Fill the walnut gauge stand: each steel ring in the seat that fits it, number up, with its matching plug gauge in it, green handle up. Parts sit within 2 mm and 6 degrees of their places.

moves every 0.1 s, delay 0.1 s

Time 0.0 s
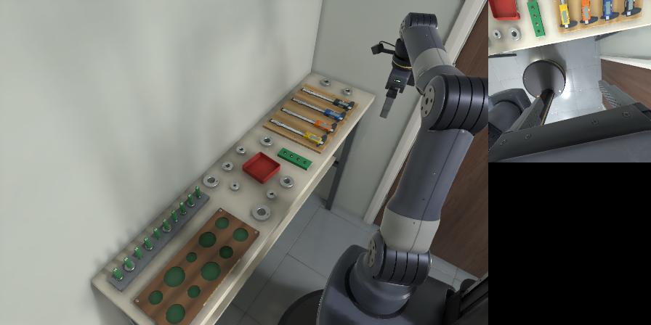C548 R607659452500600500547500588110e593593369

hold
B500496500
B501487500
B503475500
R501501502 B504463500
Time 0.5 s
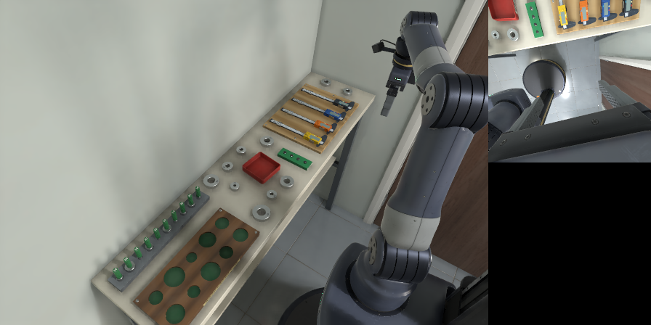C548 R608658455500600500547500588110e594593371

B505453500
B505446500
B506441500
B506438500
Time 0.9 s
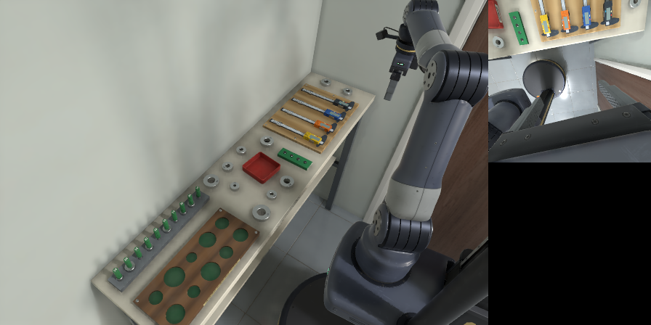C548 R616659475500600500547500588110e601593389

B506438500
B506440500
B506445500
B505453501
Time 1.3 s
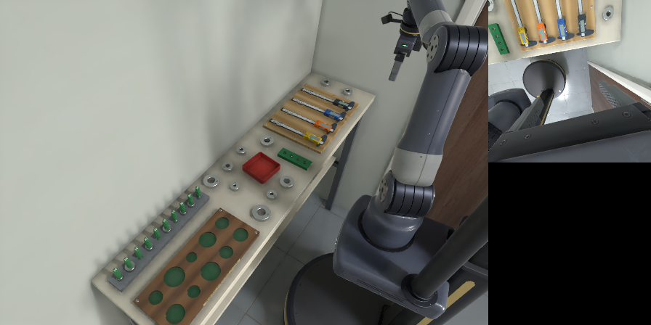C548 R627659501500600500547500588110e612593414

B504463501
B503474500
B501487500
hold
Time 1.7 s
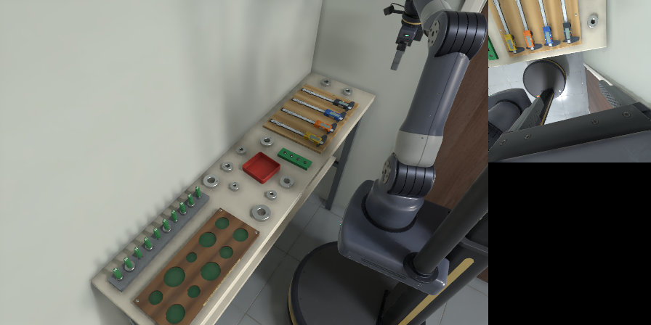C548 R632659514500600500547500588110e618593430

hold
hold
hold
hold
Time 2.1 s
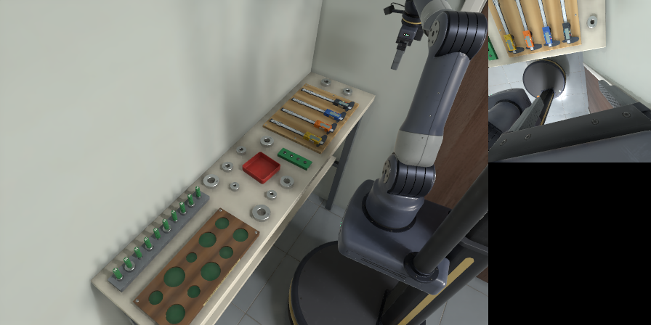C548 R632659514500600500547500588110e618593431

hold
R498505504500501500460
R496512509500502500460
R494521517501506500460
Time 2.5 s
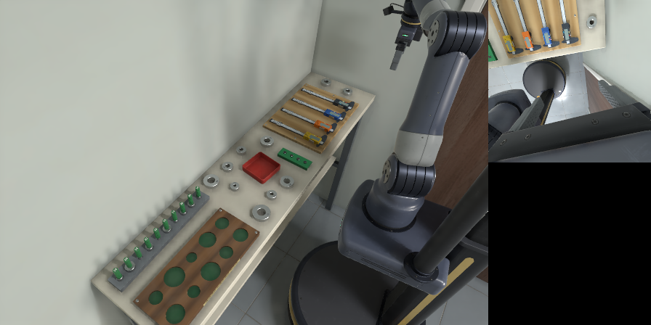C548 R631660515500600500548500588105e618593432

R492527522501511500460
R491528523501515501465
R491525521502517501500
R492522519503518500500
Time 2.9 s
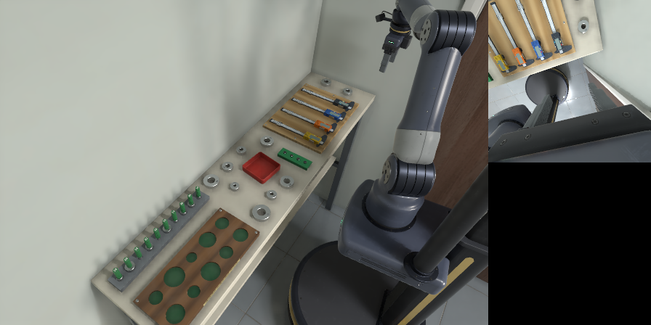C548 R628672525499600501563499578069e618597440

R494520518503518500500
R495518516502518501500
R496517515502518501500
R496516514502518500500
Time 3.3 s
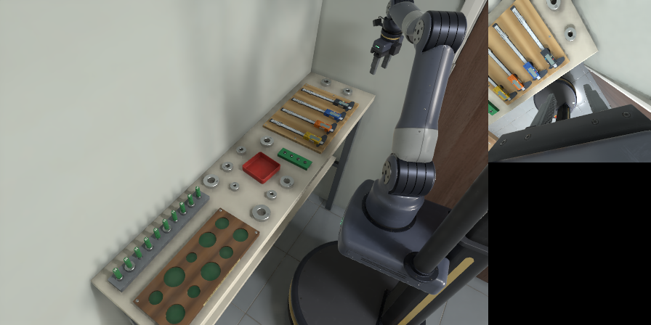C548 R625680532500600504582498558056e618600447

R496515514502518500500
R496514513502517501500
R495515513503517501500
R495515512503518500500
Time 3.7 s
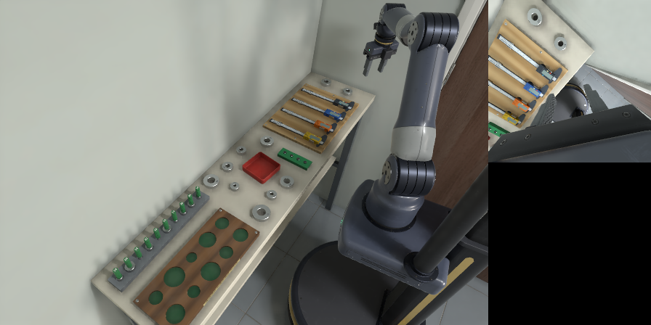C548 R623688539501600508595497530056e617604454

R496515511502518500500
R497515512502517501500
R497515512502517501500
R496515513502518500500
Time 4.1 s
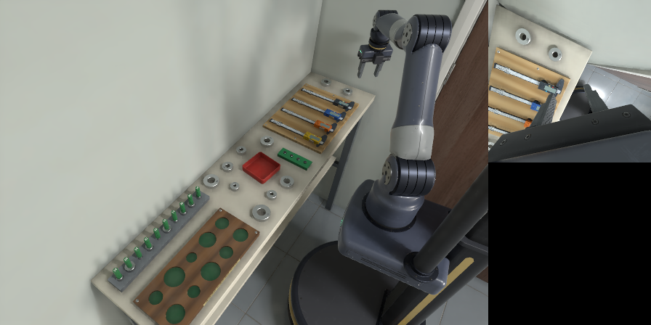C548 R622694544502600510600497507056e617607458

R495516513502518500500
R495517514502517501500
R495518516502517501500
R494520517502517500500
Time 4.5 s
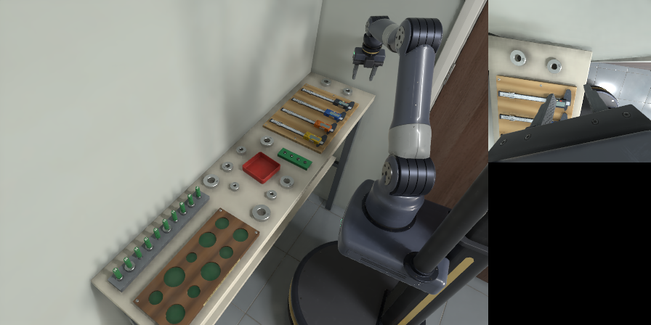C548 R619703552504599511597498476056e615614466

R494521518502517500500
R493525520502517500500
R494528521502515500500
R494527519502510501500
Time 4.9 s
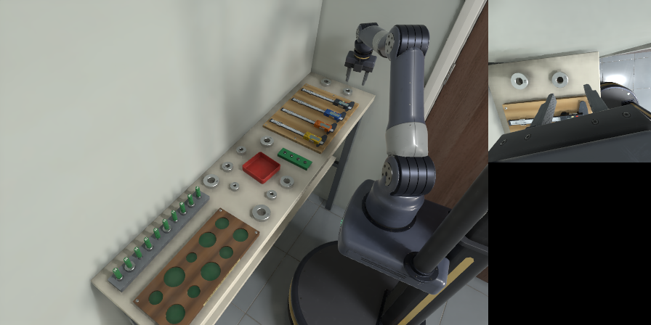C548 R617713559507599512589499455056e613621473

R494522514501505501500
R496515508501502500500
R498509504
hold
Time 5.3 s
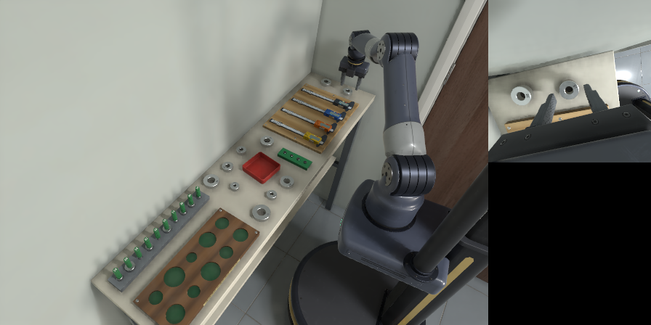C548 R615722565508599513586500448056e612630480

R500500499
hold
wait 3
R500498498
hold
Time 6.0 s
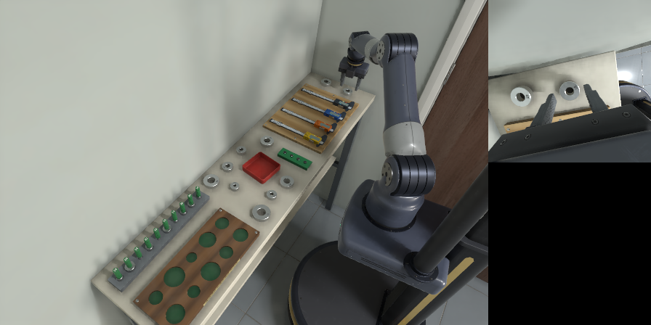C548 R615722565508599513586500448056e612630480

hold
hold
R500504499
R499509499
R498512499
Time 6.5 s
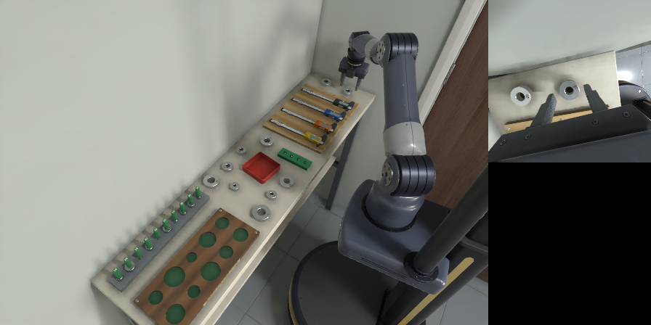C548 R614723565508599513586500448056e612631480

R498512499
R499510499
R500506500
hold
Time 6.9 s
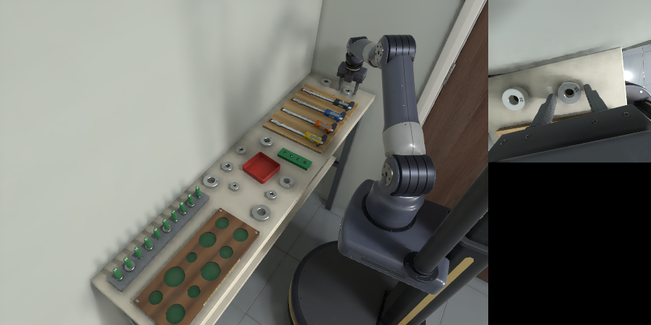C548 R614728565508599513586500448056e612633481

hold
R500499499500500500476
hold
hold
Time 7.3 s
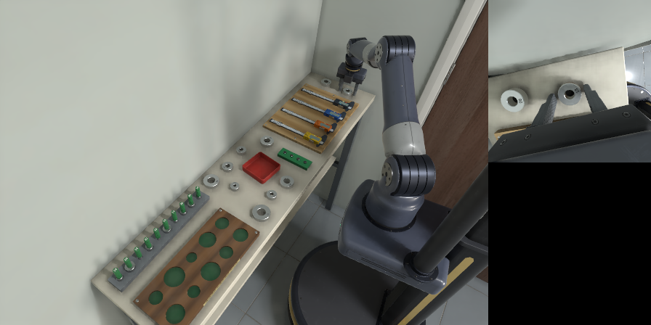C548 R614728565508599513586500448050e612633482

hold
hold
hold
R500492499
R499484498
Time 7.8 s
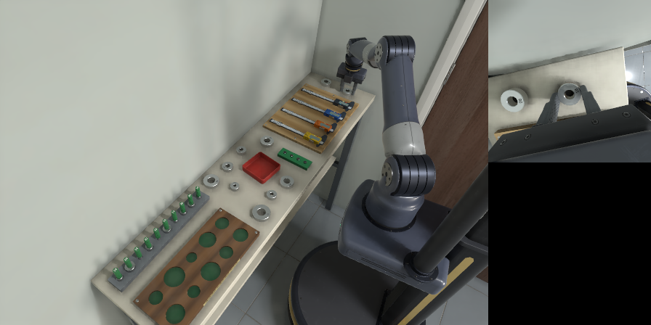C548 R614729565508599513586500449042e612633482

R496473494
R490468486
R482472474500499500500
R474482463500498500500
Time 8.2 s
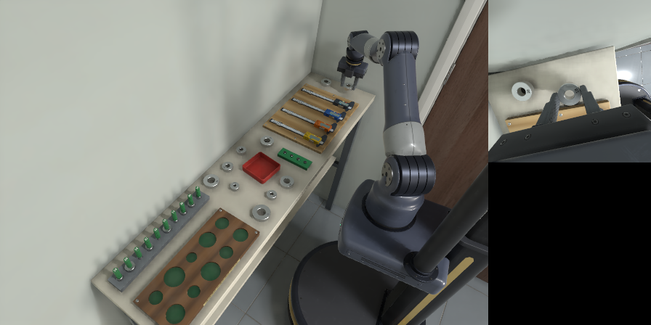C548 R612719562508599513586500449042e611626477

R468491458500496500500
R466496456500495500500
R466497454499493500500
R466497453499492500500
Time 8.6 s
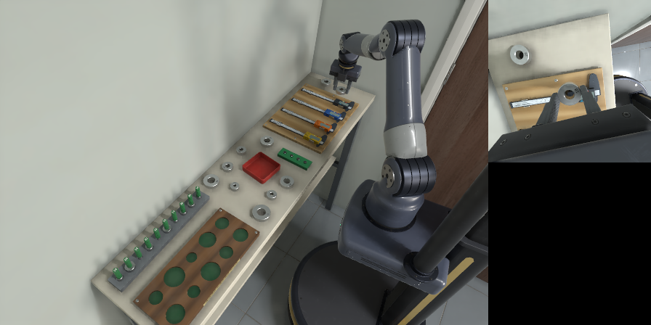C548 R599714545507599514588500453042e605613465

R466499455500490500500
R467500457500489500500
R467499456499488500500
R466499455499488501500
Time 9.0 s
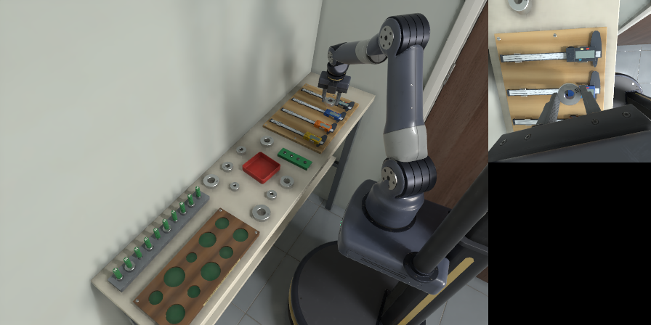C548 R584714525506599515594500467042e600604452

R466499456500487501500
R466500456500486500500
R467500457499485500500
R466500456499484501500
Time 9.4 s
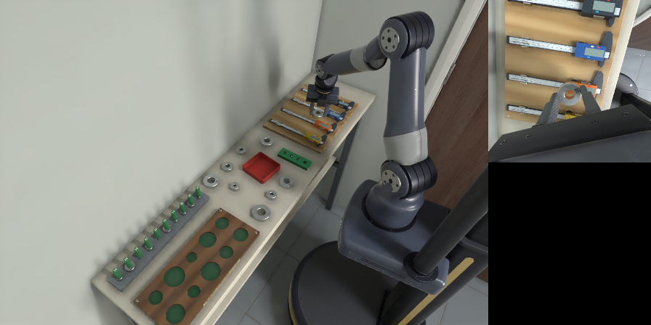C548 R569714506503599515599500486042e595599441

R467500456500484501500
R468500457500484500500
R467501456499483500500
R465501456499483500500
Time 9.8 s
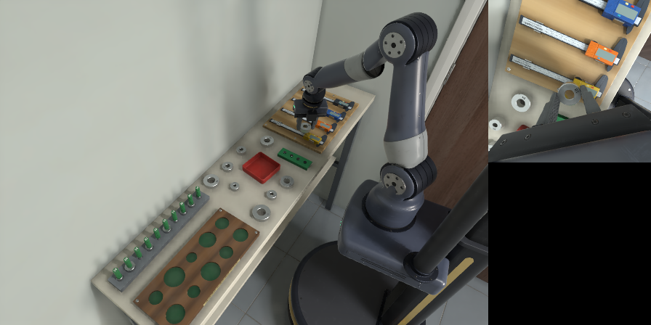C548 R553714484498599515599499514042e591595429

R465500457499484501500
R464500456499484501500
R464500455500484500500
R464500455500484500500
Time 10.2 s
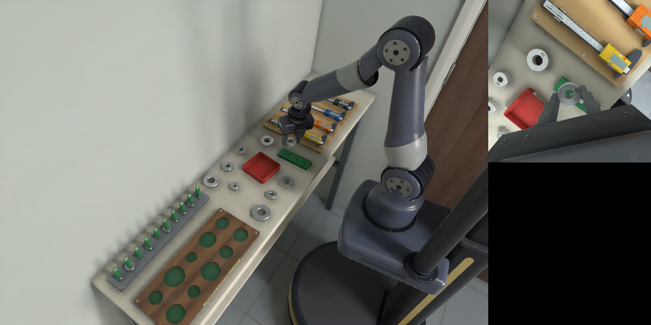C548 R540715467495599514594500535042e588595423

R465500455499484501500
R467501457499485501500
R466501456499485500500
R466500455499486500500
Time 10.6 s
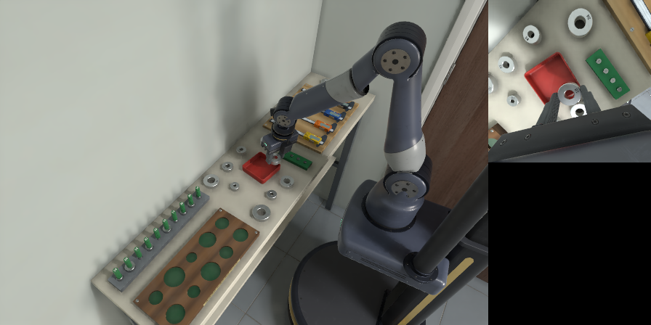C548 R525715447492599513583500556042e583595417

R465499455500487500500
R464500456500489501500
R464500456499490501500
R465500457499490500500
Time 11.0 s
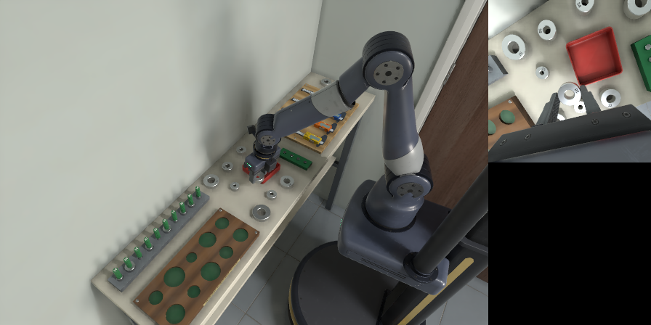C548 R510716427490599511570499571042e575598410

R466500456499491500500
R468501456499493501500
R469502457500495501500
R470503460500497500500
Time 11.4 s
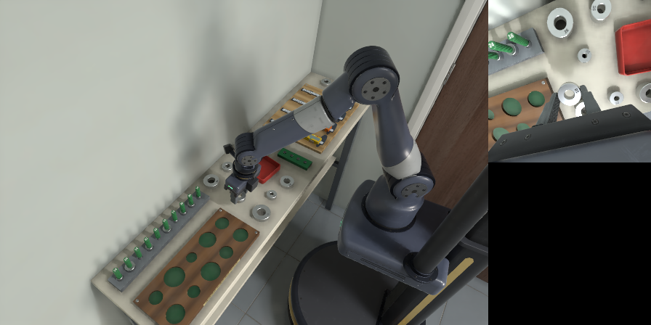C548 R493716405488599509560500580042e563604401

R476506469
R483508477499499501500
R492507488
R497506496
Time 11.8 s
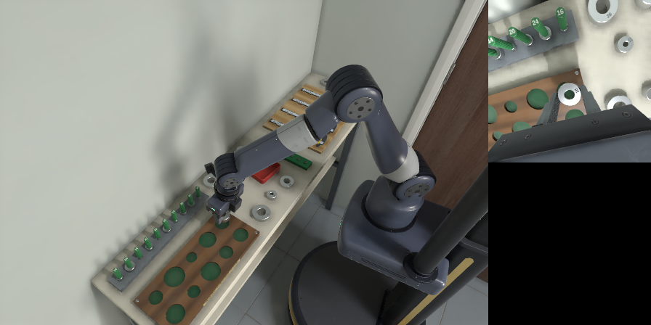C548 R484719393488599509558500582042e557609396

R500503499500500500500
hold
hold
hold
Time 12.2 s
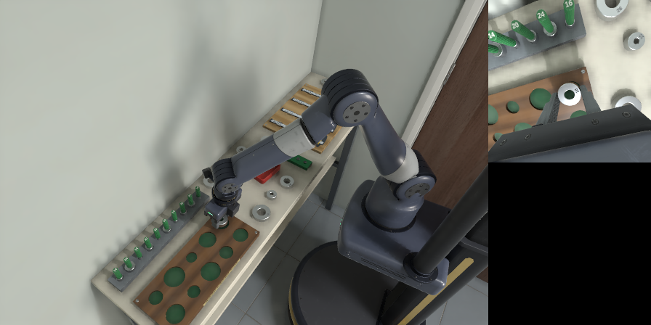C548 R483721391488599509558500582042e556610395

hold
R501499501
R502499502
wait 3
R502499501
R503502501
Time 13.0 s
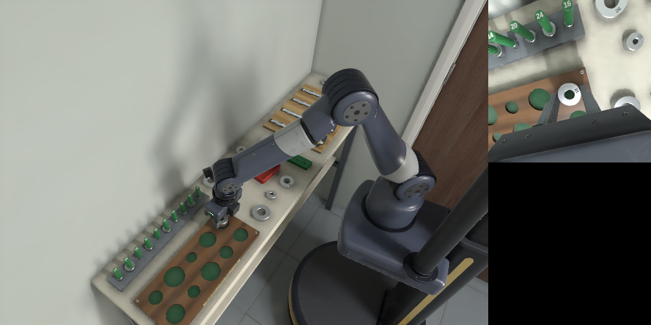C548 R484721392488599509558500582042e556610396

R503505500
R503506500
R502505500
R501504500
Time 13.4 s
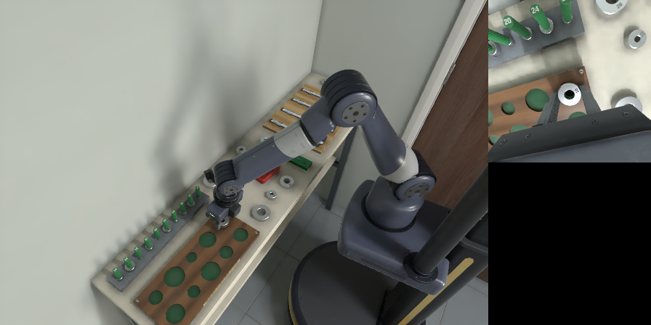C548 R484724392488599509558500582042e555611395

R501504500
R501503501
R501501501
hold
hold
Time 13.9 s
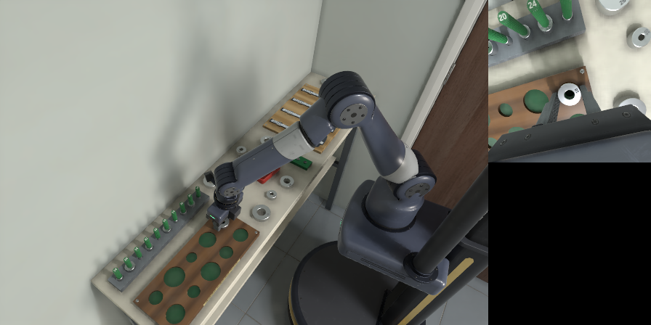C548 R484725391488599509558500582042e555611395

R501499501
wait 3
R501499500500500500515
R501499500500500500508
hold
hold
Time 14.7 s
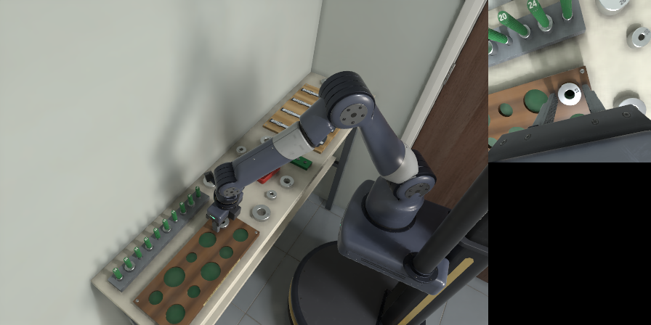C548 R484725391488599509558500582050e555611395

R501498501
R502493502
R504487507
R509481516
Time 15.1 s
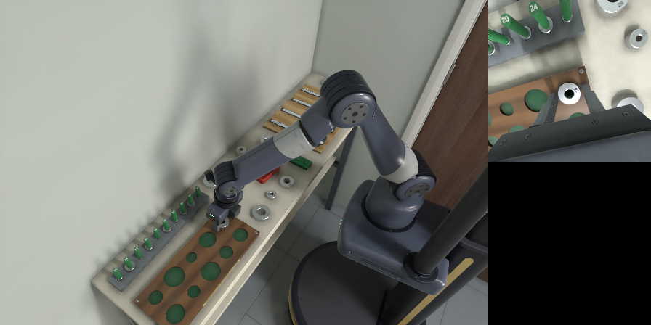C548 R484723392488599509558500582050e555611395

R513481527500500500515
R516485538499500499500
R519491545
R520497548499500498500
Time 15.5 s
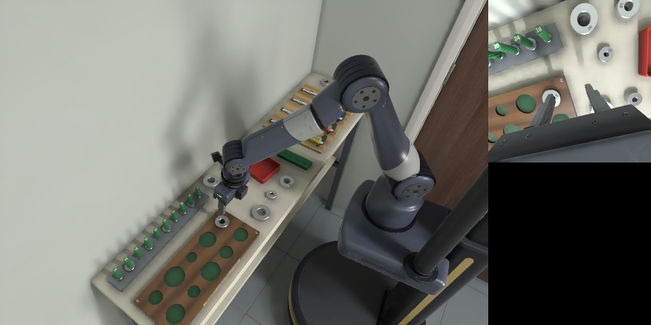C548 R490716405489599508558500582065e562605401

R521501548499500498500
R521501549499500498500
R522500549499500498500
R521500547498500497500
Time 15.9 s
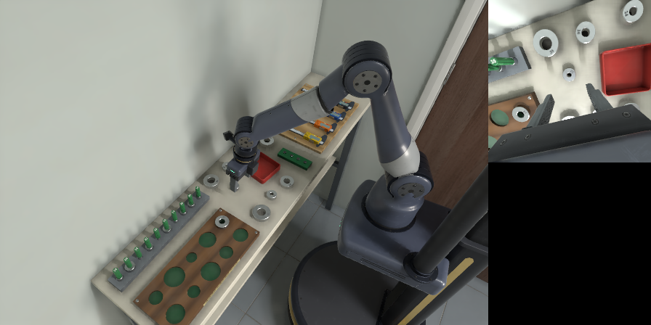C548 R499716427491599506557500582065e566603411

R520500547498500497500
R519501547499500497500
R520501547499500497500
R521500546499500497500
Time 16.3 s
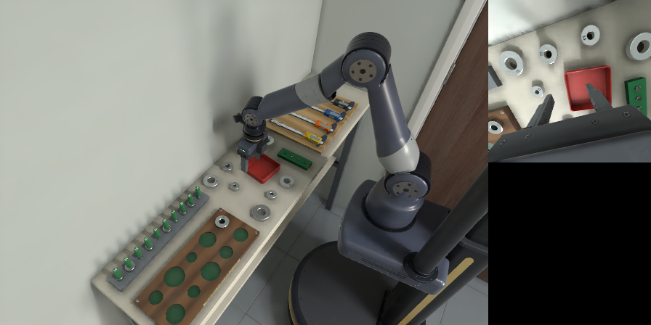C548 R507717447496600503557500582065e569603421

R521500546499500498500
R521501547499500498500
R520502547
R519504544500500499500
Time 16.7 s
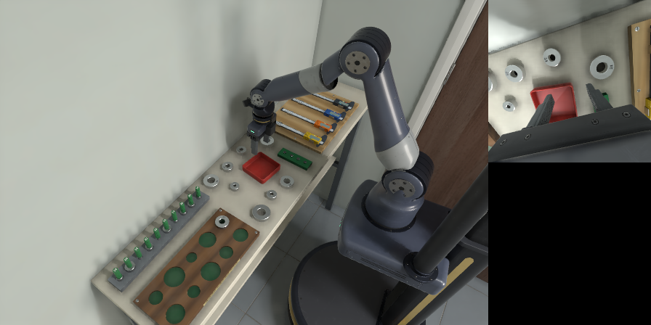C548 R517718471499600500557500582065e571605433

R516505537500500499500
R513508528
R509509518
R505507509
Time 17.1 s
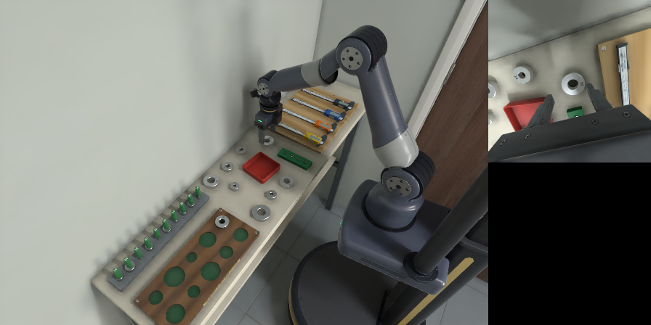C548 R522721483500600500557500582065e572608440

R502505503
R501502500
hold
hold
hold
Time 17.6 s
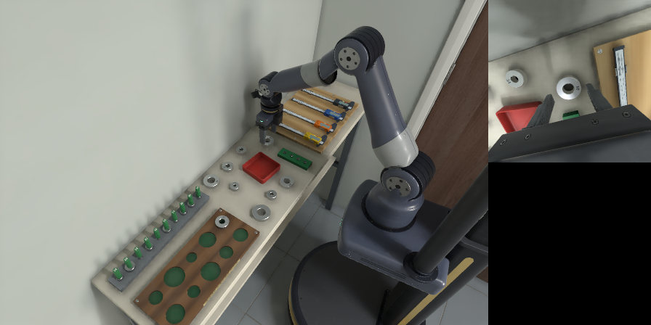C548 R522722484500600500557500582065e571609442

hold
hold
R500500499
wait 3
R500503500
R499508501
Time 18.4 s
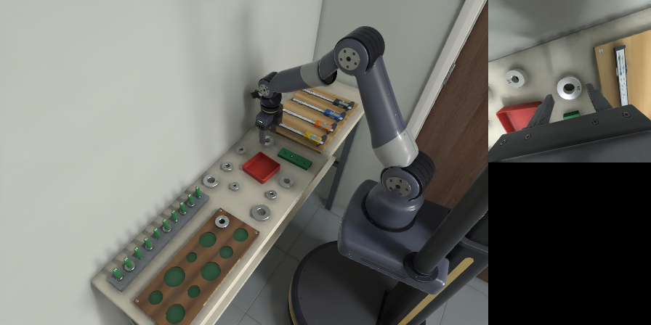C548 R522723484500600500557500582065e571609441

R499511501
R500512500
R501509499
R501505499
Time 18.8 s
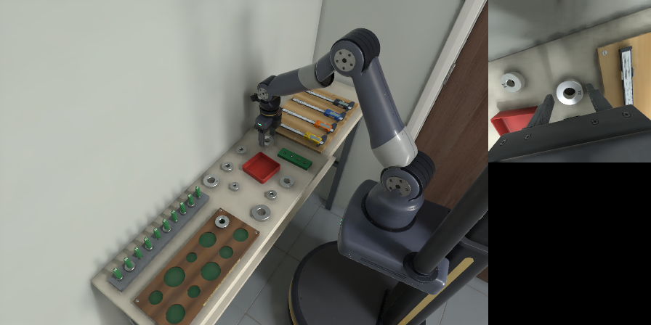C548 R522727485500600500557500582065e569611443

R501502500
hold
hold
R501499500500500500476
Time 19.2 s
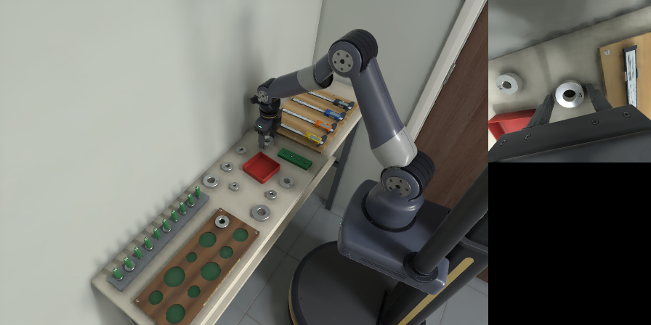C548 R522729485500600500557500582065e568612444

hold
hold
hold
hold
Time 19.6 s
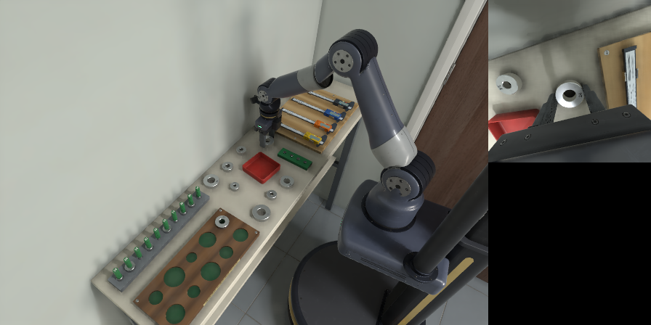C548 R522729485500600500557500582051e568612444

hold
R501492499
R500485498
R497478492
R493475484
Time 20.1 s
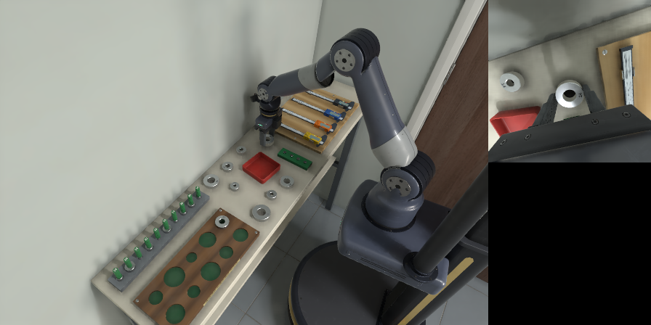C548 R522726484500600500557500582051e569611443

R487478471
R482484460
R480491453
R480496450
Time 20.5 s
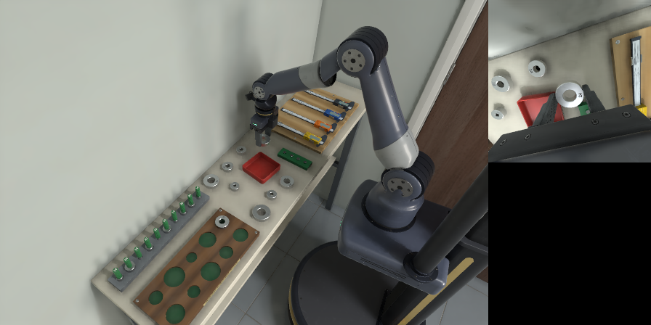C548 R516717473500600501557499582051e571606434

R480497450
R479497450
R477498450
R476498450
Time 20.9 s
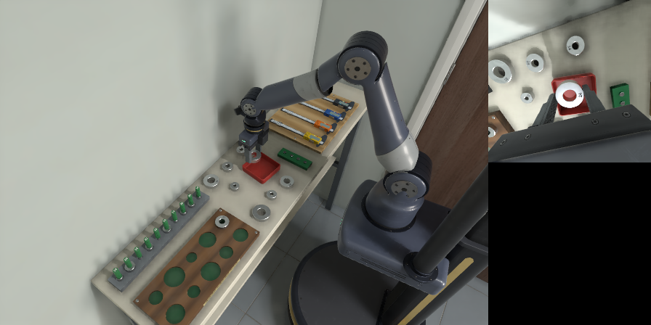C548 R507716450500600501557499582051e568604424

R477499451
R478499451
R478498452
R478497453
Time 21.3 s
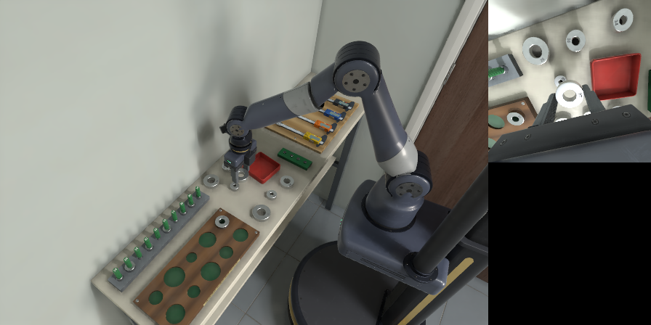C548 R497716428500600501557499582051e562606414

R478497451
R478498450
R478499451
R478500452
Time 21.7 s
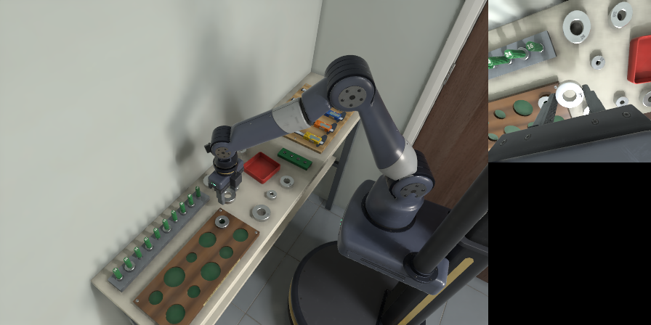C548 R487715406500600501557499582051e557609405

R479502453
R481503457
R484506465
R489508475
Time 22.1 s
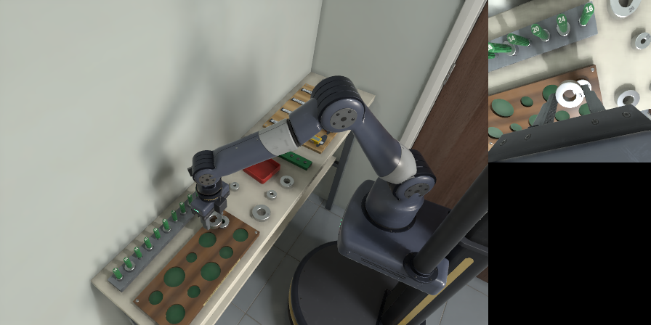C548 R476717384500600501557499582051e548617393

R495508486
R499505494
R500502498
R501500500
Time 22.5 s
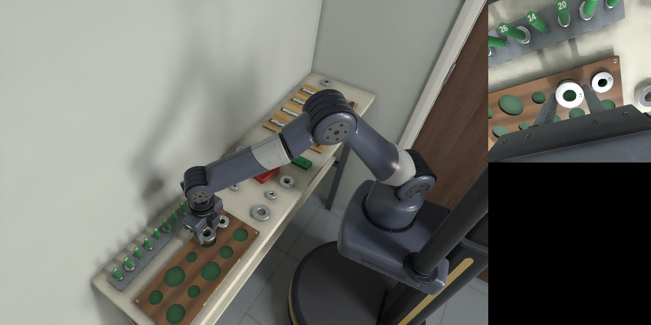C548 R474720378500600500557500582051e547620391

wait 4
R501498501
hold
hold
hold
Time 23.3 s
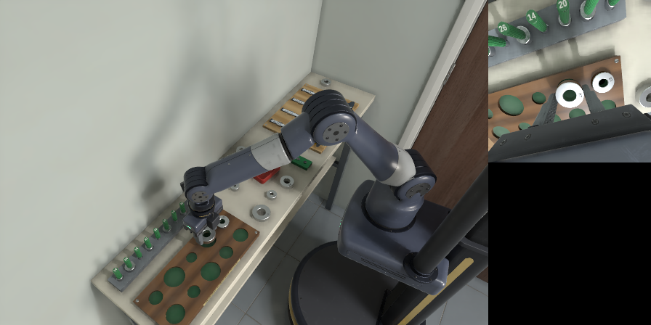C548 R474720378500600500557500582051e546620391

R502501500
R502506499
R502509498
R502507499
R502504500
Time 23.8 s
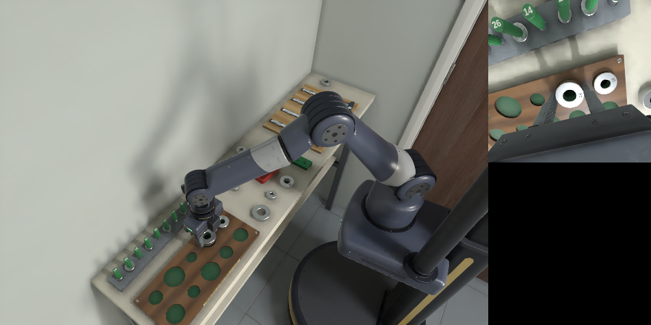C548 R474723377500600500557500582051e546621391

R501504500
R501504500
R502503501
hold
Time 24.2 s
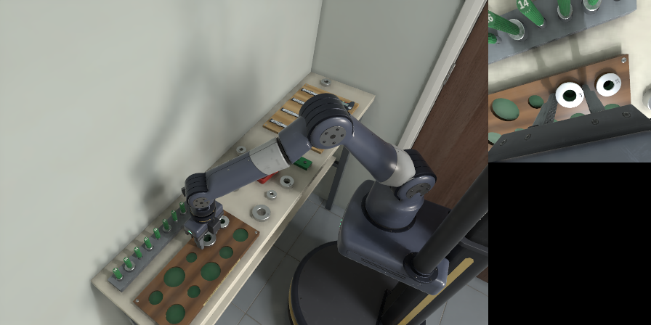C548 R474725377500600500557500582051e545622390

hold
R501499500
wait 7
R501499500500500500514
R501499500500500500508
hold
hold
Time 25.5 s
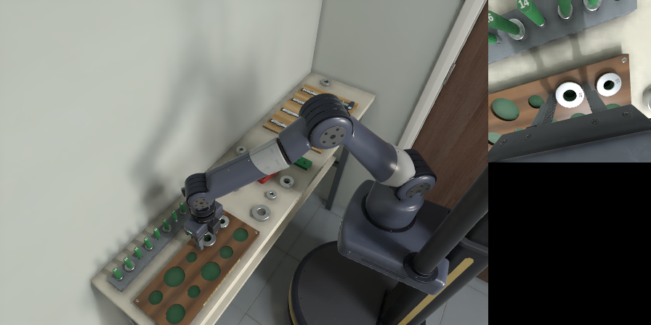C548 R474725377500600500557500582059e545622390

R501498501
R502493503
R503487506
R506483513
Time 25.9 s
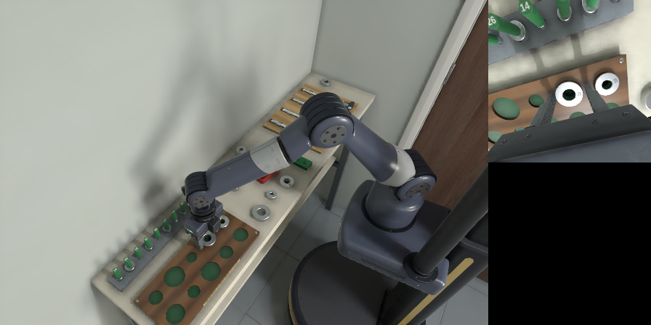C548 R474723378500600500557500582059e545621391

R509482523500500500485
R514486535
R518492544
R519498548
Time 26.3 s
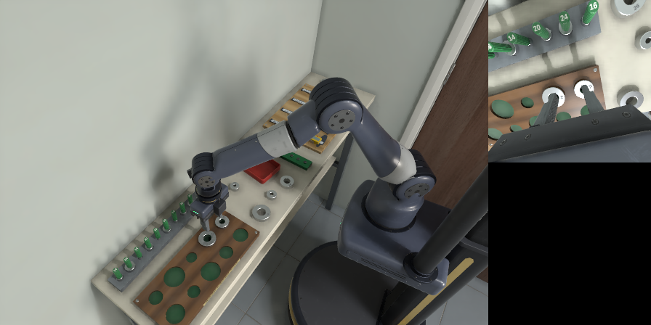C548 R479717390500600500557500582044e550615396

R519502549
R519504548
R519504548
R518504546
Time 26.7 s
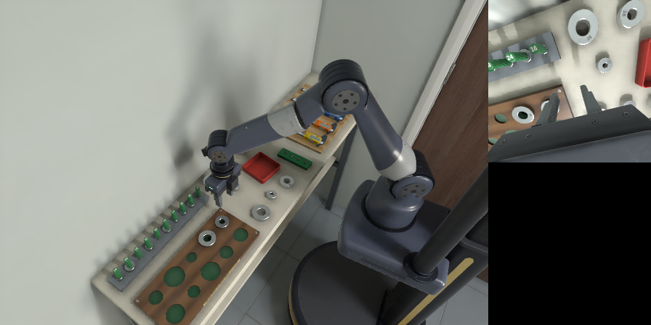C548 R486719411500600500557500582044e555611406

R518504542
R514505532
R510505523
R506505514
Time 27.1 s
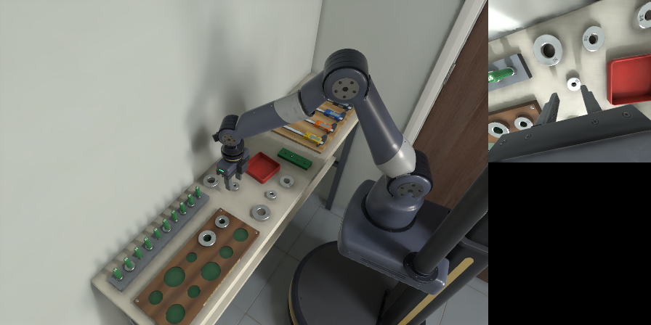C548 R492721427500600500557500582044e557609414

R504504507
R502502502
hold
hold
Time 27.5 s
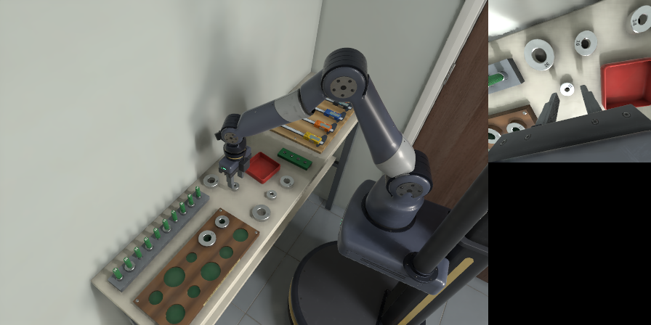C548 R494722430500600500557500582044e557610416

hold
R500503499
R499508498
R499511498
R499511499
R500508500
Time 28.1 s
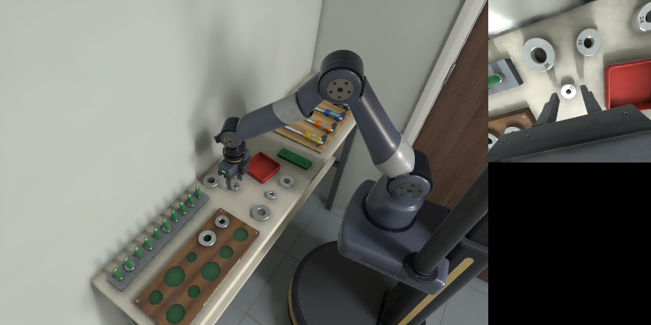C548 R493726429500600500557500582044e555611416

R501505500
hold
R501500500
R500499500499500500476
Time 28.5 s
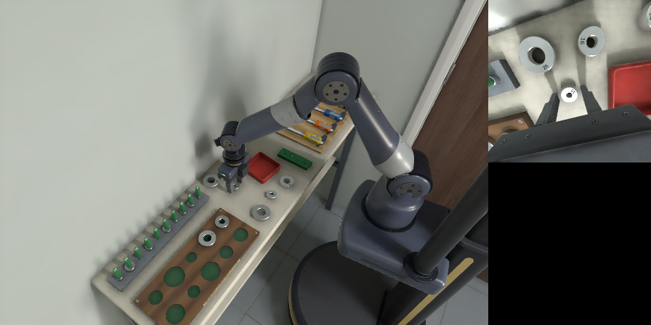C548 R493728429500600500557500582044e554612416

hold
R501499501
hold
hold
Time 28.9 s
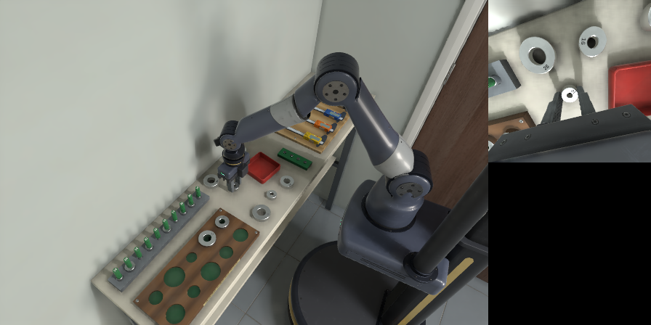C548 R493728429500600500557500582030e554613416

hold
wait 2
R501494500
R501487499
R498479494
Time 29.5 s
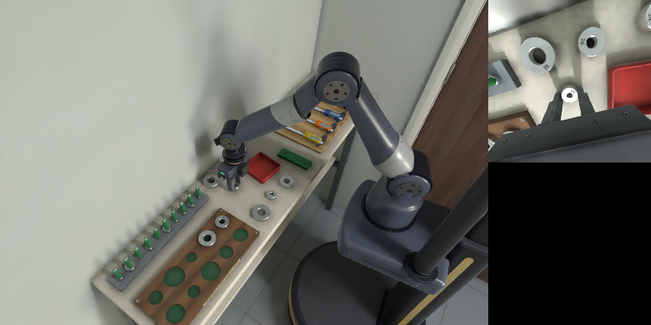C548 R493727429500600500557500582030e554612416

R495476486
R490479474
R485485465
R481490458
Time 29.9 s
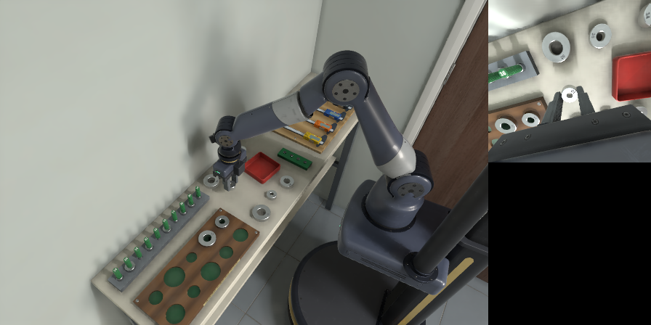C548 R489718421500600500557500582030e557609412

R480494455
R480497455
R479498455
R480498455
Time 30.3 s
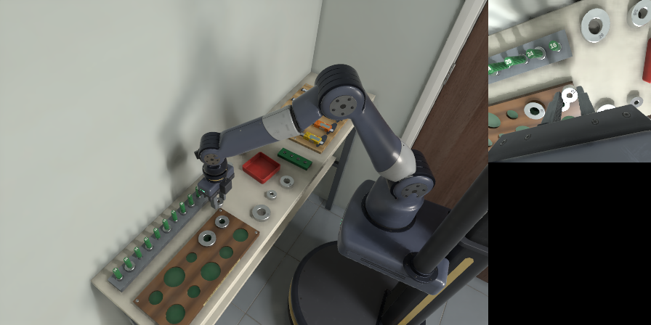C548 R480716401501600500557500582030e553612404

R481498455
R480499455
R480501455
R482502457
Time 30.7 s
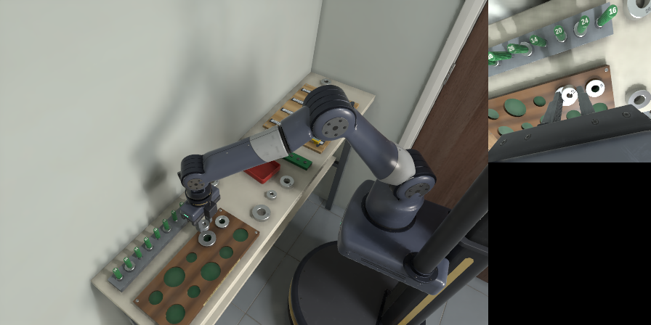C548 R471716381501600500557500582030e547619394

R485503461
R489505469
R492507478
R496506489
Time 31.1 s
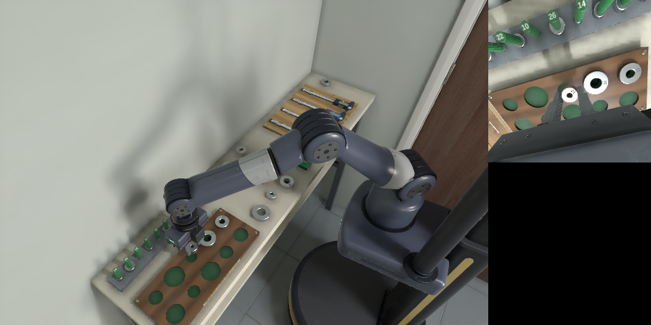C548 R465718365501600500557500582030e541628385

R498505496
hold
hold
hold
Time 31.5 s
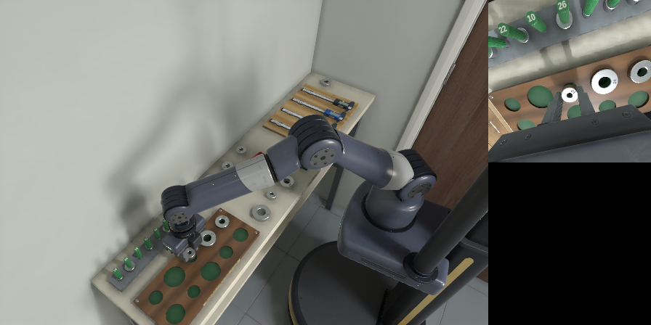C548 R463720363500600500557500582030e540631384

R502500500
R502504500
R503508501
R503508501
R502506500
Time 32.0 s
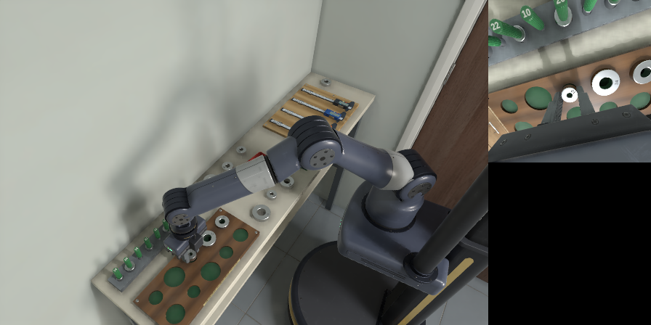C548 R464723363500600500557500582030e539631384

R501505500
R501504501
R502502501
hold
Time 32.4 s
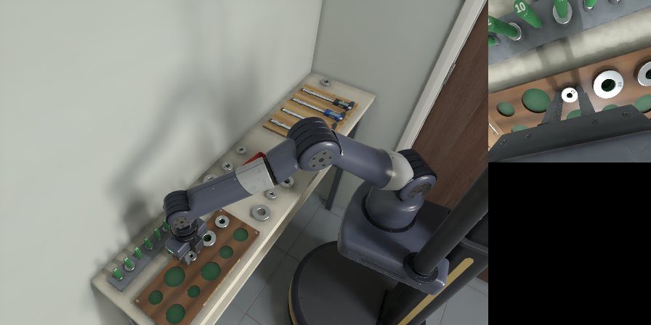C548 R464725363500600499557500582030e539632383

hold
R501499500
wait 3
R501499501500500500514
R501499501500500500508
hold
hold
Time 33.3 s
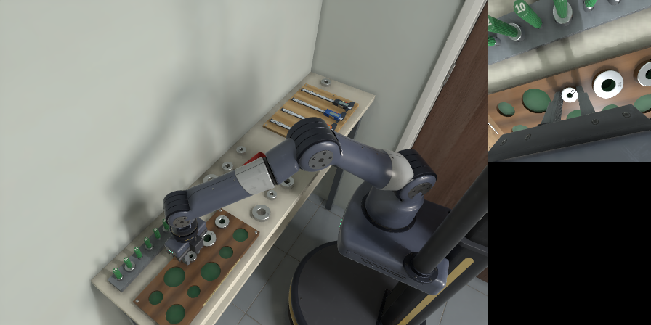C548 R464725363500600500557500582030e539632383

hold
hold
R502497501
R502493502
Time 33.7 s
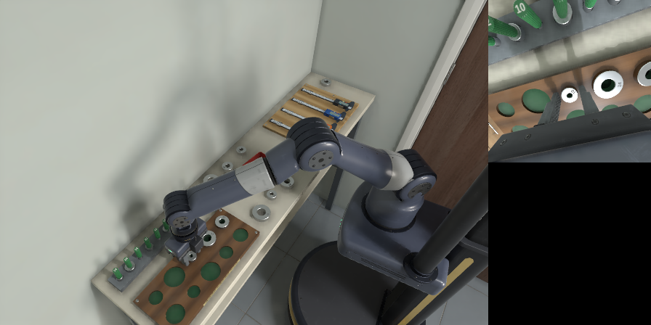C548 R464725363500600500557500582038e539632383

R504489508
R507486521
R510486534501501501515
R512489543
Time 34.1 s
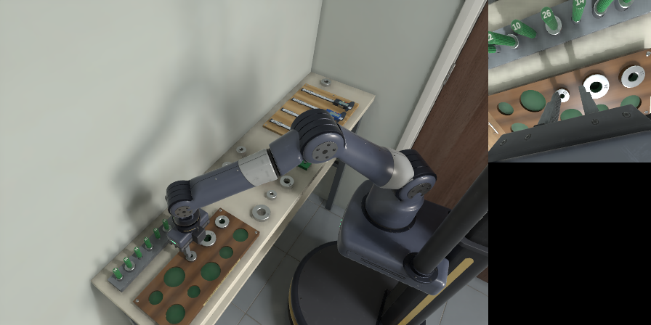C548 R466720369500600500557500582038e541628386

R513493548501500501500
R513497550501500501500
R513499550501500502500
R513500549501500502500
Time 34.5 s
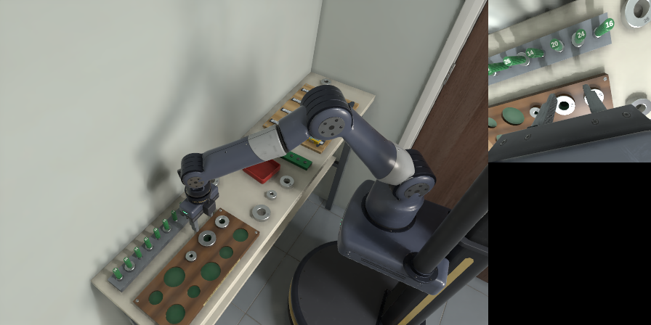C548 R471718390498600501558500582053e546620396

R514500550502500502500
R515499551502500502500
R515498551502500502500
R515498550
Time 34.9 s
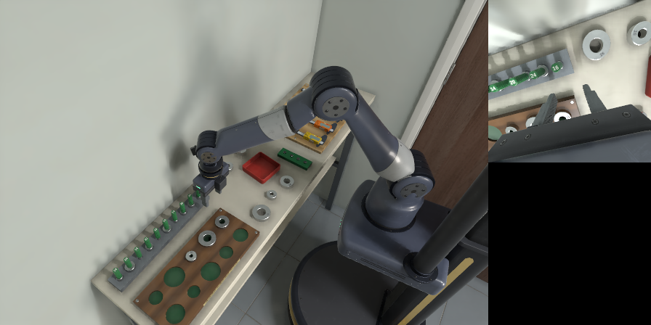C548 R477718415495600503558500582053e551614408

R515499550501500501500
R515500550502500502500
R514501549
R512503546501500501500
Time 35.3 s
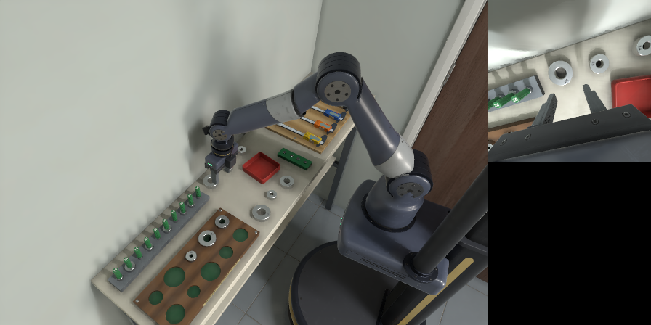C548 R482718434493600505558500582053e554612415

R510505540
R509507530
R507508519
R504507510
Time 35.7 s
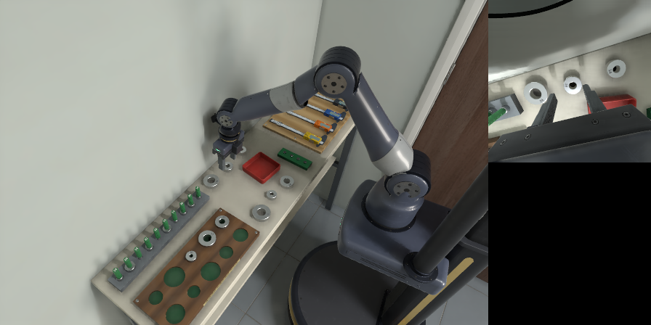C548 R486722451492600505558500582053e555613425

R502504504
hold
hold
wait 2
R500500499
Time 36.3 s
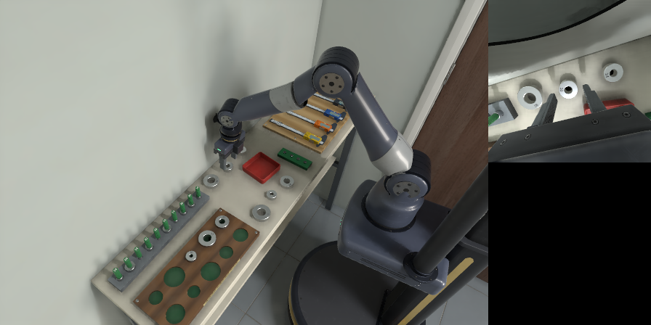C548 R486723452492600505558500582053e555614425

hold
R501499499
hold
hold
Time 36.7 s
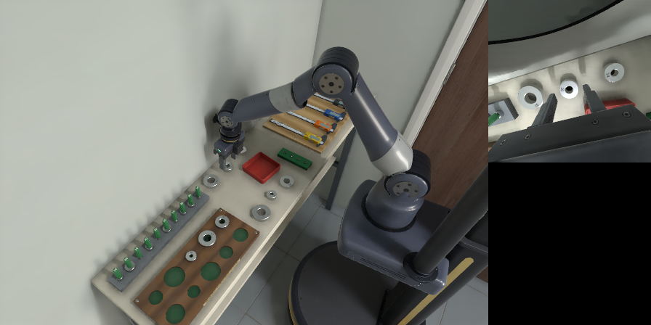C548 R486723451492600505558500582053e555614425

hold
R500503501
R499507501
R500510501
R500510500
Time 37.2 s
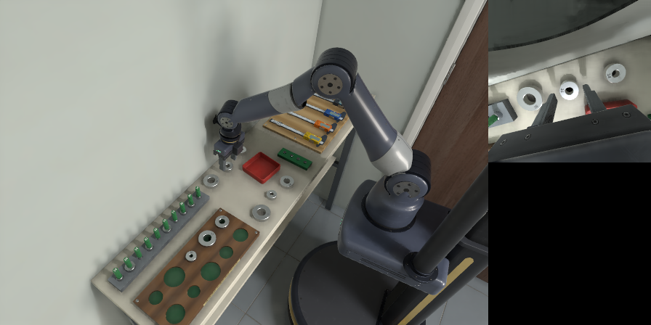C548 R486725452492600505558500582053e554615425

R501508500
R500504500
hold
hold
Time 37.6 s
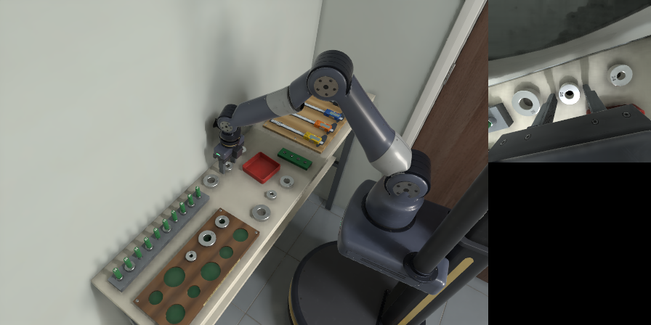C548 R486728452492600505558500582053e552617426

R501499500500500501476
hold
hold
hold
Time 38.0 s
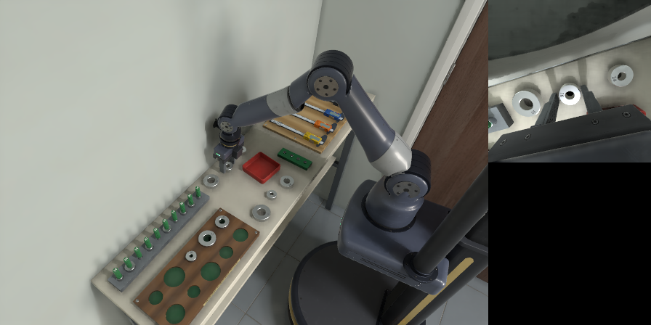C548 R485728452492599505558500582040e552617426

hold
hold
R501493500
R502486499
R502479493
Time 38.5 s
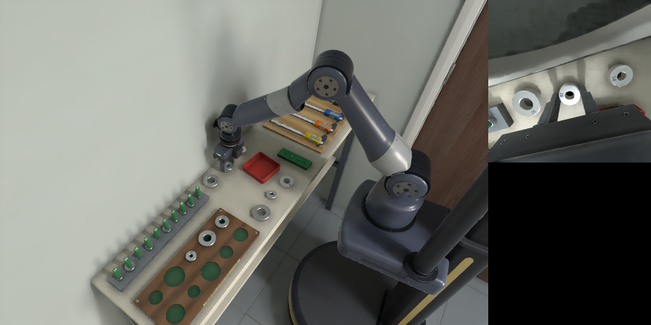C548 R486728452492600505558500582039e553616426

R502476485
R502478473
R502484461
R501490453
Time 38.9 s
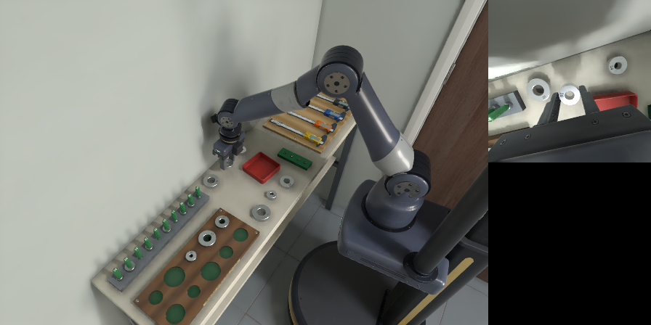C548 R486719445491599506558500582039e557611421

R501495449
R502497448
R503497449
R503498448
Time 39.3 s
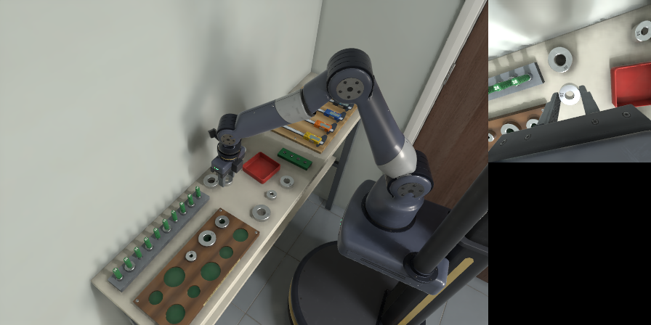C548 R487716420492599506558500582039e560607408

R502498449
R502499449
R502500451
R501500451
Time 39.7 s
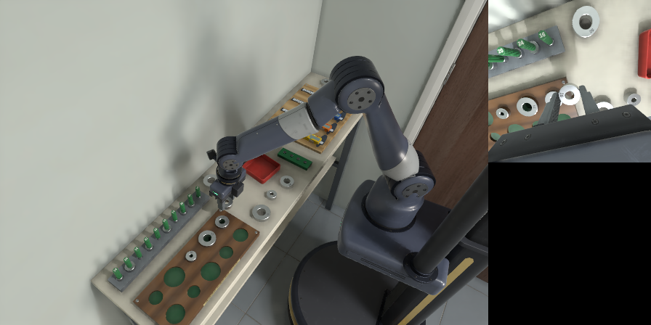C548 R487716400491599506558500582039e560606401

R500499451
R501501452
R503503456
R502506466
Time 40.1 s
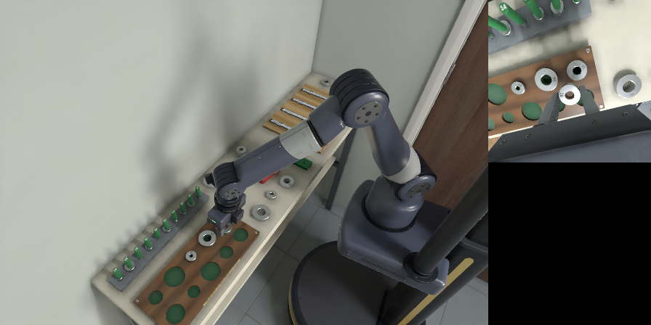C548 R487716379492599506558500582039e559608391

R501508478
R501507489
R501505495
hold
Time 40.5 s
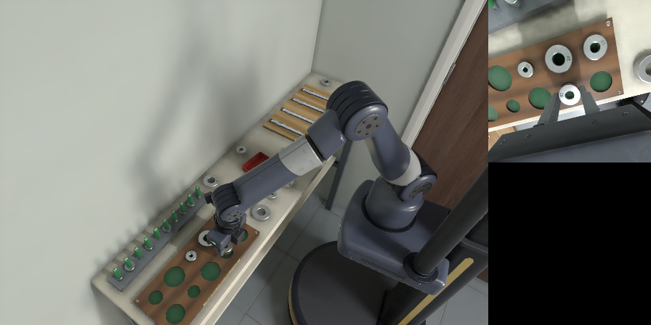C548 R488720368492599506558500582039e558611385

hold
hold
R500499501
R500500501
R502504501
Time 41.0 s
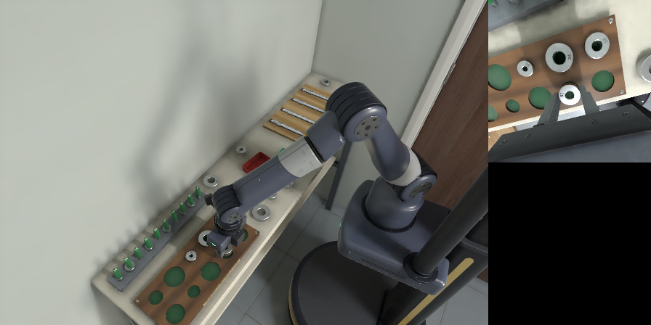C548 R488720367492599505558500582039e557611385

R503508500
R502508500
R501505501
R501504501
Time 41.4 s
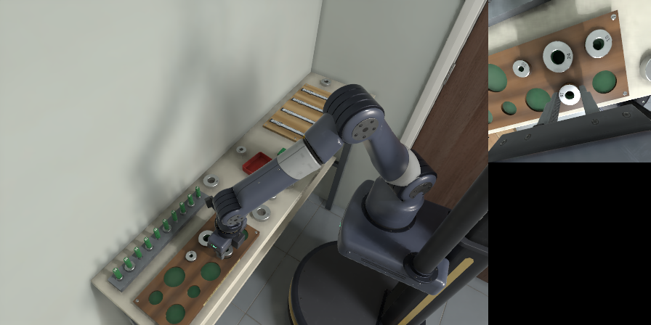C548 R488723367492599506558500582039e556612385

R501504501
R501503501
hold
hold
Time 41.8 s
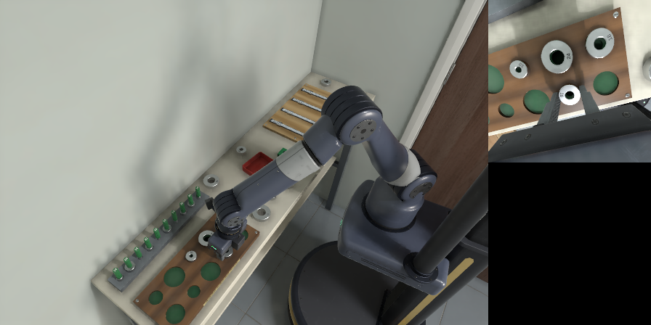C548 R488725367492599505558500582039e555613385

R501499501
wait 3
R501499501500500500514
R501499501500500500508
hold
hold
R501497500
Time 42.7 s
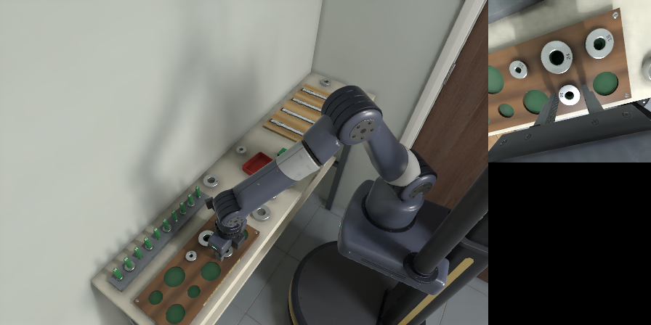C548 R488725367492599505558500582047e555613385

R501492500
R503485503
R507478510
R511476521500500500512
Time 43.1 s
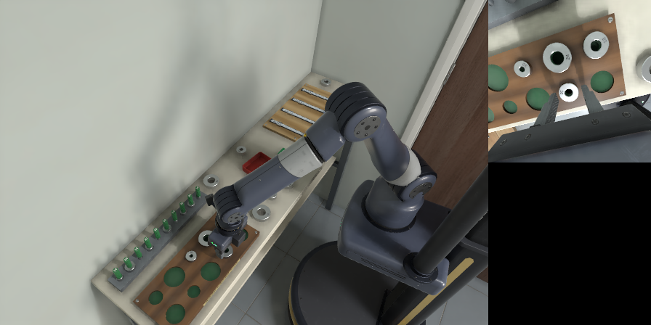C548 R489720368491599505558500582047e557611385

R517481533501501500500
R522488543501502500500
R525494548501503500500
R525498550501505500500
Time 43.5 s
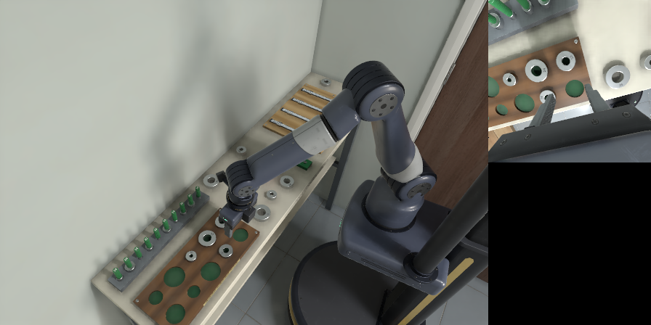C548 R496713384491599506559500581059e566603393

R524500550501506500500
R524500550501506500500
R525500550502507500500
R525500551502508500500
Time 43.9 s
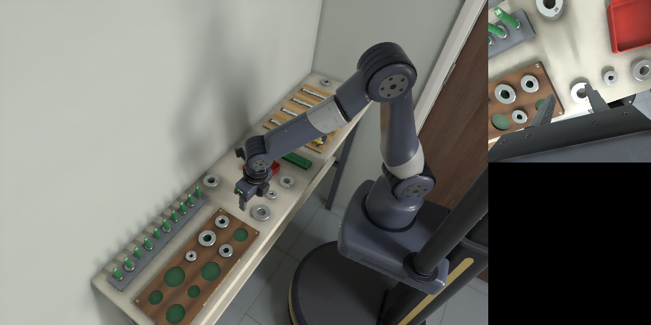C548 R507713406492599508566499575059e573598402

R526500551502509500500
R527500550502510500500
R527501549503510501500
R525501549503511501500
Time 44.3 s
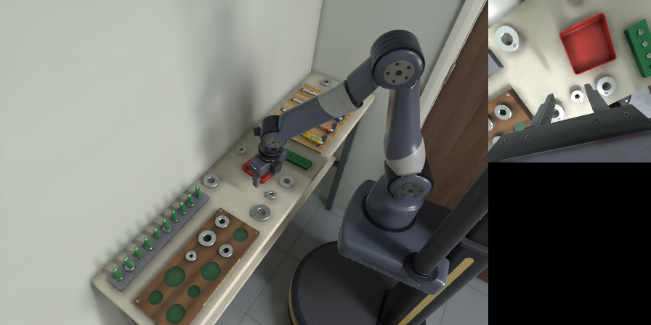C548 R518714428493599511576498565059e580596409

R524500549503511500500
R523500549503511500500
R523501551503512501500
R524502551503513501500
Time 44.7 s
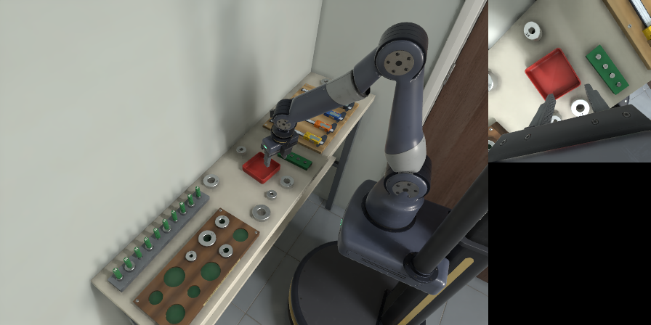C548 R528714449494599516586497551059e584595416

R525502551503513500500
R525501551503513500500
R526501551503513501500
R526501552504513501500
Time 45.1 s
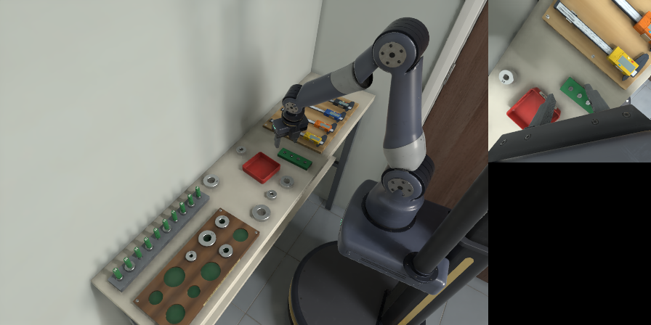C548 R538715471496598520594496534059e586596423

R525502552503513500500
R523502552503513500500
R524500552503513500500
R524499550503512500500
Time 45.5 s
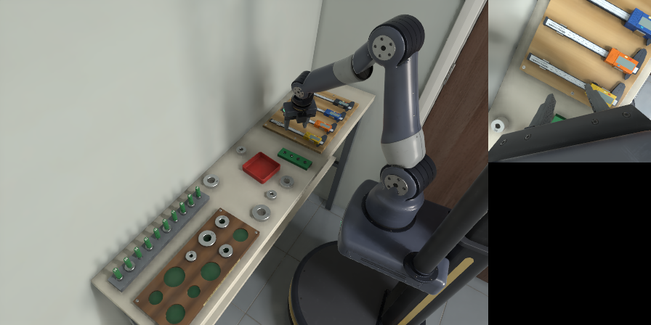C548 R549716494500597524599496514059e587598433

R525499550503512501500
R525500550503512501500
R526500550503511500500
R526500549503511500500
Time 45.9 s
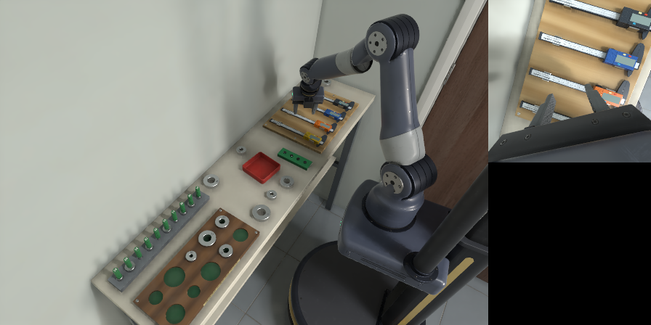C548 R560716516504596527600497496059e589602444

R525500549503510501500
R524500550503509501500
R525500550502509500500
R525500549502508500500
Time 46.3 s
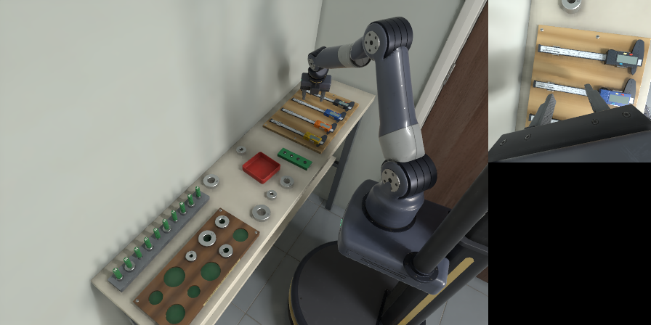C548 R571716538507595530598499481059e592609456

R524500549502507500500
R524501549502507500500
R525501548502506500500
R524500546502504500500
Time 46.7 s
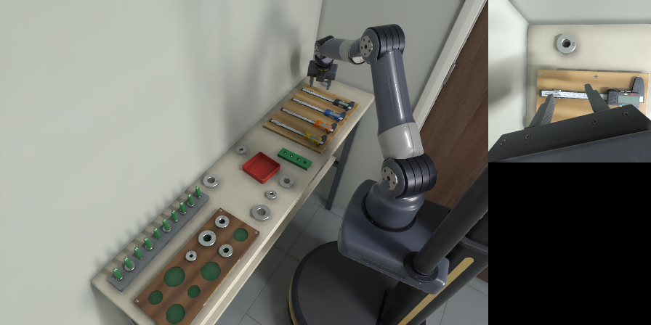C548 R581717560510595530596499470059e595619469

R524502545501503500500
R521505539501502500500
R517508531
R511508521
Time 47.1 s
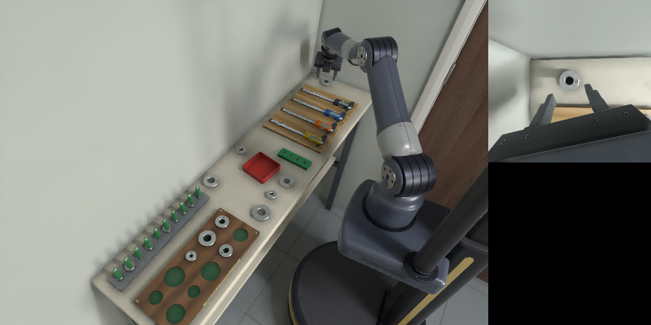C548 R591719579511595531594500467059e599634481

R506507510
R502505504
hold
hold
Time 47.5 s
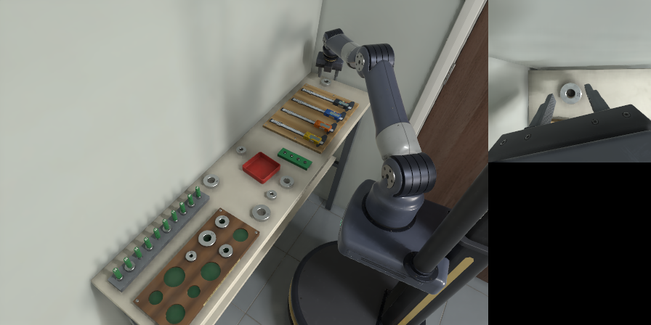C548 R593722584511594531594500467059e600642485

hold
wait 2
R499499498
hold
hold
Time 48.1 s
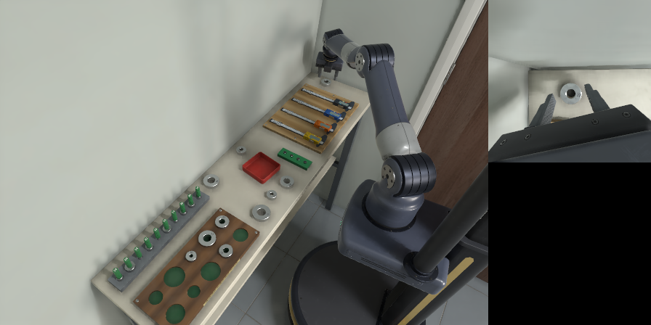C548 R593722583511594531594500467059e600642485

hold
R500500498498503501500
R500501497496506502500
R500505497496506502500
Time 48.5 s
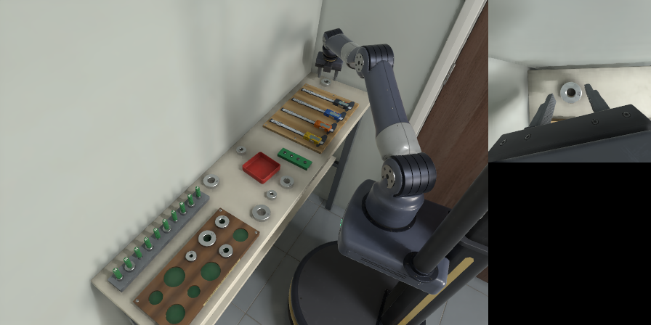C548 R593722583511595529593500464059e600642485

R500508496496505502500
R500510497497504501500
R500511498
R500509499
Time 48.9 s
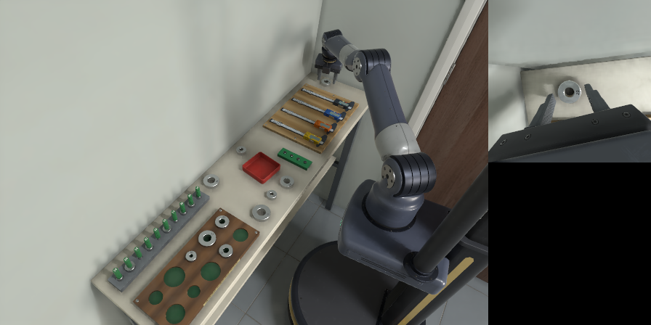C548 R593727582511597523590500457059e600648488

R500505499
R500502499
hold
hold
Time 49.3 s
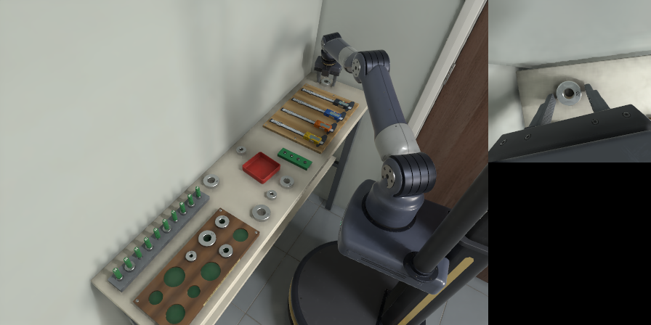C548 R593728582511597523590500457059e600649488

R500499499500500500476
hold
hold
hold
hold
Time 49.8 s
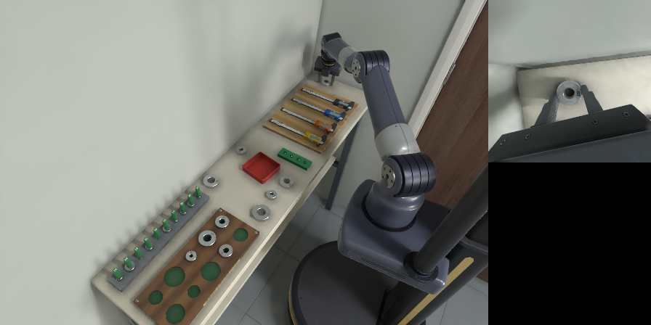C548 R593728582511597523590500457045e600649488

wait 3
R500492499
R499484498
R496476492
R493473482
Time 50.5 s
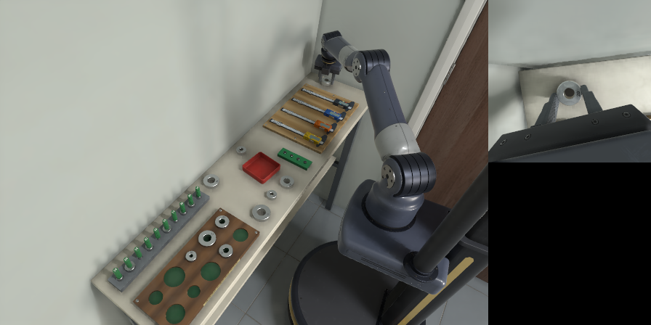C548 R593726582511597523590500457045e600647488

R486475469500499500500
R480482459500498500500
R478489453500497500500
R478494450500495500500
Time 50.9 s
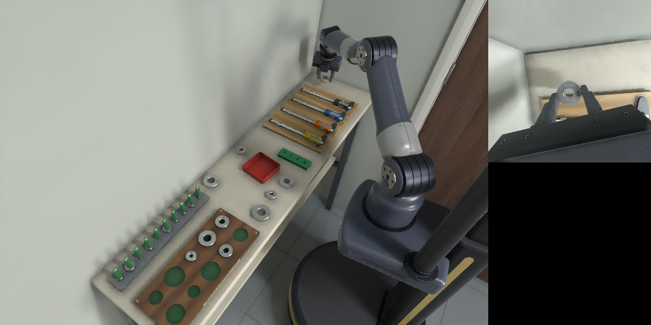C548 R587716570511597524591500459045e597631478

R478496450499494500500
R478497452499493500500
R478498452499492500500
R477499452500491501500
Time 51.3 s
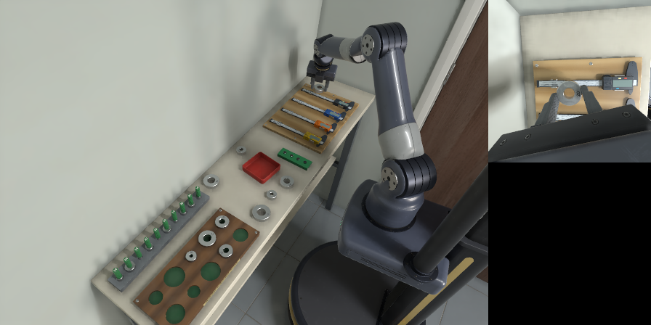C548 R577715549509597525594500467045e594615465

R477500451500490501500
R477501450499489500500
R476501450499488500500
R476500451500488500500
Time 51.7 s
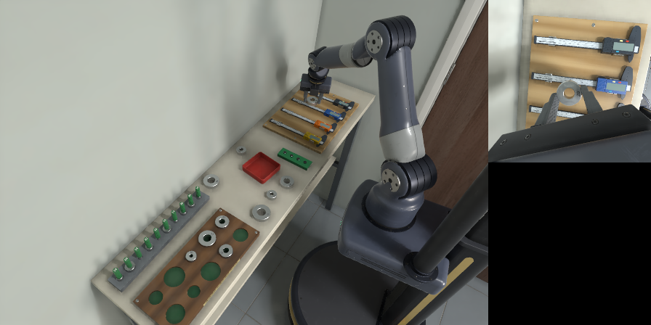C548 R566715525504597526599500484045e591604449

R478500451500487500500
R478500450499487500500
R477500451499486500500
R477500452500486500500
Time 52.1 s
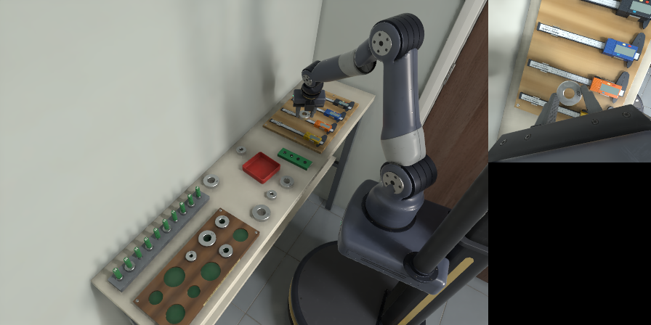C548 R557716506500597526600500501045e590600440

R478500452500486500500
R478499452499485501500
R478499451499485501500
R477499451500485500500
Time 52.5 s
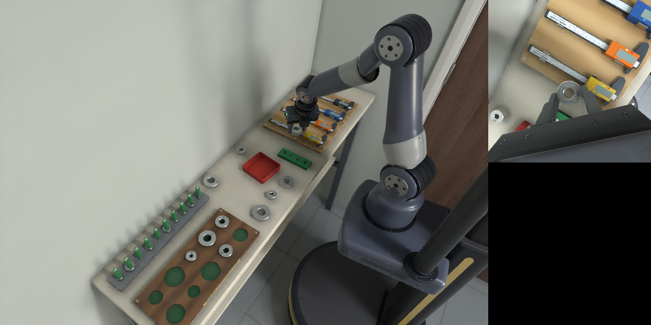C548 R547716484494597525597500523045e590596429

R475499451500485500500
R473499452499486500500
R474499451499486500500
R476499452499486500500
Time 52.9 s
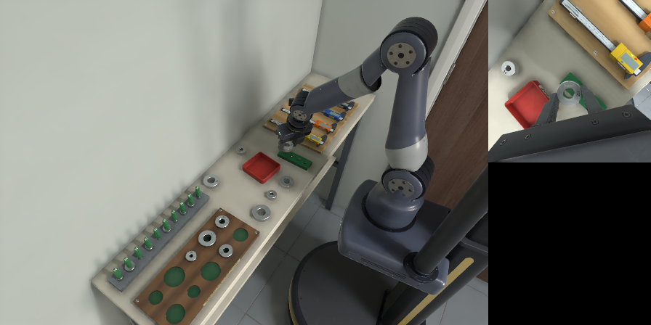C548 R537716462489597524590499544045e589594420

R477499451499487501500
R477499451500487501500
R476499451500487500500
R476498452499488500500
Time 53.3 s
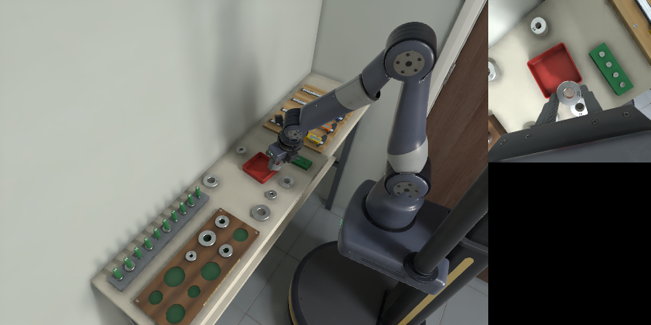C548 R527716441484596521579499561045e587593412

R475498451499489500500
R476499451499491500500
R476500452499491500500
R476500452499492500500
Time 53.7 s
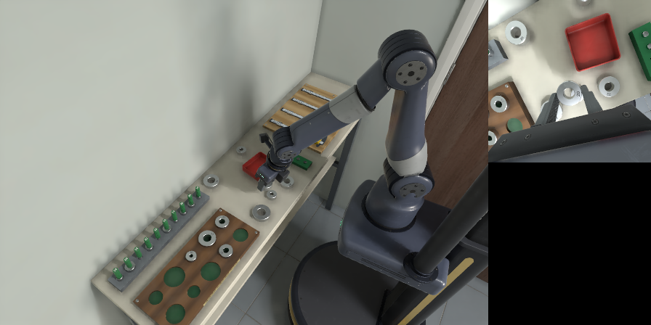C548 R517715419482597518568499573045e583594405

R476499451500494501500
R476500450500494501500
R477502453499495500500
R479505457499497500500
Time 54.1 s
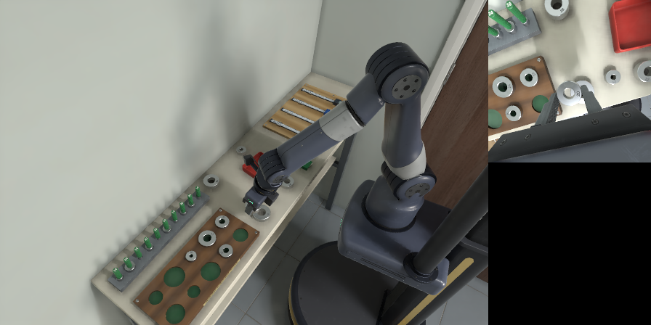C548 R507716397479596516560499580045e576597397

R484507467
R489508477
R493507487
R497505496
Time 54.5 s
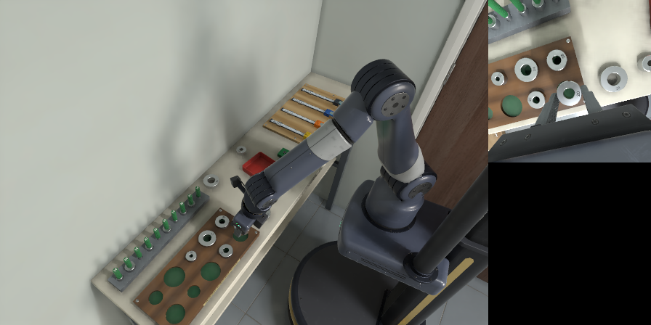C548 R499719382479597515558499582045e569602390

R500502500
hold
hold
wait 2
R502500501
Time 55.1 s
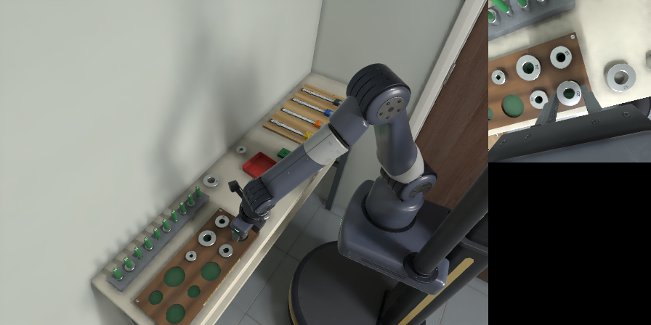C548 R498721381479597515558500582045e567603389

R502500502
hold
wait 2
R501500501
R501504501
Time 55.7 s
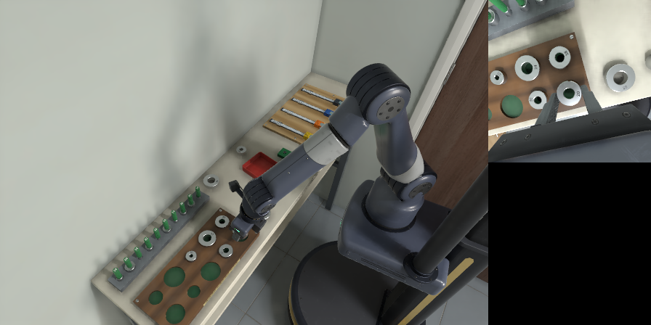C548 R499721381479597515558500582045e567603389

R501507501
R501506500
R501505500
R501505501
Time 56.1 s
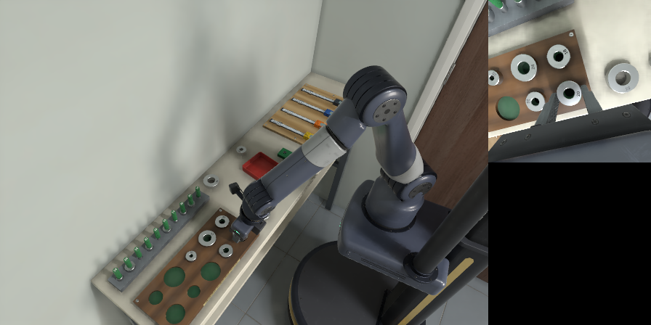C548 R499724381479597515558500582045e566604389

R501504501
hold
hold
R501499501
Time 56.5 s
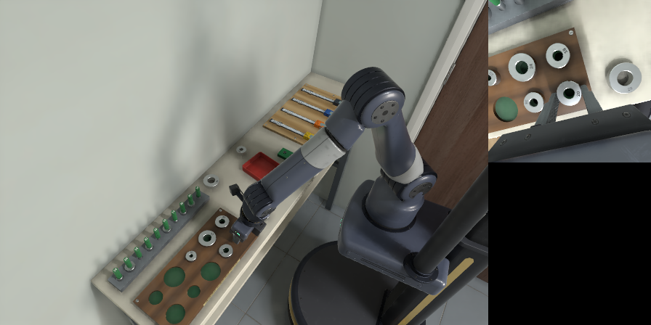C548 R499725381479597515558500582045e565605389

hold
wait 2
R501499500500500500514
R501499500500500500508
hold
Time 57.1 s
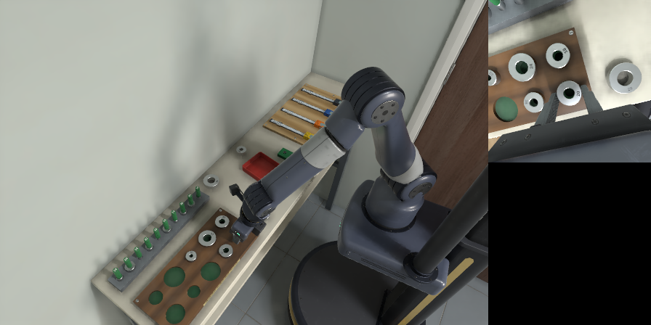C548 R499725381479597515558500582050e565605389

hold
R500498501
R501493501
R503486504
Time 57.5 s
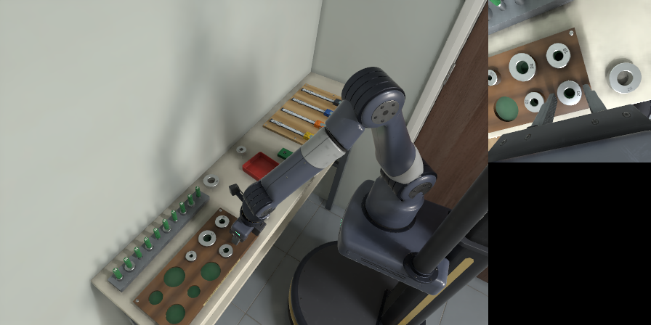C548 R499724381479597515558500582053e565605389

R508480512
R514479522499500498494
R522486533496500495500
R527494542495500493500
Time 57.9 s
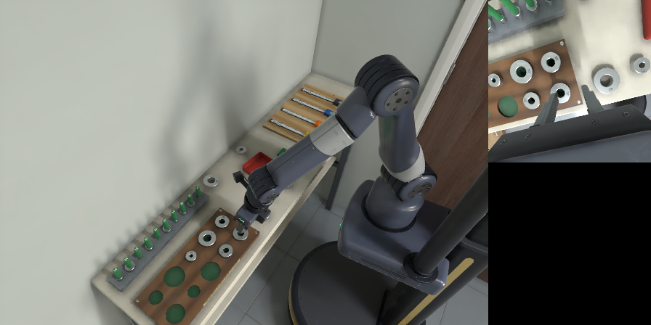C548 R503716388481597514558500582047e571600393

R530502547494500491500
R532507548493500490500
R531509544494500491500
R527508538496500493500
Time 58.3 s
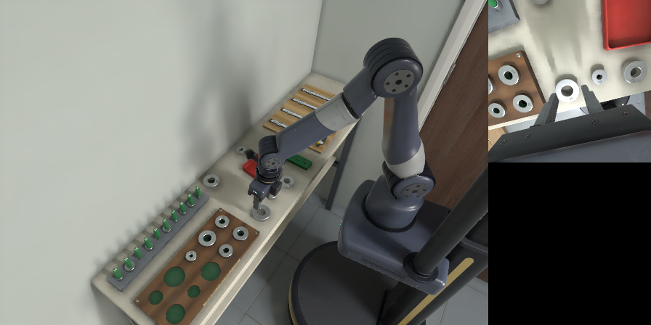C548 R516718408494600504558500582047e576597403

R520507530497500496500
R514507522499500498500
R508506513
R504504507
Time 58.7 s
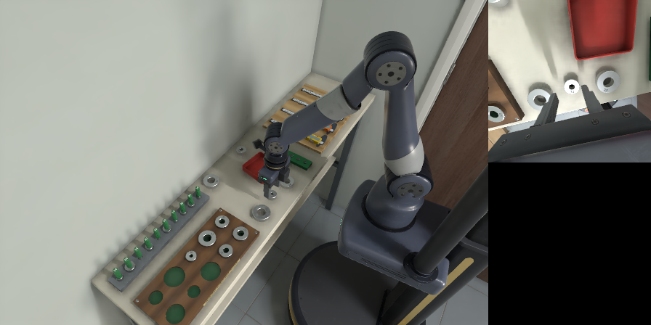C548 R524721420500600500557500582047e577597410

R502502503
hold
hold
R500504500
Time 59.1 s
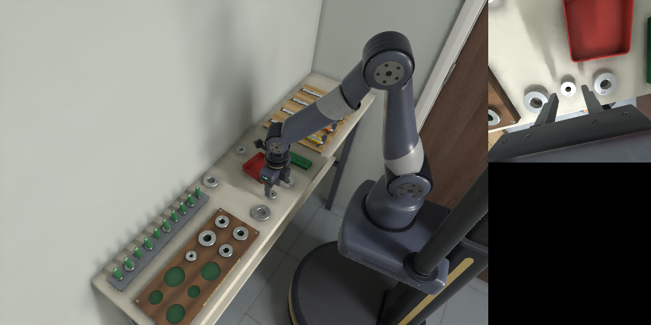C548 R524722421500600500557500582047e576597411

R499509500
R499512500
R500512500
R501509500
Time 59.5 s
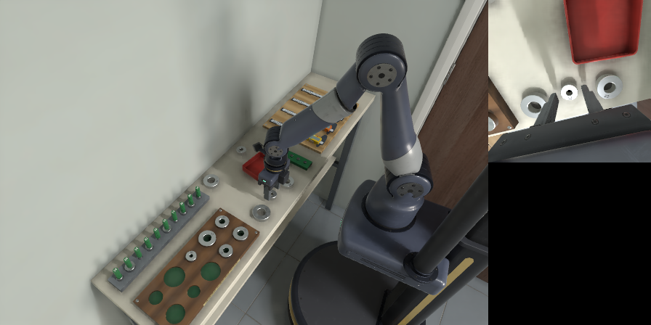C548 R523726421500600500557500582047e573599411

R500505500
hold
hold
R501500500500500500476
hold
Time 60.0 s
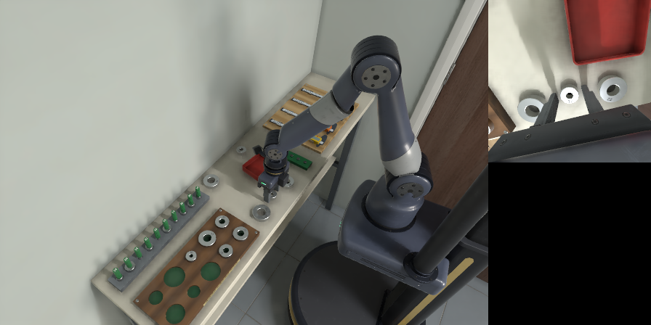C548 R523729421500600500557500582047e571600412

hold
hold
hold
hold
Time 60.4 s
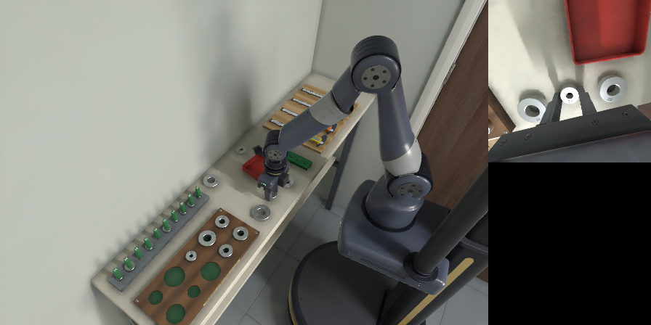C548 R523729421500600500557500582033e571600412

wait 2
R501492501
R500485500
R496478494
R491475486
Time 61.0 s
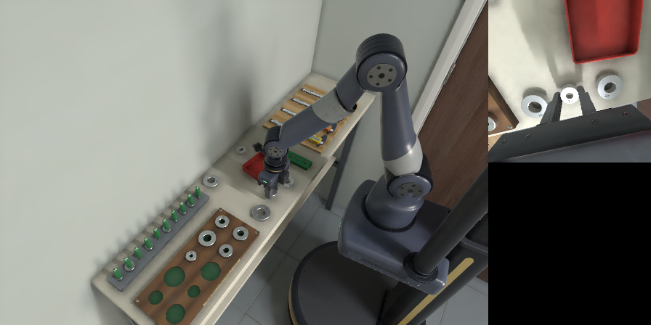C548 R523725420500600500557500582033e573599411

R484479475
R477486466
R472493461
R471496458
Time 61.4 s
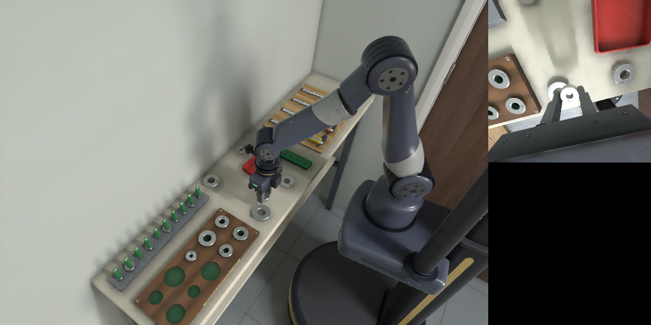C548 R515717408500600501557499582033e575598406

R471498457
R471499457
R471500457
R472500456
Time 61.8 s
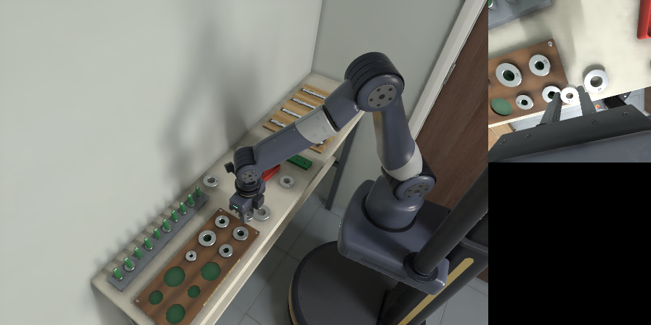C548 R502716389500600501557499582033e567602398

R472499457
R471499458
R470500458
R470500458
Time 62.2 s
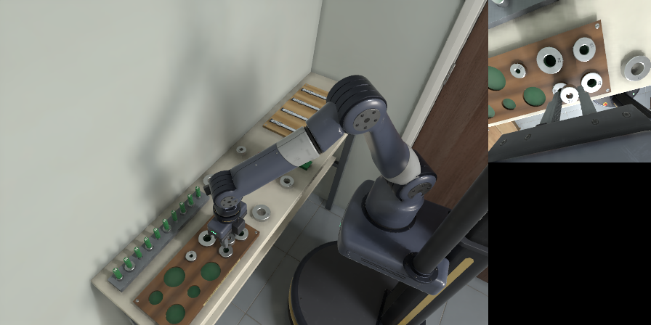C548 R489716370500600501557499582033e558609389

R470499457
R471499458
R472501460
R474503463
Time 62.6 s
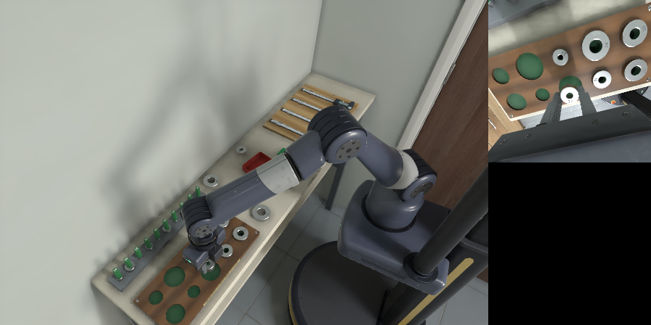C548 R476717351500600501558499582033e549621379

R480506471
R487508480
R493508490
R498505497
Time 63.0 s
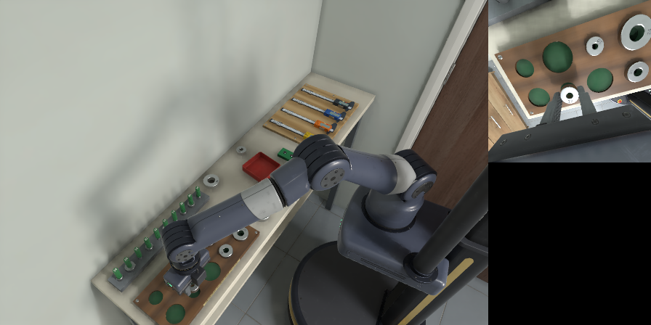C548 R468720339500600501557499582033e542634372

R500502500
R501500500
hold
hold
R502499501
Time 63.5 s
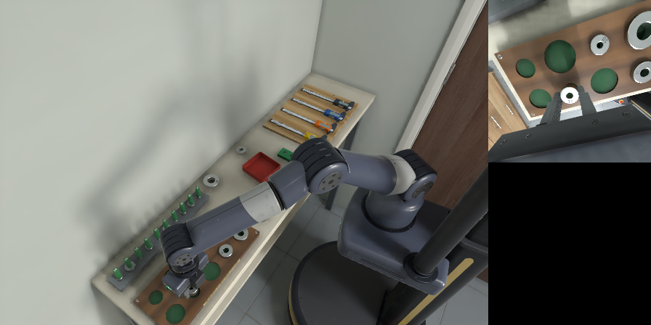C548 R467721338500600500557500582033e541636371

R504503501
R505506500
R503506500
R502505501
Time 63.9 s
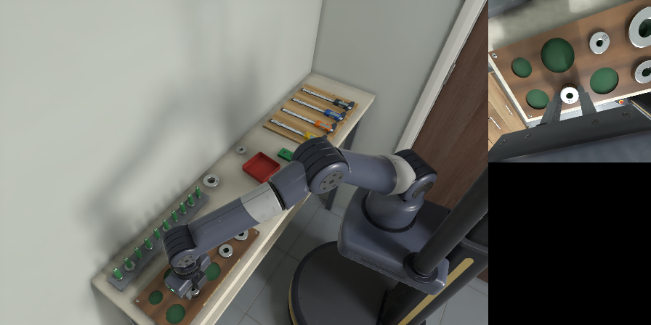C548 R468723338500600500557500582033e541635371

R501505501
R501504500
R502504501
hold
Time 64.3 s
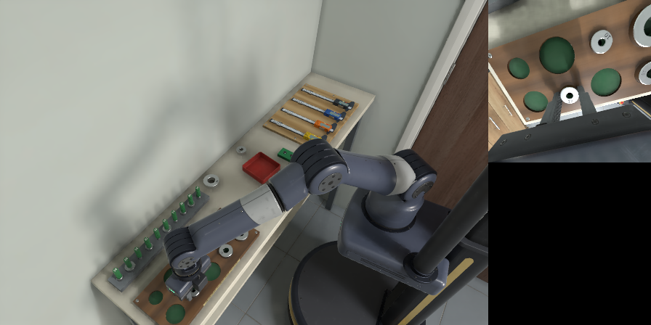C548 R468725338500600500557500582033e541636371

hold
R501499500500500500500
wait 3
R501499501500500500514
R501499501500500500508
hold
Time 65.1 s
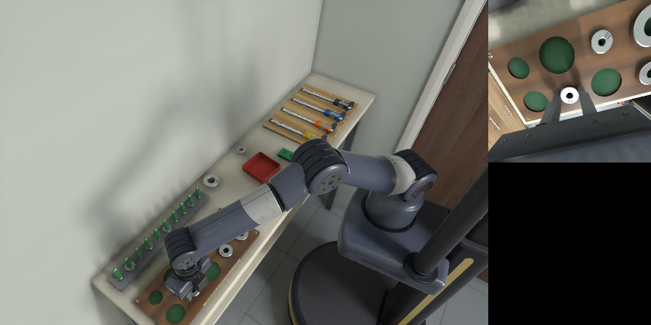C548 R468725338500600500557500582038e541636371

hold
R501497500
R502492501
R504485504
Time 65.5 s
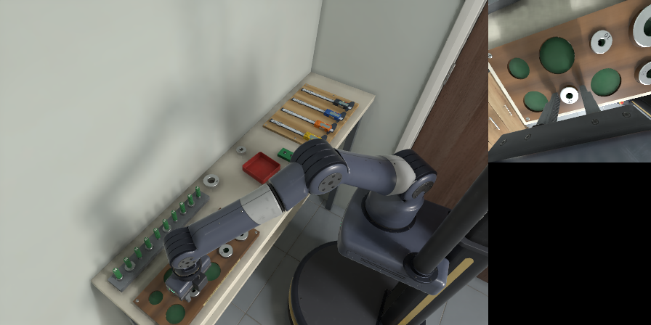C548 R468725338500600500557500582041e541636371

R509478511
R515476520500500500521
R523482531
R529490540
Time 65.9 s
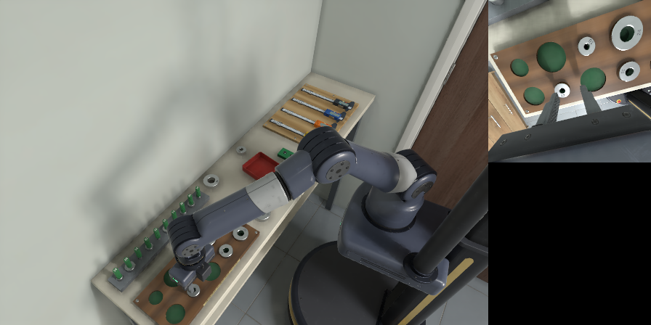C548 R472717343500600500557500582047e545628374

R532496544
R534500546
R533501545
R532501544
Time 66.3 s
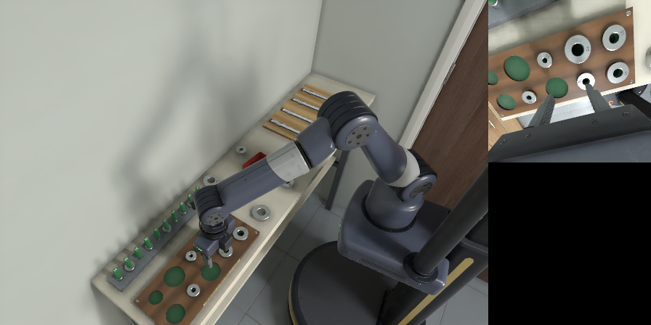C548 R485715362499600500557500582062e555613384

R532502544
R532503545
R533502545
R534502546
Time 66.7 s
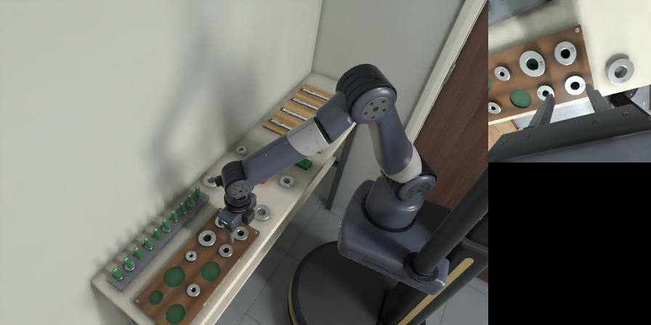C548 R498716381500600500557500582062e564605394

R534502544
R534502545
R534502546
R534503546
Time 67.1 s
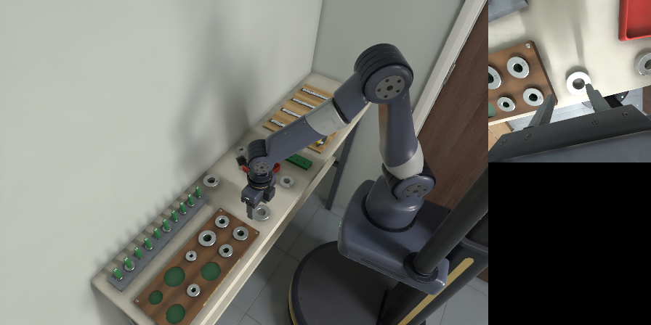C548 R513717401500600500557500582062e573599403

R535502546500500499500
R533502543
R531504541
R527506536
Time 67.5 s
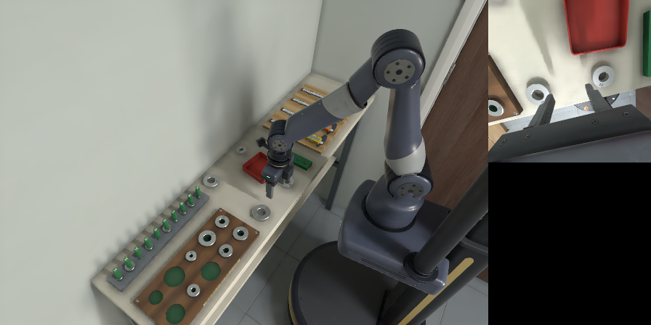C548 R528719421500600499557501582062e581595410

R521506528
R514504519
R508504511
R503504506
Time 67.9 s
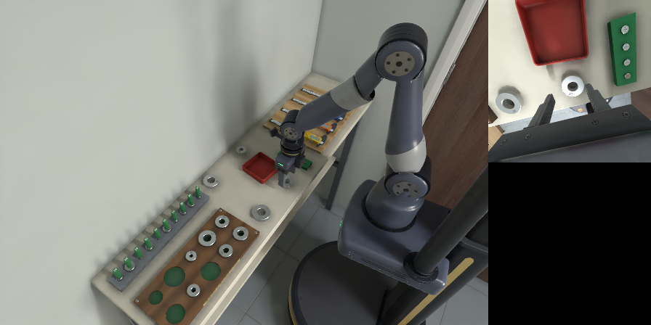C548 R537721434500600499557500582062e584595415

hold
R500500500
hold
hold
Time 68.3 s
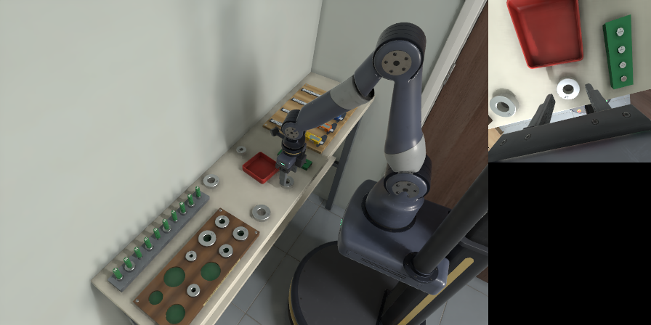C548 R538722435500600500557500582062e583595416

hold
R500504500
R500509499
R500512499
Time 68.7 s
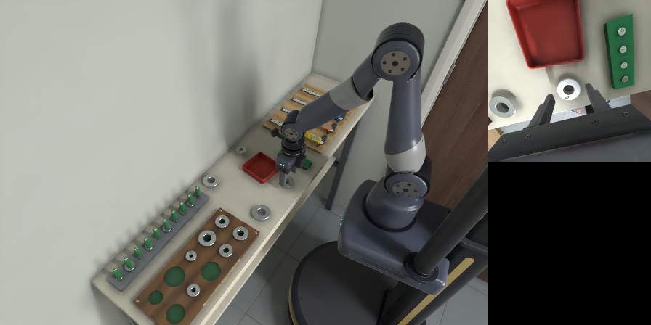C548 R537724435500600500557500582062e582595416

R500512500
R500510500
R500505500
R501502500
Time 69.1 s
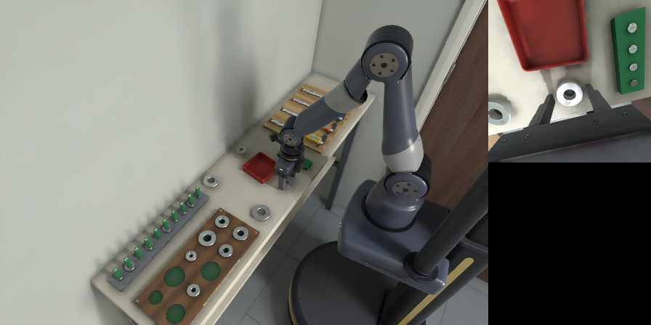C548 R537728435501600500557500582062e578597418

hold
hold
R500500500500500500476
hold
hold
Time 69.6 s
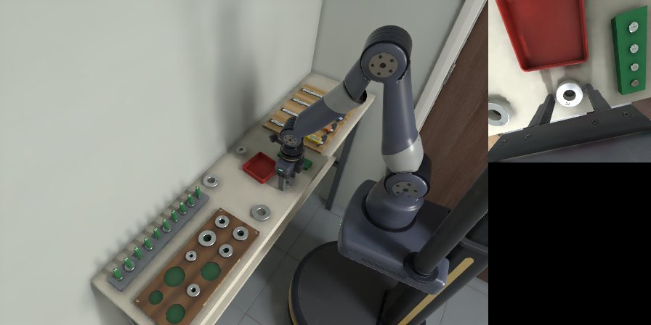C548 R537729434500600500557500582059e577598418

R501499501
hold
hold
hold
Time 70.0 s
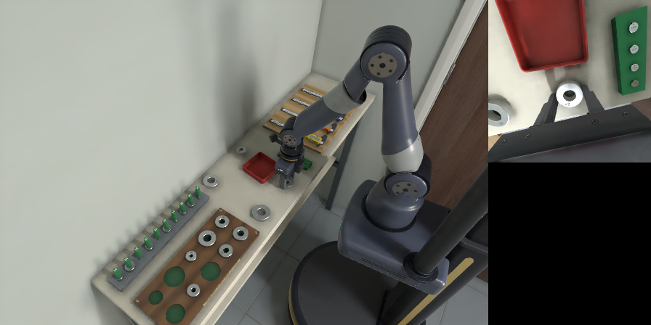C548 R537729435501600500557500582048e577598418

R500494498
R498487496
R494477491
R490469485
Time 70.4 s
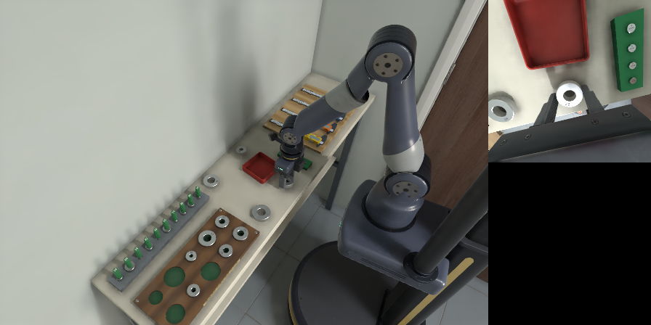C548 R536725433501600500557500582048e579597417

R487466481
R486466480
R488472483
R491479487
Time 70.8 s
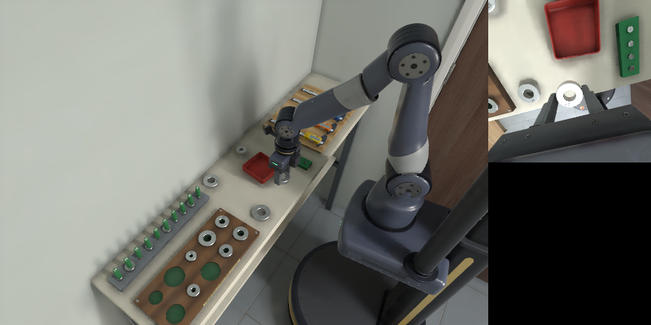C548 R530711425500600500557499582048e588593411

R495487493
R498493497
R500497499
R500498500
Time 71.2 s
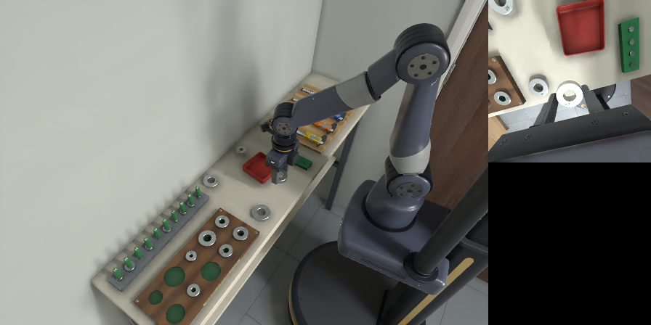C548 R529706422501600500557500582048e591592409

hold
hold
B500501500
B501507500
B502519500
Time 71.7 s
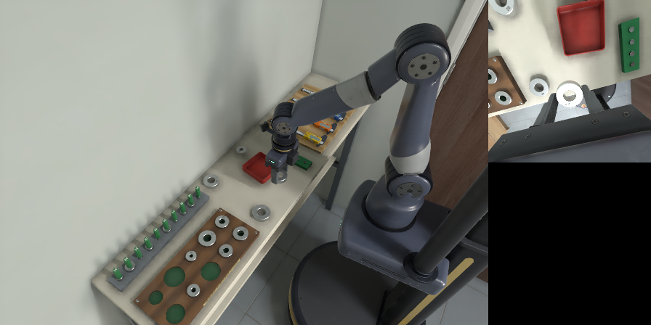C548 R528706422500600500557500582048e591592408

B504533500
B506545500
B507553500
B507558500
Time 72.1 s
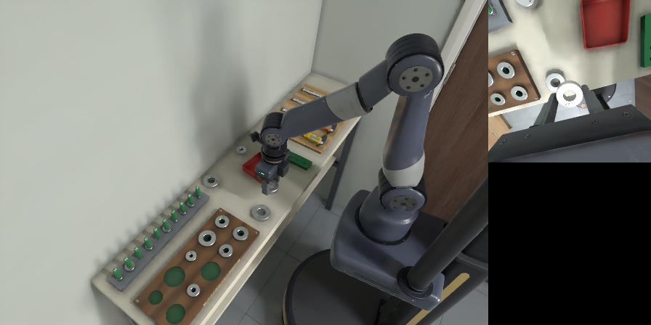C548 R519706409500600500557500582048e583592397

B507560500
B507558500
B507554500
B506545501
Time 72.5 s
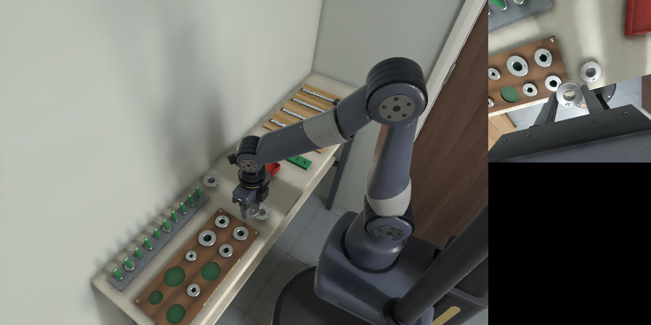C548 R504706387501600500557500582048e568592376

R501499501 B504533501
B502521500
hold
hold
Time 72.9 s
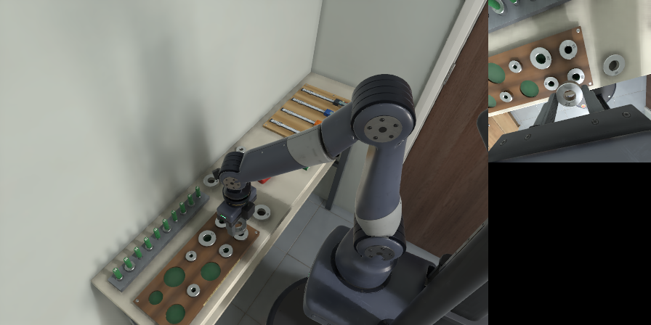C548 R497706376501600500557499582048e559592363

hold
hold
R500499499
R498497497
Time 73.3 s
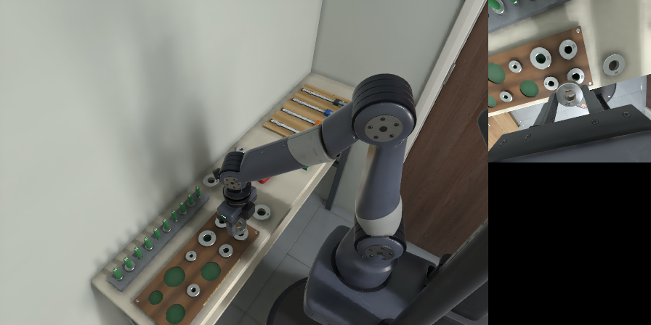C548 R497706376501600500557500582048e559592363

R493495491
R484499479
R476505468
R470510461
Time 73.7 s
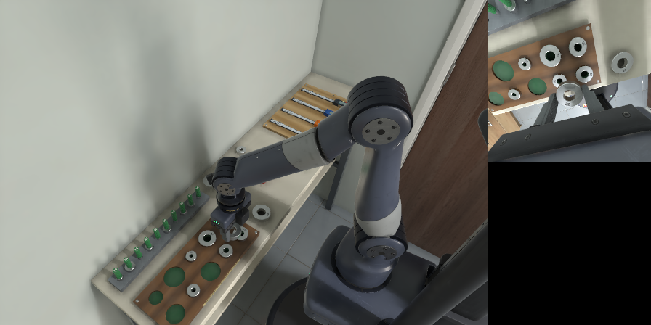C548 R492706370501600500557499582048e557593362

R468511458
R468512457
R468512457
R468512457
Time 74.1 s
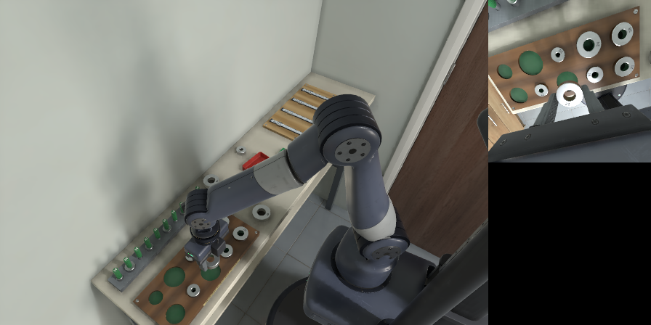C548 R478711351501600501557499582048e544597356

R469512457
R471512458
R474512463
R479510471
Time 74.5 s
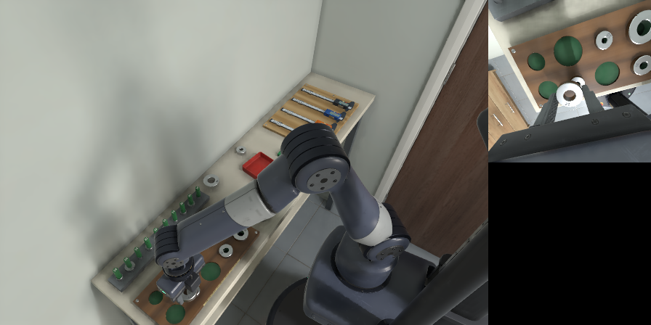C548 R464717332501600501557499582048e531605348

R485508480
R492506489
R496504494
R499501498
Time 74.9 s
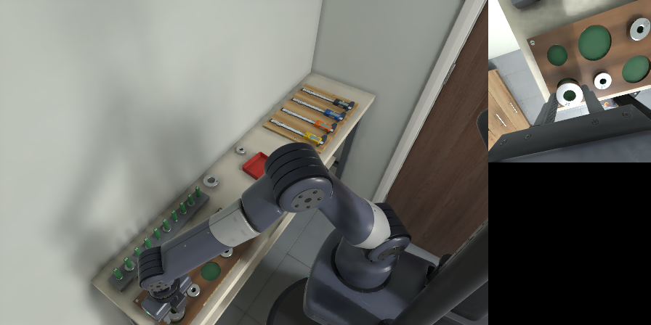C548 R458721324501600500557499582048e524612342

hold
hold
R501499501
R501503501
R502507502
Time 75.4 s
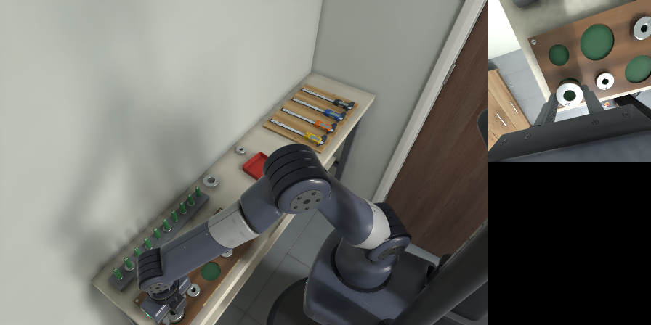C548 R458721324501600500557500582048e524612342

R502507502
R501505501
R501505500
R501505500
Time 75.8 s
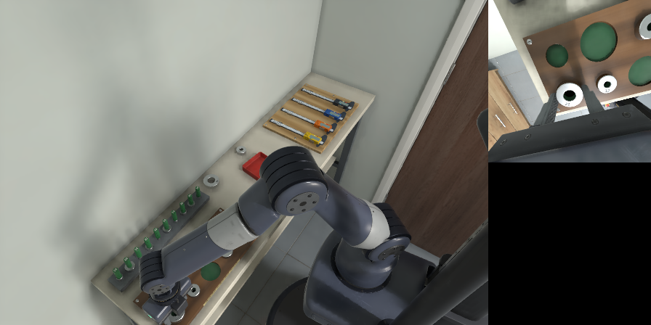C548 R458725324500600500557500582048e522613342

R501503501
hold
hold
R501499500
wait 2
R501499501
R501499501500500500514
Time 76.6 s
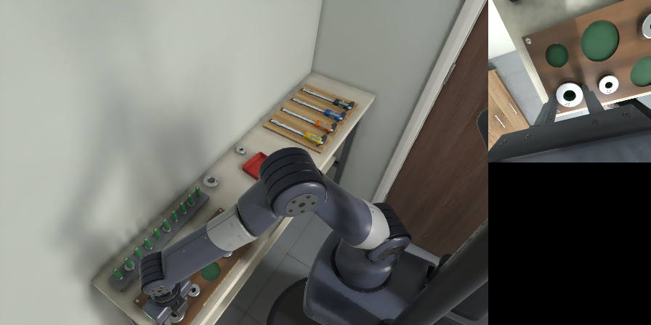C548 R458725324501600500557500582048e522614342

R501499501500500500508
hold
hold
R501497501
R501492502
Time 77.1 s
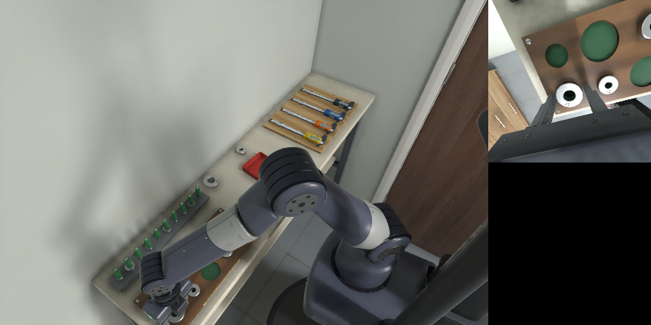C548 R458725324501600500557500582056e522614342

R502485508
R505478521
R507475535500500501512
R508480548
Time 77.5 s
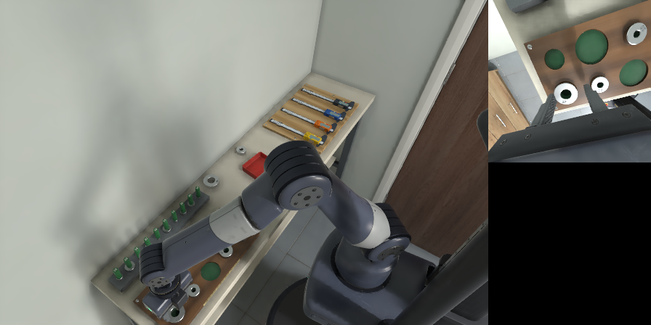C548 R459718330500600500557500582056e527608347

R508486554501500501500
R509491555502500501500
R509494556502500502500
R508495557502500503500
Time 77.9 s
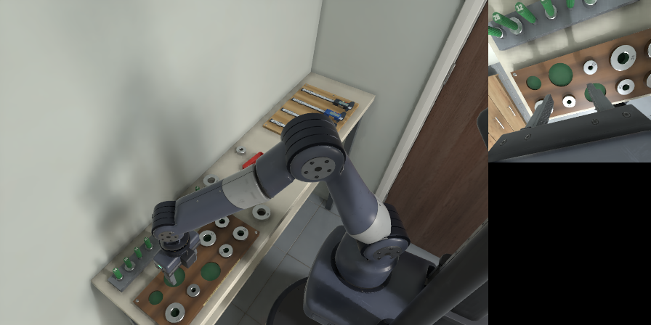C548 R462713350499600501557500582068e531605355

R508494557502500503500
R509493557502500502500
R510494555502500502500
R509495555503500503500
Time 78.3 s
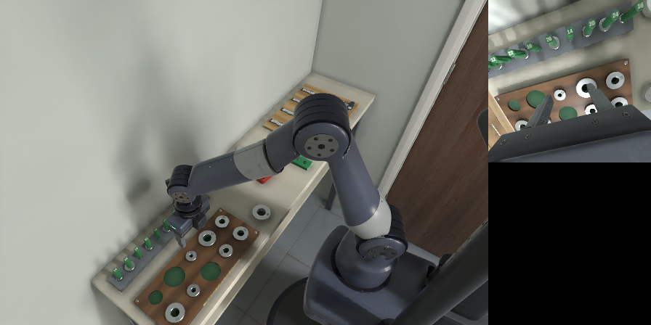C548 R465711375495600503557500582068e536602365

R509495555503500503500
R508494557502500502500
R507493557502500502500
R506495555502500502500
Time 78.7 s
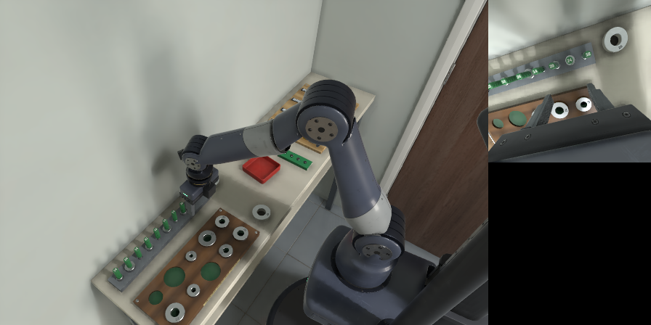C548 R468708400491599506557500582068e539601374

R506497553502500502500
R507500552
R507506548501501501500
R506517537
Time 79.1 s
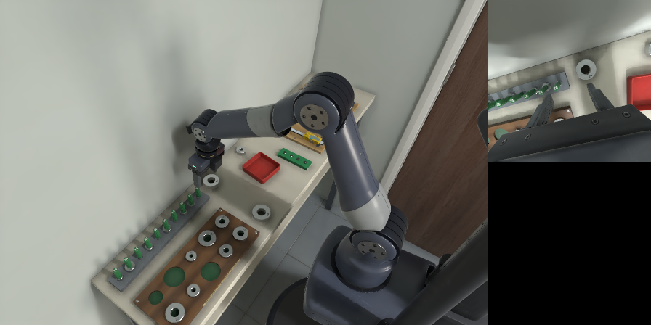C548 R471707424488599508557500582068e539604383

R505525523
R503528509
R501525502
R501516500
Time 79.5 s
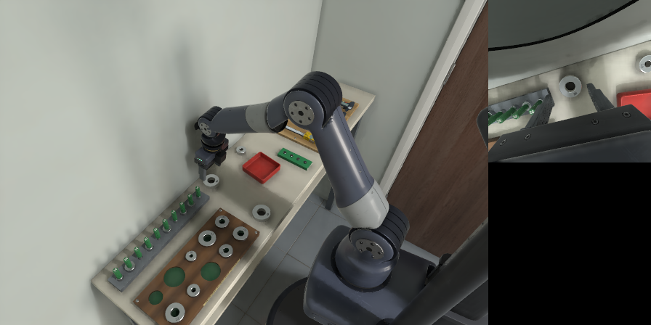C548 R473717435488599508557500582068e535609391

R501508499
R501502499
hold
R501499500
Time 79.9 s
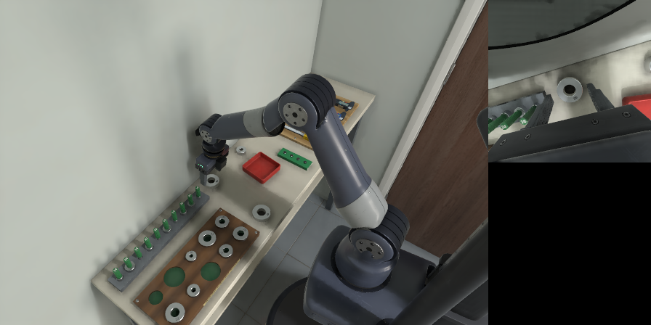C548 R473722435488599508558500582068e534611392

hold
R501501500
R501505499
R501510499
R501512500
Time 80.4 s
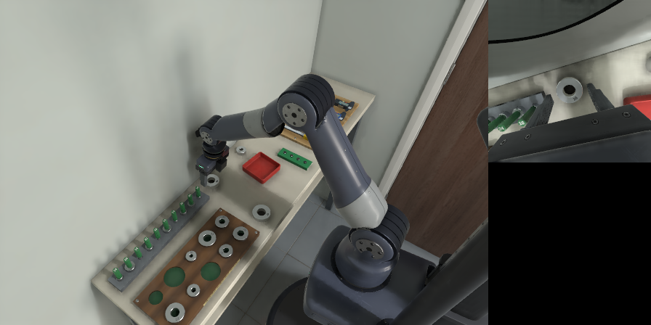C548 R473724435488599508558500582068e533611393

R501511500
R501507500
R501504499
hold
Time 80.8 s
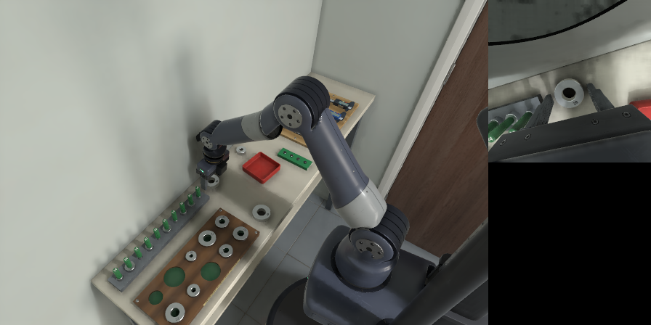C548 R473728435488599508558500582068e531613394

hold
R501500500500500500476
hold
hold
hold
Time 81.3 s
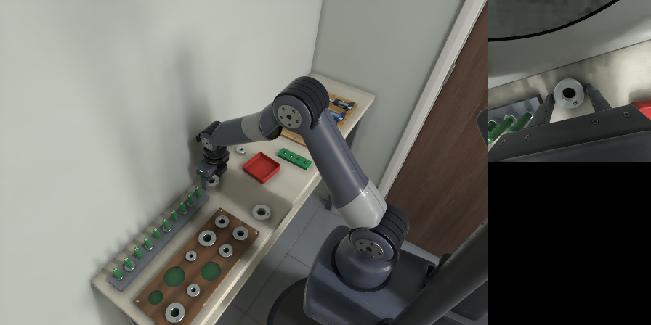C548 R473729435488599508558500582058e531614394

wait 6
R501499499
hold
hold
R501492499
R501484499
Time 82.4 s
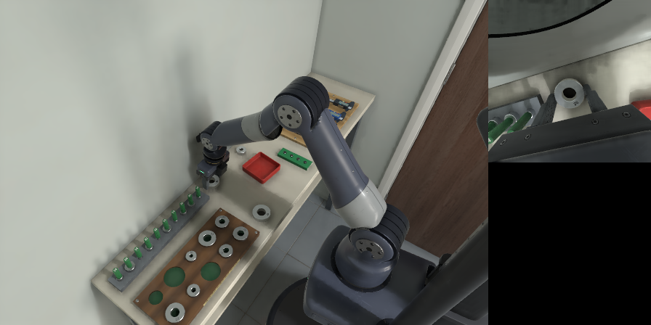C548 R473728435488599508558500582055e532613394

R501471499
R501461499
R501460496
R501466490
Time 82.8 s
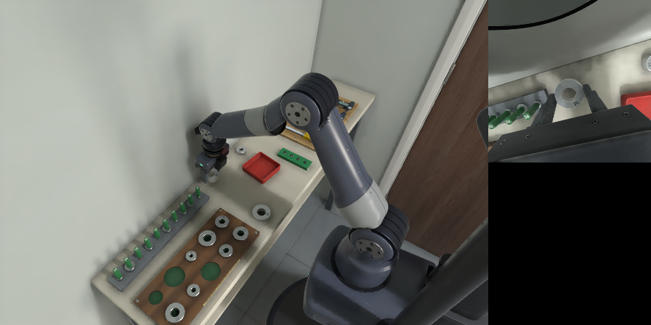C548 R473718434488599508558500582055e536609391

R502476477
R503485465
R503494456
R504502450
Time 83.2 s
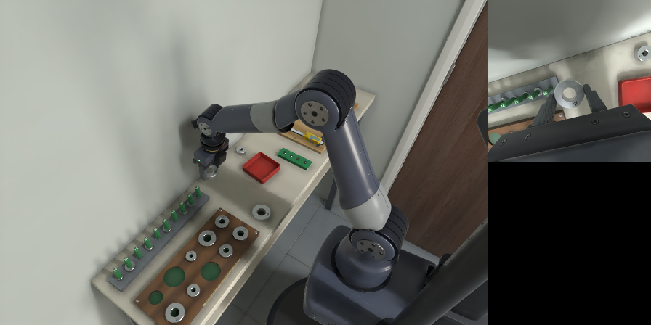C548 R473707425488599508558500582055e541603383

R504507448
R504508450
R505508451
R505508451
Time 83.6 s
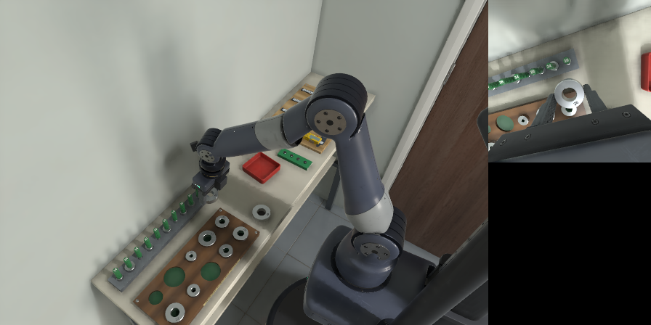C548 R475709403488599509558500582055e544599373

R505509449
R504509448
R504507449500499500500
R504506450
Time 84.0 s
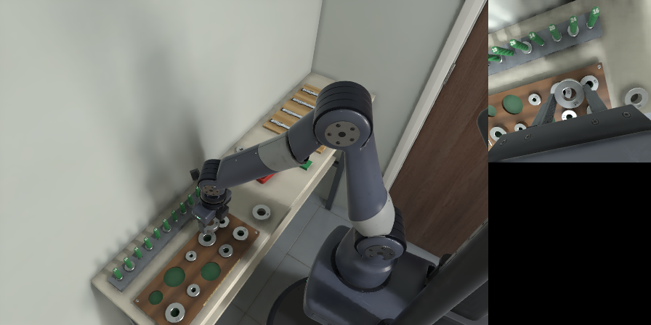C548 R477714380488599509558500582055e544597365

R504507454
R504508459
R503508467
R502507476
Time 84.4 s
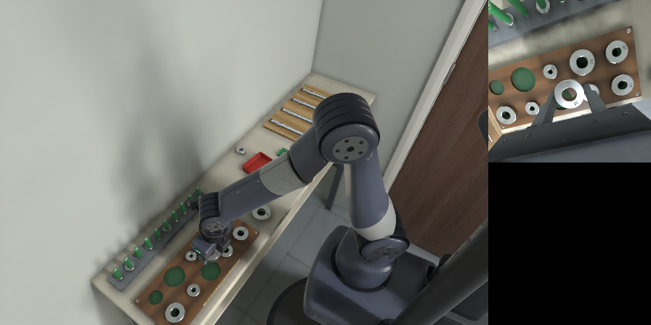C548 R478717360488599509557499582055e544598357

R501506487
R501504494
R501502498
hold
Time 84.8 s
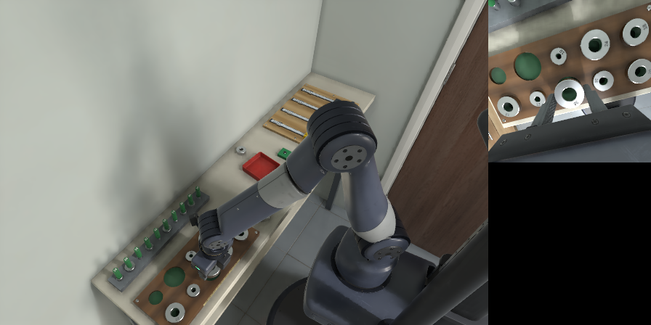C548 R479720352488599509557499582055e541599354

hold
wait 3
R500498501
hold
R501499501
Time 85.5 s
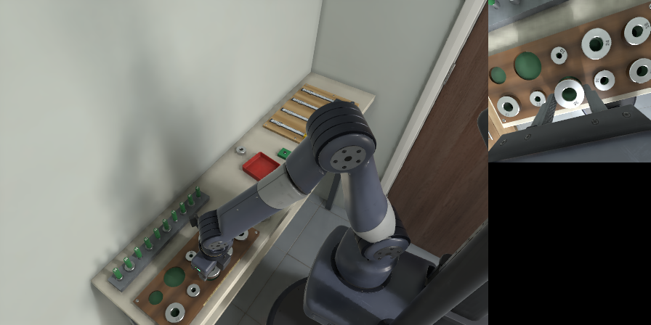C548 R479721352488599509557500582055e541599354

hold
R501499501
R501500501
R501504501
R500507501
R500507501
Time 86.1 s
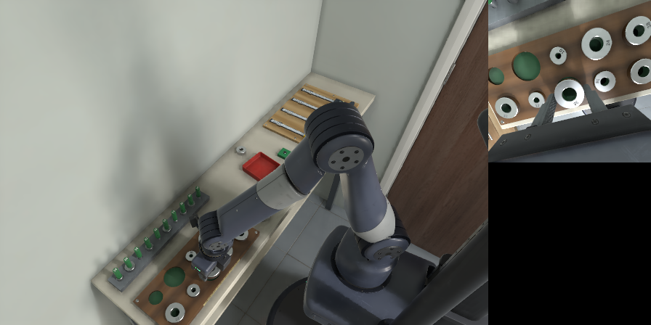C548 R479722353488599509557500582055e540599354

R501505501
R501505501
R501505501
hold
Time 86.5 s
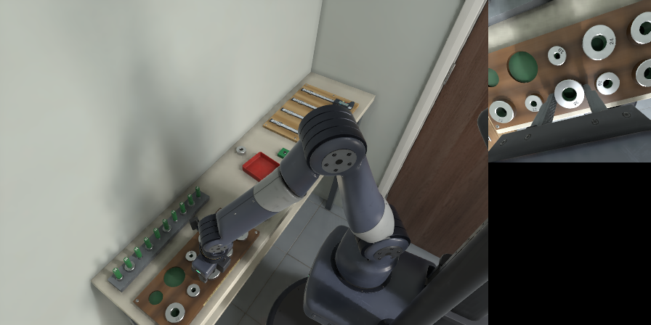C548 R478725353488599509557500582055e538601353

hold
R501502500500500500514
R501502500500500500508
hold
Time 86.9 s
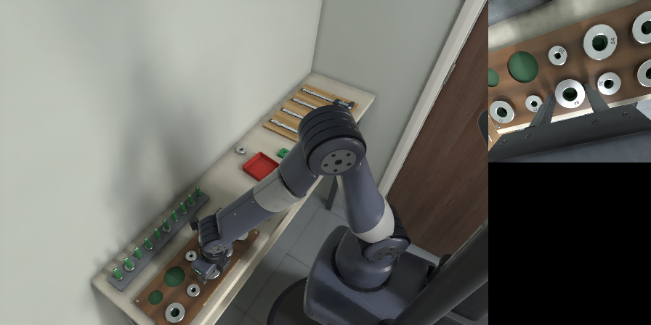C548 R478725352488599508557500582064e538601353

hold
R502501502
R502495502
R504488505
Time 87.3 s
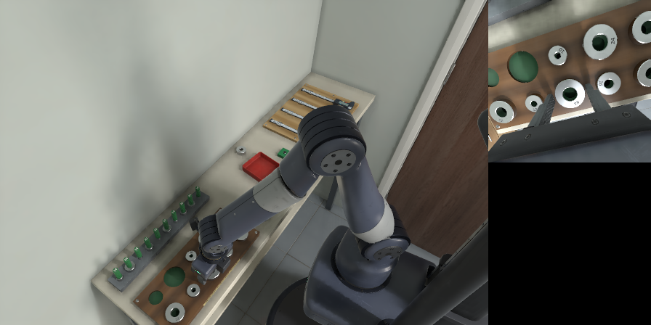C548 R479725353488599509557500582063e538601353

R510481515
R518480526499500500509
R527485536499500498500
R532493542498500497500
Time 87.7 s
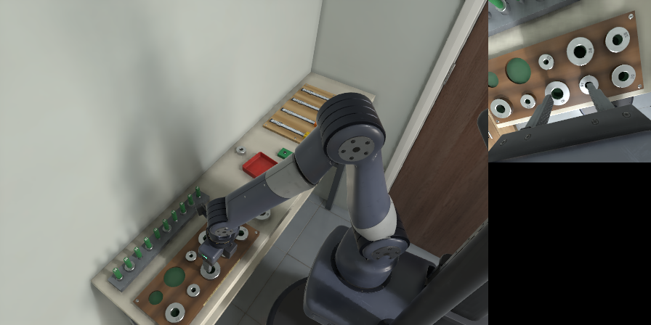C548 R484718361488599508557500582072e545597357

R533498544497500496500
R534500544497500496500
R534501544498500495500
R533501545498500495500
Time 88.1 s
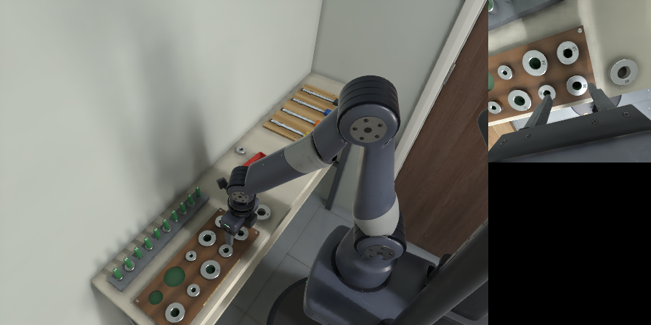C548 R500717382495600503557501582072e555593366

R532503544498500496500
R530506540499501497500
R524509531
R517511522500500499500
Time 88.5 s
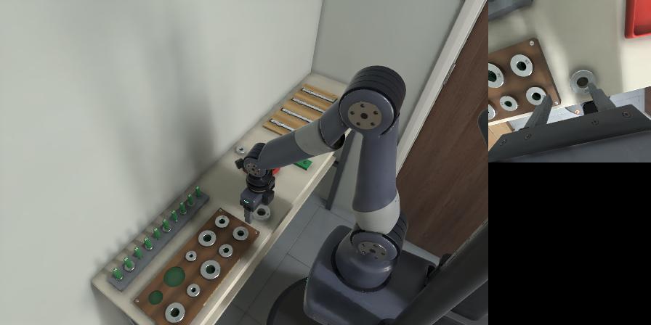C548 R511719398499600500557501582072e557593372

R510510513
R504507506
hold
hold
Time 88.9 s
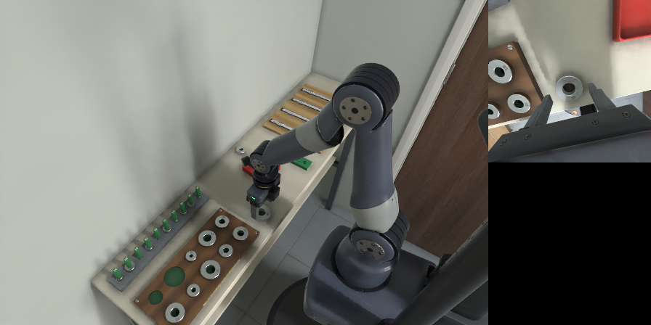C548 R515723403499600500557501582072e556595376

R500500500
hold
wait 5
R500504499
R500509499
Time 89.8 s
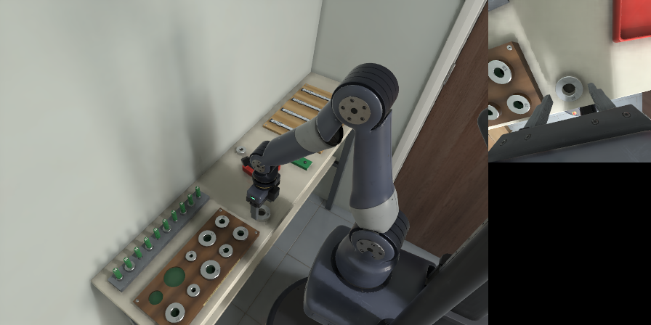C548 R515723403499600500557500582072e556595376

R500511499
R499511500
R500508500
R500505500
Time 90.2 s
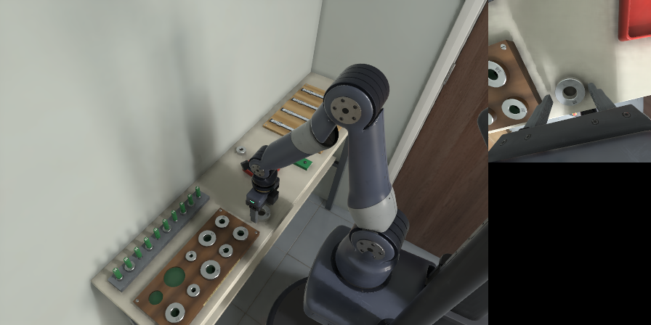C548 R514727403499600500557500582072e552597378

hold
hold
R501500500500500500476
hold
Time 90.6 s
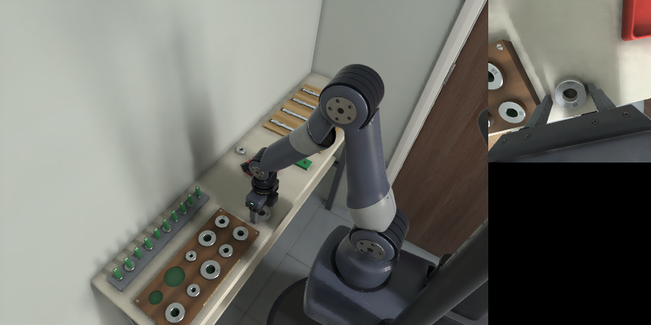C548 R514728403499600500557500582072e551597379

hold
hold
hold
hold
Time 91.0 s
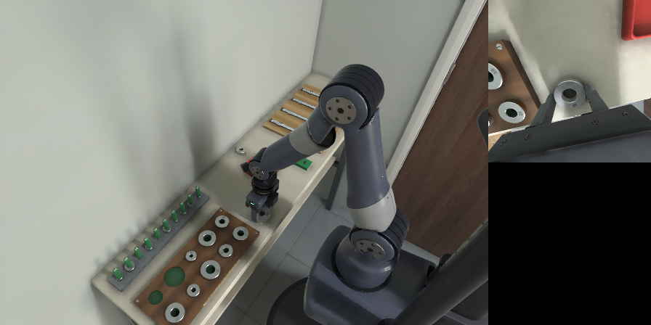C548 R514729403499600500557500582057e551597379

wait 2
R500493499
R499485498
R494477494
R487473488
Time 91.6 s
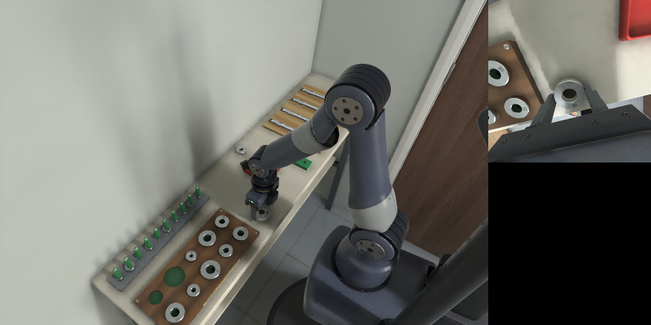C548 R514725402500600500557500582057e553596377

R476478478
R467486470
R462492465
R460495463
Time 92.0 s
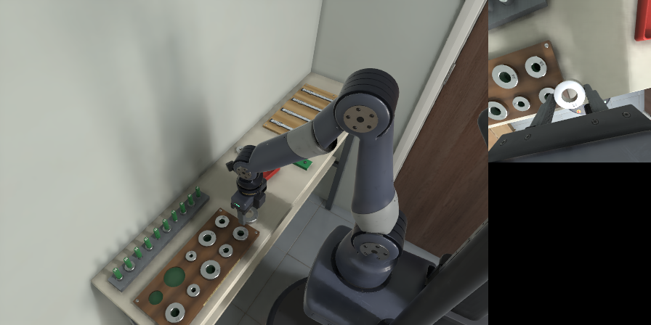C548 R502716391500600501557500582057e555594370

R460498463
R458499463
R459500463
R459500463
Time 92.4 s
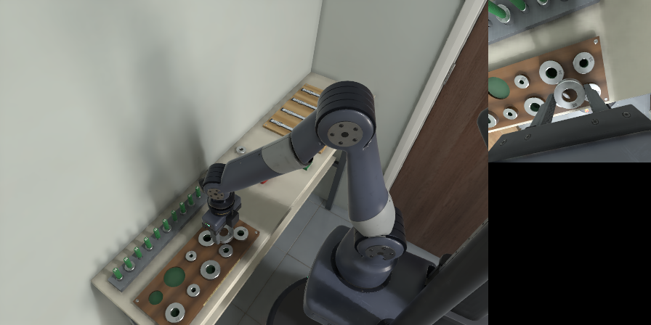C548 R484716375500600501557500582057e545597365

R459500465
R459500466
R460501467
R463502468
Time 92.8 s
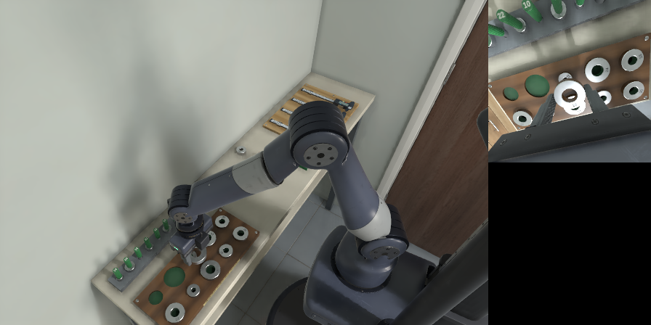C548 R466716359500600500557500582057e534603359

R471506474
R480509481
R490508491
R497506497
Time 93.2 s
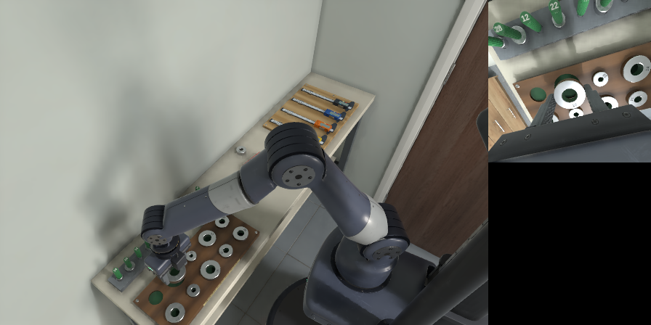C548 R454719348500600500557500582057e524610354

R500502499
hold
hold
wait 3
R502498502
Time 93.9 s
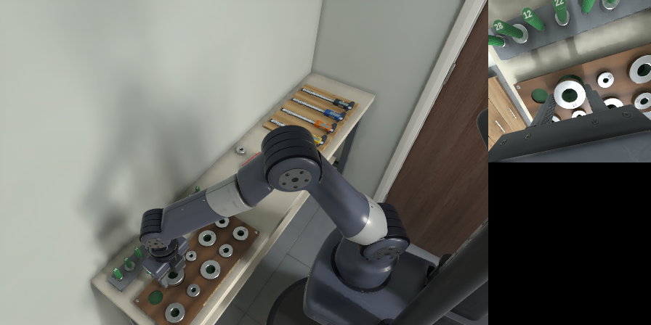C548 R454721348500600500557500582057e522612353

hold
hold
hold
R501501501
R501505502
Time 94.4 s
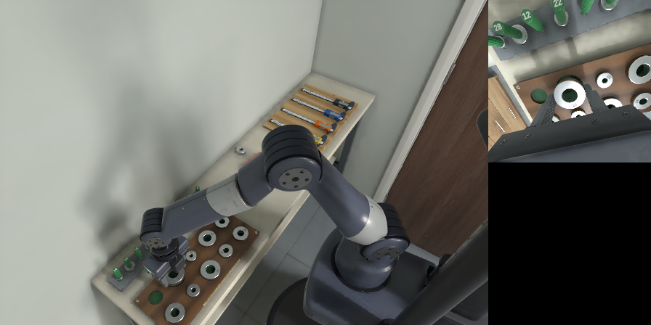C548 R454721348499600500557500582057e522612353

R501507502
R501506501
R501505501
R501504501
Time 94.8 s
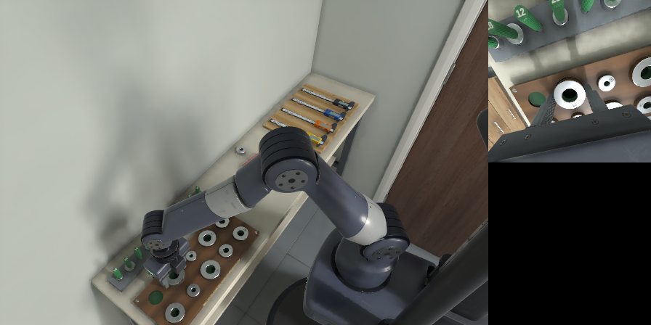C548 R454724348500600500557500582057e521613353

R501503500
R502502500
hold
hold
R501499500
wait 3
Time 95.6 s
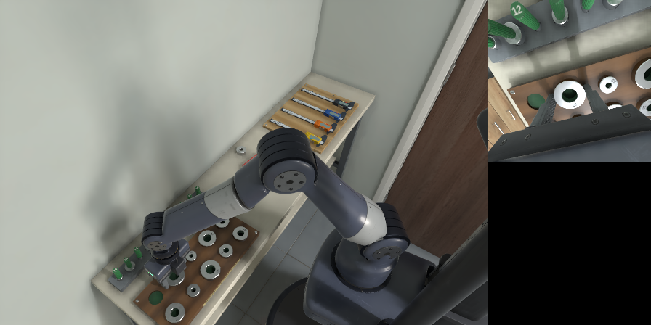C548 R454725348499600500557500582057e520613353

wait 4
R501499500500500500514
R501499500500500500508
hold
hold
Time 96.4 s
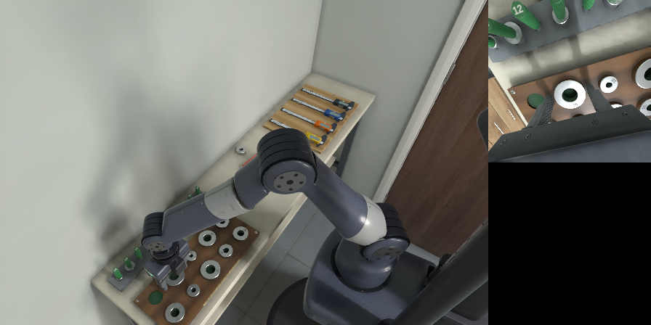C548 R454725348499600500557500582065e520613353

R501498501
R501493502
R502487504
R505480511
R509476520500500500485
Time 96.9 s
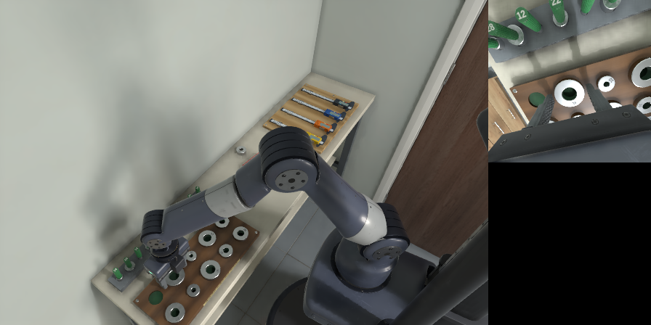C548 R454721349499600500557500582065e523611355

R514481533
R517489544
R519496550501500501500
R521500553
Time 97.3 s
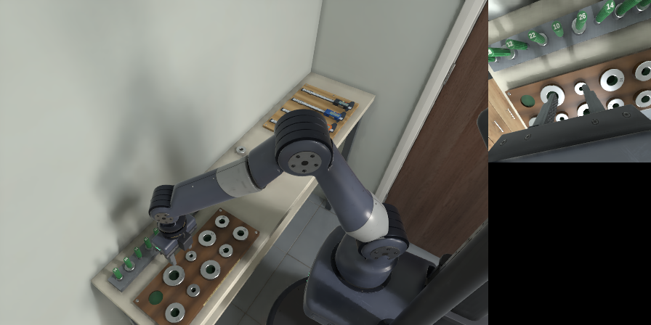C548 R459715362499600500557500582050e528607360

R521502553501500501500
R520502552501500502500
R519502552502500502500
R519502553502500502500
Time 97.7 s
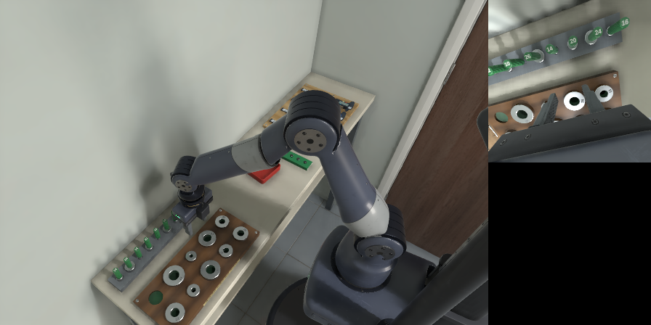C548 R467716385497600501557501582050e533604370

R519502552502500502500
R520501551502500502500
R520502551502500502500
R519503553503500502500
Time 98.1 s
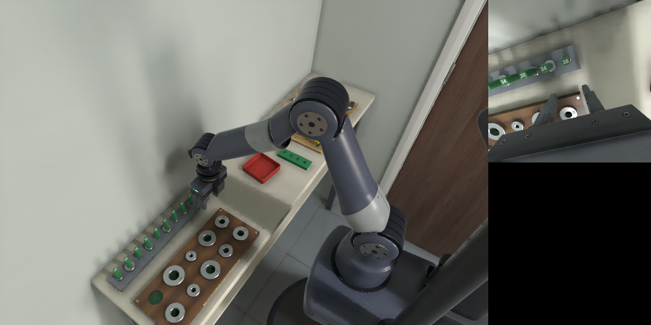C548 R475717408494600503557501582050e537604379

R519503553503500502500
R520501552502500502500
R520501552
R519502552502500501500
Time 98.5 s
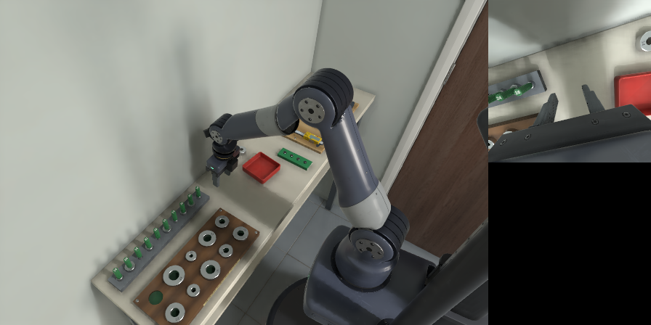C548 R483718431491599506557500582050e541605389

R518503552502500502500
R518503552
R519503550501501501500
R517503544
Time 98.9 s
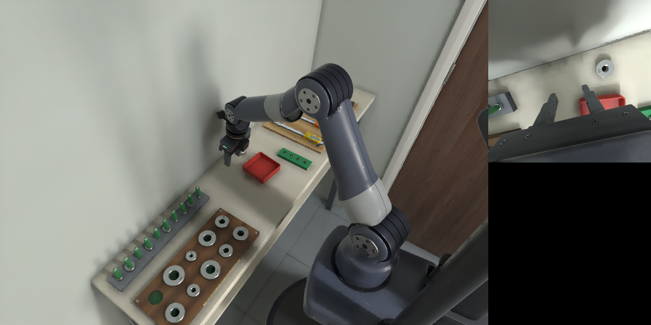C548 R491719455488599507557501582050e543610401

R514504534
R510505523501500500500
R506504514
R504503507
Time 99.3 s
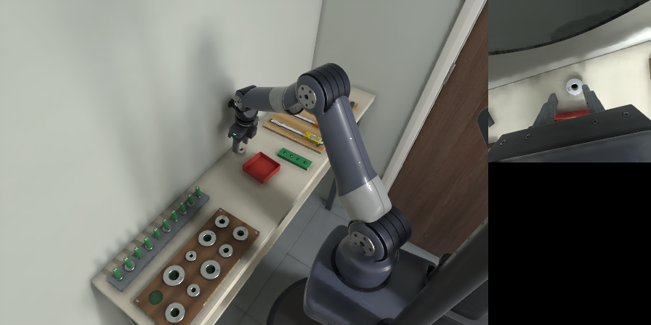C548 R497721470488599508557500582050e545615410

R502502502
hold
hold
hold
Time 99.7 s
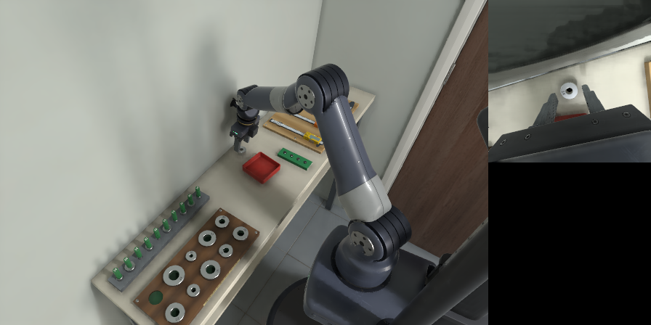C548 R498722472488599508557500582050e545616411

hold
hold
R500499498
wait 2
R501500499
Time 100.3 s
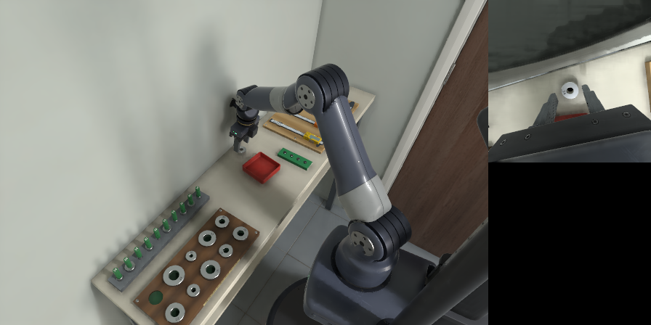C548 R497722472488599509557500582050e545616411

R501504499
R501508499
R502511499
R502511500
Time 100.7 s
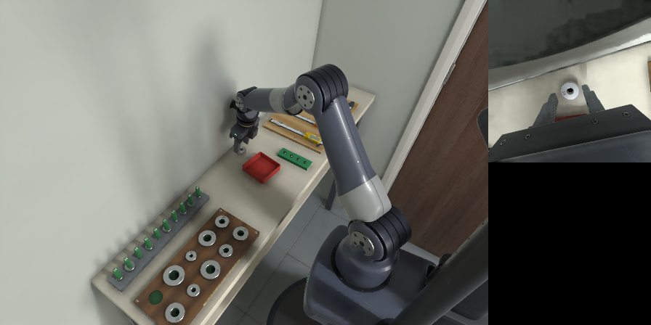C548 R497724472488599508557500582050e544616411

R501509500
R500505500
hold
hold
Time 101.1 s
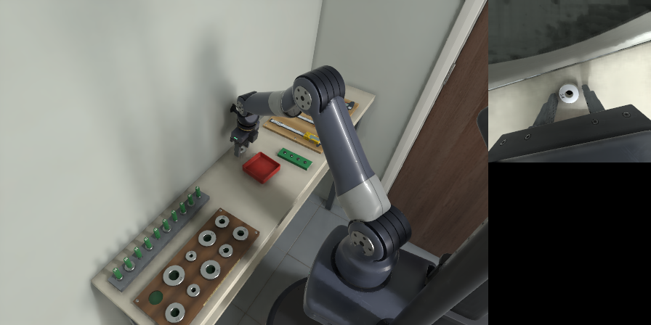C548 R498728472488599508557500582050e544618413

R501499499500500500476
hold
hold
hold
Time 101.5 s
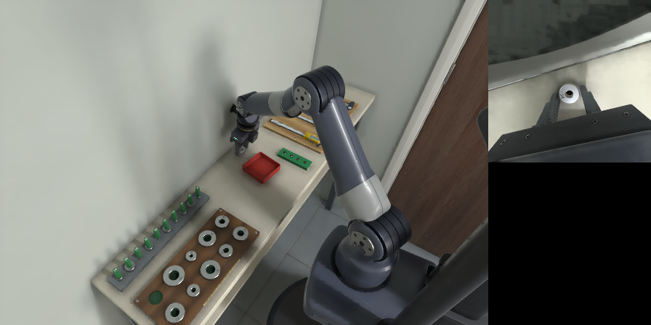C548 R498728472488599508557500582037e543618413

hold
hold
R501493500
R500486498
R497478492
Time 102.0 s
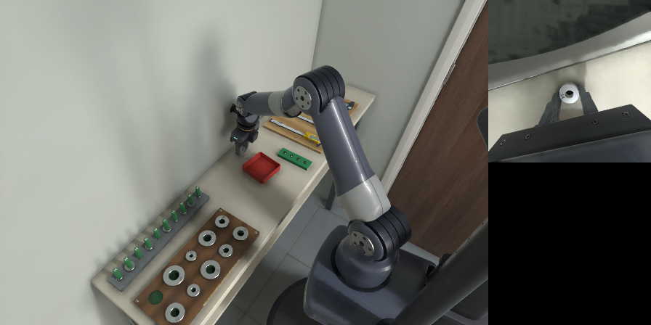C548 R498728472488599508557500582036e544618412

R494475484
R489478472
R485484460
R484491453
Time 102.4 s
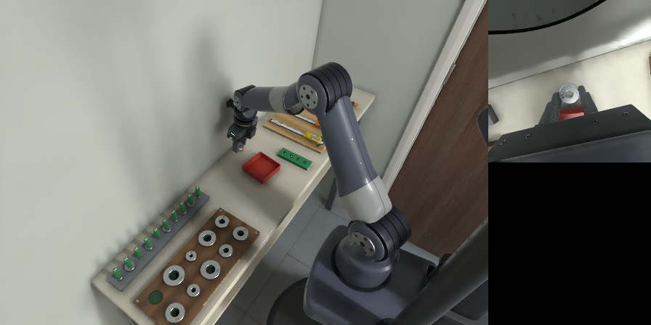C548 R495718465488599509557500582036e545612405

R483496452
R482498451
R481498450
R480498449
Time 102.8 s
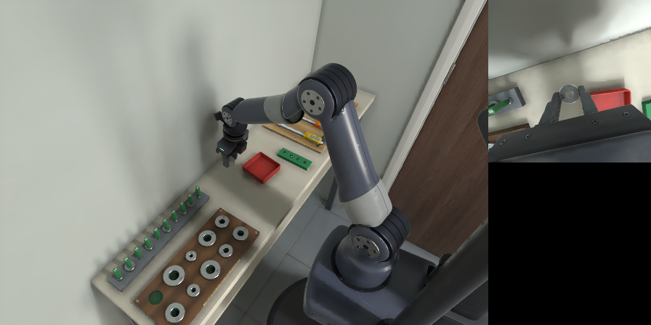C548 R487716444488599509557499582036e543606394

R480498449
R481499450
R482500451
R482500451
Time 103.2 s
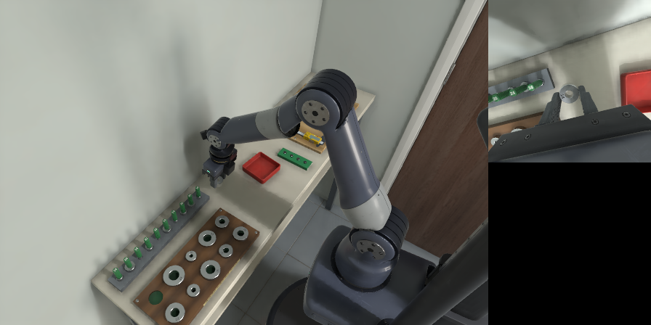C548 R478716422488599509557499582036e541603383

R481499450
R481498449
R481498449
R481499450
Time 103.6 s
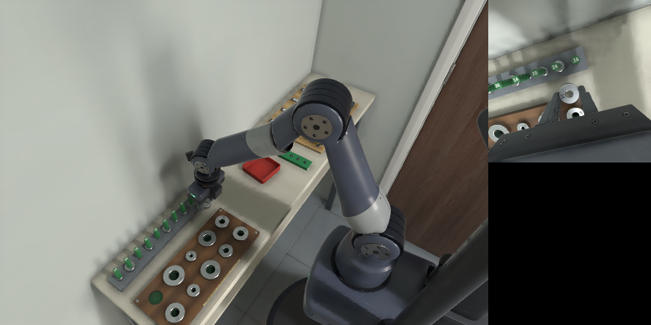C548 R470716400488599509557499582036e537602374

R481500452
R482499452
R483498453
R482499452
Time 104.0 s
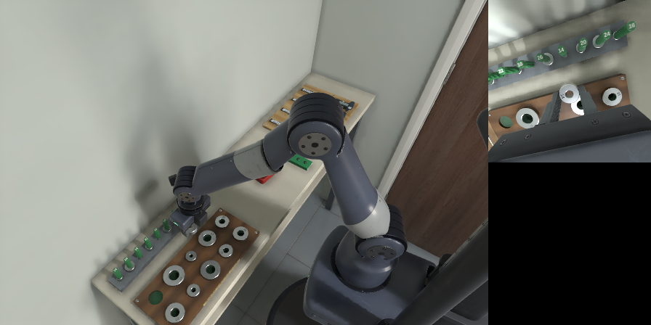C548 R462716378488599509557499582036e533604364

R482500452
R482500452
R481499451
R482502452
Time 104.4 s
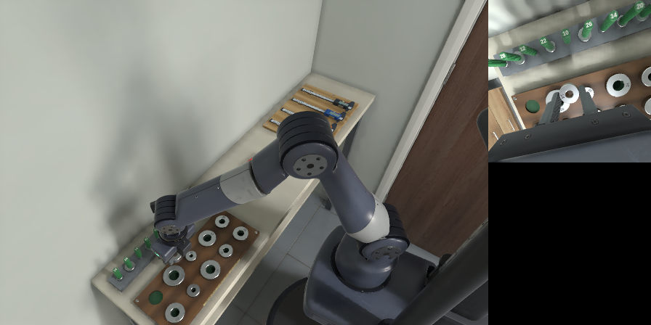C548 R453716356488599509557499582036e528607355

R484504456
R488507466
R493508477
R497507488
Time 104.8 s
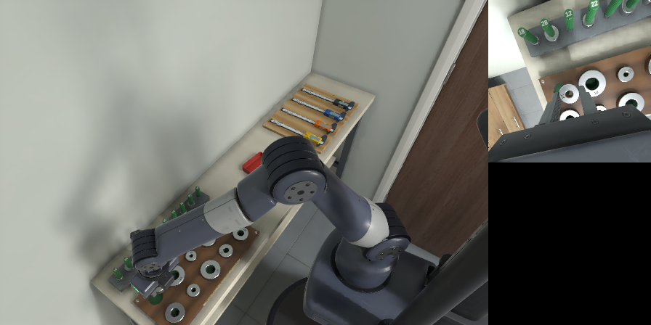C548 R446718337489599509557499582036e522613346

R498505495
hold
hold
hold
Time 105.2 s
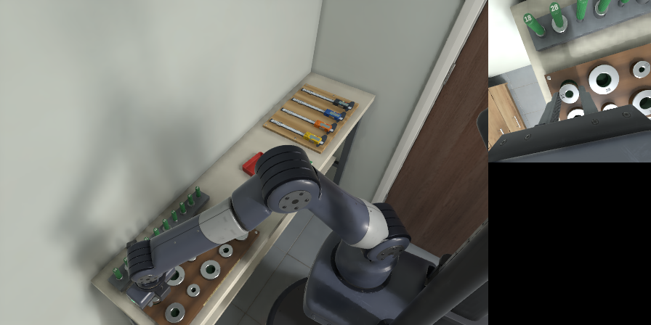C548 R445721333488599509557500582036e520615344

hold
hold
R502499501
R502499502
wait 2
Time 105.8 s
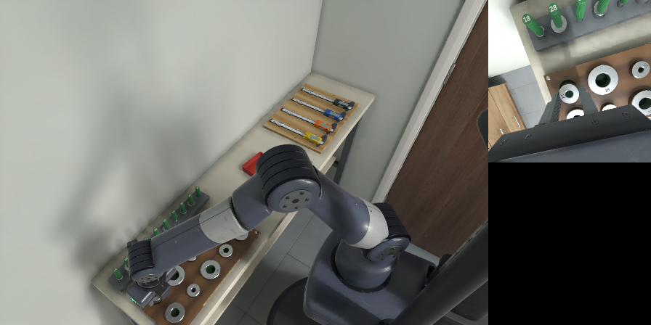C548 R445721334488599508557500582036e520615344

hold
R500501500
R498505500
R498508500
R500507501
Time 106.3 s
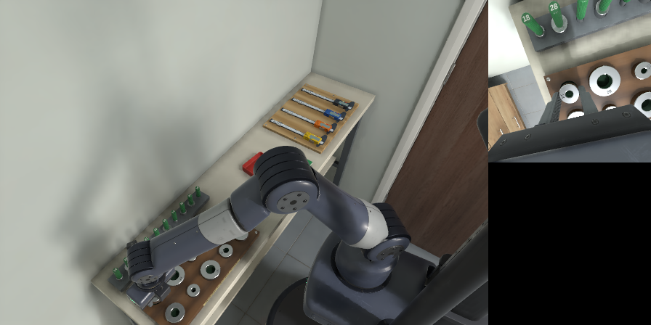C548 R444723334488599509557500582036e519616344

R501505501
R501504500
R501503500
R501502500
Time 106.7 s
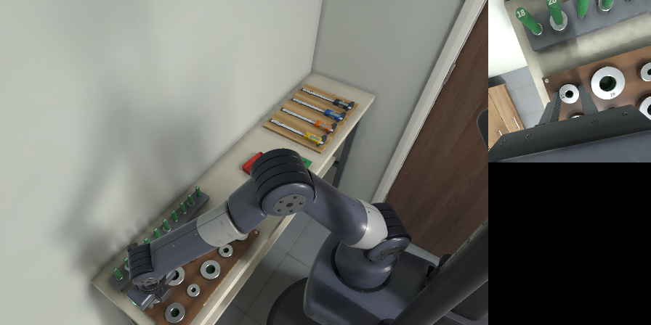C548 R444725334488599509557500582036e518617344

hold
hold
R501499500
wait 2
R501499501
R501499501500500500514
R501499501500500500508
hold
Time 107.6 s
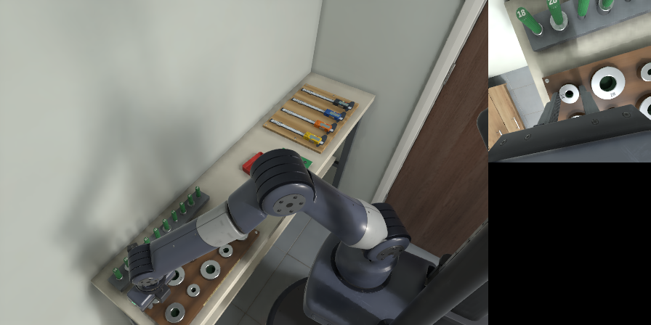C548 R444725334488599509557500582043e518617344

hold
R501498500
R500494500
R496487502
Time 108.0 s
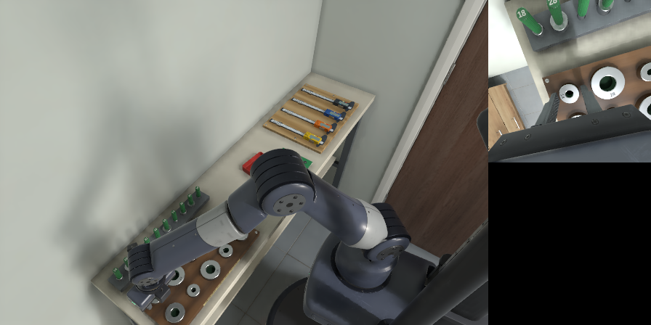C548 R444724334488599509557500582044e518617344

R486478508
R476473514500499501482
R469475519
R465479521501499501500
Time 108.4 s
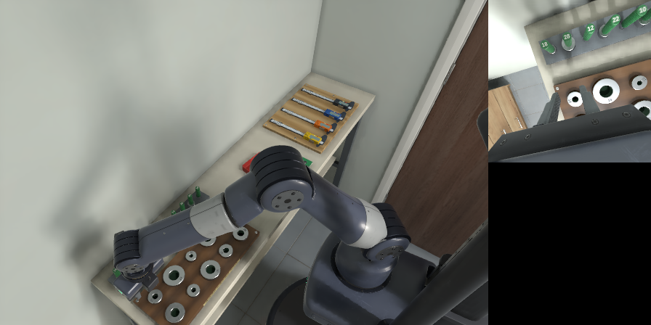C548 R436715338487599508557500582035e518617346

R464484520501499501500
R467489518501499501500
R474497514
R483502510
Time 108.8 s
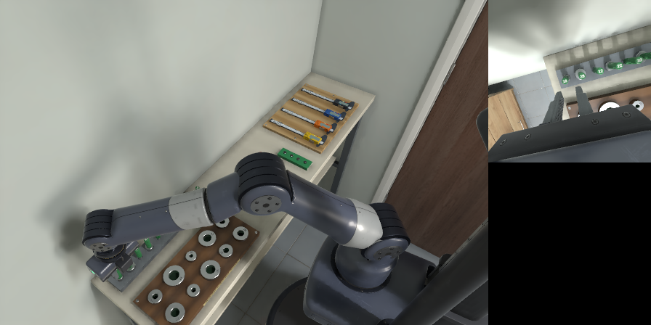C548 R420709346487599509556500583026e508627350

R492504506500500501500
R499503503
hold
R501499500
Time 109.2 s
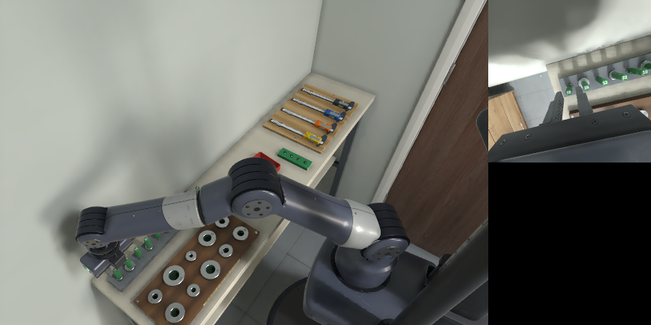C548 R417711348486599509556500583026e507630351

hold
hold
R501505500
R501511499
R501517499
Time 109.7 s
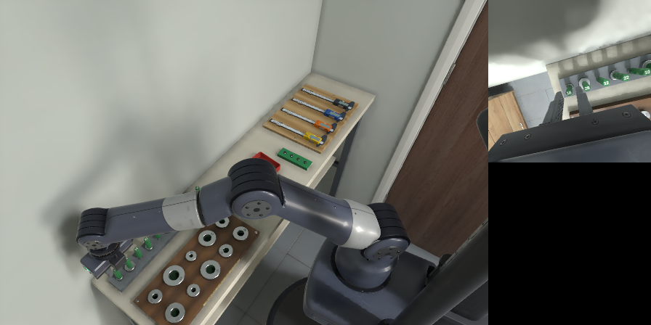C548 R417713348486599509556500583026e506630351

R501519500
R502516500
R501509500
R502504500
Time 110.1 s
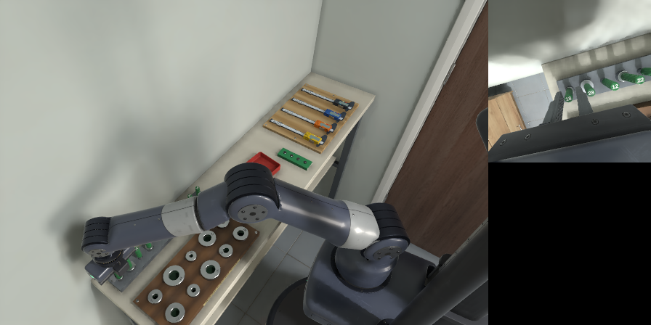C548 R417720347486599510556500583026e505633350

hold
hold
R501499501500500500474
hold
hold
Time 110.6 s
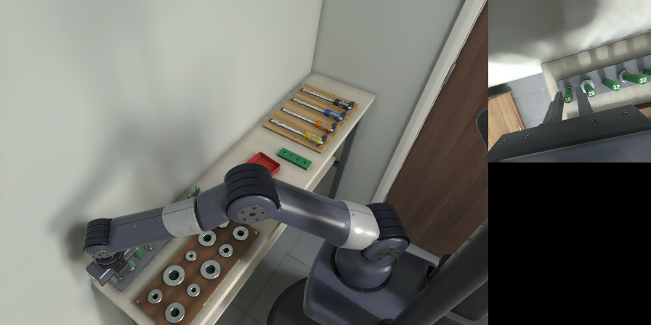C548 R417721347486599510556500583026e504633350

R501499500
hold
hold
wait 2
R501492500
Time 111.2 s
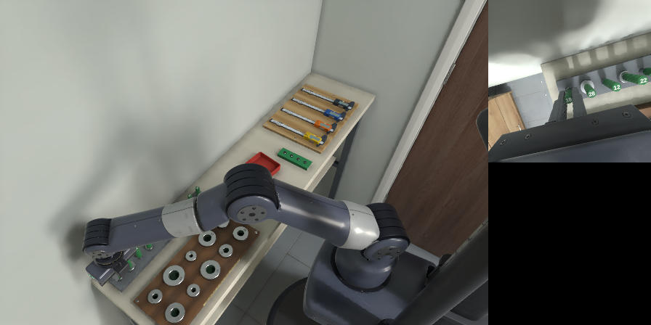C548 R417721348486599510556500583013e504633350

R501483501
R501469501
R501460501
R508462505
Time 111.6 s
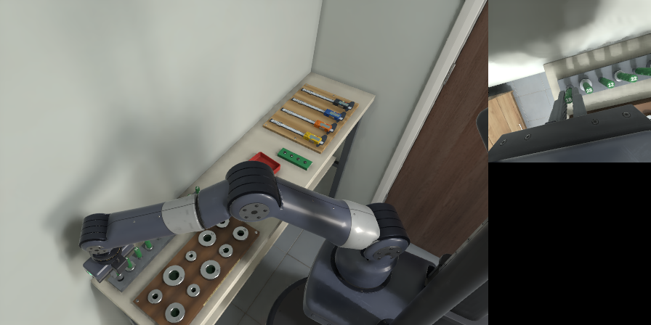C548 R417714348486599510556500583013e506631350

R517471511
R529481518
R539490524
R545498528
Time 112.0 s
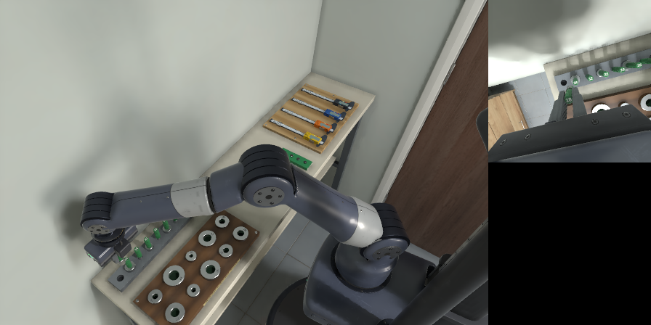C548 R424702352486599510556500583013e513620353

R547502530
R549505529
R549507528
R547508528
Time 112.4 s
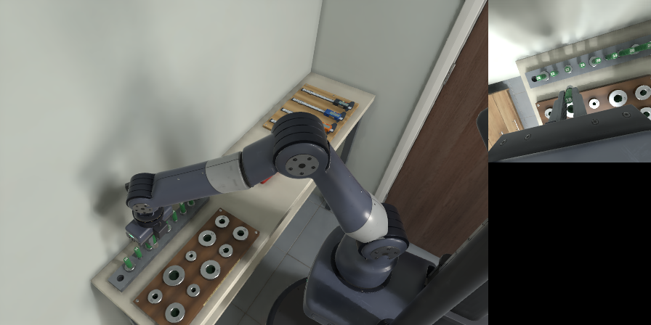C548 R444703365486599509556500583013e528607359

R546508530
R546508530
R545509529
R543509528
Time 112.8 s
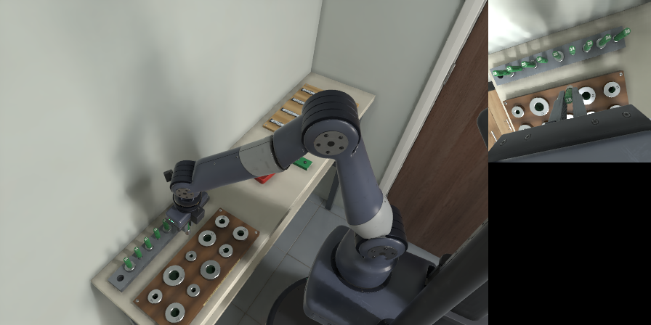C548 R464707378486599509555500583013e540599364

R539508527
R532508522
R524508514
R514506508
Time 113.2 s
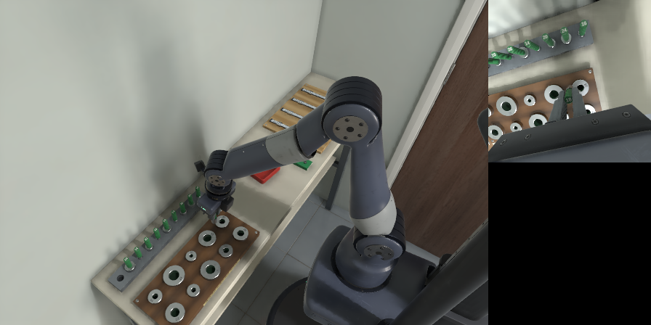C548 R480711389486599509556500583013e549596367

R507504504
R503502501
hold
hold
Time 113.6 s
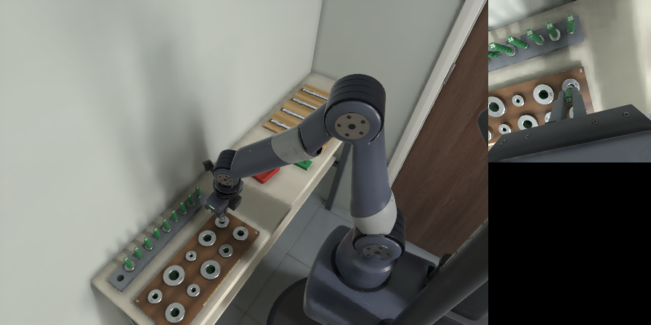C548 R484713391486599510556500583013e550596368

hold
hold
hold
R500500500
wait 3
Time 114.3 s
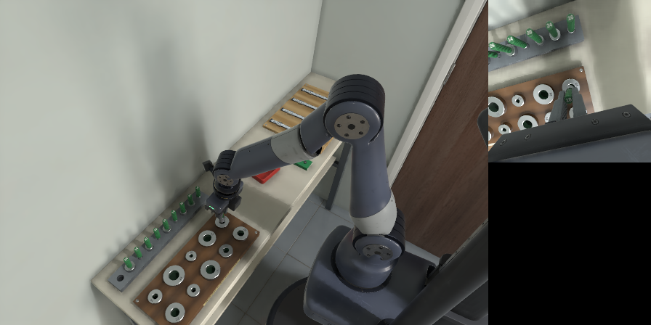C548 R484713391486599510556500583013e550596368

R501500501
R501501501
R501503501
R501505501
R501505501
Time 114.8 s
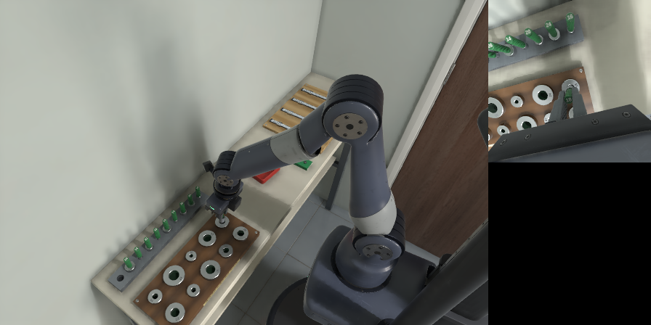C548 R484714391486599510556500583013e549596368

R500505500
R500505500
R501506500
R501505500
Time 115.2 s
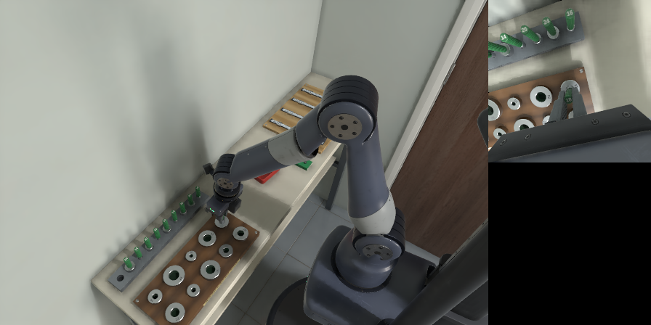C548 R484717391486599510556500583013e547597369

R500504500
R500504500
R501503501
hold
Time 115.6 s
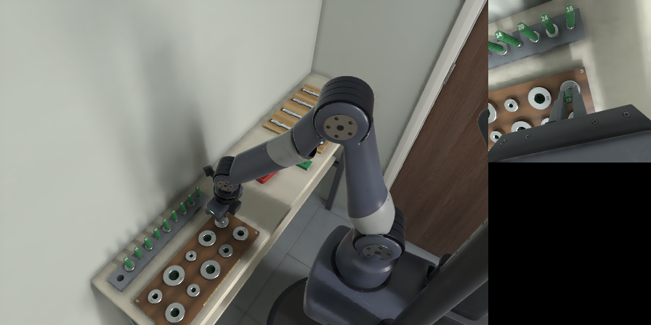C548 R484719391486599510556500583013e546597369

hold
R501500500
hold
hold
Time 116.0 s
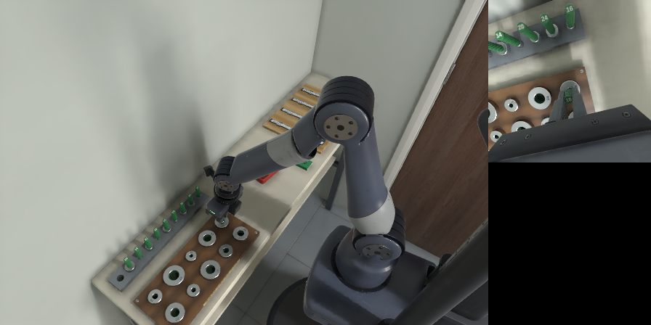C548 R484719391486599510556500583013e546597369

hold
R501499500
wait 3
R500500500500500500514
R500500500500500500513
hold
R501499501
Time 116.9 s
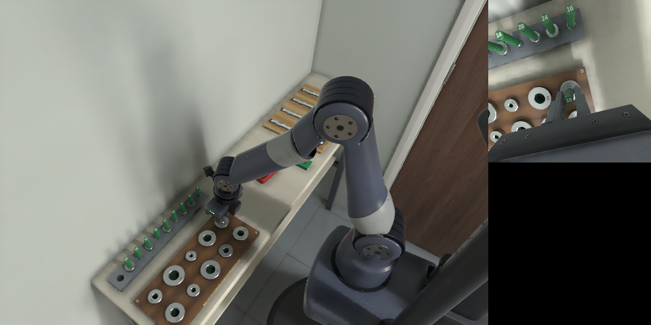C548 R484719391486599510556500583025e546597369

R501498501
R501494500
R501488500
R499478499
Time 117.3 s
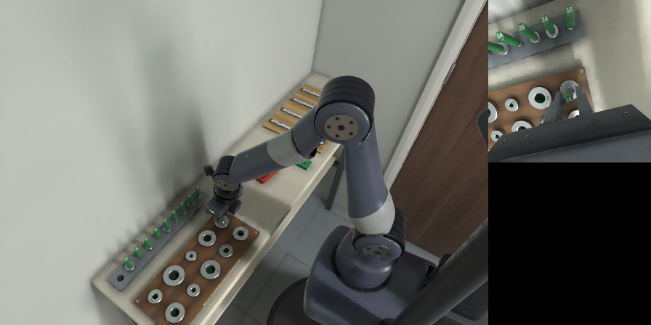C548 R484718391486599510556500583026e546597369

R496472497
R485476490
R472484484
R461492479
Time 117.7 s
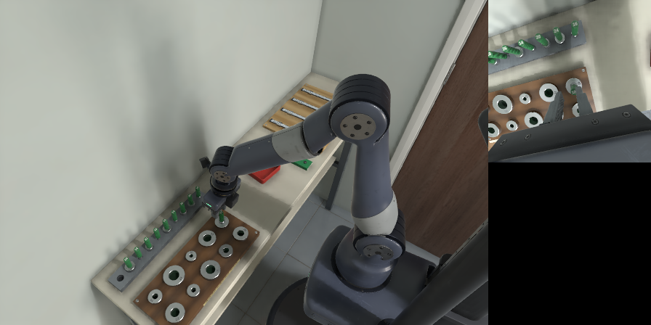C548 R481708389486599510556500583026e551595367

R455498477
R454501475
R456502473
R456503472
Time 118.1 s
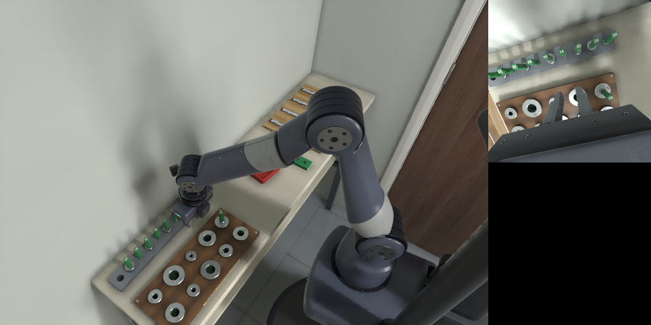C548 R462706379487599510556499583026e539600364

R455504473
R455504474
R457503474
R460503475
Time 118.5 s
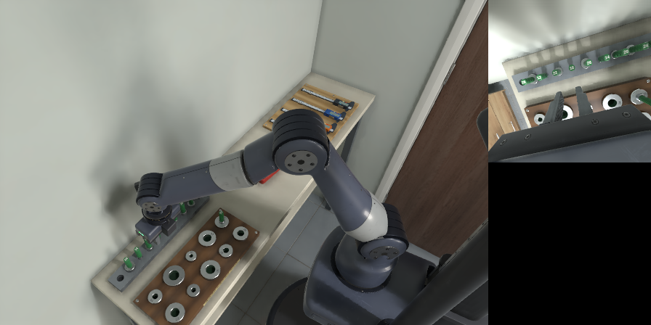C548 R442708367487599510556499583026e525610359

R464504478
R471505483
R479505489
R488504494
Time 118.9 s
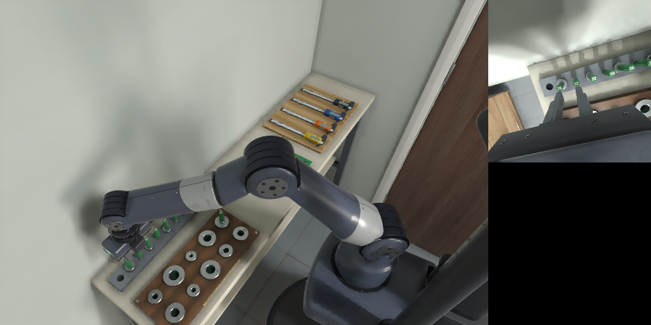C548 R426710357487599510556499583026e513621355

R495502497
R499501499
hold
hold
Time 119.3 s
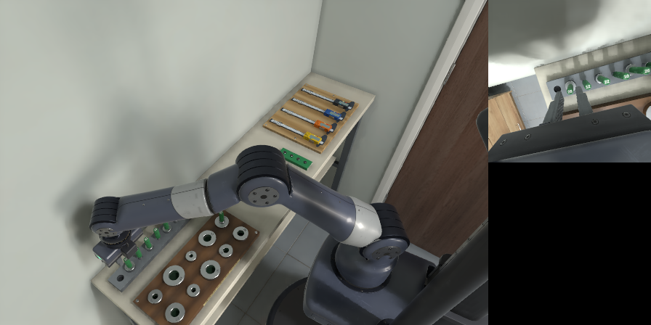C548 R422711355486599510556500583026e510625354

hold
hold
hold
R502498501
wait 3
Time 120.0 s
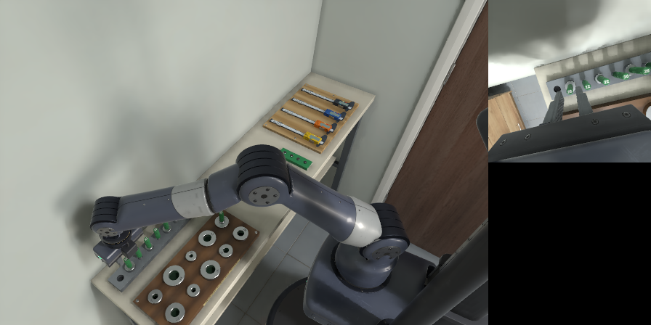C548 R422711355486599510556500583026e510624354

R500505501
R499511501
R499516501
R500518501
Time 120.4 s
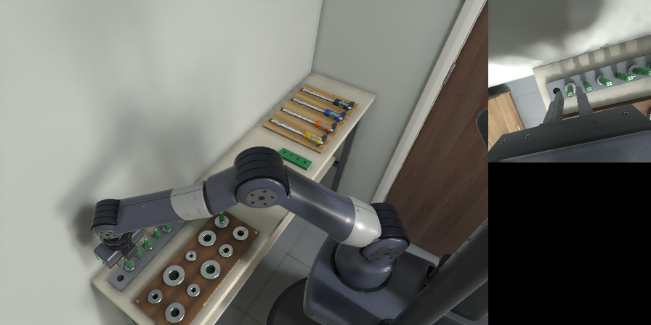C548 R422715355486599510556500583026e509626354

R501515501
R501509501
hold
hold
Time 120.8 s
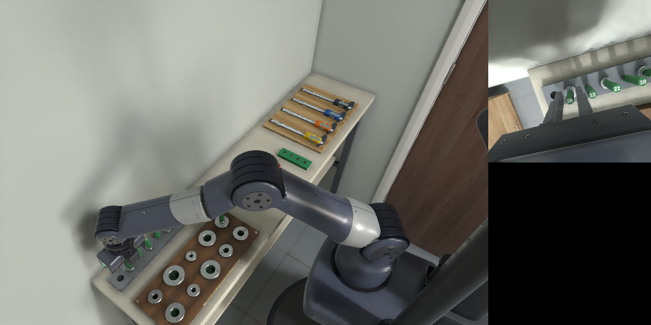C548 R422721355486599510556500583026e507628354

R501499500
R501499500500500501474
hold
hold
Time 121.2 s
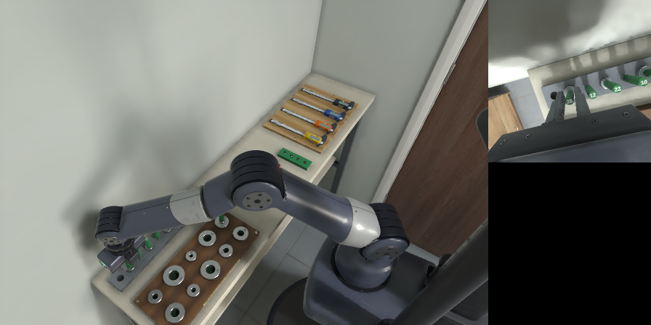C548 R421721355486598510556500583016e507628354

hold
hold
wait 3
R502492500
R503484500
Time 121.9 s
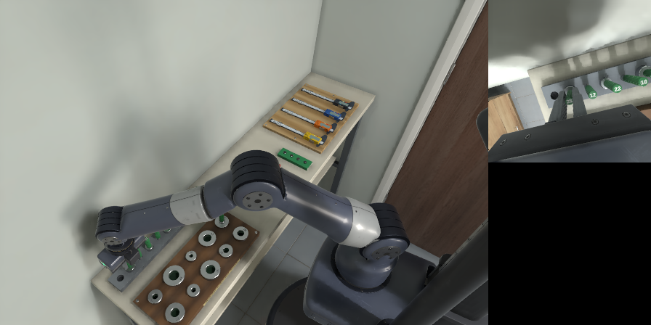C548 R422721355486598510556500583013e507628354

R508476499
R517473497
R531477494
R543485491
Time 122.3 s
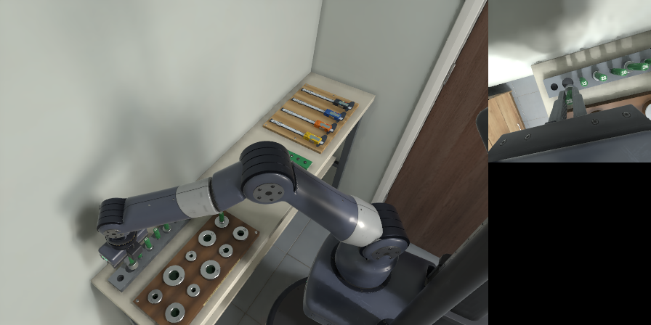C548 R427711354485598510556500583013e512622354

R548493490
R546499490
R539503491
R530504494
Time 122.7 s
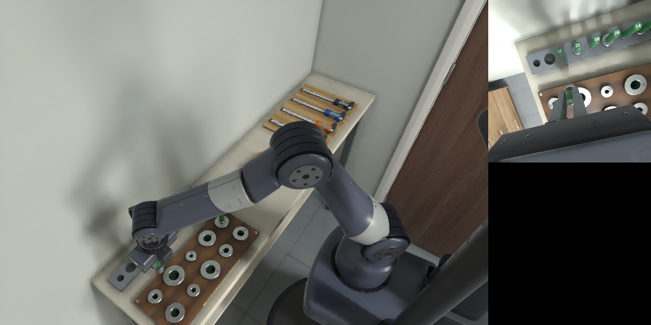C548 R446709350485598510556500583013e526609352

R518505497
R509504500
R504502501
hold
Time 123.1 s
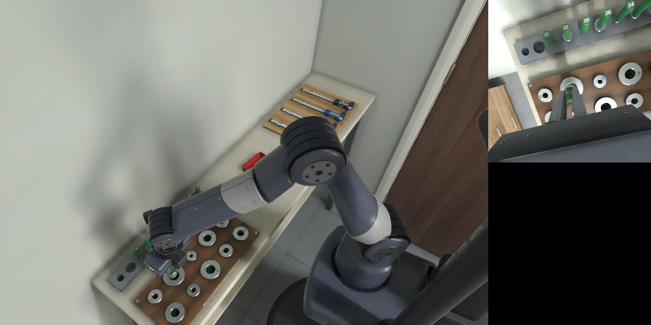C548 R453712349486598510556500583013e531605352

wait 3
R500499501
hold
hold
R501499500
hold
hold
R501500501
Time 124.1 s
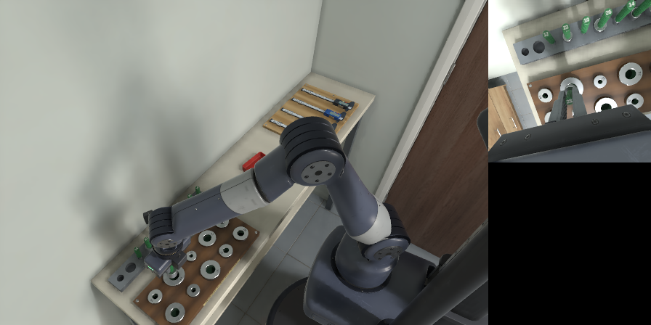C548 R453712349486598510556500583013e530605352

R502502501
R503504500
R502505500
R501505501
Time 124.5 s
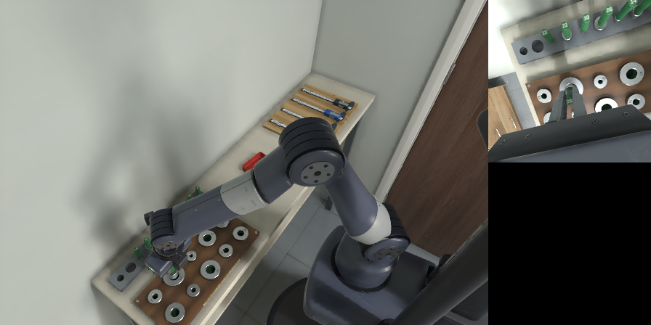C548 R453713349485598510556500583013e530606352

R501505501
R502504501
R501504500
R501505500
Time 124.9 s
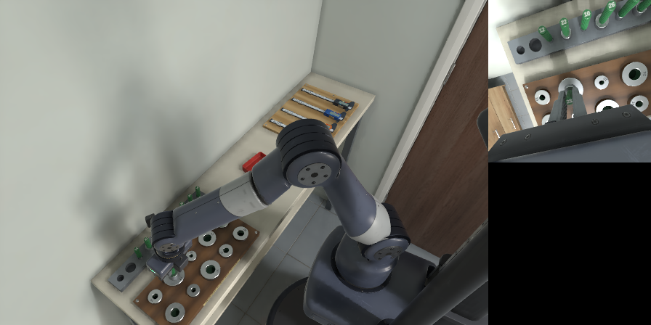C548 R453716349485598510556500583013e529607352

R501505500
R501504500
R501504500
hold
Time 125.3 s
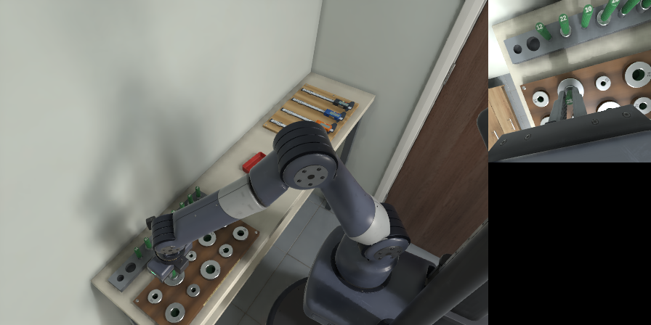C548 R453718349486598510556500583013e528608351

hold
R501499500
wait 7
R501499500500500500514
R501499500500500500513
hold
hold
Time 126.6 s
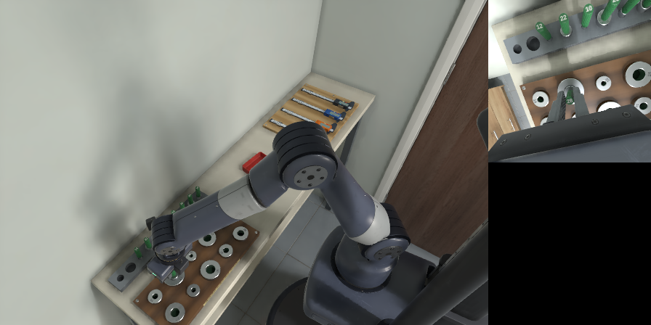C548 R453718349486598510556500583026e527608351

hold
R501495501
R501489501
R499481502
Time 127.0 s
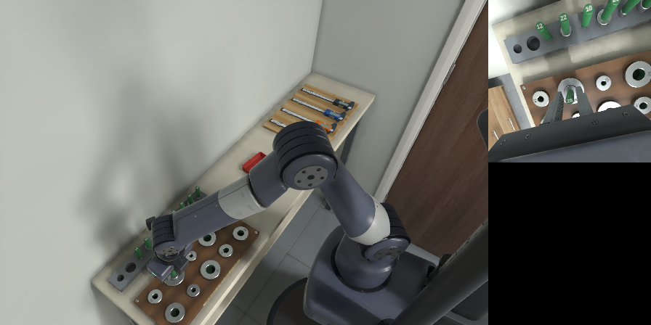C548 R453718349486598510556500583026e528607351

R496474503
R485478509
R470487517
R460496522
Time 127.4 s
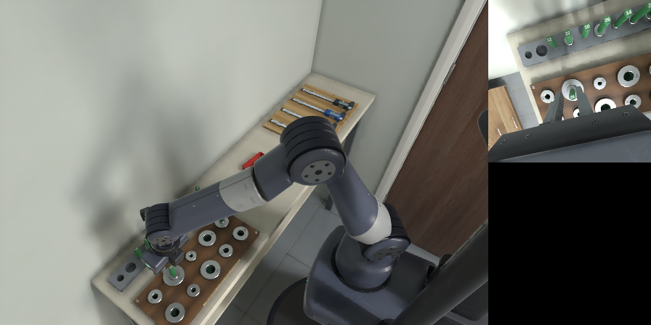C548 R450708350485598510556500583026e530606352

R458502524499501500500
R463505522
R472506517
R483506510
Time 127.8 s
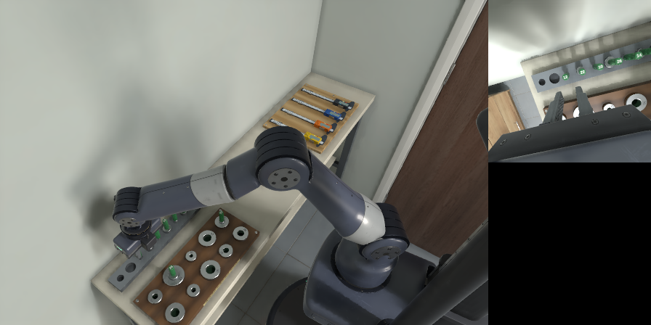C548 R432709360486599509556500583026e517616356

R492505505
R498502503
hold
hold
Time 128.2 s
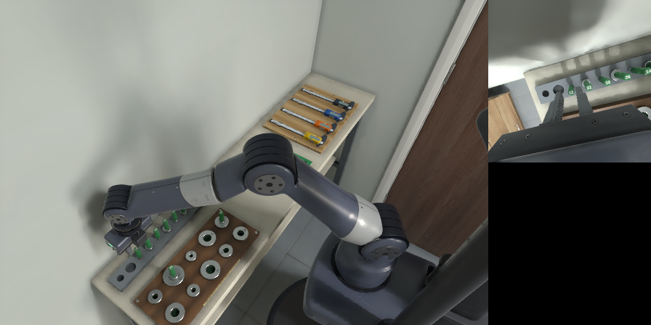C548 R427711363486599509556500583026e513621358

R501499500
hold
R502501500
R503505501
R504511502
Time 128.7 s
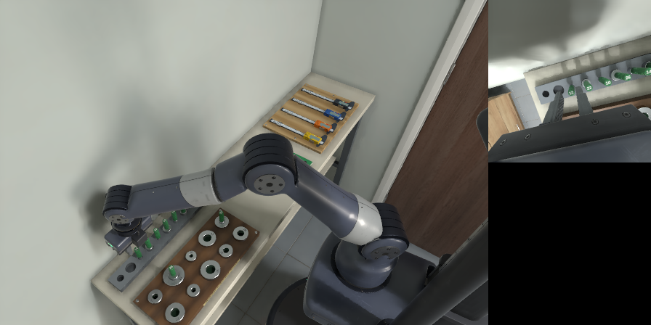C548 R427712363486599509556500583026e513621358

R504517501
R503519501
R502515501
R502509501
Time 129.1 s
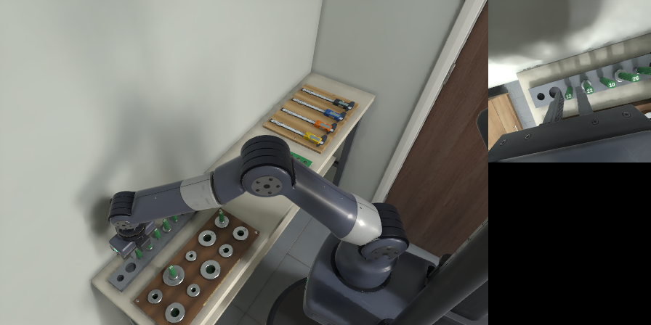C548 R428718363486599509556500583026e512622358

R501503500
hold
hold
R501499501500500500474
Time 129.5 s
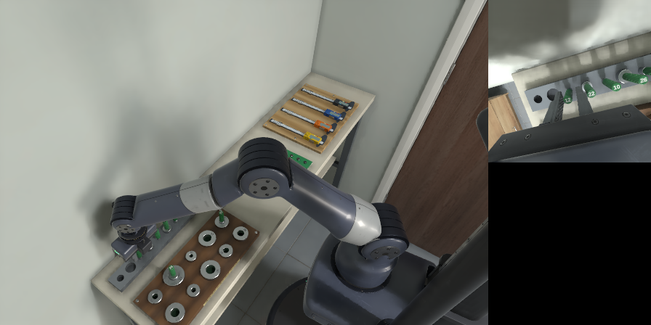C548 R428721363486599509556500583026e511623358

hold
hold
hold
hold
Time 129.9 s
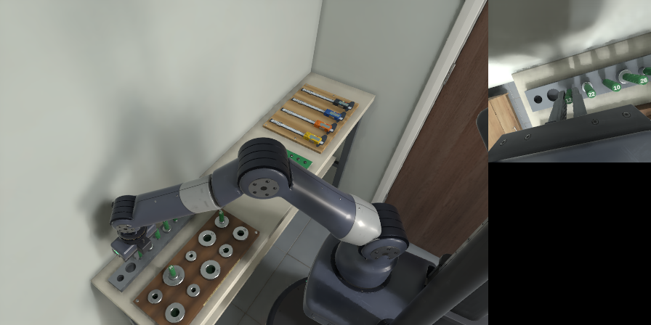C548 R427721363486599509556500583013e511624358

hold
R502491501
R502482501
R502471500
R504464498
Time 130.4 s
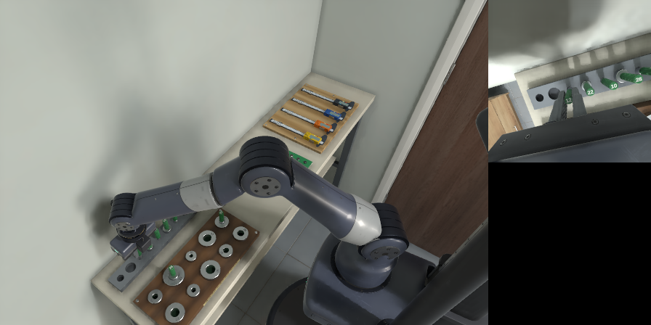C548 R428718363486599509556500583013e512622358

R511465494
R521471489
R532478482
R540485477
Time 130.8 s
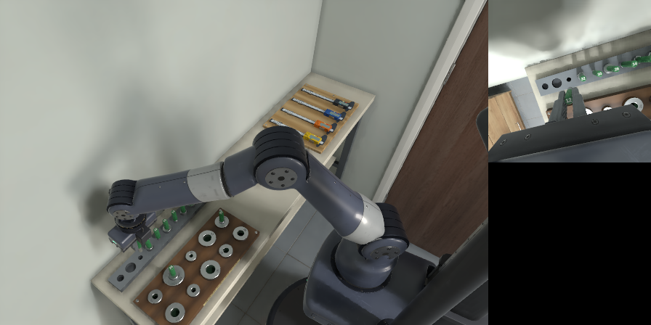C548 R434703359486599509556500583013e523611356

R545490473
R546494471
R547499471
R546504473
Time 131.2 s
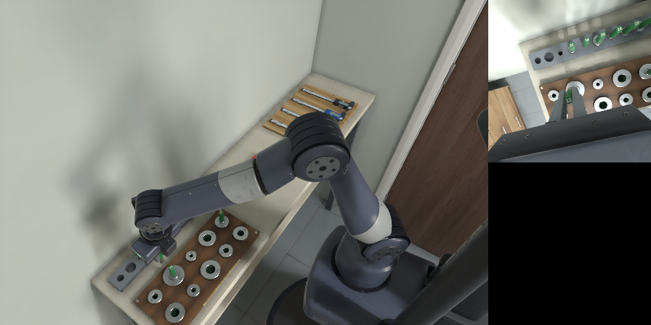C548 R451699349485598510556500583013e534603352

R539512478
R529518484
R516523492
R506524498
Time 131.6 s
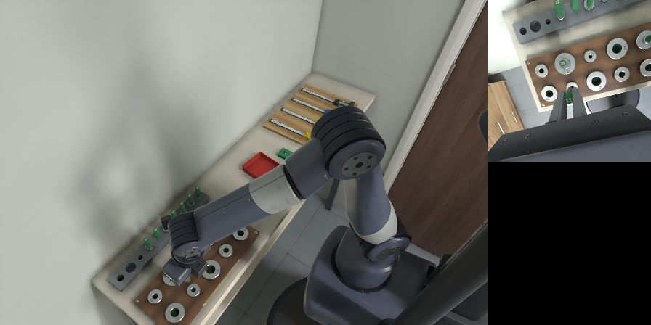C548 R467704339486598510556500583013e543598349

R502518501
R501509501
R501503501
hold
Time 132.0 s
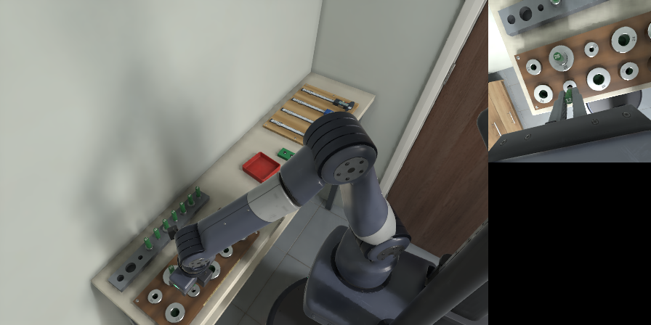C548 R469712339486599509556500583013e540600348

hold
R501500500
R500502500
R499504501
R500504501
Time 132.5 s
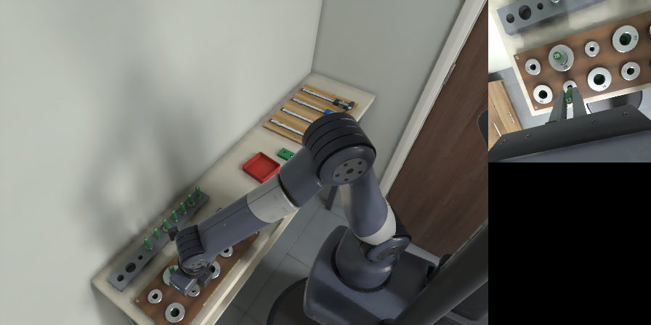C548 R469713338486599509556500583013e539600348

R500504500
R501505500
R501505501
R501505501
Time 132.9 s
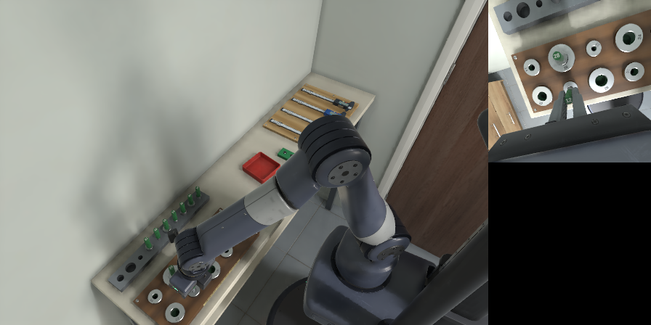C548 R468716338486599509556500583013e538601348

R501505501
R501505501
R501505501
R501504501
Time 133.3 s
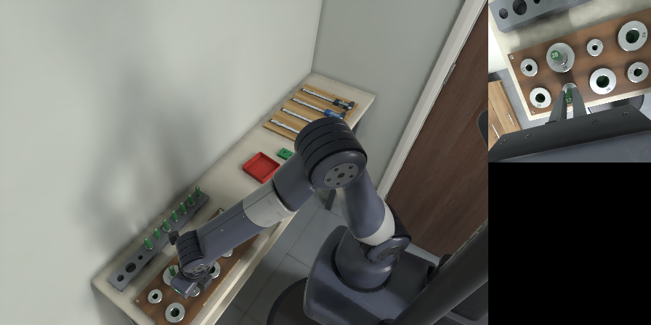C548 R468718338486599509556500583013e536602347

hold
hold
R501499501
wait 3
R501500500500500500515
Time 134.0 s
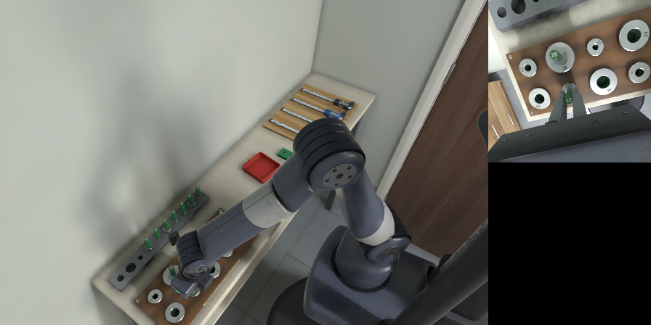C548 R468719339486599509556500583013e536602347

R501500500500500500513
hold
R500499501
R500498501
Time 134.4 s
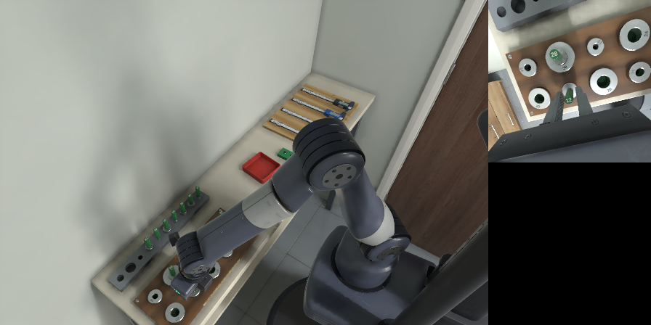C548 R468719338486599509556500583026e536602347

R501493501
R502487501
R500478502
R497473504
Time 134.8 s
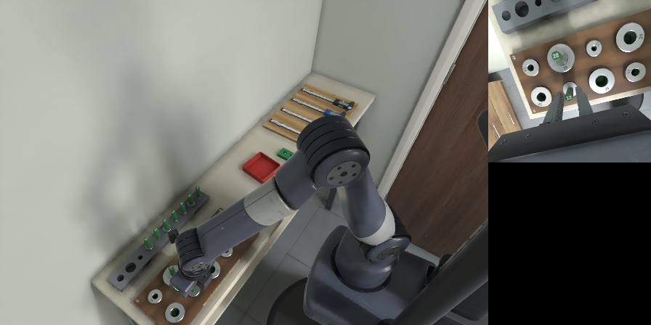C548 R468715339486599509556500583026e538601348

R488476513
R478484522
R470491530
R465497535
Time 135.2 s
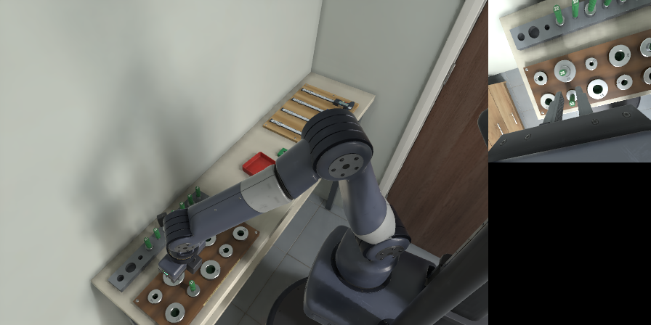C548 R461706345486599509556500583026e539600350

R462501536
R462503534
R464504533
R468506531
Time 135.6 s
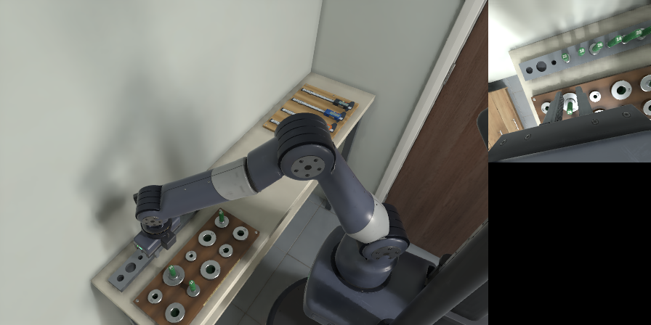C548 R444707360486599509556500583026e528607356

R474507526
R481507518
R489506511
R495504505
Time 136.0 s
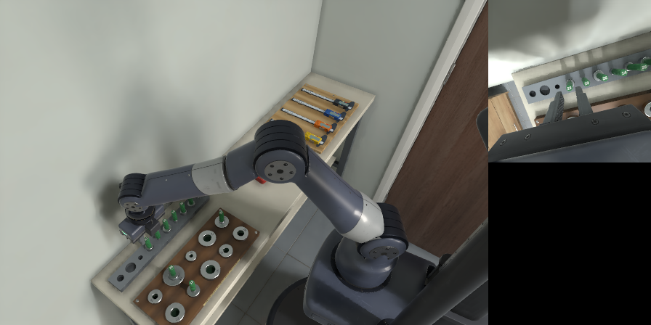C548 R433710370486599509556500583026e518615361

hold
hold
hold
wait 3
R502499500
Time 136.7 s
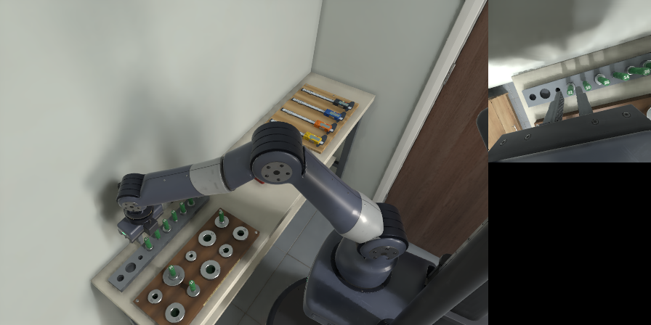C548 R432711370486599509556500583026e517617361

hold
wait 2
R501505501
R502511501
R502517501
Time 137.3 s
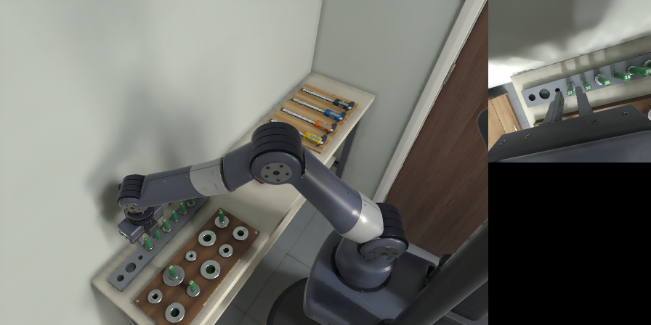C548 R432713371486599509556500583026e517617361

R500519501
R500516500
R501509500
R502504500
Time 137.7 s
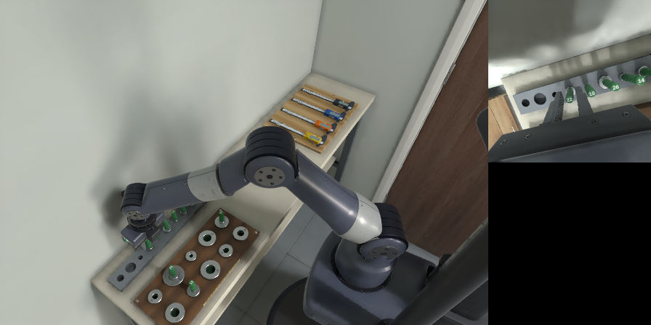C548 R432720371486599509556500583026e514620362

hold
hold
R501499501500500500474
hold
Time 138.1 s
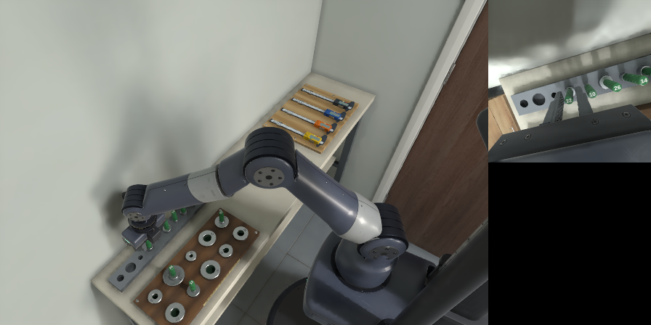C548 R432721371486599509556500583026e514620362

hold
hold
hold
hold
R501493500
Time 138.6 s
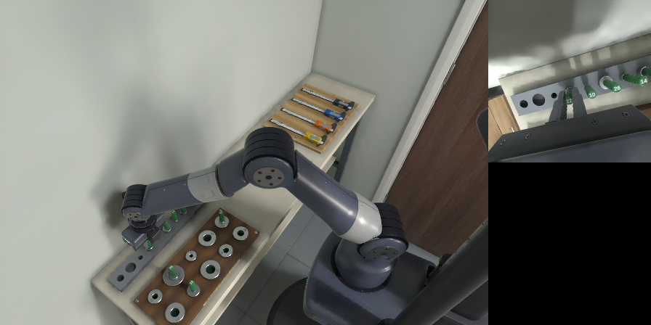C548 R432721371486599509556500583013e514620362

R503487499
R507483491
R511483482
R516481471
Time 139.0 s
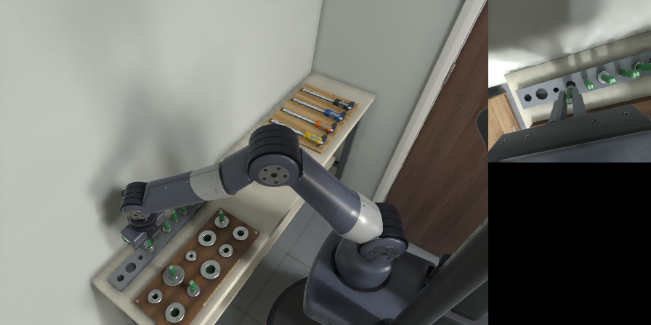C548 R434716368486599509556500583013e516618361

R522481462
R525481458
R525483458
R524483459
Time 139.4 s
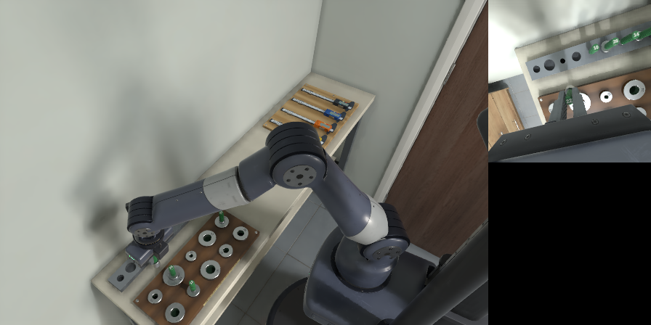C548 R444707349486599510556500583013e526608352

R525484458
R524487459
R522492461
R518503469
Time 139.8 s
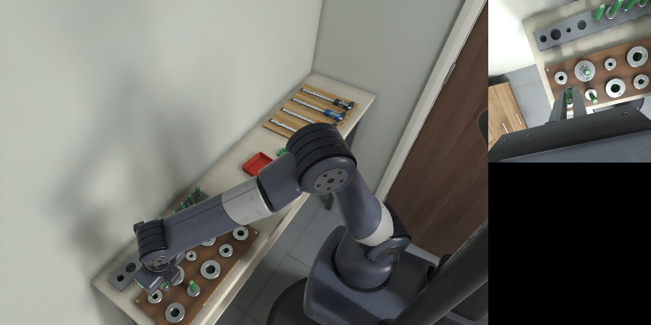C548 R453702333486599510556500583013e533604347

R513513478
R507520488500500500500
R502522496
R500517500
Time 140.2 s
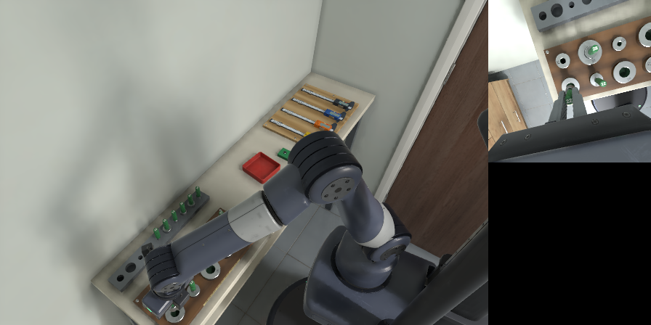C548 R458709325486599510556500583013e534605342

R501508501
R502502501
R501500501
hold
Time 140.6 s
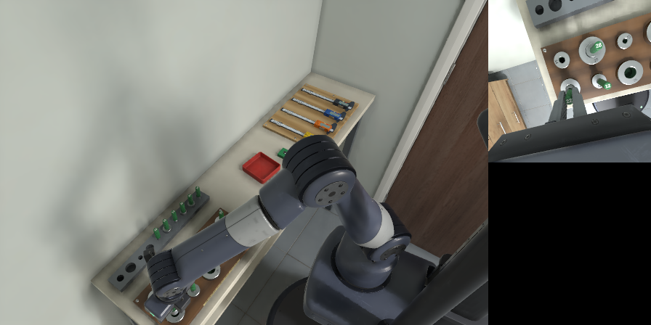C548 R458713325486599510556500583013e532606341

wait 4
R500499501
hold
hold
hold
R502500500
R502502499
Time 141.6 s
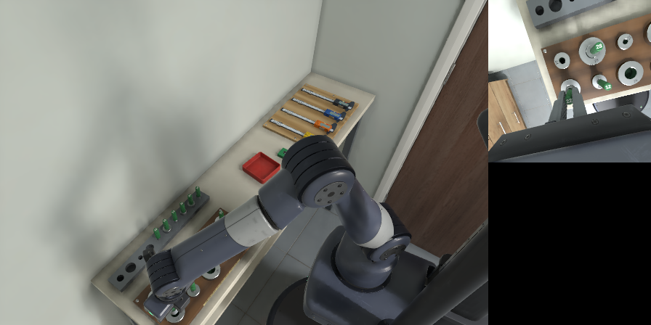C548 R457713325486599510556500583013e532606341

R502503499
R502504500
R501504500
R501504500
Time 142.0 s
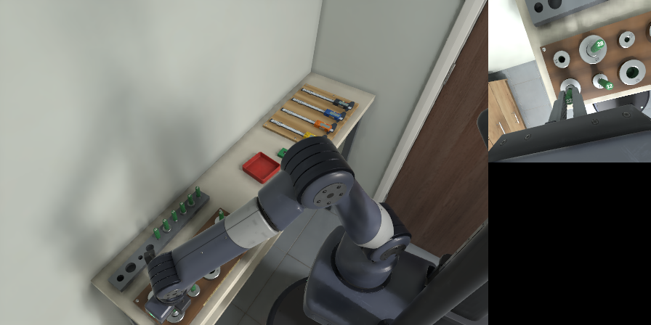C548 R458714324486599510556500583013e531607341

R501504501
R501505501
R501505501
R501505500
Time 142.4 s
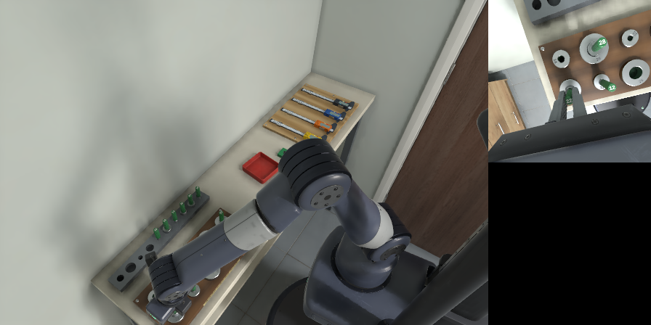C548 R458717324486599510556500583013e530608340

R501505500
hold
hold
R501499501
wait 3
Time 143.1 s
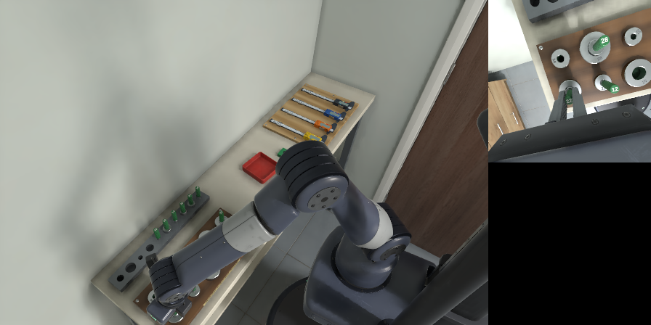C548 R458719324486599510556500583013e529608340

R501499500500500500515
R501499500500500500513
hold
hold
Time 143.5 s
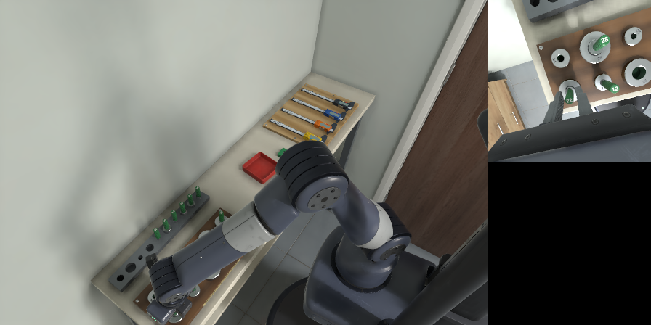C548 R458718324486599510556500583026e529608340

R501498501
R501493501
R501486501
R501479502
R499477506
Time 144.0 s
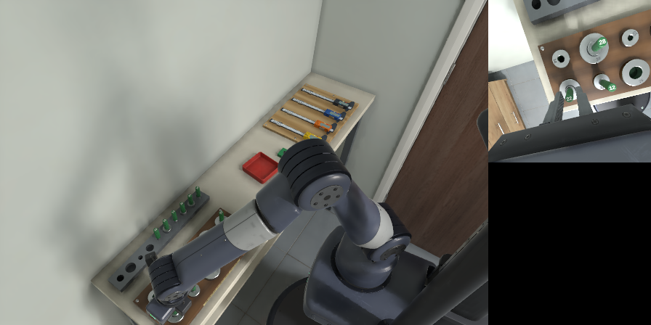C548 R458716324486599510556500583026e531607341

R494481519
R489488532
R486492542
R485495547
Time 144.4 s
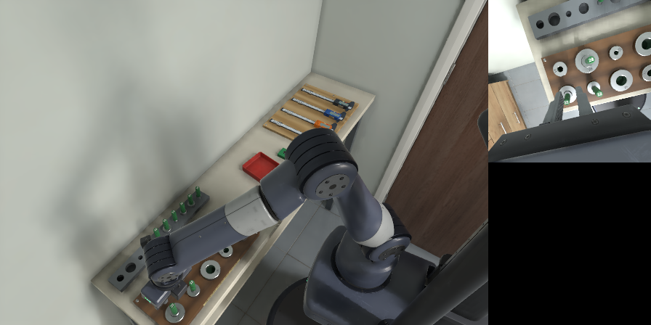C548 R454707334486599510556500583026e532605347

R484498549
R483499549
R483500548
R483501548
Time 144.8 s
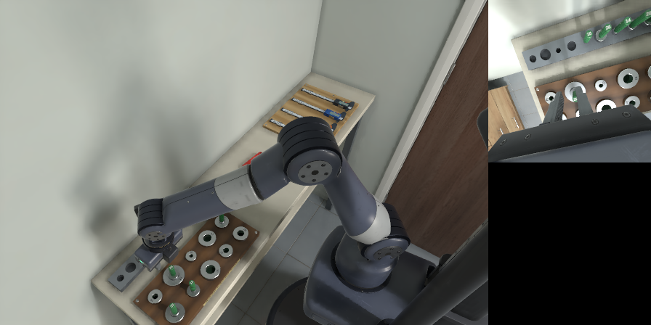C548 R447707353486599509556500583026e529607354

R485502545
R487504541
R490507531
R493508521
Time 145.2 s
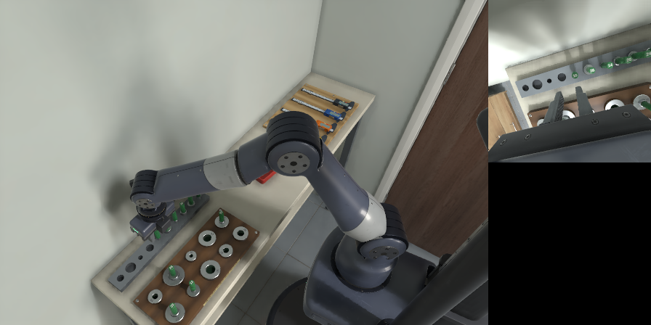C548 R440708372486599509556500583026e523611362

R497506511
R500504504
hold
hold
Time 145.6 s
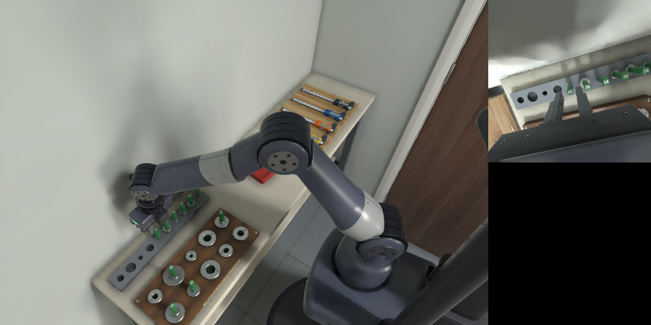C548 R438711378486599510556500583026e520614365

hold
hold
R501505501
R501511501
R501516501
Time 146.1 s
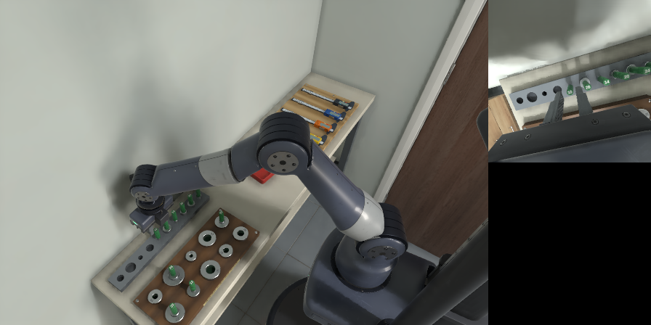C548 R438713378486599510556500583026e519615365

R501518501
R501516501
R501510500
R501504500
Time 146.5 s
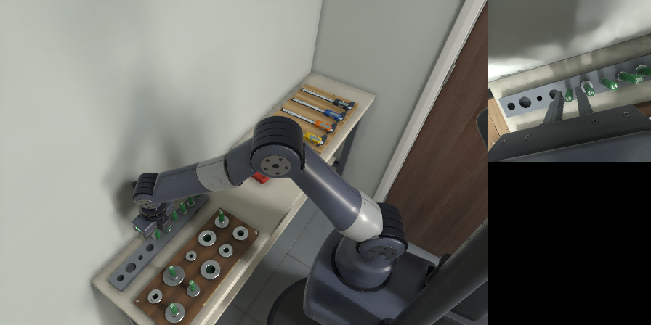C548 R438720378486599510556500583026e517617365

hold
hold
R502499500500499500474
hold
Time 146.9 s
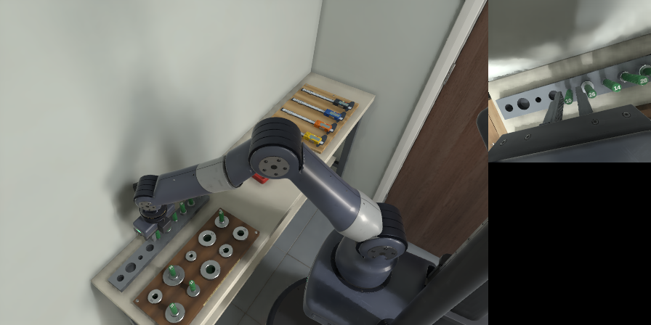C548 R438721378486599510556500583026e517617365

hold
hold
R501499501
hold
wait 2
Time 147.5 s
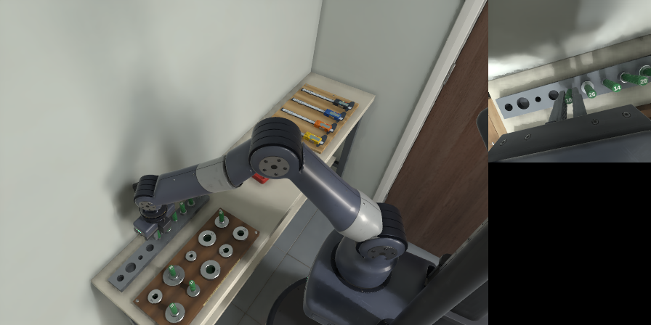C548 R438721378486599510556500583013e517617365

R501493501
R502487500
R509482496
R517481491
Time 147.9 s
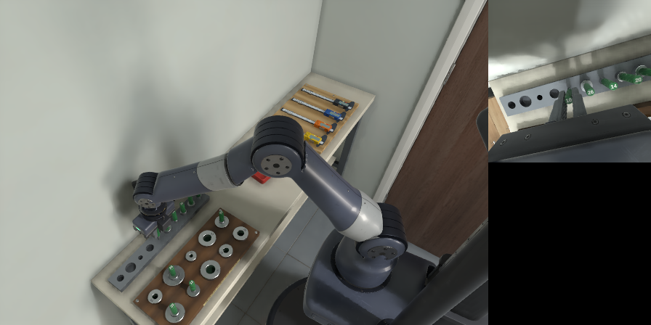C548 R439717378486599510556500583013e519615365

R528483484
R537487479
R540491477
R538494479
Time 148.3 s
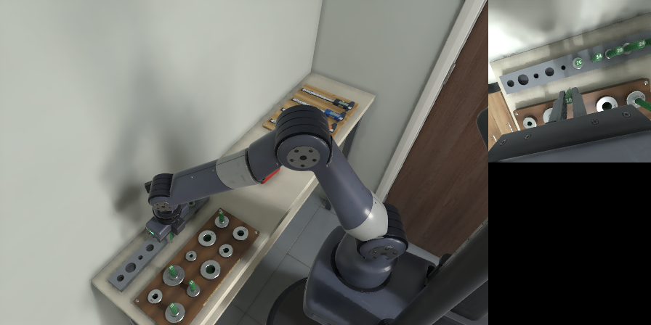C548 R453711369486598510556500583013e531605360

R531498483
R523501488
R514503493
R507503497
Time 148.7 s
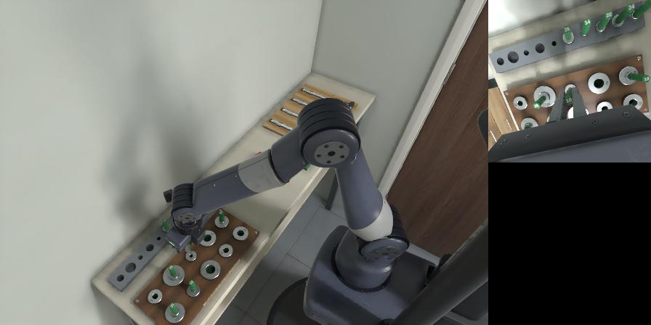C548 R463711364486599510556500583013e537601358

hold
hold
hold
R501501500
R500503500
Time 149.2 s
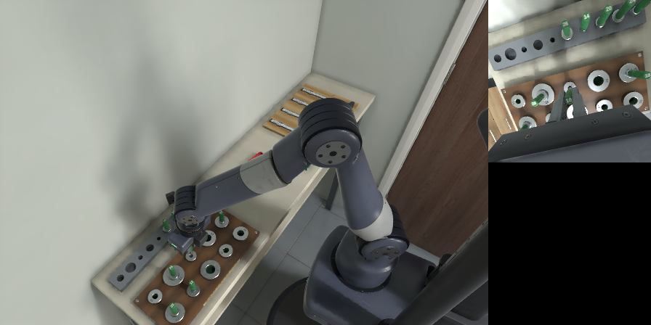C548 R464712363486599510556500583013e538601358

R500504499
R500505499
R501505500
R501505501
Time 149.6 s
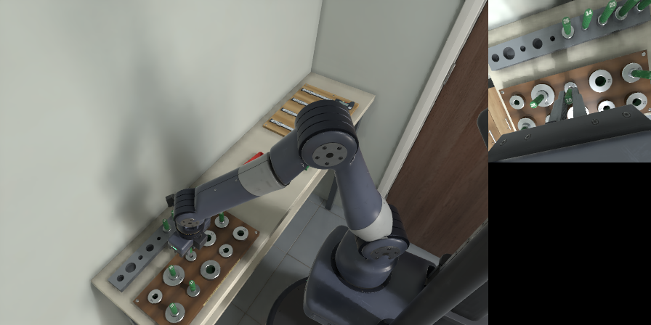C548 R464714363486599510556500583013e536601358

R501505501
R501505500
R501505500
R501505501
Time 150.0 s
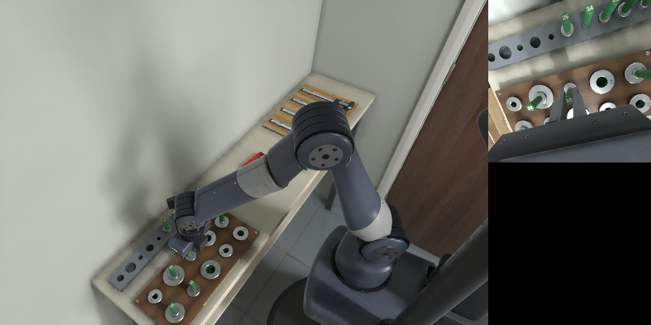C548 R464717363486599510556499583013e535602358

R501505501
R501504500
R501502500
hold
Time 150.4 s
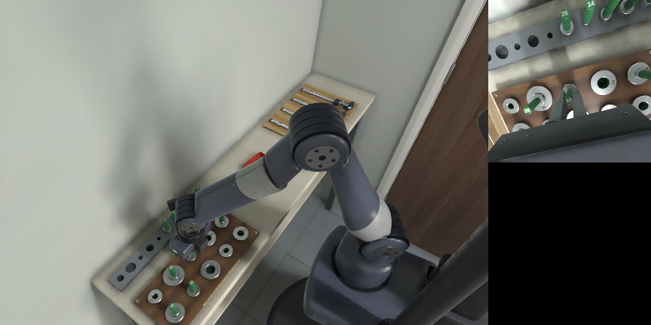C548 R464719363486599510556499583013e534603358

hold
R501499500
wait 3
R501500501500500500514
R501500501500500500513
hold
hold
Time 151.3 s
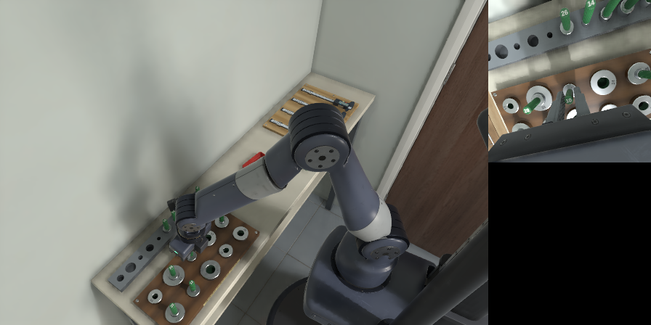C548 R464719363486599510556499583024e534603358

R501498500
R501495500
R501490500
R501482501
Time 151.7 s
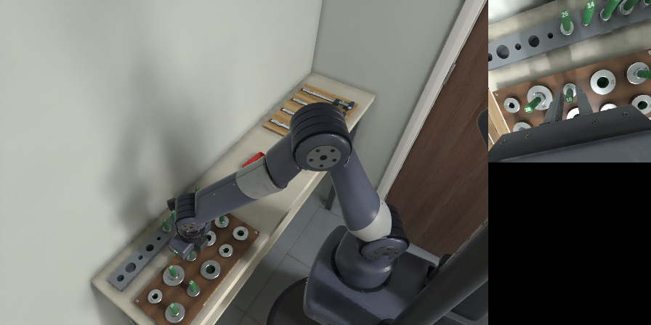C548 R464718363486599510556499583026e534603358

R499476503
R493478511
R484484520
R475491528
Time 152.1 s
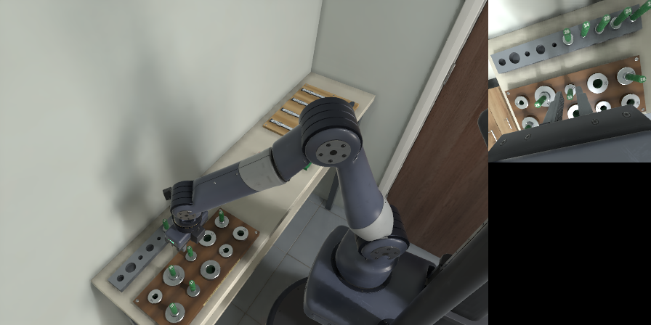C548 R461709366486599510556500583026e538601359

R470496533
R470501533
R473503530500501501500
R480506524
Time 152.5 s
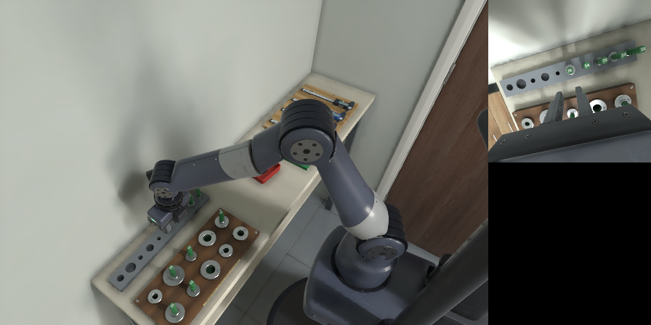C548 R448708379487599510556500583026e530606364

R487508517
R493507509
R498506504
hold
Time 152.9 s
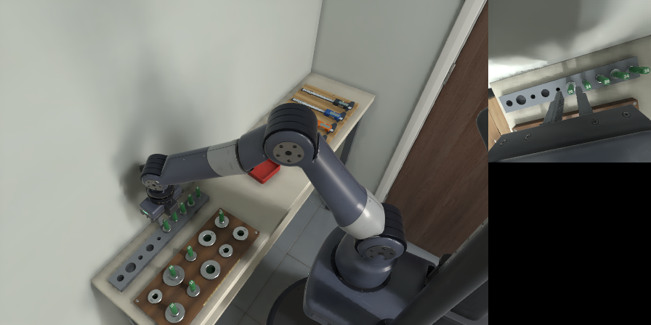C548 R443711386486599510556500583026e524611368

hold
hold
hold
R501504501
R502510502
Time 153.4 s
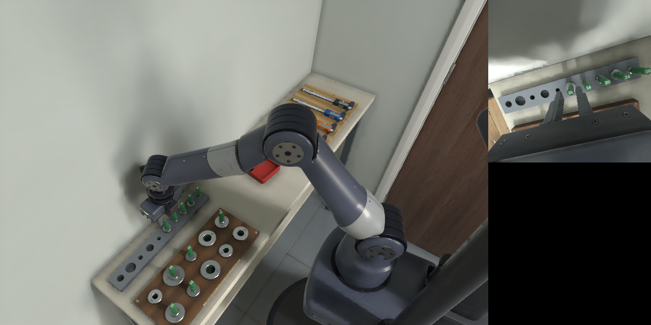C548 R443712386486599510556500583026e523611368

R502516502
R502517502
R501514501
R501509500
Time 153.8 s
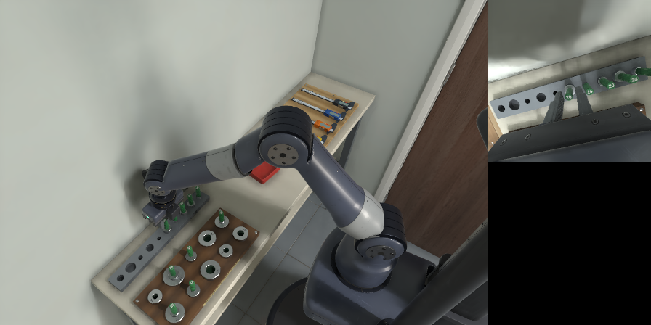C548 R443718386486599510556500583026e521614369

R501504499
hold
hold
R501499501500500500474
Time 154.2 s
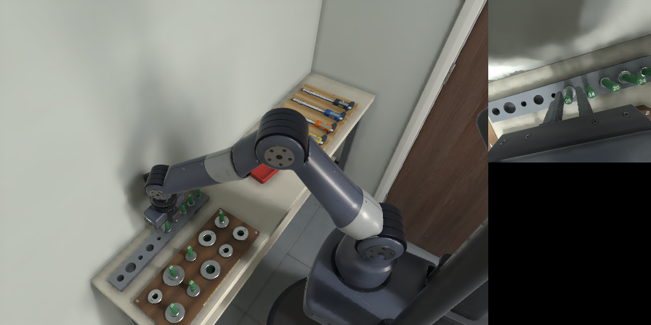C548 R443721386486599510556500583026e520615369

hold
hold
hold
hold
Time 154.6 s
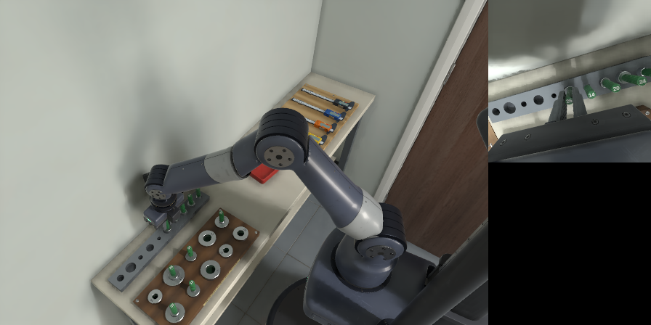C548 R443721386486599510556500583013e520615369

hold
R501492500
R501483499
R502472498
R503465497
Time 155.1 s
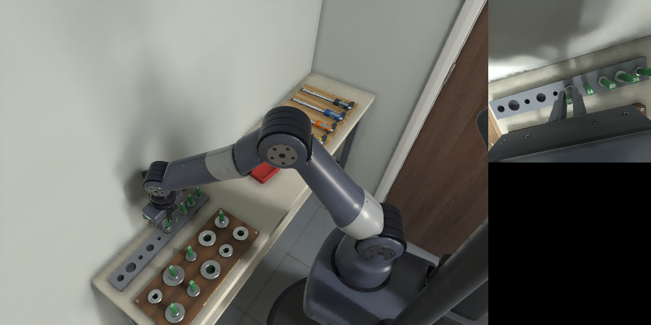C548 R443716386486599510556500583013e521613369

R509464492
R518469485
R528477476
R536484468
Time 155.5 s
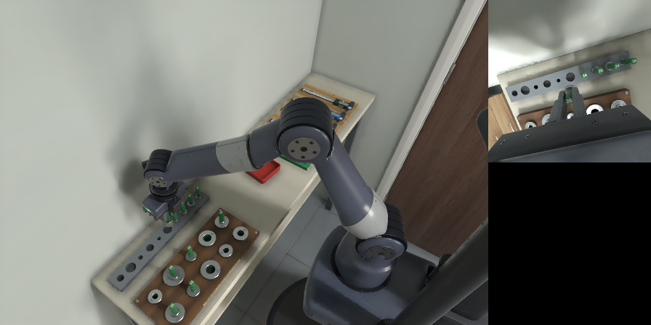C548 R448702381486598510556500583013e529606366

R538490463
R538495461
R539500461
R538503464
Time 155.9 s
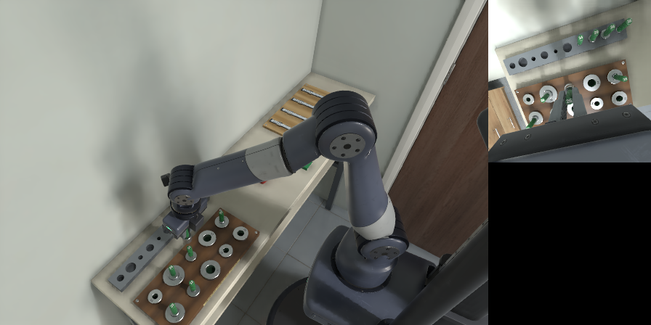C548 R464699365486598510556500583013e543598359

R532510470
R524517479
R514523488
R506525496
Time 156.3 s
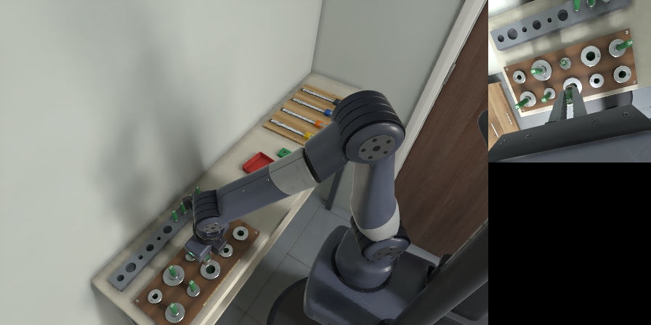C548 R477705353486598510556500583013e551594355

R502518500
R501509501
R501503501
hold
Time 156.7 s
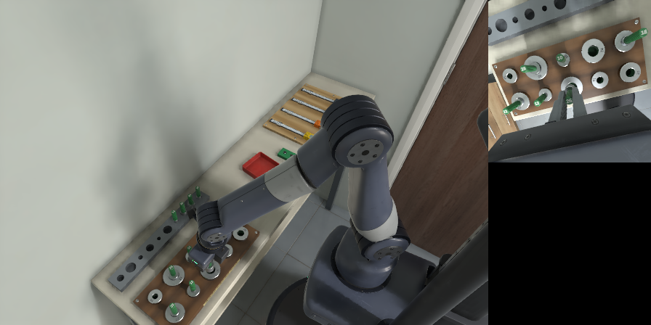C548 R477712353486599510556500583013e547596354

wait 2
R501500501
R501502502
R502504502
R502505501
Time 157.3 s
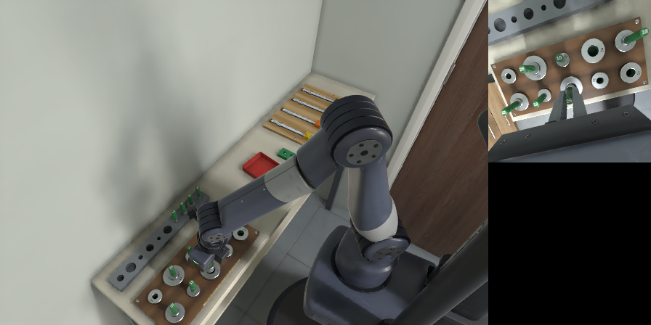C548 R478713353486599510556500583013e547596354

R501505500
R500505500
R501505501
R501505501
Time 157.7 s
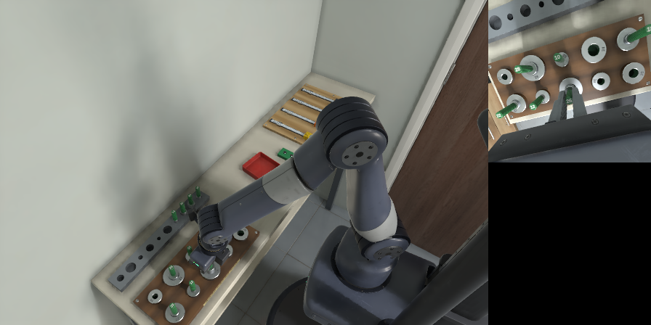C548 R478715353486599510556500583013e545597354

R501504501
R501504500
R501505500
hold
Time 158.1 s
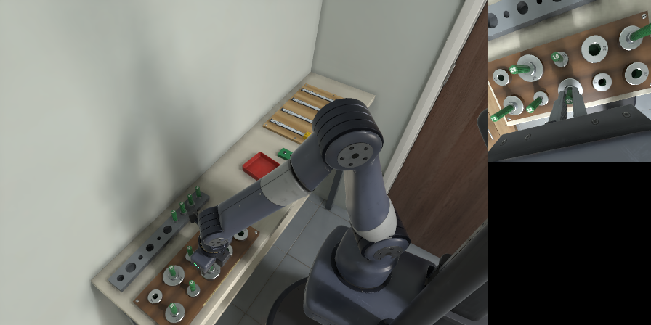C548 R478717353486599510556500583013e543598354

hold
R501500501500500500514
R501500501500500500513
hold
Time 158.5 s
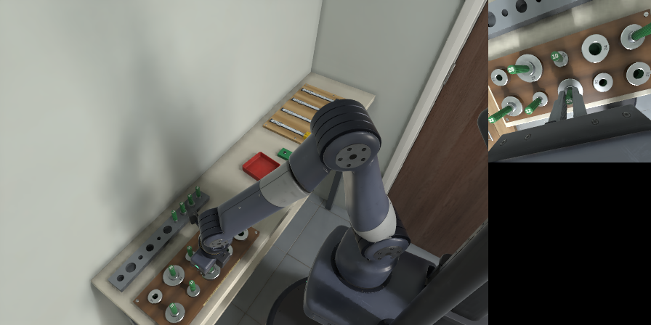C548 R478718353486599510556500583015e543598354

R500500500
R500499500
R500494501
R501487501
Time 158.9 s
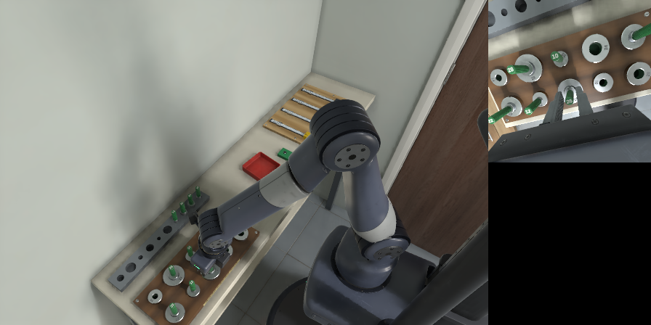C548 R478719353486599510556500583026e543598354

R500480501
R498476503
R490478514
R481484527
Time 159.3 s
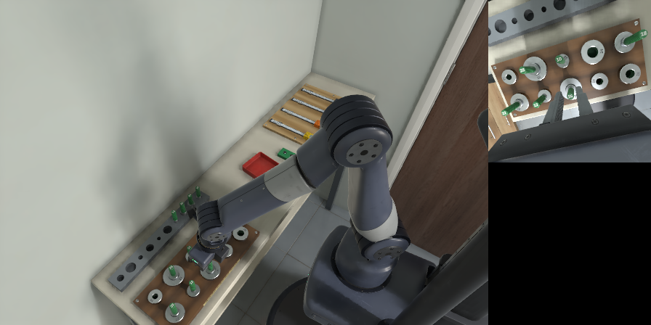C548 R477711354486598510556500583026e548596354

R475491537
R472495542
R470499543
R469501543
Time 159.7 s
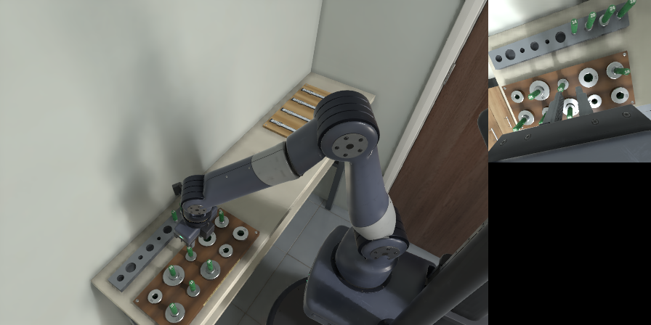C548 R466706368486599510556500583026e543598360

R470503543
R473504541
R478506534
R484509524
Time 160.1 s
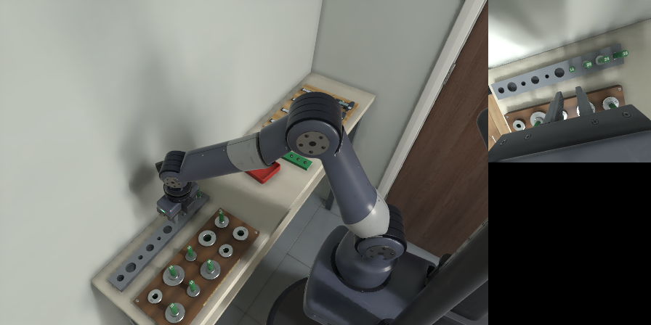C548 R452708388486599509556500583026e530607369

R492509513
R497506506
R500502502
hold
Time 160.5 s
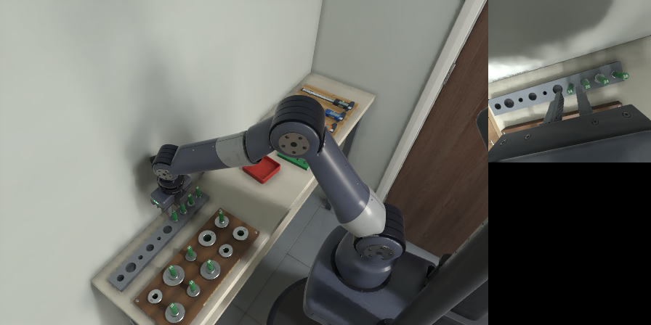C548 R448711393486599510556500583026e527609371

hold
hold
R500505500
R500511500
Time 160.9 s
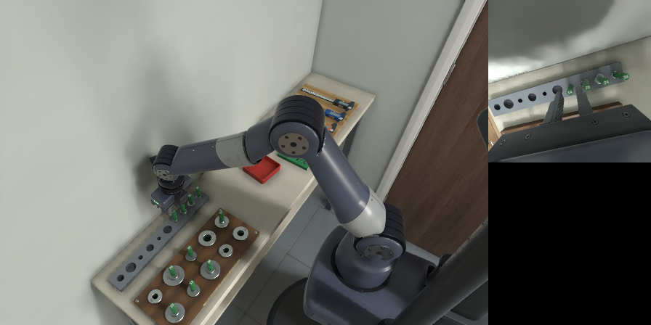C548 R448711394486599510556500583026e527609371

R501517500
R501520500
R501516500
R501510500
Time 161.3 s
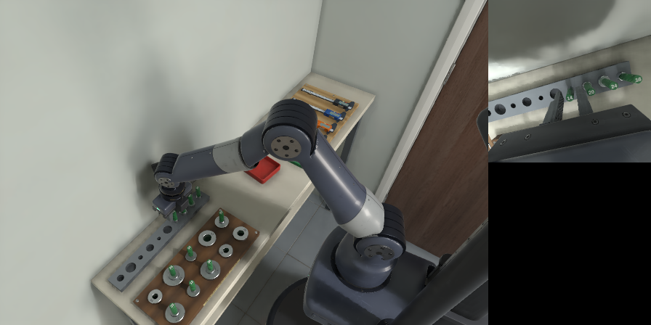C548 R448719394486599510556500583026e523612372

hold
hold
R502499500499500500474
hold
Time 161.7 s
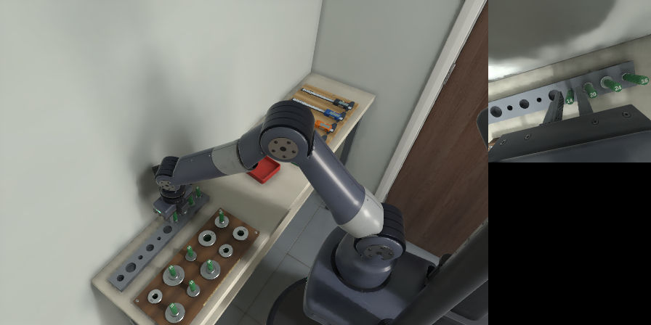C548 R448721393486599510556500583025e522613372

hold
hold
hold
hold
R501492500
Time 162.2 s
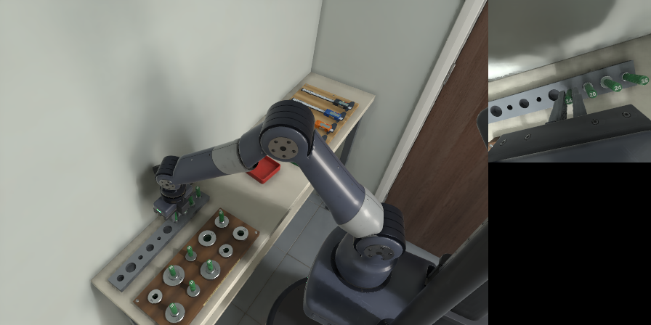C548 R448721393486599509556500583013e522613372

R501485498
R500479489
R499478478
R498482465
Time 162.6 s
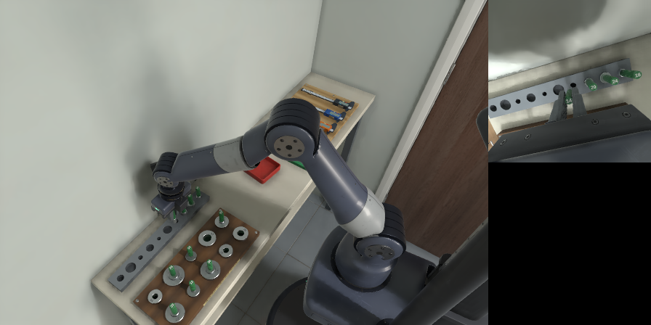C548 R448715390486599509556500583013e525611371

R497488453
R497493448
R497496447
R497499446
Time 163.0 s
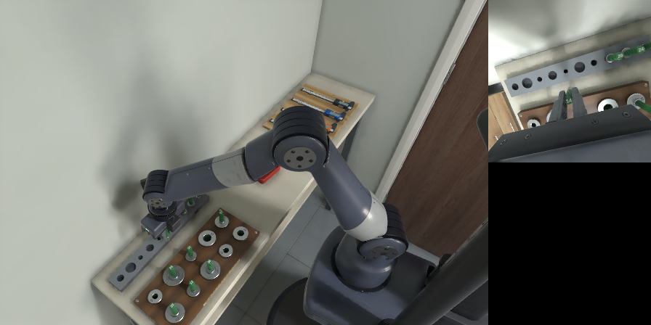C548 R446710370486599509556500583013e527608362

R496500446
R495499447
R496499451
R498501461
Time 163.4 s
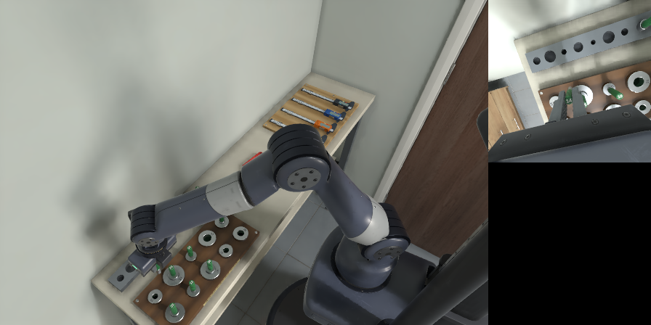C548 R444710344486599510556500583013e525610349

R499502471
R500503484
R501504493
R501502498
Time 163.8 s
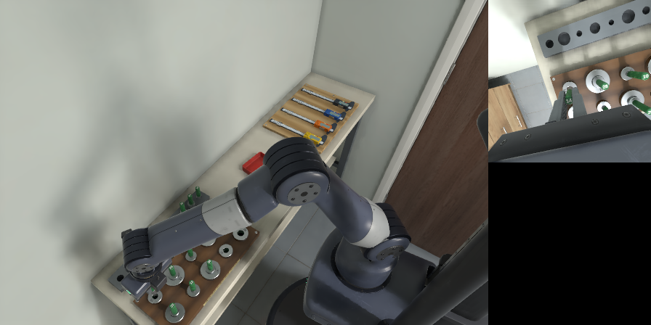C548 R443712335486599509556500583013e524611346

hold
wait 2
R501500500
R501503500
R502505499
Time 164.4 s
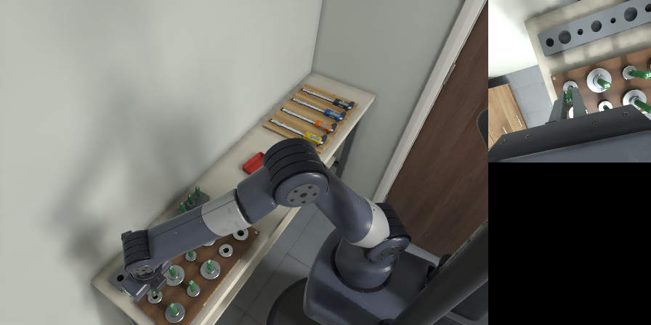C548 R443712334486599509556500583013e523612345

R502505500
R501504500
R501504501
R501504501
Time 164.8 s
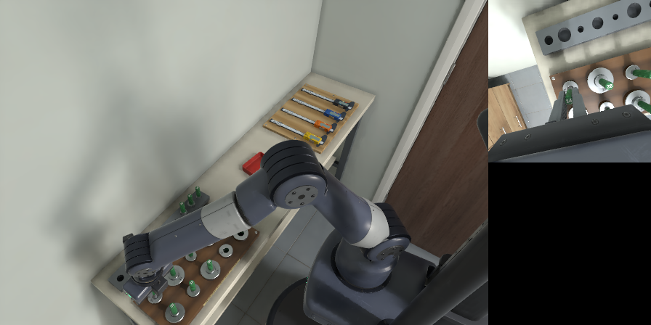C548 R444715334486599509556500583013e522613345

R501505501
R501505500
R501505500
R501504500
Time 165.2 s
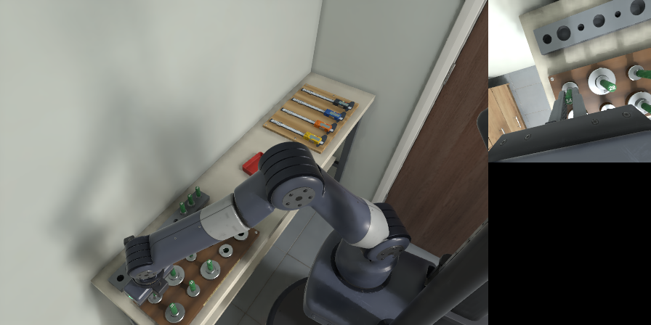C548 R444717334486599509556500583013e521614345

R501504501
hold
hold
R501499500
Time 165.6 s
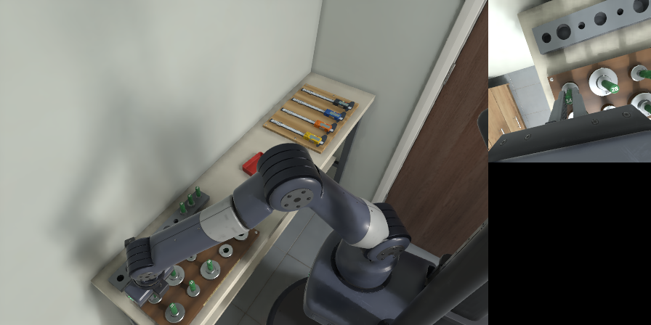C548 R444719334486599509556500583013e521614344

hold
hold
hold
R501499501500500500515
R501499501500500500513
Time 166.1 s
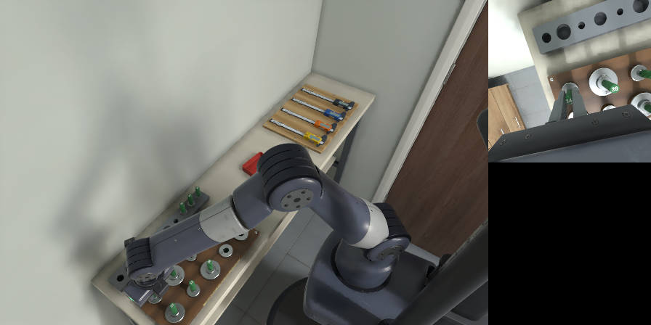C548 R444719334486599509556500583013e521614344

hold
hold
R501498500
R501494501
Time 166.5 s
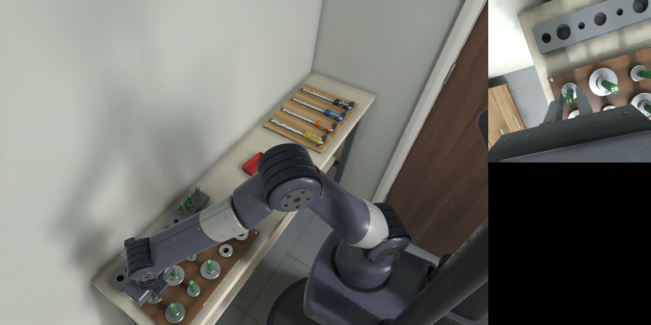C548 R444719334486599509556500583026e521614344

R501487501
R501478503
R501473506
R503476517
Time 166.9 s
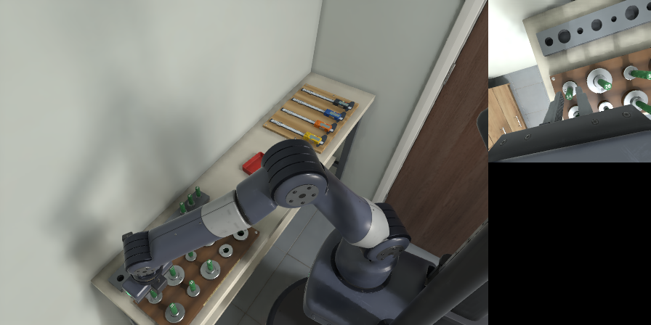C548 R444712335486599509556500583026e523612345

R506484530
R507490541
R507495547
R508500550
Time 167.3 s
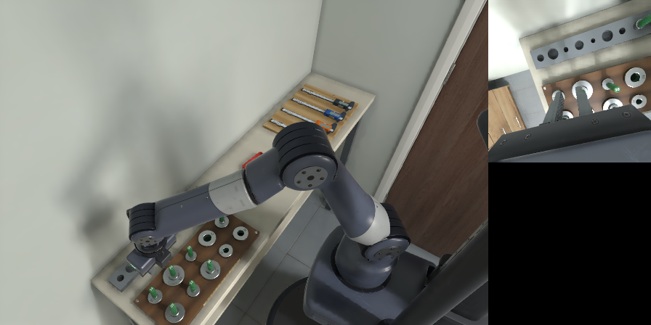C548 R445705349486599509556500583026e527608351

R508502551
R509502551
R510503550
R510503551
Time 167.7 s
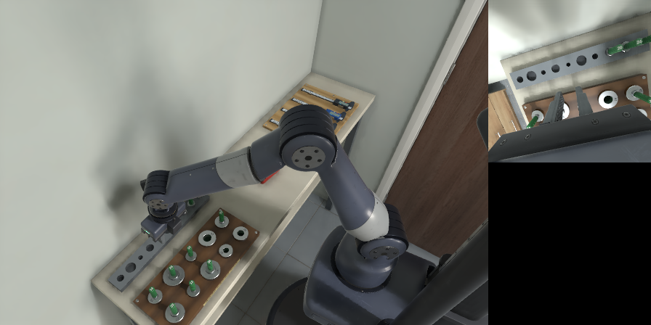C548 R449707371486599509556500583026e529606360

R509503550
R508504547
R506505541
R505505532
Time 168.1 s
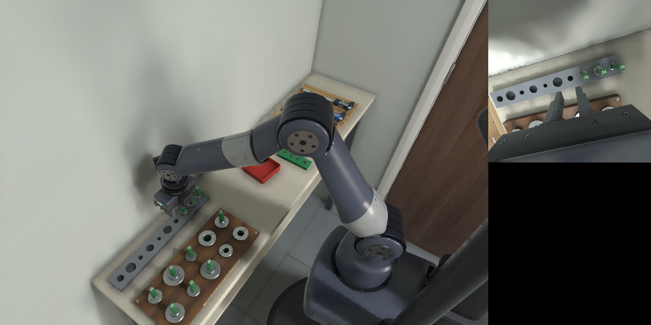C548 R452708392486599509556500583026e530606370

R504505522
R502504512
R502503506
hold
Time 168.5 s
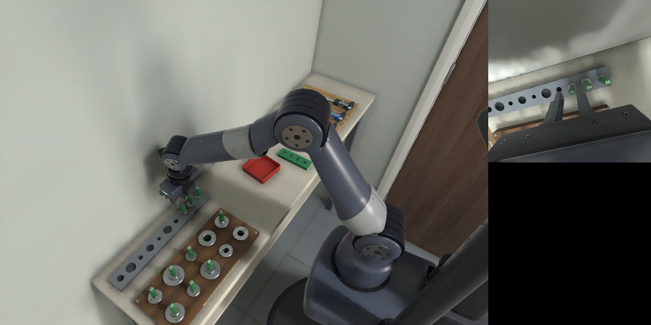C548 R452711401486599509556500583026e529608374

R501500501
hold
hold
R503505500
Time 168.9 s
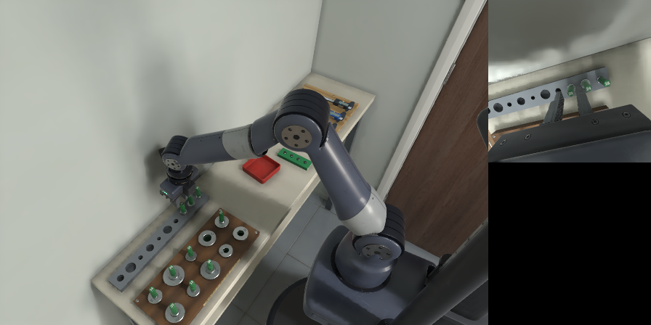C548 R452711401486599509556500583026e529608375

R504512500
R503517500
R502518499
R502515499
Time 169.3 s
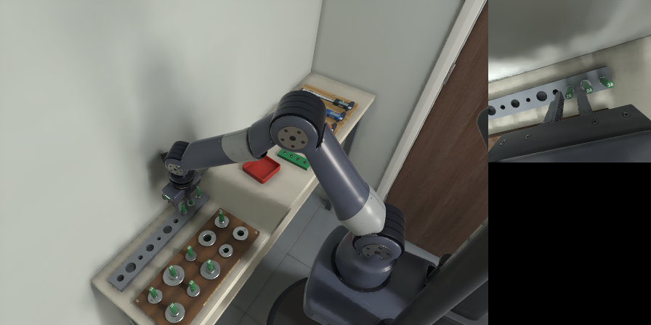C548 R453717401486599509556500583026e527609375

R501510500
R501504501
R501501500
hold
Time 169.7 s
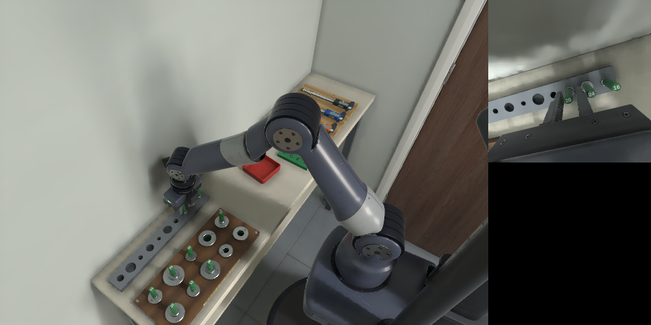C548 R453721401486599509556500583026e525611376

R501499500500499501474
hold
R501499500500500500500
hold
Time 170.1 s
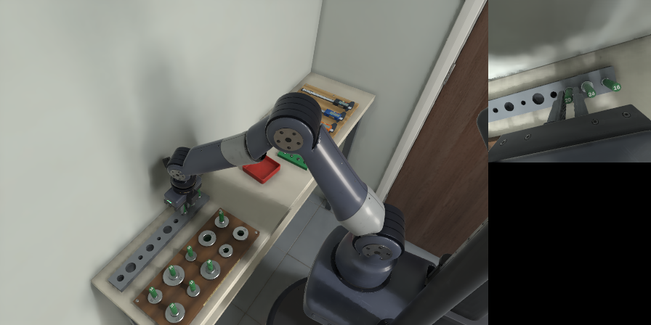C548 R453721401486599509556500583014e526611376

hold
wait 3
R501492501
R501484501
R502472501
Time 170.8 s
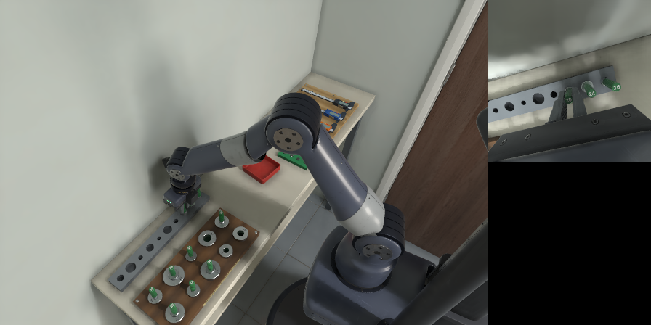C548 R453719401486599509556500583013e527610376

R505465500
R513465495
R523470490
R535478484
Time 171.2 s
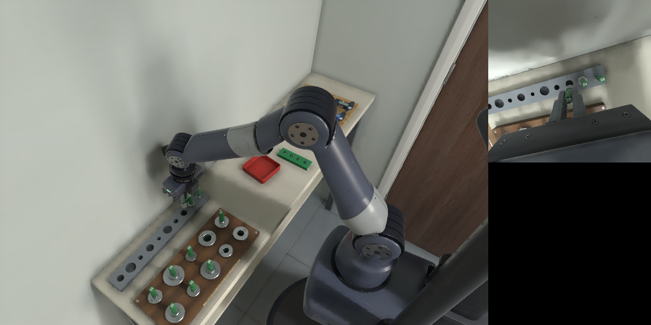C548 R456707401486599509556500583013e533605374

R545485479
R550490478
R552493479
R551497479
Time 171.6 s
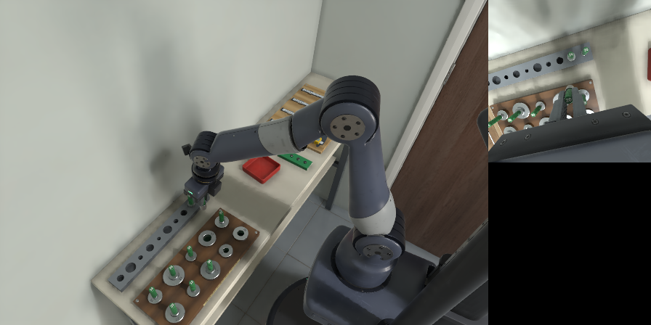C548 R474700392485598510556500583013e550595367

R549502479
R541511482
R531518487
R517524493
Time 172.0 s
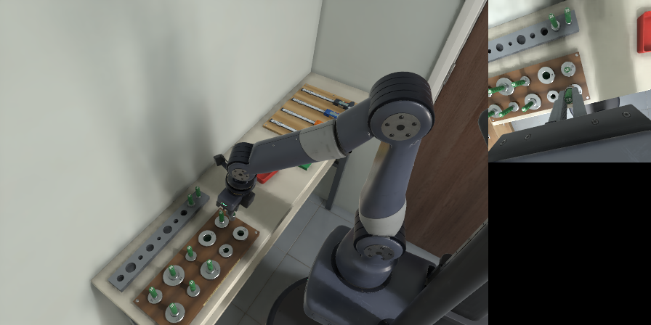C548 R494701384485598509556500583013e567590362

R506525498
R502519500
R502511500
R501504500
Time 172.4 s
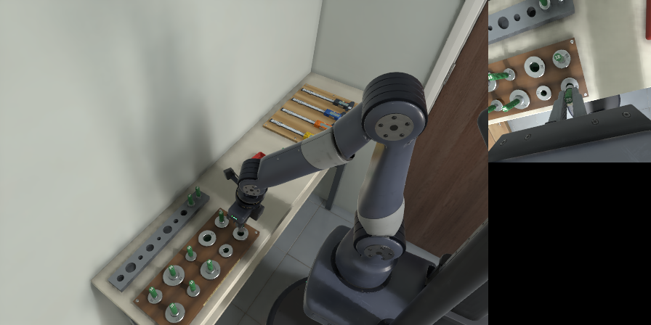C548 R499711382486599509556500583013e563591363

R500501500
hold
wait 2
R500501500
R499504500
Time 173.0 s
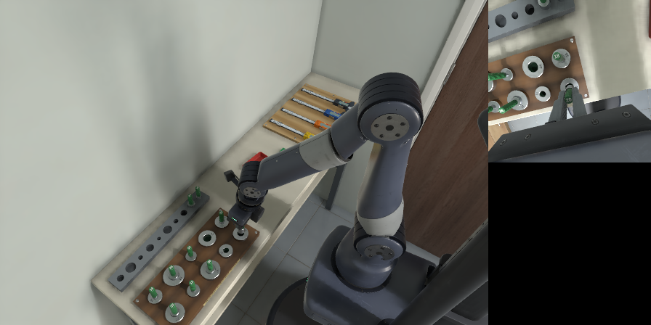C548 R499712382486599509556500583013e562591363

R498505500
R499505500
R500505500
R501505500
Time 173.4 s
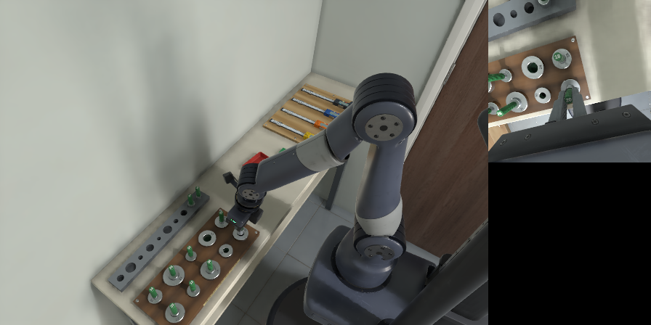C548 R498714382486599509556500583013e560592364

R501505500
R501505500
R500505500
R500505500
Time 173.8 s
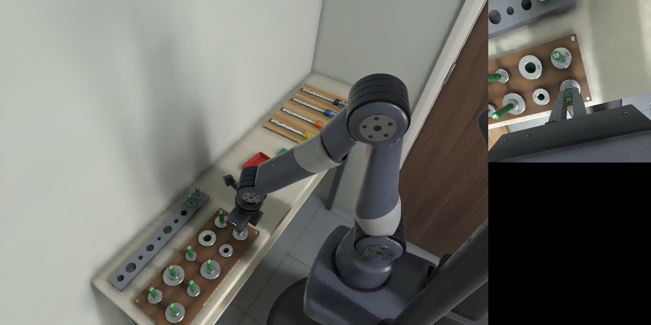C548 R498717381486599509556500583013e557593364

R501505501
R501503501
hold
hold
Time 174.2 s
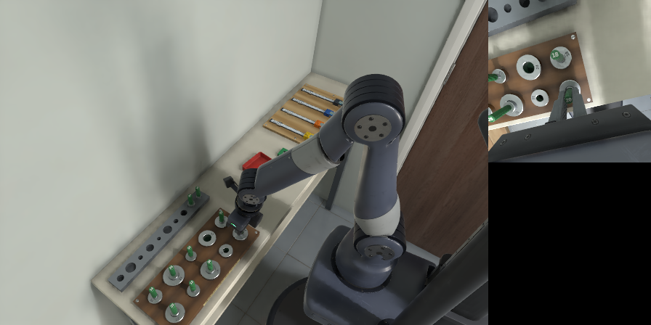C548 R498719381486599509556500583013e556593364

R500500500
hold
hold
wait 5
R501500500500500500514
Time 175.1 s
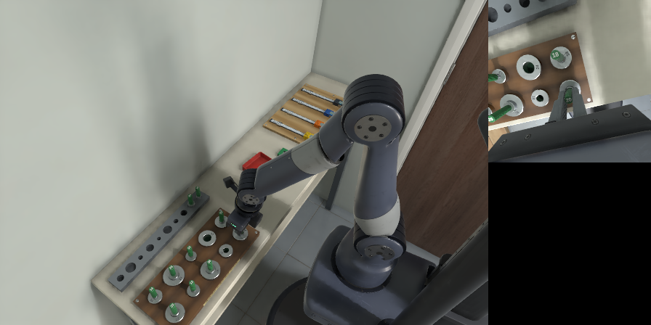C548 R498719381486599509556500583013e556593364

R501500500500500500513
hold
hold
R500499501
R500494501
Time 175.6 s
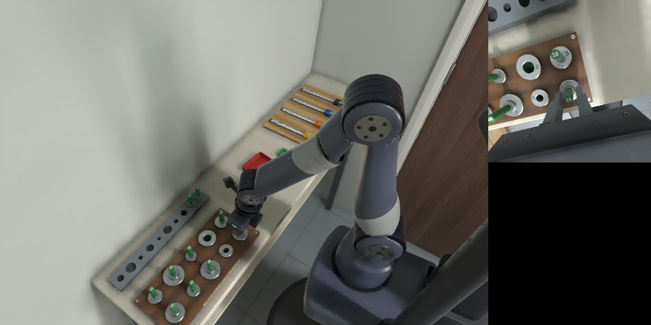C548 R498719381486599509556500583026e556593364

R501488501
R500480501
R497474503
R487476510
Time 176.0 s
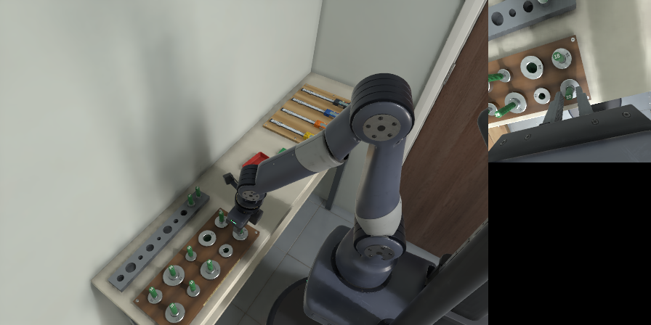C548 R498714382486599509556500583026e560592363

R476483518
R466492525
R461498529
R459502530
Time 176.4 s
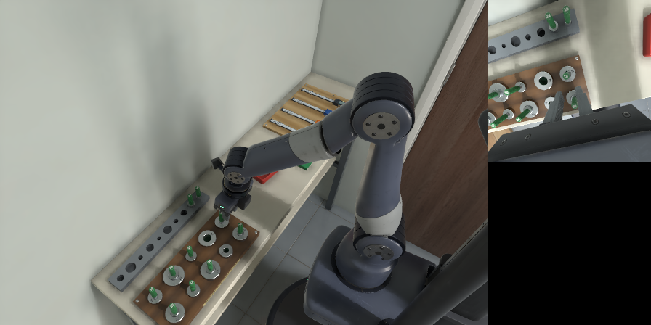C548 R488706388486599509556500583026e558593365

R459504530
R460505528
R462505525
R470505520
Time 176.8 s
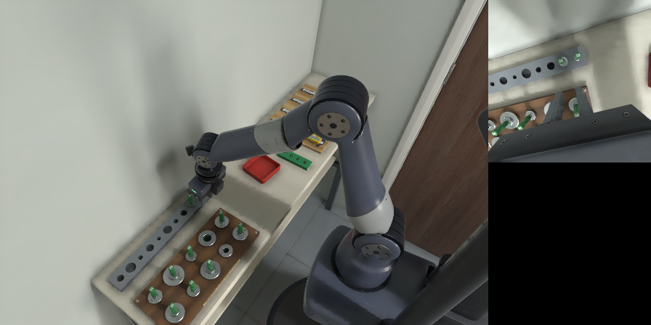C548 R470708401487599509556500583026e542600373

R478506516
R487505510
R493504506
hold
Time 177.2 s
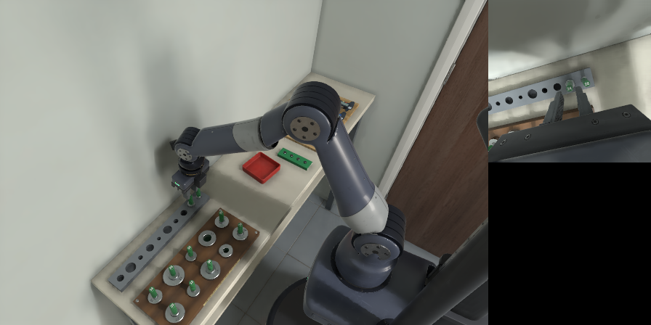C548 R459710408487599509556500583026e533606377

R501500501
hold
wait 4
R501500499
hold
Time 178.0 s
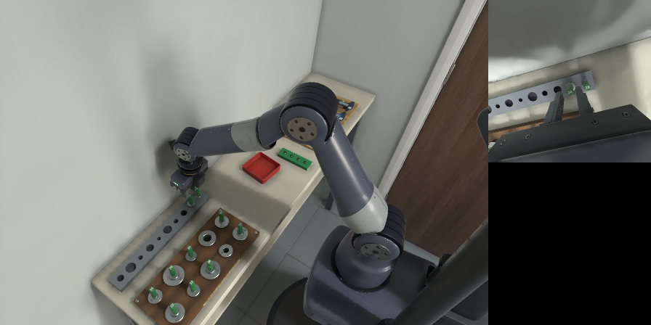C548 R458711409486599509556500583026e532606378

hold
hold
R501505501
R501512501
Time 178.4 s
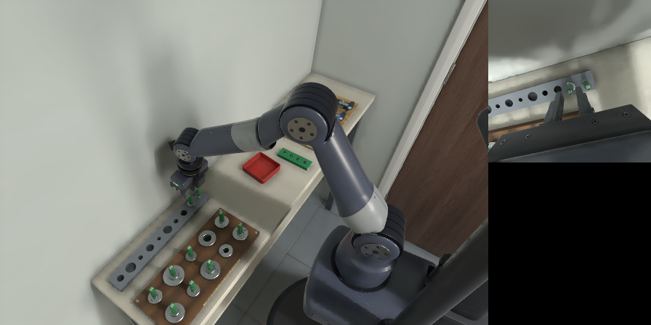C548 R458711409486599509556500583026e532606378

R501518501
R500519501
R500516500
R500510500
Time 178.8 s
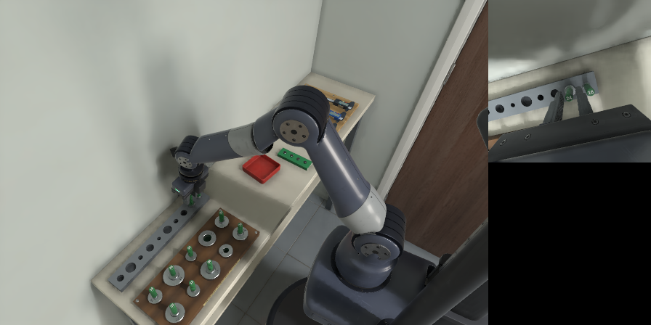C548 R458719409486599509556500583026e529609379

R501505500
hold
hold
R501499500500500500474
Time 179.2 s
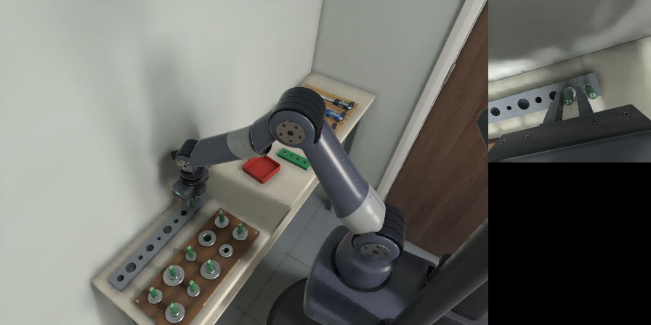C548 R458721409486599509556500583026e528610380

hold
R501499500
hold
hold
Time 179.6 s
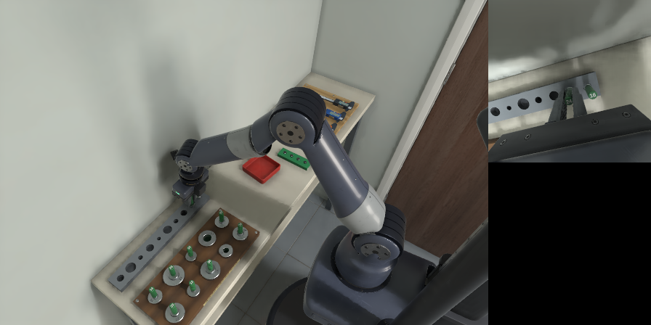C548 R458721409486599509556500583013e528610380

hold
R501492500
R502485499
R506479491
R511477480
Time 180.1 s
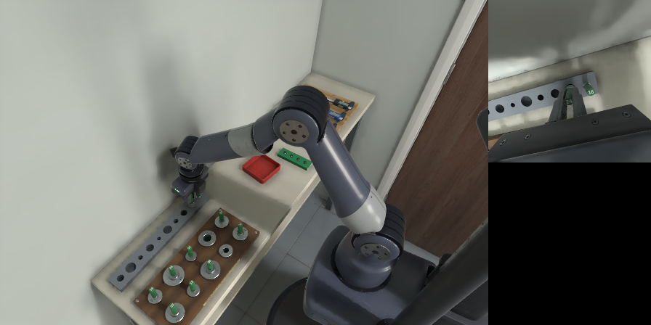C548 R459717408486599509556500583013e529609379

R517481466
R521489456
R522495454
R522498457500500500500
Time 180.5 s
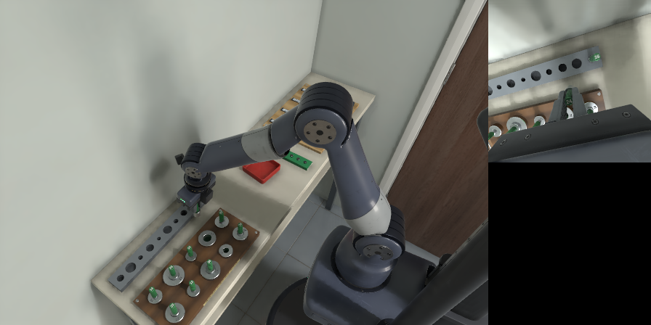C548 R466711393486599510556500583013e538602371

R518501465
R515503473
R509504484
R504504493
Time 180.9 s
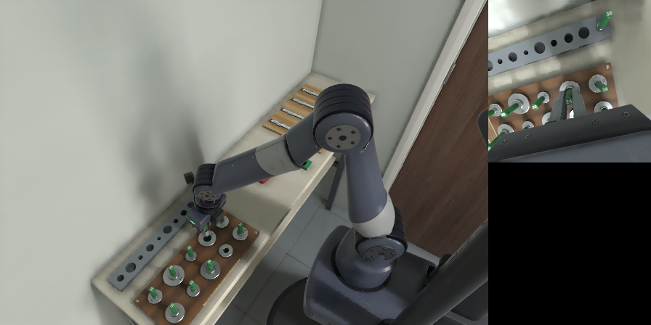C548 R473712378486598510556500583013e544598364

hold
R501500500
hold
hold
R501501500
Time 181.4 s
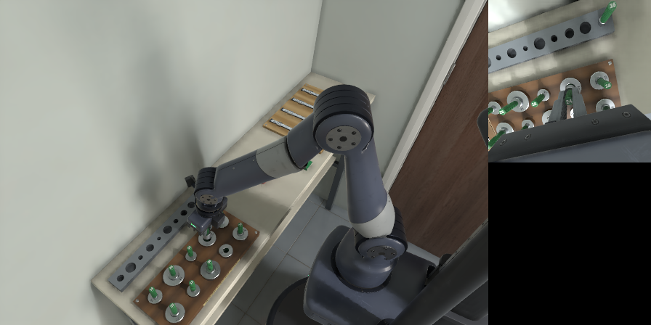C548 R474713377486599510556500583013e544598363

R500503500
R500504501
R500504501
R501505501
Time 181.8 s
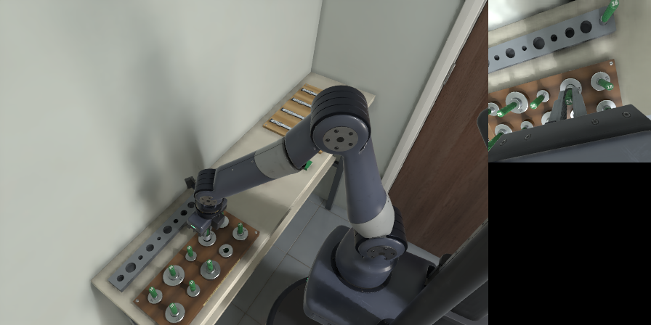C548 R473714377486599510556500583013e543598363

R501505500
R501505500
R501505500
R501505500
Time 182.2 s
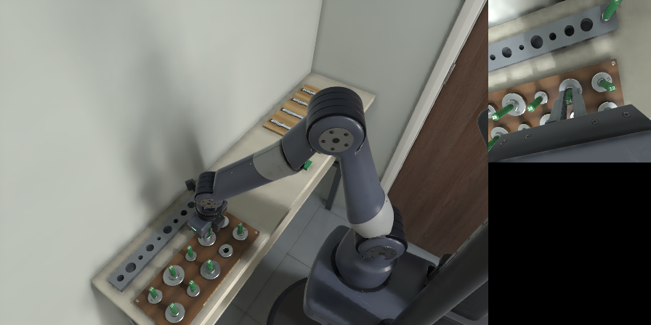C548 R473717377486599510556500583013e541599364

R501505500
R501504500
R501502500
hold
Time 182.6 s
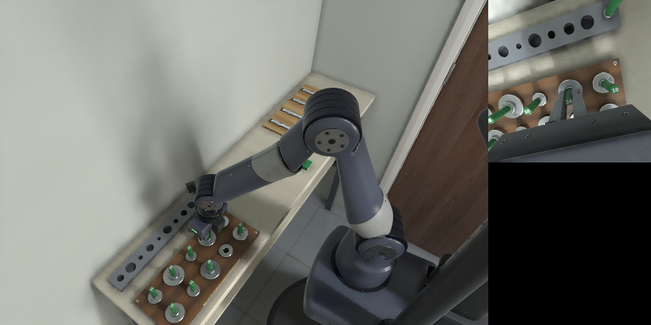C548 R474719377486599510556500583013e540600364

hold
R501499500
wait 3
R501500501500500500514
R501500500500500500513
R500499500
hold
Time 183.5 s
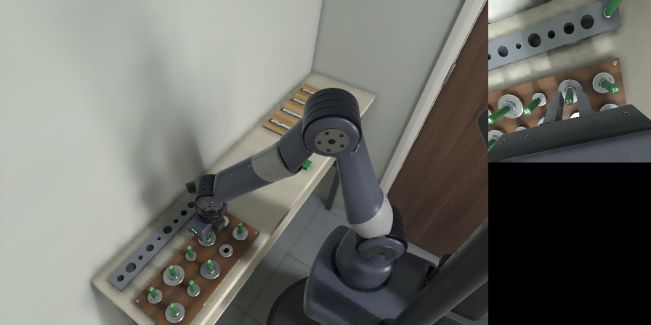C548 R474719377486599510556500583026e540600364

R501498501
R501492501
R501485501
R501476503
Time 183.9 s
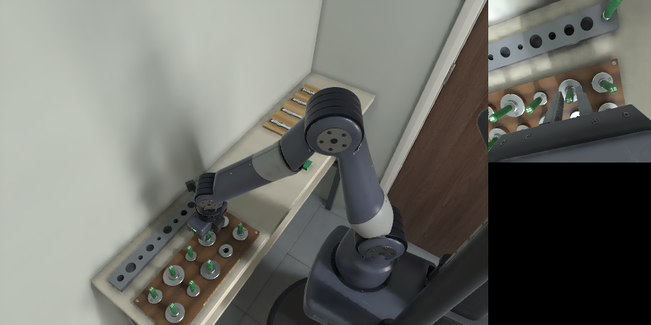C548 R473717377486599510556500583026e540599364

R499473510
R495477524
R491486538
R489496547
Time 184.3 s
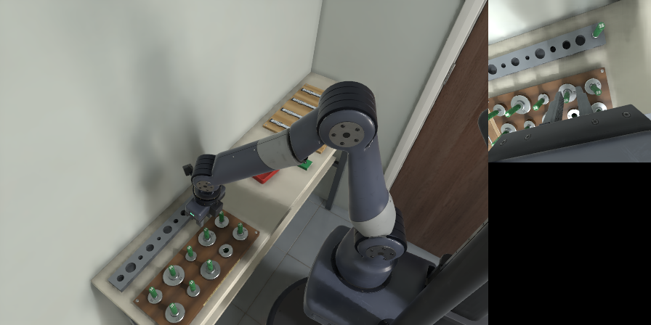C548 R472707385486599510556500583026e546597365

R488503551
R488506551
R490506546
R492507537
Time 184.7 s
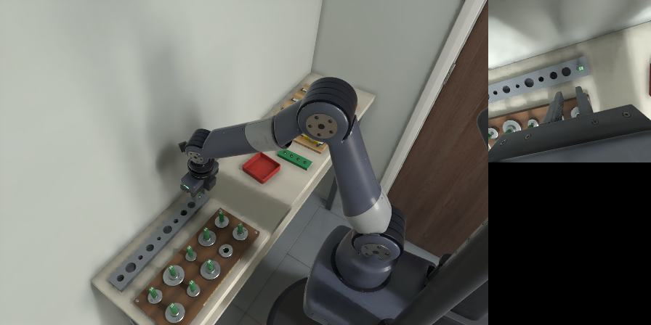C548 R466708408486599509556500583026e538602376

R495507527
R498506515
R499503506
R500501502
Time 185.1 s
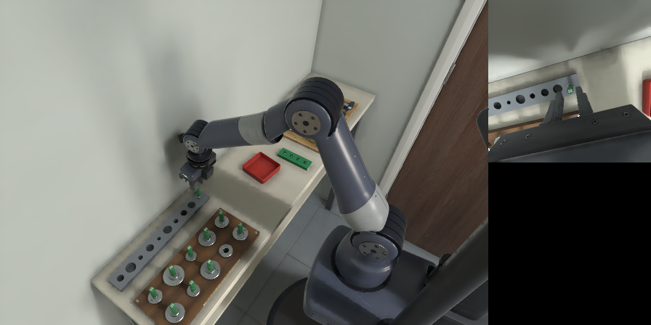C548 R464711416486599509556500583026e535605381

hold
hold
R501505500
R500512500
R501518500
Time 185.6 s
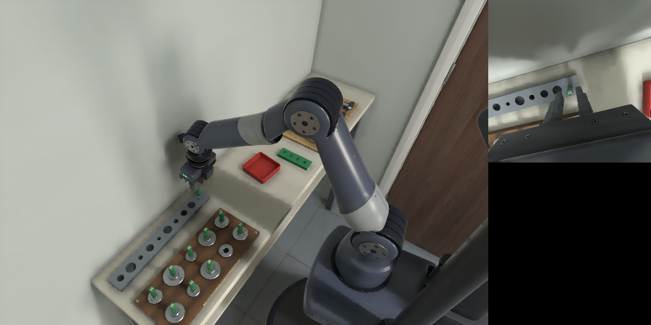C548 R464712417486599510556500583026e534606381

R501520499
R501515500
R501510500
R501504500
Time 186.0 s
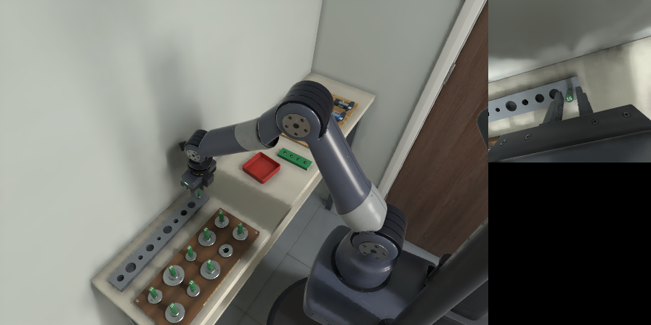C548 R463720416486599510556500583026e531609383

R501501500
hold
R501499500500500500474
hold
hold
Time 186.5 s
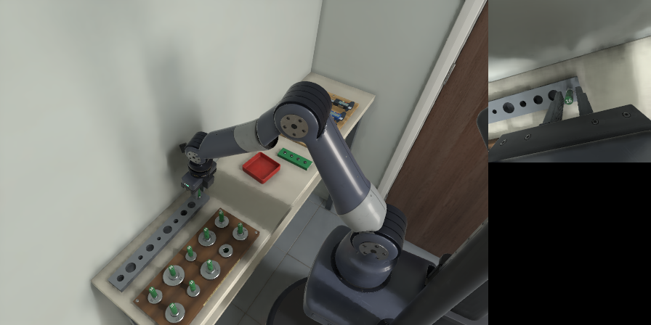C548 R464721417486599510556500583026e530609383

hold
hold
hold
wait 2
R501493500
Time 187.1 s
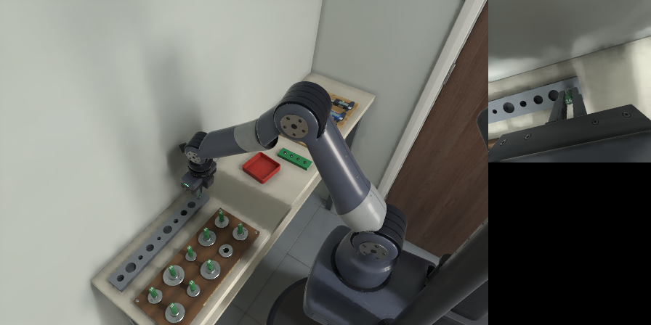C548 R463721417486599510556500583013e530609383

R502486499
R504476493
R508469485
R514469473
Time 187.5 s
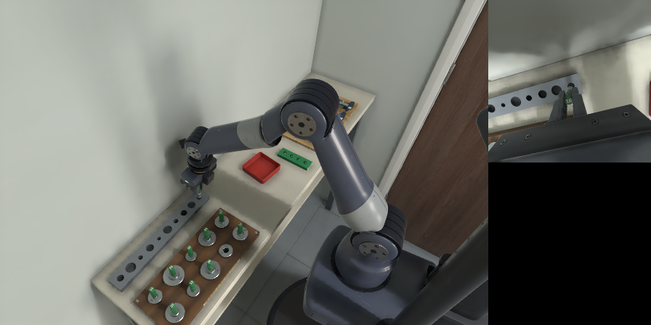C548 R464714414486599510556500583013e533607381

R518473463
R522479458
R524483456
R523485455499500500500
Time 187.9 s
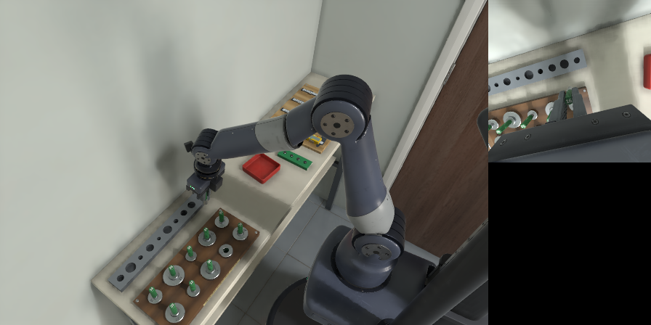C548 R473703398486598510556499583013e545598371

R523485455
R523487456
R522491457
R519500462
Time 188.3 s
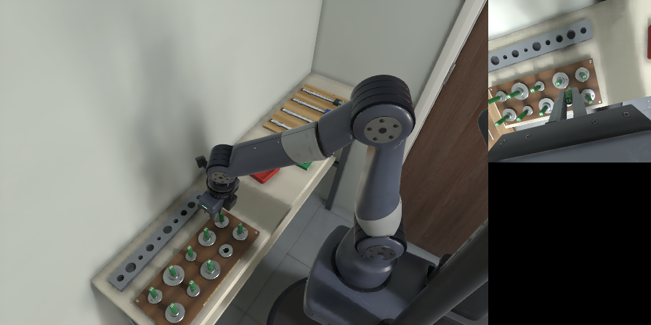C548 R483697379486598510556500583013e559592363

R515509470
R509519482
R504526492
R501528497
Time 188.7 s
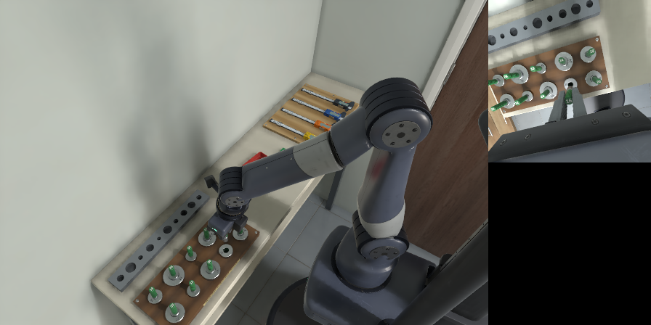C548 R488705367486599510556500583013e560592359

R501523499
R501515500
R501508501
R500503501
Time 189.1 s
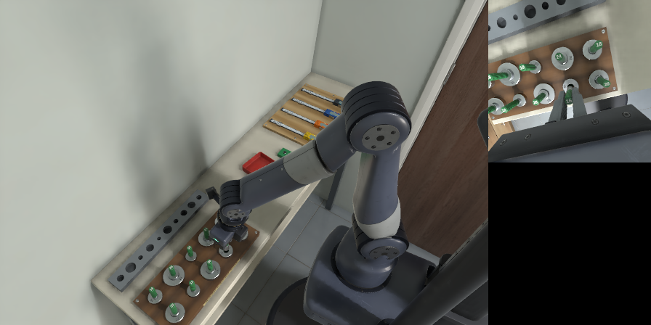C548 R488712367486599510556500583013e555593359

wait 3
R501499501
hold
hold
R500499501
hold
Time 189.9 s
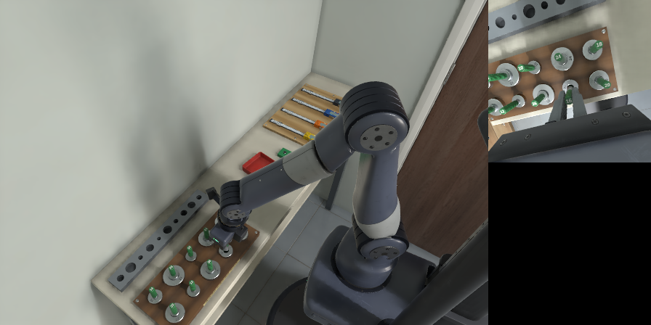C548 R488712367486599510556500583013e555593359

R501500501
hold
hold
R500502500
R500504500
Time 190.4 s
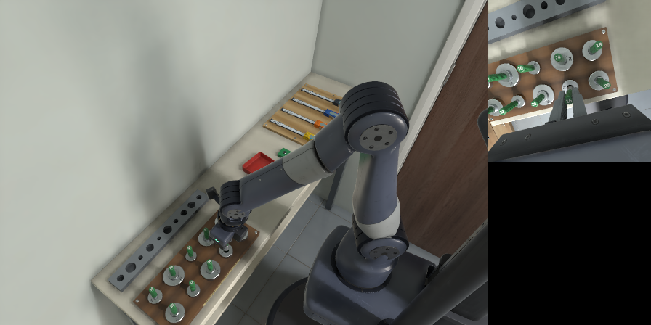C548 R488713367486599510556500583013e554593359

R501505500
R501505500
R501505500
R500505501
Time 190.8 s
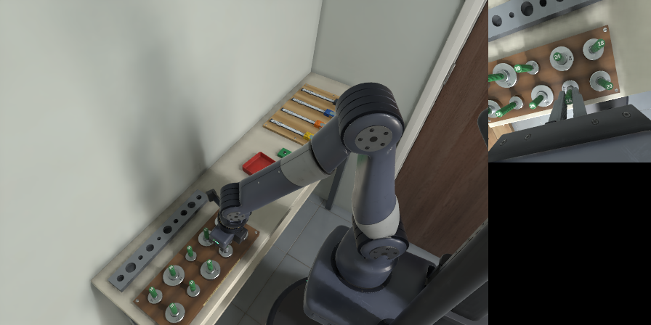C548 R488715367486599510556500583013e553594359

R500505501
R501505500
R501505500
R501505500
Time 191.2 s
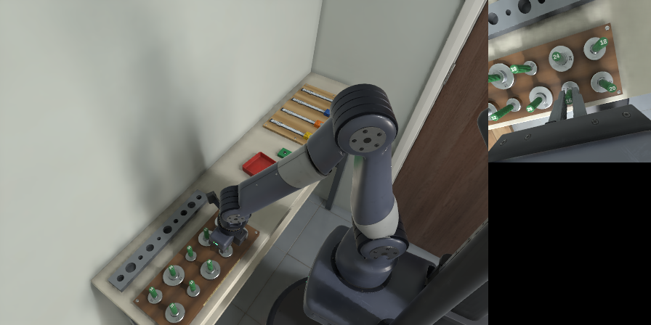C548 R488717367486599510556500583013e551595360

R501505501
R501503501
hold
hold
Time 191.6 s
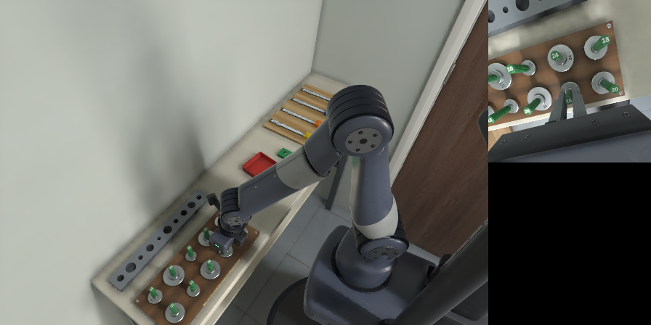C548 R488719367486599509556500583013e549595360

R500500501
hold
R501500500
hold
R501500500500500500515
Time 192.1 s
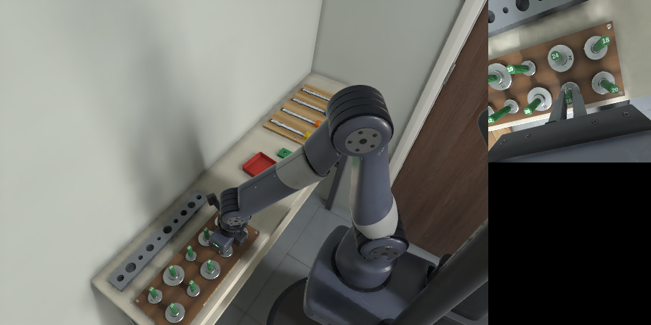C548 R488719367486599510556500583013e549595360

R501500501500500500513
hold
hold
R500498500
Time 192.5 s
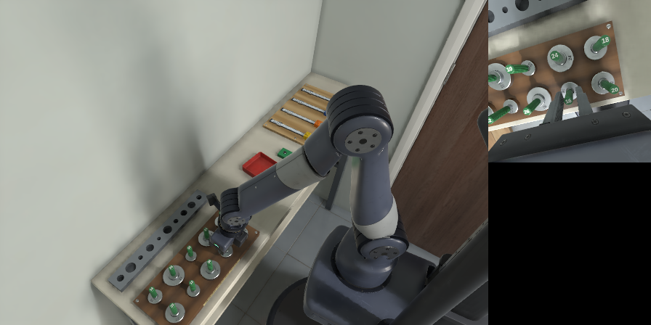C548 R488719367486599510556500583026e549595360

R500493500
R500485500
R501470500
R503458498
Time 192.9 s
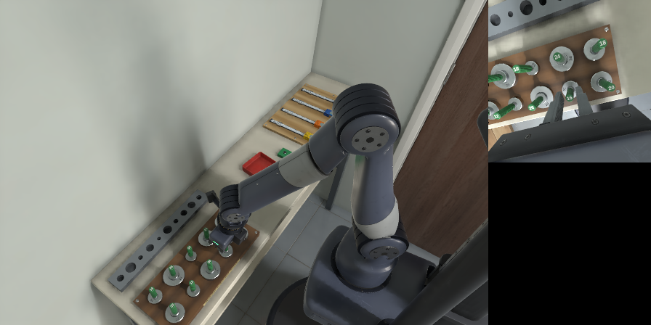C548 R488714367486599510556500583026e552594359

R512454493
R520458489
R522470487
R519481488
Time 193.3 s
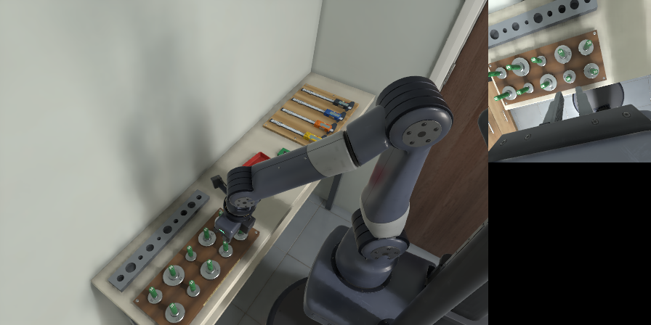C548 R494696364485598510556500583026e569590358

R513490492
R507495495
hold
hold
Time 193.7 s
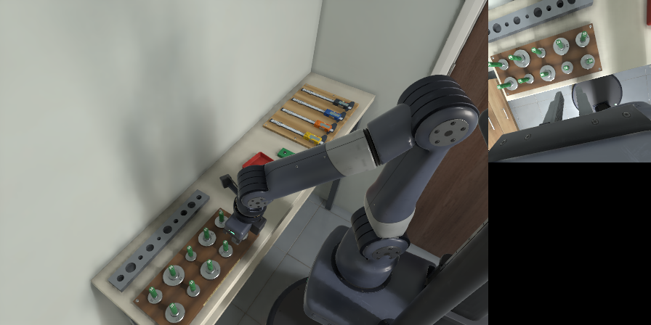C548 R498692360486598510556500583026e578589358

hold
hold
hold
R500500500
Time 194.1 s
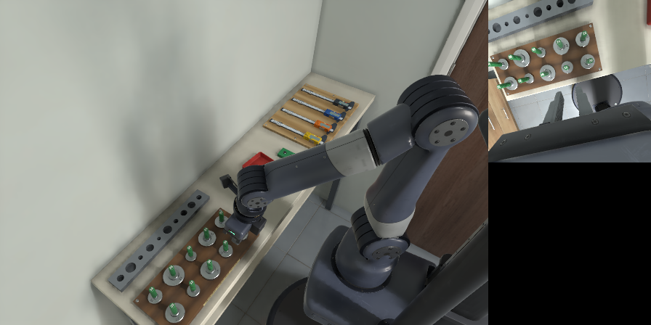C548 R498692360486599510556500583026e578589358

hold
hold
hold
hold
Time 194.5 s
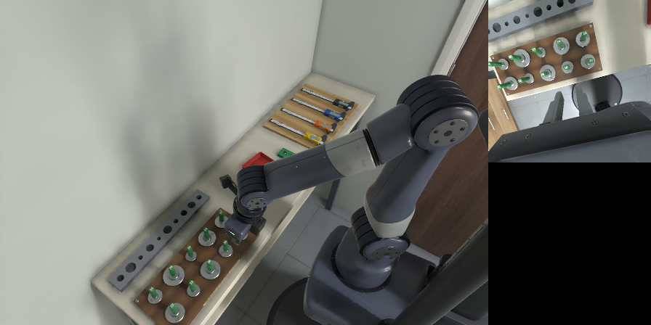C548 R498692360486599510556500583026e578589358

done
